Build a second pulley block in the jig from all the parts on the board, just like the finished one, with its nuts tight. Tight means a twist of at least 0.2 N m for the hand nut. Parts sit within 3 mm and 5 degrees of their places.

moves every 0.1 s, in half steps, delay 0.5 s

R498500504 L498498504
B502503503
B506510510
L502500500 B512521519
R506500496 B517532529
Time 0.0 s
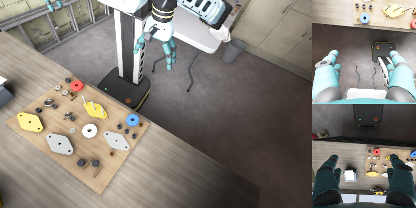C557 R408578398500600500590500456112t519434631i519566631m481566631r481434631e358556445 L512589356500600500410500544112t519566631i519434631m481434631r481566631e567567398

B522541538
B526549546
B529556552
B531560556
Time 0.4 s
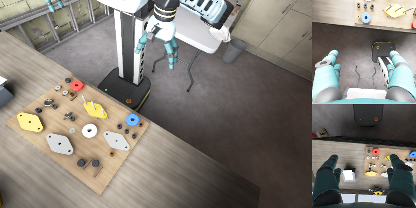C557 R413578392500600500591500459112t519434631i519566631m481566631r481434631e361556439 L519588353500600500409501541112t519566631i519434631m481434631r481566631e571567397

B532562557
B532562557
B531560555
B529555552
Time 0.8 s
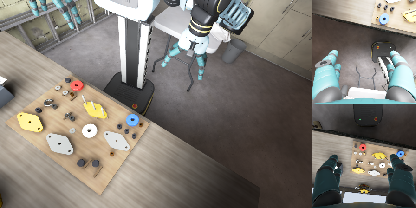C557 R437578370500600500595500470112t519434631i519566631m481566631r481434631e381556409 L546589343500600500405500530112t519566631i519434631m481434631r481566631e594567393

B526548546
B522541538
B517532529
B512521520
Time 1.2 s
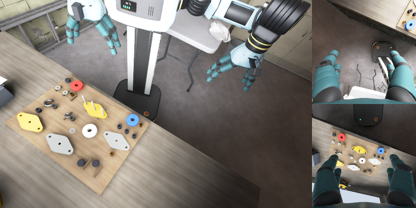C557 R474578344500600501599500486112t519434631i519566631m481566631r481434631e411556373 L586589335500600500401500514112t519566631i519434631m481434631r481566631e625566393

B506510510
hold
hold
hold
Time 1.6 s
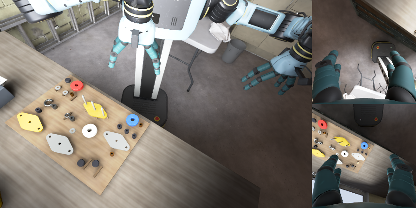C557 R501578330499600500600501497112t519434631i519566631m481566631r481434631e435556352 L614589334500600500400500503112t519566631i519434631m481434631r481566631e645567395

hold
hold
hold
hold
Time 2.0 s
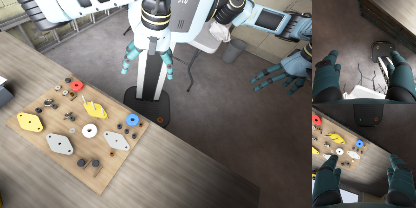C557 R505578328500600500600500499112t519434631i519566631m481566631r481434631e439556349 L617589334500600500400500501112t519566631i519434631m481434631r481566631e649567395

hold
R498500502
R504502496496502498500
R511508485491508493500
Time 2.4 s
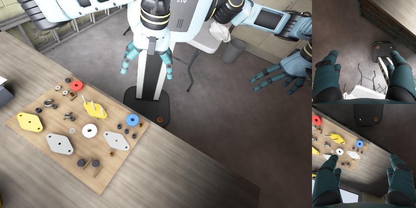C557 R506578328500600500600500499112t519434631i519566631m481566631r481434631e440556349 L618589334500600500400500501112t519566631i519434631m481434631r481566631e649567396

R520514468483516485500
R528520450472522476500
R541522431461528467500
R549518412450532456500
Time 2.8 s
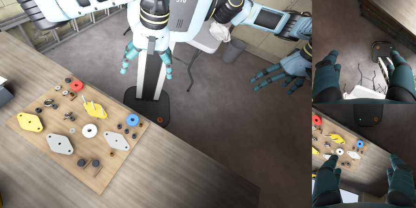C557 R505578328500600500600500498112t519434631i519566631m481566631r481434631e440556349 L617589334500600500400500501112t519566631i519434631m481434631r481566631e649567396

R558508395440536447500
R561492385431534435500
R565468382422528428500e469546515
R566442392415516420500e463550519
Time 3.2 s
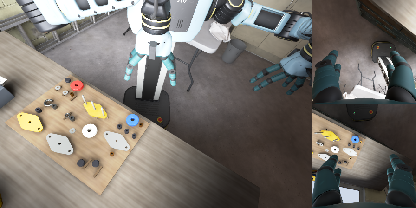C557 R511582319511598485598487487112t519434631i519566631m481566631r481434631e439559349 L617589334500600500400500501112t519566631i519434631m481434631r481566631e649567396

R568414418409502415500e462554523
R569394458407484413500e460556527
R571380510405466413500e455562534
R570380567403444421500e455562538
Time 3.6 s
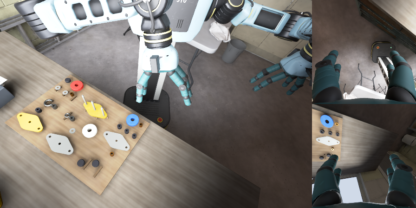C557 R520581303532583454588456481112t519434631i519566631m481566631r481434631e435565350 L618589334500600500400500501112t519566631i519434631m481434631r481566631e649567396

R560390618405428435500e453558542
R542416651406416455500e453548544
R519458665410410481500
R499518663417410511500e450532550
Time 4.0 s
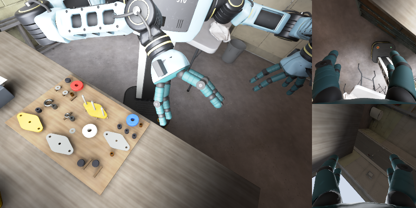C557 R534563292564525427553418519112t519434631i519566631m481566631r481434631e430572353 L618589334500600500400500501112t519566631i519434631m481434631r481566631e649566396

R480586648427414542500e452522550
R460656624440422573500e454514550
R433716594454434602500e460510547
R396752558467450621500e462504547
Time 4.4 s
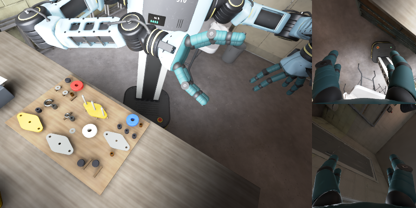C557 R541549314589478460515432571112t519434631i519566631m481566631r481434631e422579359 L618589334500600500400500501112t519566631i519434631m481434631r481566631e649566396

R358766525481468634500e463500545
R319756498491486639500e469498541
R292728480497502641500e471492536
R273690472501516634500e476492532
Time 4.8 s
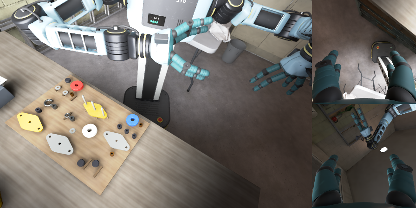C557 R535572334600505503499461592112t519434631i519566631m481566631r481434631e415582367 L617589334500600500400500501112t519566631i519434631m481434631r481566631e649567396

R271646470502526626500e480492528
R279606473503532612500e486496523
R302572480502532598500e489496517
R332544487500530580500e493496513
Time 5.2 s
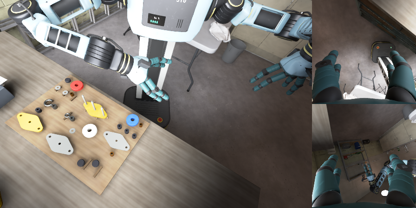C557 R509612335572568509515472595112t519434631i519566631m481566631r481434631e409582375 L617589334500600500400500501112t519566631i519434631m481434631r481566631e649567396

R369524492499524564500e495498508
R409512497500518544500
R446506500498512528500
R474502502499506514500
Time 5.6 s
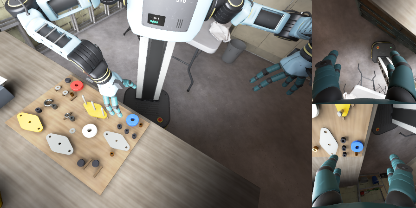C557 R475630330525597502541488590112t519434631i519566631m481566631r481434631e405581380 L617589334500600500400500501112t519566631i519434631m481434631r481566631e649566396

hold
hold
hold
hold
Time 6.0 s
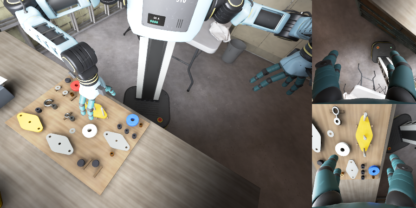C557 R461632329503600500551498586112t519434631i519566631m481566631r481434631e404581382 L617589334500600500400500501112t519566631i519434631m481434631r481566631e649567396

hold
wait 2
R498498504
hold
hold
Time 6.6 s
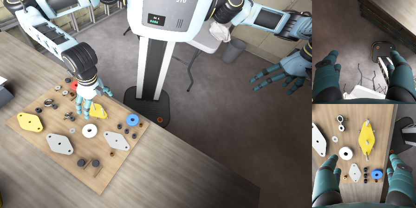C557 R460632329500600500552500586112t519434631i519566631m481566631r481434631e404581382 L617589334500600500400500501112t519566631i519434631m481434631r481566631e649567396

R500500502
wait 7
R506504498498508500500t500507500i500493500m500493500r500507500
R511508493498516498500t500512500i500488500m500488500r500512500
R517512491498522496500t500511500i500489500m500489500r500512500
R517514489496526496500t500511500i500489500m500489500r500511500
R519514488496526496500t500511500i500489500m500489500r500511500
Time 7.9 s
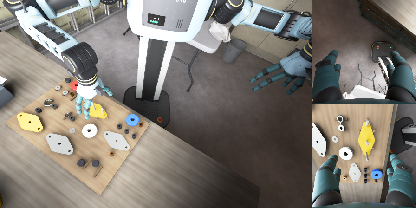C557 R460632329500600500552500586112t519434631i519566631m481566631r481434631e404581382 L617589334500600500400500501112t519566631i519434631m481434631r481566631e649567396

R519514486496528496500t500511500i500489500m500489500r500511500
R519514486496528496500t500511500i500489500m500489500r500511500
R519514486496528496500t500511500i500489500m500489500r500511500
R519514488496526496500t500511500i500489500m500489500r500511500
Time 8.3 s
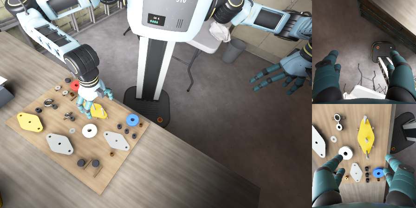C557 R462634327501600499561500579086t519449631i519552631m481552631r481448631e405582381 L617589334500600500400500501112t519566631i519434631m481434631r481566631e649567396

R519516488496526496500t500512500i500489500m500489500r500511500
R523516486494530494500t500512500i500488500m500488500r500512500
R525518484494534494500t500506500i500488500m500488500r500512500
R528522480492540495500t500506499i500494499m500494499r500506499
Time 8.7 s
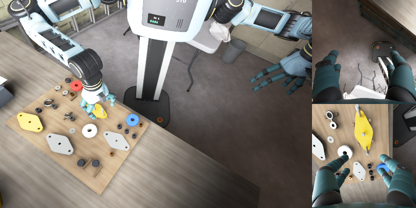C557 R465637325503600496572500569059t519464631i519539632m481539632r481461632e407584379 L617589334500600500400500501112t519566631i519434631m481434631r481566631e649567396

R532524479492542495500t500502499i500497499m500497499
R534526477492546497500t500507499i500492498m500492498r500508498
R534526479490546497500t500501500i500497500m500497500r500503500
R532524479490548497500t500506499i500490498m500490498r500510498
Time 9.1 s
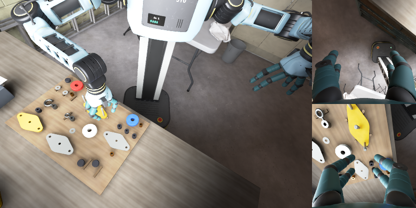C557 R469639322504600493583500556034t519475631i519526632m481526632r481475632e409586377 L617589334500600500400500501112t519566631i519434631m481434631r481566631e649567396

R531524482490548497500t500498501i500501501m500501501r500499501
R527522484490548497500
R525520486490546497500i500504501m500504501
R523522484490540499500t500499500
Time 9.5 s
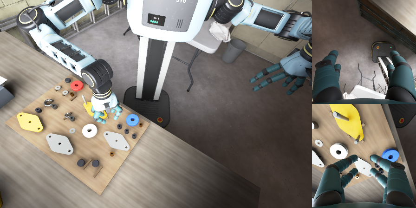C557 R474643319504599488594501535024t519480631i519520630m481520630r481480630e413590374 L617589334500600500400500501112t519566631i519434631m481434631r481566631e649567396

R523524484492532499500
R521526486496522498500
R519528488
R513524493498504500500
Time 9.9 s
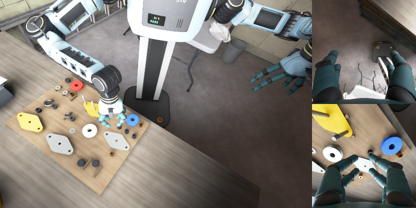C557 R478647316502598483599500513026t519479631i519521631m481521631r481479631e416594372 L617589334500600500400500501112t519566631i519434631m481434631r481566631e649567396

R506518498
R502510500
R498506502
hold
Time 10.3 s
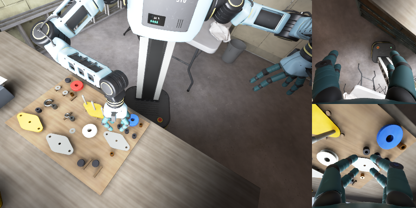C557 R482651313500598480600500498027t519479631i519521631m481521631r481479631e420597370 L617589334500600500400500501112t519566631i519434631m481434631r481566631e649567396

R498502502
hold
hold
R498510502500504500500
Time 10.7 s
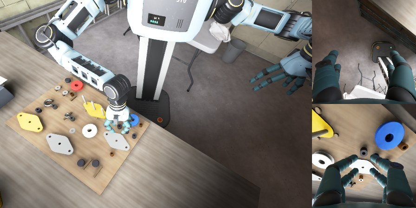C557 R483653313499598479600500498027t519479631i519521631m481521631r481479631e422598370 L617589334500600500400500501112t519566631i519434631m481434631r481566631e649566396

R496520502500506500500
R496528502500508500500
R496528502
R498520502
R500512502
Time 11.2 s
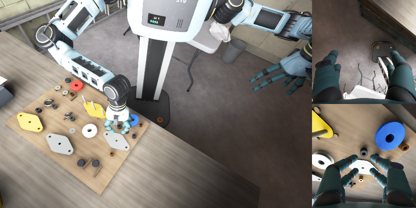C557 R483654313499598479600500497027t519479631i519521631m481521631r481479631e422598370 L617589334500600500400500501112t519566631i519434631m481434631r481566631e649566396

hold
hold
R498500502
Rt500505500i500495500m500495500r500505500
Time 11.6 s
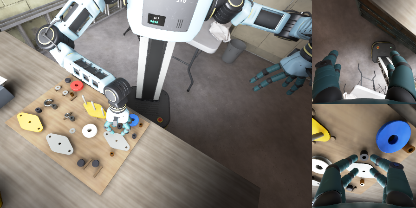C557 R482658313498598479600500494027t519479631i519521631m481521631r481479631e422600370 L617589334500600500400500501112t519566631i519434631m481434631r481566631e649567396

hold
Rt500505500i500495500m500495500r500506500
Rt500505500i500495500m500495500r500506500
Ri500495500m500495500
Rt500504498i500494498m500495498r500505498
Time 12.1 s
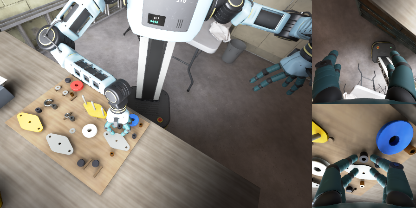C557 R482659313498598479600500494026t519479631i519521631m481521631r481479631e422600371 L617589334500600500400500501112t519566631i519434631m481434631r481566631e649566396

Rt500509496i500484493m500487494r500513494
Rt500512495i500480491m500485493r500516492
Rt500514494i500477489m500483492r500517491
Rt500515493i500476488m500486492r500514492
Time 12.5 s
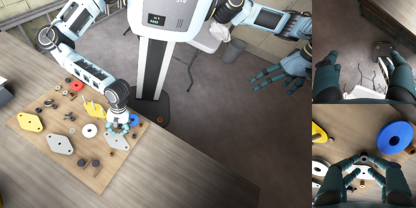C557 R482659313498598479600500494016t519485632i519517631m481515631r481486631e422600371 L618589334500600500400500501112t519566631i519434631m481434631r481566631e649566396

Rt500517492i500474487m500484491r500516491
R498490502t500514494i500478490m500488494r500513494
R498472502t500509497i500485494m500495498r500505498
R498442502t500507498i500487495m500498499r500503499
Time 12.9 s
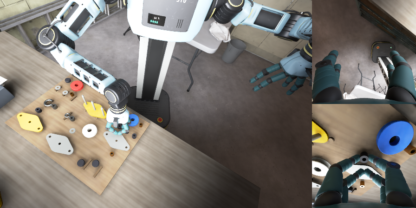C557 R482659313498598479600500494013t519486631i519515631m481506628r481495628e422600371 L617589334500600500400500501112t519566631i519434631m481434631r481566631e649567396

R498408502m500497499e487466485
R489390509500494498500t500509497i500486495m500495498r500505498
R474390520500482500500t500511496i500484494m500493497r500507497
R455410536500466500500t500512495i500481492m500490495r500510495
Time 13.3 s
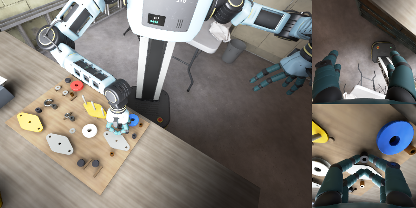C557 R482658313498598479600500494013t519486630i519515631m481506628r481495628e422600371 L617589334500600500400500501112t519566631i519434631m481434631r481566631e649567396

R440438547502446500500t500513494i500478490m500488494r500512494
R426464556502432500500t500515494i500476489m500487493r500513493
R417484563502424500500t500516493i500474487m500485491r500515491
R413492567500422500500
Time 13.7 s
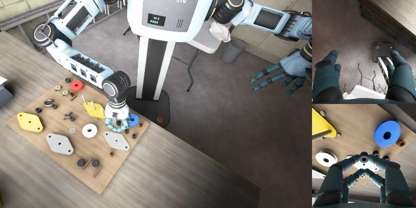C557 R482645313499598479600500496013t519486631i519515631m481507628r481494628e419594370 L618589334500600500400500501112t519566631i519434631m481434631r481566631e649567396

R409498571500420500500m500485492
R411498569500420500500
R417500567502420500500
R426500558502426500500
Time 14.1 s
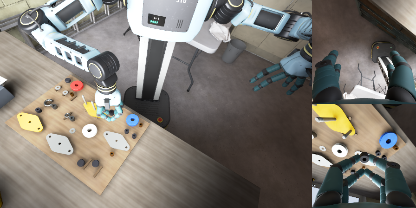C557 R473635320505598479597500523013t519487630i519515631m481506628r481495628e408587379 L617589334500600500400500501112t519566631i519434631m481434631r481566631e649567396

R440500547500434500500
R451500538500450500500
R460500531
R470502524502486502500
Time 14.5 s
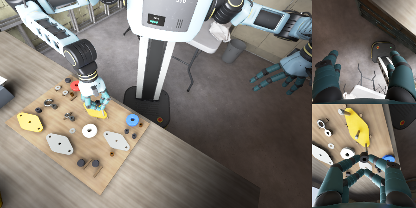C557 R458635331514598484576500565012t519487630i519515631m481506628r481495628e398576396 L617589334500600500400500501112t519566631i519434631m481434631r481566631e649567396

R481506516t500513495i500477489m500488494r500512494
R491510509t500508497i500484494m500495498r500505498
R496510504t500506498i500487495m500497499r500502499
R498508502m500497499
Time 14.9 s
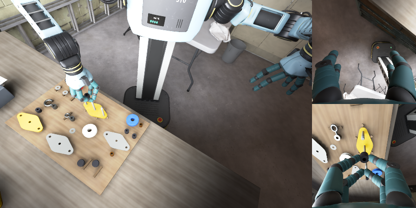C557 R450635337518598488554500584012t519487630i519515631m481506628r481495628e395568406 L617589334500600500400500501112t519566631i519434631m481434631r481566631e648567395

R500506502
hold
R500502502
hold
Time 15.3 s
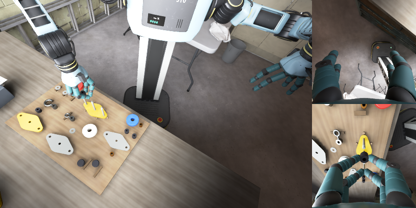C557 R447636340518598490551500586013t519486631i519515631m481507628r481494628e395566407 L617589334500600500400500501112t519566631i519434631m481434631r481566631e648567395

hold
R493502507
R487506511
R485508511
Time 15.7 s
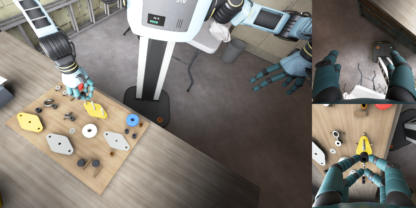C557 R447637340518598490551500586014t519486631i519515631m481507628r481494628e395566407 L617589334500600500400500501112t519566631i519434631m481434631r481566631e648567395

R489510509
R494510506
R496514504
R498526502
R500538502
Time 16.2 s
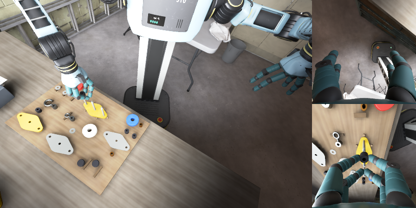C557 R445638341518598490551500586014t519486631i519515631m481507628r481494628e395565408 L617589334500600500400500501112t519566631i519434631m481434631r481566631e648567395

R500554502
R500562502498500500500
R498568502t500508497i500486494m500496498r500505498
R500566502t500510497i500483493m500493497r500507497
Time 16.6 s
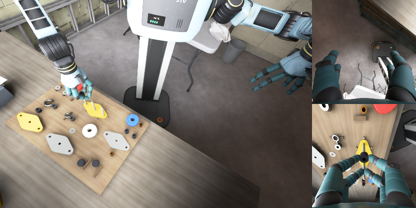C557 R444641341518598490551500586014t519486631i519515631m481507628r481494628e395565409 L617589334500600500400500501112t519566631i519434631m481434631r481566631e648567395

R500556502t500511496i500481492m500491496r500509496
R500542502t500509497i500485494m500492496r500508496
Rt500503499i500495498m500498499r500502499
Rt500499500i500501500m500502500r500498500
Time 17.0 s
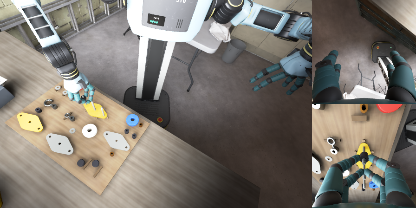C557 R444651341518598490551500586013t519486631i519515631m481507628r481494628e395568407 L617589334500600500400500501112t519566631i519434631m481434631r481566631e648567395

R500504502t500497500i500503500m500504500r500496500
Rt500495500i500505500m500505500r500495500
R500500502t500493500i500506500m500509502r500490502
Rt500496500i500503500m500509502r500490502
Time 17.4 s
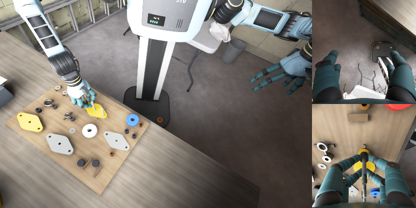C557 R444657341518598489551500586014t519486631i519515631m481506628r481494628e396572405 L617589334500600500400500501112t519566631i519434631m481434631r481566631e648567395

Rm500508502r500491502
hold
Rm500503501
hold
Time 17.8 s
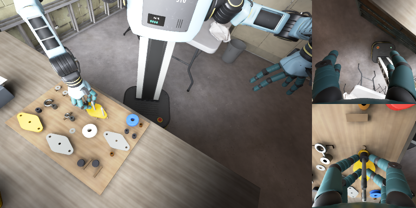C557 R444658341518598489551500586024t519480631i519520631m481512629r481488629e396572405 L617589334500600500400500501112t519566631i519434631m481434631r481566631e648567395

Rm500502500
Rm500501500
hold
Rr500499500
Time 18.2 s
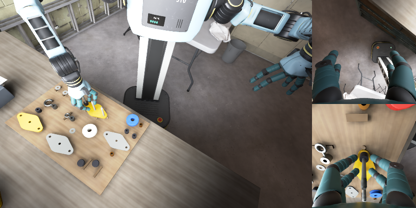C557 R444657341518598489551500586027t519478631i519522631m481521631r481480631e396572405 L617589334500600500400500501112t519566631i519434631m481434631r481566631e648567395

R500496502
R500482502
R500460502
R500426500
R502400498t500501500i500499500m500499500
R514394477502506502500t500505498i500493498m500494498r500506498
R530410453504512504500t500501500i500499500m500499500r500501500
R552446422506520506500t500505499i500492498m500493498r500507498e519566412
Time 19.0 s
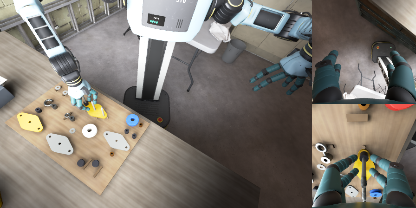C557 R445654341518598489551500586027t519478631i519522631m481521631r481479631e395571405 L617589334500600500400500501112t519566631i519434631m481434631r481566631e648567395

R566478396507524507500t500498501i500501501m500502501r500498501 L500500500
R575502382507528509500t500499501r500498501
R578512375507530509500
R581516377507532509500
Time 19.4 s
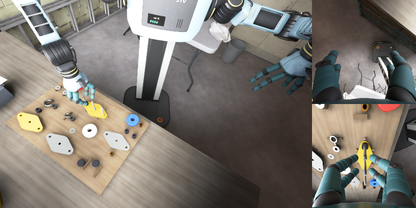C557 R447639337516598489554500584021t519481630i519518630m481518630r481482630e395568406 L617589334500600500400500501112t519566631i519434631m481434631r481566631e648567395

R583516377507532509500
R583518377509532509500
R583518377509530509500
R579522379509532509500
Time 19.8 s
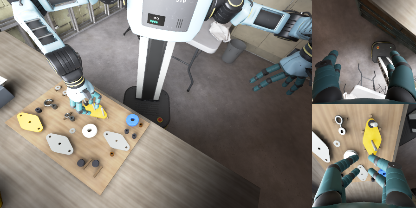C557 R456639321511599492564499577022t519480631i519518631m481519631r481481631e403582386 L617589334500600500400500501112t519566631i519434631m481434631r481566631e648567395

R575526386507534509500
R563538405505528510500
R548550426
R530554453
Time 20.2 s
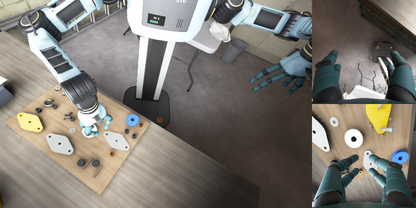C557 R469641302506600496576498565022t519480631i519519631m481519631r481480631e420590366 L617589334500600500400500501112t519566631i519434631m481434631r481566631e649567396

R516550475498504502500
R505536490
R500524496
R498514500
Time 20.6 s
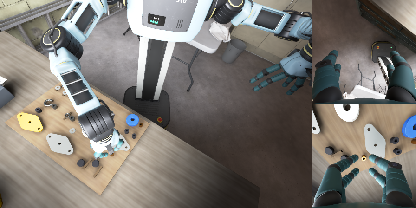C557 R479647286501600501585499552022t519480631i519519631m481520631r481480631e441590353 L618589334500600500400500501112t519566631i519434631m481434631r481566631e649566396

hold
R498504502
R498502502
hold
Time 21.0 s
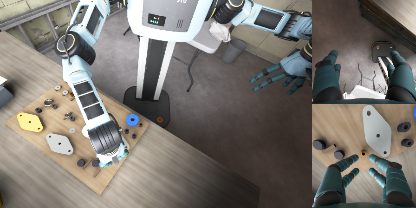C557 R482653283500600501586500551022t519480631i519519631m481520631r481480631e448590351 L618589334500600500400500501112t519566631i519434631m481434631r481566631e649566396

hold
hold
R496502502500512500500
R494504502500526500500
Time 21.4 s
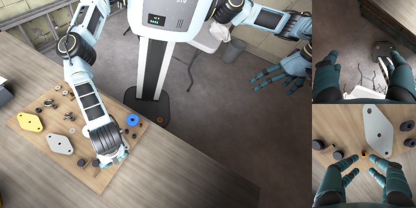C557 R482654282500600500586500551022t519480631i519519631m481520631r481480631e448591351 L618589334500600500400500501112t519566631i519434631m481434631r481566631e649566396

R492504501500540500500
R490506501500548500500
R490508499500550500500
R490512501498546500500
R494518500498532500500
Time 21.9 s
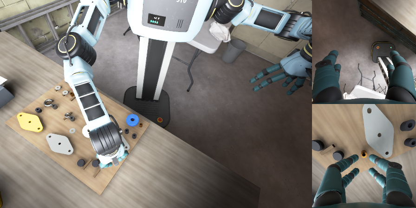C557 R481655282500600500588500547022t519480631i519519631m481520631r481480631e448591351 L618589334500600500400500501112t519566631i519434631m481434631r481566631e649566396

R494524502
R496522502
hold
R498506502
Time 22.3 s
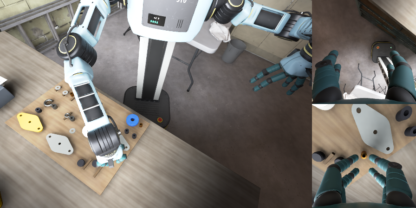C557 R480656282500600500597500523022t519480631i519519631m481520631r481480631e448592351 L618589334500600500400500501112t519566631i519434631m481434631r481566631e649566396

hold
Rt500506500i500494500m500495500r500505500
hold
Rt500506500m500495500
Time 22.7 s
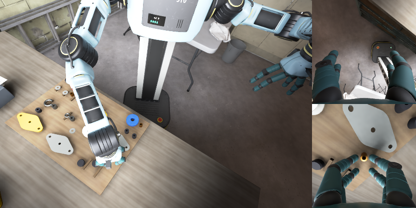C557 R480660282500600500599500515022t519480631i519519631m481520631r481480631e449593352 L618589334500600500400500501112t519566631i519434631m481434631r481566631e649566396

Rt500505500i500495500m500495500r500505500
Rt500501499i500499499m500495500r500505500
Rt500502499i500498499m500498500r500502500
Rt500508497i500489496m500492497r500507497
Rt500514494i500480491m500485492r500515492
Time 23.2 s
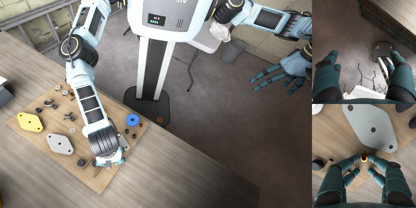C557 R480660282500600500599500516013t519485632i519515631m481515631r481485631e449593352 L618589334500600500400500501112t519566631i519434631m481434631r481566631e649566396

Rt500517492i500474487m500479489r500520489
R498498502m500484491
R498484502i500474487r500515492
R496464504
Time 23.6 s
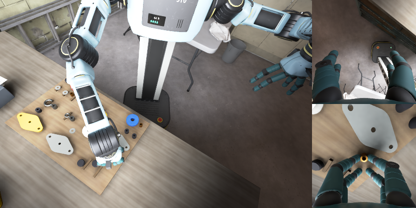C557 R480660282500600500599500516012t519486631i519515631m481511631r481488631e449593352 L618589334500600500400500501112t519566631i519434631m481434631r481566631e649566396

R493434515
R488414529
R481418544500488498500
R476434554502472500500
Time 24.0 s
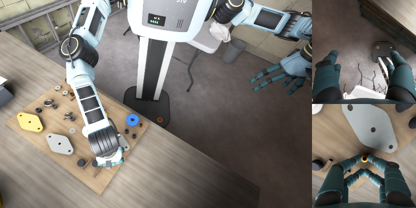C557 R480660282500600500599500515009t519489630i519514631m481505628r481494628e449593352 L618589334500600500400500501112t519566631i519434631m481434631r481566631e649566396

R469456569502460500500
R466468583502452500500
R461476595502450500500
R460480602502448500500
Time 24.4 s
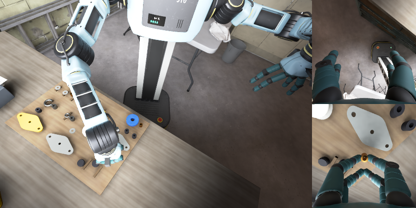C557 R479650284500600499599500516009t519489630i519514631m481505628r481494628e442591353 L618589334500600500400500501112t519566631i519434631m481434631r481566631e649566396

R458482606502448500500
R458482606502448500500
R456482606504448500500
R458482604504448500500
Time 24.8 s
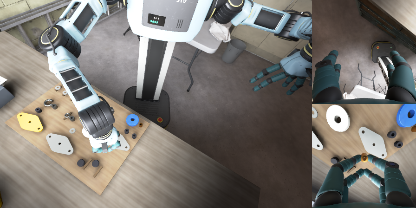C557 R475643294500600499594501535009t519489630i519514631m481505628r481494628e429590359 L618589334500600500400500501112t519566631i519434631m481434631r481566631e649566396

R460484598504450500500
R465486587502450500500
R470488575502456500500
R475490562502464500500
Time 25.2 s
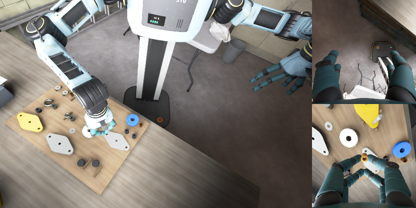C557 R468640310500600498581501559009t519489630i519514631m481505628r481494628e416589369 L617589334500600500400500501112t519566631i519434631m481434631r481566631e649566396

R480492550502476500500
R483496541
R490500527
R493506517
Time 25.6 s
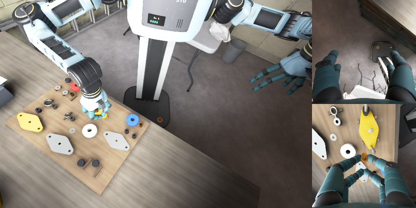C557 R461637325500600499560501580009t519489630i519514631m481505628r481494628e407585380 L617589334500600500400500501112t519566631i519434631m481434631r481566631e649567396

R497508508
R498508504
R498506502
R500504502
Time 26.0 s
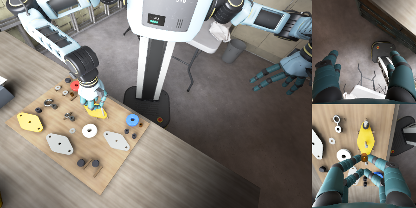C557 R459637332500600499551501586009t519489630i519514631m481505628r481494628e403582385 L617589334500600500400500501112t519566631i519434631m481434631r481566631e649567396

hold
R500502502
hold
Rt500515494i500474486
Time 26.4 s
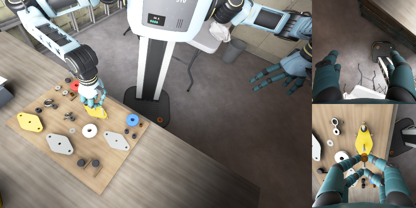C557 R458638333500600500551500586009t519489630i519514631m481505628r481494628e403582386 L617589334500600500400500501112t519566631i519434631m481434631r481566631e649567396

hold
hold
R490502505502500500500
R485504507
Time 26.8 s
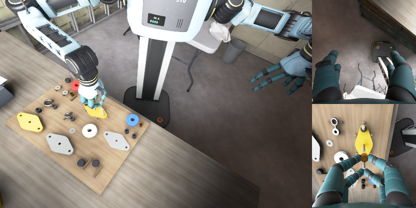C557 R458638333500600500551500586009t519489630i519514631m481505628r481494628e403582386 L617589334500600500400500501112t519566631i519434631m481434631r481566631e649567396

R483506509502500498500
R487508507
R492510505
R496516502
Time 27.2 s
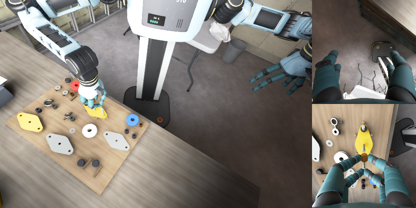C557 R458639333500600500551500586009t519488631i519513631m481505628r481494628e403582386 L617589334500600500400500501112t519566631i519434631m481434631r481566631e649567396

R500526502
R500540502
R500552502
R498562502
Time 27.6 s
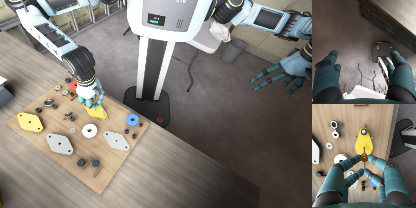C557 R456640334501600501551499586009t519488631i519513631m481505628r481494628e402581388 L617589334500600500400500501112t519566631i519434631m481434631r481566631e649567396

R500568504
R500566502
R498556502
R500540502t500511495i500480490m500489494r500511494
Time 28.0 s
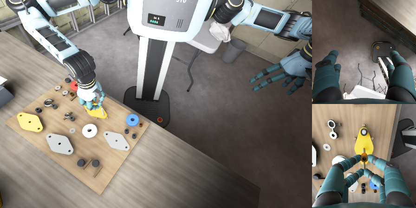C557 R456645334501600501551499586009t519488631i519513631m481505628r481494628e402583388 L617589334500600500400500501112t519566631i519434631m481434631r481566631e649567396

R500524502t500504498i500493497m500496498r500504498
Rt500499500i500501500m500501500r500499500
R498504502t500497500i500503500m500503500r500497500
Rt500495500i500505500m500505500r500495500
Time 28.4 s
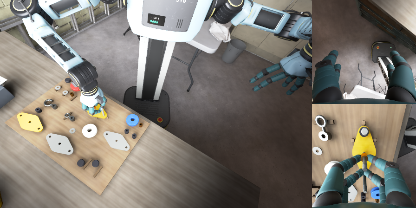C557 R456655334501600501551498586009t519488631i519513631m481505628r481494628e403586388 L617589334500600500400500501112t519566631i519434631m481434631r481566631e649567396

Rt500493500i500505500m500508502r500493502
Rt500494500i500503500m500509502r500492502
Rt500495500i500501500m500508502r500493502
hold
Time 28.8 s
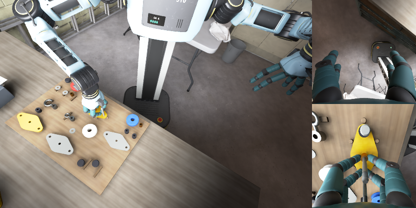C557 R456658334501600501551499586013t519487631i519516631m481507628r481492628e404588388 L617589334500600500400500501112t519566631i519434631m481434631r481566631e649567396

Rm500503501r500497501
Ri500498499m500501500r500500501
Rt500504499i500492497m500493498r500507498
Rt500509497i500485495m500487495r500514495
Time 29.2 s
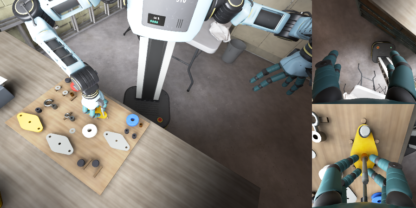C557 R456658334501600501551499586024t519480631i519520631m481516630r481484630e404587388 L617589334500600500400500501112t519566631i519434631m481434631r481566631e649567396

Rt500511497i500483494m500484494r500516494
Rt500498501i500506502m500507502r500493502
Rt500495503i500509503
R500486500t500495503i500509503
R500468502t500498501i500504501
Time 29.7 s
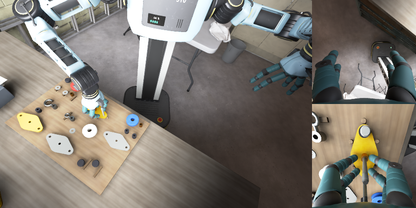C557 R456659334501600501551499586015t519483630i519514629m481512629r481488629e404587388 L617589334500600500400500501112t519566631i519434631m481434631r481566631e649567396

R500436502i500500499
R500408502t500498499i500501499m500503500r500496500
R508394495500506500500
R517396489500514498500
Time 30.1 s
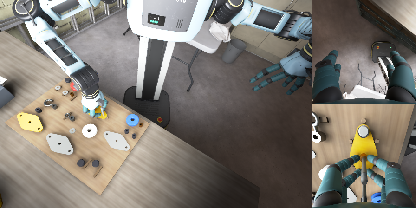C557 R456658334501600501551499586020t519482631i519518631m481516630r481485630e404587388 L617589334500600500400500501112t519566631i519434631m481434631r481566631e649567396

R536424475498530496500
R555460460494548494500e526512452
R570490448491562493500
R578508442489568491500
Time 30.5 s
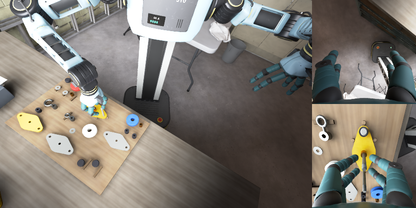C557 R456647334501600500552499586026t519479631i519521631m481520631r481479631e402584388 L617589334500600500400500501112t519566631i519434631m481434631r481566631e649567396

R582516441487570491500
R582518441487572491500
R582518441485572493500
R580518441484572495500
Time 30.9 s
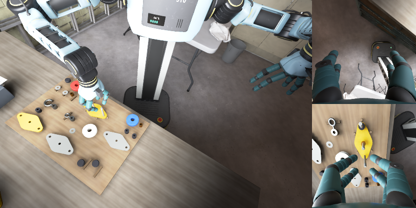C557 R463638328503600498568500573027t519478631i519521631m481521631r481478631e405584382 L617589334500600500400500501112t519566631i519434631m481434631r481566631e649566396

R574520448484572497500
R565524455484570497500
R555534462488556497500
R548546468490538499500
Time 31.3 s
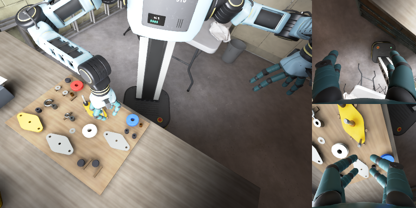C557 R474640320505599491588500547027t519478631i519521631m481521631r481478631e414591373 L617589334500600500400500501112t519566631i519434631m481434631r481566631e649566396

R534550477494520498500
R521548486
R509536493
R502524500
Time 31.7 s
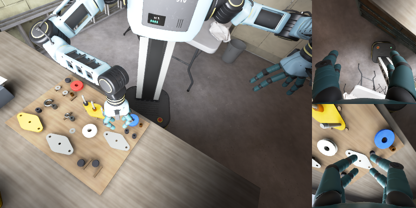C557 R486643312501598483599501511027t519478631i519521631m481521631r481478631e424596366 L618589334500600500400500501112t519566631i519434631m481434631r481566631e649566396

R500514502
R498508502
R498506502
hold
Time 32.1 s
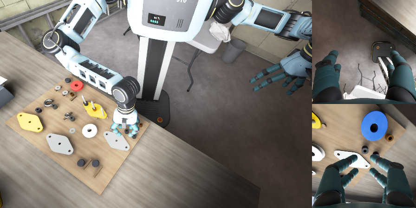C557 R491651308499598480600500498027t519478631i519521631m481521631r481478631e430600364 L618589334500600500400500501112t519566631i519434631m481434631r481566631e649566396

hold
hold
hold
R498510502500504500500
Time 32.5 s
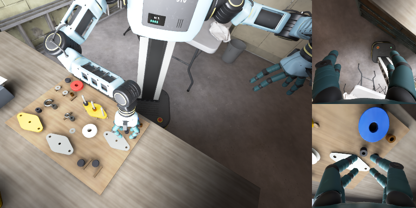C557 R491653308500598479600500498027t519478631i519521631m481521631r481478631e430601365 L618589334500600500400500501112t519566631i519434631m481434631r481566631e649566396

R496520502500506500500
R496528502500506500500
R496528502
R498520502
hold
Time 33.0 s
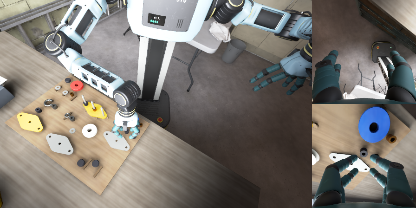C557 R491654308500598479600500498027t519478631i519521631m481521631r481478631e430601365 L618589334500600500400500501112t519566631i519434631m481434631r481566631e649566396

hold
hold
Rt500505500i500495500m500495500r500505500
Rt500510500m500491500r500510500
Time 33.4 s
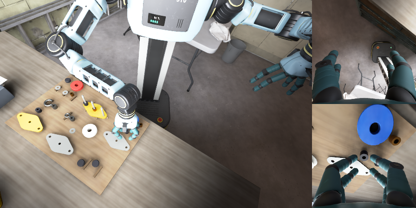C557 R491658308499598480600500495027t519478631i519521631m481521631r481478631e431602366 L618589334500600500400500501112t519566631i519434631m481434631r481566631e649566396

Rt500504500m500496500r500504500
Rt500505500i500495500m500496500r500505500
Rt500503499i500495499m500496499r500504499
Rt500510496i500486494m500487494r500514494
Rt500515493i500477489m500479490r500521490
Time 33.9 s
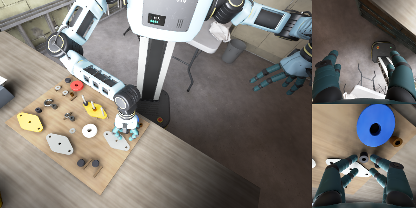C557 R491659308499598480600500495022t519481631i519519631m481519631r481480631e431602366 L618589334500600500400500501112t519566631i519434631m481434631r481566631e649566396

Rt500516493i500475488m500480490r500520490
Rt500516493i500475488
hold
hold
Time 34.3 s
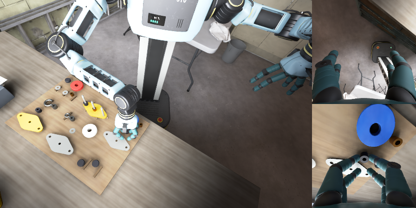C557 R491659308499598480600500495015t519486631i519517631m481513630r481487630e431602366 L618589334500600500400500501112t519566631i519434631m481434631r481566631e649566396

R498484502
R496466504
R485448513500488500500
R472438524500470500500
R457438536500444500500
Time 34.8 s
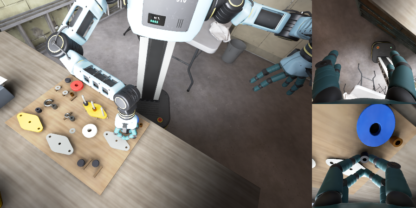C557 R491659308499598480600500495013t519487630i519516631m481505627r481495627e431602366 L618589334500600500400500501112t519566631i519434631m481434631r481566631e649566396

R445442544500424500500
R436446553500410500500
R432450558500404500500
R434454557500402500500
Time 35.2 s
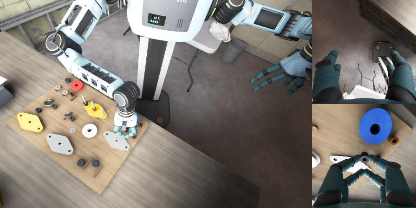C557 R490652309500598479600500500013t519487630i519516631m481505627r481495627e428600366 L618589334500600500400500501112t519566631i519434631m481434631r481566631e649566396

R438456553502404500500
R449464544502412500500
R457470536502426500500
R466476529500450500500
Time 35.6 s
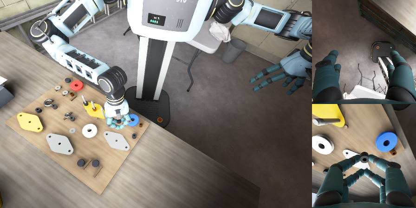C557 R481644316509598480591500542012t519487630i519516631m481505627r481495627e415593373 L617589334500600500400500501112t519566631i519434631m481434631r481566631e649566396

R472482524500472500500
R481492518
R489500511
R494506506
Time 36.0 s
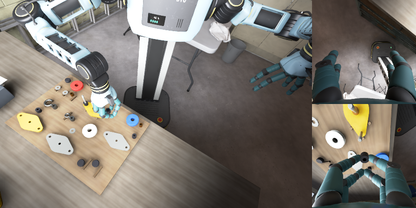C557 R473638323517598487561500579012t519487630i519516631m481505627r481495627e406586381 L617589334500600500400500501112t519566631i519434631m481434631r481566631e649566396

R498508502
R498506502
R500504502
R498502502
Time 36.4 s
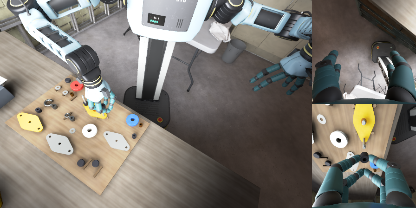C557 R469636326518598489551500586012t519487630i519516631m481505627r481495627e403583385 L617589334500600500400500501112t519566631i519434631m481434631r481566631e649566396

R498502502
hold
hold
R500500502
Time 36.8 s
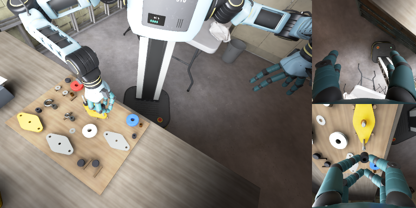C557 R469637326518598489551500586012t519487630i519516631m481505627r481495627e403583385 L617589334500600500400500501112t519566631i519434631m481434631r481566631e649566396

hold
hold
R492502505
R487504509502500500500
R485508509i500474487
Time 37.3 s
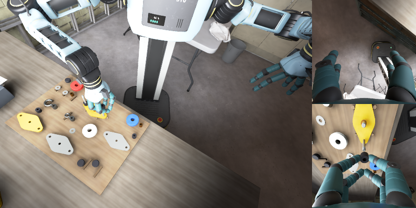C557 R469637326518598489551500586012t519487630i519516631m481505627r481495627e403583385 L617589334500600500400500501112t519566631i519434631m481434631r481566631e649566396

R489508509
R492512505
R496516502
R498526502
R500538502
R500552502
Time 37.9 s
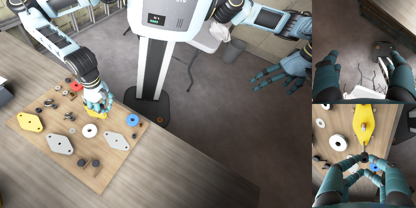C557 R467639327518598490551499586012t519487630i519516631m481505627r481495627e403583387 L617589334500600500400500501112t519566631i519434631m481434631r481566631e649566396

R500562502e506514496
R500568502
R498566502
R498556504
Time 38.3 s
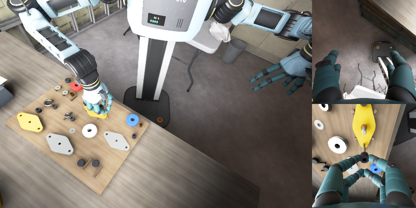C557 R467643327518598490551499586012t519487630i519516631m481505627r481495627e403584387 L617589334500600500400500501112t519566631i519434631m481434631r481566631e649566396

R498542504t500511495i500480491m500489494r500511494
Rt500504498i500493497m500496498r500504498
R500512502t500499500i500501500m500501500r500499500
Rt500497500i500503500m500503500r500497500
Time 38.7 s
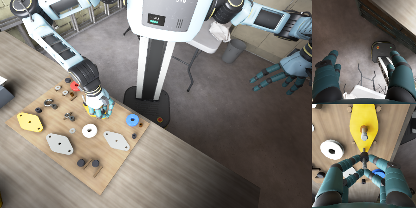C557 R467652327518598490551499586012t519487630i519516631m481505627r481495627e404586387 L617589334500600500400500501112t519566631i519434631m481434631r481566631e649567396

Rt500496500i500505500m500505500r500495500
Rt500494500i500506500m500509502r500490502
Ri500503501m500510503r500490503
Rt500498501m500509503r500491503
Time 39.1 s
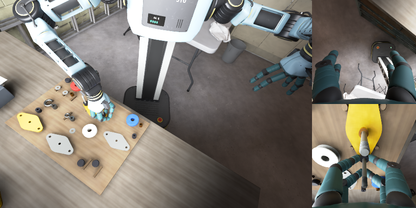C557 R467658328518598490551499586016t519485630i519517631m481507628r481493628e404588387 L617589334500600500400500501112t519566631i519434631m481434631r481566631e649567396

Ri500499500
Rm500504501
Rr500498500
hold
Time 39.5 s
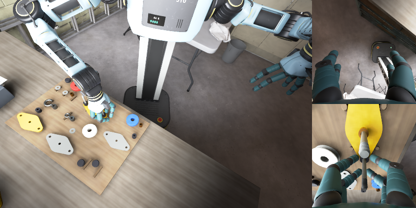C557 R467658327518598490551499586027t519479630i519522631m481516630r481484630e404588387 L617589334500600500400500501112t519566631i519434631m481434631r481566631e649567396

hold
R498480502
R498456502
R496420504
R491394511500496500500t500494500i500505500m500506500r500494500
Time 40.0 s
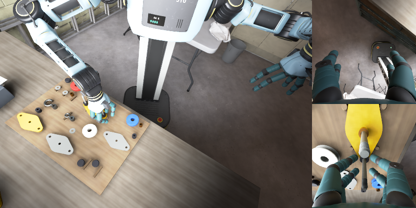C557 R467658327518598490551499586025t519479631i519521631m481521631r481480631e404588387 L617589334500600500400500501112t519566631i519434631m481434631r481566631e649567396

R478394522500482502500t500484500i500515500m500515500r500485500
R463408537500464504500t500486500
R448438552503442508500m500510500r500490500
R435462565503426510500
R424482574503414512500
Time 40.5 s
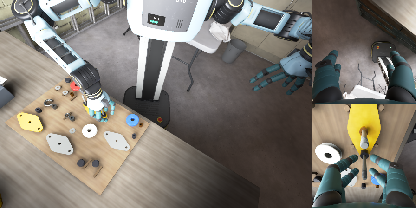C557 R466650328518598490551500586026t519479631i519521631m481521631r481479631e403585387 L617589334500600500400500501112t519566631i519434631m481434631r481566631e649567396

R418492581503410512500
R414498585501408514500
R413498587501406514500
R413500589499406512500
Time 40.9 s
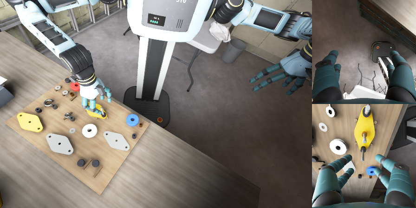C557 R461637333517598493534501594054t519465631i519535631m481535631r481465631e398577394 L617589334500600500400500501112t519566631i519434631m481434631r481566631e649567396

R413500589497406512500
R417502587495408510500
R420506581493410511500e521424591
R427524572495418510500
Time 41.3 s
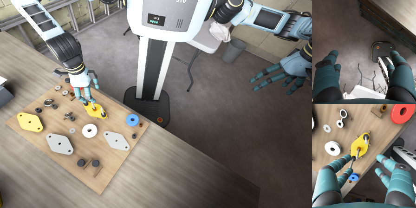C557 R448636345512599500487501599055t519464631i519536631m481536631r481464631e395567406 L617589334500600500400500501112t519566631i519434631m481434631r481566631e649567396

R439544563495430508500
R454568548496452506500
R470582532
R483578517
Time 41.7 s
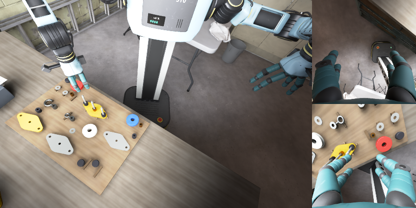C557 R434636358505600502441502581055t519464631i519536631m481536631r481464631e396553421 L617589334500600500400500501112t519566631i519434631m481434631r481566631e648567395

R495564508
R498542504
R500524504
R500512502
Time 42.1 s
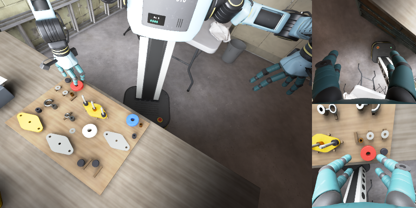C557 R424645368500600500416500554055t519464631i519536631m481536631r481464631e398548426 L617589334500600500400500501112t519566631i519434631m481434631r481566631e648567395

R500506502
R500504502
hold
hold
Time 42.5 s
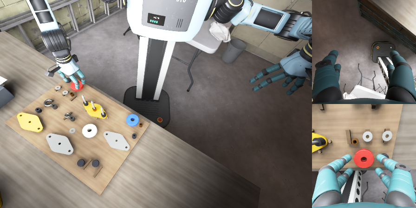C557 R424653368500600500415500552055t519464631i519536631m481536631r481464631e397551423 L617589334500600500400500501112t519566631i519434631m481434631r481566631e649566396

hold
R500510502
R502522502
R502528500
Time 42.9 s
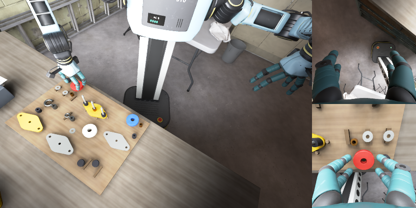C557 R424654368500600500415500553055t519464631i519536631m481536631r481464631e397552422 L617589334500600500400500501112t519566631i519434631m481434631r481566631e649566396

R502528500
R500520500
R500512502
hold
hold
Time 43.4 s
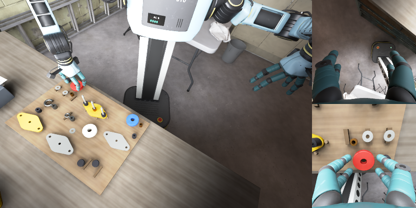C557 R424657368500600500415500552055t519464631i519536631m481536631r481464631e396553421 L617589334500600500400500501112t519566631i519434631m481434631r481566631e649566396

hold
Rt500506500i500494500m500494500r500506500
Rt500503500i500496500m500496500r500504500
Rt500512498i500481497m500481497r500519497
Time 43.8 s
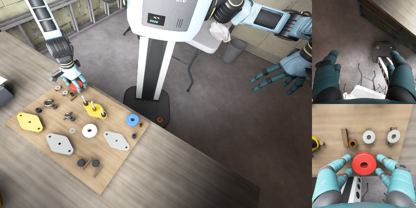C557 R424659368500600500415500553055t519464631i519536631m481536631r481464631e396555420 L617589334500600500400500501112t519566631i519434631m481434631r481566631e649566396

Rt500505500i500495500m500495500r500505500
Rt500502500i500497500r500503500
Rt500513497i500480495m500481495r500520495
Rt500524492i500464486m500465486r500536486
Rt500528489i500457479m500458479r500543479
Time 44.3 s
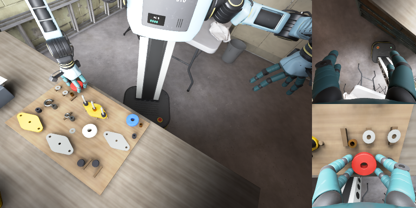C557 R424660368500600500415500553044t519470631i519530631m481530631r481470631e396555420 L617589334500600500400500501112t519566631i519434631m481434631r481566631e649566396

hold
hold
R500482502m500460480
R500460502r500540480
R500426500
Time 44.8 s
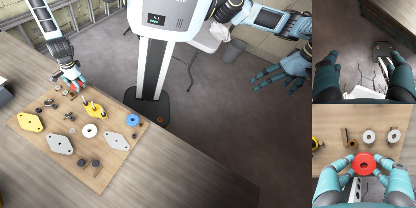C557 R424660368500600500415500553040t519473630i519529631m481527631r481472631e396555420 L617589334500600500400500501112t519566631i519434631m481434631r481566631e649566396

R504400498500502500500
R515390485500514500500
R528398472502532500500
R541424455502562500500
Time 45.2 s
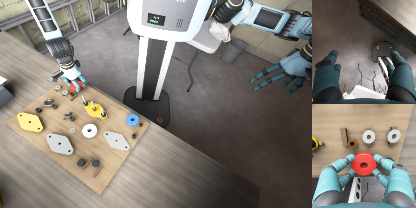C557 R424659368500600500415500553039t520473630i519528631m481527631r481473631e396554421 L617589334500600500400500501112t519566631i519434631m481434631r481566631e649566396

R550452442502586498500
R559476433500604498500
R566492425500612498500
R570498422500614500500
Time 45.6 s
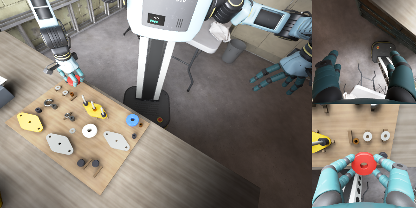C557 R425644367500600499417500555039t520474630i519528631m481527631r481473631e398548426 L617589334500600500400500501112t519566631i519434631m481434631r481566631e648566395

R572502420500614500500
R568502424498614500500
R563504431498612500500
R554504442498600500500
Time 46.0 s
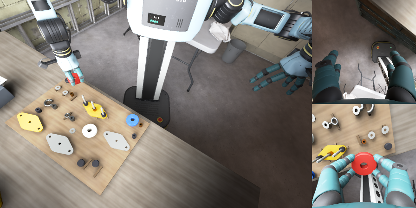C557 R432636358500600500449500586039t520474630i519528631m481527631r481473631e396556418 L617589334500600500400500501112t519566631i519434631m481434631r481566631e648567395

R545504454500584500500e519546434
R535508463500556500500e518534446
R528512472e515526459
R519516482498512500500
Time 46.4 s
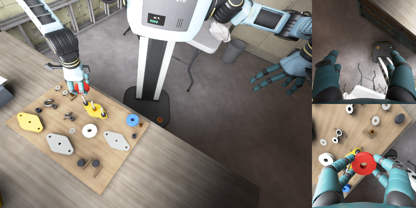C557 R443637346500600501507499600039t520474630i519528631m481527631r481473631e396570403 L617589334500600500400500501112t519566631i519434631m481434631r481566631e649566396

R509520491498504500500t498525491i501458479m501464482r501537482
R504520498i501458479m501465482r501536482
R500520500t497526491i501458479m501464482r501536482
R500516502i501458479m501464482r501536482
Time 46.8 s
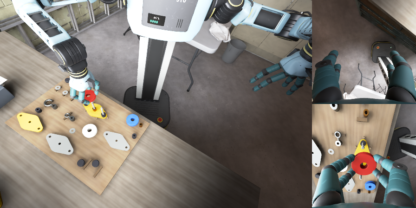C557 R451638338500600501549499587040t521473630i519529631m481525630r481475630e399577393 L617589334500600500400500501112t519566631i519434631m481434631r481566631e649567396

R498510502i501458479m502464482r502536482
Ri502458479m502464482r502536482
R500502502i502458479m502464482r502536482
Ri502458478m502464482r502536482
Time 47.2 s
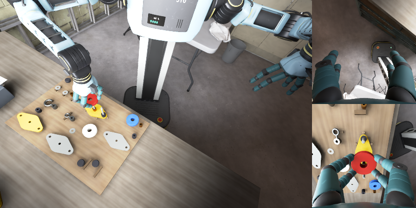C557 R452641336500600500551500586040t521472630i519529631m481524630r481475630e400579392 L617589334500600500400500501112t519566631i519434631m481434631r481566631e649567396

Ri502458478m502464482r502536482
Ri502458478m502464482r502536482
Ri502458478m502464482r502536482
Ri502458478m502464482r502536482
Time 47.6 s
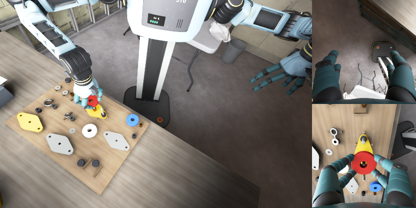C557 R452643337500600500551500586040t521472630i519529631m481524630r481475630e400579392 L617589334500600500400500501112t519566631i519434631m481434631r481566631e649567396

Ri502458478m502464482r502536482
R498500502t497527490i502458478m502464482r502536482
R498512502496500494500i502458478m502464482r502536482
R496526502493500489500i502458478m502464482r502536482
R494542504489500483500i502458478m503464482r503536482
R494550506488500481500i502458478m503464482r503536482
R494548506486500481500i503458478m503464482r503536482
R496542504489500483500i503458478m503464482r503536482
R496530504i503458478m503464482r503536482
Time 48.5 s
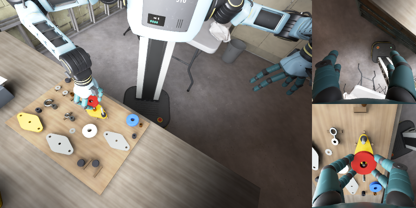C557 R452644336502600499551500586040t520472630i519529631m481524630r481475630e399579393 L617589334500600500400500501112t519566631i519434631m481434631r481566631e648567395

R498522502i503458478m503464482r503536482
R500512500i503458478m503464482r503536482
R502508500i503458478m503464482r503536482
R506504500500500502500i503458478m503464482r503536482
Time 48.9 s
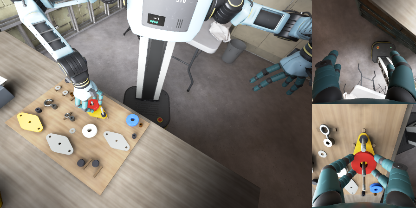C557 R452653337513599492551500586040t520472630i519529631m481524630r481475630e398577398 L617589334500600500400500501112t519566631i519434631m481434631r481566631e649567396

R506502498502500504500i503458478m503464482r503536482
R506502498507500509500i503458478m503464482r503536482
R506502498509500517500i503458478m503464482r503536482
R506502498512500521500i503458478m503464482r503536482
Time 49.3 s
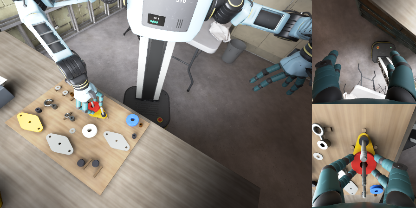C557 R452655337515598491551500586040t520472630i519529631m481524630r481475630e397578398 L617589334500600500400500501112t519566631i519434631m481434631r481566631e649567395

R506502500514500523500i503458478m503464482r503536482
R502502500i503458478m504464482r503536482
R500500502507500511500i503458477m504464482r504536482
Ri503458477m504464482r504536482
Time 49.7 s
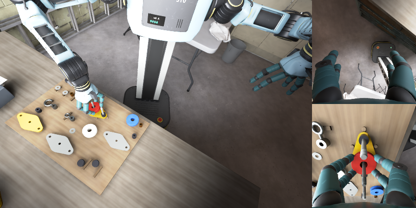C557 R452655336511599494551500586040t520472630i519529631m481524630r481475630e399580396 L617589334500600500400500501112t519566631i519434631m481434631r481566631e648567395

Ri504458477m504464482r504536482
R500500502i504458478m504464482r504536482
Ri504458478m504464482r504536482
Ri504458478m504464482r504536482
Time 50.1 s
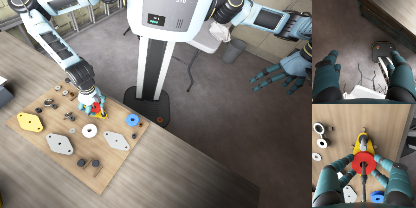C557 R453656336501600500551500586040t520472630i519529631m481524630r481475630e401584391 L617589334500600500400500501112t519566631i519434631m481434631r481566631e648567395

Ri504458478m504464482r504536482
Ri504458478m504464482r504536482
R498504502i504458477m504464482r504536482
R498510502i504458477m504464482r504536482
R500514502i504458477m504464482r504536482
R500514502i504458477m504464482r504536482
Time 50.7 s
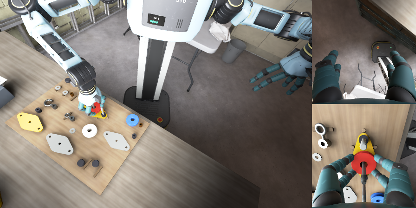C557 R453656336500600500551500586040t520472630i519529631m481524630r481475630e401584390 L617589334500600500400500501112t519566631i519434631m481434631r481566631e649567396

R500510502i504458478m504464482r504536482
Ri504458477m504464482r504536482
Ri504458477m505464482r505536482
Ri504458477m505464482r505536482
Ri504458477m505464482r505536482
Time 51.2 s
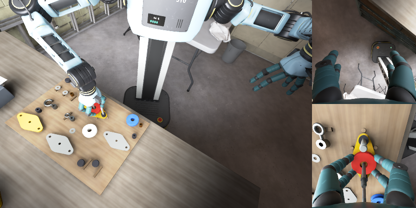C557 R453658336500600500551500586040t520472630i519529631m481524630r481475630e402585390 L617589334500600500400500501112t519566631i519434631m481434631r481566631e649567396

Ri505458477m505464482r505536482
Rt498522493i503461482m503468486r503531488
Rt498516497i503470490m503473491r503527491
Rt498500503i503490501m503497502r503504502
Rt499476504i501516505m501526505r501476505
Rt499468501i500535500m500537501r500465501
Rt499469497i500532498r500468498
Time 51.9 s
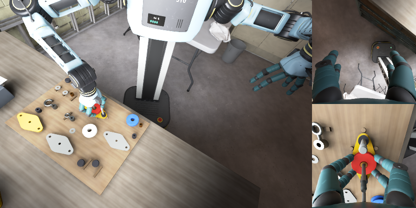C557 R453658336500600500551500586041t520472630i519529631m481524630r481475630e402585390 L617589334500600500400500501112t519566631i519434631m481434631r481566631e649567396

Ri500523497m500523496r500477496
Ri500511497m500512497r500488497
hold
R500496502
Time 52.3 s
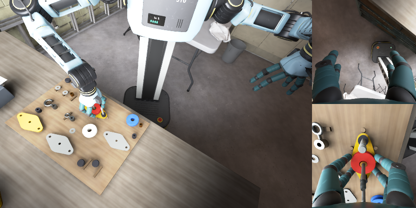C557 R453658336500600500551500586075t519451635i519542635m481543635r481457635e402585390 L617589334500600500400500501112t519566631i519434631m481434631r481566631e648567395

R500480500
R498458500i500501500
R498424498
R493400493t500506500i500493500m500494500r500506500
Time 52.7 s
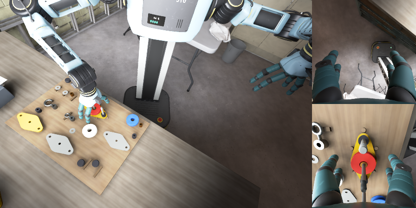C557 R453658336500600500551500586112t519434631i519565631m481565631r481435631e402585390 L617589334500600500400500501112t519566631i519434631m481434631r481566631e649567396

R479396468t500512500i500488500m500488500r500512500
R459412439t500512500i500488500m500488500r500511500
R441450408t500511500i500489500m500489500r500511500
R429486391t500511499i500489500m500489500r500511500
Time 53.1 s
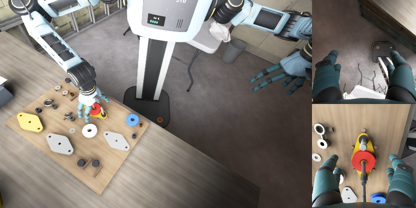C557 R453651336500600500551500586112t519434631i519566631m481565631r481435631e401583391 L617589334500600500400500501112t519566631i519434631m481434631r481566631e648567395

R424512382t500512493i500489495m500489496r500511497
R422524378t500513487i500489490m500489491r500510491
R422532380t500506491i500492491m500490489r500511487
R425540386t500504493i500494491m500495491r500505491
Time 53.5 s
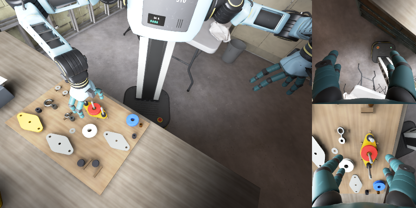C557 R448639328500600500551500586089t519448631i519553631m481553631r481447632e401580389 L617589334500600500400500501112t519566631i519434631m481434631r481566631e649567395

R436554405t500500499i500497497m500498497r500503497
R450564428t500505499i500492499m500494500r500506501
R468564454t500501499i500498497m500498497r500502497
R482556477t500504498i500495498m500495498r500505498
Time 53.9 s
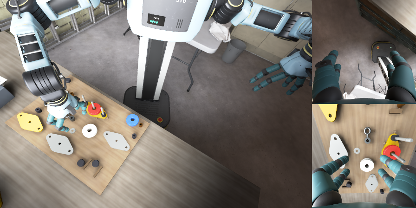C557 R436642309501600501551498586061t519463621i519540624m481539624r481460624e406584379 L617589334500600500400500501112t519566631i519434631m481434631r481566631e649567396

R493540491t500507498i500490497m500490497r500511497
R498526498t500498500i500502499m500502499r500498499
R498516500m500504499
hold
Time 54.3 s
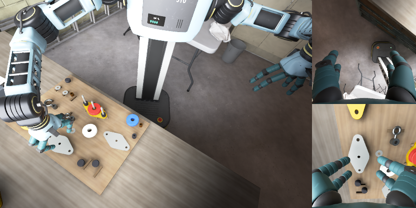C557 R428652295501600501551498586051t519466618i519534619m481534620r481466620e414587370 L617589334500600500400500501112t519566631i519434631m481434631r481566631e649567396

R500504502r500497499
hold
hold
hold
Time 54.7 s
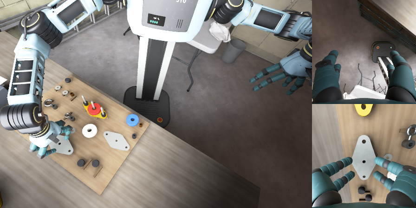C557 R427656295500600501551500586051t519465618i519533618m481533618r481467618e416589369 L617589334500600500400500501112t519566631i519434631m481434631r481566631e649567396

R500510502
R500520502
R500526502
R500524502
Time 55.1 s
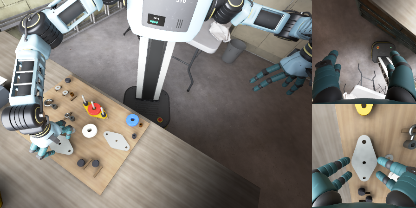C557 R427656295500600500551500586054t519465618i519535618m481535618r481465618e416589369 L617589334500600500400500501112t519566631i519434631m481434631r481566631e649567396

R500520502
R500514502
hold
hold
R498502502
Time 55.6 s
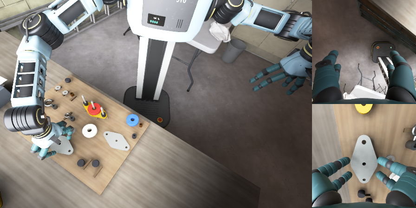C557 R427660294500600500551500586054t519465618i519535618m481535618r481465618e417590369 L617589334500600500400500501112t519566631i519434631m481434631r481566631e649567396

Rt500507495r500507495
hold
Rt500502500i500494499m500494499r500504500
Rt500500502i500493498m500493498r500503501
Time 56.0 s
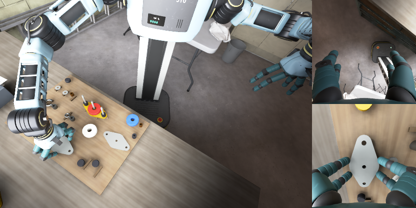C557 R427661295500600500551500586054t519465618i519535618m481535618r481465618e417591369 L617589334500600500400500501112t519566631i519434631m481434631r481566631e649567396

Rt500503500i500490496m500490496r500505499
hold
hold
R500504502i500494498r500506498
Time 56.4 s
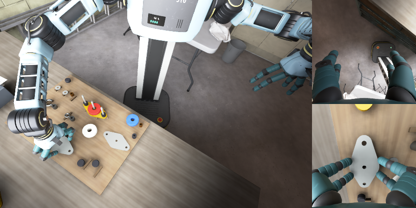C557 R427661294500600500551500586049t518470614i519535618m481535618r481470614e417591369 L617589334500600500400500501112t519566631i519434631m481434631r481566631e649567396

Rt500504499i500493498m500493498r500507498
Rt500505498i500492497r500508497
Ri500491497m500492497r500509497
Rt500506498i500490497m500491497
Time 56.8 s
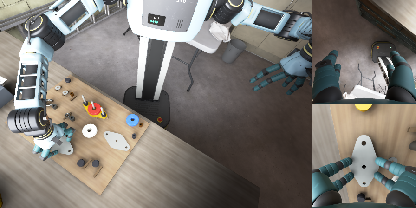C557 R427661295500600500551500586044t519471615i519530615m481530615r481470615e417591369 L617589334500600500400500501112t519566631i519434631m481434631r481566631e649567396

Rt500506498i500489496m500490497r500511496
Ri500488496m500489496r500512495
Rt500507498i500487495m500488496r500513495
Rt500508497m500487495
Rt500509497i500486494m500486495r500514494
Ri500485494r500515494
R500494502t500510496i500484493m500484494r500516493
R500478504
R509460517t500511496i500482492m500483493r500518492
R523442542
R542438571t500512495i500481491m500481492r500519491
R556440596i500480490m500480491r500520490
R565446609t500513494i500479490r500521489
R567450617t500514494i500478489m500479490r500522489
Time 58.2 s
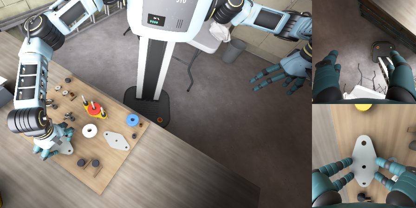C557 R428658295500600500551500586044t519470615i519530615m481530615r481470615e416590370 L617589333500600500400500501112t519566631i519434631m481434631r481566631e649567396

R569454617
R569456617t500515493i500477488m500477489r500523488
R565460611i500476487m500476488r500524487
R558468600
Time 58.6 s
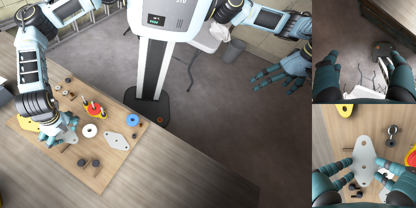C557 R435650307499600499551501586044t519470615i519530615m481530615r481470615e408587379 L617589334500600500400500501112t519566631i519434631m481434631r481566631e649567396

R549478582t500516492i500474486m500475487r500525486
R535492561t500517492r500526485
R523502538i500473485m500474486r500527484
R512506521t500518491i500472484m500473485
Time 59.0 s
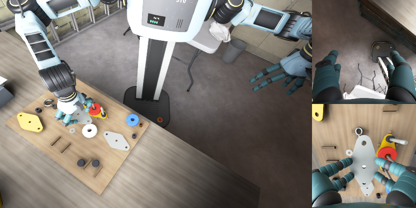C557 R445644325499600499551501586044t519470615i519530615m481530615r481470615e402582388 L617589334500600500400500501112t519566631i519434631m481434631r481566631e649567396

R505506510
R502504506
R500502504
R500500502
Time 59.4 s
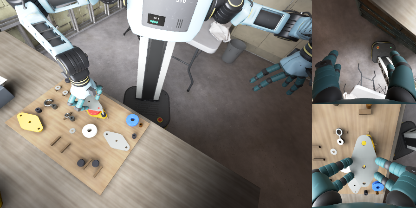C557 R452642336499600500551501586044t519470615i519530615m481530615r481470615e400580392 L617589334500600500400500501112t519566631i519434631m481434631r481566631e649567395

hold
hold
R500500502
R500504502500500498500
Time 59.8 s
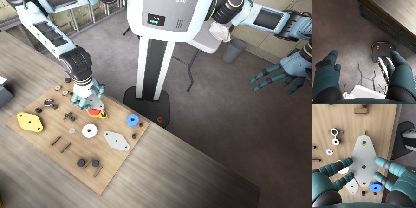C557 R452643336500600500551500586044t519470615i519530615m481530615r481470615e400580392 L617589334500600500400500501112t519566631i519434631m481434631r481566631e648567395

R500508502
R500510502
R500508502
R500506502
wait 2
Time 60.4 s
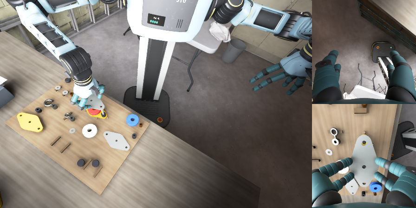C557 R452643336500600500551500586044t519470615i519530615m481530615r481470615e400581392 L617589334500600500400500501112t519566631i519434631m481434631r481566631e649567396

hold
hold
R500510502e500494496
R500522502e502500496
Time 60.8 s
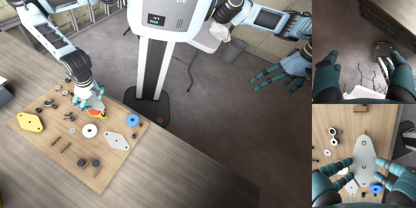C557 R452645336501600500551499586044t519470615i519530615m481530615r481470615e400581392 L617589334500600500400500501112t519566631i519434631m481434631r481566631e649567396

R498538502
R498546502
R500550502
R500548502
R500542502
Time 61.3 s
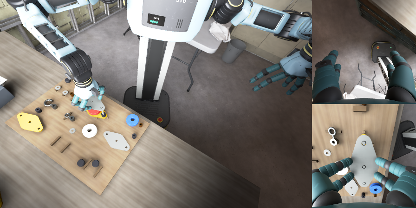C557 R452646336501600500551499586044t519470615i519530615m481530615r481470615e400581392 L617589334500600500400500501112t519566631i519434631m481434631r481566631e649567396

R500532502
hold
hold
hold
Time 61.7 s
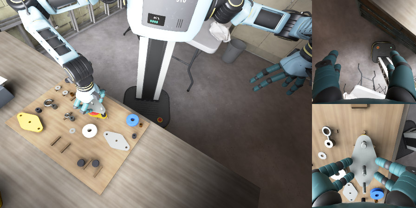C557 R452654336501600501551499586044t519470615i519530615m481530615r481470615e401583391 L617589334500600500400500501112t519566631i519434631m481434631r481566631e649566396

hold
R500500502t500516494i500474487m500474488r500524489
Rt500508503i500481499m500482500r500519498
Rt500491514i500503514m500504514r500497514
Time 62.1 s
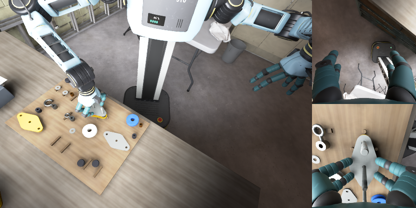C557 R452658336501600500551499586044t519470614i519530615m481530615r481470615e401585391 L617589334500600500400500501112t519566631i519434631m481434631r481566631e649566396

Rt500472516i500527516m500528516r500473517
R498510502t500466511i500533512m500533512r500464511
Rt500474503m500528504
hold
Ri500509499m500508499r500494499
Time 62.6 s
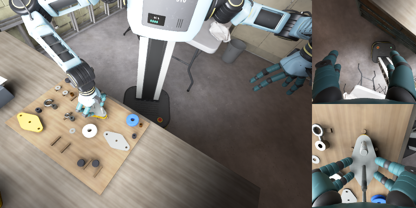C557 R452656336500600500551500586046t519467624i519529623m481529623r481470623e401584391 L618589334500600500400500501112t519566631i519434631m481434631r481566631e649566396

Ri500505499m500506499
R500492502
R500476500i500501499
R498450500
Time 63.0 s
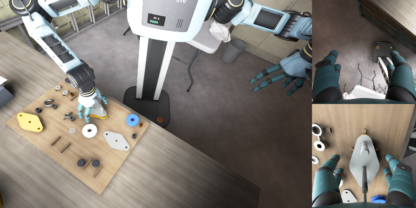C557 R452658336501600501551499586111t519434631i519561632m481561632r481435631e401585391 L617589333500600500400500501112t519566631i519434631m481434631r481566631e649567395

R496418500
R488398501500502498500t500509500i500491500m500491500r500510500
R474398500498504496500t500512500i500488500m500488500r500512500
R458416501493508491500t500511500i500489500m500489500r500511500
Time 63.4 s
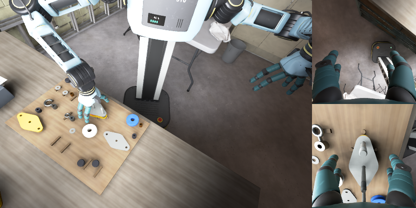C557 R452657336501600500551499586112t519434631i519565632m481566631r481434631e401584391 L617589334500600500400500501112t519566631i519434631m481434631r481566631e649566396

R440440501489514483500t500510499i500489499m500490499r500510499
R428462500484520479500t500511500i500489500m500490500r500511500
R420478498482522475500t500511500i500489500m500489500r500511500
R416490499482524477500t500512500i500488500m500489500r500512500
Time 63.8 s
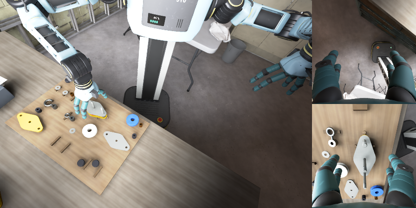C557 R451644336501600500552500586100t519442632i519559632m481559632r481441632e399579393 L617589334500600500400500501112t519566631i519434631m481434631r481566631e649566396

R416494499480522478500t500511500i500488500m500489500r500511500
R416498499480522479500t500512500i500488500m500489500r500511500
R416500499480522479500t500512500i500488500m500489500r500512500
R416502499478522480500t500512500i500488500m500488500r500512500
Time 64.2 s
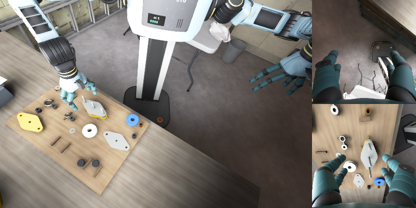C557 R441636336511599492559500581074t519455631i519546631m481547631r481454631e395568404 L617589334500600500400500501112t519566631i519434631m481434631r481566631e649566396

R416506501476524480500t500506500i500495500m500488500r500511500e508468548
R420516500474524480500t500504500i500494500m500494500r500506500
R428530500479522484500i500498499m500498499r500502499
R440546501483516487500t500507498i500490497m500492497r500508497
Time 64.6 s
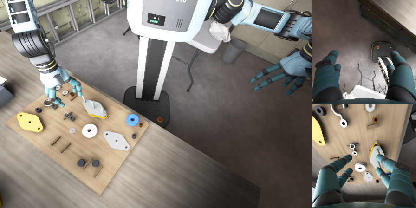C557 R429636335521596481568500573046t519470631i519532631m481534632r481467631e395559415 L617589334500600500400500501112t519566631i519434631m481434631r481566631e649566396

R456560501t500501500i500498500m500497500r500502500
R472566500t500499500
R484562503i500502501
R494550502
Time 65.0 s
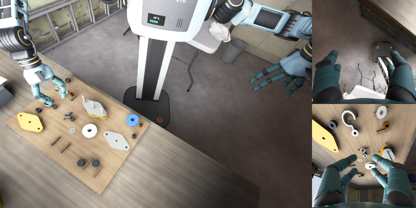C557 R415639334529589465577500564030t519478631i519524631m481524631r481476631e396554421 L617589334500600500400500501112t519566631i519434631m481434631r481566631e649567396

R498534502
R500520502
R500512502
hold
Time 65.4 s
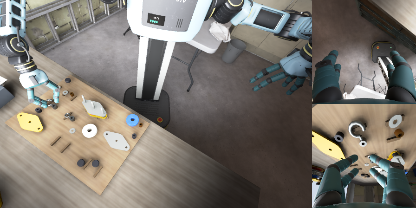C557 R411647333530587462579500562027t519479631i519522631m481522631r481478631e395558419 L617589334500600500400500501112t519566631i519434631m481434631r481566631e649567395

hold
hold
hold
R502510502500502500500
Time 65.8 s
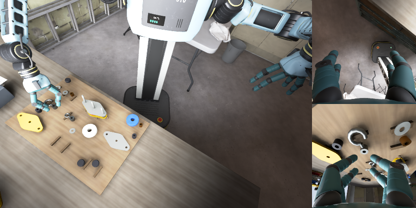C557 R410652334530587462579500561028t519478631i519522631m481522631r481478631e395559417 L617589334500600500400500501112t519566631i519434631m481434631r481566631e649567396

R502522502
R502528502
R500528502500502500500
R500520502
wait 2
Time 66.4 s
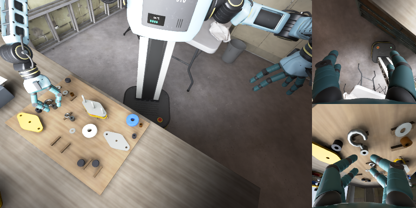C557 R410653334530587462579500561028t519478631i519522631m481522631r481478631e395560416 L617589334500600500400500501112t519566631i519434631m481434631r481566631e649567396

hold
hold
Rt500505500i500495500m500494500r500505500
hold
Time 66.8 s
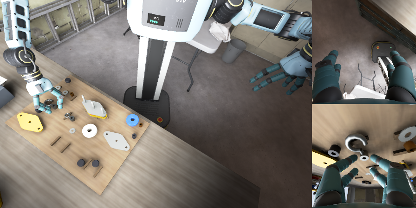C557 R410657334529587461580500560028t519478631i519522631m481522631r481478631e395562415 L617589334500600500400500501112t519566631i519434631m481434631r481566631e649567396

Rt500505500m500494500r500505500
Rt500505500i500495500m500494500r500505500
Rt500505500i500495500m500494500r500505500
Rt500503500i500495500r500505500
Rt500505498i500493497m500493497r500507497
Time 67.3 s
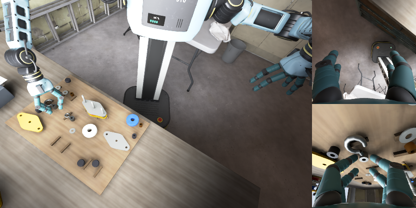C557 R410657334529587461580500560022t519481631i519519631m481518631r481481631e395562415 L617589334500600500400500501112t519566631i519434631m481434631r481566631e648567395

Rt500515493i500477489m500479489r500521489
Rt500524487i500465478m500468478r500532479
R500498500t500520490i500470484m500478486r500522487
R500484500t500513494i500479490m500487493r500512493
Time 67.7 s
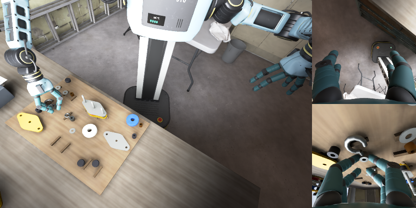C557 R410657334529587461580500560016t518485632i519516632m481512631r481487631e395562415 L617589334500600500400500501112t519566631i519434631m481434631r481566631e648567395

R504468502t500511496i500481492m500489495r500510495
R526446504502500502500m500489494
R555432508504502504500
R585428511509502507500
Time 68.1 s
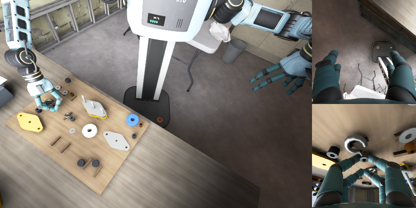C557 R411657334529588461580500560012t518487630i519515631m481504628r481494628e395562415 L617589334500600500400500501112t519566631i519434631m481434631r481566631e649567395

R603428512511504509500t500514494i500479490m500487492r500513493
R613434513513504509500t500516492i500475487m500483490r500517490
R613438513513504509500t500519491i500471484m500480487r500520488e500504494
R605446512513504507500t500521490i500468481m500477485r500524485
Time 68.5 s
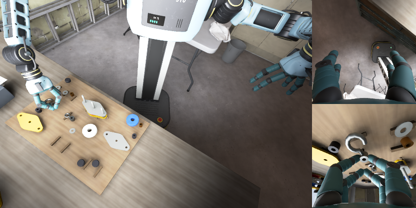C557 R415650334528588462580500560013t518486631i519515631m481505628r481494628e395558417 L617589334500600500400500501112t519566631i519434631m481434631r481566631e648567395

R591454511511502507500t500523488i500465477m500474481r500527482
R571466508508502505500t500525486i500462474m500471478r500529479
R551480506
R530494504
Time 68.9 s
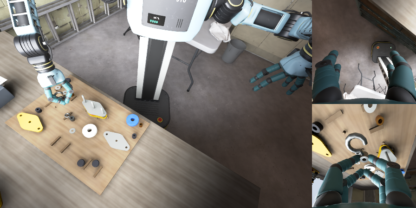C557 R432640336523592468581500558012t518487630i519515631m481504628r481494628e396555419 L617589334500600500400500501112t519566631i519434631m481434631r481566631e648567395

R516502503
R506508504
R502508504
R500506502
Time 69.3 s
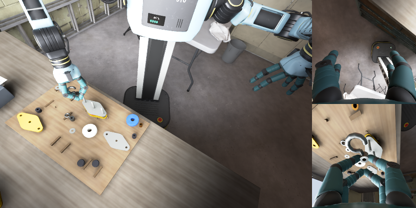C557 R442635337519594472582500557012t518487630i519515631m481504628r481495628e395558416 L617589334500600500400500501112t519566631i519434631m481434631r481566631e649567395

R500504502
hold
hold
hold
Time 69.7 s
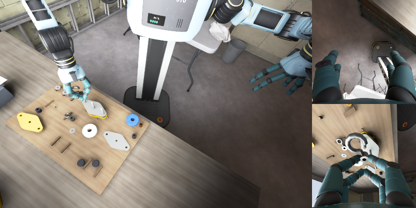C557 R444636338519594472582500557012t518487630i519515631m481504628r481495628e395559415 L617589334500600500400500501112t519566631i519434631m481434631r481566631e649567396

R495504508500500498500
R491506515502498496500
R491510517
R493510513
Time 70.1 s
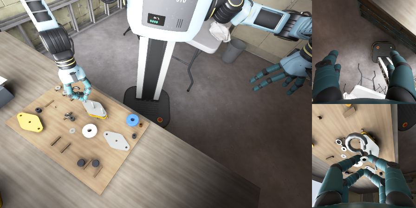C557 R444636338520594472582500557012t518487630i519515631m481504628r481495628e395559414 L617589334500600500400500501112t519566631i519434631m481434631r481566631e649567396

R497512508
R498516504
R500528504
R500542502
R500554502
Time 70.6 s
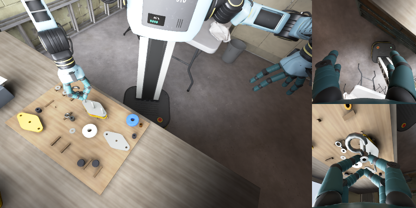C557 R443638340522594473582498558012t518487630i519515631m481504628r481495628e395558416 L617589334500600500400500501112t519566631i519434631m481434631r481566631e649567396

R500560502
R500554502
R500542504t500519491i500469482m500477484r500523485
Rt500507498i500489496m500492496r500508496
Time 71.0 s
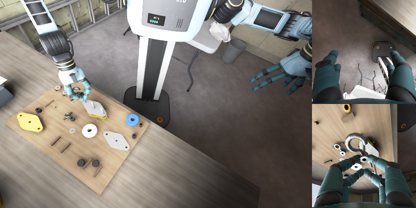C557 R443643340522594473582498558012t518487630i519515631m481504628r481495628e395559415 L617589334500600500400500501112t519566631i519434631m481434631r481566631e648567395

R500512502t500499500i500501500m500501500r500499500
R500504502t500497500i500503500m500503500r500497500
Rt500495500i500504500m500505500r500495500
Rt500494500i500506500m500511501r500491501
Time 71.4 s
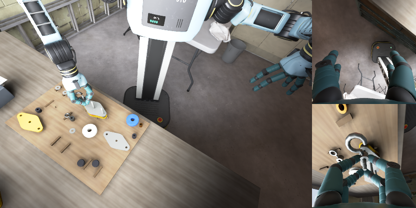C557 R443651340522594473582498558012t518487630i519515631m481504628r481494628e395563412 L617589334500600500400500501112t519566631i519434631m481434631r481566631e649567396

Ri500506500m500511502r500490502
Rt500498500i500502500m500509502r500491502
Rm500506502r500494502
hold
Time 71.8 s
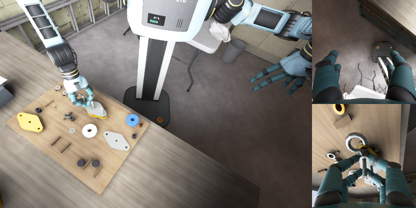C557 R443652340522594473582498558020t518482630i519518631m481509628r481490628e395564411 L617589334500600500400500501112t519566631i519434631m481434631r481566631e649567396

Rt500500501
hold
Rm500501500
hold
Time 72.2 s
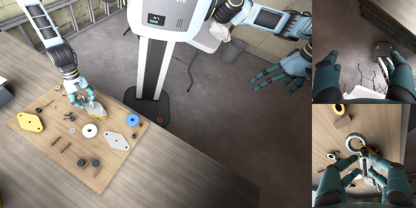C557 R443652340522594473582498558027t518479630i519522631m481519630r481481630e395564411 L617589334500600500400500501112t519566631i519434631m481434631r481566631e649567396

hold
R500480502
R498458502t500501500m500499500
R494426506500496498500t500505499i500495499m500494499r500505499
R491408509500488498500t500501500i500498500m500499500r500501500
R483422513500454498500
R479450516500416500500
R473478518498384498500
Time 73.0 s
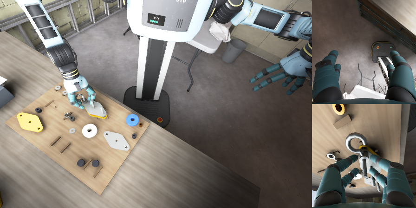C557 R443651340521594473582498558027t518479631i519522631m481521631r481480631e395563412 L617589334500600500400500501112t519566631i519434631m481434631r481566631e649567396

R470496520498370498500
R468504523498364496500
R466508525498364496500
R468508525500362498500
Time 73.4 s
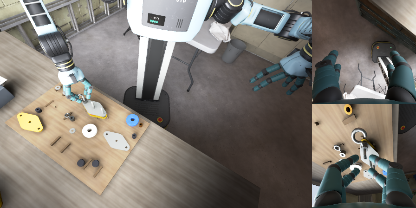C557 R441638342526594477570498571023t518480631i519519631m481519631r481481631e395556417 L617589334500600500400500501112t519566631i519434631m481434631r481566631e649567396

R468510525500362498500
R468510525500362498500
R468512527500364498500
R468512527500364500500
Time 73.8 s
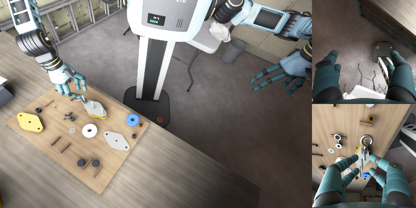C557 R437638344535594496516498599023t518480631i519520631m481520631r481481631e395559414 L617589334500600500400500501112t519566631i519434631m481434631r481566631e648567395

R470512526500364500500
R472512524500362500500
R476514524500362500500
R480514522500364500500
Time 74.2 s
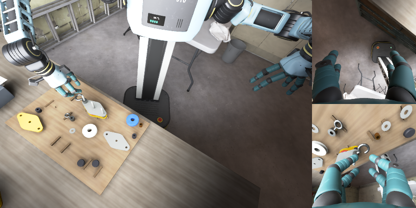C557 R431639349530593521446499584023t518480631i519520631m481520631r481481631e395566407 L617589334500600500400500501112t519566631i519434631m481434631r481566631e649567396

R482518522502368502500
R478528522502386502500
R474538524502410500500
R476544522500444500500
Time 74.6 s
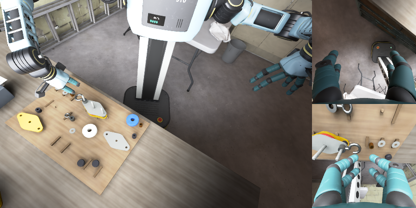C557 R426641353510593536404500526023t518480631i519520631m481520631r481481631e396571403 L617589334500600500400500501112t519566631i519434631m481434631r481566631e649567396

R483544515500470500500
R491534511
R496524504
hold
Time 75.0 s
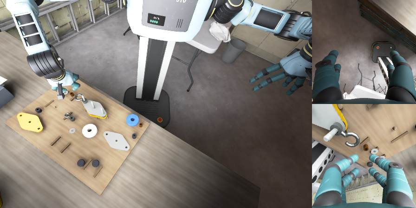C557 R422645356485593534408500460023t518480631i519520631m481520631r481481631e396573402 L617589334500600500400500501112t519566631i519434631m481434631r481566631e649567396

R500508502
hold
R500502502
hold
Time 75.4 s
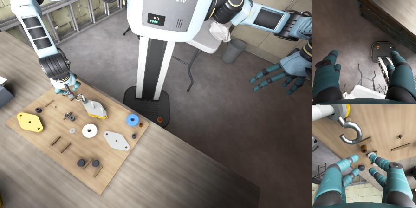C557 R419651358479593531417500444023t518480631i519520631m481520631r481481631e396573403 L617589334500600500400500501112t519566631i519434631m481434631r481566631e649567396

hold
R502504502500508500500
R502508502500516500500
R502514502500520500500
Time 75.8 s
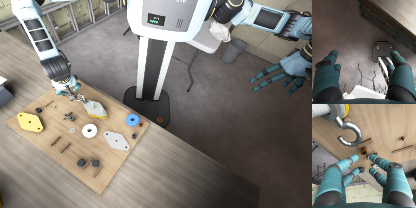C557 R420653358479593531418500443023t518480631i519520631m481520631r481481631e396573403 L617589334500600500400500501112t519566631i519434631m481434631r481566631e649567396

R502520502500516500500
R502522504
R500522504e501502492
R500516502498502500500
R500510500
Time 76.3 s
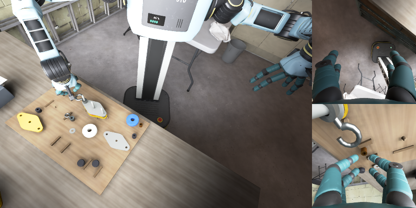C557 R420654358480593532415500447023t518480631i519520631m481520631r481481631e396574402 L617589334500600500400500501112t519566631i519434631m481434631r481566631e649567396

hold
R500502502
hold
Rt500506500i500496500m500495500r500505500
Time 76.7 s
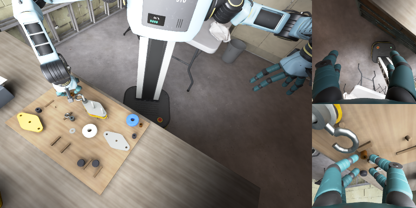C557 R420657358482592533412500452023t518480631i519520631m481520631r481481631e397575401 L617589334500600500400500501112t519566631i519434631m481434631r481566631e649566396

hold
Rt500506500i500496500m500495500r500505500
Rt500506500i500496500m500495500r500505500
Ri500496500m500495500r500505500
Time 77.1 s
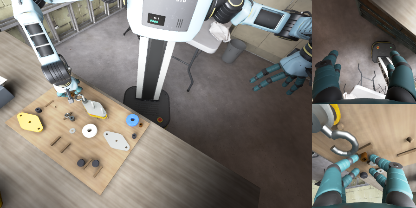C557 R420658358482593533412500452023t518481631i519519631m481520631r481481631e397575401 L617589334500600500400500501112t519566631i519434631m481434631r481566631e649566396

Rt500502499i500499499m500499499r500501499
Rt500507496i500490496m500491496r500508496
Rt500512494i500481492m500484492r500516492
Rt500513494i500480491m500483492r500517492
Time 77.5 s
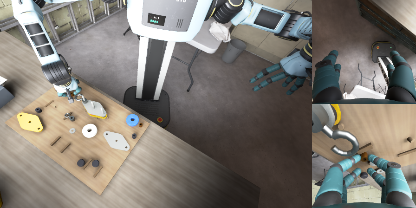C557 R420658358482593533412500452013t518487632i519516631m481513631r481487631e396575401 L617589334500600500400500501112t519566631i519434631m481434631r481566631e649566396

Rt501507498i500487495m500495498r500506498
Rt501505498i500490496m500497499r500502499
hold
hold
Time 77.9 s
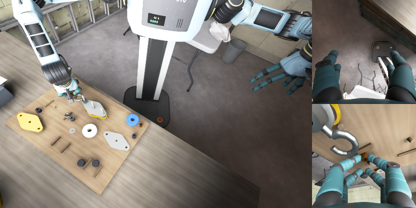C557 R420658358482593533412500452010t518489630i519515631m481506628r481494628e396575401 L617589334500600500400500501112t519566631i519434631m481434631r481566631e649566396

Rt500506498
hold
hold
hold
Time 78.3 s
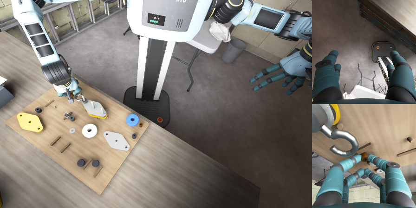C557 R420658358482593533412500452010t519488631i519514631m481506629r481493628e396575401 L617589334500600500400500501112t519566631i519434631m481434631r481566631e649566396

hold
hold
R500482502
R500458502
R502422500
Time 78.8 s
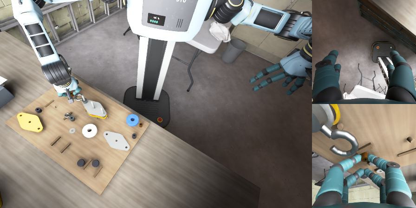C557 R420658358482593533412500452010t519488631i519514631m481506629r481493628e396575401 L617589334500600500400500501112t519566631i519434631m481434631r481566631e649566396

R506394498500504500500
R515390491500522500500t500508497i500487495m500494497r500506497
R527400482502544500500t500509496i500485494m500492496r500508496
R536428473502576500500t500511495i501482492m500490495r500510495
R544452468502604498500t500512495i501480491m500488494r500512494
R549474464502624498500t500513494i501478489m500486492r500514492
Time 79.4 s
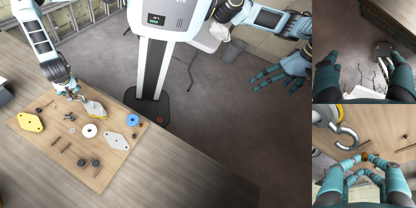C557 R420649358482593532412500453010t519488631i519514630m481506629r481493628e396571403 L617589334500600500400500501112t519566631i519434631m481434631r481566631e649566396

R553486464500632498500t500514494i501477489m500485492r500515492
R557494461500634500500i501477489
R559496461500634500500i501477489
R561498461500634500500
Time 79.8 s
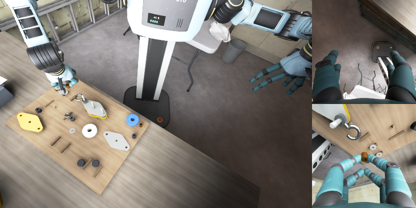C557 R424637355490593536403500475009t519488630i519514630m481506628r481494628e396570402 L617589334500600500400500501112t519566631i519434631m481434631r481566631e649566396

R561498461500636498500
R561500461500636498500
R561500463500636498500
R557500465498634498500
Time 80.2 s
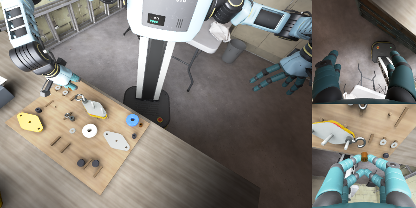C557 R435634349519593532414500551009t519488630i519514630m481505628r481495628e396571401 L617589334500600500400500501112t519566631i519434631m481434631r481566631e649566396

R552498470498632498500
R546498476498620498500
R541498481498606498500
R537498481498572498500
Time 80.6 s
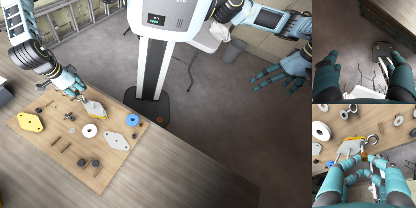C557 R445634342535593512470499595009t519488630i519514630m481505628r481495628e395568404 L617589334500600500400500501112t519566631i519434631m481434631r481566631e649566396

R535500481
R525504486i501477488
R515508493t500512495i501481491m500489494r500511494
R506510498t500507498i501488495m500495498r500505498
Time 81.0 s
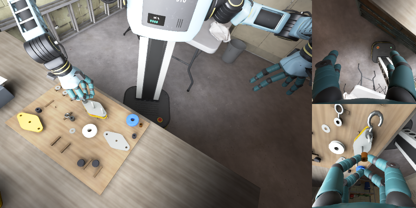C557 R452634337534593487535500594009t519488630i519514630m481505628r481495628e395565408 L617589334500600500400500501112t519566631i519434631m481434631r481566631e649566396

Rt500505498i501490496m500498499r500502499
R500506502i501490496
Ri501490496r500503499
Rt500507498i502490496
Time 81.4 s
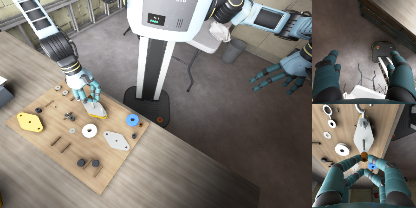C557 R456635334532593481551500586009t519488630i519514630m481505628r481495628e395568405 L617589334500600500400500501112t519566631i519434631m481434631r481566631e649566396

R500502502i502490496
Ri502490496
Ri502490496
Ri502490496
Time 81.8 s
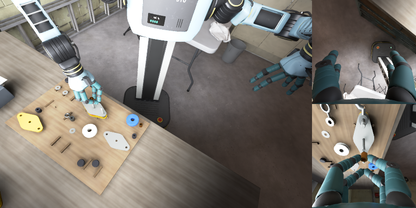C557 R457636334532593481551500586010t519487631i519514630m481506629r481493628e395568405 L617589334500600500400500501112t519566631i519434631m481434631r481566631e649566396

Ri502490496
Ri502490496
Ri502490496
R498500502i502490496
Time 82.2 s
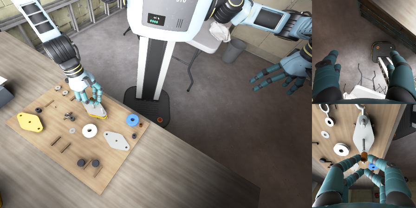C557 R457637334532593481551500586010t519487631i519514630m481507629r481493628e395568405 L617589334500600500400500501112t519566631i519434631m481434631r481566631e649566396

R494502502498502500500i502490496
R490506505496502500500i502490496
R490508505i502490496
R492510505i502490496
R496512504i502490496
R498518502i502490496
R500530502i502490496
R500544502i502490496
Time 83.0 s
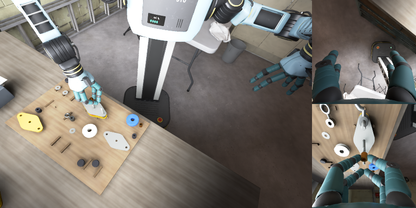C557 R456637334532593479551501586010t519487631i519514630m481507629r481493628e395567406 L617589334500600500400500501112t519566631i519434631m481434631r481566631e649566396

R498554502i502490496
R500558502i502490496
R500550502t500508496i502488495m500494497r500506497
R500538502t500507497i502490496m500495498r500505498
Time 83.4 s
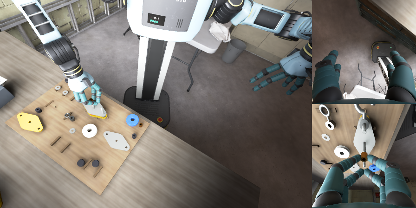C557 R455640334532592479551502586010t519487631i519514630m481507629r481493628e395568406 L617589334500600500400500501112t519566631i519434631m481434631r481566631e649566396

R500522502t500502499i501496499m500498499r500502499
Rt500499500i500501500m500501500r500499500
Rt500496500i500503500m500504500r500496500
Rt500495500i500505500m500505500r500494500
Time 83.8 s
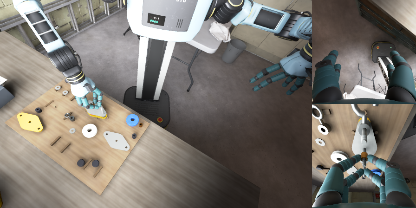C557 R455649334532592479551501586010t519488631i519514630m481506628r481494628e396571404 L617589334500600500400500501112t519566631i519434631m481434631r481566631e649566396

Rt500494500i500506500m500508501r500492501
Rt500497500i500504500m500508502r500492502
Rm500507502r500494502
hold
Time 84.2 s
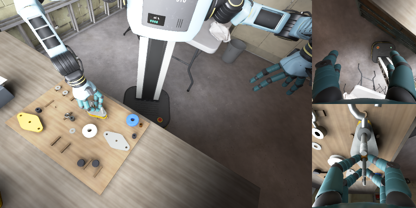C557 R455652334532592479551502586014t519486631i519516631m481508629r481492628e396573404 L617589334500600500400500501112t519566631i519434631m481434631r481566631e649566396

Rr500497501
hold
hold
R500482502
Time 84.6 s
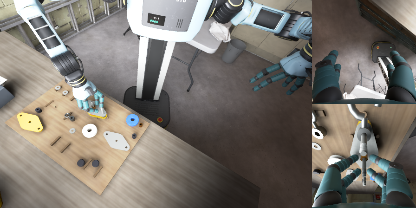C557 R455652334532592479551502586024t519481631i519520631m481517630r481483630e396573404 L617589334500600500400500501112t519566631i519434631m481434631r481566631e649566396

R498460502t500497500i500502500m500504500r500497500
R494428498
R486408495500496500500
R467416483500482500500
R445442470502468498500r500499500
R426470458502458498500
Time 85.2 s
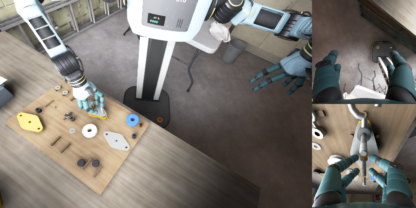C557 R455650334532592479551502586025t519480631i519521631m481519631r481481631e396572404 L617589334500600500400500501112t519566631i519434631m481434631r481566631e649566396

R416490453502452496500
R418514454502454496500
R429538462500458498500e509536459
R448562472500470500500e511536459
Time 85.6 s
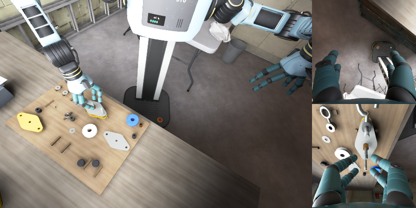C557 R453638333532593480548502588028t519478631i519522631m481522631r481479631e395567406 L617589334500600500400500501112t519566631i519434631m481434631r481566631e649566396

R467576483
R481574491
R492560497
R498540500
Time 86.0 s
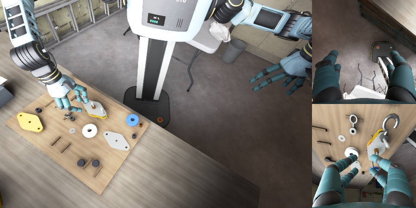C557 R440637326538592490525500597029t519478631i519522631m481522631r481478631e396572402 L617589334500600500400500501112t519566631i519434631m481434631r481566631e649566396

R500524502
R500514504
R500508502
R500504502
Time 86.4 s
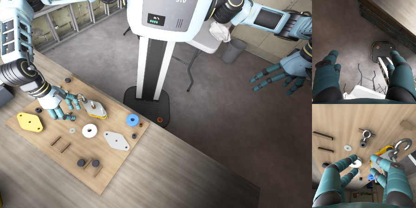C557 R435649322539592495515499599029t519478631i519522631m481522631r481478631e398576397 L617589334500600500400500501112t519566631i519434631m481434631r481566631e649566396

hold
hold
hold
R500510502
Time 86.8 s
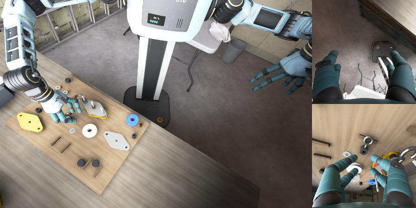C557 R435652322539592494515500599029t519478631i519522631m481522631r481478631e398577397 L617589334500600500400500501112t519566631i519434631m481434631r481566631e649566396

R500520500500498500500
R502528500
R502528500
R500520502
R500512502
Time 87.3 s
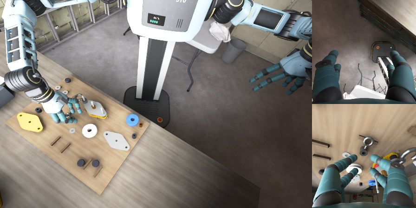C557 R435653322538592494515500599029t519478631i519522631m481522631r481478631e398577397 L617589334500600500400500501112t519566631i519434631m481434631r481566631e649566396

R500506502
R500502502
hold
Rt500505500i500496500m500496500r500505500
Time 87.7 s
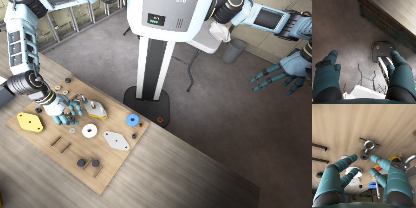C557 R435657322539592495514500599029t519478631i519522631m481522631r481478631e399579395 L617589334500600500400500501112t519566631i519434631m481434631r481566631e649567396

hold
Rt500505500i500496500m500496500
Rt500505500i500496500m500496500r500505500
Rt500505500i500496500m500496500r500505500
Rt500505500i500496500m500496500
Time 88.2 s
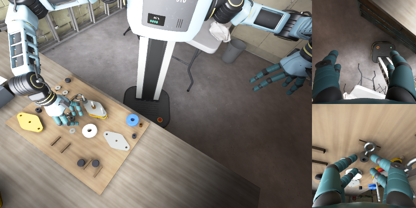C557 R435658322538592495514500599027t519479631i519522631m481522631r481479631e399580395 L617589334500600500400500501112t519566631i519434631m481434631r481566631e649566396

Rt500500499i500501500m500496500r500505500
Rt500499499m500496500
Rt500499500m500496500
Rt500511497i500485495m500487495r500513494
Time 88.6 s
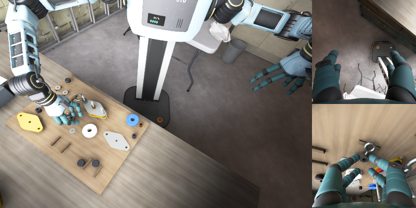C557 R435658322538592495514500599017t519485631i519517631m481516631r481485631e399580395 L617589334500600500400500501112t519566631i519434631m481434631r481566631e649566396

Rt500521491i500470485m500474485r500526484
Rt500524488i500465480m500472481r500529480
Rt500520490i500469483m500478486r500522485
R500496502t500514494i500477489m500486492r500515492
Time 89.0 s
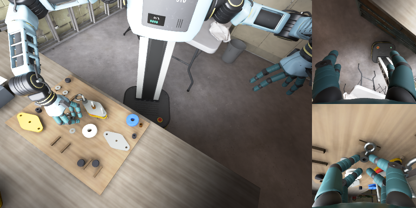C557 R435658322538592495514500599018t518484631i519518631m481512631r481489631e399580395 L617589334500600500400500501112t519566631i519434631m481434631r481566631e649567396

R500482502t500512495i500480491m500489494r500511494
R502466502498498500500i500480492
R510454505498484500500
R519450507500464500500
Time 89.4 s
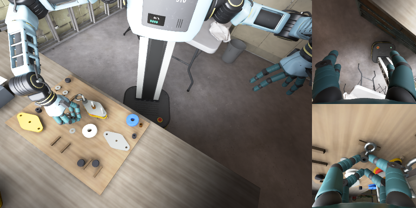C557 R435658322538592495514500599012t518487630i519515630m481506628r481496628e399580395 L617589334500600500400500501112t519566631i519434631m481434631r481566631e649567396

R523456506500432500500
R524464504500406500500t500513495i500477490m500486493r500514493
R524472504500386502500t500516493i500473487m500483490r500517490
R526476504498378502500t500519491i500470483m500479487r500521487
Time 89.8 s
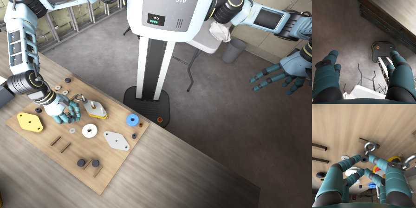C557 R435654322538592495513500599013t518487630i519516631m481506628r481495628e398578396 L617589334500600500400500501112t519566631i519434631m481434631r481566631e649566396

R529476506498374502500t500521489i500467480m500476484r500524484
R531476508498374502500t500524487i500464477m500473481r500527481
R533476507500374502500t500526485i500461474m500470478r500530477
R535476509500374502500
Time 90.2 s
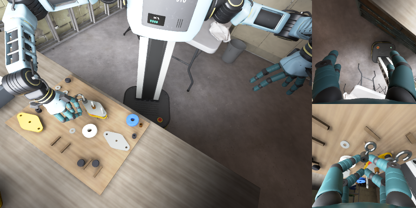C557 R439648323537592511471501596012t518487630i519516631m481506628r481495628e400581390 L617589334500600500400500501112t519566631i519434631m481434631r481566631e649567396

R535476509498374502500
R535476509498374502500t500525486r500529478
R535476511498374500500e525490460
R533476511498374500500e519480464
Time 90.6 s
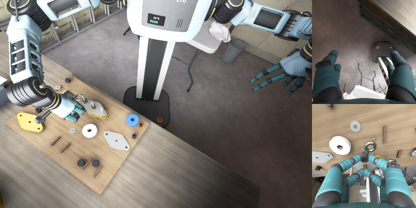C557 R443644325519593532413501549012t518488630i519515631m481506628r481496628e406584380 L617589334500600500400500501112t519566631i519434631m481434631r481566631e649566396

R531478512498374498500e514474471
R529480512498374498500e510476477
R525482510498376498500
R523484510498378500500
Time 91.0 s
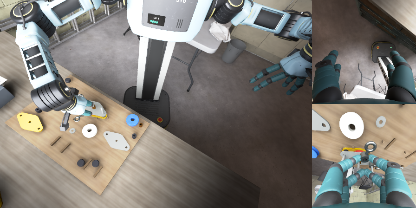C557 R448641326497593536400500492011t518488630i519515631m481506628r481496628e411584373 L617589334500600500400500501112t519566631i519434631m481434631r481566631e649566396

R519484511498384500500
R519486511500394500500
R521484510500424498500
R523484510
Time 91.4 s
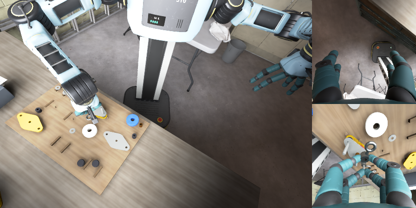C557 R452638327476594525428500431011t518488630i519515631m481506628r481496628e412581369 L617589334500600500400500501112t519566631i519434631m481434631r481566631e649567396

R519490509500482500500
R510500505t500523488i500463476m500473481r500526481
R504506504t500517492i500470484m500480488r500519488
R500508502t500511496i500479490m500488494r500511494
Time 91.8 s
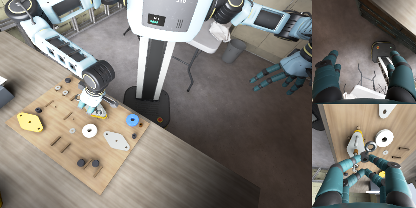C557 R455636329467594506481499402011t518488630i519515631m481506628r481496628e412579370 L617589334500600500400500501112t519566631i519434631m481434631r481566631e649567396

R500506502m500489494
R500504502
Ri500480491
R498502502
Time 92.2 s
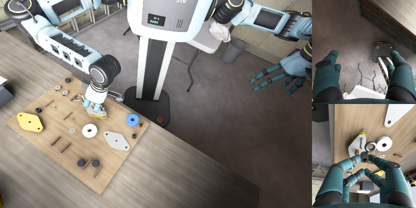C557 R457635329466594504485499401012t518488630i519516631m481506628r481496628e412579369 L617589334500600500400500501112t519566631i519434631m481434631r481566631e649567396

hold
hold
hold
R507502507
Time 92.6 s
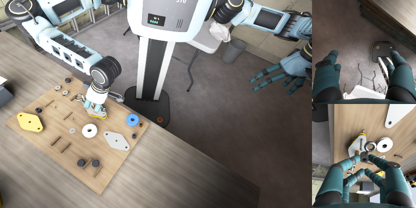C557 R457636329466594505485499401013t518487631i519516631m481507628r481496628e412579369 L617589334500600500400500501112t519566631i519434631m481434631r481566631e649567396

R513506511
R513508513
R509510509
R504512506
R502516504500500500500
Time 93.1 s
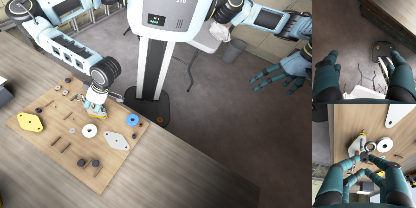C557 R457637329466594505485499401013t518487631i519516631m481507628r481496628e412579369 L617589334500600500400500501112t519566631i519434631m481434631r481566631e649567396

R500528502
R500542502
R498554502
R498560502t500514495i500477490m500486493r500513493
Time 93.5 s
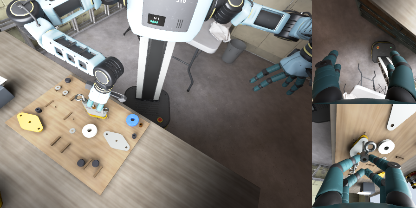C557 R459638331466594505485499401013t518487631i519516631m481507628r481496628e413580369 L617589334500600500400500501112t519566631i519434631m481434631r481566631e649567396

R498554502t500516493i500474486m500482490r500517490
R498542502t500514494i500478490m500485492r500515492
R500526502t500505498i500492497m500495497r500505497
Rt500499500i500501500m500501500r500499500
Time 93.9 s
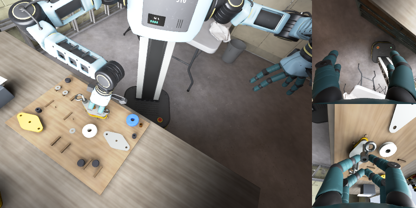C557 R459644331466594505485500401013t518487631i519516631m481507628r481496628e414582368 L617589334500600500400500501112t519566631i519434631m481434631r481566631e649567396

R500504502t500497500i500503500m500503500r500497500
Rt500495500i500505500m500505500r500495500
Rt500493500i500507500m500509501r500489501
Rt500492500i500504500m500510502r500488502
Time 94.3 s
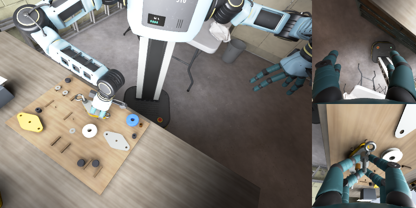C557 R459652331466594505485500401014t518486631i519516631m481507628r481495628e415585369 L617589334500600500400500501112t519566631i519434631m481434631r481566631e649567396

Rt500497500i500501500m500508502r500490502
Ri500498500
Rt500502500m500503501r500495501
Rt500501500r500495501
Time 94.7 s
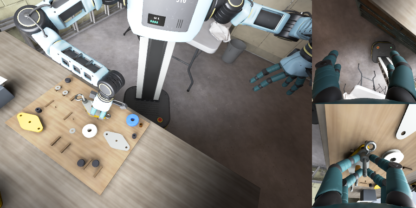C557 R459652331466594505485499401026t518480631i519522631m481514629r481487629e415585369 L617589334500600500400500501112t519566631i519434631m481434631r481566631e649567396

Rr500496501
Rr500497501
Rr500498501
Rr500498501
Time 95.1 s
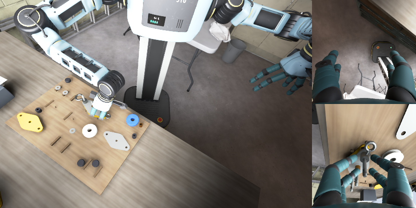C557 R459652331466594505485499401027t518478631i519521631m481520631r481481630e415585369 L618589334500600500400500501112t519566631i519434631m481434631r481566631e649567396

R498496502r500499501
R498480502r500501500
R498458500
R498428496
R495410492500506500500t500494500i500506500m500507500r500495499
R493420487496538496500t500485500i500515500m500516500r500486500
R490442479493576493500m500514500
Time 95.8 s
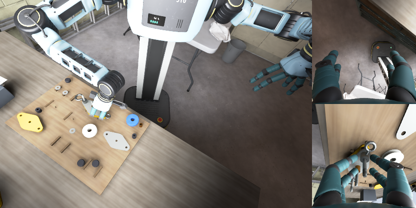C557 R459651331466594505485499401026t518479631i519521631m481520631r481477632e415585369 L617589334500600500400500501112t519566631i519434631m481434631r481566631e649567396

R488468473489608489500
R485484469489624487500
R483492467487630485500
R481496465485630485500
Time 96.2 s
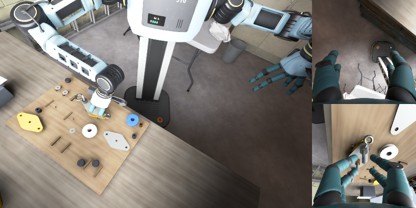C557 R459641330466594504484499401032t518475631i519524631m481524631r481476631e413581368 L617589334500600500400500501112t519566631i519434631m481434631r481566631e649567396

R481498463483630489500
R481498463481630493500
R483500465482630497500
R485502467480632504500
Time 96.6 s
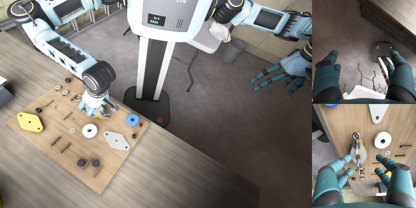C557 R458636326478596515435497424055t518464631i519535631m481535631r481465631e413581369 L617589334500600500400500501112t519566631i519434631m481434631r481566631e649567396

R486506471480632506500
R488512473481630508500
R488526473481624508500e495506510
R488542473483612507500e498508506
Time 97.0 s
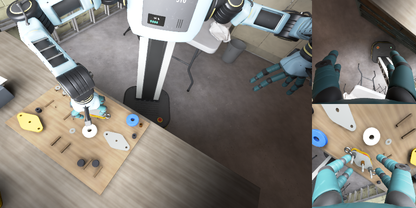C557 R455636319497599516400498494055t518464631i519535631m481536631r481464631e411581372 L617589334500600500400500501112t519566631i519434631m481434631r481566631e649567396

R490564477486580505500
R493578483492546503500
R497576492
R498564498
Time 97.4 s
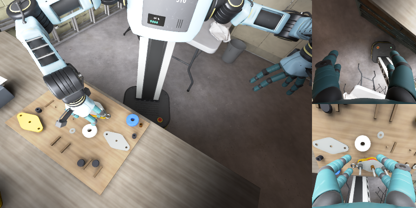C557 R453637314501600506420497560055t518464631i519535631m481536631r481464631e409582374 L617589334500600500400500501112t519566631i519434631m481434631r481566631e649567396

R500542502
R498526502
hold
R500508502
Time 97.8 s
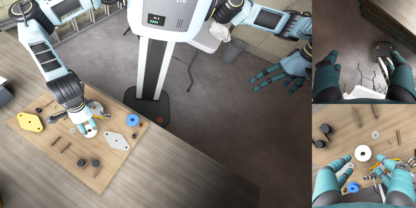C557 R452646311500600501445499583055t518464631i519536631m481536631r481464631e410585374 L617589334500600500400500501112t519566631i519434631m481434631r481566631e649567396

hold
hold
hold
hold
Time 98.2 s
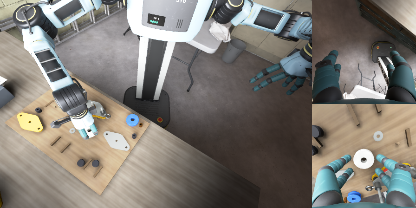C557 R452653310500600500446500584055t518464631i519536631m481536631r481464631e411587374 L617589334500600500400500501112t519566631i519434631m481434631r481566631e649567396

R500510502
R500520502
R500528502
R500528502
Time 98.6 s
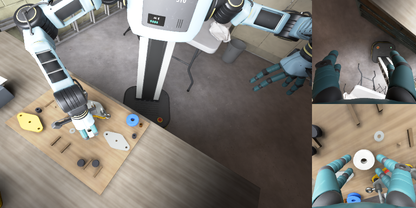C557 R452654310500600500446500584055t518464631i519536631m481536631r481464631e411587374 L617589334500600500400500501112t519566631i519434631m481434631r481566631e649567396

R500520500
R500512502
hold
hold
hold
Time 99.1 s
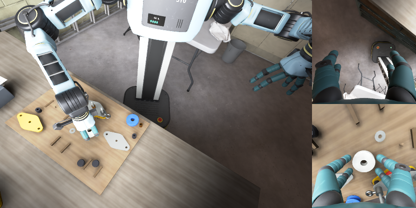C557 R452658310500600500446500584055t518464631i519536631m481536631r481464631e412588374 L617589334500600500400500501112t519566631i519434631m481434631r481566631e649567396

Rt500506500i500494500m500494500r500506500
Rt500503500i500496500m500496500r500504499
Rt500512498i500481496m500481496r500519496
Rt500505500i500495500m500495500r500505500
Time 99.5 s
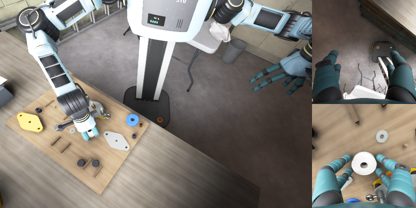C557 R452660310500600500445500584055t518464631i519536631m481536631r481464631e412589374 L617589334500600500400500501112t519566631i519434631m481434631r481566631e649567396

Rt500501500r500502500
Rt500512497i500481495m500481495r500519495
Rt500523493i500465486m500465486r500535486
Rt500528489i500458479m500458479r500542480
Rt500527490i500459480r500540480
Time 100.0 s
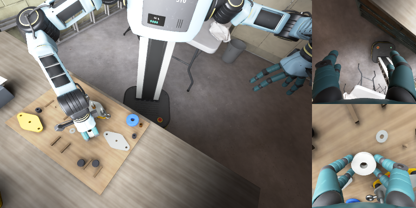C557 R452660310500600500445500584043t519470630i519529631m481529631r481471631e412589374 L617589334500600500400500501112t519566631i519434631m481434631r481566631e649567396

hold
Rr500539481
hold
hold
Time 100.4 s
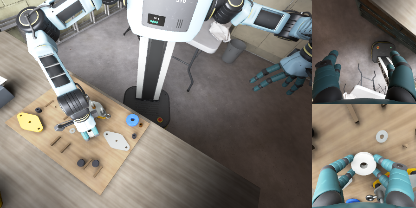C557 R452660310500600500446500584040t519472630i519527631m481527631r481473630e412589374 L617589334500600500400500501112t519566631i519434631m481434631r481566631e649567396

R498484500
R498464502
R500432502
R500408504500502500500
R499396514500510500500
R498398528500522500500
R500418546500548500500
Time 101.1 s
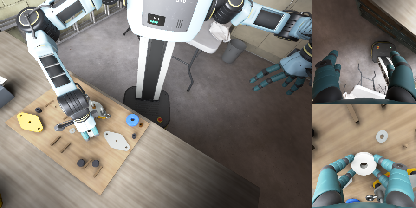C557 R452659310500600500446500584039t519472630i519527631m481527631r481473630e412588374 L617589334500600500400500501112t519566631i519434631m481434631r481566631e649567396

R499442560502574500500
R498470572502594500500
R498488580502602498500
R498498580502604498500
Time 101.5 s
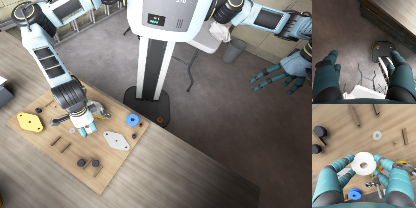C557 R452645311500600499448501585039t519472630i519527631m481527631r481473630e409583375 L617589334500600500400500501112t519566631i519434631m481434631r481566631e649567396

R500504576502602498500
R499506564502594500500
R500508554502580500500
R500510544502554500500
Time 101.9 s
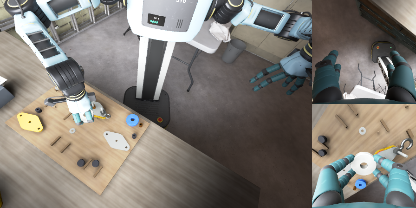C557 R452636321500600499489501599039t519472630i519527631m481527631r481473630e404580382 L617589334500600500400500501112t519566631i519434631m481434631r481566631e649567396

R499512536
R500516526
R499520514
R500522506
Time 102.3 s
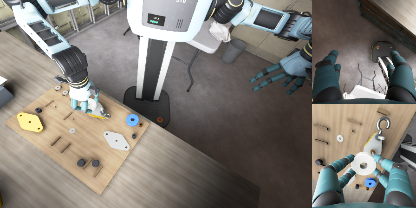C557 R452637331500600499535501594039t519472630i519527631m481527631r481473630e400578389 L617589334500600500400500501112t519566631i519434631m481434631r481566631e649567396

R500520504
R500516502
hold
hold
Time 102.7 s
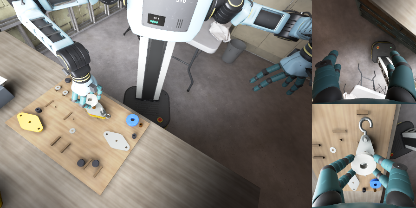C557 R452639336500600499551500586039t519472630i519527631m481527631r481473630e399578392 L617589334500600500400500501112t519566631i519434631m481434631r481566631e649567396

R500502502
hold
Rt499526491i501459479m501459479r501539480
Ri501459479m501459479r501539480
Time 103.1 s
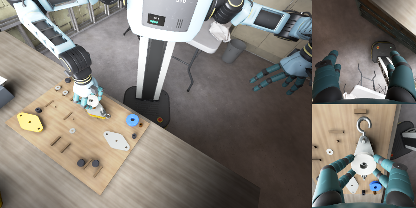C557 R452642336500600500551500586039t519472630i519527631m481527631r481473630e400579392 L617589334500600500400500501112t519566631i519434631m481434631r481566631e649567396

Ri501459479m501459479r501539480
Ri501459479m501459479r501539480
Ri501459479m501459479r501539480
R498502502500500498500i501459479m501459479r501539480
R496512504495500490500i501459479m501459479r501539480
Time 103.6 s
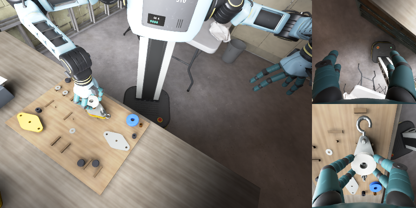C557 R452643336500600500551500586039t519472630i519527631m481527631r481473630e400579392 L617589334500600500400500501112t519566631i519434631m481434631r481566631e649567396

R493526507488500481500i501459479m501459479r501539480
R491532507484500475500i501459479m501459479r501539480
R491532507484502475500i501459479m501459479r501539480
R493526507489502483500i501459479m501459479r501539480
R496520504i502459479m502459479r502539480
R500514502i502459479m502459479r502539480
R502508500i502459479m502459479r502539480
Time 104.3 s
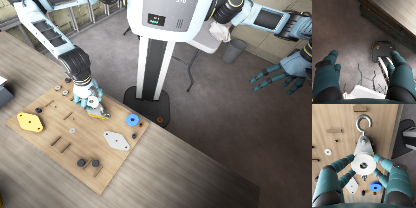C557 R452645337506600497551500586039t519472630i519527631m481527631r481473630e398577396 L617589334500600500400500501112t519566631i519434631m481434631r481566631e649567396

R504504498i502459479m502459479r502539480
R506502498502500504500i502459479m502459479r502539480
R506502498507500509500i502459479m502459479r502539480
R506504498509500517500i502459479m502459479r502539480
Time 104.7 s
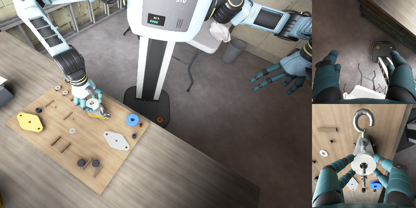C557 R451650337515599491551500586039t519472630i519527631m481527631r481473630e397575400 L617589334500600500400500501112t519566631i519434631m481434631r481566631e649567396

R506502500514500523500i502459479m502459479r502539480
R504502500514500523500i502459479m502459479r502539480
R502500500509500517500t499525492i502459480m502459479r502539481
Ri502459480m502459479r502539481
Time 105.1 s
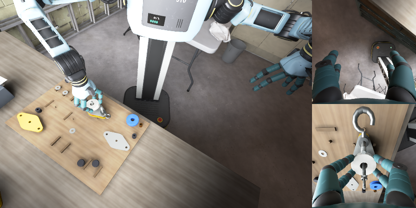C557 R452650337514599492551500586039t519472630i519527631m481527631r481473630e397576398 L617589334500600500400500501112t519566631i519434631m481434631r481566631e648567395

R500500502i502459480m502459479r502539481
Ri502459479m502459479r502539480
Ri502459479m502459479r502539480
Ri502459479m502459479r502539480
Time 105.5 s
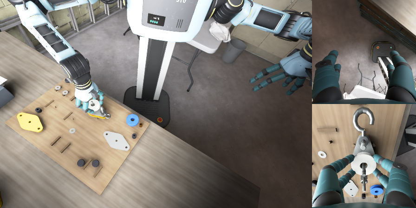C557 R452651336502600499552500586039t519472630i519527631m481527631r481473630e400581392 L617589334500600500400500501112t519566631i519434631m481434631r481566631e648567395

Ri502459480m502459479r502539481
Ri502459480m502459479r502539481
R498500502i502459480m502459479r502539481
R498504502i502459480m502459479r502539481
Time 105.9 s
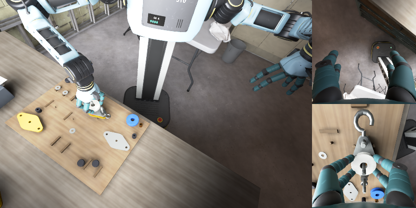C557 R452651336500600499551500586039t519472630i519527631m481527631r481473630e400581391 L617589334500600500400500501112t519566631i519434631m481434631r481566631e649567396

R498510502i502459480m502459479r502539481
R500514502i502459480m502459479r502539481
R500514502i502459480m502459479r502539481
R500510502i502459480m502459479r502539481
Ri502459480m502459479r502539481
Ri502459480m502459479r502539481
Ri502459480m502459479r502539481
Ri502459480m502459479r502539481
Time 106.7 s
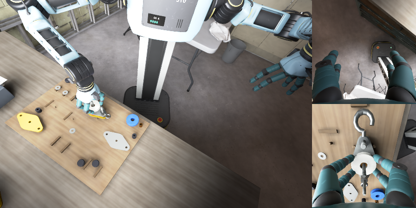C557 R452652336500600499551500586039t519472630i519527631m481527631r481473630e400582391 L617589334500600500400500501112t519566631i519434631m481434631r481566631e649567396

Ri502459480m502459479r502539481
R500500502t499522494i502463483m502463483r502535484
Rt499512498i502469490m502471490r502530490
Rt499500504i502492502m502492502r502507502
Rt499478504i501520504m501520504r501479504
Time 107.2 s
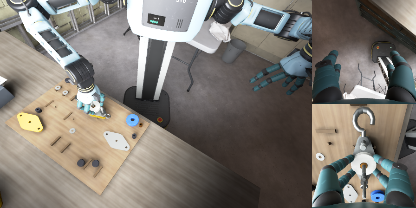C557 R452653336500600499551500586039t519472630i519527631m481527631r481473630e401582391 L617589334500600500400500501112t519566631i519434631m481434631r481566631e649567396

Rt500466500i500533501m500533501r500469501
Ri500536498m500536498r500465498
Rt500483497
Ri500512497m500512497r500488497
Rt500497499
R498496502
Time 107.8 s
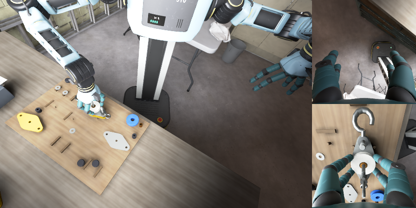C557 R452653337500600499551500586060t518459635i519535634m481535634r481464634e401582391 L617589334500600500400500501112t519566631i519434631m481434631r481566631e648567395

R498482502
R500464500
R506434494e499480490
R515414485t500506500i500494500m500494500r500506500
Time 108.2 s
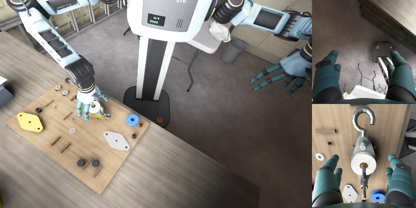C557 R452654336500600499551500586112t518435631i519565632m481564632r481435632e401582391 L617589334500600500400500501112t519566631i519434631m481434631r481566631e649567396

R535420459t500512500i500488500m500488500r500512500
R555446433502500500500t500512500i500488500m500488500r500512500
R573480412t500511500i500489500m500489500r500511500
R580506401t500512499i500489499m500489499r500511499
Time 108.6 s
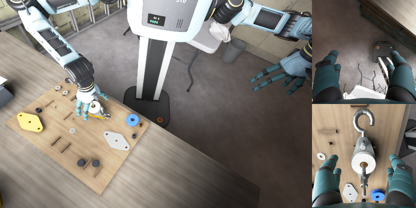C557 R452651336500600499551500586112t518434631i519566631m481566631r481434631e400581391 L617589334500600500400500501112t519566631i519434631m481434631r481566631e649567396

R586522397t500512494i500489496m500489496r500511497
R586530397t500513487i500489490m500489490r500511490
R584540401t500506491r500509491
R577548410t500504492i500494491m500494491r500506491
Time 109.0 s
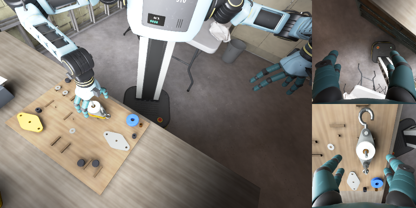C557 R458640330500600500551500586092t518446631i519554632m481554631r481445631e405582382 L617589334500600500400500501112t519566631i519434631m481434631r481566631e648567395

R561562429t500499500i500498499m500498499r500502499
R542568449t500505498i500492499m500492499r500508499
R524564470t500501499i500498497m500498497r500502497
R511552485t500505498i500494498m500494498r500506498
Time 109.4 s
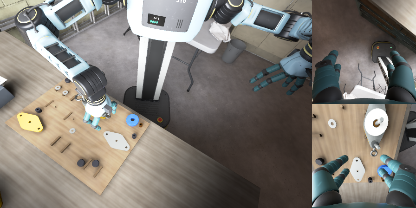C557 R472643312500600501551499586061t518463621i519540624m481540624r481460624e419589366 L617589334500600500400500501112t519566631i519434631m481434631r481566631e649567396

R504536496t500508497i500488496m500488496r500511496
R500524500t500499500i500502498m500502498r500498498
R498514502
R498508502
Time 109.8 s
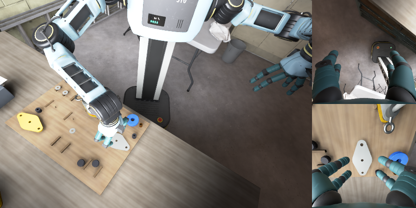C557 R481653302500600501551499586052t518466618i519534621m481534621r481466621e430593359 L618589334500600500400500501112t519566631i519434631m481434631r481566631e649567396

R498504502
Rt500499500m500501500
hold
hold
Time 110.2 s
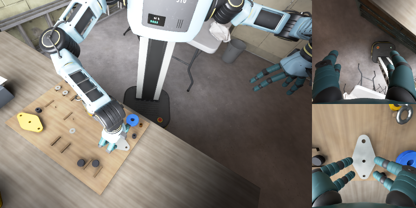C557 R481657301500600500551500586045t518469617i519530618m481530618r481470618e432594359 L618589334500600500400500501112t519566631i519434631m481434631r481566631e649567396

R498510502
R498520502
R498526502
R498524502
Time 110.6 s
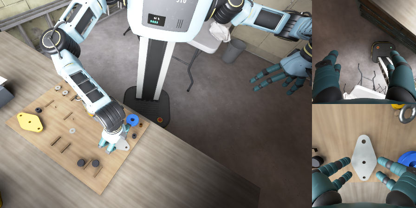C557 R481658301500600500551500586054t518465618i519535618m481535618r481465618e432595359 L618589334500600500400500501112t519566631i519434631m481434631r481566631e649567396

R498520502
R498516502
hold
hold
hold
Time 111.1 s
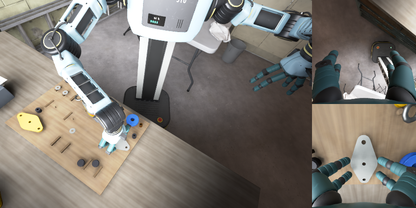C557 R481661301500600500551500586054t518465618i519535618m481535618r481465618e433596360 L618589334500600500400500501112t519566631i519434631m481434631r481566631e649567396

Rt500507495i500493495m500493495r500507495
hold
Rt500504496i500499499m500499499r500504497
Rt500504499i500493498m500493498r500507498
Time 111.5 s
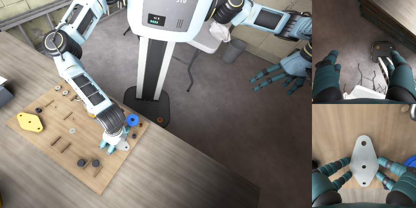C557 R481663301500600500551500586054t518465618i519535617m481535618r481465618e433596360 L618589334500600500400500501112t519566631i519434631m481434631r481566631e649567396

Rt500505499i500492498m500493498
Rt500505498i500491497m500491497r500508498
Rt500506497i500490496m500490496r500509497
Rt500507497i500489496
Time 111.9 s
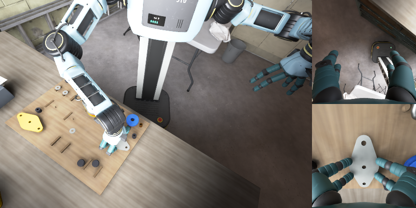C557 R481663301500600500551500586044t519470614i519530614m481530614r481470614e433596360 L618589334500600500400500501112t519566631i519434631m481434631r481566631e649567396

Ri500488495m500489495r500510496
R498500502
R498486502t500509497i500487495m500487495r500512496
R498466502t500509496i500486494m500486494r500513495
R498432502
R496406504t500510495i500484493m500484493r500515494
R487388517
R473386534t500512495i500482492m500483492r500516493
R451410560
R432442584t500513494i500481491m500481491r500518492
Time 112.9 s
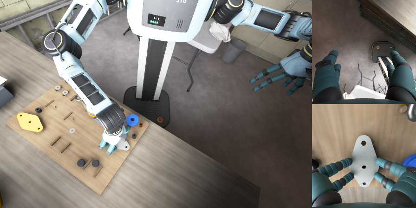C557 R481660301500600500551500586044t519470614i519530614m481530614r481470614e432595360 L617589334500600500400500501112t519566631i519434631m481434631r481566631e649567396

R420472599
R412490607t500514493i500479489m500480490r500519491
R412498609m500479489r500520490
R414502607t500515493i500478488m500478489r500521490
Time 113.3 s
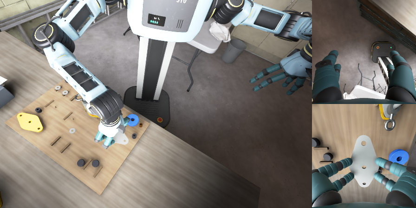C557 R477642306500600499551501586044t519470614i519530614m481530614r481470614e425590361 L618589334500600500400500501112t519566631i519434631m481434631r481566631e649567396

R423504596
R434504583t500516492i500476487m500477488r500522489
R451506564m500476487r500523489
R466508547t500517491i500475486m500475486r500524488
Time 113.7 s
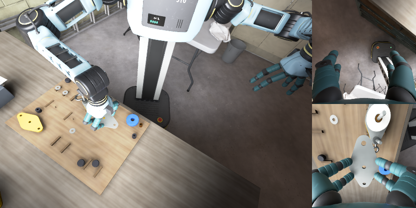C557 R464640322501600499551501586044t519470614i519530614m481530614r481470614e411586374 L617589334500600500400500501112t519566631i519434631m481434631r481566631e649567396

R480510528
R489508515t500518491i500474485m500474485r500525487
R494506506t500518490i500473484m500473484r500526486
hold
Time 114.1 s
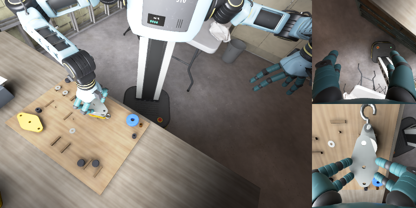C557 R455641333500600499551501586044t519470614i519530614m481530614r481470614e401580388 L617589334500600500400500501112t519566631i519434631m481434631r481566631e649567396

Rt500519489i500472482m500472482r500527484
hold
hold
R500500502
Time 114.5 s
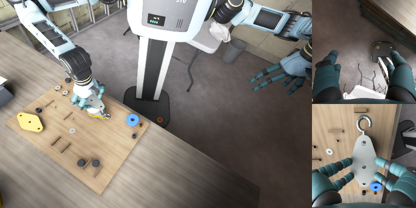C557 R452643336501600500551500586044t519470614i519530614m481530614r481470614e400579392 L617589334500600500400500501112t519566631i519434631m481434631r481566631e649567395

R500504502
R500508504
R500510504
R500510502
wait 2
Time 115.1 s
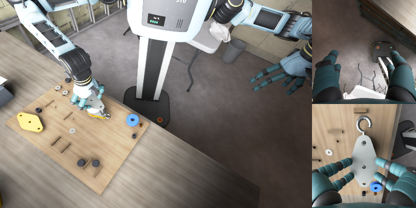C557 R452643336500600500551500586044t519470614i519530614m481530614r481470614e400579392 L617589334500600500400500501112t519566631i519434631m481434631r481566631e649567396

hold
hold
R500508502
R500520502
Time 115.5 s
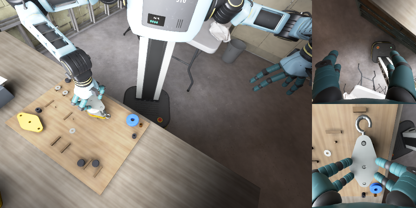C557 R452645336500600500551500586044t519470614i519530614m481530614r481470614e400580392 L617589334500600500400500501112t519566631i519434631m481434631r481566631e649567396

R500534502
R500540502
R498536504
R500528502
R500516502
R500508502
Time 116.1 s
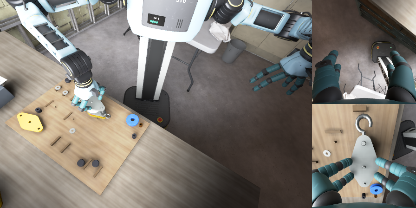C557 R452647336500600500551500586044t519470614i519530614m481530614r481470614e400580391 L617589334500600500400500501112t519566631i519434631m481434631r481566631e649567396

hold
hold
R498500502500500498500t500516493i500475486m500475486r500523490
Rt500511498i500479493m500479493r500520495
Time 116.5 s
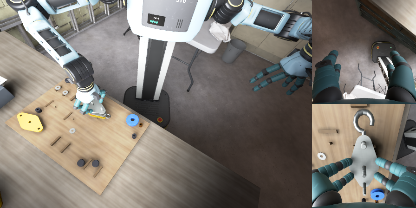C557 R452653336500600500551499586044t519470614i519530614m481530614r481470614e401582391 L617589334500600500400500501112t519566631i519434631m481434631r481566631e649567396

Rt500497511i500497510m500497510r500502511
Rt500481517i500524517m500524517r500476517
Rt500464513i500535515m500535515r500466514
Rt500469507i500531509m500530508r500470508
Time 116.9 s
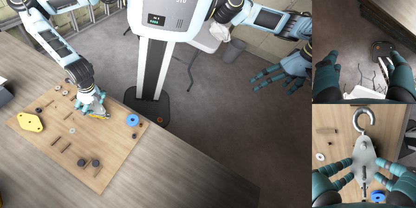C557 R452653336500600500551500586044t519470614i519530614m481530614r481470614e401582391 L617589334500600500400500501112t519566631i519434631m481434631r481566631e649567396

Rm500515501
Rt500495500i500508499m500508499r500492499
Rt500499500
R500496502
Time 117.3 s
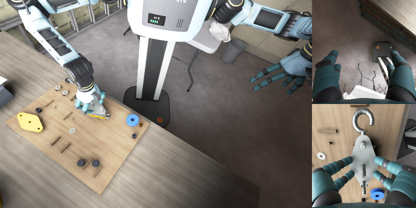C557 R452652337501600500551500586064t519459628i519539628m481539628r481460628e400582391 L618589334500600500400500501112t519566631i519434631m481434631r481566631e649567395

R500482502
R500460500
R502428500
R506408498t500506500i500494500m500494500r500506500
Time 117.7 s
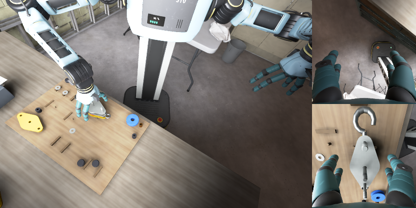C557 R452653336501600500551499586112t519434631i519564632m481564631r481436632e400582392 L617589334500600500400500501112t519566631i519434631m481434631r481566631e649567396

R525418486t500512500i500488500m500488500r500512500e506486473
R546444472i500489500m500489500r500512500
R565478461t500510499i500489499m500489499r500511499
R577502454t500511500i500489500m500489500r500511500
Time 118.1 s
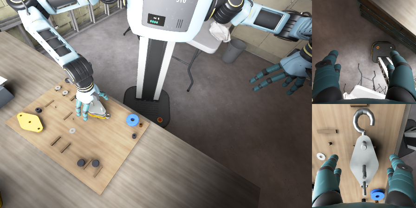C557 R452650336501600500551499586112t519434631i519566631m481566631r481434631e400581392 L617589334500600500400500501112t519566631i519434631m481434631r481566631e649567395

R580514451t500511500i500489500m500489500r500511500
R580520451t500512500i500488500m500488500r500512500
R582522451t500511500i500489500m500489500r500511500
R580522451498502502500t500511500i500489500m500489500r500511500
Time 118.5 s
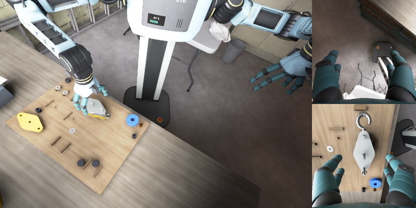C557 R456638334501600500551500586093t519446631i519555631m481555631r481446631e402580386 L617589334500600500400500501112t519566631i519434631m481434631r481566631e648567395

R582522451t500512500i500488500m500488500r500512500
R580522451t500512500i500488500m500488500r500512500
R582522451t500505500i500488500m500488500r500512500
R580522451t500506500i500494500m500494500r500506500
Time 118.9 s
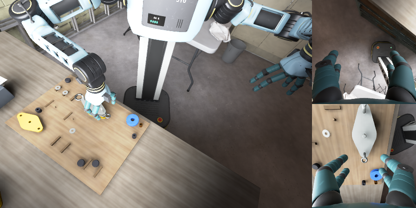C557 R468640326501600501551499586065t519460631i519542631m481542631r481459631e411587374 L617589334500600500400500501112t519566631i519434631m481434631r481566631e649567396

R580524451t500501500r500502500
R580524451t500508498i500491497m500491497r500509497
R578526452t500501499i500498499m500498499r500502499
R573526454t500506499i500491498m500492498r500509498
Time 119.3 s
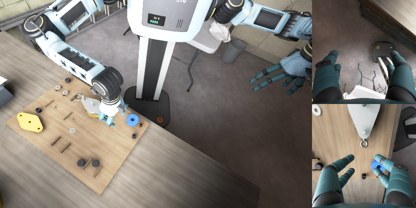C557 R483645317500600501552499585036t519475631i519527631m481527631r481474631e422591364 L617589334500600500400500501112t519566631i519434631m481434631r481566631e649567396

R557528465t500498501i500502501m500502501r500498501
R542528475
R523524486
R509518493
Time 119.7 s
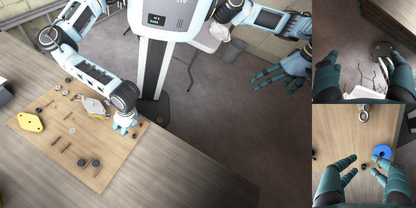C557 R496648310500600501552499585023t519480630i519520630m481520630r481481630e436593357 L618589334500600500400500501112t519566631i519434631m481434631r481566631e649567396

hold
R498506502
hold
R498502502
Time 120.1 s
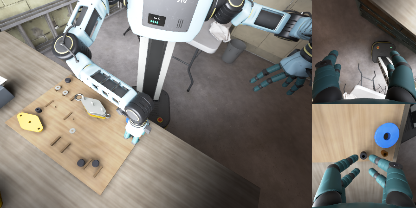C557 R503652305500600501552499585025t519479631i519520631m481520631r481480631e445594354 L618589334500600500400500501112t519566631i519434631m481434631r481566631e649567396

hold
hold
hold
R496502500500510500500
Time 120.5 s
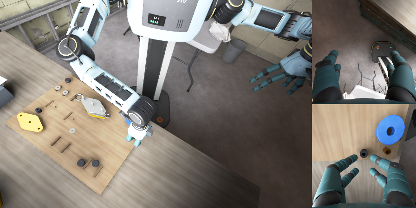C557 R504654304500600500552500585027t519478631i519521631m481521631r481479631e445595354 L618589334500600500400500501112t519566631i519434631m481434631r481566631e649567396

R494504500500522500500
R494506498500532500500
R494506496500538500500
R494510496500536500500
R494514496500532500500
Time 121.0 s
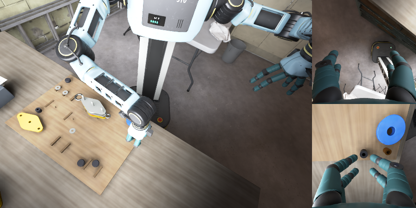C557 R504654304500600500553500585027t519478631i519521631m481521631r481479631e445595354 L618589334500600500400500501112t519566631i519434631m481434631r481566631e649567396

R496520498
R498522500
R498518502
R498512502
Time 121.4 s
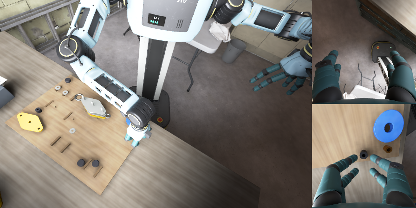C557 R503656304500600500567500574027t519478631i519521631m481521631r481479631e446596354 L618589334500600500400500501112t519566631i519434631m481434631r481566631e649567396

hold
hold
hold
Rt500505500i500495500m500495500r500505500
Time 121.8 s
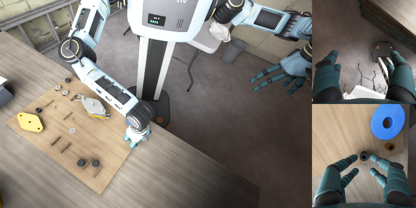C557 R503659303500600501573500568027t519478631i519521631m481521631r481479631e447597355 L618589334500600500400500501112t519566631i519434631m481434631r481566631e649567396

hold
Rt500505500r500505500
Rt500505500i500495500m500495500r500505500
Rt500505500i500495500m500495500r500505500
Rt500501500i500499500m500499500r500501500
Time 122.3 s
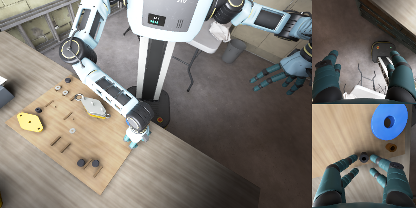C557 R503660303500600500573500568022t519481631i519519631m481519631r481481631e447598355 L618589334500600500400500501112t519566631i519434631m481434631r481566631e649567396

Rt500507496i500489495m500491496r500509496
Rt500513494i500480491m500483492r500517492
Rt500516492i500475487m500479489r500521489
hold
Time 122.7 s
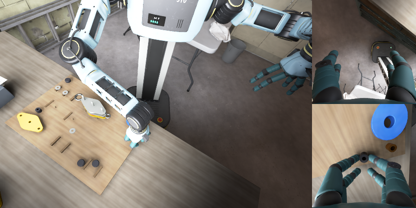C557 R503660303500600500573500568016t519485632i519516631m481514631r481486631e447598355 L618589334500600500400500501112t519566631i519434631m481434631r481566631e649567396

Rt500516493i500475487m500485492r500515492
hold
hold
R498480502
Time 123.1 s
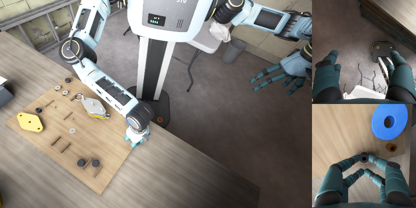C557 R503660303500600500573500568013t519486630i519515631m481506627r481495627e447598355 L618589334500600500400500501112t519566631i519434631m481434631r481566631e649567396

R498458502
R496422502
R493396507
R470386520500498500500
R443394539500492500500
R412422557500488500500
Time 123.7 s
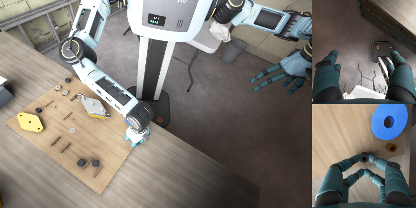C557 R503658303500600500573500568012t519486630i519515631m481506627r481495627e446597354 L618589334500600500400500501112t519566631i519434631m481434631r481566631e649567396

R391454573502484500500
R378480582502482500500
R374494584502480502500
R372500586502480502500
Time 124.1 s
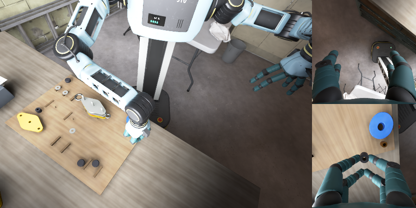C557 R501644304500600500573500568012t519486630i519515631m481506627r481495627e440592354 L618589334500600500400500501112t519566631i519434631m481434631r481566631e649566396

R372500586502480502500
R372502586502480502500
R374502586502480502500
R384500579502480500500
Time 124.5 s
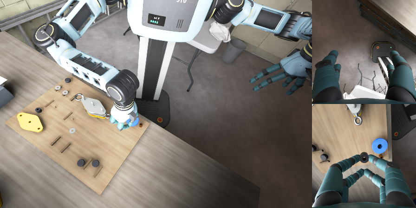C557 R485636315501600499567500574012t519486630i519515631m481506627r481495627e422590364 L617589334500600500400500501112t519566631i519434631m481434631r481566631e649566396

R399500570502482500500
R422500554
R443502541
R466506523
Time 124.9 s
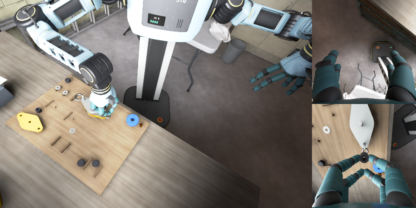C557 R466636327500600499559501581012t519486630i519515631m481506627r481495627e406584380 L617589334500600500400500501112t519566631i519434631m481434631r481566631e649567396

R481508514
R493510507t500515494i500474487
R498508504502500502500
R500506502
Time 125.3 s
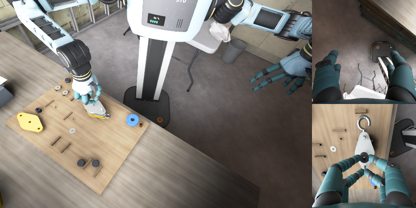C557 R450636338501600499552501586012t519486630i519515631m481506627r481495627e398576395 L617589334500600500400500501112t519566631i519434631m481434631r481566631e649567396

R500504502
hold
R500502502
hold
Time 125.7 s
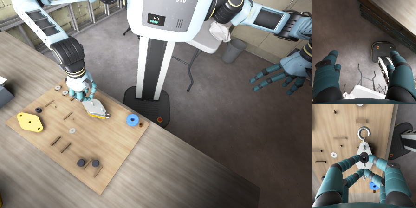C557 R447638339501600499551500586012t519486630i519515631m481506627r481495627e397574397 L617589334500600500400500501112t519566631i519434631m481434631r481566631e648567395

hold
hold
R491502507
R483506511500500498500
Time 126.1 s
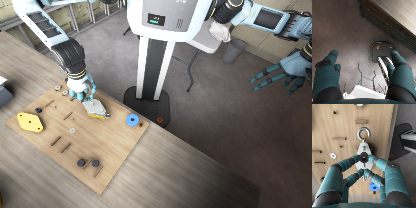C557 R447638339500600500551500586012t519486630i519515631m481506627r481495627e397575397 L617589334500600500400500501112t519566631i519434631m481434631r481566631e649567396

R481508512
R487510509
R493512507
R498516504
R498528502
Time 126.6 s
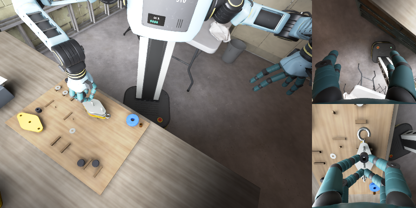C557 R447639340500600500551500586012t519486630i519515631m481506627r481495627e397574397 L617589334500600500400500501112t519566631i519434631m481434631r481566631e649567396

R500540502
R500544502
R500540502t500512495i500480490m500489494r500511494
R500526502t500504498i500493497m500496498r500504498
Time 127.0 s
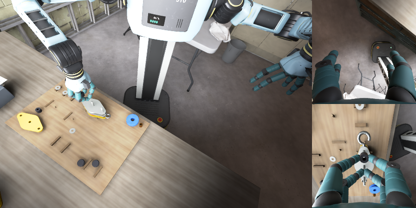C557 R445641341501600500551499586012t519486630i519515631m481506627r481495627e397573399 L617589334500600500400500501112t519566631i519434631m481434631r481566631e649567396

Rt500499500i500501500m500501500r500499500
Rt500497500i500503500m500503500r500497500
Rt500495500i500505500m500505500r500495500
Rt500494500i500505500m500509502r500490502
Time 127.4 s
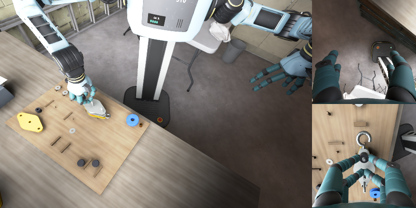C557 R445647341501600501551499586013t519486630i519515631m481506627r481495627e397575398 L617589334500600500400500501112t519566631i519434631m481434631r481566631e649567396

Rt500497501m500510503r500490503
Ri500501501m500508503r500491503
Rm500506501
Rm500504501r500495501
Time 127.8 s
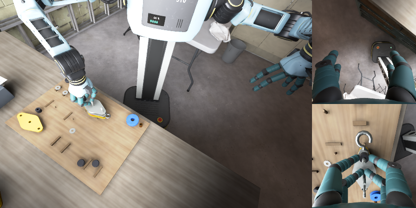C557 R445649341501600500552499586019t519483630i519518631m481509628r481492628e397576398 L617589334500600500400500501112t519566631i519434631m481434631r481566631e649567396

Rm500503501r500495501
Rr500495501
hold
Rr500496501
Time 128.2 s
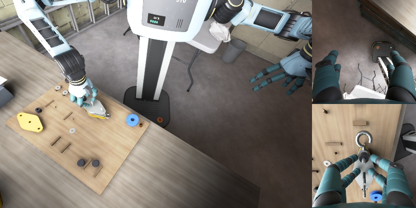C557 R445649341501600500551499586026t519479631i519521632m481519630r481482630e397576398 L617589334500600500400500501112t519566631i519434631m481434631r481566631e649567396

hold
R498498500
R498484500m500502501
R502464500t500501500i500498499m500499500r500499500
R520440494r500503500
R543424487i500499500
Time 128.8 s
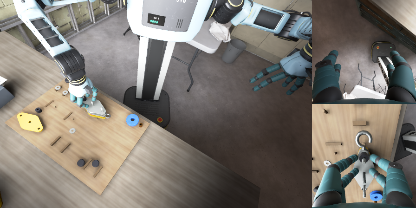C557 R445649341501600500551499586025t519479631i519521632m481520631r481479631e397576398 L617589334500600500400500501112t519566631i519434631m481434631r481566631e648567395

R576434476500498500500
R604454466e541548406
R623478458e559558387
R633490453
R637496453
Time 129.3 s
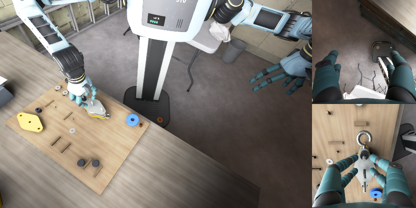C557 R446643340501600500552500586023t519480631i519520631m481520631r481478631e397575397 L617589334500600500400500501112t519566631i519434631m481434631r481566631e649567396

R637498455
R637496455498498500500
R635498455
R635500455
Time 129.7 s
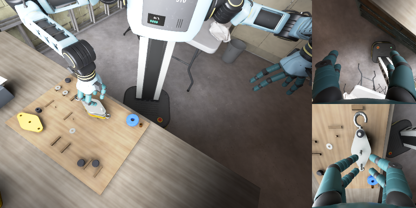C557 R461636335500600501551499586023t519480631i519520632m481520631r481480631e405583382 L617589334500600500400500501112t519566631i519434631m481434631r481566631e649567395

R633506455
R623528460
R606554466
R572576476
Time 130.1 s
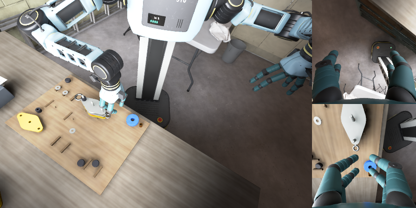C557 R483636327500600501551499586023t519480631i519520632m481520631r481480631e420590366 L617589334500600500400500501112t519566631i519434631m481434631r481566631e649566396

R541584487
R516576497
R504560500
R498540502
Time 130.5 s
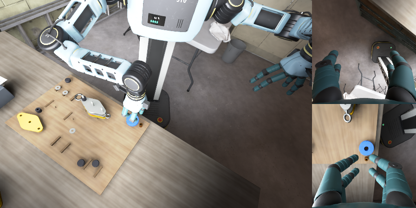C557 R505639320499600501550499586023t519480631i519520632m481520631r481480631e438593355 L618589334500600500400500501112t519566631i519434631m481434631r481566631e649566396

R498526502
R498514502
R498508502
hold
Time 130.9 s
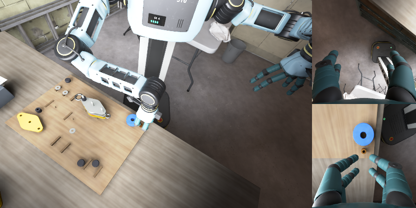C557 R511651318500600501550500586023t519480631i519520632m481520631r481480631e444597355 L618589334500600500400500501112t519566631i519434631m481434631r481566631e649566396

hold
hold
R498502502500488500500
R498504504500478500500
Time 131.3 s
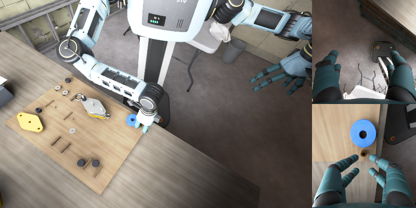C557 R511654318500600500550500586023t519480631i519520632m481520631r481480631e444598356 L618589334500600500400500501112t519566631i519434631m481434631r481566631e649566396

R498506506500468500500
R499508508500462500500
R499510508500464500500
R500514506500468500500
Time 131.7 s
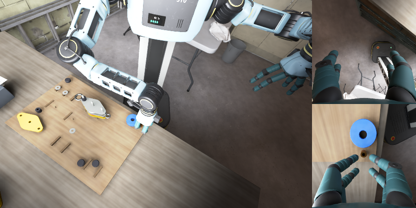C557 R511654318500600500548500588023t519480631i519520632m481520631r481480631e444598356 L618589334500600500400500501112t519566631i519434631m481434631r481566631e649566396

R500520504
R500524504
R498518502
R498512502
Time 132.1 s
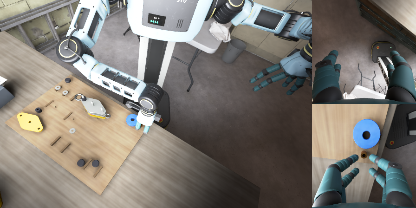C557 R511656319500600500531500595023t519480631i519520632m481520631r481480631e444598356 L618589334500600500400500501112t519566631i519434631m481434631r481566631e649566396

hold
hold
hold
Rt500505500i500494500m500495500r500506500
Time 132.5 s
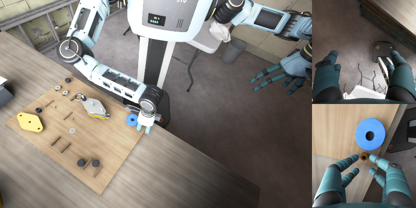C557 R511659319500600500524500597023t519480631i519520632m481520631r481480631e444599356 L618589334500600500400500501112t519566631i519434631m481434631r481566631e649566396

hold
Rt500506500i500494500m500495500r500506500
Rt500506500i500494500m500495500r500506500
Rt500503500m500495500
Rt500505498i500490496m500492497r500508497
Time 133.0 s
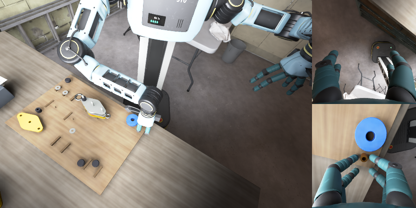C557 R511660319500600500524500597021t519482631i519519632m481519631r481481631e444599356 L618589334500600500400500501112t519566631i519434631m481434631r481566631e649566396

Rt500511494i500481491m500485493r500515492
Rt500513493i500477488m500483491r500517490
Rm500487493r500513493
Rt500514494i500477488m500486492r500514492
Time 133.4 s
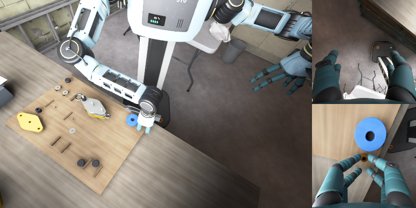C557 R511659319500600500524500597012t519487632i519515632m481512631r481489631e444599356 L618589334500600500400500501112t519566631i519434631m481434631r481566631e649566396

Ri500477488r500515492
Rm500485492
hold
hold
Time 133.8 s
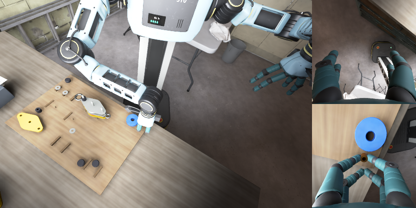C557 R511660319500600500524500597009t519488630i519513631m481506628r481495628e444599356 L618589334500600500400500501112t519566631i519434631m481434631r481566631e649566396

R498482502
R496464502
R484436505
R469416511
R437416519500506500500
R410428527500514500500
R386448535500520500500
R373462538500522500500
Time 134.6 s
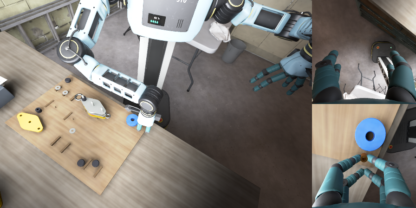C557 R511656319500600500524500597009t519488630i519513631m481506628r481495628e443597356 L618589334500600500400500501112t519566631i519434631m481434631r481566631e649566396

R367472541502522500500
R365476541502522502500
R367478541502522502500
R371478540502522502500
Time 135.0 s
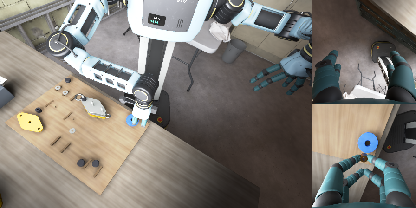C557 R502645322500600499528501596009t519488630i519513631m481506628r481495628e432593359 L618589334500600500400500501112t519566631i519434631m481434631r481566631e649566396

R383480537502520502500
R398482532502518500500
R422488524502514502500
R443492517
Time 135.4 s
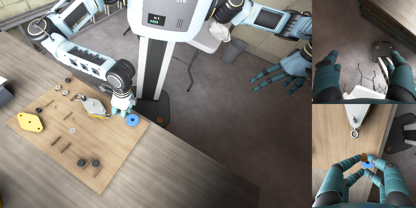C557 R479640328501600499541501591009t519488630i519513631m481506628r481495628e415589370 L617589334500600500400500501112t519566631i519434631m481434631r481566631e649566396

R465500511
R483506507
R492508505
R498508502
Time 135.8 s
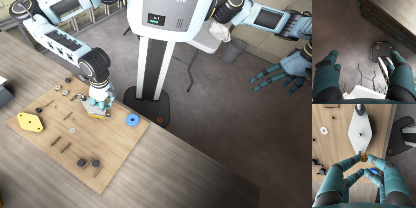C557 R464637332501600499549500587009t519488630i519513631m481506628r481495628e404582383 L617589334500600500400500501112t519566631i519434631m481434631r481566631e649566396

R498506502
R500504502i500476487
R500504502
hold
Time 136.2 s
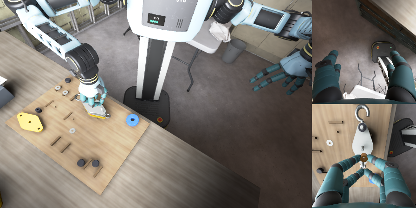C557 R459637334500600500551500586009t519488630i519513631m481506628r481495628e402581386 L617589334500600500400500501112t519566631i519434631m481434631r481566631e649566396

hold
hold
hold
R490502503500500498500
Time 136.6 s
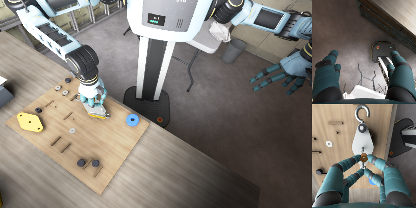C557 R458638334500600500551500586009t519488630i519512631m481506628r481495628e402581386 L617589334500600500400500501112t519566631i519434631m481434631r481566631e649566396

R484504503
R482506503
R486508503
R492512503
R496518502
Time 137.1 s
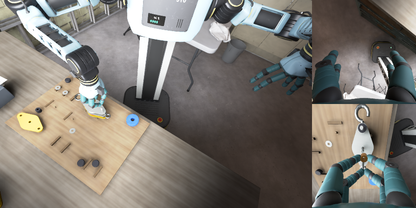C557 R458639334500600500551500586009t519488630i519512631m481506628r481495628e402581386 L617589334500600500400500501112t519566631i519434631m481434631r481566631e649566396

R498530502
R500542502
R500544502
R500538502500500500500t500511496i500482491m500489494r500511494
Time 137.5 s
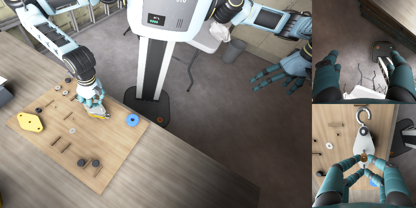C557 R456640334501600500551500586009t519488630i519512631m481506628r481495628e401580388 L617589334500600500400500501112t519566631i519434631m481434631r481566631e649566396

R500524502t500504499i500494498m500496498r500504498
R500512502t500499500i500501500m500501500r500499500
Rt500497500i500503500m500503500r500497500
Rt500495500i500505500m500505500r500495500
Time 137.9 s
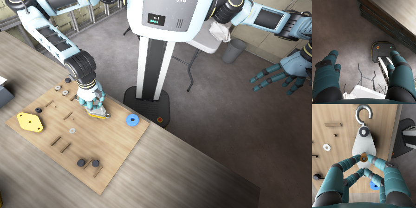C557 R456645334500600500551499586009t519487630i519512631m481506628r481495628e402582388 L617589334500600500400500501112t519566631i519434631m481434631r481566631e649566396

Rt500495500i500506500m500508501r500491501
Rt500494500m500508502r500491502
Ri500504500m500507502r500493502
R498500502t500496500i500503500r500495501
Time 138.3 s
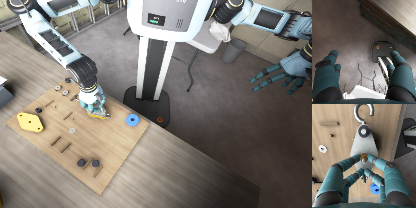C557 R456648334501600500551499586013t519485631i519514631m481508629r481493629e402583388 L617589334500600500400500501112t519566631i519434631m481434631r481566631e649566396

Rm500503501r500497501
Rt500501500i500498499m500499500r500501500
Rt500507498i500489497m500490497r500510497
Rt500513496i500480493m500481493r500518493
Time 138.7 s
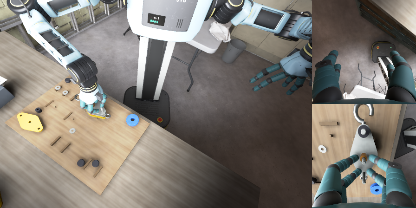C557 R456649334500600500551499586024t519479631i519519631m481517630r481484630e402583388 L617589334500600500400500501112t519566631i519434631m481434631r481566631e649566396

Rt500514495i500478491m500480491r500520491
Rt500496502i500507502m500510503r500490503
R500496500t500494503i500510503
R500480500t500494503i500510503m500512504r500488504
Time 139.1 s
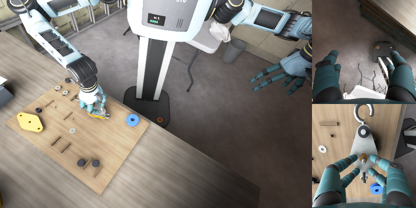C557 R456649334501600500551499586021t519480630i519517630m481516630r481485630e402583388 L617589334500600500400500501112t519566631i519434631m481434631r481566631e649566396

R496462502t500495501i500507501m500508501r500492501
R480442502500494498500t500498500i500503500r500495501
R460432501500486498500m500503500
R440446503500468494500
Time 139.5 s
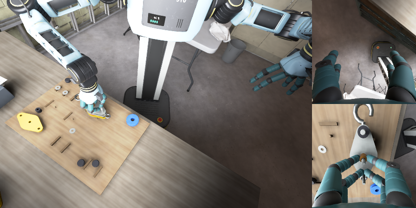C557 R456648334501600500551499586021t519481631i519518631m481515630r481484630e402583388 L617589334500600500400500501112t519566631i519434631m481434631r481566631e649566396

R424466502497452492500i500499500
R408490501497438490500
R396504500495430490500
R386512501497428488500
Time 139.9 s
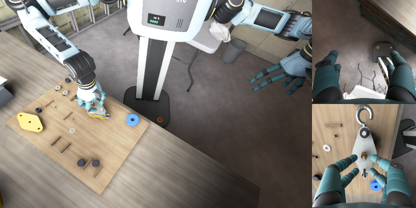C557 R454642334501600500549499587028t519478631i519522631m481521631r481479631e401580389 L617589334500600500400500501112t519566631i519434631m481434631r481566631e649566396

R382514503497428488500
R380514502497428488500
R380514502499428490500
R380516502501426490500
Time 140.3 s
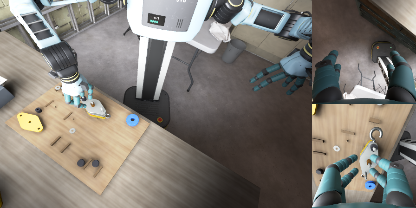C557 R441638334506600500522498597027t519478631i519521631m481521631r481478631e397573398 L617589334500600500400500501112t519566631i519434631m481434631r481566631e649566396

R384516501503426490500
R396518500503426490500
R410522501503430490500
R426534502502446494500
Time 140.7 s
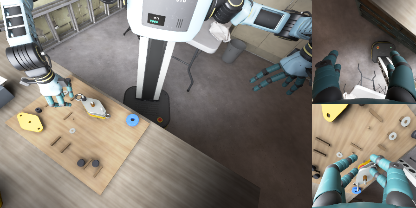C557 R423640334512599503484499599027t519478631i519521631m481521631r481478631e395569404 L617589334500600500400500501112t519566631i519434631m481434631r481566631e649566396

R436544503502462496500
R454550502
R472546502
R488534501
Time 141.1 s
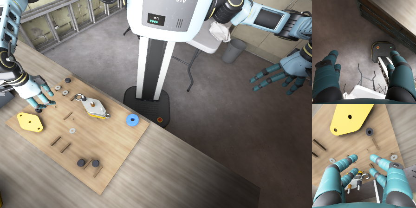C557 R406643333516598510447500585027t519478631i519521631m481521631r481478631e396570402 L617589334500600500400500501112t519566631i519434631m481434631r481566631e649566396

R496522502
R500512502
R500508502
hold
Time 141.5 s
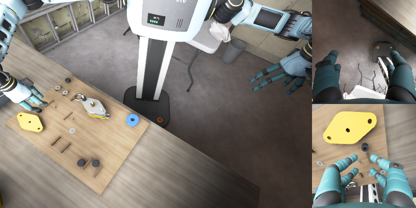C557 R397650333517598514434500575027t519478631i519521631m481521631r481478631e397574399 L617589334500600500400500501112t519566631i519434631m481434631r481566631e649566396

hold
hold
hold
hold
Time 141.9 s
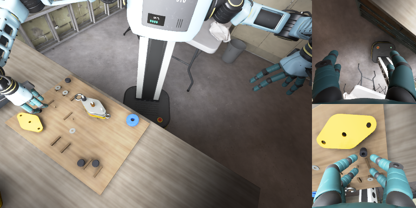C557 R397653333516598514434500575027t519478631i519521631m481521631r481478631e397575398 L617589334500600500400500501112t519566631i519434631m481434631r481566631e649566396

R502510502500492500500
R502520502500486500500
R502528504500486500500
R502526502
R500520502
hold
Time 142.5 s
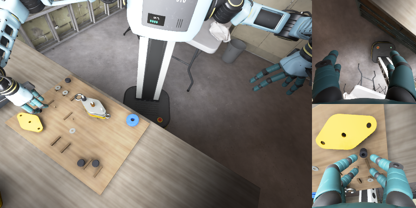C557 R397654333516598514434500575027t519478631i519521631m481521631r481478631e397576398 L617589334500600500400500501112t519566631i519434631m481434631r481566631e649566396

hold
hold
Rt500505500i500495500m500496500r500506500
hold
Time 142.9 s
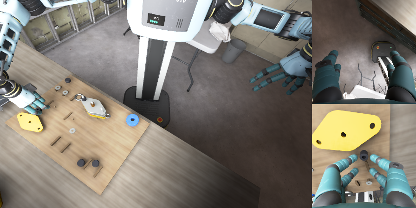C557 R397658333515598515429500571027t519478631i519521631m481521631r481478631e398578397 L617589334500600500400500501112t519566631i519434631m481434631r481566631e649566396

Rt500506500i500495500m500496500r500506500
Rt500506500i500495500m500496500r500506500
Ri500495500m500496500
Rt500501500i500499500m500496501
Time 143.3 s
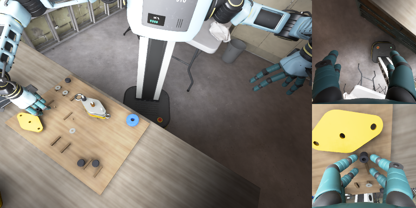C557 R397659333515598515429500571023t519480631i519519631m481520631r481481631e398578396 L617589334500600500400500501112t519566631i519434631m481434631r481566631e649566396

Rt500504498i500494498m500497499r500505498
Rt500511496i500485494m500488495r500513494
Rt500516493i500477489m500481490r500520489
R500498502t500516493i500476488m500482491r500518490
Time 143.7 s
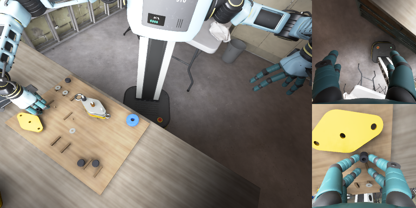C557 R397658333515598515429500571016t519485632i519516632m481515631r481487631e398578396 L617589334500600500400500501112t519566631i519434631m481434631r481566631e649566396

R502484502t500514494i500478490m500489494r500512494
R506466502
R522452500498506500500t500512495i500480491m500491495r500509495
R542444499498516500500t500507498i500487495m500497499r500503499
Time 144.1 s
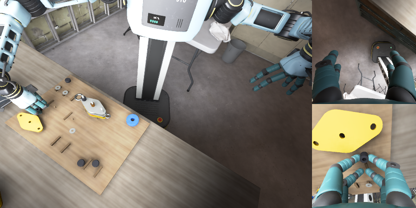C557 R397659334515598515429500571013t519486631i519515631m481507628r481496628e398578396 L617589334500600500400500501112t519566631i519434631m481434631r481566631e649566396

R564450495500532500500t500506498i500489496m500499500r500501500
R580460494500546500500t500508497i500487495m500497499r500503499
R596468492502556498500t500509496i500485494m500495497r500506497
R606472494500560498500t500510496i500483493m500493497r500507496
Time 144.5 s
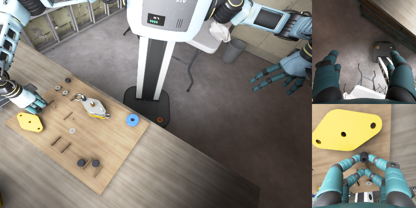C557 R398655333515598515429500571013t519487631i519515631m481507628r481496628e397576398 L617589334500600500400500501112t519566631i519434631m481434631r481566631e649566396

R612472493500562498500t500511495i500482492m500491496r500509495
R616472493500562498500t500513494i500478490m500488494r500511494
R618472491500562498500t500514494i500476489m500487493r500513493
R620474490500562498500t500515493i500475487m500486492r500514492
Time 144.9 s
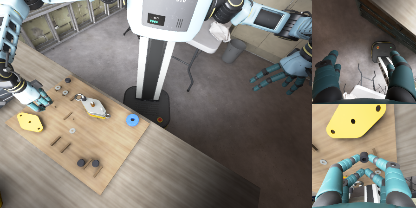C557 R411648332517598510449500586013t519486631i519515631m481508628r481496628e396573400 L617589334500600500400500501112t519566631i519434631m481434631r481566631e649566396

R620474490500562498500t500516493i500474487m500485492r500515491e504506478
R620474492500562498500
R618472493500562498500
R616472493500564498500i500473486
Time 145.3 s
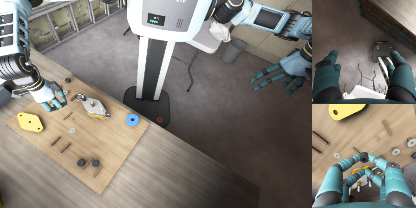C557 R426644331519598505476500597013t519487630i519515631m481507628r481496628e396572401 L617589334500600500400500501112t519566631i519434631m481434631r481566631e649566396

R608474493500562498500
R598478494500560498500
R582482495500554498500
R568486497500544498500
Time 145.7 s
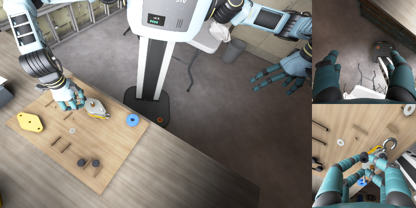C557 R447640329520598497513500599012t519487630i519515631m481507628r481496627e397574397 L617589334500600500400500501112t519566631i519434631m481434631r481566631e648567395

R554488498500528498500
R544490499
R528498498500506498500t500513495i500477489m500488494r500512494
R516504501t500508497i500484493m500495498r500505498
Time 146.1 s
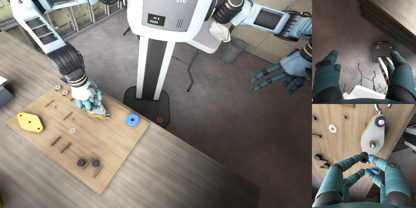C557 R461637328518598492540500592012t519487630i519515631m481507628r481496627e400578390 L617589334500600500400500501112t519566631i519434631m481434631r481566631e648567395

R504508502t500506498i500487495m500498499r500502499
R500508502t500507498
R498506502
hold
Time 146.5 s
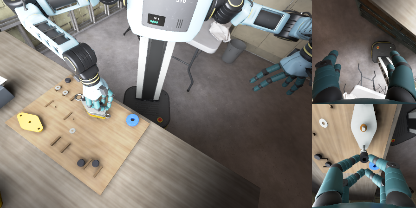C557 R469635327518598489551500586013t519486630i519515631m481507628r481496628e402580385 L617589334500600500400500501112t519566631i519434631m481434631r481566631e648567395

R500502502
R500502502
hold
hold
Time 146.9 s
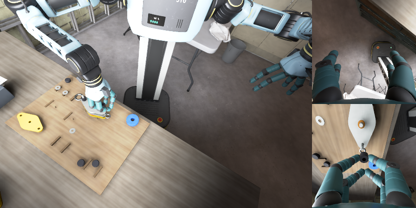C557 R469636327518598489551500586014t519486631i519515631m481508628r481495628e403581385 L617589334500600500400500501112t519566631i519434631m481434631r481566631e649567396

hold
R490502503
R484506503
R482510503i500488495m500498499r500502499
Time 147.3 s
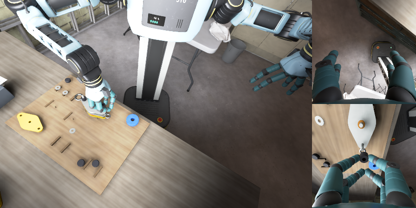C557 R469637327518598489551500586014t519486631i519515631m481508628r481495628e403581385 L617589334500600500400500501112t519566631i519434631m481434631r481566631e649567396

R486512503
R492514503
R496518502
R498528502
R500540502
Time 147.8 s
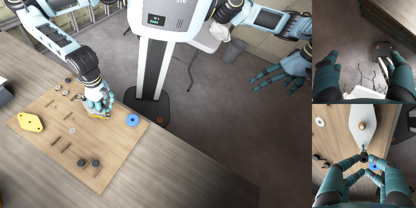C557 R468638328518598489551500586014t519486631i519515631m481509628r481495628e402581386 L617589334500600500400500501112t519566631i519434631m481434631r481566631e649567396

R500542502
R500538502t500505498i500491496
R498526502t500502500i500497499m500499500r500501500
Rt500499500i500501500m500501500r500499500
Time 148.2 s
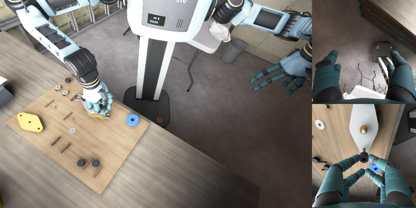C557 R467641328518598489551500586014t519486631i519515631m481509628r481495628e402581387 L617589334500600500400500501112t519566631i519434631m481434631r481566631e649567396

Rt500497500i500503500m500503500r500497500
R500500502t500495500i500505500m500505500r500495500
Rt500494500i500506500m500508502r500489502
Rt500496500i500503500m500508502r500488502
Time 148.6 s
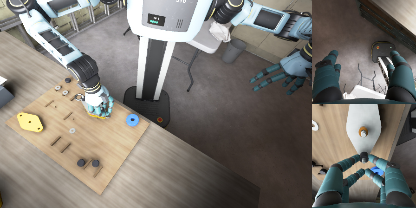C557 R467647328518598489551500586015t519485631i519516631m481509629r481495628e403583387 L617589334500600500400500501112t519566631i519434631m481434631r481566631e649567396

Rt500499500m500507502r500490502
Ri500499500
hold
Rr500498501
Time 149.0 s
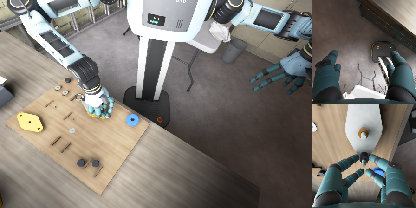C557 R467647328518598489551500586024t519480631i519520631m481514629r481490629e403584387 L617589334500600500400500501112t519566631i519434631m481434631r481566631e649567396

Rm500501500
hold
hold
R498484502
R502468502t500495500i500506500m500506500r500494500
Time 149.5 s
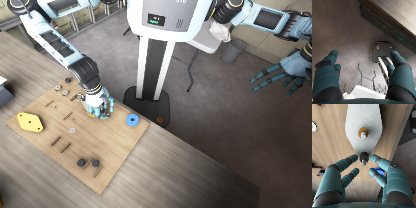C557 R467647328518598489551500586026t519479631i519521631m481521631r481479631e403584387 L617589334500600500400500501112t519566631i519434631m481434631r481566631e649567396

R522454500502500504500t500485500i500515500m500515500r500485500
R546452498505498508500
R576476496507498513500m500510500
R598508494509496517500
R610534493512496519500
R610546493512496521500
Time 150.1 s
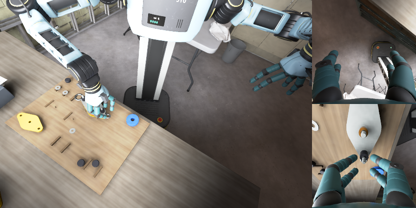C557 R467644328518598489551500586037t519473632i519526631m481526631r481474631e403583386 L617589334500600500400500501112t519566631i519434631m481434631r481566631e648567395

R600548496510498519500
R582546497507498515500
R558538499505498510500
R538532501
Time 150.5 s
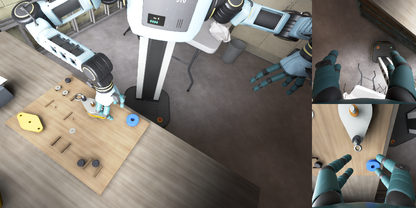C557 R480643327510599494550500587055t519464631i519535631m481536631r481465631e412589374 L617589334500600500400500501112t519566631i519434631m481434631r481566631e648567395

R518524501
R508518501
hold
R500506502
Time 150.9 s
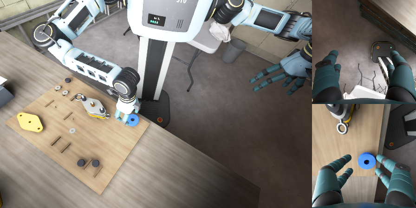C557 R495651326500600500549500587055t519464631i519536631m481536631r481464631e426595363 L618589334500600500400500501112t519566631i519434631m481434631r481566631e649567396

R498504502
hold
hold
hold
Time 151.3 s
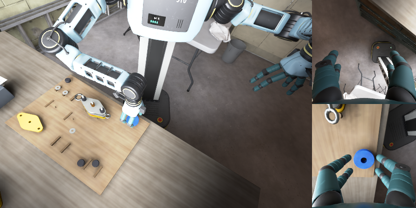C557 R497654326500600500548500588055t519464631i519536631m481536631r481464631e429597362 L618589334500600500400500501112t519566631i519434631m481434631r481566631e649567396

hold
R498510502
R496522502
R496528502
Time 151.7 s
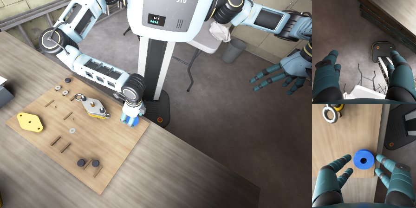C557 R497654326500600500548500588055t519464631i519536631m481536631r481464631e429597362 L618589334500600500400500501112t519566631i519434631m481434631r481566631e649567396

R496528502
R498520502
hold
hold
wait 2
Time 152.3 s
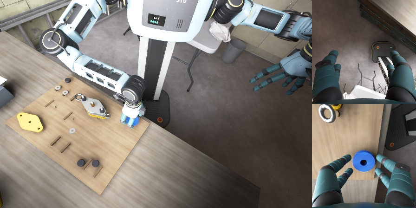C557 R496657326500600500548500588055t519464631i519536631m481536631r481464631e429598363 L618589334500600500400500501112t519566631i519434631m481434631r481566631e649567396

Rt500511500i500489500m500489500r500511500
Rt500507499i500489499m500489499r500511499
Rt500503500i500496500m500496500r500504500
Rt500506498i500492498m500491498r500509498
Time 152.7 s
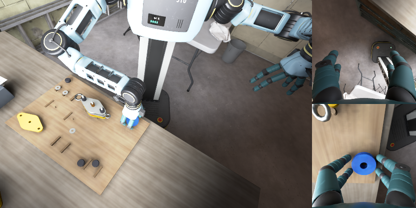C557 R496659326500600500548500588055t519464631i519536631m481536631r481464631e430599363 L618589334500600500400500501112t519566631i519434631m481434631r481566631e649567396

Rt500518495i500475493m500475493r500526492
Rt500528490i500461483m500461483r500540482
Rt500529489i500458480m500458480r500542480
hold
Rt499526490i500459479m500458479r500540480
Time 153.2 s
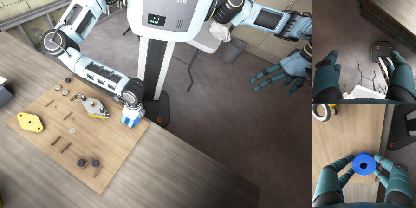C557 R496659326500600500548500588044t519470631i519530631m481530631r481470631e429599363 L618589334500600500400500501112t519566631i519434631m481434631r481566631e649567396

hold
hold
R498484500
R498464502
R498434502e493472489
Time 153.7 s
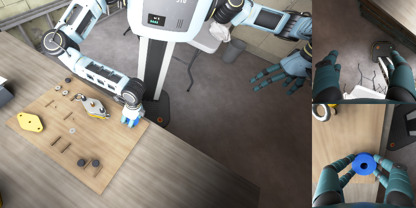C557 R496659326500600500548500588038t520474630i519528631m481528631r481473631e429599363 L618589334500600500400500501112t519566631i519434631m481434631r481566631e649567396

R494408502
R478392506
R457390511
R425414520500502500500
R398444528
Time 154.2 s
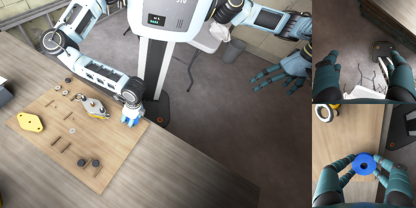C557 R496654326500600500548500587038t520474630i519528631m481528631r481473631e429597363 L618589334500600500400500501112t519566631i519434631m481434631r481566631e649567396

R378474532
R368492535502502502500
R366500535502504502500
R370504534
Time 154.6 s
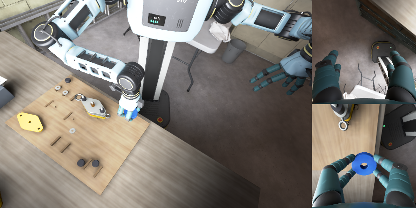C557 R490638328501600499549500587038t520474630i519528631m481528631r481473631e423590363 L618589334500600500400500501112t519566631i519434631m481434631r481566631e649566396

R384504531
R400506526
R423510520500502500500
R445512514
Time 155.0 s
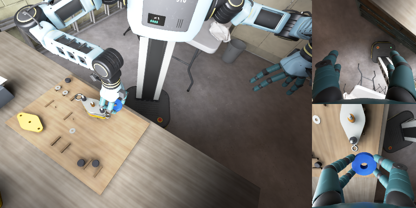C557 R472636332501600499550500587038t520474630i519528631m481528631r481473631e409585376 L617589334500600500400500501112t519566631i519434631m481434631r481566631e649566396

R469516511
R484520505
R494522502500500502500
R498520502
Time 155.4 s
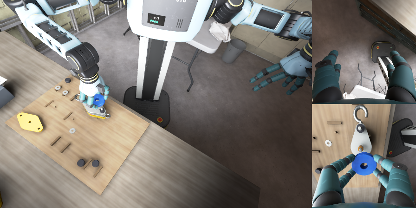C557 R456637336500600500551500586038t520474630i519528631m481528631r481473631e401578389 L617589334500600500400500501112t519566631i519434631m481434631r481566631e649566396

R500514502
R500510502
hold
Ri501459480m501458479r501540480
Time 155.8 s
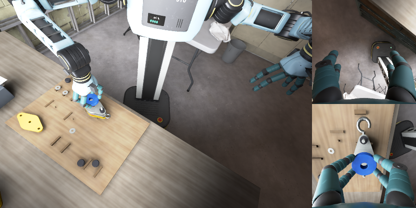C557 R452640336501600500551500586038t520474630i519528631m481528631r481473631e399577392 L617589334500600500400500501112t519566631i519434631m481434631r481566631e649566396

Ri501459480m501458479r501540480
Ri501459480m501458479r501540480
Ri501459479m501459479r501540480
Ri501459479m501459479r501540480
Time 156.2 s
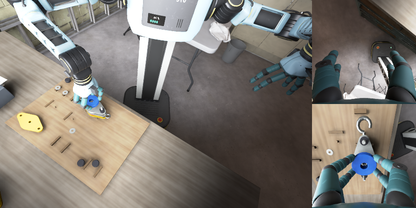C557 R452643336500600500551500586038t520474630i519528631m481528631r481473631e399578392 L617589334500600500400500501112t519566631i519434631m481434631r481566631e649566396

Ri502459479m501459479r502540480
Ri502459480m502459480r502540480
R500500502500500498500i502459480m502459480r502540480
R496502504495500490500t498525491i502459480m502459480r502540480
R493504507488500481500i502459480m502459480r502540480
R491504507484500475500i502459480m502459480r502540480
R489506507484500475500i502459479m502459479r502540480
R492506505489500483500i502459479m502459479r502540480
R496510504i502459479m502459479r502540480
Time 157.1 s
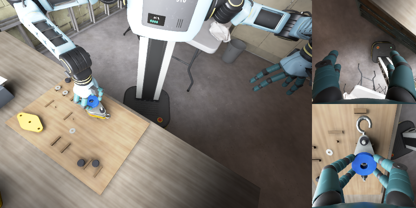C557 R452643336501600500551500586038t520474630i519528631m481528631r481473631e399578392 L617589334500600500400500501112t519566631i519434631m481434631r481566631e649566396

R500508502i502459479m502459479r502540480
R504506500i502459479m502459479r502540480
R504504500i502459479m502459479r502540480
R506502498502500504500i502459479m502459479r502540480
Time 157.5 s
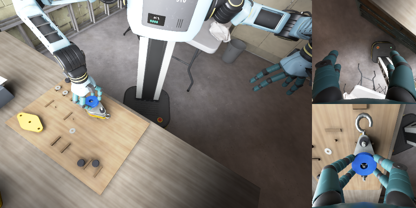C557 R451644337512599493551500586038t519474630i519528631m481528631r481473631e397573400 L617589334500600500400500501112t519566631i519434631m481434631r481566631e649566396

R506502498507500509500i502459479m502459479r502540480
R506502498511500517500i502459479m502459479r502540480
R506504498514500521500i502459479m502459479r502540480
R506504498514500523500i502459479m502459479r502540480
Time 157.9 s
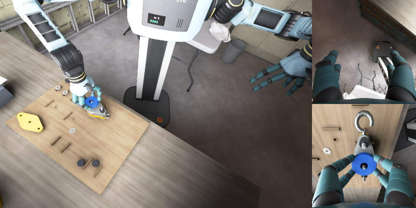C557 R451645337515599491551500586038t519474630i519528631m481528631r481473631e396573400 L617589334500600500400500501112t519566631i519434631m481434631r481566631e649566396

R502506500509500517500i502459479m502459479r502540480
R500502502505500512500i502459479m502459479r502540480
Ri502459479m502459479r502540480
Ri502459479m502459479r502540480
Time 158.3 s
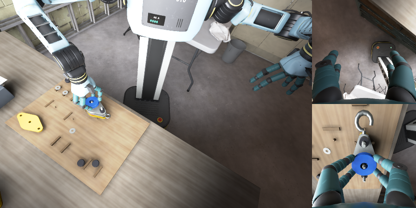C557 R452645337508600495551500586038t519474630i519528631m481528631r481473631e398576396 L617589334500600500400500501112t519566631i519434631m481434631r481566631e649566396

Ri502459479m502459479r502540480
Ri502459479m502459479r502540480
Ri502459479m502459479r502540480
Ri502459479m502459479r502540480
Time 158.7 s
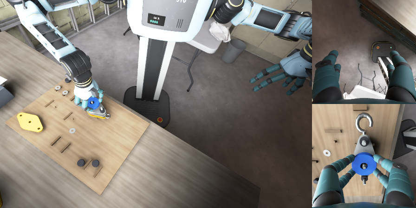C557 R452646336501600499551500586038t519474630i519528631m481528631r481473631e400579392 L617589334500600500400500501112t519566631i519434631m481434631r481566631e649566396

Ri502459479m502459479r502540480
R500504502i502459479m502459479r502540480
R500510502i502459479m502459479r502540480
R500514502i502459479m502459479r502540480
R500514502i502459479m502459479r502540480
Ri502459479m502459479r502540480
Ri502459479m502459479r502540480
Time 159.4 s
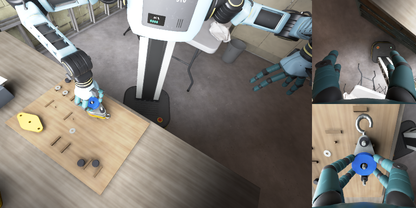C557 R452646336500600500551500586038t519474630i519528631m481528631r481473631e400579392 L617589334500600500400500501112t519566631i519434631m481434631r481566631e649566396

R500502502i502459479m502459479r502540480
Ri502459479m502459479r502540480
Ri502459479m502459479r502540480
Ri502459479m502459479r502540480
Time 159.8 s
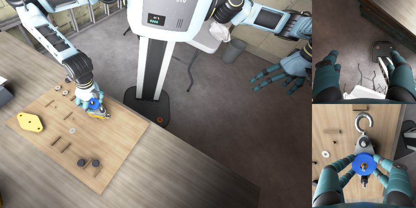C557 R452648336500600500551500586038t519474630i519528631m481528631r481473631e400580391 L617589334500600500400500501112t519566631i519434631m481434631r481566631e649566396

Rt499522493i502463483m502462483r502536483
Rt499512498i502471490m502470490r502530490
Rt499499504i502492502m502491502r502507502
Rt499476504i501520504m501517504r501480504
Rt499468500i500532501m500536500r500469500
Rt500468497i500536498m500533499r500466498
Rm500522497
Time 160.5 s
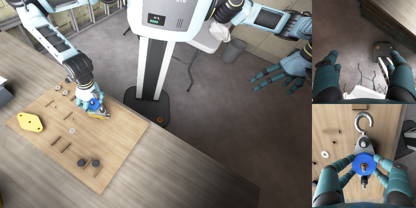C557 R452648337500600500551500586038t519473630i519528631m481528631r481473631e400580391 L617589334500600500400500501112t519566631i519434631m481434631r481566631e649566396

Rm500511497r500488497
hold
R498496502
R498480500
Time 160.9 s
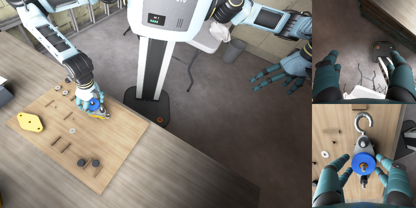C557 R452648336500600500551500586096t518442633i519554634m481555634r481446634e400580391 L617589334500600500400500501112t519566631i519434631m481434631r481566631e649566396

R494460498t500506500i500495500m500494500r500506500
R473436492t500512500i500489500m500488500r500512500
R445424484t500511500m500488500r500512500
R410436473t500510499i500490499m500489499r500511499
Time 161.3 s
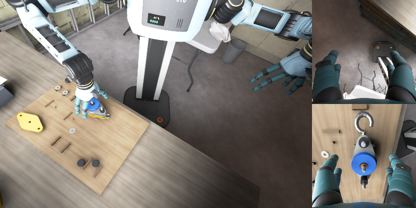C557 R452648337500600500551500586112t519434631i519565632m481565631r481435631e400580391 L617589334500600500400500501112t519566631i519434631m481434631r481566631e649566396

R381458463t500510500i500490500m500489500r500511500
R362480457t500511495i500490499m500488494r500512494
R356492453t500512488i500489493m500487488r500513488
R352496454t500507491i500489488m500493491r500507491
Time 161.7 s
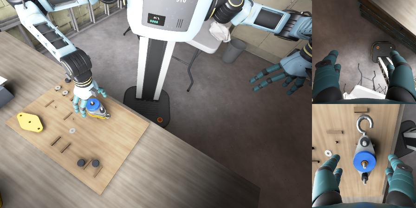C557 R450642336500600499551501586099t519443632i519558632m481557631r481442631e399577393 L617589334500600500400500501112t519566631i519434631m481434631r481566631e649566396

R352500454t500505492i500494491m500495492r500506492
R352500456t500503496i500495492m500497495r500503495
R356508455500502502500t500502499i500497501m500496499r500504499
R368532460t500507498i500489498m500489497r500511497
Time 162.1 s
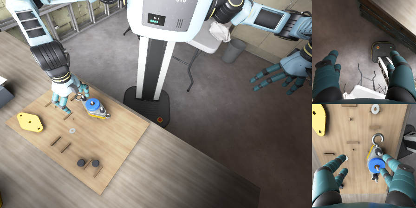C557 R430635329501600500551500586069t519459626i519545630m481541626r481459626e397572398 L617589334500600500400500501112t519566631i519434631m481434631r481566631e649566396

R387562465t500500499i500499497m500500499r500500499e515524459
R422586476
R455596488
R480586496
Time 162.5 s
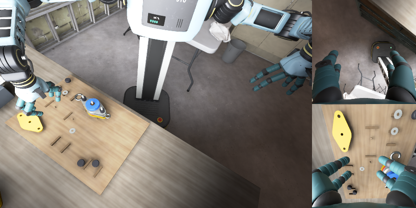C557 R410635322501600500551499586057t519464619i519537620m481536619r481464619e397573397 L617589334500600500400500501112t519566631i519434631m481434631r481566631e649566396

R494568500
R498544502
R502528502
hold
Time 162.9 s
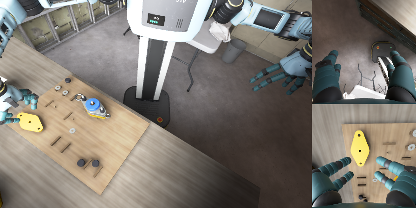C557 R393645316502600501552498585053t519465618i519534618m481534618r481466618e400577390 L617589334500600500400500501112t519566631i519434631m481434631r481566631e649567396

R502508502
hold
R500502502
hold
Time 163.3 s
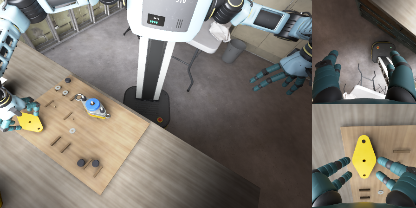C557 R392655316500600500552499585054t519465618i519535618m481535618r481465618e401580389 L617589334500600500400500501112t519566631i519434631m481434631r481566631e649567396

hold
hold
R500508502
R500518502498498500500
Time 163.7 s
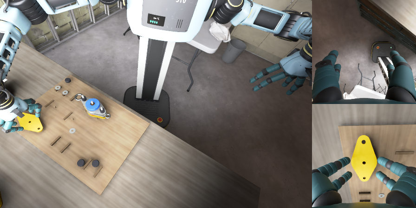C557 R392656316500600500552500585054t519465618i519535618m481535618r481465618e401580389 L617589334500600500400500501112t519566631i519434631m481434631r481566631e648567395

R500524502
R502524502
R502520502
R502514502500500500500
R500508502
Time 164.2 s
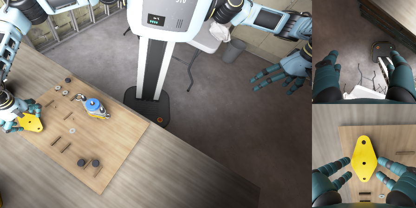C557 R391658316500600500552500586054t519465618i519535618m481535618r481465618e401580389 L617589334500600500400500501112t519566631i519434631m481434631r481566631e648567395

hold
hold
Rt500504499i500495499m500495499r500505499
Rt500512496i500482494m500482494r500518494
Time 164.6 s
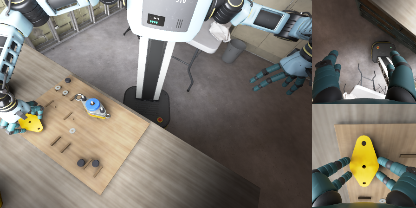C557 R392661316500600500551500586054t519465618i519535618m481535618r481465618e402582388 L617589334500600500400500501112t519566631i519434631m481434631r481566631e648567395

Rt500519492i500472487m500471487r500529487
Rt500518493i500472487m500472487r500528487
Rt500515492i500476487m500476487r500524487
Rt500516491i500475486r500525486
Rm500475486
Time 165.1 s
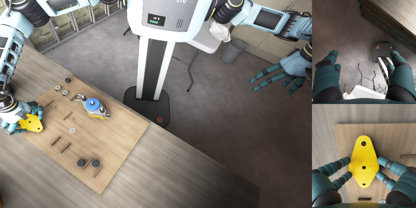C557 R392661316500600500551500586045t519470616i519530616m481531616r481470616e402582388 L617589334500600500400500501112t519566631i519434631m481434631r481566631e648567395

Rt500517491i500474485m500474485r500526485
hold
Rt500518491i500473484m500473484r500527484
hold
R500502502
R500486502
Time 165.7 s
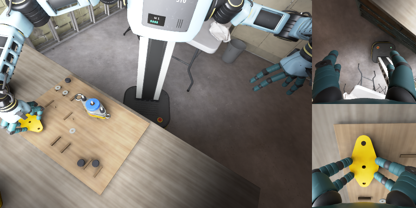C557 R392661316500600500551500586043t519470615i519530616m481530616r481470616e402582388 L618589334500600500400500501112t519566631i519434631m481434631r481566631e648567395

R502464504
R521434508
R545410516
R583414530
R611432539
R632454546
R642468549
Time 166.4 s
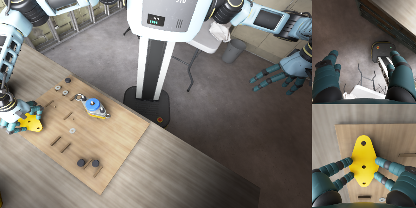C557 R392657316500600500551500586043t519470615i519530616m481530616r481470616e401580389 L617589333500600500400500501112t519566631i519434631m481434631r481566631e648567395

R644474551
R646476551
R646476551
R644478551
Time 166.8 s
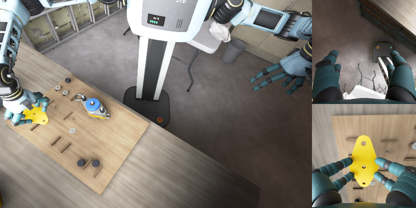C557 R407646321499600499551501586043t519470615i519530616m481530616r481470616e398575396 L617589334500600500400500501112t519566631i519434631m481434631r481566631e649567395

R632482548
R616488541
R589498533
R564506523
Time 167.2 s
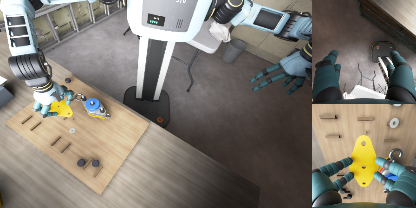C557 R429642328499600499551501586043t519470615i519530616m481530616r481470616e397574397 L617589334500600500400500501112t519566631i519434631m481434631r481566631e648567395

R537510515
R519510509500500498500
R506506504
hold
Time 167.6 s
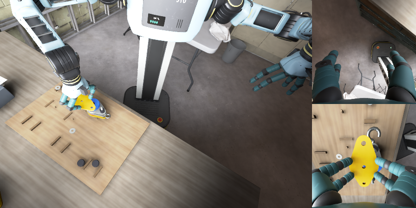C557 R447640335499600499551501586043t519470615i519530616m481530616r481470616e399577393 L617589334500600500400500501112t519566631i519434631m481434631r481566631e648567395

hold
hold
hold
R500502502500500498500
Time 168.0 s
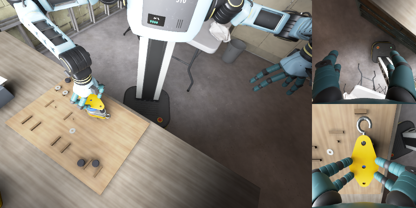C557 R452642336500600500551500586043t519470615i519530616m481530616r481470616e399579392 L617589334500600500400500501112t519566631i519434631m481434631r481566631e648567395

R500506502
R500510504
R498510504
hold
R500504502
R500500502
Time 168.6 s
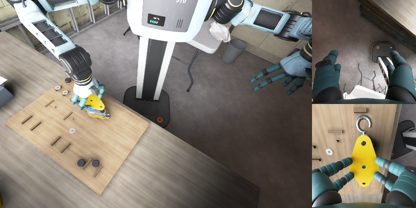C557 R452643336501600500551500586043t519470615i519530616m481530616r481470616e399579392 L617589334500600500400500501112t519566631i519434631m481434631r481566631e649567395

hold
hold
R500506502
R500514502
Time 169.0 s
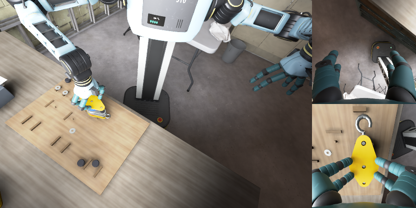C557 R452644337501600500551500586043t519470615i519530616m481530616r481470616e399579392 L617589334500600500400500501112t519566631i519434631m481434631r481566631e649567395

R500518502
R500516502
R500510502
hold
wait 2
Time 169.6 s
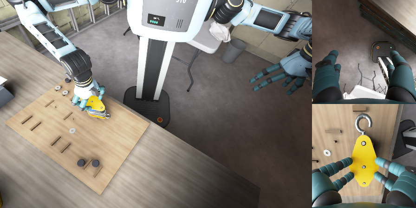C557 R452646337501600500551500586043t519470615i519530616m481530616r481470616e400580392 L617589334500600500400500501112t519566631i519434631m481434631r481566631e648567395

R498500502t500509497i500485494m500485494r500515494
Rt500500499i500501500m500500501r500500501
Rt500496503i500504503m500504503r500496503
Rt500495504i500504504r500495504
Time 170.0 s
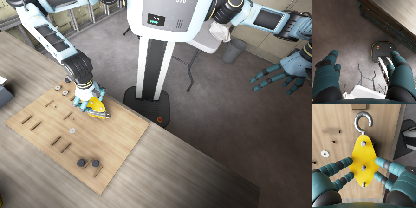C557 R452648337501600500551500586043t519470615i519530616m481530616r481470616e400580392 L617589334500600500400500501112t519566631i519434631m481434631r481566631e649567395

Ri500504503m500504503r500496503
hold
Ri500501501r500499501
Rm500501501
Rm500501501
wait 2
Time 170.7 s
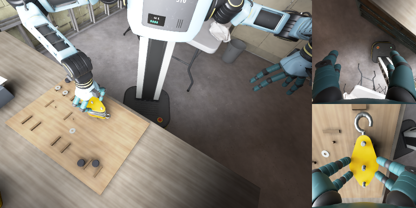C557 R452647337501600500551500586053t519465619i519534619m481534619r481465620e400580392 L617589334500600500400500501112t519566631i519434631m481434631r481566631e648567395

R500484502
R496466504500498500500t500502499i500497499m500497499r500503499
R483452511500482500500t500503499i500495499m500495499r500505499
R466450523500462500500t500503499i500494498m500494498r500506498
R451460534500430500500t500504495i500497494m500497494r500503494
R441474541500402500500t500508491i500494491m500493490r500506491
R433486545500382502500t500508492i500494492m500494491r500506492
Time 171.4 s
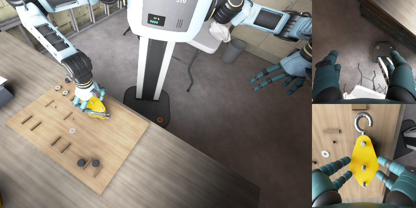C557 R452645337501600500551500586051t519466619i519533619m481534620r481466619e400579392 L617589334500600500400500501112t519566631i519434631m481434631r481566631e648567395

R428494550500372502500t500508496i500493495m500493495r500507495
R420498553500368502500t500503499i500493498m500493498r500507498
R418498557500368502500t500505499i500497499m500495499r500502499
R418498557500368500500t500504498i500494497m500494497r500506497
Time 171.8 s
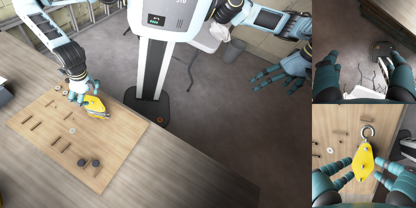C557 R445639341501600500516500599037t519473612i519527613m481527613r481473613e397573399 L617589334500600500400500501112t519566631i519434631m481434631r481566631e649567395

R418498557500368500500t500510495i500487492m500488492r500513492e508442576
R422504552500366500500t500502499i500496498m500496498r500505498
R428512548498370502500t500498502i500503502m500503502r500498502
R435532545498384502500i500506504
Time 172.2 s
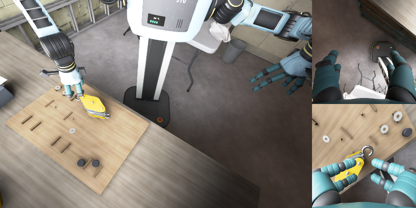C557 R432639349501600500449500586024t519480609i519521609m481520609r481479609e395563411 L617589334500600500400500501112t519566631i519434631m481434631r481566631e648567395

R443554541500404502500m500504503
R456574532500436500500
R472586520
R487578511
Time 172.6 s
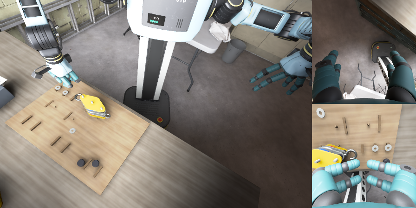C557 R420640357500600500405500532017t519483608i519516607m481516607r481484607e396555422 L617589334500600500400500501112t519566631i519434631m481434631r481566631e648567395

R494562504
R500540502
R500524502
R500512502
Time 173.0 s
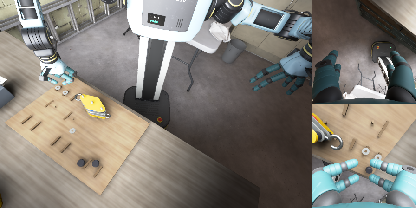C557 R414649361501600500400501499021t519482609i519518609m481518609r481482609e397553423 L617589334500600500400500501112t519566631i519434631m481434631r481566631e648567395

R500506502
hold
hold
hold
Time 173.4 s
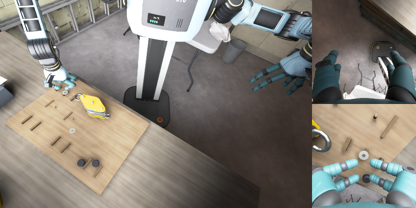C557 R413658361501600500400501497021t519482609i519519609m481518609r481482609e396556420 L617589334500600500400500501112t519566631i519434631m481434631r481566631e649566396

R502510502
R502520502
R502526500
R500524500
R500520502
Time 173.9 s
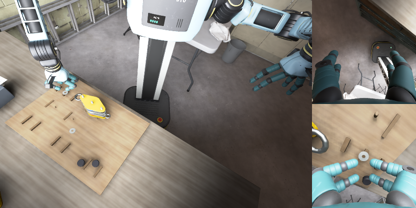C557 R413658361500600500400500497021t519482609i519519609m481518609r481482609e396556419 L617589334500600500400500501112t519566631i519434631m481434631r481566631e649567396

R500514502
R500508502
hold
hold
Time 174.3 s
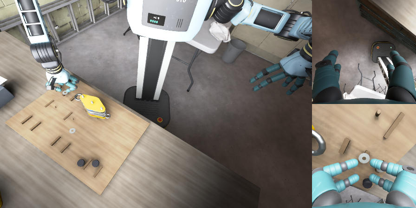C557 R414662361500600500400500497021t519482609i519519609m481518609r481482609e395558418 L617589334500600500400500501112t519566631i519434631m481434631r481566631e649567396

Rt500505500i500495500m500495500r500505500
R500500502
Rt500505500m500495500r500505500
Rt500499500i500501500m500495500r500505500
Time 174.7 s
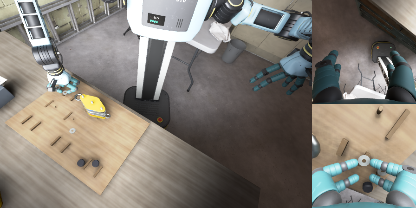C557 R414664361500600500400500497021t519482609i519519609m481518609r481482609e395559417 L617589334500600500400500501112t519566631i519434631m481434631r481566631e649566396

Rt500499500m500495500r500505500
Rm500495500r500505500
Rm500495500r500505500
Rm500495500r500505500
Rt500501499i500499499m500499499r500501499
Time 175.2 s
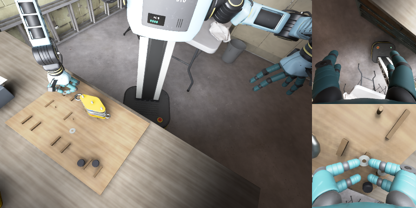C557 R414663361500600500400500497013t519486609i519515609m481513609r481487609e395559417 L617589334500600500400500501112t519566631i519434631m481434631r481566631e649566396

Rt500503498i500496498m500498497r500502497
Rm500498497
Ri500496499m500497498r500503498
Rt500503499m500497498
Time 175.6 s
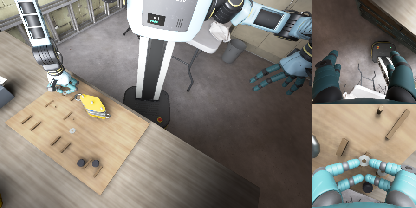C557 R414664361500600500400500497015t519485609i519516609m481508609r481492609e395559417 L617589334500600500400500501112t519566631i519434631m481434631r481566631e648567395

Ri500495498m500496498r500503498
Rm500496497r500504497
Rt500504498i500494497m500495497r500505497
Ri500493496
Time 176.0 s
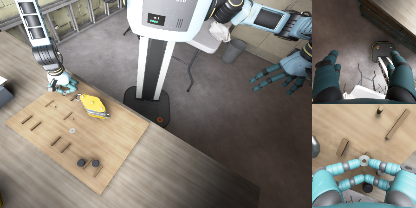C557 R414664361500600500400500497013t519486608i519515608m481506608r481494607e395559417 L617589334500600500400500501112t519566631i519434631m481434631r481566631e648567395

Rt500505497m500494496r500506496
Ri500492495
hold
R500498502t500506496i500490494m500493495r500507495
R500482502
R502460500t500507496i500489493m500492494r500508494
R513434493500508500500
R527418484500520500500
R538424477500554500500
R548440470500588500500
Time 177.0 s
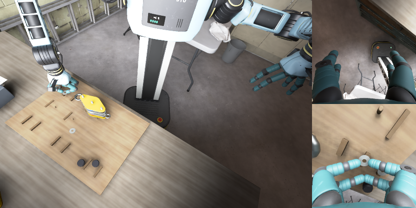C557 R414663361500600500400500497012t519486608i519515608m481506607r481495607e395559417 L617589334500600500400500501112t519566631i519434631m481434631r481566631e648567395

R555458465500616500500
R563470461500630500500
R569476458500634498500
R573478456500634498500
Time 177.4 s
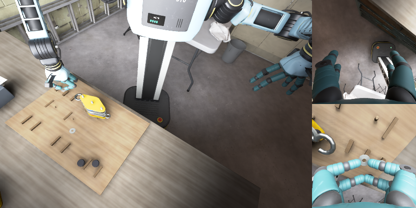C557 R417652359500600499400500507011t519487608i519514608m481505607r481495607e396555420 L617589334500600500400500501112t519566631i519434631m481434631r481566631e648567395

R575480454500634498500
R575480454500636500500
R571482456500636500500
R565484459500634500500
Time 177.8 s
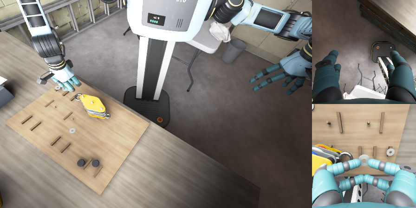C557 R427646353500600500430500572012t519487608i519514608m481505607r481495607e395559416 L617589334500600500400500501112t519566631i519434631m481434631r481566631e649567395

R553488466500624498500
R544490472500606498500
R538494477500574498500e511520457
R535498481e511518461
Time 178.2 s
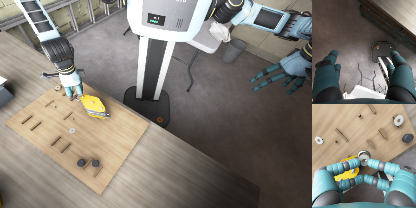C557 R437644346500600500486500599011t519487608i519514608m481505607r481495607e395567407 L617589334500600500400500501112t519566631i519434631m481434631r481566631e649566396

R525504486
R513508493
R506510498
R500508502
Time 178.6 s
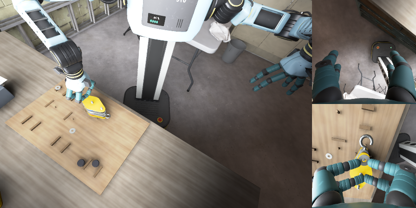C557 R445642341500600500545500589011t519487608i519514608m481505607r481495607e397573399 L617589334500600500400500501112t519566631i519434631m481434631r481566631e649566396

R500506502
R500504502
R500504502
hold
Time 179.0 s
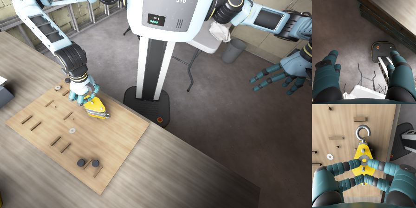C557 R448643339501600500551500586011t519487608i519514608m481505607r481495607e398575396 L617589334500600500400500501112t519566631i519434631m481434631r481566631e649567395

hold
hold
R490500505
R483502507500500502500
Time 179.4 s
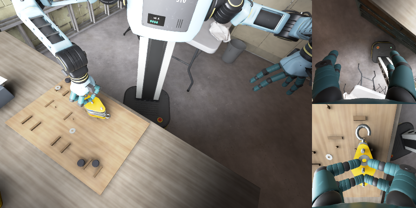C557 R448644339501600500551500586011t519487608i519514608m481505607r481495607e398575395 L617589334500600500400500501112t519566631i519434631m481434631r481566631e648567395

R479504510
R481506510
R487506507
R492506505
R496506502
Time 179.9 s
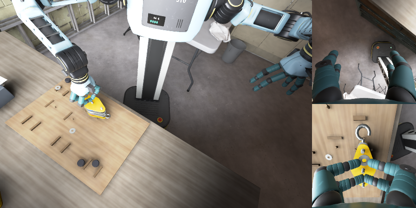C557 R448644339501600500551500586011t519487608i519514608m481505607r481495607e398575396 L617589334500600500400500501112t519566631i519434631m481434631r481566631e649567395

R498508502
R500506502
hold
hold
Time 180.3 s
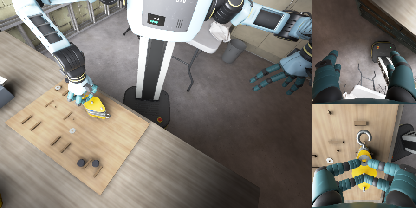C557 R445645341500600500551500586011t519487608i519514608m481505607r481495607e397574398 L617589334500600500400500501112t519566631i519434631m481434631r481566631e649567395

hold
R500504502
R500508502
R500514502
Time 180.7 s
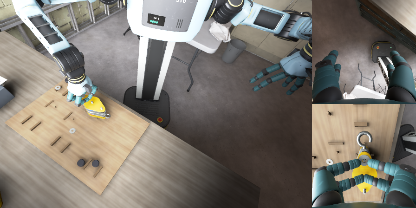C557 R445646341500600500551500586011t519487608i519514608m481505607r481495607e397574398 L617589334500600500400500501112t519566631i519434631m481434631r481566631e649567395

R500514502t500505497i500492495m500493496r500506496
R498512502t500502499i500497499m500498499r500502499
Rt500499500i500501500m500501500r500499500
Rt500496500i500503500m500503500r500497500
Rt500495500i500505500m500505499r500495499
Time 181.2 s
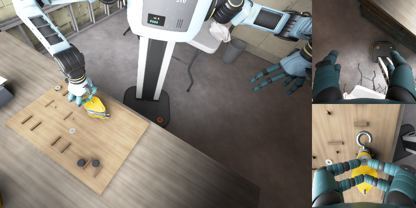C557 R445647341500600500551500586011t519487608i519514608m481505607r481495607e397574398 L617589334500600500400500501112t519566631i519434631m481434631r481566631e649567395

Rt500498500i500505500
Ri500503500m500504500r500496500
Ri500502500r500498500
hold
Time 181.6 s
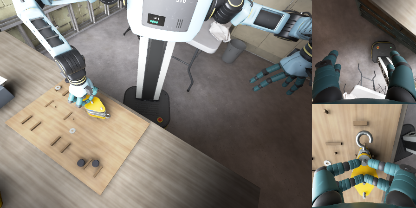C557 R445649341500600500551500586012t519486608i519515608m481507608r481493608e397575397 L617589334500600500400500501112t519566631i519434631m481434631r481566631e649567395

hold
R500482502
R496468502500502500500t500499500i500499500m500505500r500495500
R481460510500512500500t500498501i500498501m500506501r500494501
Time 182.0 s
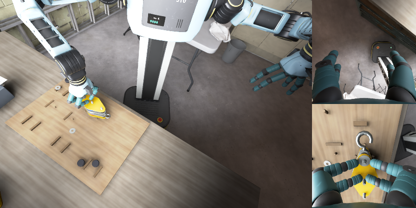C557 R445649341500600500551500586020t519483608i519520608m481512608r481488607e397575398 L617589334500600500400500501112t519566631i519434631m481434631r481566631e649567395

R461464517500524500500
R442478527500542500500
R428494532500556500500r500498501
R419506537500566500500
R411512541500570500500
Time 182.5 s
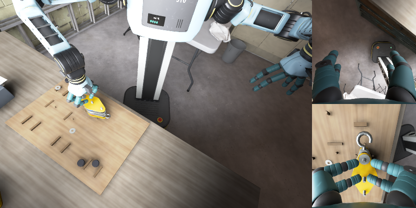C557 R443645341500600500553500585021t519482609i519519609m481517608r481484608e397573399 L617589334500600500400500501112t519566631i519434631m481434631r481566631e649567395

R407514542500572500500
R405516544500572500500
R405518542500572500500
R407518542500572500500
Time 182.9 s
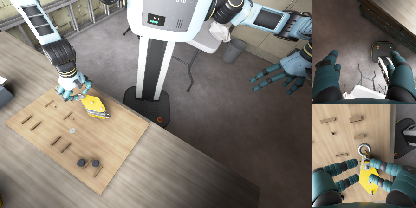C557 R434643345500600500572500569020t519482609i519518609m481518609r481482609e395567407 L617589334500600500400500501112t519566631i519434631m481434631r481566631e648567395

R417520537500572500500
R428522532500568500500
R440534529500552502500
R450544524500532502500
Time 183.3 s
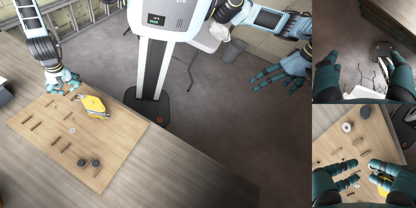C557 R420646351500600500593500537020t519482609i519518609m481518609r481482609e395560416 L617589334500600500400500501112t519566631i519434631m481434631r481566631e648567395

R463546519500516502500
R479542512
R491530507
R496520502
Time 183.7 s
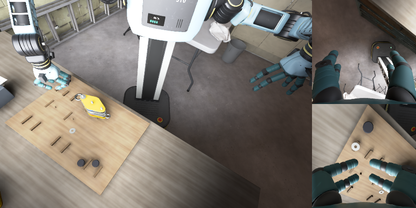C557 R408650356501600500600499501020t519482609i519518609m481518609r481482609e396556421 L617589334500600500400500501112t519566631i519434631m481434631r481566631e648567395

R500512502
hold
R500504502
hold
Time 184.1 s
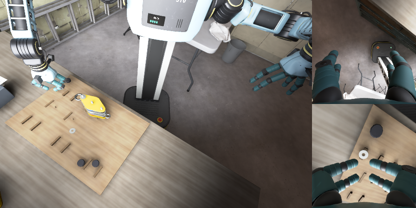C557 R403657358500600500600500494020t519482609i519518609m481518609r481482609e396557420 L617589334500600500400500501112t519566631i519434631m481434631r481566631e648567395

hold
hold
R500510502
R500520502
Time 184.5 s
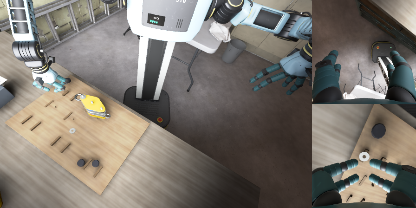C557 R403658358500600500600500494020t519482609i519518609m481518609r481482609e395557419 L617589334500600500400500501112t519566631i519434631m481434631r481566631e648567395

R502524502
R502522500
R502518500
R500514502
hold
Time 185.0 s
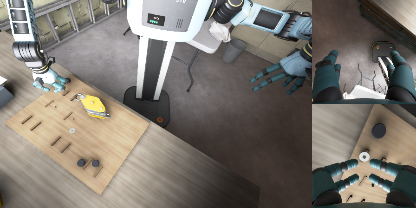C557 R403659358500600500600500494020t519482609i519518609m481518609r481482609e395558418 L617589334500600500400500501112t519566631i519434631m481434631r481566631e648567395

R500504502
hold
Rt500505500i500495500m500495500r500505500
hold
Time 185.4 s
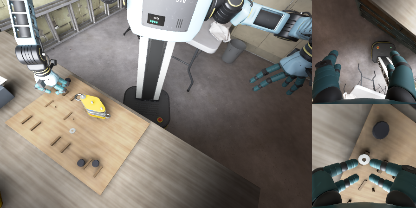C557 R403663358500600500600500494020t519482609i519518609m481518609r481482609e395560417 L617589334500600500400500501112t519566631i519434631m481434631r481566631e648567395

Rt500505500i500495500m500495500r500505500
Rt500499500i500501500m500495500r500505500
Ri500501500m500495500r500505500
Rm500495500r500505500
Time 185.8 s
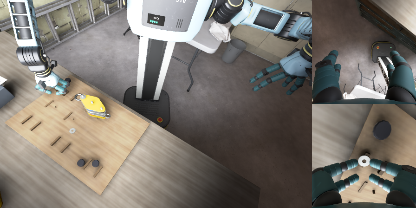C557 R403664358500600500600500494020t519482609i519518609m481518609r481482609e395560417 L617589334500600500400500501112t519566631i519434631m481434631r481566631e648567395

Rm500495500r500505500
Rm500495500r500505500
Rt500501500m500499500r500501500
Rt500503498i500496497m500498497r500503497
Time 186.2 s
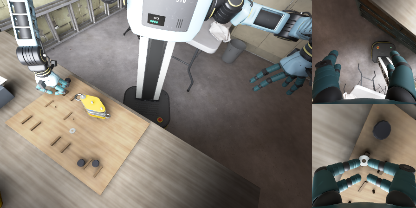C557 R403663358500600500600500494014t519485609i519515609m481511609r481489609e395560417 L617589334500600500400500501112t519566631i519434631m481434631r481566631e648567395

hold
Rt500503499i500495498m500497498
Rt500503499m500497498r500503498
Ri500495498m500496498
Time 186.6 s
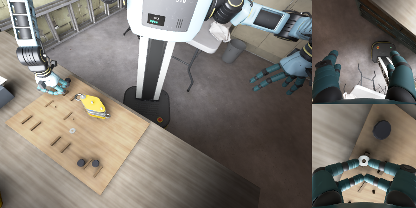C557 R403664358500600500600500494015t519484609i519515609m481507609r481493609e395560417 L617589334500600500400500501112t519566631i519434631m481434631r481566631e648567395

Ri500494497m500496497r500504497
Rt500504498i500493496m500495497r500505497
hold
Rt500505497i500492495m500494496r500506496
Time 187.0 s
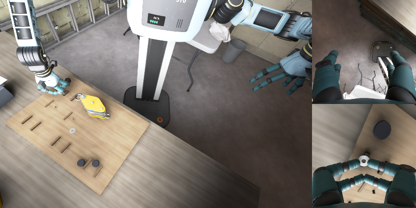C557 R403663358500600500600500494012t519486608i519514608m481506608r481494608e395560417 L617589334500600500400500501112t519566631i519434631m481434631r481566631e648567395

hold
Rt500506496i500491494m500493495r500507495
R500498502
R500482502t500507496i500490493m500492494r500508494
R502462500
R516434495i500489493r500509494
R531418487498496500500
R549422480500480500500e501492518
R560440473500462500500
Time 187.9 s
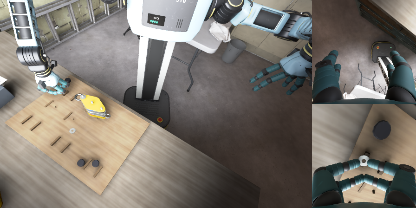C557 R403663358500600500600500494012t519486608i519514608m481505607r481494607e395560417 L617589334500600500400500501112t519566631i519434631m481434631r481566631e648567395

R576460466500448500500
R589474459500442498500
R599478454500440500500
R606480451500438500500
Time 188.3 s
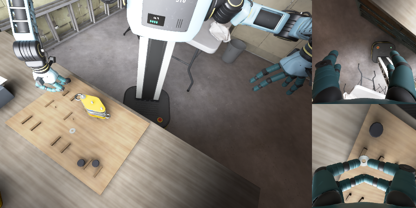C557 R407652356500600500600500496011t519486609i519514609m481505607r481495608e396556420 L617589334500600500400500501112t519566631i519434631m481434631r481566631e648567395

R608480449500438500500
R610482449500438500500
R608482449500440498500
R608482451500440498500
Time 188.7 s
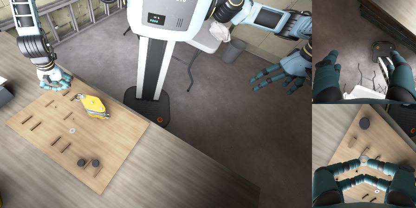C557 R417647351500600500598500521011t519486609i519514609m481505607r481495608e395560416 L617589334500600500400500501112t519566631i519434631m481434631r481566631e649566396

R603484454500440498500
R593486458498440500500
R578488466498446500500
R564492473498456500500
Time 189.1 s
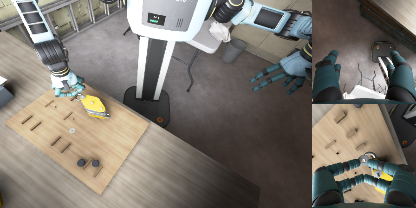C557 R436644343500600500583500555011t519486609i519514609m481505607r481495608e395569404 L617589334500600500400500501112t519566631i519434631m481434631r481566631e649566396

R550496478500472500500
R541500483
R527506490
R514508495
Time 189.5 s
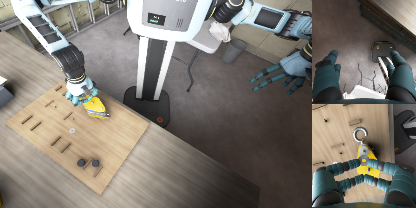C557 R451642336500600500562500579011t519486609i519514609m481505607r481495608e399577391 L617589334500600500400500501112t519566631i519434631m481434631r481566631e649566396

R504510500498500498500t500505497i500492494m500494496r500505496
R500508502t500503499i500494496m500497498r500503498
R500508502
hold
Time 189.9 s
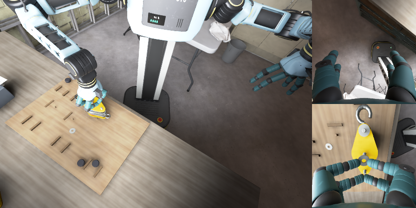C557 R458642333500600500552500586011t519486609i519514609m481505607r481495608e403580385 L617589334500600500400500501112t519566631i519434631m481434631r481566631e649566396

Rt500503498
hold
R498500502
hold
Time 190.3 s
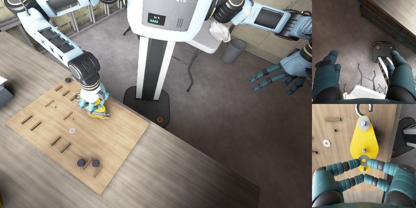C557 R459643332500600500552500586011t519486609i519513609m481506608r481494608e403581385 L617589334500600500400500501112t519566631i519434631m481434631r481566631e649566396

hold
R493502507500500502500
R487504511498500502500
R483506513
R483506513496500502500
R489506511
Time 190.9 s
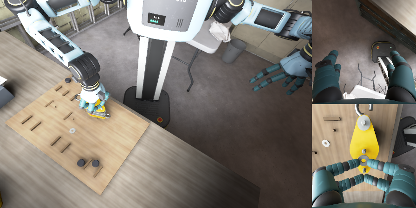C557 R459644332500600500552500586011t519486609i519513608m481506608r481494608e403581385 L617589334500600500400500501112t519566631i519434631m481434631r481566631e649566396

R493508507
R496508504
R498508502
hold
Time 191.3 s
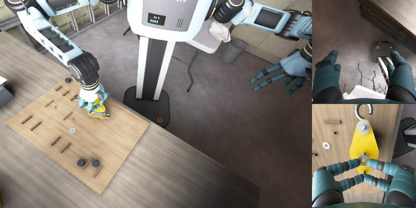C557 R457645334499600499552501586011t519486609i519513608m481506608r481494608e402580387 L617589334500600500400500501112t519566631i519434631m481434631r481566631e649566396

hold
hold
hold
R500504502
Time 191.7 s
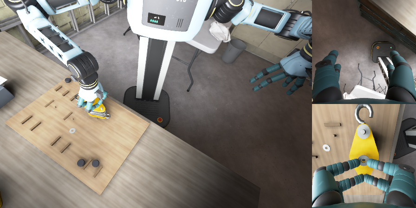C557 R456646334499600498551502586011t519486609i519513608m481506608r481494608e402580388 L617589334500600500400500501112t519566631i519434631m481434631r481566631e649566396

R500510502
R498514502
R498514502i500496498m500497498r500503498
R498510502t500501499i500499499m500499499r500501499
R500506502t500499500i500501500m500501500r500499500
Rt500496500i500503500m500503500r500497500
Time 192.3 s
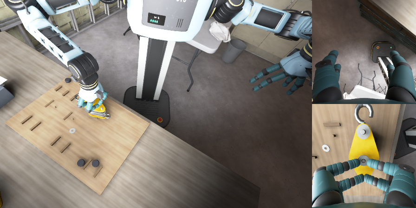C557 R456647334499600498552502586011t519486609i519513608m481506608r481494608e402581387 L617589334500600500400500501112t519566631i519434631m481434631r481566631e649566396

Rt500494500i500506500m500505500r500495500
Rt500496500i500503500m500508500r500492500
Rt500499500m500508500r500492500
hold
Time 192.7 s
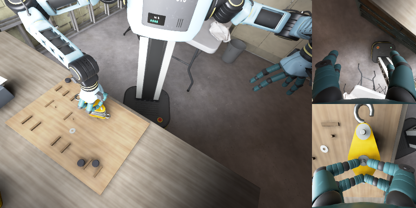C557 R456649334499600498551502586012t519486609i519514609m481506608r481494608e402581387 L617589334500600500400500501112t519566631i519434631m481434631r481566631e649566396

hold
Rt500501500
hold
hold
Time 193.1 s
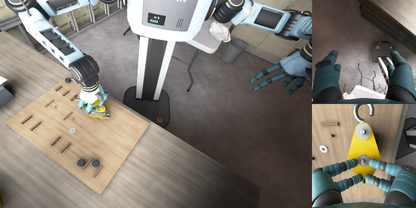C557 R456649334499600498552502586021t519481609i519517608m481513608r481487608e402581387 L617589334500600500400500501112t519566631i519434631m481434631r481566631e649566396

R498482500
R494464494500498500500t500499500i500501501m500501500r500499500
R475454468500492500500
R455456437502484500500r500498500
R435470409502478500500i500501500m500501500
R425486392502474498500m500501501
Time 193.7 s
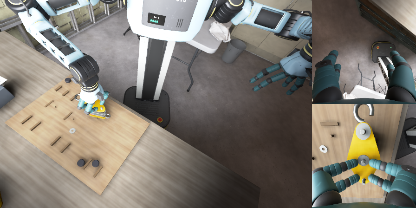C557 R456649334499600498551502586019t519482609i519517608m481517608r481483608e402581387 L617589334500600500400500501112t519566631i519434631m481434631r481566631e649566396

R425518392502474498500
R432548403502476498500
R450576432500482500500
R469588460
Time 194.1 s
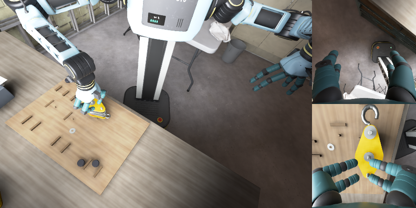C557 R452643329499600499547502588021t519481609i519518609m481518608r481482609e402580386 L617589334500600500400500501112t519566631i519434631m481434631r481566631e649566396

R485580483
R494564494
R498542500
R500528502
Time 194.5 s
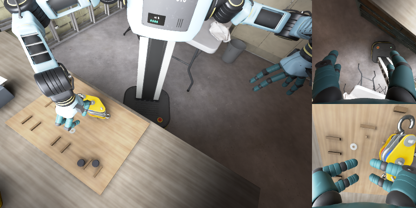C557 R440647311501600501534499594022t519481609i519519609m481518609r481481609e407583379 L617589334500600500400500501112t519566631i519434631m481434631r481566631e649566396

hold
R500508502
hold
hold
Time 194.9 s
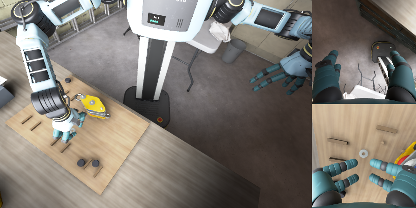C557 R439657308500600501532499595022t519481609i519519609m481519609r481481609e409587377 L617589334500600500400500501112t519566631i519434631m481434631r481566631e649566396

hold
hold
R500510502
R500520502
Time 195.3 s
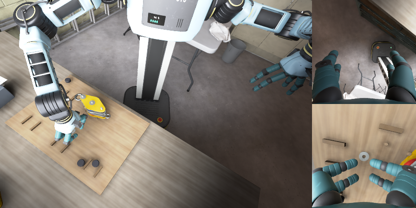C557 R439660308500600500532500595022t519481609i519519609m481519609r481481609e409587377 L617589334500600500400500501112t519566631i519434631m481434631r481566631e649566396

R500526502
R500524502
R500520502
R500514502
R500508500
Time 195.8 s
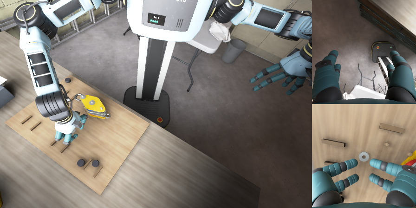C557 R439661308500600500532500595022t519481609i519519609m481519609r481481609e410588377 L617589334500600500400500501112t519566631i519434631m481434631r481566631e649566396

hold
Rt500501500
Rt500505500i500495500m500495500r500504500
hold
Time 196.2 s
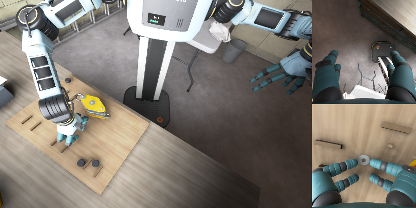C557 R439665308500600500532500595022t519481609i519519609m481519609r481481609e411589377 L617589334500600500400500501112t519566631i519434631m481434631r481566631e649566396

R498502502t500505500i500495500m500495500r500504500
Rt500505500i500495500m500495500r500504500
Rt500505500m500495500r500504500
Rt500499500i500500501m500495500r500504500
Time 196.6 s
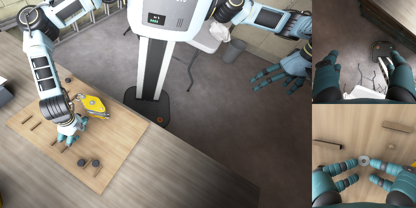C557 R439665308500600500532500595016t519484609i519516609m481516609r481483609e411589376 L617589334500600500400500501112t519566631i519434631m481434631r481566631e649566396

Rt500499499i500500499m500495500r500504500
Rm500495500r500504500
Rm500496500r500504500
Rr500504500
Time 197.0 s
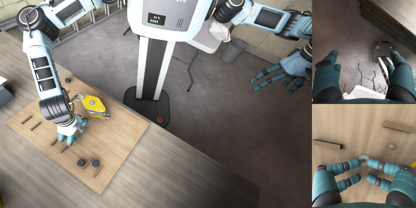C557 R439665308500600500532500595011t519487610i519514610m481511609r481487608e411589376 L618589334500600500400500501112t519566631i519434631m481434631r481566631e649566396

Rr500505501
Rt500502499i500497499m500497498r500503498
Rt500505497i500492495m500492494r500506494
Rt500507495i500489493m500489491r500509491
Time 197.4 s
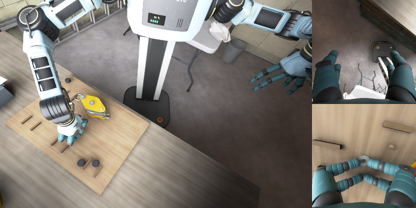C557 R439665308500600500532500595012t519486608i519514608m481505609r481492609e411589376 L617589334500600500400500501112t519566631i519434631m481434631r481566631e649566396

hold
Rr500509493
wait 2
R500484502
R502462504
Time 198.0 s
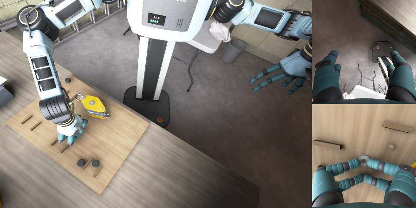C557 R439665308500600500532500595012t519486608i519514608m481504608r481494608e411589376 L617589334500600500400500501112t519566631i519434631m481434631r481566631e649566396

R511428507
R525404516500502500500
R555402532500510500500
R582414546500518500500
R605434558502524500500e499488492
R615450563502524500500
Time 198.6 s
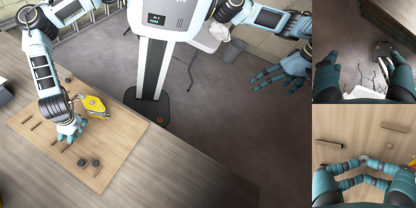C557 R439659308500600500532500595012t519486608i519514609m481504608r481494608e410588377 L617589334500600500400500501112t519566631i519434631m481434631r481566631e649566396

R611462561502524498500
R599472554502522498500
R576482544502518498500
R555492532
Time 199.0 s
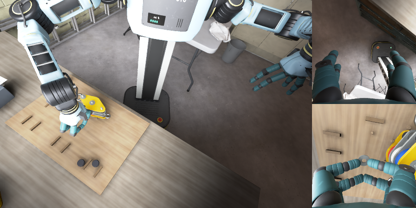C557 R452646315500600499540501591011t519486608i519514609m481504608r481494608e407584378 L617589334500600500400500501112t519566631i519434631m481434631r481566631e649566396

R534502519t500507496i500488491
R517508511
R506510506
R500508504
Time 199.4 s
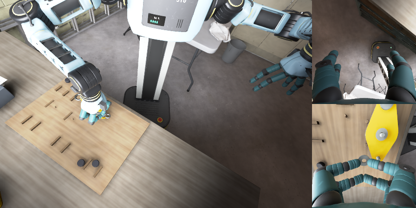C557 R465642322500600499550501587011t519486608i519514609m481504608r481494608e409585375 L617589334500600500400500501112t519566631i519434631m481434631r481566631e649566396

R500506502
R498504502
hold
R498502502
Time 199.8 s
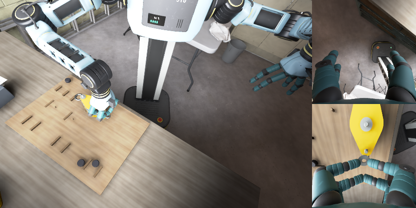C557 R469643325500600500552500586011t519486608i519514609m481504608r481494608e411586374 L617589334500600500400500501112t519566631i519434631m481434631r481566631e649566396

hold
hold
R495502508
R489504513502500500500
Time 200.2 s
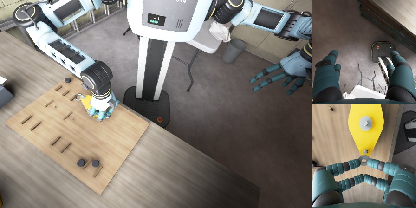C557 R469644325500600500552500586011t519486608i519514609m481504608r481494608e411586374 L617589334500600500400500501112t519566631i519434631m481434631r481566631e649566396

R487506517502500498500
R487508515
R491508511
R494506506
R496506504
R498506502t500506497
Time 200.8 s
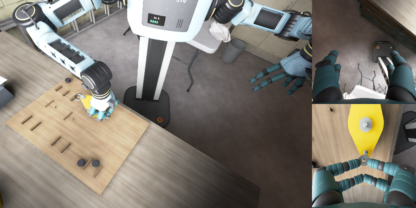C557 R469644326500600500552500586011t519486608i519514609m481504608r481494608e410586376 L617589334500600500400500501112t519566631i519434631m481434631r481566631e649566396

R498506502
hold
hold
hold
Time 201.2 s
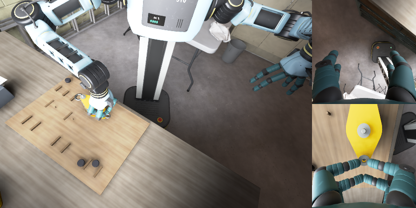C557 R467646327501600501552499586011t519486608i519514609m481504608r481494608e409586377 L617589334500600500400500501112t519566631i519434631m481434631r481566631e649566396

R500504502
R500508502
R500514502
R498514502t500505497i500491494m500493495r500507496
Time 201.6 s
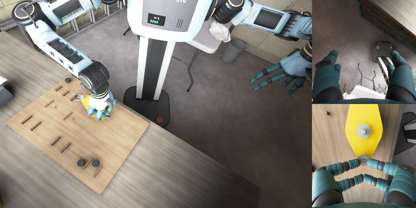C557 R467647327501600501552499586011t519486609i519513609m481504608r481494608e409586377 L617589334500600500400500501112t519566631i519434631m481434631r481566631e649566396

R498512502t500502499i500497498m500498498r500502498
Rt500499500i500501500m500501500r500499500
Rt500497500i500504500m500503500r500497500
Rt500494500i500506500m500505499r500495499
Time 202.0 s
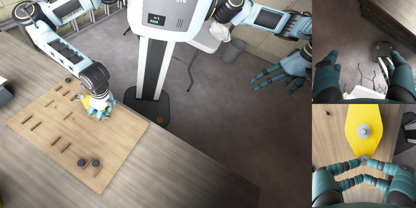C557 R467647327501600501552499586011t519486609i519513609m481504608r481494608e409587377 L617589334500600500400500501112t519566631i519434631m481434631r481566631e649566396

Rt500493500i500505500m500511500r500492500
Rt500494501i500502501r500493501
Rt500496501i500501501r500495501
Rt500502501i500501501
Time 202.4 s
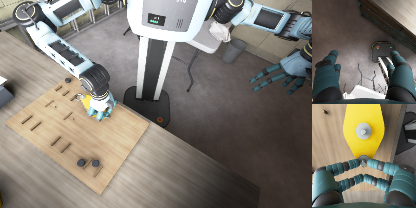C557 R467649327501600501552499586013t519485609i519514609m481506609r481492608e409587377 L617589334500600500400500501112t519566631i519434631m481434631r481566631e649566396

Rt500504500r500498500
Rm500501500
Rr500499500
Ri500501502
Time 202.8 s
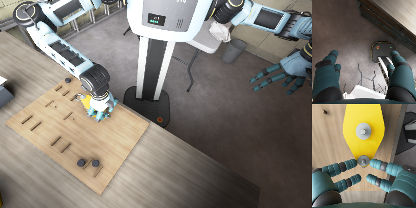C557 R467649327501600501552499586024t519478609i519518608m481516609r481484609e409587377 L617589334500600500400500501112t519566631i519434631m481434631r481566631e649566396

Rt500501500
hold
R500498502t500496499i500507501m500506500r500495500
R500482502t500495499i500508501
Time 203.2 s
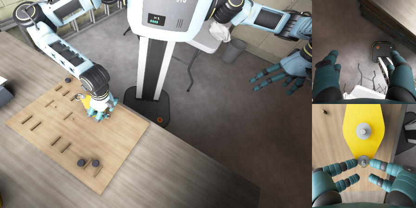C557 R467649327501600501552499586021t519481609i519519608m481517609r481482609e409587377 L617589334500600500400500501112t519566631i519434631m481434631r481566631e649566396

R500466502i500508501
R500452500t500498500i500502500r500498500
R500454502i500498499
R498466502
hold
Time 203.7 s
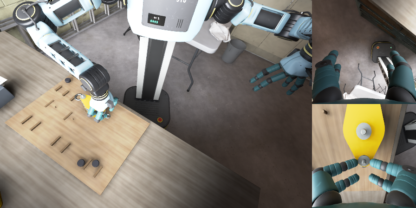C557 R467649327501600501552499586028t519479609i519523609m481521609r481479609e409587377 L617589334500600500400500501112t519566631i519434631m481434631r481566631e649566396

Ri500499500
hold
hold
Rt500500501m500500501
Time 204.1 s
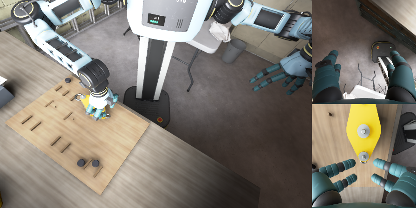C557 R467643327501600501552499586032t519477609i519524609m481523609r481477609e408585377 L617589334500600500400500501112t519566631i519434631m481434631r481566631e649566396

Rt500495507i500505507m500505507r500495507
Rt500483518i500518518m500518518r500481518
Rt500469520i500533521m500533521r500466521
Rt500466514i500533515m500533515r500467515
Rt500478505i500526505m500526505r500474505
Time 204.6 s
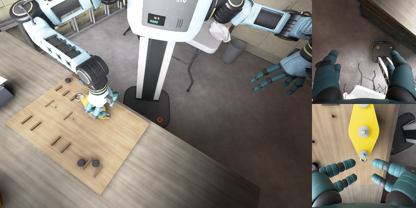C557 R467641327501600501552499586031t519476609i519523609m481524610r481477609e408585377 L617589334500600500400500501112t519566631i519434631m481434631r481566631e649566396

Rt500489500
Rt500495500i500507500r500493500
Rt500497500
R500496502
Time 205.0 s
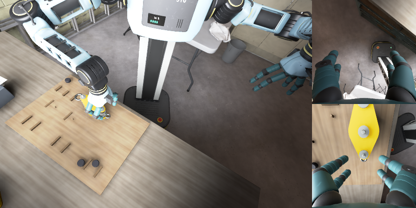C557 R467641327501600501552499586099t519441632i519556631m481556631r481444631e408585377 L617589334500600500400500501112t519566631i519434631m481434631r481566631e649566396

R500484500
R500472494500498500500t500506500i500494500m500493501r500506500
R500474470500494498500t500512500i500488500m500487501r500512500
R502488444498490496500m500488500
R502504422495486492500t500510499i500490499m500489499r500511499
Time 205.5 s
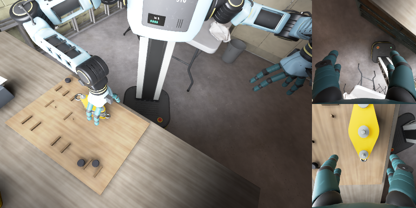C557 R467641327501600501552499586112t519434631i519566631m481566631r481433631e408585377 L617589334500600500400500501112t519566631i519434631m481434631r481566631e649566396

R501516414495486492500t500511499i500489499m500490499r500511499
R501522412493484493500t500511500i500489500m500489500r500511500
R501524412493484493500t500512500i500488500m500488500r500512500
R501524412493484493500t500512500i500488500m500488500r500512500
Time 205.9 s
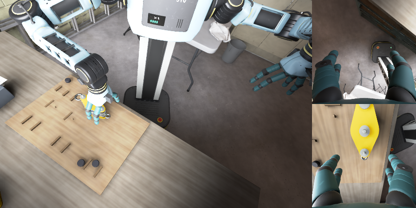C557 R467638325501600501550499586100t519443632i519559632m481557632r481441632e410584375 L617589334500600500400500501112t519566631i519434631m481434631r481566631e649566396

R501524412493484493500t500512500i500488500m500488500r500512500
R503524411493486493500t500512500i500488500m500488500r500512500
R503524411493486493500t500505500i500489500m500494500r500511500
R501524412493486493500t500505500i500495500m500495500r500505500
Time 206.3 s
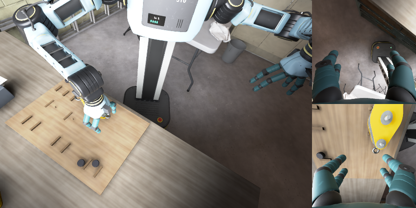C557 R468641310506600499542498591071t519458631i519544631m481543631r481456631e415586369 L617589334500600500400500501112t519566631i519434631m481434631r481566631e649566396

R501526412493484493500t500501500m500499500r500501500
R501528414491484493500t500505499i500494499m500493499r500506499
R502530420491484493500t500501500i500497500m500497500r500503500
R501530436494488494500t500506499i500491498m500491498r500509498
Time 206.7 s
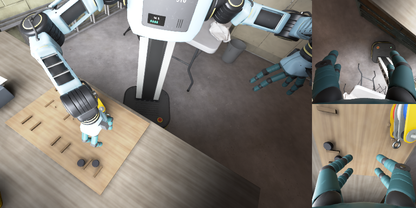C557 R469644298510599499535498593045t519471631i519532631m481531631r481468631e423587362 L617589334500600500400500501112t519566631i519434631m481434631r481566631e649566396

R500528456t500499500i500501500m500500501r500499500
R500522476i500502500m500502500r500498500
R499516490i500503501m500503501
R498510498
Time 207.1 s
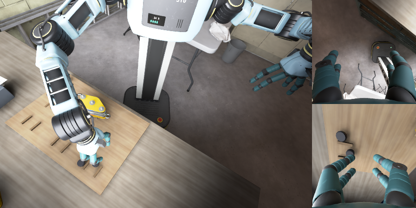C557 R469649282515599497526498596035t519475631i519526631m481526631r481474631e433588355 L617589334500600500400500501112t519566631i519434631m481434631r481566631e649566396

hold
R498504502
hold
hold
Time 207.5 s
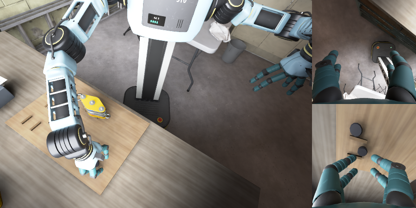C557 R470652276517598497523499597035t519474631i519525631m481525631r481475631e441588352 L618589334500600500400500501112t519566631i519434631m481434631r481566631e649566396

hold
hold
R498510504
R498520504
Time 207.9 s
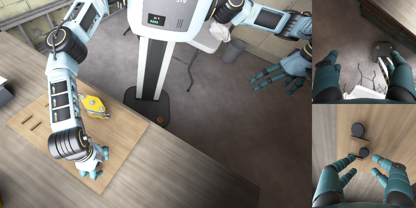C557 R470654276517599496523500597036t519474631i519526631m481526631r481474631e441588352 L618589334500600500400500501112t519566631i519434631m481434631r481566631e649566396

R498528504
R498528502
R498520502
R498512502
hold
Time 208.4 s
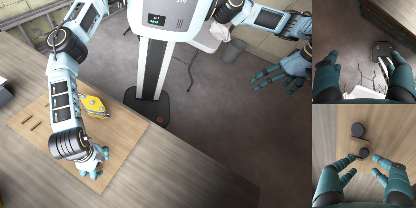C557 R470655276517599496523500597036t519474631i519526631m481526631r481474631e442588352 L618589334500600500400500501112t519566631i519434631m481434631r481566631e649566396

hold
Rt500505501i500494500m500494500r500505501
Rt500511501i500488500m500488500r500511501
Rt500512500i500488500m500488500r500511500
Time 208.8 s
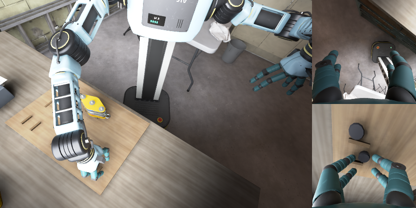C557 R469659276517599496523500597036t519474631i519526631m481526631r481474631e443589352 L618589334500600500400500501112t519566631i519434631m481434631r481566631e649566396

Rt500505499i500497499m500497499r500504499
Rt500506496i500490495m500492496r500508496
Rt500512494i500480491m500484492r500516492
Rt500516493i500474488m500479489r500521490
Rm500485492r500515493
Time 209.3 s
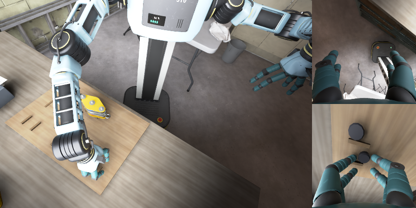C557 R469659276517599496523500597024t519480632i519520632m481519631r481480631e443589352 L618589334500600500400500501112t519566631i519434631m481434631r481566631e649566396

Rt500514496i500477491m500492497r500508497
Rt500508498i500485495m500499500r500501500
Rt500507498i500488496m500501501r500498501
Rt500507498
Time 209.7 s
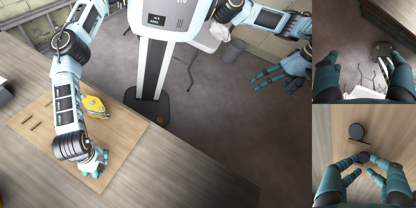C557 R470659276517599496523500597021t519482630i519519630m481506627r481493627e443590352 L618589334500600500400500501112t519566631i519434631m481434631r481566631e649566396

hold
hold
hold
hold
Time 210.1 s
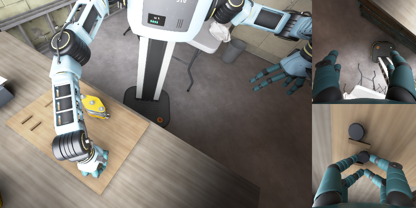C557 R469659276517599496523500597021t519482630i519519631m481506627r481493627e443590352 L618589334500600500400500501112t519566631i519434631m481434631r481566631e649566396

hold
R498482504
R496464506500498500500
R488448521500482500500
R477446540500462500500
R470454553500428500500t500509497i500486495m500498499r500502499
R467466561500400498500t500511497i500484494m500496498r500505498
R463472567502380498500t500512496i500481493m500494497r500507497
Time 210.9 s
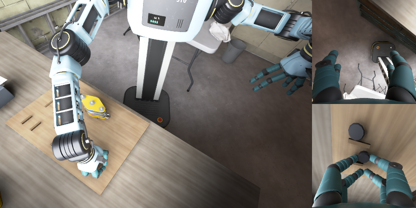C557 R469657276517599496523500597021t519481631i519519631m481507627r481492627e442589352 L618589334500600500400500501112t519566631i519434631m481434631r481566631e649566396

R460476575502372500500t500514495i500479491m500492496r500508496
R456476582502368500500t500515494i500476490m500490495r500510495
R453476586502366500500t500517494i500474489m500488494r500512494
R453476588502366500500t500516494i500474488
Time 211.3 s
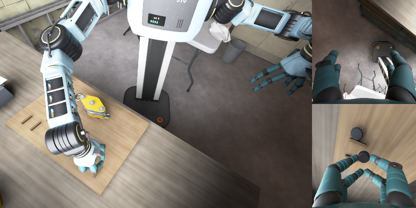C557 R466650283517599500494501600021t519481631i519519631m481506627r481492627e433587355 L617589334500600500400500501112t519566631i519434631m481434631r481566631e649566396

R453478588502366500500
R455478588502366500500
R455478588504366500500
R453476588504366500500
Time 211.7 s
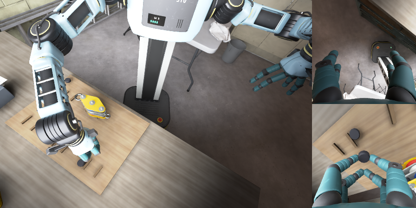C557 R460647292513599509439501579020t519482630i519518630m481505627r481494627e425585360 L617589334500600500400500501112t519566631i519434631m481434631r481566631e649566396

R455476588504366500500
R453476588502366502500
R453478590502366502500
R453478590502366502500
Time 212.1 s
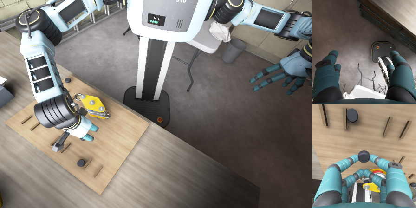C557 R452643307502599516401500511020t519482630i519518631m481505627r481494627e416583367 L617589334500600500400500501112t519566631i519434631m481434631r481566631e649566396

R455478588504366500500
R458480582504366500500
R464484571504370502500
R469488563502384502500
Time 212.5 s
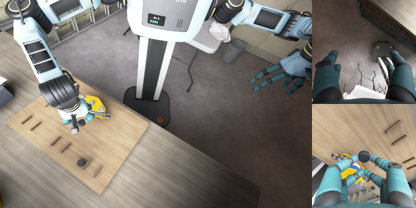C557 R444639320490599513418499443020t519482630i519518631m481505627r481494627e407579377 L617589334500600500400500501112t519566631i519434631m481434631r481566631e649566396

R474490554502404502500
R478496546502436500500
R481502540
R486508527
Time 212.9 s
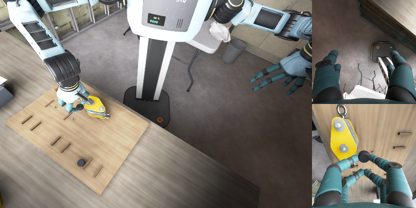C557 R437636333483599503475499403020t519482630i519518631m481505627r481494627e399573390 L617589334500600500400500501112t519566631i519434631m481434631r481566631e649566396

R491510515t500513495i500478490m500492496r500508496
R496510506t500508498i500485495m500499500r500501500
R498510502t500506499i500488496m500501501r500498501
hold
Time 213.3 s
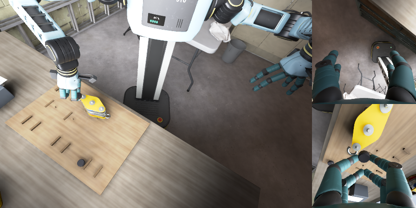C557 R434635340483598497517500402020t519482630i519518631m481505627r481494627e396569401 L617589334500600500400500501112t519566631i519434631m481434631r481566631e649567396

R500504502t500508498
R500502502r500501500
R500502502
hold
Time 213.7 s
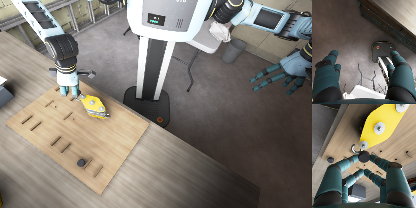C557 R433637342483599497519500402021t518481631i519518631m481506627r481493627e396568403 L617589334500600500400500501112t519566631i519434631m481434631r481566631e649567396

hold
hold
R510500503
R518502505500498500500
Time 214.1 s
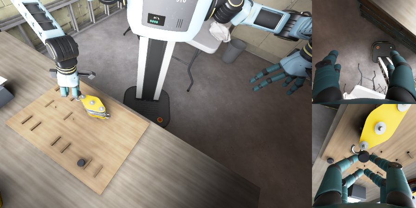C557 R433638342483599497519500402021t518481631i519518631m481507628r481492628e396568403 L617589334500600500400500501112t519566631i519434631m481434631r481566631e649567396

R522504504
R518506505
R512508503
R506510504
R502512502
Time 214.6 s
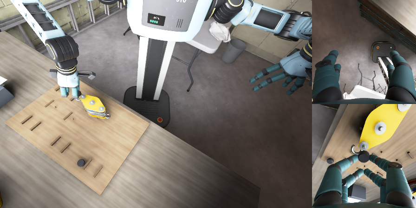C557 R433638342483599497519500402021t518481631i519518631m481507628r481492628e396569402 L617589334500600500400500501112t519566631i519434631m481434631r481566631e649567396

R500514502
hold
hold
hold
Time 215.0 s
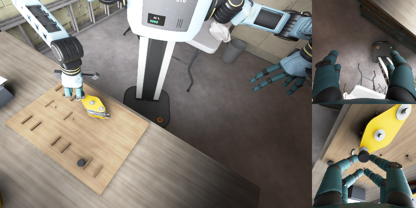C557 R436639342483598497520500402021t518481631i519518631m481507628r481492628e396570401 L617589334500600500400500501112t519566631i519434631m481434631r481566631e649567396

R501500510498548500500t500510496i500485494m500497498r500503498
R501500518500598500500t500509497i500486495m500498499r500502499
R504500522500638500500t500510496i500484494m500496498r500504498
R508500523500656500500t500512496i500481493m500494497r500506497
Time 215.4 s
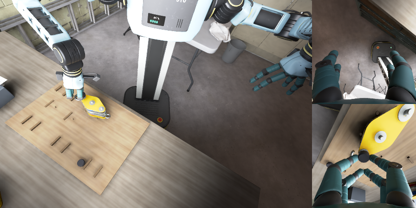C557 R436641342483598497520500402021t518481631i519518631m481507628r481492628e396570400 L617589334500600500400500501112t519566631i519434631m481434631r481566631e649567396

R512500521500660500500t500513495i500478491m500492496r500509496
R518500521500662500500t501515494i500476489m500490494r500510494
R519500517500664500500t501517493i500474487m500488493r500512493
R523500510500664500500i500474488
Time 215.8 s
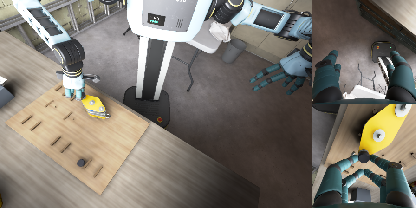C557 R436641344483599501492500400021t518481631i519519631m481506627r481493627e396571399 L617589334500600500400500501112t519566631i519434631m481434631r481566631e648567396

R524500504500664500500t500516494
R524500500500664500500
R524500494500664500500
R521500490500664498500
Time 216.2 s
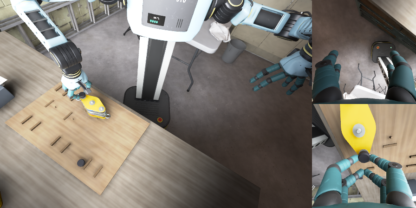C557 R438641347492599515414500450020t519482630i519518631m481505627r481494627e397572398 L617589334500600500400500501112t519566631i519434631m481434631r481566631e648567396

R517500485500664498500
R515500481500662498500
R508500479500664498500
R504500478500664498500
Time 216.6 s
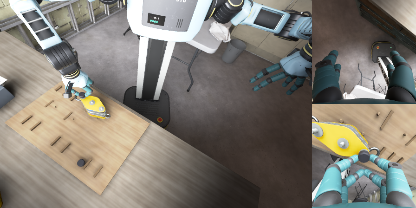C557 R442641348504599516403500524019t518482630i519518630m481505626r481494627e396571400 L617589334500600500400500501112t519566631i519434631m481434631r481566631e649567396

R498500478500664498500
R494500478500662498500
R488500481500662500500
R485500483500664500500
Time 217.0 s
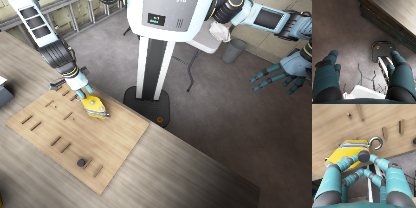C557 R445641345515599507456500590019t518482630i519518630m481505626r481494627e396569404 L617589334500600500400500501112t519566631i519434631m481434631r481566631e649567396

R481500487500664500500
R477500492500664498500t500512496i499480492m500491496r500509496
R476500498498664498500t500504499i500493498m500497499r500503499
R476500502498656500500t500499500i500501500m500501500r500499500
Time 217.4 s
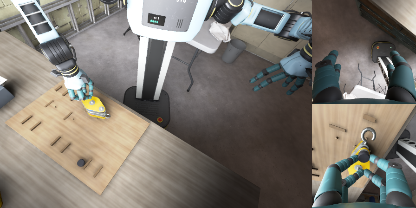C557 R445641341516598493541500591019t518482630i519518630m481505626r481494627e395567407 L617589334500600500400500501112t519566631i519434631m481434631r481566631e649567396

R482500503498616500500t500497500i500503500m500503500r500497500
R490500503t500497500i500504500m500504500r500496500
hold
R500498502500510500500t500499500i500501500m500508502r500493502
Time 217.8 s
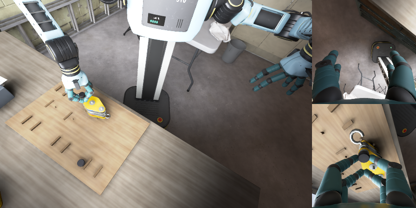C557 R442641338505599484596500527020t518482631i519518631m481505627r481494627e395567406 L617589334500600500400500501112t519566631i519434631m481434631r481566631e649567396

Ri500501500m500510503r500491503
Rm500510503r500491503
Rm500508502r500493502
Rt501499500r500495501
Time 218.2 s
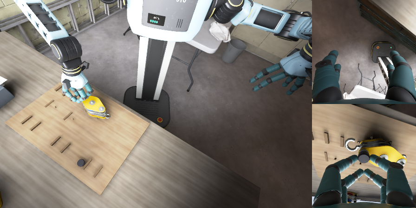C557 R439641339494598483594500467028t518478631i519522631m481509627r481490627e395568405 L617589334500600500400500501112t519566631i519434631m481434631r481566631e649567396

R498490502m500503501
R498482502500492500500
R498474504502452500500
R500474504504406500500t500505500i500496500m500495500r500504500
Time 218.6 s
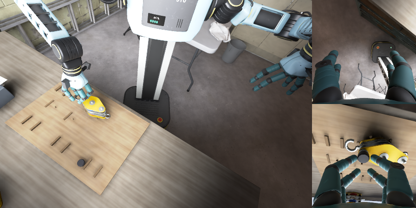C557 R439641339494598484594500465029t518478631i519523631m481519630r481481630e395569405 L617589334500600500400500501112t519566631i519434631m481434631r481566631e648567396

R500480506504368500500m500495500
R500488504504350500500t500505500i500496500m500495500
R498496504504344502500i500497499m500496499r500503499
R498498504504342502500t500510496i500485494m500485494r500514495
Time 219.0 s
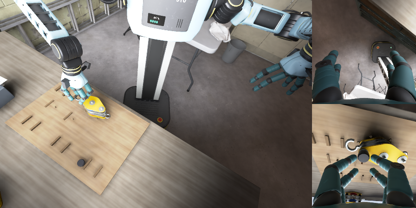C557 R439640339494598484594500467030t519477631i519523631m481522631r481478631e395568406 L617589334500600500400500501112t519566631i519434631m481434631r481566631e649567396

R500500504502340504500t500503499i500495499m500495499r500504499
R500500504502340504500t500508497i500487496m500487495r500512496
R502500504500340504500t500496502i500506503m500507503r500494503
R502500506500342506500
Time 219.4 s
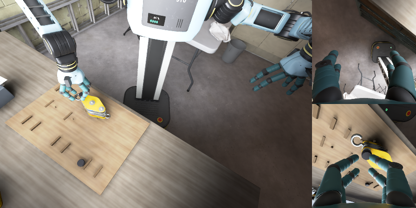C557 R440637339505599486595500532021t519482631i519519631m481517631r481482630e395565409 L617589334500600500400500501112t519566631i519434631m481434631r481566631e649567396

R502500506498342506500i500508503
R502500506498342506500
R502500506498340504500
R502500506498340504500
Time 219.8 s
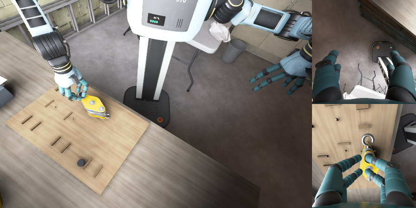C557 R440637340512599497528500596003t519489629i519509628m481507628r481491628e395567406 L617589334500600500400500501112t519566631i519434631m481434631r481566631e649567396

R502500506496340504500m500501500
R502500506494342502500
R503498508494342500500
R503498508494342500500
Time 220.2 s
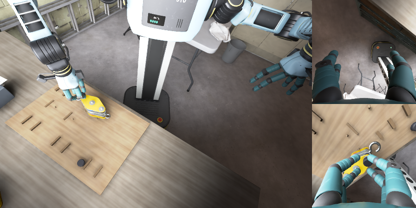C557 R440637341508600505446500584016t519484631i519516631m481516631r481484631e396570402 L617589334500600500400500501112t519566631i519434631m481434631r481566631e649567396

R503500508496340500500
R503500508496340498500
R502500506496340498500
R500500506498342496500
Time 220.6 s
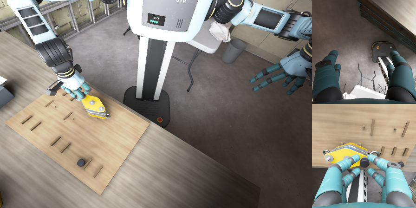C557 R440637341502600507403500525016t519484631i519516631m481516631r481483631e396572400 L617589334500600500400500501112t519566631i519434631m481434631r481566631e649567396

R500500506498342496500
R501500508498342496500
R501500508500342494500
R500500506500350496500
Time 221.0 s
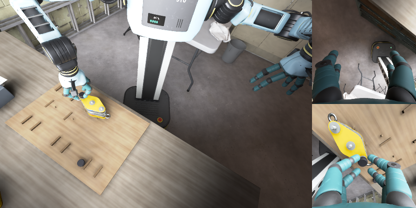C557 R441637342497600503424500435016t519484631i519516631m481517631r481483631e396572401 L617589334500600500400500501112t519566631i519434631m481434631r481566631e649567396

R500506504502388496500
R500514504500434498500t500504500i500496500m500495500r500505500
R500520502
R500524502t500504500i500495500m500495500r500505500
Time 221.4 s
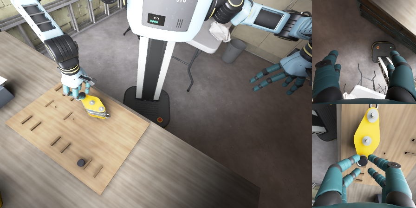C557 R441637343498600500499500400016t519484631i519516631m481517631r481483631e396570403 L617589334500600500400500501112t519566631i519434631m481434631r481566631e649567396

R500520502500498500500t500504500i500496500m500495500r500505500
R500516502500508500500t500504500i500496500m500495500r500505500
R500508502500548500500t500504500i500496500m500495500r500505500
R500504502500594500500t500504500i500495500m500495500r500505500
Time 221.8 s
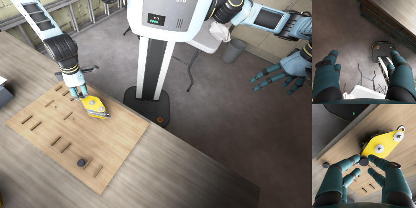C557 R441639343500600500544500410013t519486631i519515631m481515631r481485631e396570404 L617589334500600500400500501112t519566631i519434631m481434631r481566631e649567396

R500502502500630500500t500504500m500500499r500505500
R500502502500648500500t500504498i500493497m500491496r500507497
R500500502500656500500t500514492i500479488m500477487r500521487
R500500502500658500500t500523485i500466475m500464475r500533475
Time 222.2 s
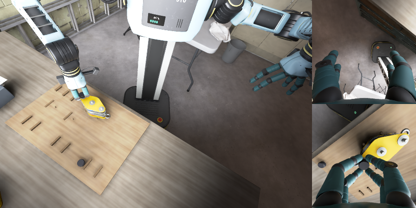C557 R441642343500600500545500410003t519491631i519510631m481509631r481491631e396571403 L617589334500600500400500501112t519566631i519434631m481434631r481566631e649567396

R500498502500660500500t499525484i500464472m500464472r500534472e498496498
R502498502498660500500
R500496502498660500500
R500498502498658500500
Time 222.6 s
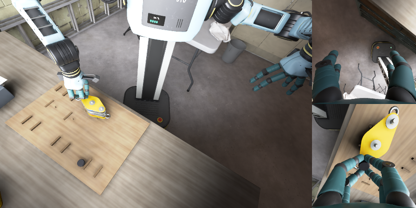C557 R441642343500600500470500404000t519494630i519506630m481505630r481497630e396571403 L617589334500600500400500501112t519566631i519434631m481434631r481566631e649567396

R500498502500658500500m500464471
R500498502500658500500
R500498502500660500500
R500498502500660500500
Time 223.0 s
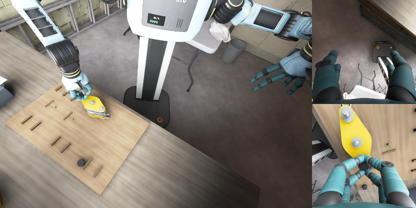C557 R441642343500600500413500450000t519497629i519504630m481504630r481498629e396571403 L617589334500600500400500501112t519566631i519434631m481434631r481566631e649567396

R500498502500660500500
R500498502500658500500i500465471
R500498502500658500500
R500498502500658500500i500466472
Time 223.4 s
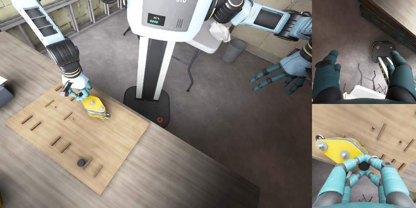C557 R441642343500600500405500532000t519496629i519505630m481504630r481498629e396571403 L617589334500600500400500501112t519566631i519434631m481434631r481566631e649567396

R500498502500660500500
R500498502500660500500
R500498502500660500500
R500498502500658500500r500532474
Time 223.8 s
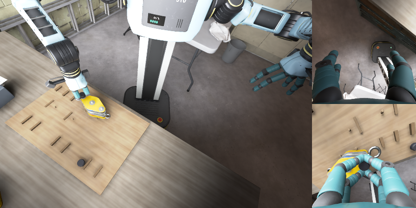C557 R441642343500600500472500596000t519497629i519504630m481505631r481498629e396571403 L617589334500600500400500501112t519566631i519434631m481434631r481566631e649567396

R500498504500658500500
R502498504500658500500r500531475
R502498504500660500500t500515491i500473481m500471480r500522484
R502498502500652500500t500500498i500493494m500491493r500503496
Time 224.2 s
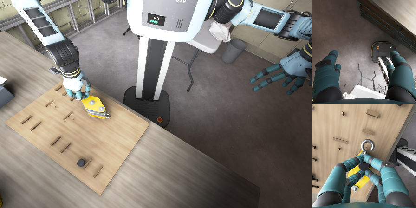C557 R441642343500600500545500589000t519497629i519505630m481505631r481499629e396571403 L617589334500600500400500501112t519566631i519434631m481434631r481566631e649567396

R500498502500612500500t499490502i500508500m500508499r500486503
R500498502500566500500t499490502i500510501m500509500r500485503
Rm500511501r500486503
Rt500496501i500508501m500506501
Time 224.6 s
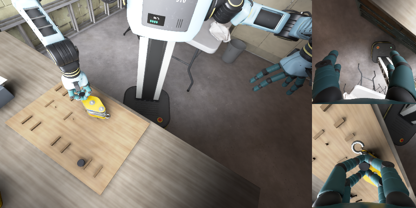C557 R441642343500600500599500515000t519496629i519505631m481506631r481500628e396571403 L617589334500600500400500501112t519566631i519434631m481434631r481566631e649567396

Ri500503500r500497500
Ri500501500
R500500502500492500500
R500498502500452500500r500500501
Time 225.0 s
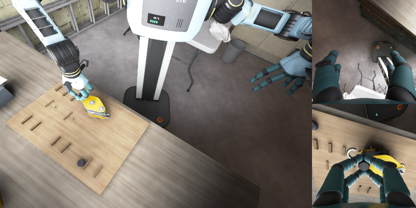C557 R441642343500600500595500468009t518487631i519512630m481512631r481489630e396571403 L617589334500600500400500501112t519566631i519434631m481434631r481566631e649567396

R500498502500406500500
R500498502500368500500
R500500500500350500500
R500500500500344500500
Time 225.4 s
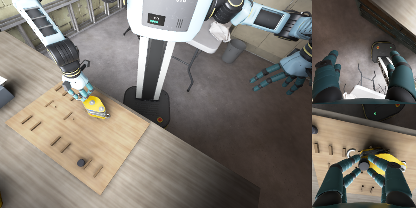C557 R441642343500600500594500467015t518485631i519516631m481516631r481484631e396571403 L617589334500600500400500501112t519566631i519434631m481434631r481566631e649567396

R500500502500342500500
R500500502500342500500
R500498502500342500500
R500498502498342500500
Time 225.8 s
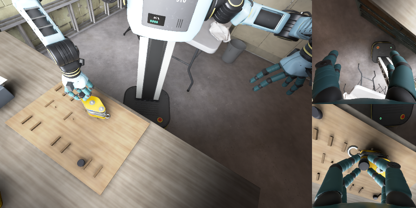C557 R441642343500600500597500523015t518485631i519516631m481516631r481484632e396571403 L617589334500600500400500501112t519566631i519434631m481434631r481566631e649567396

R500498502498342500500
R500500502498340500500
R500500502500340500500
R498500502500342500500
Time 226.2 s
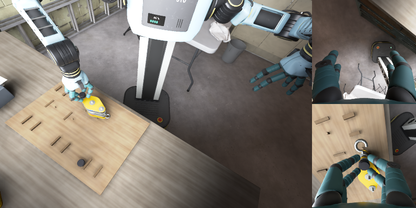C557 R441642343500600500556500583015t518485631i519516631m481516631r481484632e396572403 L617589334500600500400500501112t519566631i519434631m481434631r481566631e649567396

R498500502500342500500
R500500502500342500500
R500498502500340500500
R500498502500340500500
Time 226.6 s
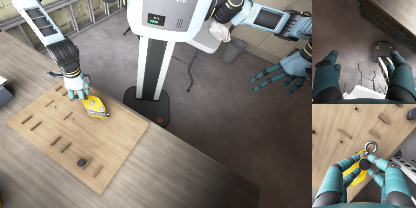C557 R441642343500600500475500597015t518485631i519516631m481516631r481484632e396571403 L617589334500600500400500501112t519566631i519434631m481434631r481566631e649567396

R500498502498342500500
R500500502498342500500
R500500502500342500500
R498500502500342500500
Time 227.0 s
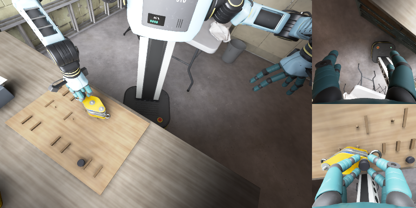C557 R441642343500600500411500545015t518485631i519516631m481516631r481484632e396572403 L617589334500600500400500501112t519566631i519434631m481434631r481566631e649567396

R498500502500342500500t500506500i500495500m500495500r500506500
R500498502500342500500
R500498502500340500500t500506500i500495500m500495500r500506500
R500498502500340500500t500506500i500495500m500495500r500506500
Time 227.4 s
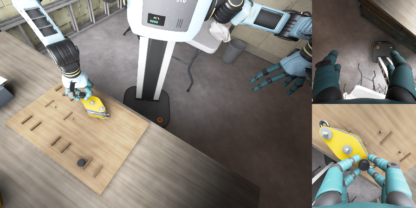C557 R441642343500600500412500453015t518485631i519516631m481516631r481484632e396571403 L617589334500600500400500501112t519566631i519434631m481434631r481566631e649567396

R500500500500348500500t500506500i500495500m500495500r500506500
R500500500500388500500i500495500m500495500r500505500
R500500500500442500500t500501500i500497500m500497500r500503499
R500500502500520500500t500511494i500485492m500485492r500517491
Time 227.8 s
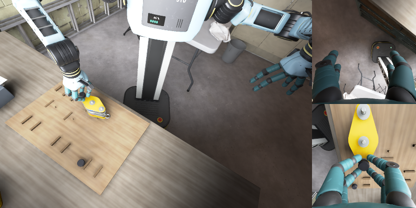C557 R441642343500600500477500403005t518490631i519512631m481511631r481489632e396571403 L617589334500600500400500501112t519566631i519434631m481434631r481566631e649567396

R500500502500584500500t500520487i500471481m500472481r500531479
R500500502500630500500t500526481i500463470m500464470r500539468
R500498502500650500500t500525483i500464472m500466473r500537470
R500498502500656500500i500466473
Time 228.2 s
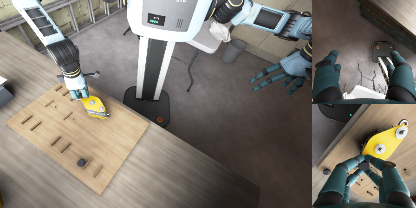C557 R441642343500600500540500408000t519495632i519509632m481507632r481492633e396571403 L617589334500600500400500501112t519566631i519434631m481434631r481566631e649567396

R500498502500658500500
R500498502500658500500
R500498500498658500500
R500498500498658500500
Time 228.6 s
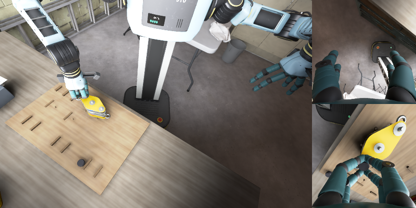C557 R441643343500600500501500400000t519499629i519505630m481502629r481496630e396572403 L617589334500600500400500501112t519566631i519434631m481434631r481566631e649567396

R500498500500660500500r500536470
R500498502500660500500i500465471
R500498502500660500500i500464471e500496496
R500498502500658500500
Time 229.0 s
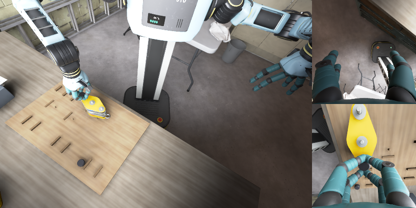C557 R441643343500600500426500433000t520499629i519505630m481502629r481496631e396572403 L617589334500600500400500501112t519566631i519434631m481434631r481566631e649567396

R500498500500658500500
R500498502500660500500
R500498500500660500500r500538469
R500498502500660500500
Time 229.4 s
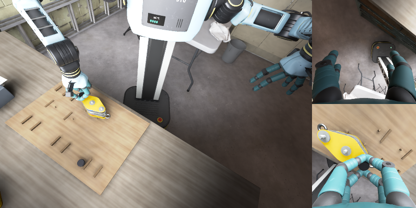C557 R441643343500600500401500512000t520499629i519507631m481501628r481495631e396572403 L617589334500600500400500501112t519566631i519434631m481434631r481566631e648567395

R500498502500658500500
R500498502500658500500r500539468
R500498502500658500500t498522485
R500498502500660500500
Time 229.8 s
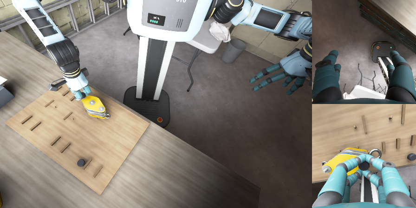C557 R441643343500600500443500582000t520499629i519508631m481501628r481494632e396571403 L617589334500600500400500501112t519566631i519434631m481434631r481566631e649567396

R500498502500660500500
R500498502500660498500
R500498502500658498500t499521486i500463471m500470476r500539469
R500498502500658498500t499514491i500471480m500479485r500530478
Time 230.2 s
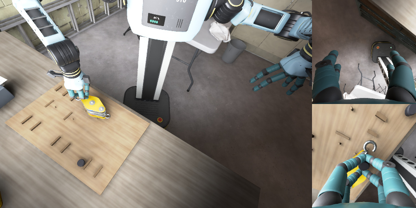C557 R441643343500600500524500597000t520499629i519508631m481501628r481493632e396571403 L617589334500600500400500501112t519566631i519434631m481434631r481566631e649567396

R498498502500652500500t499498499i500491494m500498497r500510493
R500498502500612500500t499487502i500506499m500512502r500493498
R500498502500566500500t499487502i500508500m500513503r500491499
Rr500491501
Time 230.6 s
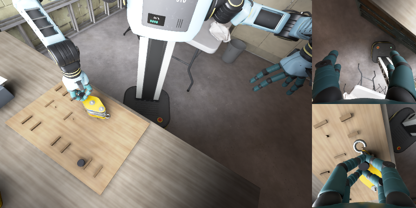C557 R441643343500600500593500536000t520499629i519508631m481501628r481493632e396572403 L617589334500600500400500501112t519566631i519434631m481434631r481566631e649566396

Ri500505501r500494501
hold
Rr500499500
R500500502500492500500
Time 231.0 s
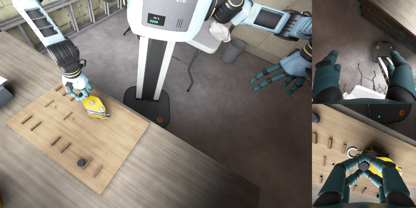C557 R441643343500600500595500470006t519488630i519511630m481510630r481490630e396572403 L617589334500600500400500501112t519566631i519434631m481434631r481566631e649566396

R500500502500452500500
R500500502500406500500
R498500502500370500500
R498498502500352500500
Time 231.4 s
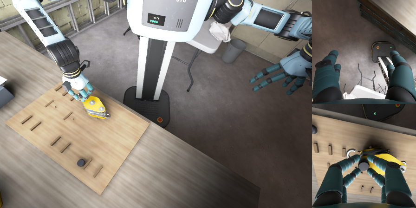C557 R441643343500600500594500466015t519484631i519515631m481515631r481484631e396572403 L617589334500600500400500501112t519566631i519434631m481434631r481566631e649567396

R498498502500344500500
R500498502500342500500
R500500502500340500500
R500500502498342500500
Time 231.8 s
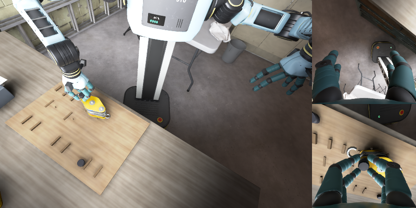C557 R441643343500600500600500503015t519484631i519515631m481516631r481484631e396572403 L617589334500600500400500501112t519566631i519434631m481434631r481566631e649567396

R500500502498342500500
R500498502498342500500
R500498502500340500500
R500498502500340502500
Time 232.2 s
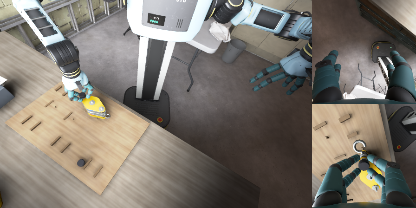C557 R441643343500600500556500583015t519484631i519515631m481516631r481484631e396572403 L617589334500600500400500501112t519566631i519434631m481434631r481566631e649567396

R500500502500342500500
R500500502500342500500
R500500502500342500500
R500498502500340500500
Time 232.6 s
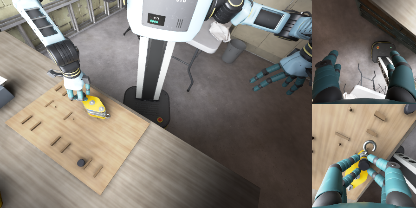C557 R441643343500600500475500597015t519484631i519515631m481516631r481484631e396572403 L617589334500600500400500501112t519566631i519434631m481434631r481566631e649567396

R500498502498340500500
R500498502500342500500
R498500502500342500500
R498500502500342500500
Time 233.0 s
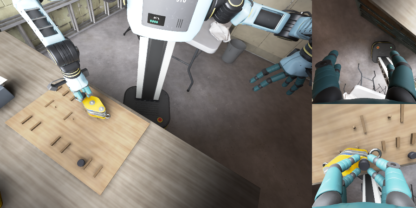C557 R441643343500600500416500554015t519484631i519515631m481516631r481484631e396572403 L617589334500600500400500501112t519566631i519434631m481434631r481566631e649567396

R498500500500342500500
R500500502500342500500t500504500i500495500m500495500r500505500e498494498
R500500502500342500500
R500498502500340500500t500504500i500495500m500495500
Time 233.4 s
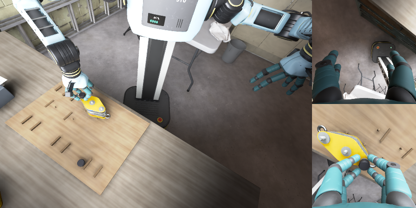C557 R441643343500600500407500462015t519484631i519515631m481516631r481484631e396572403 L617589334500600500400500501112t519566631i519434631m481434631r481566631e649567396

R500498502500340500500t500504500i500495500m500495500r500505500
R500498502500348500500t500504500i500495500m500495500r500505500
R498500502500388500500t500504500i500495500m500495500r500505500
R500500502500442500500t500504500i500496500m500496500r500505500
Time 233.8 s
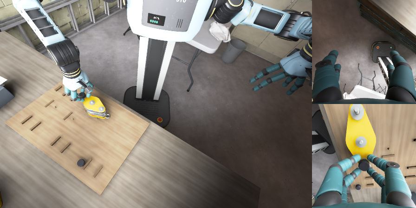C557 R441643343500600500457500410009t519487631i519512631m481513631r481487631e396571403 L617589334500600500400500501112t519566631i519434631m481434631r481566631e649567396

R500500502500520500500t499500500i500498499m500498499r500502499
R500500502500584500500t500509495i500483491m500484491r500516491
R500500502500630500500t500519489i500470480m500470480r500530480
R500500502500650500500t500524484i500464471m500463471r500536471
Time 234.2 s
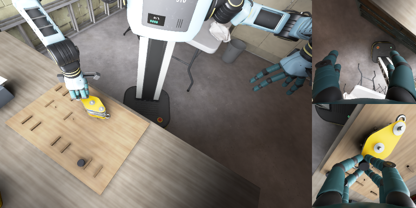C557 R441643343500600500535500406000t519492631i519508631m481507631r481492631e396571403 L617589334500600500400500501112t519566631i519434631m481434631r481566631e648567395

R500498502500656500500t500524484i500465471r500533473
R500498502500658500500t499521486i500467473
R500498502500658500500
R500498502500660500500
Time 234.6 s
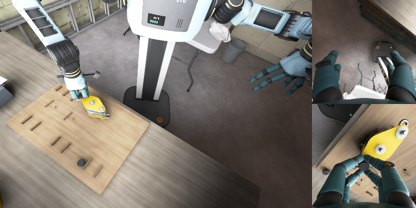C557 R441643343500600500511500401000t519494630i519505630m481503629r481496629e396571403 L617589334500600500400500501112t519566631i519434631m481434631r481566631e649567396

R500498502498660500500i500466472r500532474
R500498502498660500500m500465471
R500498502498658500500
R500498502500658500500
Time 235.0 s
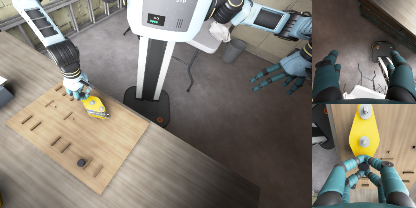C557 R441643343500600500433500425000t519497628i519503630m481503630r481497629e396572403 L617589334500600500400500501112t519566631i519434631m481434631r481566631e649567396

R500498502500658500500
R498498502500660500500r500531475
R498498502498660500500
R498498502498660500500m500464470
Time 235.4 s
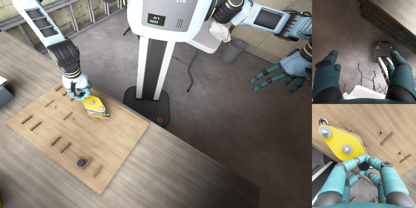C557 R441643343500600500401500512000t519498628i519504630m481504631r481498628e396572403 L617589334500600500400500501112t519566631i519434631m481434631r481566631e649567396

R500498502500658500500i500464470
R500498502500658500500
R500498502500658500500
R500498504500660500500
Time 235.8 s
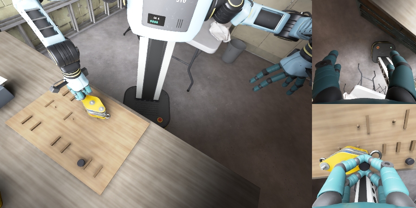C557 R441643343500600500443500582000t519497628i519505631m481505631r481498628e396572403 L617589334500600500400500501112t519566631i519434631m481434631r481566631e649567396

R500498504500660500500
R500498504500660498500
R500498502500658500500m500462469
R500498502500658500500t500519488m500462469r500529477e498494498
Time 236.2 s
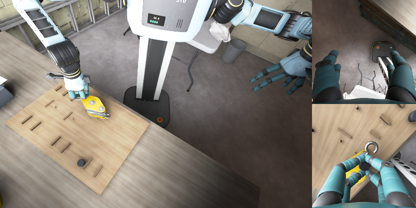C557 R441643343500600500524500597000t519497628i519506631m481506631r481500628e396572403 L617589334500600500400500501112t519566631i519434631m481434631r481566631e649567396

R502498502500658500500t500513493i500472480m500470479r500520486
R502498500498652500500t500499500i500492494m500490493r500501498
R502498500500612500500t499488503i500508499m500506498r500487503
R500498500500566500500t499487503i500511500m500508499r500486503
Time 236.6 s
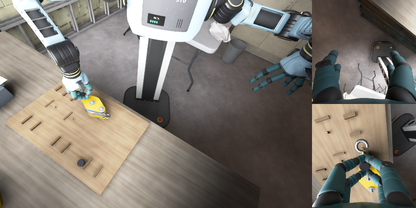C557 R441643343500600500584500554000t519497628i519506631m481507632r481500627e396572403 L617589334500600500400500501112t519566631i519434631m481434631r481566631e649567396

Rt499488503i500513502m500507500r500488503
Ri500510502
Rt500499501i500503501r500497501
Rt500501500
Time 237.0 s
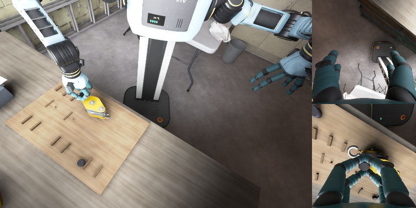C557 R441643343500600500598500478000t519494628i519504629m481509631r481496628e396572403 L617589334500600500400500501112t519566631i519434631m481434631r481566631e648567395

R500500502500492500500i500498500
R500498502500452500500
R500498502500406500500
R500498502500370500500
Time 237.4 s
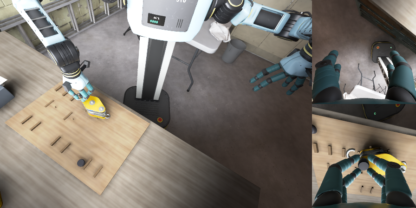C557 R441643343500600500594500466018t518483632i519517631m481515631r481485631e396572403 L617589334500600500400500501112t519566631i519434631m481434631r481566631e649567396

R500500502500352500500
R500500502500344500500
R500500502498342500500
R500500502498340500500
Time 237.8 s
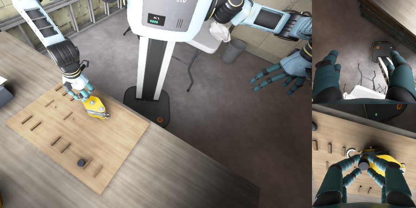C557 R441643343500600500599500485015t518484631i519516631m481516631r481484631e396572403 L617589334500600500400500501112t519566631i519434631m481434631r481566631e649567396

R500498502498342500500
R498498502500342500500
R498498502500342502500
R498500502500340502500
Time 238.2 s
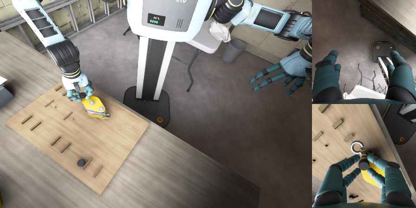C557 R441643343500600500579500561015t518484631i519515631m481516631r481484631e396572403 L617589334500600500400500501112t519566631i519434631m481434631r481566631e649567396

R500500502500340500500
R500500502500342500500
R500498502500342500500
R500498502498342500500
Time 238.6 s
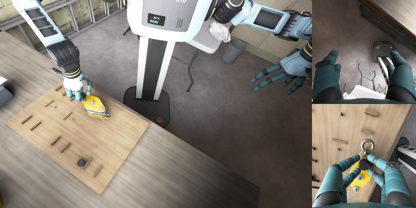C557 R441643343500600500507500600015t518484631i519515631m481516631r481484631e396572403 L617589334500600500400500501112t519566631i519434631m481434631r481566631e649567396

R500498502500340500500
R500500502500342500500
R500500502500342500500
R500500502500342500500
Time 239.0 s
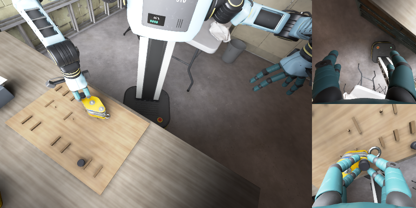C557 R441643343500600500429500571015t518484631i519515631m481516631r481484631e396572403 L617589334500600500400500501112t519566631i519434631m481434631r481566631e649567396

R500500502500340500500
R500500502500340500500
R500498502500342500500t500505500i500494500m500495500r500505500
R498498502500342500500
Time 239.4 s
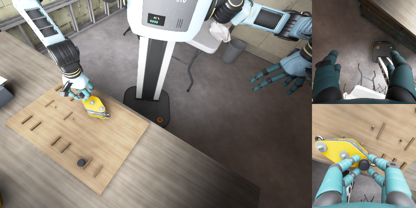C557 R441643343500600500400500494015t518484631i519515631m481516631r481484631e396572403 L617589334500600500400500501112t519566631i519434631m481434631r481566631e649567396

R498498502500342500500t500505500i500494500m500495500r500505500
R498500502500342500500t500506500i500494500m500495500r500505500
R500500500500348500500t500505500i500494500m500495500r500505500
R500500500500388500500t500505500m500495500r500505500
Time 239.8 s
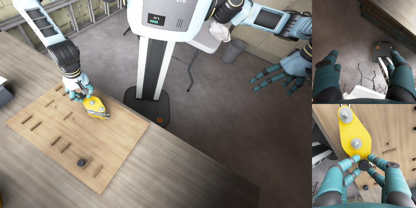C557 R441643343500600500439500420013t518485631i519514631m481515631r481485631e396572403 L617589334500600500400500501112t519566631i519434631m481434631r481566631e649567396

R500500500500442500500t500501499i500497498m500499499r500502499
R500500502500520500500t500511494i500482490m500485492r500517491
R500500502500584500500t500520488i500469479m500472481r500530480
R500500502500628500500t500526483i500462469m500464472r500538471
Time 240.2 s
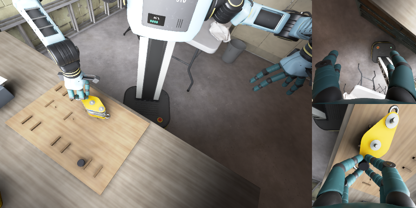C557 R441643343500600500519500402000t518492631i519508632m481508631r481491631e396571403 L617589334500600500400500501112t519566631i519434631m481434631r481566631e649567396

R500498502500648500500i500463470m500466473r500536472
R500498502500656500500i500465472m500469475
R500498502500658500500
R500498502500660500500i500465471
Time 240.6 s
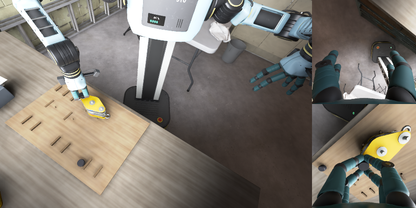C557 R441643343500600500520500402000t519496630i519504630m481504629r481494630e396572403 L617589334500600500400500501112t519566631i519434631m481434631r481566631e648567395

R500498502500660500500
R500498502500660500500
R502498502498658500500e500494496
R502498500498658500500
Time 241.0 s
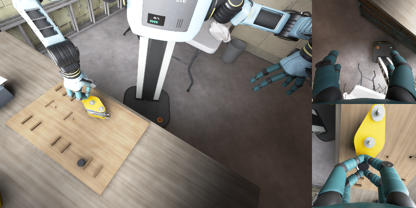C557 R441643343500600500451500413000t519497629i519503630m481502628r481496630e396572403 L617589334500600500400500501112t519566631i519434631m481434631r481566631e649567396

R502498500498658500500t499521486m500470476
R500498500500660500500
R500498500500660500500i500463469
R500498502500660500500r500536470
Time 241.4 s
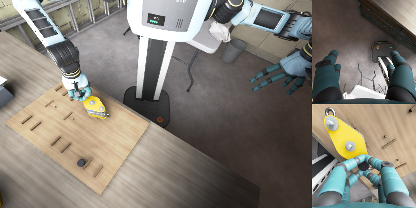C557 R441643343500600500402500480000t520498628i519504631m481501628r481495631e396572403 L617589334500600500400500501112t519566631i519434631m481434631r481566631e649567396

R500498502500658500500
R500498502500658500500
R500498500500658500500
R500498500500660500500
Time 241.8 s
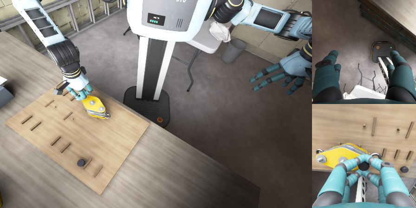C557 R441643343500600500420500560000t520498628i519505631m481501628r481493631e396571403 L617589334500600500400500501112t519566631i519434631m481434631r481566631e649566396

R500498500500660500500
R500498502500660500500
R500498502500658500500
R500498502500658500500
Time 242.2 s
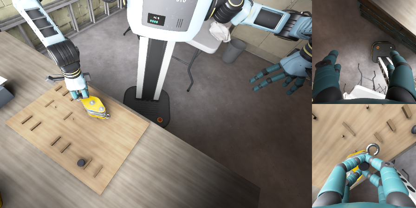C557 R441643343500600500503500600000t520498628i519506632m481501628r481493631e396571403 L617589334500600500400500501112t519566631i519434631m481434631r481566631e649566396

R500498502500658500500i500462469m500471477
R498498502500660500500t499514492i500471479m500479486r500529480
R498498502500652500500t499499499i500491493m500498498r500509493
R498498502500612498500t499488503i500507499m500512503r500494499
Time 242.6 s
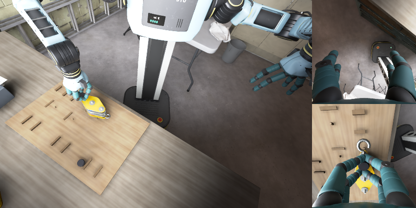C557 R441643343500600500570500571000t520498628i519506632m481501628r481493632e396572403 L617589334500600500400500501112t519566631i519434631m481434631r481566631e649566396

R500498502500566500500t499487503i500510500m500513503r500492500
Rt499489503i500512502m500512503
Rt500495501i500509501
Ri500503500m500503500
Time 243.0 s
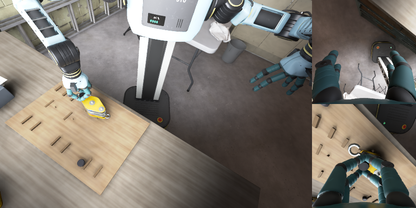C557 R441643343500600500599500485000t519496628i519505630m481503628r481494630e396572403 L617589334500600500400500501112t519566631i519434631m481434631r481566631e649566396

hold
R500498502t500498500i500501500m500502500r500497500
R500490502
R498480502500492500500
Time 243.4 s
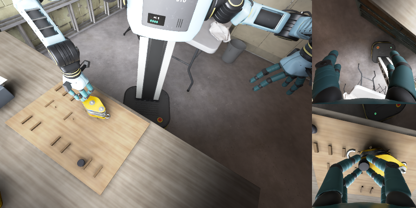C557 R441643343500600500594500466015t518484631i519515631m481515631r481486631e396572403 L617589334500600500400500501112t519566631i519434631m481434631r481566631e649566396

R498472502500456500500i500501500
R496472502500412500500t500495500i500506500m500505500r500495500
R496480500500376500500t500494500i500506500m500506500r500494500
R494488500500358500500
R494494500500352500500
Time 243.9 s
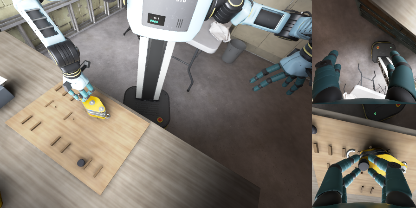C557 R441642343500600500594500467019t519482631i519517631m481517631r481483631e396572403 L617589334500600500400500501112t519566631i519434631m481434631r481566631e649566396

R494496500500350500500
R496498500500350500500
R496498500500350500500
R496500502500350500500
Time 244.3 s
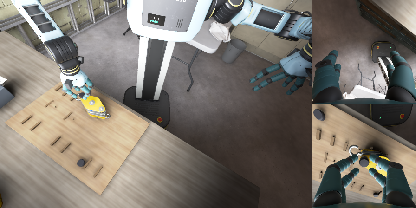C557 R441639343500600500599500510028t519477631i519522631m481522631r481478631e396570404 L617589334500600500400500501112t519566631i519434631m481434631r481566631e649566396

R496500502500350500500
R494498502500348500500
R494498500500348500500
R494498500500348500500
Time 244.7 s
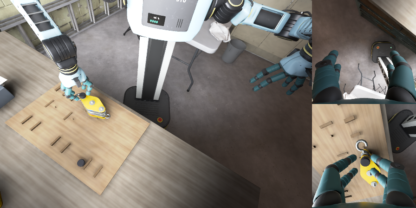C557 R440638343500600500554500584031t519476631i519523631m481523631r481476631e396570404 L617589334500600500400500501112t519566631i519434631m481434631r481566631e649566396

R496500500498350500500
R496500502498350500500
R496498502498350500500
R494498502500350500500
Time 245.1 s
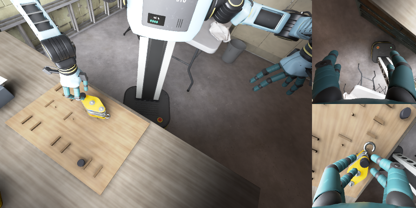C557 R439638343500600500486500599031t519476631i519523631m481523631r481476631e395570404 L617589334500600500400500501112t519566631i519434631m481434631r481566631e649566396

R494498500500350500500
R494498500500350500500
R496498500500350500500
R496498500500350500500
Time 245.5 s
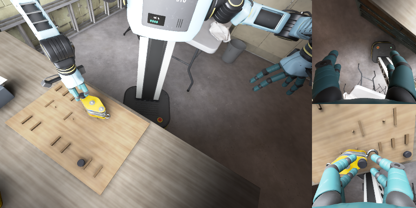C557 R438638343500600500419500558031t519476631i519523631m481523631r481476631e395569405 L617589334500600500400500501112t519566631i519434631m481434631r481566631e649566396

R496498500500350500500
R496500500500348500500
R494500500500348500500
R494500500500350500500
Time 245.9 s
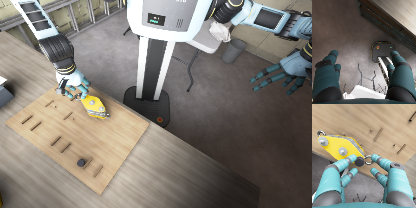C557 R438638343500600500402500481031t519476631i519523631m481523631r481476631e395569405 L617589334500600500400500501112t519566631i519434631m481434631r481566631e649566396

R494500500500358500500
R496506502500394500500
R498512502
R500520502
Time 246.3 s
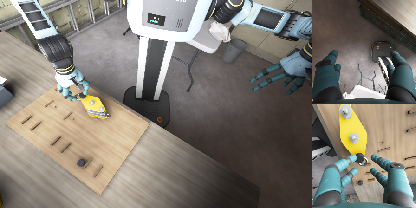C557 R437638342500600500446500416031t519476631i519523631m481523631r481476631e395569405 L617589334500600500400500501112t519566631i519434631m481434631r481566631e649566396

R500524502
R500522502
R500516502
hold
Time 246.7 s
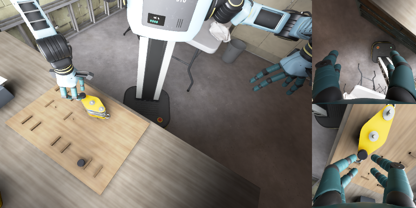C557 R436639342500600500516500401031t519476631i519523631m481523631r481476631e395568405 L617589334500600500400500501112t519566631i519434631m481434631r481566631e649566396

hold
hold
R500500502
hold
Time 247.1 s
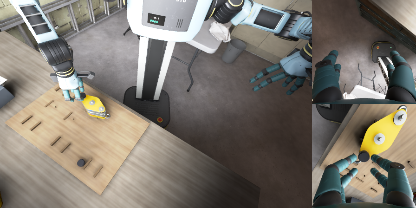C557 R436642342500600500519500402031t519476631i519523631m481523631r481476631e395570405 L617589334500600500400500501112t519566631i519434631m481434631r481566631e649566396

hold
Rt500506500i500490500m500490500r500511500
R500500502500504500500
Rt500506500i500495500m500494500r500506500
R498500504500506500500t500502499r500502499
R498500504498506500500t500512495i500482492m500485493r500515493
R498500504498510500500t500522490i500468483m500471484r500529484
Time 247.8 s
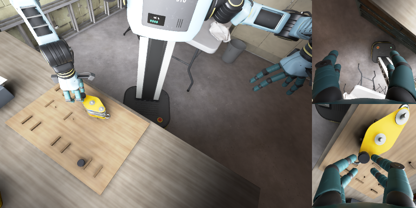C557 R436643342500600500519500402028t519477632i519522631m481522631r481478631e395570405 L617589334500600500400500501112t519566631i519434631m481434631r481566631e649566396

R500500506500520500500t500527485i500459473m500466476r500534476
R499498508500532500500t500527486i500460474m500473481r500527481
R499498510500542500500t500527486i500459473m500473480
R501498510500548500500m500473481r500527481
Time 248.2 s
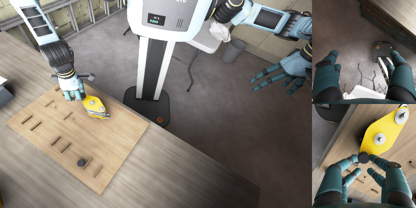C557 R436643342500600500517500401022t519481631i519519632m481515631r481486631e395570405 L617589334500600500400500501112t519566631i519434631m481434631r481566631e649566396

R501498510500550500500
R501498510500552500500
R501498510500552500500
R503498510500550500500
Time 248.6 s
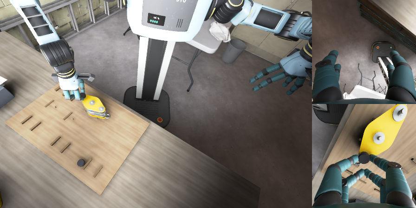C557 R436643343500600500506500400018t519483630i519517631m481505627r481496627e395569405 L617589334500600500400500501112t519566631i519434631m481434631r481566631e649566396

R503498510500550498500
R503500510500548498500
R503500508500536498500
hold
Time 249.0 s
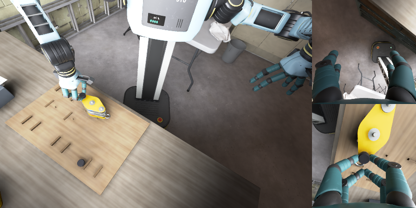C557 R436643344500600500479500402018t519483630i519517631m481505627r481496627e395568406 L617589334500600500400500501112t519566631i519434631m481434631r481566631e649566396

hold
hold
hold
hold
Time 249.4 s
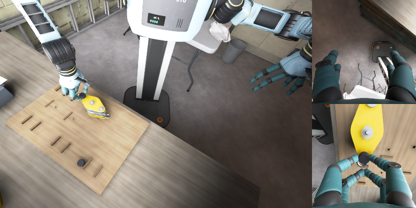C557 R437643346500600499452499412018t518483630i519517631m481505627r481496627e395567407 L617589334500600500400500501112t519566631i519434631m481434631r481566631e649566396

R500498504500514500500
R502498506500530500500
R505498508500542500500
R505498508500548500500
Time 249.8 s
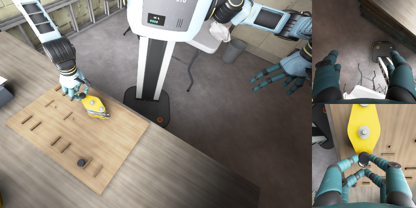C557 R437643346500600499449500414018t518483630i519517631m481505627r481496627e395567407 L617589334500600500400500501112t519566631i519434631m481434631r481566631e649566396

R505498508500548500500
R505498508500548500500
R507498507500548500500
R507498507500550500500
R507498507500550498500
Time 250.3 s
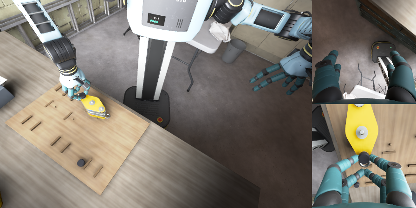C557 R437643346500600499437499422018t518483630i519517631m481505627r481496627e395567407 L617589334500600500400500501112t519566631i519434631m481434631r481566631e649566396

R506498506500548498500
R504498506500534498500
hold
R500498504500508500500
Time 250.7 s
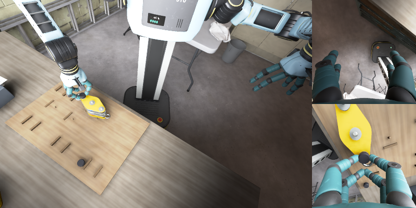C557 R438643347499600499417499444018t518483630i519517631m481505627r481496627e395567407 L617589334500600500400500501112t519566631i519434631m481434631r481566631e649566396

R500498502t500526487
hold
hold
R502498504500516500500
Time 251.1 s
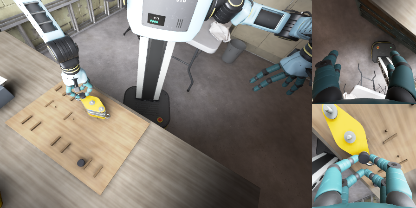C557 R439643348500600500407500462018t518483630i519517631m481505627r481496627e395567407 L617589334500600500400500501112t519566631i519434631m481434631r481566631e649566396

R504498504500530500500
R506498504500542498500
R508498503500548498500
R508500503500548498500
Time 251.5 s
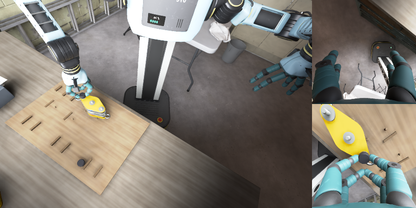C557 R439643348500600500407500464018t518483630i519517631m481505627r481496627e395567407 L617589334500600500400500501112t519566631i519434631m481434631r481566631e649566396

R508500503500550500500
R508498503500550500500
R508498501500550500500
R508498501500550500500
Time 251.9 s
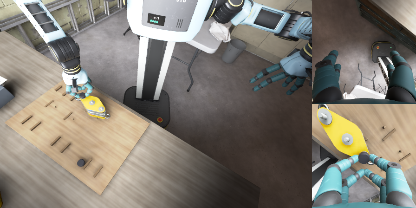C557 R440643348500600500402500481018t518483630i519517631m481505627r481496627e395567407 L617589334500600500400500501112t519566631i519434631m481434631r481566631e649566396

R508498501500546498500
R506498502500534498500
hold
hold
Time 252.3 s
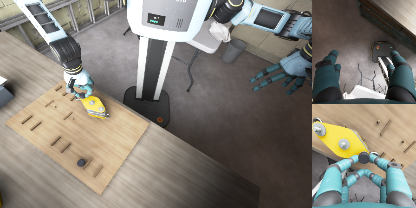C557 R441643348500600500400500504018t518483630i519517631m481505627r481496627e395569406 L617589334500600500400500501112t519566631i519434631m481434631r481566631e649566396

Rt501526488i499459472
R500498502498502500500
hold
hold
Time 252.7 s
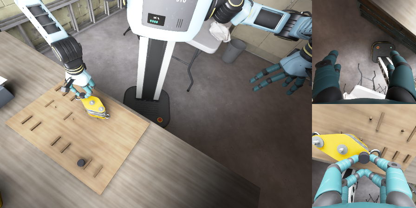C557 R442643348500600500404500527018t518483630i519517631m481505627r481496627e395569405 L617589334500600500400500501112t519566631i519434631m481434631r481566631e649566396

hold
R502500500500514500500
R504500500500528500500
R506498500500540500500
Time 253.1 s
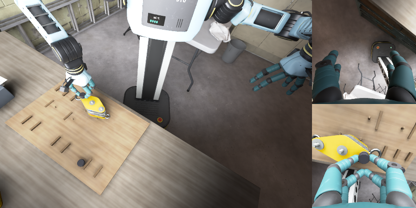C557 R442643348500600500404500528018t519483630i519517631m481505627r481496627e395569406 L617589334500600500400500501112t519566631i519434631m481434631r481566631e649566396

R506498498500544500500
R506498498500544500500
R506500498500544500500
R506500498500546500500
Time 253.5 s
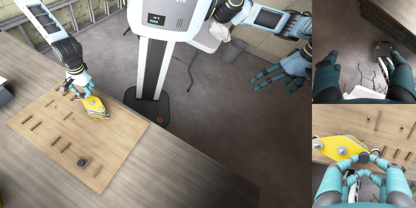C557 R443643348500600500407500536018t519483630i519517631m481505627r481496627e395570405 L617589334500600500400500501112t519566631i519434631m481434631r481566631e649566396

R506500498500544500500
R504498498500532500500
hold
hold
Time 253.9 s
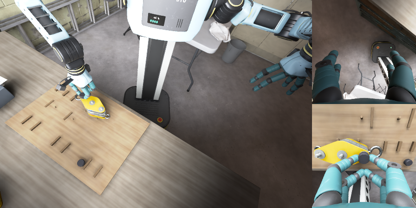C557 R443643347500600500416500554018t519483630i519517631m481505627r481496627e396571405 L617589334500600500400500501112t519566631i519434631m481434631r481566631e649566396

hold
hold
R502500500498518500500
R504500498498532500500
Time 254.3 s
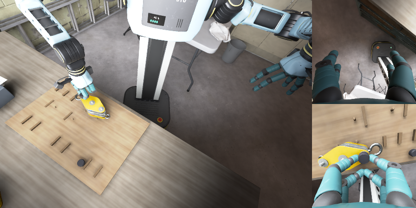C557 R444643347500600500427500569018t518483630i519517631m481505627r481496627e396572404 L617589334500600500400500501112t519566631i519434631m481434631r481566631e649566396

R506500496500544500500
R506498494500550500500
R504498494500552500500
R504498494500550500500
R502500496500536500500
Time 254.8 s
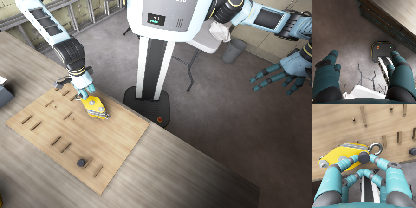C557 R444643347500600500430500572018t518483630i519517631m481505627r481496627e396572404 L617589334500600500400500501112t519566631i519434631m481434631r481566631e649566396

hold
R500500500498510500500
Ri499459471
hold
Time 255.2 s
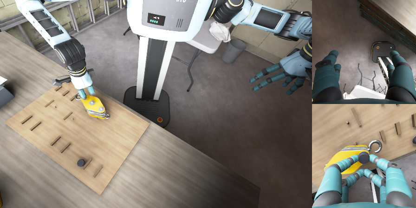C557 R445643346500600500454500589018t518483630i519517631m481505627r481496627e396574403 L617589334500600500400500501112t519566631i519434631m481434631r481566631e648566396

hold
Rt501520492i499466481m500479487r500521487
Rt500507497i500487495m500492496r500508496
Rt500499500i500501500m500501500r500499500
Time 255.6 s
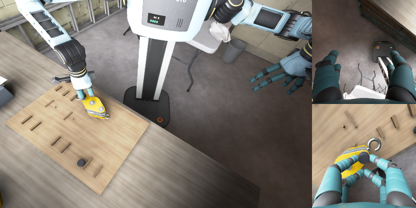C557 R445643345500600500461500592018t518483630i519517631m481505627r481496627e396575402 L617589334500600500400500501112t519566631i519434631m481434631r481566631e648566396

Rt500497500i500503500m500503500r500497500
Rt500495500i500505500m500504500r500495500
Rt501494500i500505500m500511502r500488502
Rt501497500i500504500m500512503r500487503
R500498502i500501500m500511503r500489503
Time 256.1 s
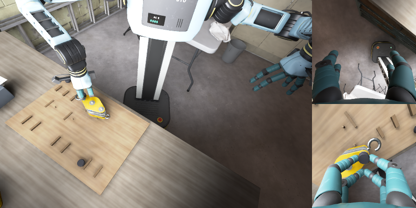C557 R445643345500600500462500592021t518482631i519519631m481507628r481494627e396575402 L617589334500600500400500501112t519566631i519434631m481434631r481566631e649566396

Rm500507502r500493502
R500490502r500496501
R500482502
R500482502m500502500r500498500
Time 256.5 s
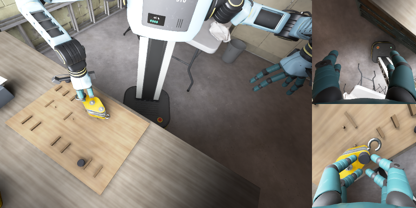C557 R445643345500600500462500593032t518476631i519524631m481516629r481485629e396575402 L617589334500600500400500501112t519566631i519434631m481434631r481566631e649566396

hold
R500494502
hold
hold
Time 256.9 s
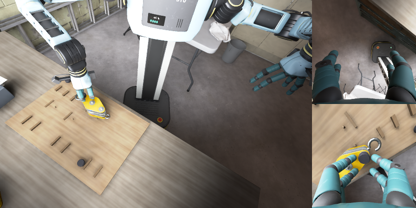C557 R445642345500600499462500593032t519476631i519524631m481522631r481478631e396574403 L617589334500600500400500501112t519566631i519434631m481434631r481566631e649566396

hold
R500484500
R500470494500496500500t500498500i500502500m500502500r500497500
R500466472500478500500
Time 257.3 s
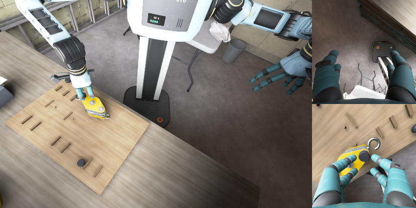C557 R445641345500600500462500593032t519476631i519524631m481524631r481477631e396574403 L617589334500600500400500501112t519566631i519434631m481434631r481566631e649566396

R500474450500454500500m500502500r500498500
R502486424500426500500e521554442
R503492407500406500500
R504496395500396500500
R503498389500390500500
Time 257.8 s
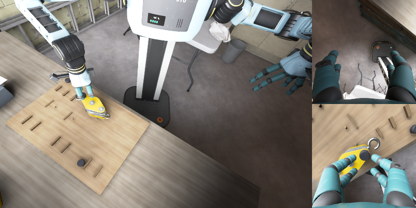C557 R445637344500600500460500592035t519475631i519525631m481525631r481475631e396574402 L617589334500600500400500501112t519566631i519434631m481434631r481566631e649566396

R503498385498388500500
R503498385498388500500
R503498385496388500500
R503498385496388500500
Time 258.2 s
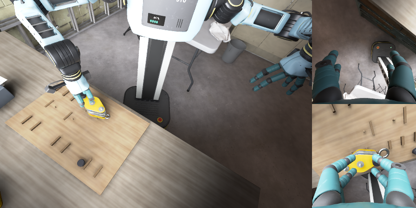C557 R446636331500600500425500566036t519474631i519526631m481526631r481474631e400582392 L617589334500600500400500501112t519566631i519434631m481434631r481566631e648567395

R503500383496388500500
R503500385496388500500
R503504391496388502500
R502510402496390502500
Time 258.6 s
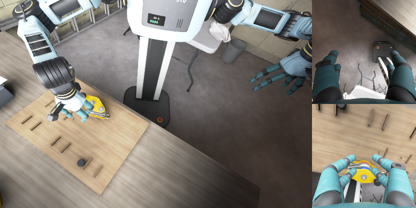C557 R446636313501600501401501512036t519474631i519526631m481526631r481474631e408588379 L617589334500600500400500501112t519566631i519434631m481434631r481566631e649567396

R501528414496406502500
R500550426496426500500
R500570446496454500500
R499582466
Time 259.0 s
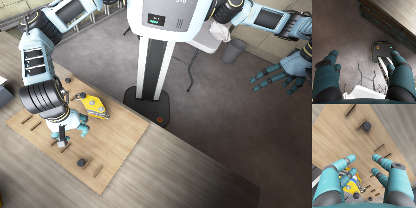C557 R447636293501600501415501448036t519474631i519526631m481526631r481474631e419587366 L617589334500600500400500501112t519566631i519434631m481434631r481566631e649567396

R499574484
R498560496
R496540500
R498526502
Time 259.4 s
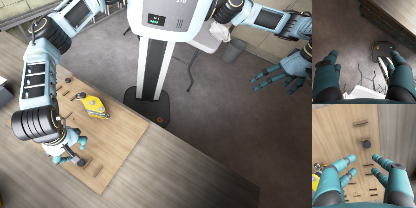C557 R448642282501600501439501420036t519474631i519526631m481526631r481474631e430586357 L617589334500600500400500501112t519566631i519434631m481434631r481566631e649566396

R498514502
R498508502
hold
hold
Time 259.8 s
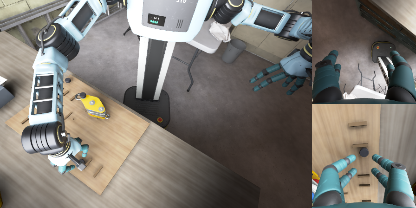C557 R448652280500600500443500418036t519474631i519526631m481526631r481474631e434588355 L617589334500600500400500501112t519566631i519434631m481434631r481566631e649566396

hold
hold
R500510502
R500522504
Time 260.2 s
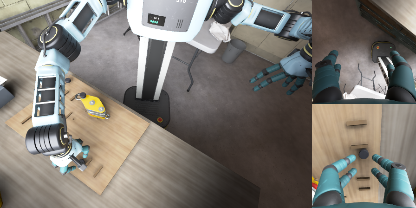C557 R448654280500600500443500418036t519474631i519526631m481526631r481474631e435589355 L617589334500600500400500501112t519566631i519434631m481434631r481566631e649566396

R500530504
R500528504
R500520502
R500512502
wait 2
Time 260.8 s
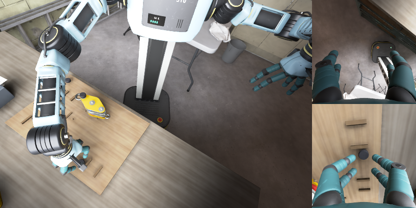C557 R448657280500600500443500418036t519474631i519526631m481526631r481474631e435590355 L617589334500600500400500501112t519566631i519434631m481434631r481566631e649566396

hold
Rt500505500i500494500m500494500r500506500
Rt500511500i500488500m500488500r500512500
Rt500511500i500488500m500488500r500512500
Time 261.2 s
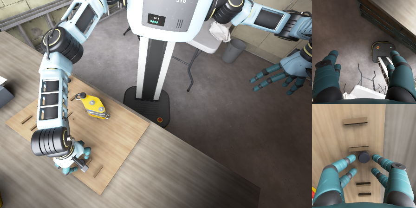C557 R448660280500600500443500418036t519474631i519526631m481526631r481474631e437591355 L617589334500600500400500501112t519566631i519434631m481434631r481566631e649566396

Rt500506500i500494500m500495500r500505500
Rt500504498i500490496m500493497r500506497
Rt500510495i500480491m500486493r500514493
Rt500515493i500473487m500480489r500520490
Ri500476488m500485492r500515492
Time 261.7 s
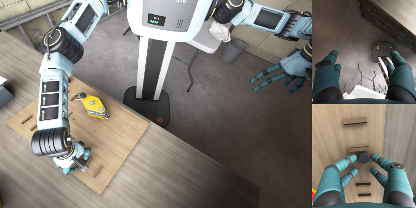C557 R448660280500600500443500418024t519481631i519520632m481519631r481481631e437591355 L617589334500600500400500501112t519566631i519434631m481434631r481566631e649566396

Rt500517493i500474488m500487494r500513494
hold
Rr500512494
hold
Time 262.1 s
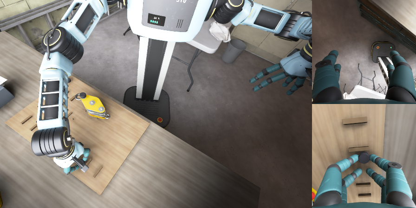C557 R448660280500600500443500418020t519482630i519518631m481507627r481493627e437591355 L617589334500600500400500501112t519566631i519434631m481434631r481566631e649566396

hold
R498480502
R498458506
R500428520
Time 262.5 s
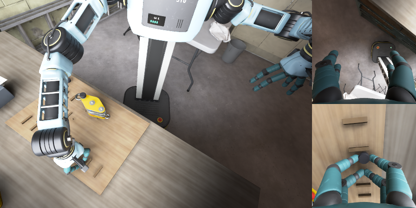C557 R448660280500600500443500418019t519482630i519518631m481505627r481494627e437591355 L617589334500600500400500501112t519566631i519434631m481434631r481566631e649566396

R501410540500502500500
R501414564500516500500
R501432584502530500500
R503454610502544500500e421506570
R504468630502548500500e418508585
R505476644502552500500
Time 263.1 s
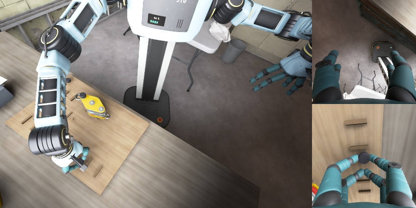C557 R448653281500600499443499418019t519482630i519518631m481505627r481494627e431589357 L618589334500600500400500501112t519566631i519434631m481434631r481566631e649566396

R504478650502552498500
R504480654504552498500
R506480652504552498500
R506480648504552498500
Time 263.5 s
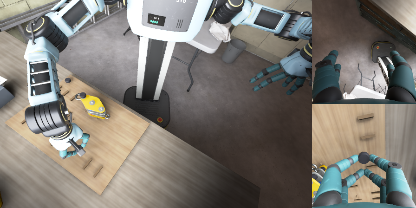C557 R448643294500600499431499428019t519482630i519518631m481505627r481494627e418589367 L617589334500600500400500501112t519566631i519434631m481434631r481566631e649566396

R507482638504550498500
R505486616504544498500
R505490592504536500500
R504496570504524500500
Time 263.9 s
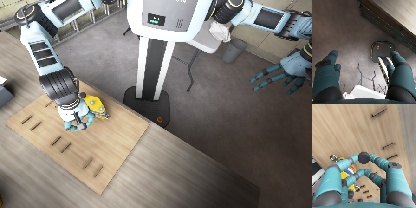C557 R449639319500600498412499452019t519482630i519518631m481505627r481494627e405586383 L617589334500600500400500501112t519566631i519434631m481434631r481566631e649566396

R502500552
R501506536
R500508520
R499510510
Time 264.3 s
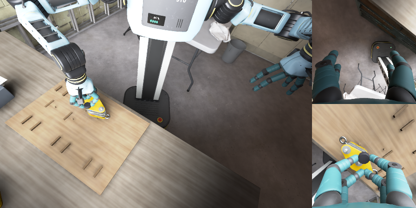C557 R450637336500600498404499473019t519482630i519518631m481505627r481494627e398578395 L617589334500600500400500501112t519566631i519434631m481434631r481566631e649566396

R500508504
R500508502
hold
hold
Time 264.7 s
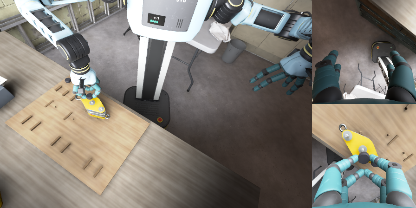C557 R450637344500600499402500481019t519482630i519518631m481505627r481494627e397575399 L617589334500600500400500501112t519566631i519434631m481434631r481566631e649567396

hold
hold
R503504492500504500500
R507506483
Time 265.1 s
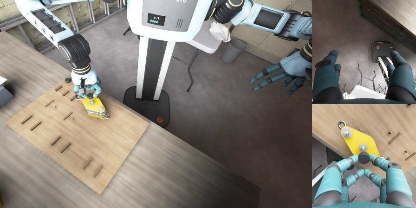C557 R450638345500600500402500481019t519482630i519518631m481505627r481494627e397575399 L617589334500600500400500501112t519566631i519434631m481434631r481566631e649566396

R508508479500506500500
R507508481
R503508490
R502510496
R500512500
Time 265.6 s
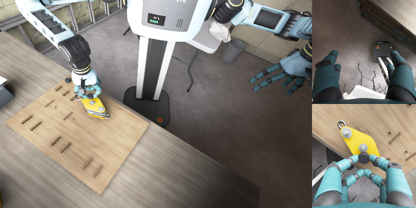C557 R450639344500600500402500482019t519482630i519518631m481505627r481494627e397577398 L617589334500600500400500501112t519566631i519434631m481434631r481566631e649566396

R500512500
hold
R500504502
hold
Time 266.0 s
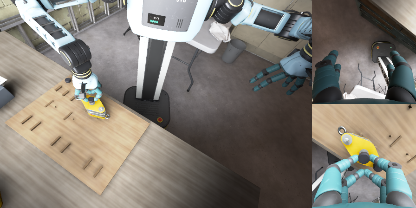C557 R451641341500600500401500483019t519482630i519518631m481505627r481494627e398579396 L617589334500600500400500501112t519566631i519434631m481434631r481566631e649566396

hold
R506502502500546500500
R514502501500590500500
R520502498500630498500
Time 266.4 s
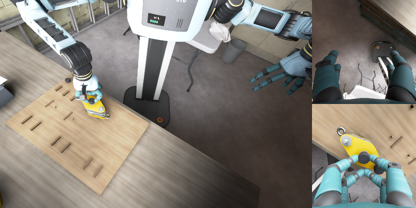C557 R451642341500600500401500483019t519482630i519518631m481505627r481494627e399580396 L617589334500600500400500501112t519566631i519434631m481434631r481566631e649566396

R522502494500644498500
R519502490500650498500
R517502487500652500500
R515502483500652500500
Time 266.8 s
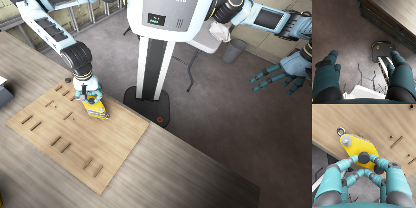C557 R452642341500600500400500500019t518482630i519518631m481505627r481494627e399580396 L617589334500600500400500501112t519566631i519434631m481434631r481566631e649566396

R511502481500652500500
R506502477500652498500
R500502478500652498500
R496502478500652498500
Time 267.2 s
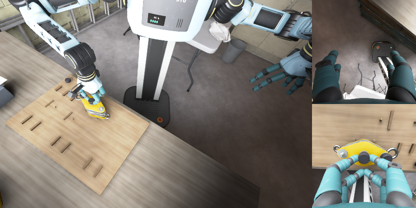C557 R455642340500600500422500563019t518482630i519518631m481505627r481494627e400584393 L617589334500600500400500501112t519566631i519434631m481434631r481566631e649567396

R492502479500652500500
R486502481500652500500
R485502483500652500500
R481502487498652500500
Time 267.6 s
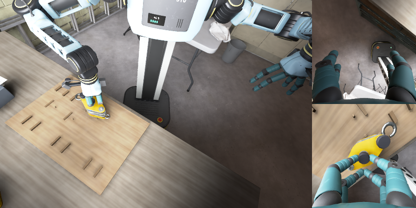C557 R457642337500600500491500600019t518482630i519518631m481505627r481494627e403588391 L617589334500600500400500501112t519566631i519434631m481434631r481566631e649566396

R477502492498652500500t500512496i500479491m500491495r500509495
R476502496498652500500t500504499i500493498m500497499r500503499e497500510
R476502500500644500500t500499500i500501500m500501500r500499500e495498512
R482502501500608500500t500497500i500503500m500503500r500497500
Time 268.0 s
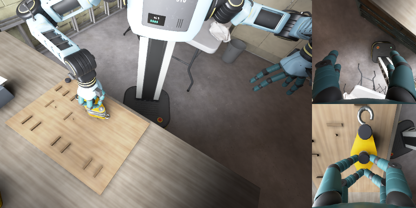C557 R455642333500600500573500568019t518482630i519518631m481505627r481494627e404591390 L617589334500600500400500501112t519566631i519434631m481434631r481566631e649566396

Rt500496500i500504500m500504500r500496500
hold
Rt500499500m500508501r500493501
Rm500510502r500491502
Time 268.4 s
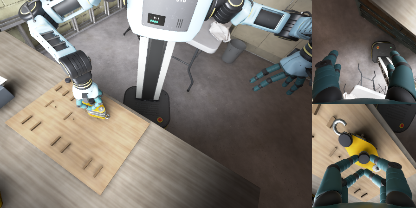C557 R452642332500600500600500504021t518481630i519518631m481506627r481494627e404591391 L617589334500600500400500501112t519566631i519434631m481434631r481566631e649566396

Rm500510503r500490503
Rt500500501m500508503r500492503
R500490502
R500480502500492500500r500497501
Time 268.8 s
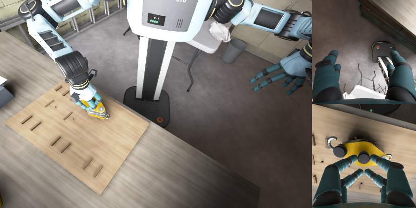C557 R451642332500600500595500468029t518477630i519522631m481511628r481489628e404591392 L617589334500600500400500501112t519566631i519434631m481434631r481566631e649566396

R500472504500454500500m500502500
R500472506500408500500t500506500i500495500m500495500r500505500
R500480506500370500500m500495500r500505500
R500488506500350500500i500495500m500495500r500505500
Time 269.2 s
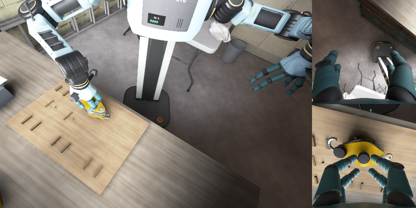C557 R451642332500600500595500468029t518478631i519523631m481521631r481479630e404591392 L617589334500600500400500501112t519566631i519434631m481434631r481566631e649566396

R500494506500344500500t500504499i500495499m500495499r500505499
R500498506500342500500t500506498i500491497m500492497r500508497
R500498506500340500500t500499500i500498500m500499500r500500501
R500498506500340500500t500498501m500502501r500498501
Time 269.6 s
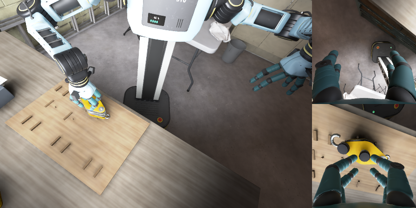C557 R451639332500600500600500494024t518481631i519521631m481520631r481480631e403589392 L617589334500600500400500501112t519566631i519434631m481434631r481566631e649566396

R500498506500340500500
R500498506500342500500
R502500506500342500500
R502500506500342500500
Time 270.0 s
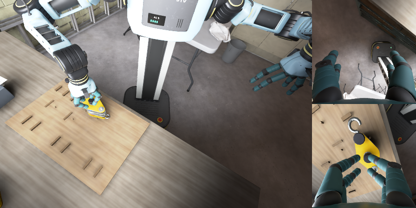C557 R451638333500600500564500577011t518486630i519514630m481513630r481487630e402587392 L617589334500600500400500501112t519566631i519434631m481434631r481566631e649566396

R501500508500340500500
R500498506500340500500
R500498506500340500500
R500498506500342500500
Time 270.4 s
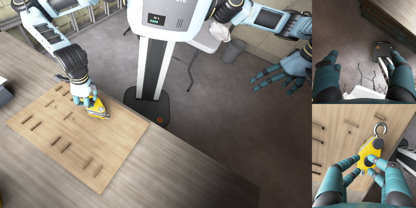C557 R451637334500600500484500599016t518484631i519516631m481516631r481484631e401585392 L617589334500600500400500501112t519566631i519434631m481434631r481566631e649566396

R500498506500342500500
R500498506500342498500
R501500508500340498500
R500500506500340498500
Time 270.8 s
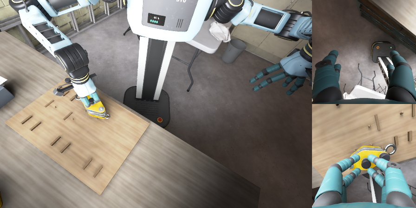C557 R451638334500600500421500561016t518484631i519516631m481516631r481484631e401584392 L617589334500600500400500501112t519566631i519434631m481434631r481566631e649566396

R500498506500340500500
R500498506500340500500
R502498506500340500500
R502500506500342500500
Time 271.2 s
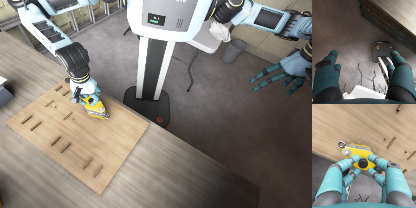C557 R452637335500600500402500481016t518484631i519516631m481516631r481484631e401582392 L617589334500600500400500501112t519566631i519434631m481434631r481566631e649566396

R502500506500342500500
R500500506500350500500
R500506506500388500500
R500512504500434500500t500506500i500495500m500495500r500505500
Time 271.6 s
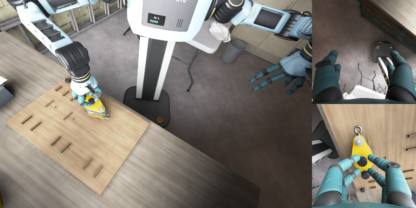C557 R452637336500600500450500413016t518484631i519516631m481516631r481484631e400581392 L617589334500600500400500501112t519566631i519434631m481434631r481566631e649566396

R500520504
R500524502t500506500i500495500m500495500r500505500
R498522502t500506500i500495500m500495500r500505500
R498516500500508500500t500506500i500495500m500495500r500505500
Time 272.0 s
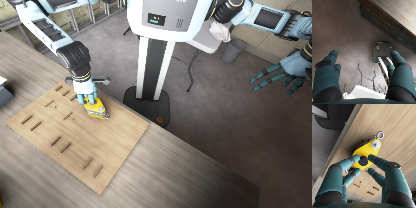C557 R452637336500600500530500405016t518484631i519516631m481516631r481484631e400581392 L617589334500600500400500501112t519566631i519434631m481434631r481566631e649566396

R498508502500550500500i500495500m500495500r500505500
R500504502500598500500i500495500m500495500r500505500
R500502502500636500500t500510495i500486493m500486493r500514493
R500502500498654500500t500521487i500471481m500471481r500528482
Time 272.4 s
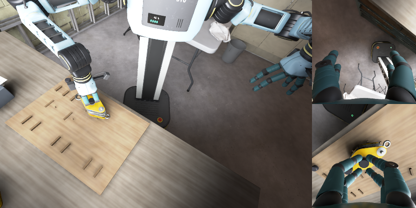C557 R452641337500600500548500413003t518491631i519511631m481511631r481489631e400581392 L617589334500600500400500501112t519566631i519434631m481434631r481566631e649566396

R500500502498662500500t500528481i500462470m500463470r500536471
R500498502498664500500t500526482i500465472m500466472
R500498502498666500500r500533473
R500498500500666500500t499525483i500466472
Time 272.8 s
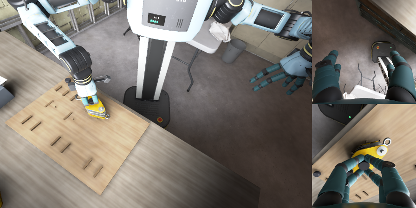C557 R452642337500600500522500402000t519494632i519507632m481507632r481494631e400582392 L617589334500600500400500501112t519566631i519434631m481434631r481566631e649566396

R500498502500666500500
R500498500500666500500
R500498500498666500500
R500498500498666500500
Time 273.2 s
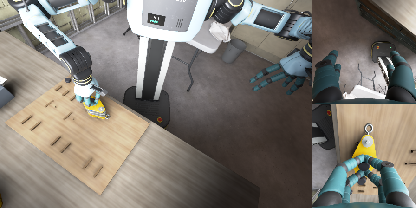C557 R452642337500600500440500420000t519497630i519503630m481504630r481498629e400583393 L617589334500600500400500501112t519566631i519434631m481434631r481566631e649566396

R500498502498666500500m500465472e500502500
R498498502500664500500
R498498502500664500500
R498498502500666500500
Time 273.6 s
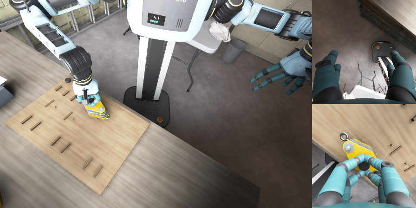C557 R452642337500600500400500496000t519497630i519505630m481504630r481498629e401585393 L617589334500600500400500501112t519566631i519434631m481434631r481566631e649566396

R498498502500666500500i500464471m500464471
R498498502500666500500
R498498502500666500500m500464470r500530475
R500498502500666500500
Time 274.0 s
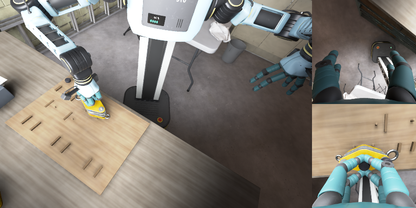C557 R452642336500600500433500575000t519497630i519505630m481505631r481499629e401585393 L617589334500600500400500501112t519566631i519434631m481434631r481566631e649567396

R500498502500666500500
R500498504500664500500
R500498504500664500500
R502498504500664500500t499524484r500530476
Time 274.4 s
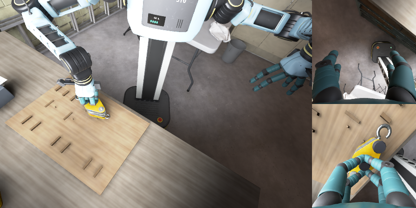C557 R452642336500600500516500599000t519498630i519505630m481506631r481499628e401587394 L617589334500600500400500501112t519566631i519434631m481434631r481566631e649567396

R502498502500666500500t499516489i500472480m500470479r500521484
R502498502498658500500t499500498i500492494m500490493r500502498
R502498502498616500500t499489501i500507500m500506499r500487503
R500498502498568500500t499489502i500510501m500509500r500485504
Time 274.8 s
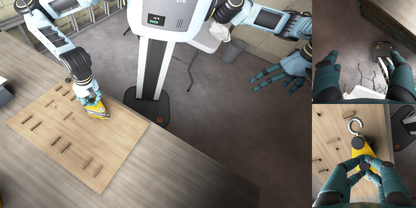C557 R452642336500600500591500540000t519498630i519506631m481507632r481500628e402589394 L617589334500600500400500501112t519566631i519434631m481434631r481566631e649567396

Rt500491501i500509501m500511501r500485503
Ri500507501m500506501r500489502
Rt500499500i500503500r500496500
Ri500501500r500501500
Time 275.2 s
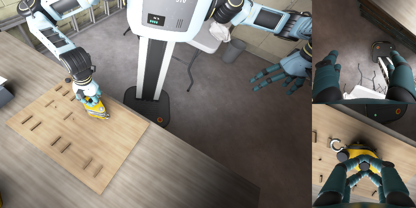C557 R452643336500600500594500467000t519494630i519506630m481506630r481499628e403591395 L617589334500600500400500501112t519566631i519434631m481434631r481566631e649567396

R500498502500492500500r500502500
R500498502500452500500
R500498502500404500500
R500500502500364500500
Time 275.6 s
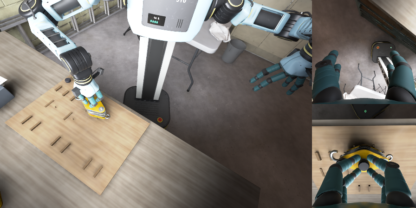C557 R452642337500600500586500449015t519484631i519516631m481515631r481483631e403591395 L617589334500600500400500501112t519566631i519434631m481434631r481566631e649567396

R498500502500344500500
R500500502500338500500
R498498502500336500500
R500498502500334500500
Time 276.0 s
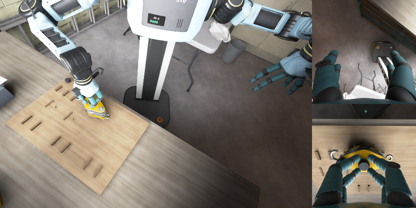C557 R452642336500600500594500466015t518484631i519516631m481516631r481484631e402591395 L617589334500600500400500501112t519566631i519434631m481434631r481566631e649567396

R500498502500334500500
R500500502500334500500
R500500500500336500500
R498500502500336500500
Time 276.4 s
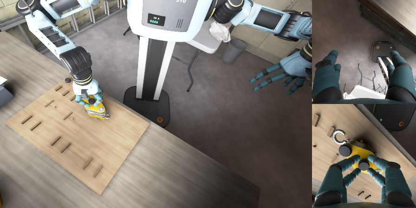C557 R452642337500600500593500537015t518484631i519516631m481516631r481484631e402589394 L617589334500600500400500501112t519566631i519434631m481434631r481566631e649567396

R498498502498336500500
R498498502498334500500
R500498502498334500500
R500498502500334500500
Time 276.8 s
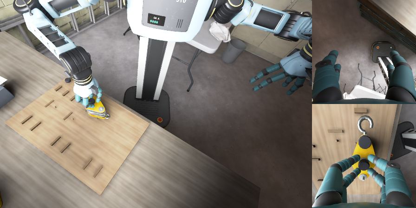C557 R452642337500600500519500598015t518485631i519516631m481516631r481484631e401587394 L617589334500600500400500501112t519566631i519434631m481434631r481566631e649567396

R500500502500334500500
R500500502500336500500
R500500502500336500500
R498500502500336500500
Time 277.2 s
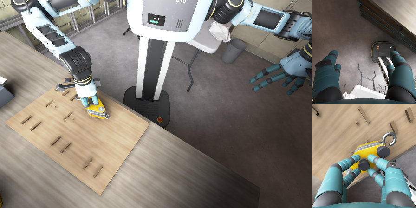C557 R452642337500600500445500583015t518485631i519516631m481516631r481484631e401585394 L617589334500600500400500501112t519566631i519434631m481434631r481566631e649567396

R498498502500334500500
R498500502500334500500
R500500502500334500500t500505500i500494500m500495500r500506500
R500498500500336500500
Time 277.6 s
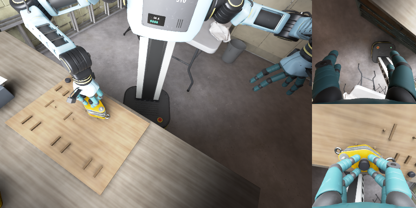C557 R452642337500600500400500510015t518485631i519516631m481516631r481484631e401584393 L617589334500600500400500501112t519566631i519434631m481434631r481566631e649567396

R500498500500336500500t500505500i500494500m500495500r500506500
R500498500500336500500t500505500i500494500m500495500r500506500
R500500502500342500500t500505500i500494500m500495500r500506500
R498500502500384500500t500505500i500495500m500495500r500501500
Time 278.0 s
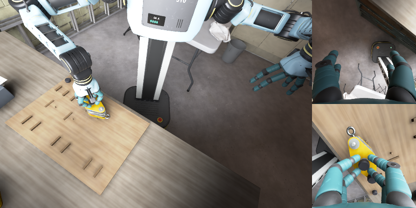C557 R452642337500600500438500422013t518486631i519515631m481515631r481485631e400583393 L617589334500600500400500501112t519566631i519434631m481434631r481566631e649567396

R498500502500440500500t500504498i500493497m500493497r500509496
R498500502500520500500t500513492i500478487m500479488r500524486
R498500502500588500500t500521486i500467475m500469477r500534475
R498500502500634500500t500517490i500472482m500474483r500527482
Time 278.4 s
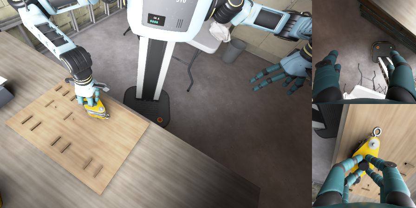C557 R452642336500600500510500400001t519492631i519508631m481510631r481491632e400582392 L617589334500600500400500501112t519566631i519434631m481434631r481566631e649567396

R500498502500654498500t499518489i500471480m500472481r500528480
R500498502500662498500t499520488i500468477m500469478r500531478
R500498502500664500500t499522485i500465473m500467474r500534473
R500498502500666500500t499524484i500464471m500465472r500535471
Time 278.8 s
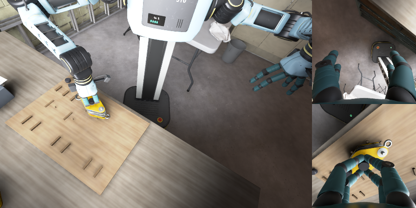C557 R452642336500600500538500407000t519495630i519505631m481506630r481495630e400582393 L617589334500600500400500501112t519566631i519434631m481434631r481566631e649567396

R500498502500666500500
R500498502498666500500r500535472
R500498502498666500500t500523485e500498500
R500498502500666500500
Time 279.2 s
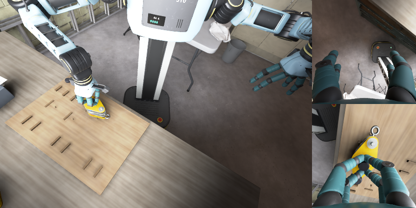C557 R452643336500600500459500409000t519495630i519505630m481505630r481495630e400583393 L617589334500600500400500501112t519566631i519434631m481434631r481566631e649567396

R500498502500666500500
R500498502500664500500
R500498500500664500500
R500498500500664500500
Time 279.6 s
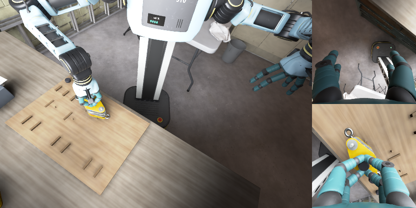C557 R452643337500600500401500485000t519496629i519505630m481505630r481496630e401584393 L617589334500600500400500501112t519566631i519434631m481434631r481566631e648567396

R500498500500666500500
R500498500500666500500
R500498502500666500500
R500498500500666500500
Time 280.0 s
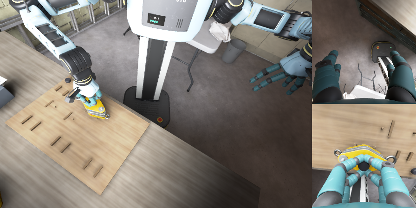C557 R452643337500600500419500558000t519496629i519505630m481505630r481496630e401585393 L617589334500600500400500501112t519566631i519434631m481434631r481566631e649566396

R500498502500666500500
R500498500500666500500
R500498502500666500500
R500498500500666500500
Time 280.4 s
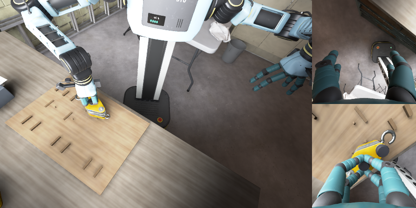C557 R452643337500600500505500600000t519496629i519505630m481505630r481496630e401586394 L617589334500600500400500501112t519566631i519434631m481434631r481566631e649566396

R500498502500666500500i500465472m500466473
R498498502500666500500t499516490i500473481m500474482r500526482
R498498502500656500500t499501498i500493495m500493495r500506495
R498498502500616500500t499490501i500508500m500508500r500491500
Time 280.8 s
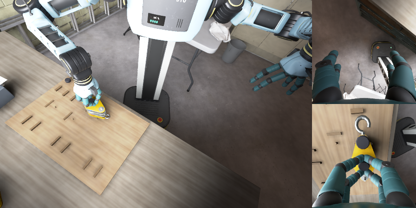C557 R452643337500600500573500568000t519496629i519505630m481505630r481496630e402588394 L617589334500600500400500501112t519566631i519434631m481434631r481566631e649566396

R500498502500568500500t499490502i500510501m500509501r500489501
hold
Ri500508501m500505501r500493501
Rt500499500i500504501r500497501
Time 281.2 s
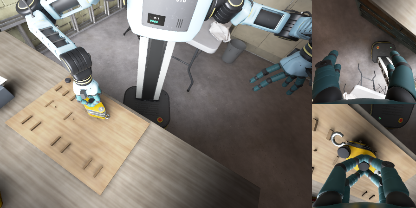C557 R452643337500600500599500486000t519495629i519505630m481506630r481496630e402590395 L617589334500600500400500501112t519566631i519434631m481434631r481566631e649566396

Ri500501500
R498500502500492500500
R498500502500450500500
R498500502500402500500r500501500
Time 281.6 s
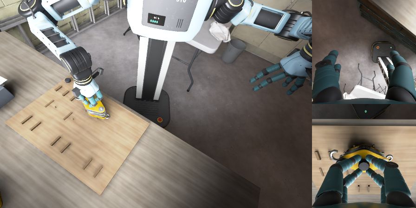C557 R452643337500600500586500448013t518485631i519514631m481514631r481485631e403591395 L617589334500600500400500501112t519566631i519434631m481434631r481566631e649566396

R500498502500364500500
R500498502500344500500
R500498502500338500500
R500500502500336500500
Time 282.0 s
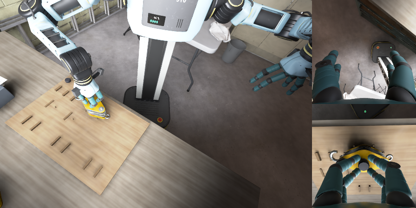C557 R452643337500600500587500450015t518485631i519516631m481515631r481484631e403591395 L617589334500600500400500501112t519566631i519434631m481434631r481566631e649566396

R498500502500336500500
R500500500500336500500
R500498502500334500500
R500498502500334500500
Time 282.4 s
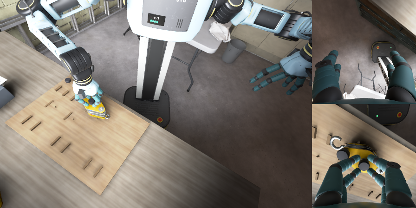C557 R452643337500600500599500516015t518485631i519516631m481515631r481485631e402589394 L617589334500600500400500501112t519566631i519434631m481434631r481566631e649566396

R498498502500334500500
R498498502498336500500
R498500502500336500500
R500500502500336500500
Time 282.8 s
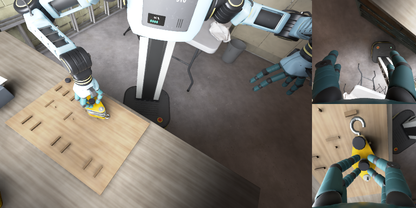C557 R452643336500600500550500587015t518485631i519516631m481515631r481485631e401587394 L617589334500600500400500501112t519566631i519434631m481434631r481566631e649566396

R500500502500334500500
R500500502500334500500
R500498502500334500500
R500498502500334500500
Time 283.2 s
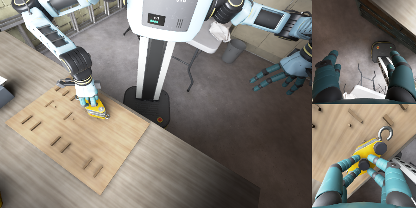C557 R452643337500600500454500589015t518485631i519516631m481515631r481485631e401585394 L617589334500600500400500501112t519566631i519434631m481434631r481566631e649566396

R500498502500336500500
R498500502500336500500
R498500502500336500500
R498500500500334500500t500505500i500495500m500495500r500505500
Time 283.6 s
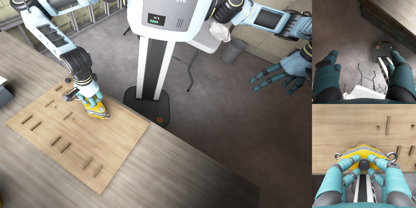C557 R452643337500600500405500532015t518485631i519516631m481515631r481485631e401584393 L617589334500600500400500501112t519566631i519434631m481434631r481566631e649566396

R500498500500334500500
R500498500500334500500t500505500i500495500m500495500r500505500
R500500502500334500500t500505500i500495500m500495500r500505500
R500500502500344500500t500505500i500495500m500495500r500505500
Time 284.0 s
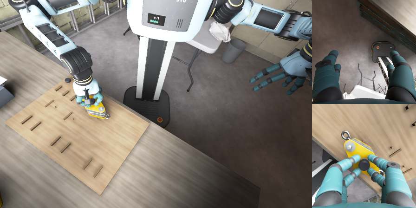C557 R452643337499600500422500438015t518485631i519516631m481515631r481485631e400583393 L617589334500600500400500501112t519566631i519434631m481434631r481566631e649566396

R498500502500384500500t500505500i500495500m500495500r500505500
R498500502500440500500t500501500i500499500m500499500r500503499
R498500502502520500500t500511494i500483491m500483491r500519490
R500500502500588500500t500521488i500468480m500469480r500532479
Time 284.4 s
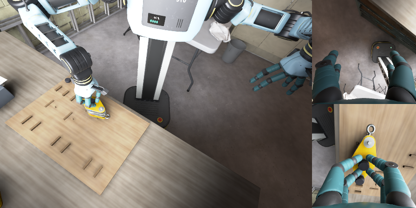C557 R452643336500600500488500401005t518490631i519511631m481511631r481490631e400582393 L617589334500600500400500501112t519566631i519434631m481434631r481566631e649566396

R500500502500634500500t500526483i500461470m500462470r500538470
R500498502500656500500m500464471
R500498502500662500500
R500498502500664500500
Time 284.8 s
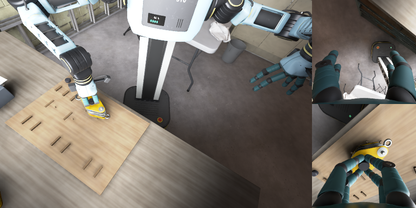C557 R452643337500600499545499411000t519494631i519508632m481507631r481492632e400582393 L617589334500600500400500501112t519566631i519434631m481434631r481566631e649566396

R500498502500664500500i500464471
R500498502498666500500
R500498502498666500500
R500498502498666500500
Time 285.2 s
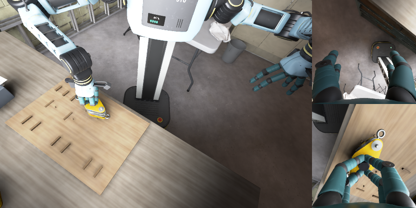C557 R452643337500600500469500405000t519496630i519505630m481505630r481495630e400583393 L617589334500600500400500501112t519566631i519434631m481434631r481566631e649566396

R500498500500666500500
R500498500500666500500
R500498500500666500500
R500498502500666500500e500502500
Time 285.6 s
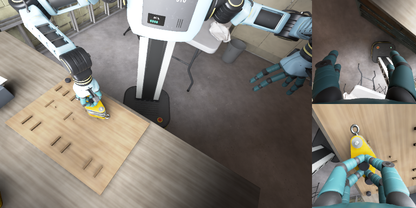C557 R452643337500600500412500453000t519496630i519506630m481505630r481495630e401584393 L617589334500600500400500501112t519566631i519434631m481434631r481566631e649566396

R500498502500666500500
R500498502500664500500
R500498502500664500500
R500498502500664500500
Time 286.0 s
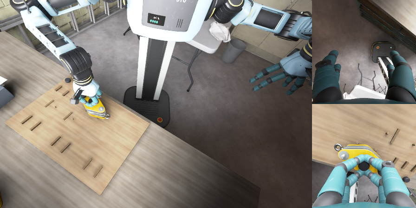C557 R452643337500600500413500549000t519496630i519506630m481505630r481495630e401585393 L617589334500600500400500501112t519566631i519434631m481434631r481566631e649566396

R500498500500666500500
R500498502500666500500
R498498502500666500500
R500498502500666500500
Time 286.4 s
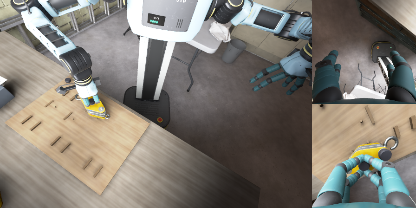C557 R452643337500600500483500598000t519496630i519506630m481505630r481495630e401586394 L617589334500600500400500501112t519566631i519434631m481434631r481566631e649567396

R500498502500666500500
R500498502500666500500t499524484m500465472r500536472
R500498502500666500500t499516489i500473481m500473481r500527481
R498498502500658500500t500500498i500493495m500493495r500507495
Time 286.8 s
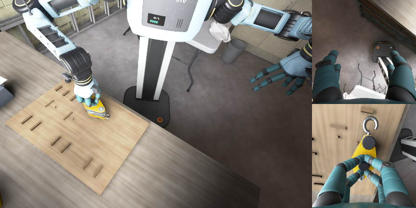C557 R452643337500600500557500582000t519496630i519506631m481505630r481495630e401587394 L617589334500600500400500501112t519566631i519434631m481434631r481566631e649567396

R498498500500616500500t500489501i500509500m500509500r500491500
R500498500500568500500t500488503i500511502m500510501r500490501
Rt499489502i500513502r500491501
R500500502t500495501i500509502
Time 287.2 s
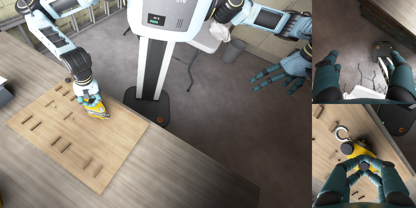C557 R452643337500600500600500497000t519497629i519505630m481505630r481495630e402590395 L617589334500600500400500501112t519566631i519434631m481434631r481566631e649567396

Rt500499500i500503500
hold
R498498502500492500500i500499500
R498498502500450500500
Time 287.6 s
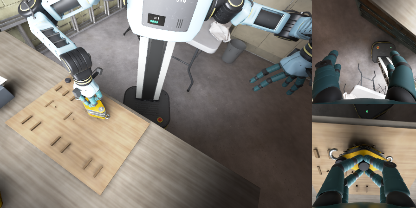C557 R452643336500600500586500449011t519486631i519513631m481513631r481487631e403591395 L617589334500600500400500501112t519566631i519434631m481434631r481566631e649567396

R498500502500402500500
R500500502500364500500
R500500502500344500500
R500498502500338500500
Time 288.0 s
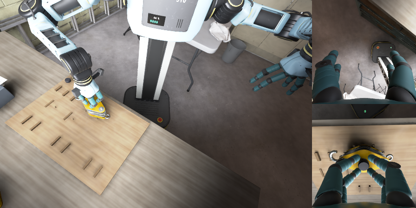C557 R452643336500600500586500448016t519484631i519516631m481515631r481485631e403591395 L617589334500600500400500501112t519566631i519434631m481434631r481566631e649567396

R500498502500336500500
R500498502500336500500
R500500502500336500500
R500500502500334500500
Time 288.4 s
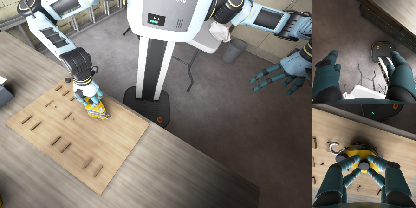C557 R452643336500600500600500495015t519484631i519516631m481515631r481485631e402590394 L617589334500600500400500501112t519566631i519434631m481434631r481566631e649567396

R498500502500334500500
R498498502500334500500
R498498502498336500500
R500500502498336500500
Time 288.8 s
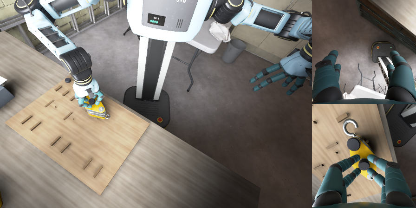C557 R452643336500600500568500573015t519484631i519516631m481515631r481485631e401588394 L617589334500600500400500501112t519566631i519434631m481434631r481566631e649567396

R500500502500336500500
R500500502500334500500
R500498502500334500500
R500498502500334500500
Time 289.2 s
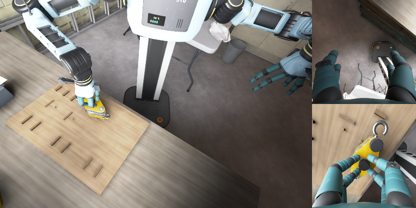C557 R452643337500600500475500597015t519484631i519516631m481515631r481485631e401586393 L617589334500600500400500501112t519566631i519434631m481434631r481566631e649567396

R500498502500334500500
R498500502500334500500
R498500502500336500500
R498500502500336500500
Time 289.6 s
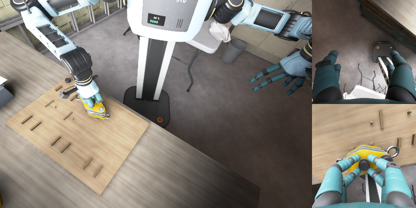C557 R452643336500600500409500542015t519484631i519516631m481515631r481485631e401585393 L617589334500600500400500501112t519566631i519434631m481434631r481566631e649567396

R500498502500336500500t500505500i500495500m500495500r500505500
R500498500500334500500
R500498500500334500500t500505500i500495500m500495500
R498500502500334500500t500505500i500495500m500495500r500505500
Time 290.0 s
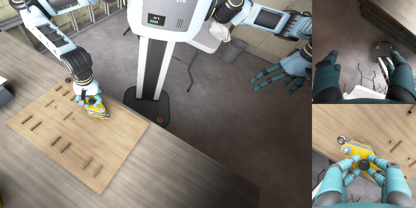C557 R452643337500600500406500466015t519484631i519516631m481515631r481485631e400584393 L617589334500600500400500501112t519566631i519434631m481434631r481566631e649567396

R498500502500344500500t500505500i500495500m500495500r500505500
R498500502500384500500t500505500i500495500m500495500r500505500
R500500502500440500500t500504498i500493497m500493497r500507497
R500500502500520500500t500515492i500477487m500477487r500522487
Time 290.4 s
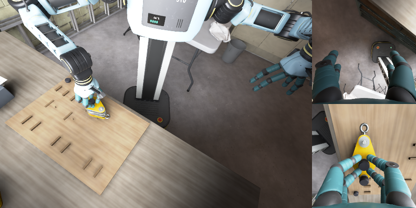C557 R452643336500600500477500403006t519489631i519511631m481511631r481489631e400583393 L617589334500600500400500501112t519566631i519434631m481434631r481566631e649567396

R500500502500588500500t500523485i500465475m500466475r500534476
R500498502500634500500t500517490i500473482m500472481r500528482
R500498502500656500500t499518489i500471480m500472480r500528481
R500498502500662500500t499520487i500468475m500469476r500530477
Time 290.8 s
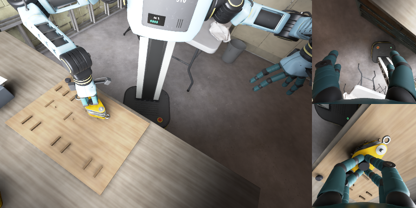C557 R452643337500600500542500409000t519494631i519508632m481507631r481492631e400582393 L617589334500600500400500501112t519566631i519434631m481434631r481566631e649567396

R500498500500664500500t499522485i500465471m500466471r500533473
R500498500500666500500m500465471
R500498500498666500500
R500498500498666500500r500532474
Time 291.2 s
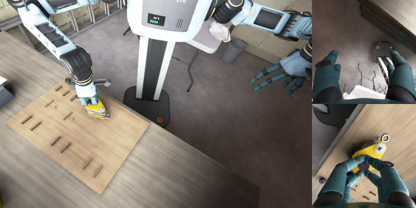C557 R452643337500600500502500400000t520498629i519504630m481503630r481497629e400583393 L617589334500600500400500501112t519566631i519434631m481434631r481566631e649567396

R500498500498666500500
R498498500500666500500i500463470
R498498500500666500500e500500500
R498500500500664500500
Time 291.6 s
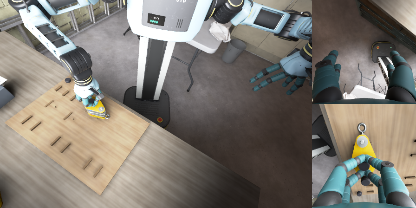C557 R452643337500600500417500444000t520498629i519505631m481504630r481498629e401584393 L617589334500600500400500501112t519566631i519434631m481434631r481566631e649567396

R498498502500664500500
R498498502498664500500
R498498502500666500500
R498500502500666500500
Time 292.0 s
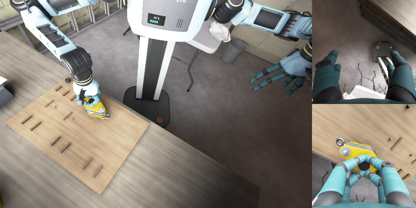C557 R452643337500600500402500518000t520498629i519506631m481505631r481498629e401585393 L617589334500600500400500501112t519566631i519434631m481434631r481566631e649567396

R498500502500666500500m500463469
R498498502500666500500m500462469
R500498502500666500500
R500498502500666500500r500530476
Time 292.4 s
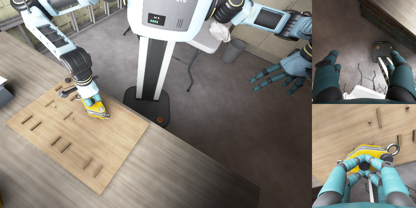C557 R452643336500600500451500587000t520498629i519506631m481505631r481499629e401585393 L618589334500600500400500501112t519566631i519434631m481434631r481566631e649566396

R500498504500666500500
R500500504500666500500
R500500502500666500500m500462469r500529477
R500500502500664500500t499515491i500471479m500470478r500521485
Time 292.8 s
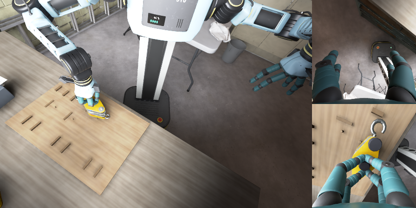C557 R452643336500600500537500593000t520498629i519506631m481506631r481500628e401587394 L617589334500600500400500501112t519566631i519434631m481434631r481566631e649566396

R500500502500656500500t499499499i500491494m500490493r500501498
R500500502500616500500t499489502i500507499m500506498r500486503
R500500502500570500500t499488502i500509500m500507499r500485503
Rt499491502r500488503
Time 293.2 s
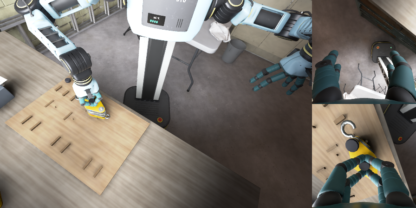C557 R452643336500600500598500519000t520498629i519506631m481507632r481500628e402589395 L617589334500600500400500501112t519566631i519434631m481434631r481566631e649566396

Ri500507501r500493502
Ri500503500r500497501
Ri500501500r500499500
R500498500t500497500i500502500m500503500r500497500
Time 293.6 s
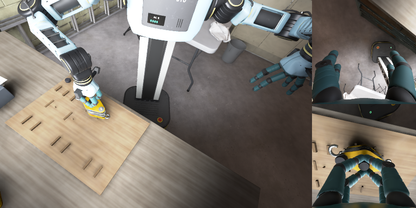C557 R452643336500600500589500455001t519491630i519508630m481510631r481493629e403591395 L617589334500600500400500501112t519566631i519434631m481434631r481566631e649566396

R500490502
R500480502500492500500r500498500
R500472504500456500500
R500470506500414500500t500495500i500506500m500506500r500494500
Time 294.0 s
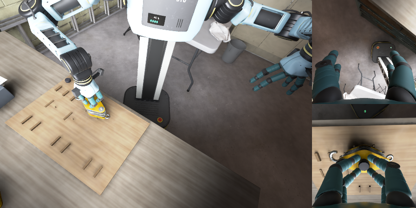C557 R452643337500600500585500448015t518484631i519516631m481515631r481484631e403591395 L617589334500600500400500501112t519566631i519434631m481434631r481566631e649566396

R500478506500380500500t500495500
R501488508500362500500
R501494508500356500500r500498500
R499498510500354500500
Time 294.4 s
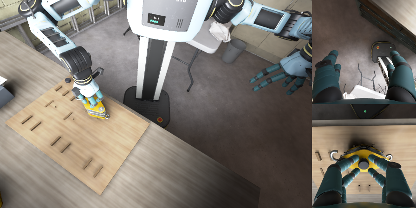C557 R452640337500600500590500457020t518482631i519518631m481518631r481482631e403591395 L617589334500600500400500501112t519566631i519434631m481434631r481566631e649566396

R501498510500354500500
R501500510500354500500
R501498508500354500500
R501498508500354500500
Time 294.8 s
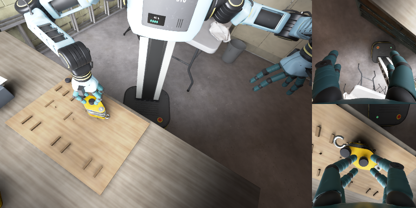C557 R452638337500600500598500518030t518477631i519523631m481523631r481477631e401588395 L617589334500600500400500501112t519566631i519434631m481434631r481566631e649566396

R501498508500354500500
R501498508500354500500
R501498508500354500500
R501498508498354500500
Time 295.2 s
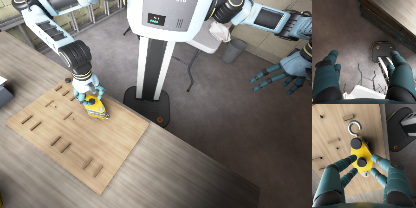C557 R452638339500600500549500587030t518477631i519523631m481524631r481476631e400585395 L617589334500600500400500501112t519566631i519434631m481434631r481566631e649566396

R501500510498354500500
R501500510500354500500
R501498508500354500500
R501498508500362500500
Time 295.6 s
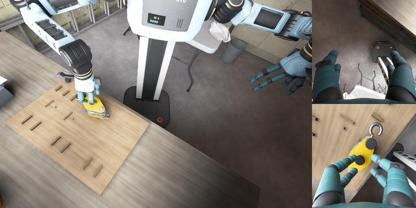C557 R453638339500600500482500598030t518477631i519523631m481524631r481476631e400584395 L617589334500600500400500501112t519566631i519434631m481434631r481566631e649566396

R498506506500398500500
R498514506500440500500
R498520502
R500524502
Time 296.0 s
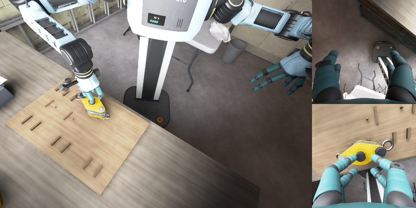C557 R453638341500600500418500557030t518477631i519523631m481524631r481476631e399582395 L617589334500600500400500501112t519566631i519434631m481434631r481566631e649566396

R500520502
R500516502
hold
hold
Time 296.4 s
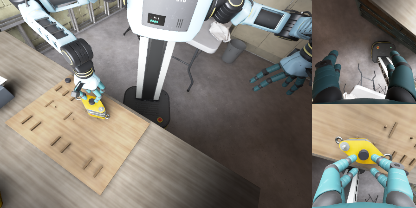C557 R453640341500600500401500516030t518477631i519523631m481524631r481476631e399582396 L617589334500600500400500501112t519566631i519434631m481434631r481566631e649566396

R500502502
hold
hold
hold
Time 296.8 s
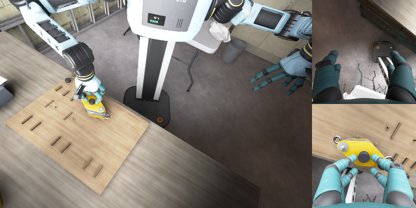C557 R453643341500600500401500515030t518477631i519523631m481524631r481476631e399583396 L617589334500600500400500501112t519566631i519434631m481434631r481566631e649566396

Rt500505500i500495500m500494500r500506500
R500498502500504500500m500490500r500511500
Rt500505500i500495500m500495500r500505500
R500498502500506500500t500501500i500499500m500494500r500506500
R500500502498506500500t500506498i500490497m500492497r500508497
R500500502498512500500t500517493i500474489m500477489r500523489
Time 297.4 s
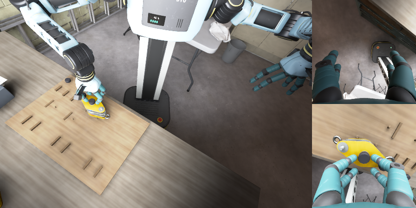C557 R453643341500600500401500516026t518479631i519521631m481521631r481479631e400583396 L617589334500600500400500501112t519566631i519434631m481434631r481566631e649566396

R504500500500538500500t500526487i500462477m500467478r500533478
R510498497500564500500t500527486i500460475m500471479r500529479
R512498497500574500500t500528485i500460474
R510498497500570500500t500527486m500473481r500527481
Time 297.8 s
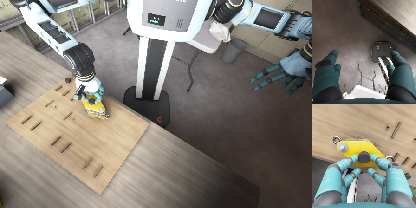C557 R453643341500600500402500519022t518482631i519519631m481512630r481489630e400583396 L617589334500600500400500501112t519566631i519434631m481434631r481566631e649566396

R508498497498560500500
R506498496498554500500
R506498496498552500500
R506498496500552498500
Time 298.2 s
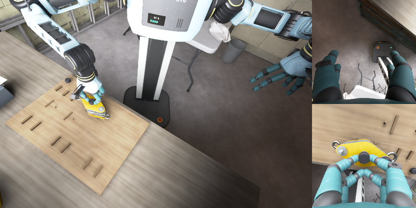C557 R454643341500600500412500547018t518483630i519518631m481505627r481495627e400585395 L617589334500600500400500501112t519566631i519434631m481434631r481566631e649566396

R506498496500552500500
R506498496500552500500
R504498496500552500500
R504498494498552500500
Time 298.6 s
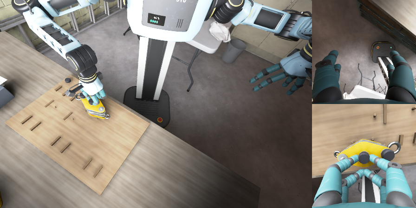C557 R455643340500600500430500571018t518483630i519518631m481505627r481495627e401586394 L617589334500600500400500501112t519566631i519434631m481434631r481566631e649566396

R504498494498552500500
R504498494498552500500
R502498494500552500500
R502498494500552500500
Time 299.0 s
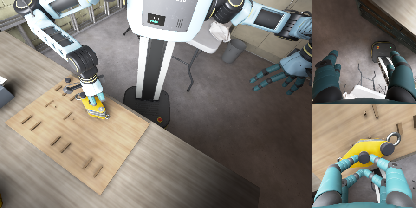C557 R456643339500600500452500588018t518483630i519518631m481505627r481495627e402588393 L617589334500600500400500501112t519566631i519434631m481434631r481566631e649566396

R502498494500552500500
R502498494500548500500
R500498496498536500500
hold
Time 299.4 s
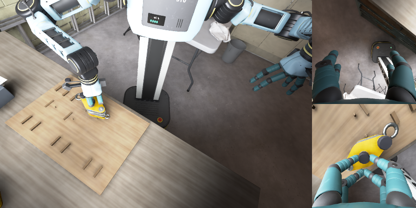C557 R457643338500600500475500597018t518483630i519518631m481505627r481495627e403590392 L617589334500600500400500501112t519566631i519434631m481434631r481566631e649566396

hold
hold
hold
hold
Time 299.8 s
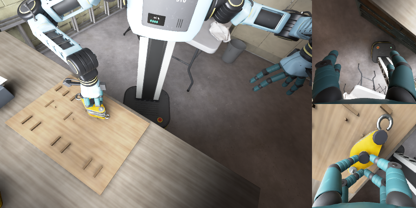C557 R457643336500600500502500600018t518483630i519518631m481505627r481495627e404591392 L617589334500600500400500501112t519566631i519434631m481434631r481566631e649566396

R500498500500514500500
R500498496500528500500
R500498494500542500500
R500498494500546500500
R498498494500548500500
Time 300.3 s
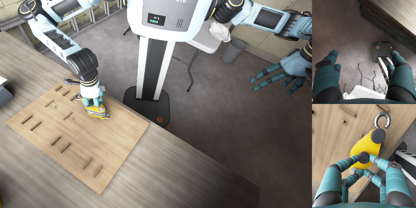C557 R457643336500600500504500600018t518483630i519518631m481505627r481495627e404591392 L617589334500600500400500501112t519566631i519434631m481434631r481566631e649566396

R498498494500548500500
R498498494498548500500
R498498494498546500500
R498498496498534500500
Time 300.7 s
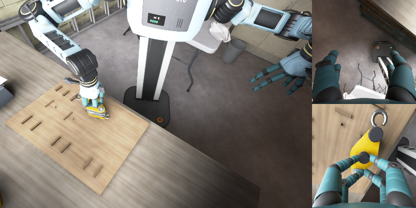C557 R457643336500600500521500598018t518483630i519518631m481505627r481495627e404592391 L617589334500600500400500501112t519566631i519434631m481434631r481566631e649566396

hold
hold
hold
Rt501527487i499460474
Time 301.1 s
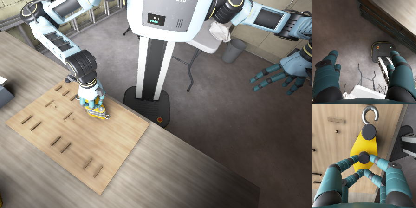C557 R456643334500600500545500589019t518483630i519518631m481505627r481495627e405593391 L617589334500600500400500501112t519566631i519434631m481434631r481566631e649566396

Ri499460474
R500498500500502500500i499460474
R500498500500514500500i499460474
R498498498500526500500i499460474
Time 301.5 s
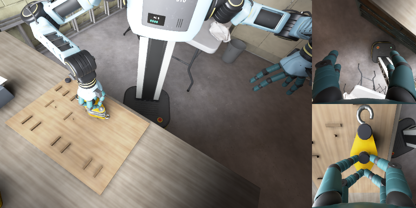C557 R456643334500600500552500585019t518483630i519518631m481505627r481495627e405593391 L617589334500600500400500501112t519566631i519434631m481434631r481566631e649566396

R496498496500536500500i499460474
R496498496500540500500i498460474
R496498496500542500500i498460474
R496500496500544500500i498460474
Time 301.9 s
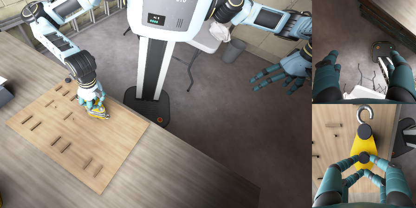C557 R456643334500600500555500584019t518483630i519518631m481505627r481495627e405593391 L617589334500600500400500501112t519566631i519434631m481434631r481566631e649566396

R494500496500544500500i498460474
R494498496500542500500i498460474
R496498498500532502500i498460474
Ri498460474
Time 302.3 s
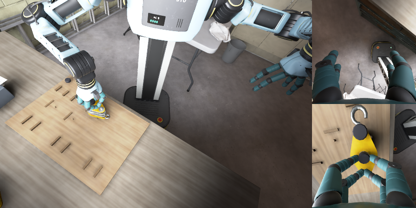C557 R455643333500600500569500573019t518483630i519518631m481505627r481495627e405594391 L617589334500600500400500501112t519566631i519434631m481434631r481566631e649566396

Ri498460474
Ri498460474
Ri498460474
Ri498460474
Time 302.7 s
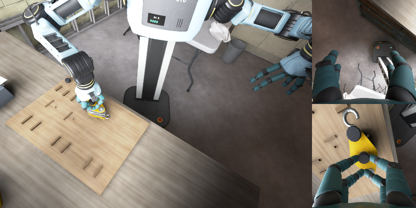C557 R455643333500600500583500556019t518483630i519518631m481505627r481495627e406595391 L617589334500600500400500501112t519566631i519434631m481434631r481566631e649566396

Rt501521491i498468483m500479487r500521487
Rt500507498i499488496m500492496r500508496
Rt500499500i500501500m500501500r500499500
Rt500497500i500503500m500503500r500497500
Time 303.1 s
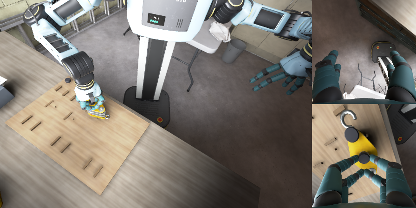C557 R455643333500600500585500553019t518483630i519518631m481505627r481495627e406595391 L617589334500600500400500501112t519566631i519434631m481434631r481566631e649566396

Rt500495500i500504500m500504500r500495500
Rt501494500i500505500m500511502r500488502
Rt501497500m500512503r500487503
Ri500501500m500511503r500489503
Rt500501500m500508502r500493502
R500492502m500509502
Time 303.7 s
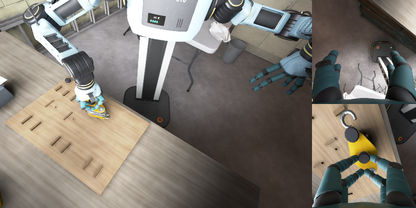C557 R455643332500600500585500553026t518479631i519522631m481508627r481492627e406595391 L617589334500600500400500501112t519566631i519434631m481434631r481566631e649566396

R500484502m500509502
R500482500m500508501
Rm500506501r500499500
Rm500501500
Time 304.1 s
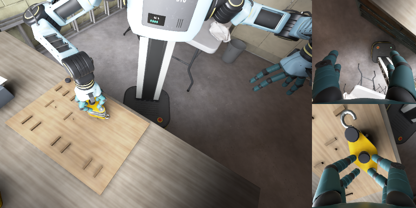C557 R454643333500600500585500553033t518476631i519525631m481517629r481480630e406595391 L617589334500600500400500501112t519566631i519434631m481434631r481566631e649566396

Rm500498500
R500498502m500497500
hold
hold
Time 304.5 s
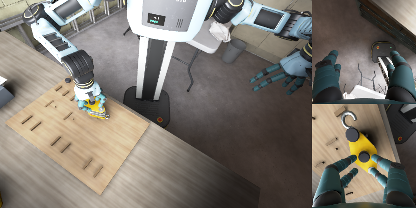C557 R455641332500600500585500553031t518477631i519524631m481526631r481478631e406594391 L617589334500600500400500501112t519566631i519434631m481434631r481566631e649566396

R496484506
R491470511500498500500t500497500i500502500m500502500r500497500
R478466526500486500500
R463474545500472498500
R445486563500456500500
R434494575500446500500
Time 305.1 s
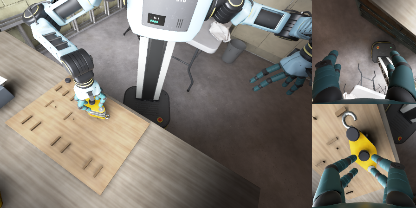C557 R455640332500600500585500553031t518477631i519524631m481524631r481477631e406594391 L617589334500600500400500501112t519566631i519434631m481434631r481566631e649566396

R426498584500440500500
R425498588500438500500e478290582
R425496590502436500500
R423496592502436500500
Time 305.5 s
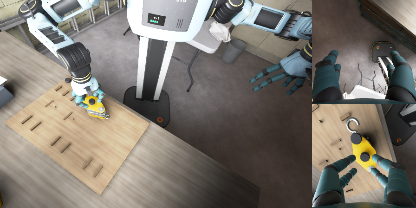C557 R450636338500600500578500562036t518474631i519526631m481526631r481474631e401587396 L617589334500600500400500501112t519566631i519434631m481434631r481566631e649566396

R421496593502438500500
R419498591500438500500
R423500586500440500500
R428508582500440500500
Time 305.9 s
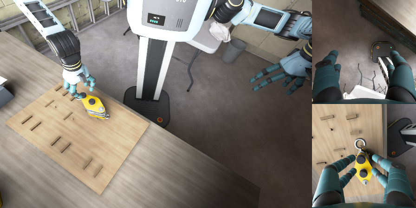C557 R440636349500600499558501582036t518474631i519526631m481526631r481474631e395558409 L617589334500600500400500501112t519566631i519434631m481434631r481566631e649566396

R436526573500446500500
R445548565502454500500
R460570547502470500500
R474582530
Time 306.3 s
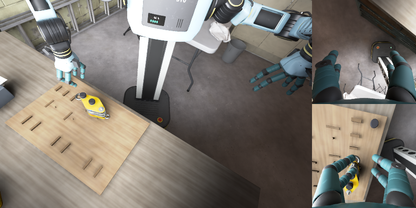C557 R428636362500600499527501596036t518474631i519526631m481526631r481474631e402534420 L617589334500600500400500501112t519566631i519434631m481434631r481566631e649566396

R487576517500494502500
R495560508
R498540504
R500524504
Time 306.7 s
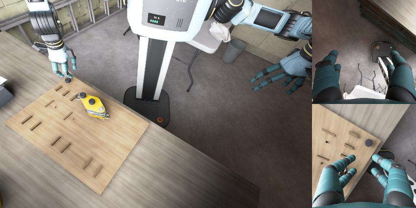C557 R417642374501600500497500600036t518474631i519526631m481526631r481474631e405530424 L617589334500600500400500501112t519566631i519434631m481434631r481566631e648567395

hold
R500506502
hold
hold
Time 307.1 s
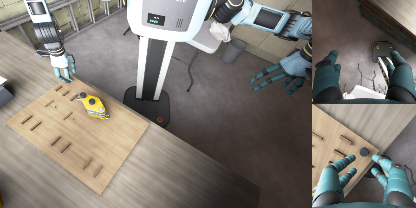C557 R415652376500600500494500600036t518474631i519526631m481526631r481474631e401536419 L617589334500600500400500501112t519566631i519434631m481434631r481566631e648567395

R500502500
hold
hold
hold
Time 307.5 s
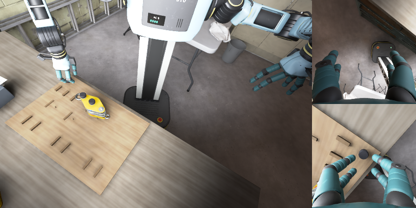C557 R415654376500600500494500600036t518474631i519526631m481526631r481474631e401538419 L617589334500600500400500501112t519566631i519434631m481434631r481566631e648567395

R500510502
R502520500
R502528500
R500528500
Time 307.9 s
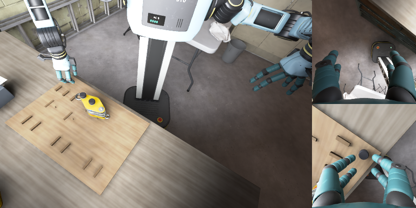C557 R415655376500600500494500600036t518474631i519526631m481526631r481474631e400538419 L617589334500600500400500501112t519566631i519434631m481434631r481566631e648567395

R500520502
hold
R500504502
hold
hold
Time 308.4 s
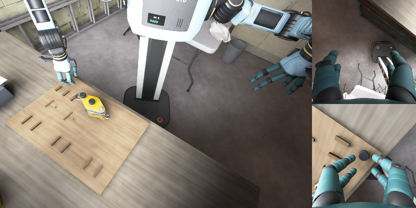C557 R416658376500600500494500600036t518474631i519526631m481526631r481474631e399541417 L617589334500600500400500501112t519566631i519434631m481434631r481566631e648567395

Rt500505500i500493500m500494500r500506500
Rt500511500i500487500m500487500r500512500
Rt500511500i500487500r500512500
Rt500510500i500494500m500494500r500510500
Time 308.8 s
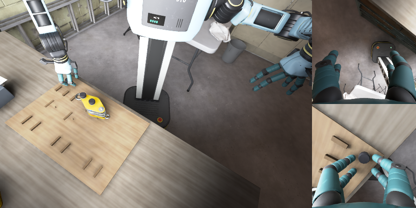C557 R415660376500600500494500600036t518474631i519526631m481526631r481474631e399542417 L617589334500600500400500501112t519566631i519434631m481434631r481566631e648567395

Rt500498500i500499499m500495500r500505500
Rt500504498i500490497m500495498r500504498
Rt500511495i500480492m500485493r500512494
Rt500518493i500472488m500478489r500520490
Rt500519492i500471486m500480489r500519489
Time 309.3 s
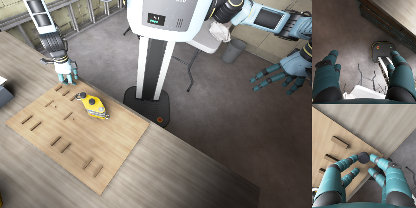C557 R415659376500600500494500600022t518481632i519519632m481515631r481484631e399542417 L617589334500600500400500501112t519566631i519434631m481434631r481566631e648567395

Rm500484491r500516491
hold
R500498502
R500484502
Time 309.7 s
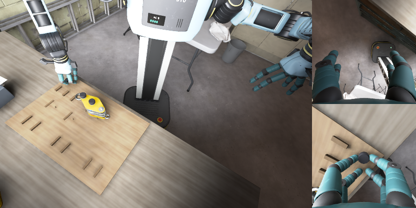C557 R415660376500600500494500600020t518482631i519518632m481506628r481493628e399542417 L617589334500600500400500501112t519566631i519434631m481434631r481566631e649567395

R500462502
R500430500
R502402500500498500500
R515388491500494500500
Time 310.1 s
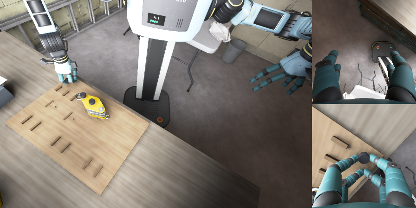C557 R415660376500600500494500600019t518483630i519518632m481505628r481494628e399542417 L617589334500600500400500501112t519566631i519434631m481434631r481566631e649567395

R528390480500484498500
R543414466502462498500
R555442458502438498500
R568470446502420500500
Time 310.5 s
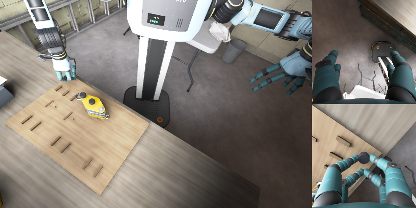C557 R415651375499600500494500600019t518483630i519518632m481505628r481494628e402535420 L617589334500600500400500501112t519566631i519434631m481434631r481566631e648567395

R577486438500410500500
R585496431500408500500
R587498429498408498500e449614438
R589500429498408498500
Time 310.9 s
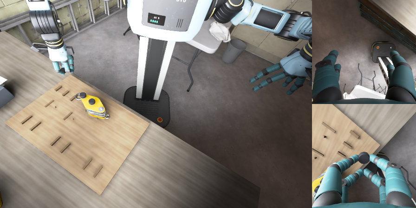C557 R422636370500600500474500596019t518483630i519518632m481505628r481494628e406528424 L617589334500600500400500501112t519566631i519434631m481434631r481566631e648567395

R588500427498408498500
R588502427498410498500
R585502429498410500500
R581502433498412500500
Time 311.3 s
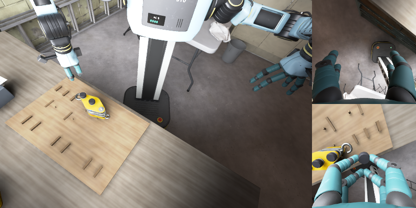C557 R433635361499600501435499576019t518483630i519518632m481505628r481494628e400539416 L617589334500600500400500501112t519566631i519434631m481434631r481566631e648567395

R574500442498412500500
R564500451498422500500
R553502460498436500500
R544504468498458500500
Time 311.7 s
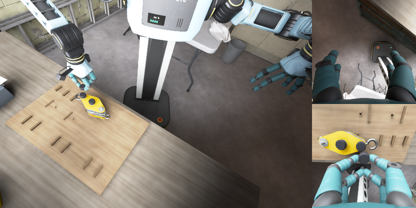C557 R449635348500600500405500530019t518483630i519518632m481505628r481494628e395571405 L617589334500600500400500501112t519566631i519434631m481434631r481566631e649566396

R534508475
R523510484
R511510491
R504510498500500500500
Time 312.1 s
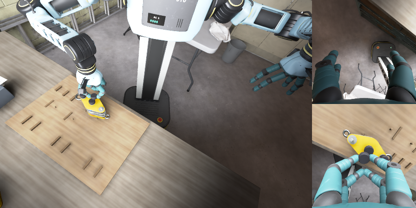C557 R459635341500600500400500490019t518483630i519518632m481505628r481494628e403592394 L617589334500600500400500501112t519566631i519434631m481434631r481566631e649566396

R500508500
R498506502
R498504502
hold
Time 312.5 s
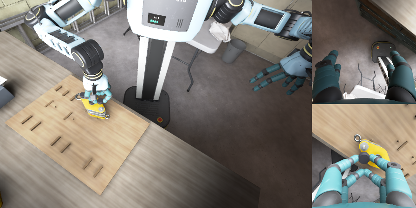C557 R462637338500600500401500484019t518483630i519518632m481505628r481494628e407596389 L617589334500600500400500501112t519566631i519434631m481434631r481566631e649566396

R500502502t501517494
hold
hold
hold
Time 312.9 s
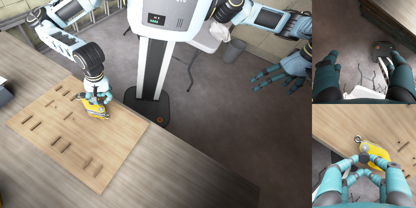C557 R462638338500600500401500484019t518483630i519518632m481505628r481494628e407597389 L617589334500600500400500501112t519566631i519434631m481434631r481566631e649566396

R499502492
R501504484500502500500
R500506480500504500500
R501508482
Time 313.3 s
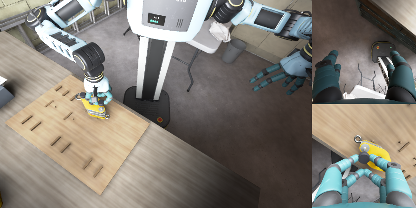C557 R462638338500600500401500484019t519483631i519518632m481505628r481494628e407597389 L617589334500600500400500501112t519566631i519434631m481434631r481566631e649566396

R499510488
R500510494
R500512500498500500500
R500512502
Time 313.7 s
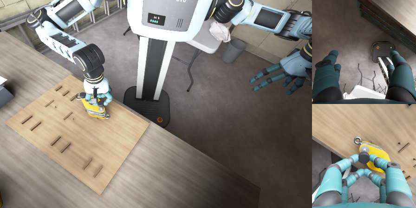C557 R462639336500600500401500485019t519483631i519518632m481505628r481494628e408597388 L617589334500600500400500501112t519566631i519434631m481434631r481566631e649566396

R500510502
hold
hold
hold
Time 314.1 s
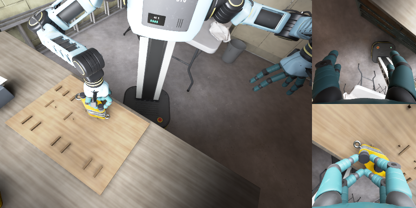C557 R463641334500600500401500486019t519483631i519518632m481505628r481494628e409598388 L617589334500600500400500501112t519566631i519434631m481434631r481566631e649566396

R508502501500550500500
R514502499500598498500e511512491
R522502496500640498500e517516485
R521502492500658498500e515508481
R521502486500664498500e516506477
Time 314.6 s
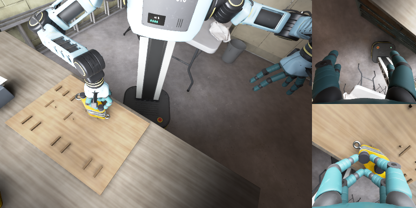C557 R462642334500600500401500486019t519483631i519518632m481505628r481494628e409598388 L617589334500600500400500501112t519566631i519434631m481434631r481566631e649566396

R517502483500668498500e516504477
R512502479500668498500t499517493i501471485e512500477
R506502477500668498500e514502479
R502502476500668498500e509496481
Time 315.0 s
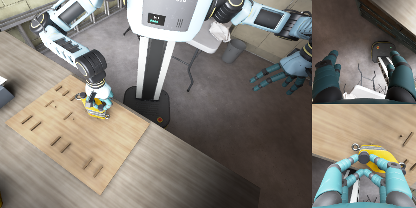C557 R465642334500600499406500533019t519483631i519518632m481505628r481494628e411600386 L617589334500600500400500501112t519566631i519434631m481434631r481566631e648567396

R496502476500666498500e509500485
R492502479500666498500e509504491
R486502481500666498500e504500494
R481502483500668500500e502502500
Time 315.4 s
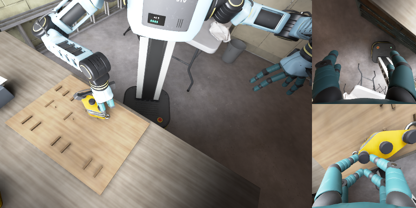C557 R467642331500600500466500594019t518483631i519518632m481505628r481494628e413601383 L617589334500600500400500501112t519566631i519434631m481434631r481566631e649567396

R477502488500668500500t501513495i501478491m500488494r500512494e500502504
R475502494500668500500t500505499i500492498m500496498r500504498e494498506
R476502498500660500500t500499500i500501500m500501500r500499500e493500511
R480502502500618500500t500497500i500503500m500503500r500497500
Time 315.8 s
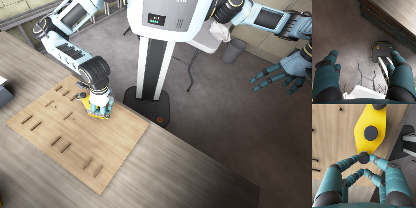C557 R467642327500600500551500586019t518482631i519517631m481505628r481494628e414601381 L617589334500600500400500501112t519566631i519434631m481434631r481566631e649566396

R488502503500570500500t500496500i500505500m500505500r500495500
Rt500494500i500506500m500512502r500489502
Rt501497499i500503499m500513502r500488502
Rt501500500m500511502r500490502
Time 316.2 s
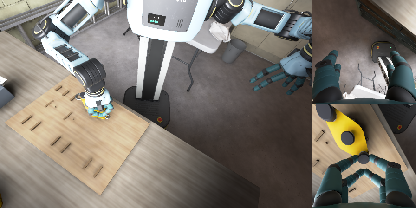C557 R464642325500600500599500514020t518481631i519518632m481506628r481493628e414601382 L618589334500600500400500501112t519566631i519434631m481434631r481566631e649566396

hold
R500498500m500504501r500496501
R500488500
R500480502498492500500
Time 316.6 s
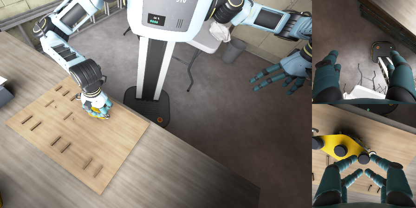C557 R462642325500600500596500474031t518476631i519523632m481513629r481486629e413601383 L617589334500600500400500501112t519566631i519434631m481434631r481566631e649567396

R500472504498454500500
R498472506500408500500t500505500i500496500m500496500r500504500
R498480506500370500500
R498488504500350500500t500505500i500496500m500496500r500504500
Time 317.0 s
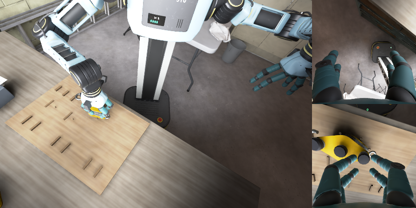C557 R462642325500600500596500473030t519477631i519523631m481522631r481478631e413601383 L617589334500600500400500501112t519566631i519434631m481434631r481566631e649566396

R500494506500344500500t500503500i500496500m500497500r500504500
R500496506500342500500t500503499i500496499m500496499r500504499
R500498506500342500500t500509497i500488496m500487496r500513496
R500500506500342500500t500503499i500497499m500497499r500503499
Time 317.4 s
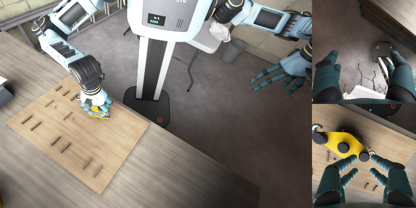C557 R462638325500600500600500500026t519479631i519522631m481521631r481479631e412598382 L617589334500600500400500501112t519566631i519434631m481434631r481566631e649566396

R500500506500342500500t500498501i500502501m500502501r500498501
R500498506500342500500
R501498508500342500500i500503502
R501498508500342500500m500502501r500498501
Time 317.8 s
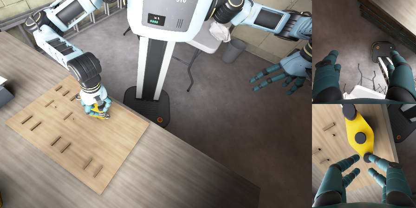C557 R462637326500600500559500580013t519486630i519515630m481514630r481486630e410594381 L617589334500600500400500501112t519566631i519434631m481434631r481566631e649566396

R500498506498342500500t500499500
R500500506500340500500
R500498506500340500500
R500500506500342500500
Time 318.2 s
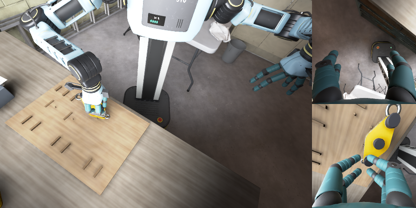C557 R462637327500600500489500599015t519484631i519516630m481515630r481485630e409591381 L617589334500600500400500501112t519566631i519434631m481434631r481566631e649566396

R500498506500342500500
R500500506500342500500
R500498506500342500500
R500500506500342500500
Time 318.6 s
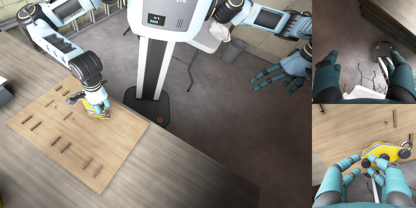C557 R463637327500600500412500548017t519483631i519517631m481516631r481484631e408589380 L617589334500600500400500501112t519566631i519434631m481434631r481566631e649566396

R500498506500342500500
R500500506500342500500
R500498506500342500500
R500500506500342500500
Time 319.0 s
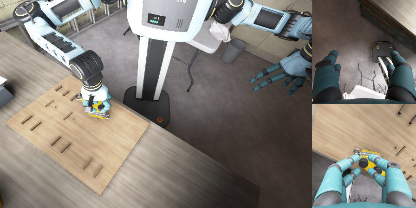C557 R463637328500600500403500476017t519483631i519517631m481516631r481484631e407587380 L617589334500600500400500501112t519566631i519434631m481434631r481566631e649566396

R500498506500340500500
R500500506502348500500
R500506506502388500500
R498512504t500505500i500495500m500495500r500505500
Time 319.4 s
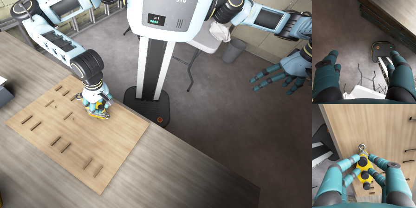C557 R463637329499600500453499412017t519483631i519517631m481516631r481484631e406585380 L617589334500600500400500501112t519566631i519434631m481434631r481566631e649566396

R498520502500472500500
R498524502t500505500i500495500m500495500r500505500
R500522502t500505500i500495500m500495500r500505500
R500516502500508500500t500505500i500495500m500495500r500505500
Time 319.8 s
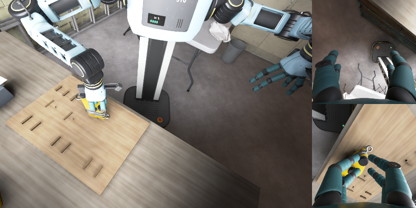C557 R463637329500600500541500409017t519483631i519517631m481516631r481484631e406584380 L617589334500600500400500501112t519566631i519434631m481434631r481566631e649566396

R500508502500550500500t500505500i500495500m500495500r500505500
R500504502500598500500t500505500i500495500m500495500r500505500
R500502502500638500500t500508496i500487494m500487494r500513494
R500500502498656500500t500518490i500472483m500472483r500527483
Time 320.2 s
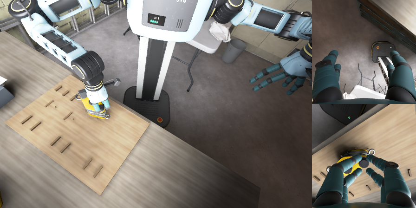C557 R463640329500600500552500415007t519489631i519512631m481512631r481488631e406584381 L617589334500600500400500501112t519566631i519434631m481434631r481566631e649566396

R500500502498662500500t500527482i500462470m500462470r500537470
R500498502498664500500i500463470m500462470
R500498502500664498500r500534472
R500498502500666498500t499523484i500466472
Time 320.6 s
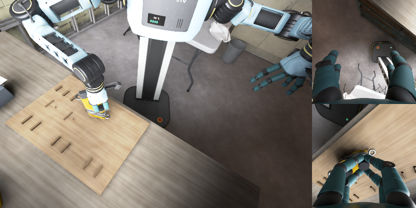C557 R463642329500600500516500401000t519494631i519506631m481507631r481494631e406586381 L617589334500600500400500501112t519566631i519434631m481434631r481566631e649566396

R500498502500666500500m500464471
R500498502500666500500i500465471
R500498502500666500500
R500498502500666500500m500463470
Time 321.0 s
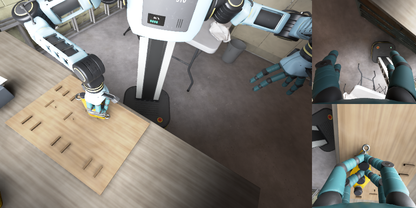C557 R463642329500600500435500424000t519497629i519503630m481504630r481497630e407588381 L617589334500600500400500501112t519566631i519434631m481434631r481566631e649567396

R500498502500666500500
R500498502500664500500
R500498502500664502500
R500498502500664502500
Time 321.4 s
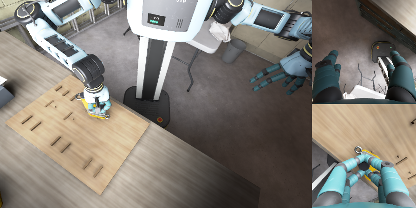C557 R463642330500600500400500492000t519496630i519504630m481505631r481498629e407590382 L617589334500600500400500501112t519566631i519434631m481434631r481566631e649566396

R500498502500666500500
R500498502500666500500m500462469
R500498502500666500500
R500498502500666500500r500532474
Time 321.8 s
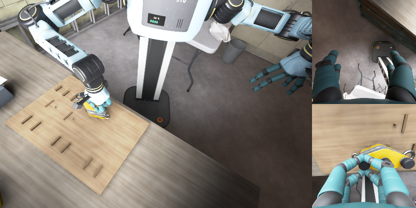C557 R463642329500600500439500579000t519496630i519505631m481506631r481498629e408592383 L617589334500600500400500501112t519566631i519434631m481434631r481566631e649566396

R500498502500666500500
R500498504500666500500
R500498502500666500500
R500498502500666500500i500464471m500462469r500532474
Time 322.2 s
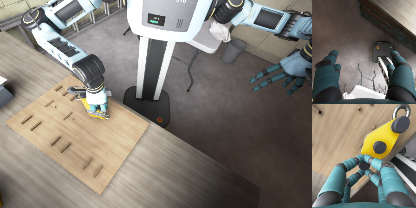C557 R463642329500600500512500599000t519496630i519505631m481505631r481499629e409595383 L617589334500600500400500501112t519566631i519434631m481434631r481566631e649566396

R500498502500664500500t499517490i500473481m500470479r500523484
R500498502500656500500t499501497i500493494m500490492r500503496
R500498502500616500500t499490501i500509500m500507499r500486503
R500498502t499490501i500511500m500508499r500485503
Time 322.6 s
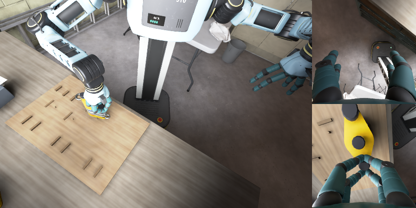C557 R463642329500600500585500553000t519496630i519505631m481507632r481499629e411598384 L617589334500600500400500501112t519566631i519434631m481434631r481566631e649566396

R500498502500530500500t500492502i500510502m500510502r500486504
Ri500507501m500506501
Ri500503501r500497501
Ri500501500m500501500
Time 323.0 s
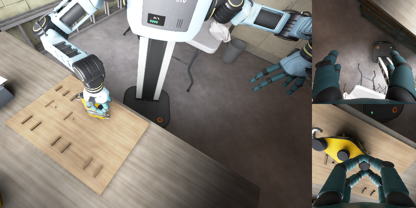C557 R463642329500600500596500470000t519494629i519505630m481507631r481499628e413603385 L617589334500600500400500501112t519566631i519434631m481434631r481566631e649566396

R500500502500492500500
R500498502500450500500i500499500
R500498502498402500500
R498498502500364500500
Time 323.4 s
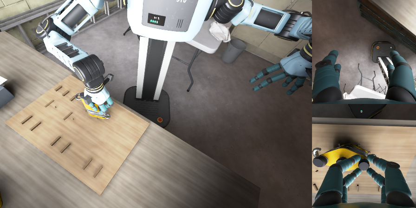C557 R463642329500600500587500452015t519485631i519516631m481515631r481484632e414603386 L617589334500600500400500501112t519566631i519434631m481434631r481566631e649566396

R498500502500344500500
R498500502500338500500
R498498502500336500500
R498498502500336500500
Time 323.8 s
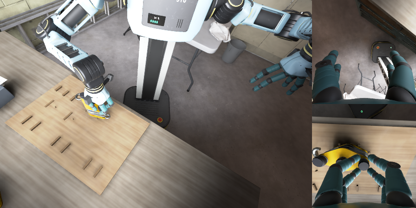C557 R463642329500600500592500462015t519484631i519516631m481516631r481484632e413602385 L617589334500600500400500501112t519566631i519434631m481434631r481566631e649567396

R500498502500334500500
R500500502500334500500
R500500502500334500500
R498500502500336500500
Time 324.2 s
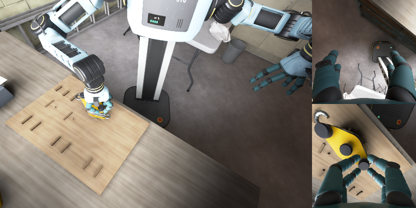C557 R463642329500600500586500551015t519484631i519515631m481516631r481484632e410598384 L617589334500600500400500501112t519566631i519434631m481434631r481566631e649566396

R498498502500336500500
R498498502500336500500
R500498502500334500500
R500498502500334500500
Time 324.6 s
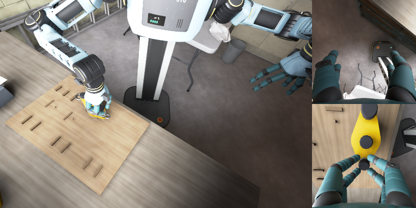C557 R463642330500600500515500599015t519484631i519515631m481516631r481484632e409594383 L617589334500600500400500501112t519566631i519434631m481434631r481566631e649566396

R498500502500334500500
R498500502500336500500
R498500502500336498500
R500498502500334498500
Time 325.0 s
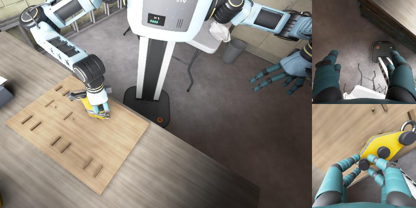C557 R463642330500600500442500581015t519484631i519515631m481516631r481484632e408591382 L617589334500600500400500501112t519566631i519434631m481434631r481566631e649566396

R498498502500334500500
R498498500500334500500
R498500500500336500500t500505500i500495500m500495500r500506500
R500500500500336500500
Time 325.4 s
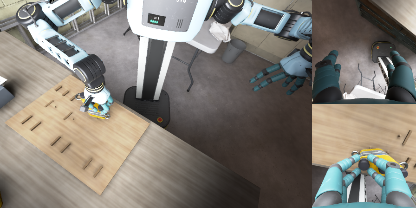C557 R463642330499600500400499506015t519484631i519515631m481516631r481484632e407589382 L617589334500600500400500501112t519566631i519434631m481434631r481566631e649566396

R500500502500336500500t500506500i500495500m500495500r500506500
R500498502500334500500t500506500i500495500m500495500r500506500
R500498502500342500500t500506500i500495500m500495500r500506500
R500500502500384500500t500505500i500495500m500495500r500502499
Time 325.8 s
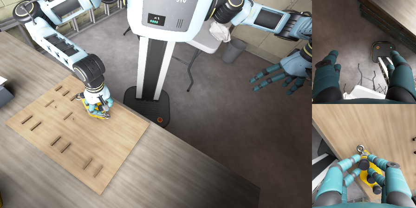C557 R463642329500600500441500420013t519485631i519514631m481515631r481485632e407587381 L617589334500600500400500501112t519566631i519434631m481434631r481566631e649566396

R498500502500440500500t500505498i500492497m500493497r500510496
R498500502500520500500t500514492i500478487m500479488r500524486
R498500502500588500500t500524485i500465475m500467476r500537474
R500498502500634500500t499519489i500471481m500472482r500530481
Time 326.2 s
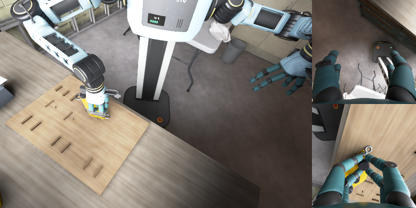C557 R463642329500600500514500401000t519492631i519509631m481509631r481491632e406585381 L617589334500600500400500501112t519566631i519434631m481434631r481566631e649566396

R500498502500656500500t499520488i500470480m500471480r500531479
R500498502500662500500t499522486i500467476m500468477r500533476
R500498502500664500500t499524484i500464473m500467474r500534473
R500498502500664500500t499525482i500463470m500465471r500536470
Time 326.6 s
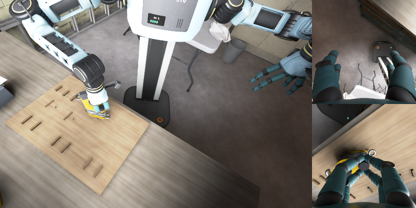C557 R463642330500600500541500409000t519496631i519506631m481505630r481495631e406585381 L617589334500600500400500501112t519566631i519434631m481434631r481566631e649567396

R500498502498666500500m500465472
R500498500498666500500t500525483
R500498500498666500500
R500498500500666500500
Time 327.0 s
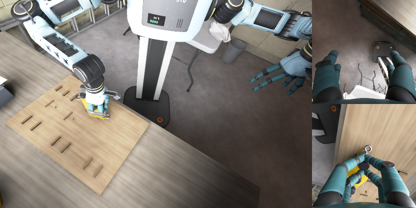C557 R463642330500600500462500407000t519496630i519506631m481504630r481497630e407587381 L617589334500600500400500501112t519566631i519434631m481434631r481566631e649566396

R500498502500666500500t499525483
R500498502500666500500
R498498502498664500500
R498498502498664500500m500464471
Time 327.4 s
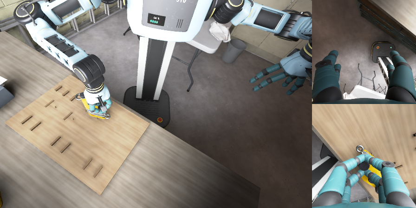C557 R463642330500600500402500481000t519497630i519506631m481504630r481497630e407589382 L617589334500600500400500501112t519566631i519434631m481434631r481566631e649566396

R498498502500664500500
R498498502500666500500
R498498502500666500500
R500498502500666500500
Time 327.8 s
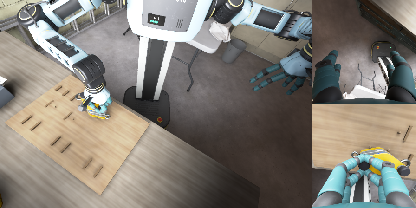C557 R463642329500600500417500555000t519497630i519506631m481504630r481498630e408591382 L617589334500600500400500501112t519566631i519434631m481434631r481566631e649567396

R498498502500666500500
R500498502500666500500
R500498502500666500500
R500498502500666500500
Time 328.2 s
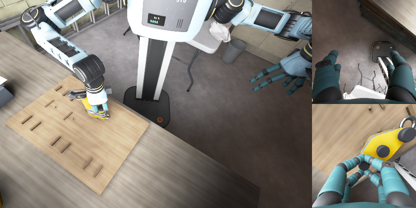C557 R463642329500600500490500599000t519497630i519506631m481505630r481497631e409594383 L617589334500600500400500501112t519566631i519434631m481434631r481566631e649566396

R500498502500666500500t499524484i500463471m500465472r500535471
R500498502500664500500t499517490i500472481m500474482r500526481
R500498502500656500500t499501498i500492495m500494495r500505495
R500498502500616500500t499490501i500508500m500509500r500489500
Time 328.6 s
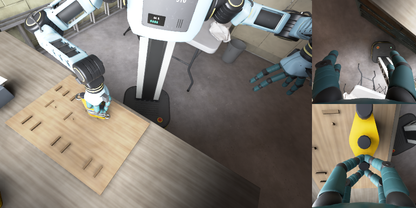C557 R463643329500600500578500562000t519497630i519506631m481505630r481497631e410597384 L617589334500600500400500501112t519566631i519434631m481434631r481566631e649566396

Rt500489501i500510501m500511501r500488501
R498498504500530500500r500488502
Ri500507501r500491501
R498500502t500499500i500503500r500496500
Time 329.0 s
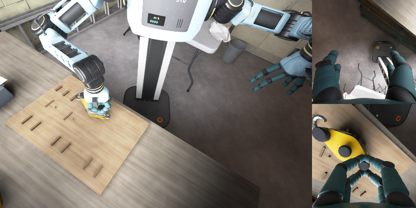C557 R463643329500600500599500490000t519496630i519506631m481504630r481497630e413602385 L617589334500600500400500501112t519566631i519434631m481434631r481566631e649566396

Ri500501500r500499500
R500500500500492500500r500501500
R500500502500450500500
R500500502500402500500
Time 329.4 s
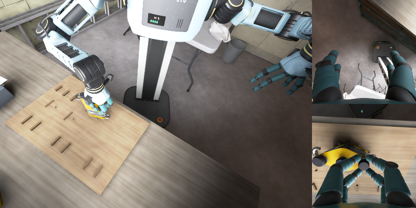C557 R463642330500600500588500452013t519485631i519514631m481514631r481486631e413603386 L617589334500600500400500501112t519566631i519434631m481434631r481566631e649566396

R498498502500364500500
R498498502500344500500
R498498502500338500500
R498498502500336500500
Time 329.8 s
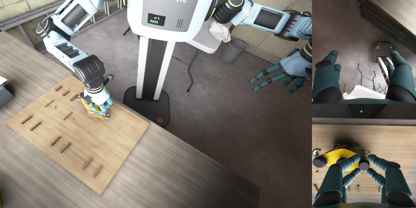C557 R463642329500600500588500453015t519484631i519516631m481515631r481484631e413603385 L617589334500600500400500501112t519566631i519434631m481434631r481566631e649567396

R498498502500336500500
R500500502500334500500
R500500502500334500500
R500500502500334500500
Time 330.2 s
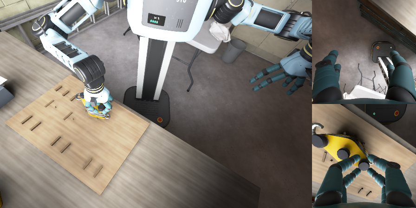C557 R463642329500600500598500520015t519484631i519516631m481515631r481484631e411599384 L617589334500600500400500501112t519566631i519434631m481434631r481566631e649566396

R498498502500336500500
R498498502500336500500
R498498502500336500500
R500500502500334500500
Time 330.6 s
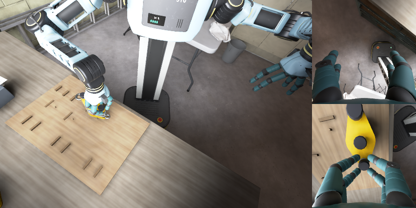C557 R463642329500600500536500593015t519484631i519516631m481515631r481484631e409595383 L617589334500600500400500501112t519566631i519434631m481434631r481566631e649566396

R500498502500334500500
R498500502500334500500
R498498502500334500500
R498500502500336500500
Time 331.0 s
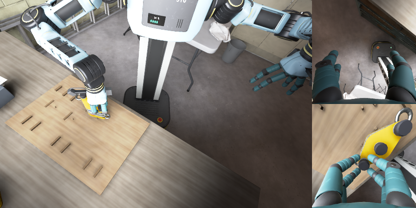C557 R463642330500600500461500592015t519484631i519516631m481515631r481484631e408592382 L617589334500600500400500501112t519566631i519434631m481434631r481566631e649566396

R500498502500336500500
R500500502500336500500
R500498500500334500500
R498500500500334500500t500505500i500495500m500496500r500505500
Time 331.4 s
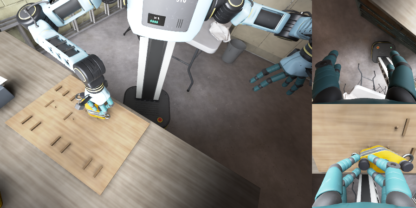C557 R463642330500600500404500528015t519484631i519516631m481515631r481484631e407589382 L617589334500600500400500501112t519566631i519434631m481434631r481566631e649566396

R498498500500334500500
R498500502500334500500t500505500i500495500m500495500r500505500
R500500502500334500500t500505500i500495500m500495500r500505500
R500500502500344500500t500505500i500495500m500495500r500505500
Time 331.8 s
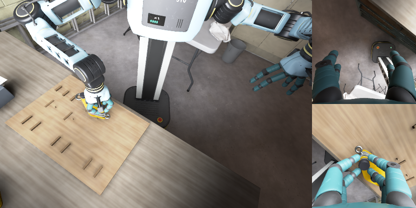C557 R463642330500600500417500444015t519484631i519516631m481515631r481484631e407587381 L617589334500600500400500501112t519566631i519434631m481434631r481566631e649566396

R500500502500384500500t500505500i500495500m500495500r500505500
R498498502500440500500t500504498i500493497m500494497r500507497
R498498502500520500500t500513492i500478487m500480488r500522487
R498498502500588500500t499524485i500465474m500467476r500535475
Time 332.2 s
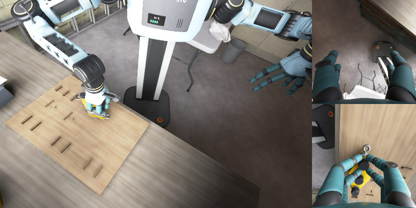C557 R463642329500600499492499400005t519490631i519511631m481511631r481489631e406585381 L617589334500600500400500501112t519566631i519434631m481434631r481566631e649566396

R500498502500634500500t499521488i500470480m500471481r500530480
R500498502500656500500t499520489m500472482r500528481
R500498502500662500500t500522487i500468477m500469478r500531478
R500498502500664500500t500524484i500465473m500466474r500534474
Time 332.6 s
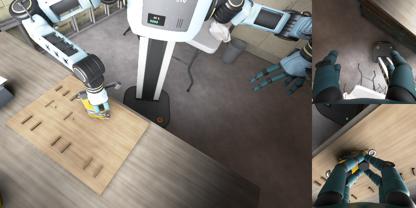C557 R463643329500600500548499412000t519494631i519507631m481506630r481493631e406585381 L617589334500600500400500501112t519566631i519434631m481434631r481566631e649567396

R500498502500666500500t500525483i500464471m500465472r500535472
R500498502500666500500
R500498502500666500500
R500498502498666500500
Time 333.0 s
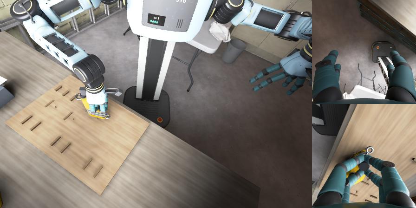C557 R463643330500600500473500404000t519496630i519505630m481505630r481495630e406586381 L617589334500600500400500501112t519566631i519434631m481434631r481566631e649566396

R500498502498666500500
R500498502498666500500
R500498502500664500500
R500498502500664500500
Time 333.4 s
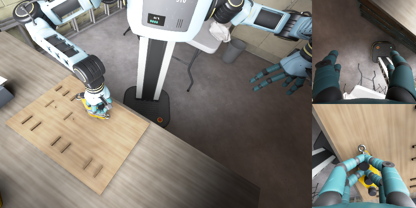C557 R463643329500600500408500460000t519496630i519505630m481505630r481496630e407588381 L617589334500600500400500501112t519566631i519434631m481434631r481566631e649566396

R498498502500664500500
R498498502500666500500
R500498502500666500500
R500498502500666500500m500466474
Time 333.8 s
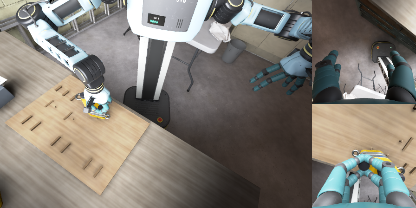C557 R463643329500600500411500546000t519496630i519505630m481505630r481496630e408591382 L617589334500600500400500501112t519566631i519434631m481434631r481566631e649566396

R498498502500666500500m500466473r500533473
R498498502500666500500
R498498502500666500500
R500498502500666500500
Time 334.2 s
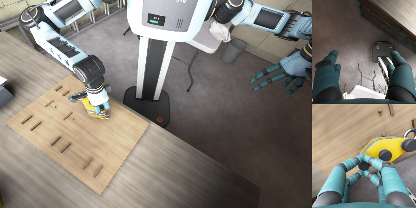C557 R463643330500600500468500595000t519496630i519505630m481504629r481497629e409593383 L617589334500600500400500501112t519566631i519434631m481434631r481566631e649566396

R500498502500666500500
R498498502500666500500t499524484i500464472m500466473r500532474
R498498502500664500500t499517490i500473481m500475482r500524483
R500498502500656500500t499501498i500493495m500494495r500505496
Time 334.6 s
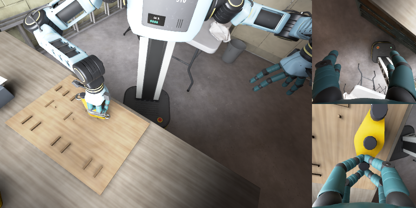C557 R463643329500600500563500578000t519496630i519505630m481505630r481496630e410596384 L617589334500600500400500501112t519566631i519434631m481434631r481566631e649566396

R500498502500616500500t499490501i500508500m500509500r500490501
R500498502500568500500t499490501i500510501m500510501r500487502
Rm500509502
Rt500496501i500508502r500491502
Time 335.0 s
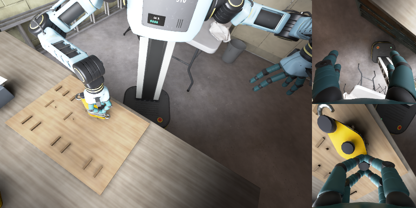C557 R463643329500600500599500512000t519496630i519505630m481505630r481497629e412600385 L617589334500600500400500501112t519566631i519434631m481434631r481566631e649566396

Ri500503501r500497501
Ri500501500
R498500502500492500500
R498500502500452500500
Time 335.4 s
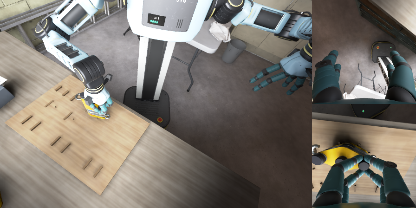C557 R463643329500600500589500454009t518487631i519512630m481512630r481489630e413603386 L617589334500600500400500501112t519566631i519434631m481434631r481566631e649566396

R498500502500404500500
R500498502500364500500
R500498502500344500500
R500498502500338500500
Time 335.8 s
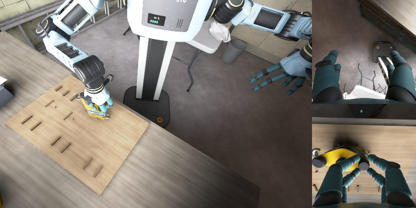C557 R463643329500600500588500452015t518484631i519516631m481515631r481484631e413603386 L617589334500600500400500501112t519566631i519434631m481434631r481566631e649567396

R498500502500336500500
R498498502500336500500
R498500502500334500500
R498498502500334500500
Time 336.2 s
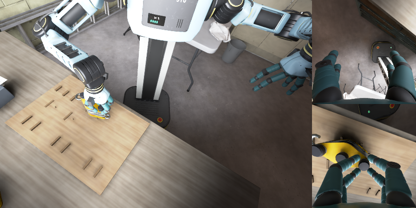C557 R463643329500600500600500498015t518484631i519516631m481515631r481484631e412600385 L617589334500600500400500501112t519566631i519434631m481434631r481566631e649567396

R500498502500334500500
R500498502500336500500
R500500502500336500500
R498500502500336500500
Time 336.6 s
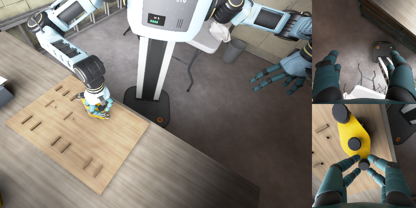C557 R463643329500600500556500583015t518484631i519516631m481515631r481484631e410596383 L617589334500600500400500501112t519566631i519434631m481434631r481566631e649566396

R498500502500334500500
R498498502500334500500
R498498502500334500500
R500498502500334500500
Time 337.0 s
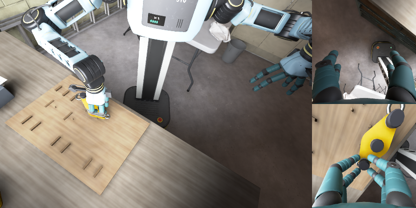C557 R463643329500600500472500596015t518484631i519516631m481515631r481484631e408593383 L617589334500600500400500501112t519566631i519434631m481434631r481566631e649566396

R500500502500336498500
R500500502500336500500
R498500502500336500500
R498498500500334500500
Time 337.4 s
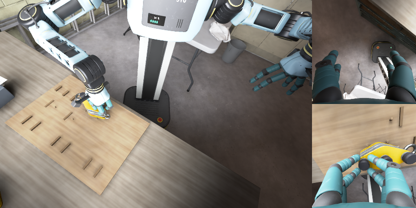C557 R463643330499600500412500548015t518484631i519516631m481515631r481484631e407590382 L617589334500600500400500501112t519566631i519434631m481434631r481566631e649566396

R498498502500334500500t500506500i500495500m500495500r500506500
R498498500500334500500
R500500502500334500500t500506500i500495500m500495500r500506500
R500500502500334500500t500506500i500495500m500495500r500506500
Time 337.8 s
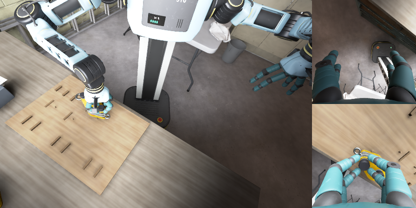C557 R463643330500600500407500463015t518484631i519516631m481515631r481484631e407588381 L617589334500600500400500501112t519566631i519434631m481434631r481566631e649566396

R500500502500344500500t500506500i500495500m500495500r500506500
R498500502500384500500i500495500m500495500r500505500
R498498502500440500500t500501500i500497500m500497500r500503499
R500500502500520500500t500510494i500485492m500484492r500517491
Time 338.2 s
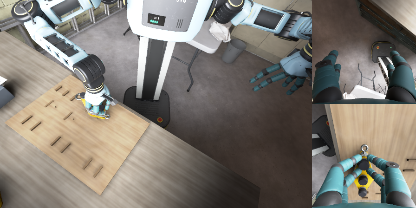C557 R463643329500600500481499402005t518490631i519511631m481511631r481489631e406586381 L617589334500600500400500501112t519566631i519434631m481434631r481566631e649566396

R500500502500588500500t500519488i500472481m500472481r500530480
R500500502500634500500t500520488i500470481m500471481r500531480
R500498502500656500500t500521487i500468478m500470478r500533477
R500498502500662500500t499524485i500466475m500467475r500535474
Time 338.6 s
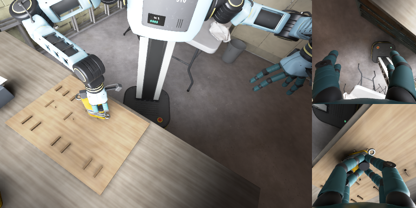C557 R463643330500600499548499412000t519494632i519509632m481508632r481492632e406585381 L617589334500600500400500501112t519566631i519434631m481434631r481566631e649566396

R500498502500664500500t499526483i500463471m500464471r500538470
R500498500500666498500
R500498502500666500500t500523484i500465472m500466472
R500498502500666500500r500536470
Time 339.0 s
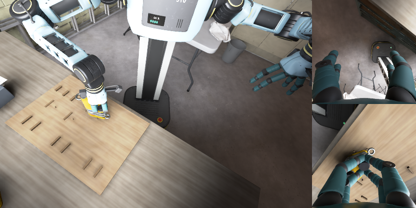C557 R463643330500600500505500400000t519497630i519506630m481505630r481495631e406586381 L617589334500600500400500501112t519566631i519434631m481434631r481566631e649567396

R500498502500666500500
R498498500498666500500t499523484
R498498502498664500500
R498498502500664500500i500464471
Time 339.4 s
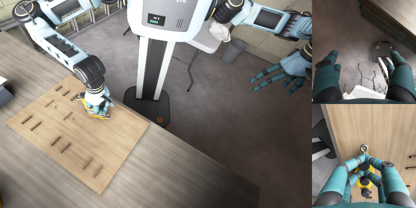C557 R463643330500600500426500432000t519499629i519505630m481503630r481496631e407588381 L617589334500600500400500501112t519566631i519434631m481434631r481566631e649566396

R500498502500664500500
R500498502500666500500
R498498502500666500500m500467473
R498498502500666500500
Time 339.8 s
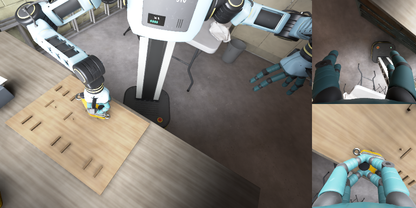C557 R463643329500600500401500514000t520500629i519506631m481503629r481496631e407590382 L617589334500600500400500501112t519566631i519434631m481434631r481566631e649566396

R498498502500666500500
R498498502500666500500i500462469
R498498502500666500500m500469474
R498498502500666500500
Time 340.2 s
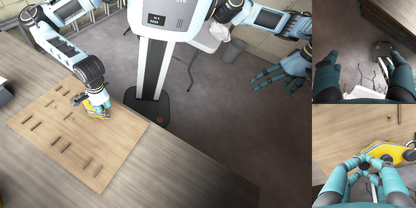C557 R463643329500600500458500591000t520500629i519507631m481502629r481495631e408593383 L617589334500600500400500501112t519566631i519434631m481434631r481566631e649566396

R498498502500666500500r500538468
R500498502500666500500
R500498502500664498500t499522485i500462469m500469475r500538468
R500498502500664498500t499514491i500470479m500478484r500530478
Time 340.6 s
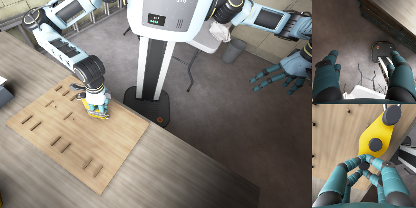C557 R463643329500600500534500594000t520500629i519508632m481501628r481495632e409596384 L618589334500600500400500501112t519566631i519434631m481434631r481566631e649566396

R498498502500656498500t499498499i500490493m500498497r500510493
R498498502500616500500t499487502i500505499m500513502r500494498
R498500502500570500500t499487502i500508500m500513503r500492499
Rm500512503
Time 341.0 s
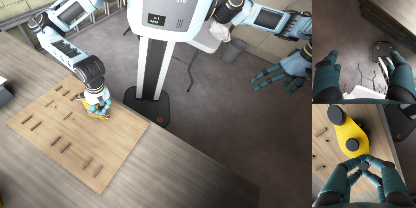C557 R463643329500600500597500523000t520500629i519508632m481501628r481493632e411599385 L617589334500600500400500501112t519566631i519434631m481434631r481566631e649566396

R500500502i500506501
R500500502500502500500i500502500m500503500
hold
R500498502t500497500i500502500m500502500r500497500
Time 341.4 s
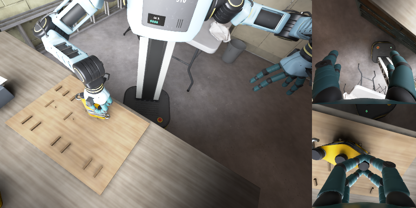C557 R463643329500600500591500459001t519491630i519509630m481507629r481492630e413603386 L617589334500600500400500501112t519566631i519434631m481434631r481566631e649566396

R498488502m500502500
R498480502500492500500i500502500
R498472504500452500500
R500472506500404500500t500494500i500506500m500506500r500494500
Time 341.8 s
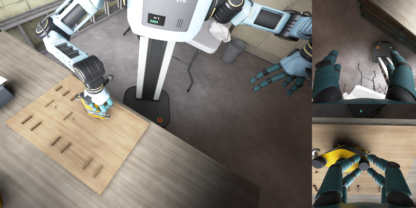C557 R463643329500600500587500451015t519485631i519516631m481516631r481484631e413603386 L617589334500600500400500501112t519566631i519434631m481434631r481566631e649567396

R501478508500366500500i500506500
R501488510500348500500
R501494510500342500500
R501496510500338500500
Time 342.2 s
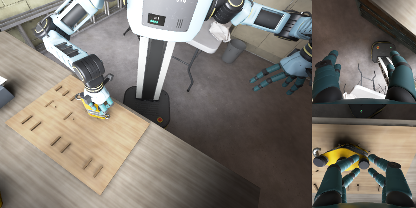C557 R463640330500600500592500462020t519482631i519518631m481518631r481482631e413602385 L617589334500600500400500501112t519566631i519434631m481434631r481566631e649567396

R501498510500338500500
R501498508500338500500
R501498510500338500500
R501498510500338500500
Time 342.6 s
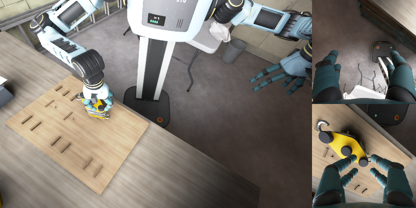C557 R463638331500600500596500529031t519476631i519523631m481523631r481477631e410598384 L617589334500600500400500501112t519566631i519434631m481434631r481566631e649567396

R501498510500338500500
R501498508500338500500
R499498510500338500500
R499498510500338500500
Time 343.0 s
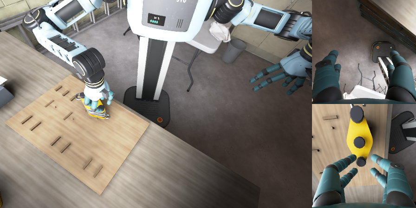C557 R464638332500600500540500592031t519476631i519523631m481524631r481476631e408594384 L617589334500600500400500501112t519566631i519434631m481434631r481566631e649567396

R501498510500338500500
R501500508500346500500
R500506506500386500500
R500512504
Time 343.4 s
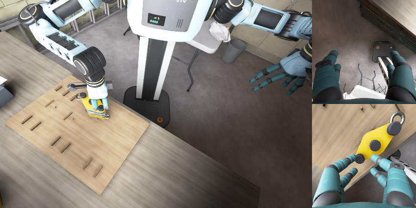C557 R464638333500600500446500584031t519476631i519523631m481524631r481476631e407591383 L617589334500600500400500501112t519566631i519434631m481434631r481566631e649567396

R500520504
R498524502
R498522502
R498516502
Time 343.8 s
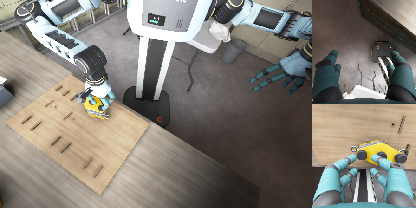C557 R464638334499600500404499529031t519476631i519523631m481524631r481476631e406589383 L617589334500600500400500501112t519566631i519434631m481434631r481566631e649567396

hold
R500504502
hold
hold
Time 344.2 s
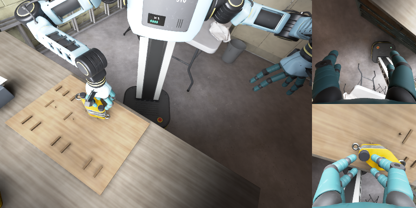C557 R464641334500600500401499517031t519476631i519523631m481524631r481476631e406589384 L617589334500600500400500501112t519566631i519434631m481434631r481566631e649567396

hold
Rt500511500i500495500m500489500r500511500
R500500500500504500500
Rt500505500i500495500m500495500r500506500
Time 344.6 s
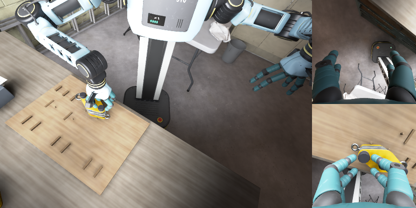C557 R464643334500600500402500517031t519476631i519523631m481524631r481476631e406590384 L617589334500600500400500501112t519566631i519434631m481434631r481566631e649567396

R498500500500506500500t500505498i500492498m500494498r500506498
R498500500500506500500t500515493i500475490m500480490r500520490
R500500500500514498500t500525487i500463479m500468480r500532480
R506500500498546500500t500528485i500460475m500469478r500530478
R510500497498580500500t500528485i500460475m500473481r500527481
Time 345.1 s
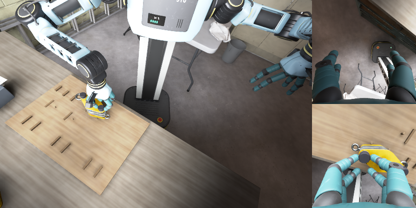C557 R464643334500600500402500518024t519482632i519522632m481515631r481485631e406590384 L618589334500600500400500501112t519566631i519434631m481434631r481566631e649566396

R512498495498590500500
R510498495500580500500t500525487i500463478m500476484r500523484
R508498495500564498500t500527486i500460475m500473481r500526481
R506498496500556500500t500525488i500463478m500476484r500524484
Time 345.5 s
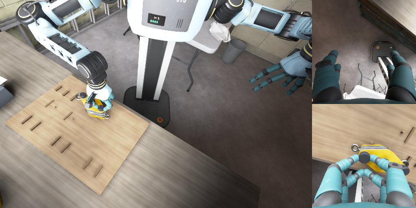C557 R465643334500600500403500526019t519484630i519519631m481505627r481495627e407590384 L617589334500600500400500501112t519566631i519434631m481434631r481566631e649567396

R504498496500554500500t500520491i500470485m500483490r500517490
R504498496500552500500t500513495i500479491m500491496r500508496
R504500496498552500500m500492496
R504500496498552500500i500479492
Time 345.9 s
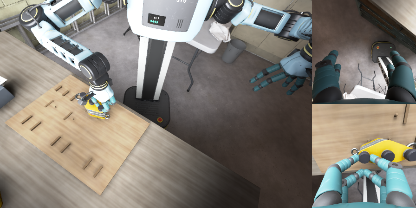C557 R466643333500600500424500565019t519484630i519519631m481505627r481495627e408592383 L617589334500600500400500501112t519566631i519434631m481434631r481566631e649567396

R504500496498552500500
R502500494500552500500
R502500494500552500500
R502500494500552500500
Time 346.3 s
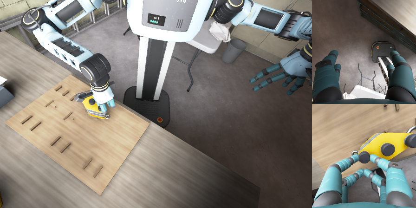C557 R467643332500600500448500586020t519483630i519519631m481506627r481494627e409594382 L617589334500600500400500501112t519566631i519434631m481434631r481566631e649566396

R502500494500552500500
R500500494500550500500
R500500494500550498500
R500500494498548500500
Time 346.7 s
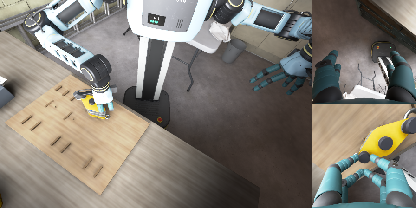C557 R468643331500600500471500596020t519483630i519519631m481506627r481494627e411595381 L617589334500600500400500501112t519566631i519434631m481434631r481566631e649566396

R500500496498536500500
Rt500515495i500477490m500489495r500511495
Rt500518493i500473487m500485492r500515492
R500500502500504498500t500520491i500469484m500482489r500518489
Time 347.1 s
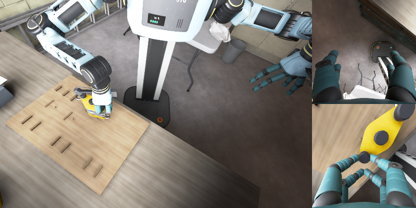C557 R468643329500600500501500600020t519483630i519519631m481506627r481494627e412597381 L617589334500600500400500501112t519566631i519434631m481434631r481566631e649566396

Rt500523489i500466481m500479486r500521486
Rt500525487i500463478m500476483r500524483
R500500502500502500500t499528486i500460475m500473481r500527481
R500500500500514500500
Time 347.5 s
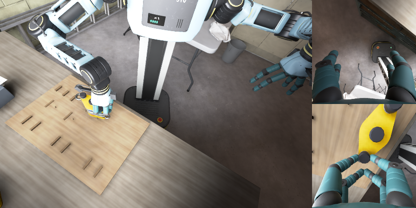C557 R468643329500600500513500599020t519483631i519519631m481506627r481494627e412597381 L617589334500600500400500501112t519566631i519434631m481434631r481566631e649566396

R500498498500530500500t500527486
R498498496500542500500
R498498496500548500500
R498500494500550500500
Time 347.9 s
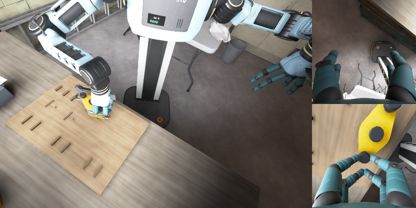C557 R468643329500600500514500599019t519484630i519519631m481505627r481495627e412597381 L617589334500600500400500501112t519566631i519434631m481434631r481566631e649566396

R498500494500550500500
R496500496500550500500
R496500496498550500500
R496500496498550500500
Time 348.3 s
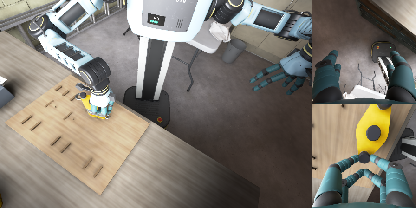C557 R467643328500600500534500594019t519484630i519519631m481505627r481495627e413598381 L617589334500600500400500501112t519566631i519434631m481434631r481566631e649566396

R496498496500548500500
R498498498500536500500
hold
hold
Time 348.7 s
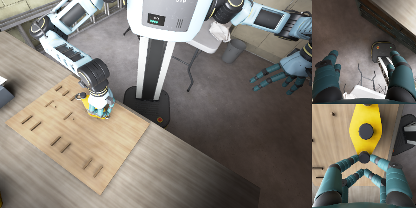C557 R467643327500600500557500582019t519484630i519519631m481505627r481495627e414599381 L617589334500600500400500501112t519566631i519434631m481434631r481566631e649566396

hold
hold
R500500500500514500500
R498500498500528500500
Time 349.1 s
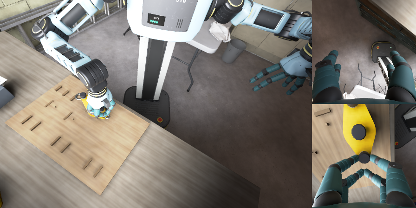C557 R466643326500600500571500571019t518484630i519519631m481505627r481495627e414600381 L617589334500600500400500501112t519566631i519434631m481434631r481566631e649566396

R496500498500538500500
R496500498500542500500
R494500498500544500500
R494500500500544500500
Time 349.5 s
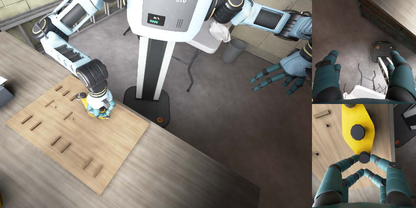C557 R466643326500600500573500568019t518484630i519519631m481505627r481495627e414600381 L617589334500600500400500501112t519566631i519434631m481434631r481566631e649566396

R492498503500532500500
hold
hold
hold
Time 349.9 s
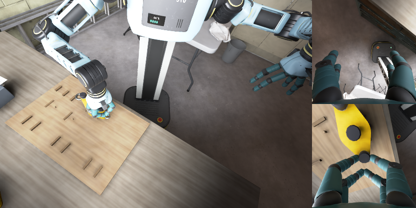C557 R466643325500600500585500553018t518484630i519518631m481505627r481495627e415601381 L618589334500600500400500501112t519566631i519434631m481434631r481566631e649566396

hold
R494500504500516502500t501525487i499461474m500474481r500526481
R492500503500532502500
R490500503500544500500i499461474
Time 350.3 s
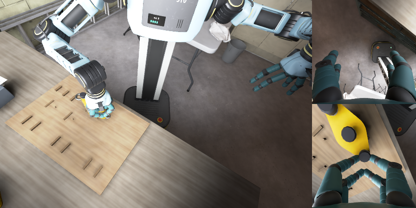C557 R465643325501600500591499542017t518485630i519518631m481505627r481495627e415601381 L618589334500600500400500501112t519566631i519434631m481434631r481566631e649566396

R490500503500550500500i499461475e494494502
R490500505500550500500i499461475e494492502
R488500505500552500500i499461475m500473481r500527481
R488500505500552500500i499461475
R489500507500550500500i498461474
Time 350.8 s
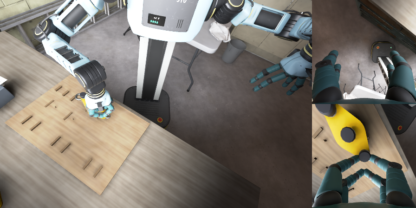C557 R465643324500600500594500534017t518485630i519518631m481505627r481495627e415602381 L618589334500600500400500501112t519566631i519434631m481434631r481566631e649566396

R493500507500536500500i498460474
R496500504500522500500i498460474
Ri498460474
R498500504i498460474
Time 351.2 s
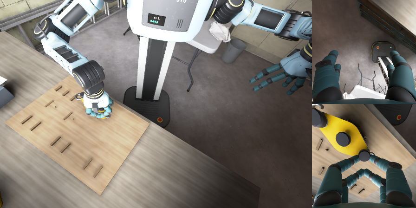C557 R464643324500600500600500508017t518485630i519518631m481505627r481495627e414601382 L617589334500600500400500501112t519566631i519434631m481434631r481566631e649566396

Rt501524488i498463475
Rt500514493i500477486m500475483r500525483
R498498502t500512495i500481489m500478486r500522486
hold
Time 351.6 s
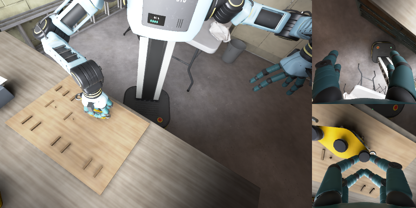C557 R463643324500600499599500490017t518484630i519518631m481505627r481495627e414601383 L617589334500600500400500501112t519566631i519434631m481434631r481566631e649566396

Ri500479488m500477485r500523485
R500500504t500513494m500476485r500524485
Ri500479487
Rt500512494i500480488m500477486r500523486
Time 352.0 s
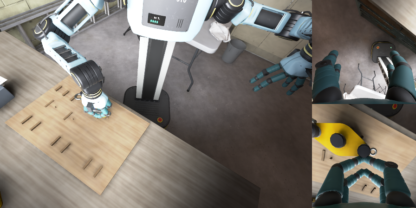C557 R463643324500600500599500488000t518495626i519505626m481505627r481495627e414601382 L617589334500600500400500501112t519566631i519434631m481434631r481566631e649566396

Rt500504498i500490495m500488493r500512493
Rt500490503i500507502m500507501r500493501
Rt500482504i500517504m500518503r500482503
Ri500519504
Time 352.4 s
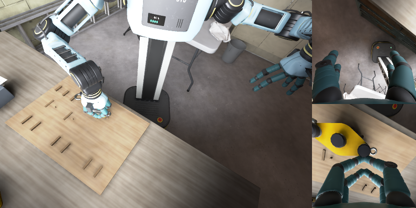C557 R463643324500600500599500488000t518495627i519505627m481505628r481495628e414601382 L617589334500600500400500501112t519566631i519434631m481434631r481566631e649566396

Rt501485502i500519503
Rt501494501i500511501r500494501
Rt500499500i500502500
R498498502i500498500
R498490504t500502500m500501500
R498484506
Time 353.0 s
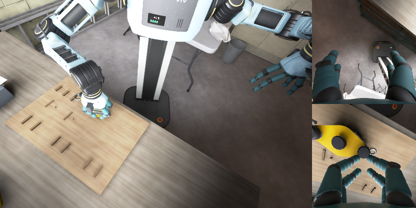C557 R463643324500600500599500488030t518477631i519523631m481521631r481479631e414602382 L617589334500600500400500501112t519566631i519434631m481434631r481566631e649566396

R498484506
Ri500499500
hold
hold
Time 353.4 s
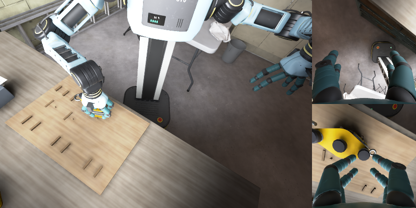C557 R463642324500600500599500489033t518476631i519525631m481523631r481477631e414601382 L617589334500600500400500501112t519566631i519434631m481434631r481566631e649566396

hold
R500484502
R500472502e495486490
R500464502e493478487
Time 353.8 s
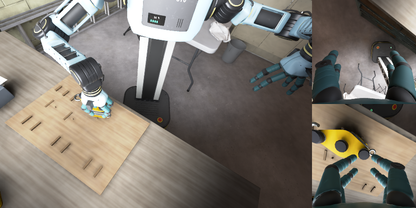C557 R463641325500600500599500489031t519477631i519524631m481523631r481477631e414601382 L617589334500600500400500501112t519566631i519434631m481434631r481566631e649566396

R498466502e493476487
R498476502e493482491
R498484502
hold
hold
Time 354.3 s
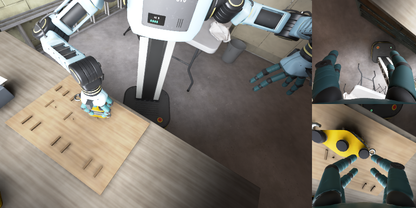C557 R463638325500600500599500488031t519477631i519524631m481523631r481477631e413599381 L617589334500600500400500501112t519566631i519434631m481434631r481566631e649566396

hold
hold
R505502508500454500500e492480497
R511506513500406500500e488472495
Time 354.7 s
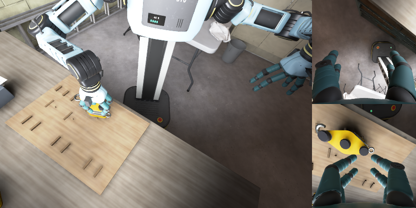C557 R463635325500600500599500489031t519477631i519524631m481523631r481477631e412597380 L617589334500600500400500501112t519566631i519434631m481434631r481566631e649566396

R515508517500366500500
R518510521500350500500
R518510521500344500500
R518512521500342500500
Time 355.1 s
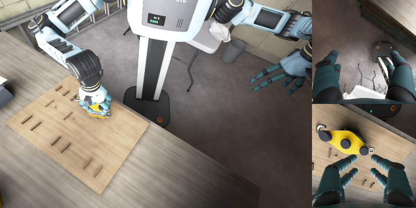C557 R463634325500600500600500492031t519477631i519524631m481523631r481477631e412597380 L617589334500600500400500501112t519566631i519434631m481434631r481566631e649566396

R516510521500342500500
R516512521500350500500
R511514517500390500500
R507518511500436500500
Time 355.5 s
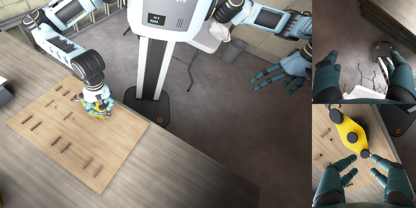C557 R465636327500600500579500562031t519477631i519524631m481524631r481477631e410593380 L617589334500600500400500501112t519566631i519434631m481434631r481566631e649566396

R502520506
R500524502
R500522502
R500516502
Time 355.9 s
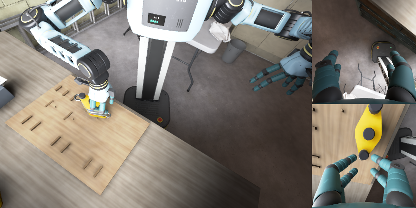C557 R468638330500600500511500599031t519477631i519524631m481524631r481477631e410591379 L617589334500600500400500501112t519566631i519434631m481434631r481566631e649566396

R500510502
hold
hold
hold
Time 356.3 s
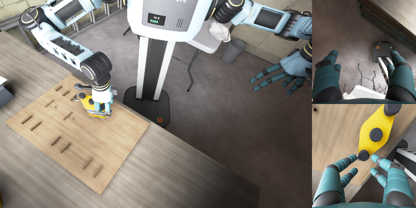C557 R468642331500600500499500600031t519477631i519524631m481524631r481477631e410592380 L617589334500600500400500501112t519566631i519434631m481434631r481566631e649566396

hold
R496500500500502500500t500506500i500490500m500490500r500510500
R496500500500504500500
Rt500506500i500495500m500495500r500506500
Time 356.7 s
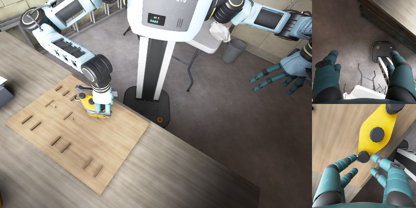C557 R468643331500600500499500600031t519477631i519524631m481524631r481477631e410592380 L617589334500600500400500501112t519566631i519434631m481434631r481566631e649566396

R498498500500506500500t500501500m500498500
R498500500500506500500t500511496i500482493m500486494r500515494
R498500500500508500500t500521490i500467483m500471485r500529484
R496500496498514500500t500528485i500459474m500466477r500535476
R493498493498520500500t500526487i500461475m500475482r500525482
R493498493498524500500i500460474m500475482r500525482
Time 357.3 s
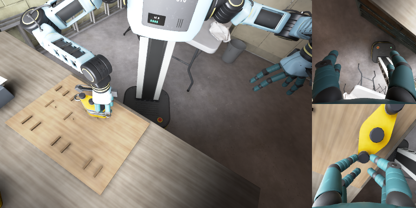C557 R468643331500600500501500600022t519481632i519519632m481516631r481485631e410592380 L618589334500600500400500501112t519566631i519434631m481434631r481566631e649566396

R495498492500528500500i500460475m500475483
R498498496500528500500
R498500496500528500500
R498500498498522500500
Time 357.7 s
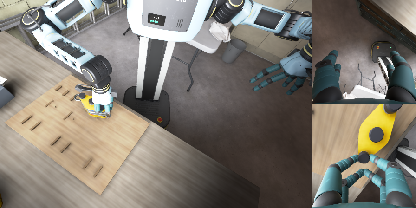C557 R468643330500600500508500600018t518483630i519518631m481505627r481495627e410593380 L617589334500600500400500501112t519566631i519434631m481434631r481566631e649566396

hold
hold
hold
hold
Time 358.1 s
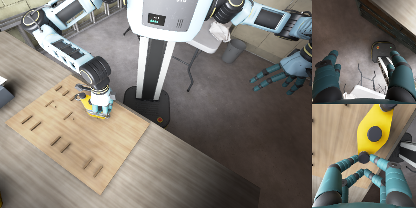C557 R467643329500600500522500598019t518483630i519518631m481505627r481495627e411593380 L617589334500600500400500501112t519566631i519434631m481434631r481566631e649566396

Rt501520491i499468483m500480488r500520487
Rt500507498i500488496m500493497r500507497
Rt500499500i500501500m500501500r500499500
Rt500497500i500503500m500503500r500497500
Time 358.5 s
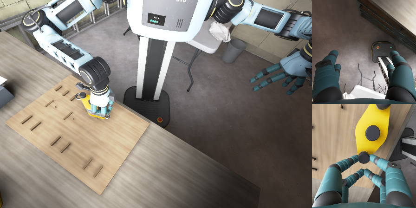C557 R467643328500600500527500596019t518483631i519518631m481505627r481495627e411593380 L617589334500600500400500501112t519566631i519434631m481434631r481566631e649566396

Rt500496500i500505500m500504500r500495500
Rt501494500i500505500m500511502r500488502
Rm500512503r500487503
Rt501499500i500501499m500511502r500489502
R498496502m500507501r500493501
R498490502m500505501r500496501
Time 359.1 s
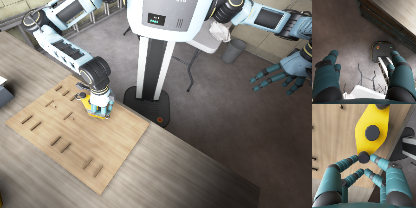C557 R467643328500600500527500596026t517479631i519521632m481508628r481492628e411593380 L617589334500600500400500501112t519566631i519434631m481434631r481566631e649566396

R498482502
R498482502
hold
R500494502r500499500
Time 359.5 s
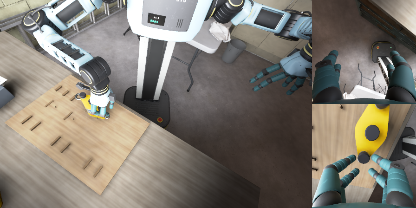C557 R467643328500600500527501596032t518476631i519524631m481521630r481479630e411593380 L617589334500600500400500501112t519566631i519434631m481434631r481566631e649566396

hold
hold
hold
R498482502
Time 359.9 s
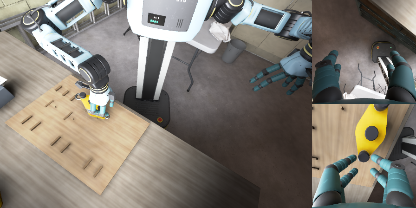C557 R467641328500600499527501596031t518476631i519524631m481523631r481477631e410593380 L617589334500600500400500501112t519566631i519434631m481434631r481566631e649566396

R496460504t500494500i500507500m500507500r500493500
R485432509500502500500t500482500i500518500m500519500r500482500
R468414521500506500500t500482500i500518500m500519500r500482500
R439418537500512500500i500513500
R410436555502518500500m500506500
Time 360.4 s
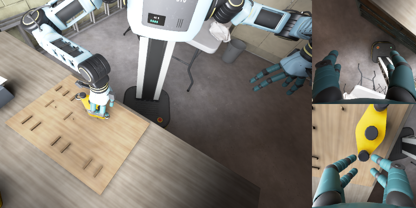C557 R467639328500600499527501596032t518476631i519524631m481523631r481476631e410593379 L617589334500600500400500501112t519566631i519434631m481434631r481566631e649566396

R389452567502522500500
R379460574502526500500
R375464574502526500500
R379464574502526500500
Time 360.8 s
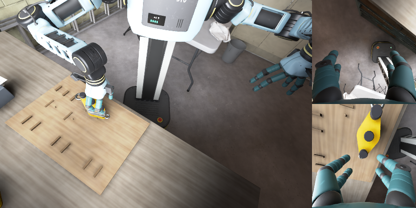C557 R462628331500600499531501595067t518458631i519541631m481542631r481459631e407588381 L618589334500600500400500501112t519566631i519434631m481434631r481566631e649566396

R389468567502522500500
R404470558500520500500
R425476546500516500500
R446482532
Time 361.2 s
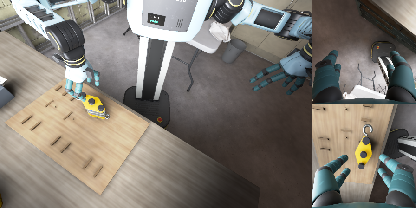C557 R446622341500600499542501591069t518457631i519543631m481543631r481457631e397572399 L617589334500600500400500501112t519566631i519434631m481434631r481566631e649566396

R468490521
hold
R493498507502502502500
hold
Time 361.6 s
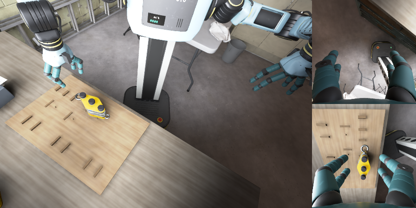C557 R430618350500600499552500586070t518457631i519543631m481543631r481457631e396551418 L617589334500600500400500501112t519566631i519434631m481434631r481566631e649566396

hold
R500500502500500500500
hold
hold
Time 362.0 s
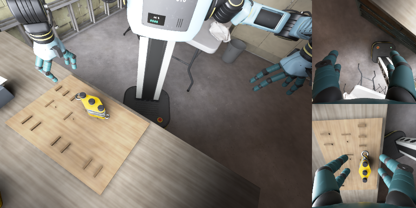C557 R426617352500600500554500584070t518457631i519543631m481543631r481457631e398547422 L617589334500600500400500501112t519566631i519434631m481434631r481566631e649566396

hold
hold
hold
hold
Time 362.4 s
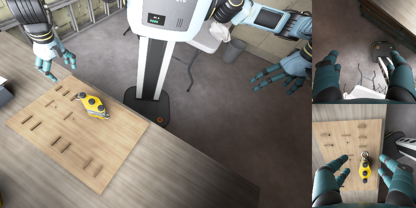C557 R426617352500600500554500584070t518457631i519543631m481543631r481457631e398547422 L617589334500600500400500501112t519566631i519434631m481434631r481566631e649566396

hold
hold
hold
hold
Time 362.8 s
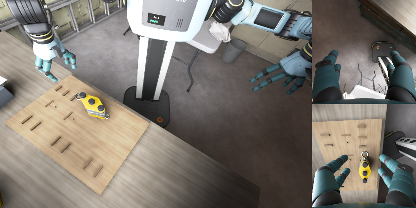C557 R426617352500600500554500584070t518457631i519543631m481543631r481457631e398547422 L617589334500600500400500501112t519566631i519434631m481434631r481566631e649566396

hold
hold
hold
hold
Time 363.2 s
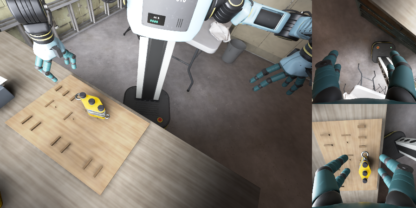C557 R426617352500600500554500584070t518457631i519543631m481543631r481457631e398547422 L617589334500600500400500501112t519566631i519434631m481434631r481566631e649566396

done
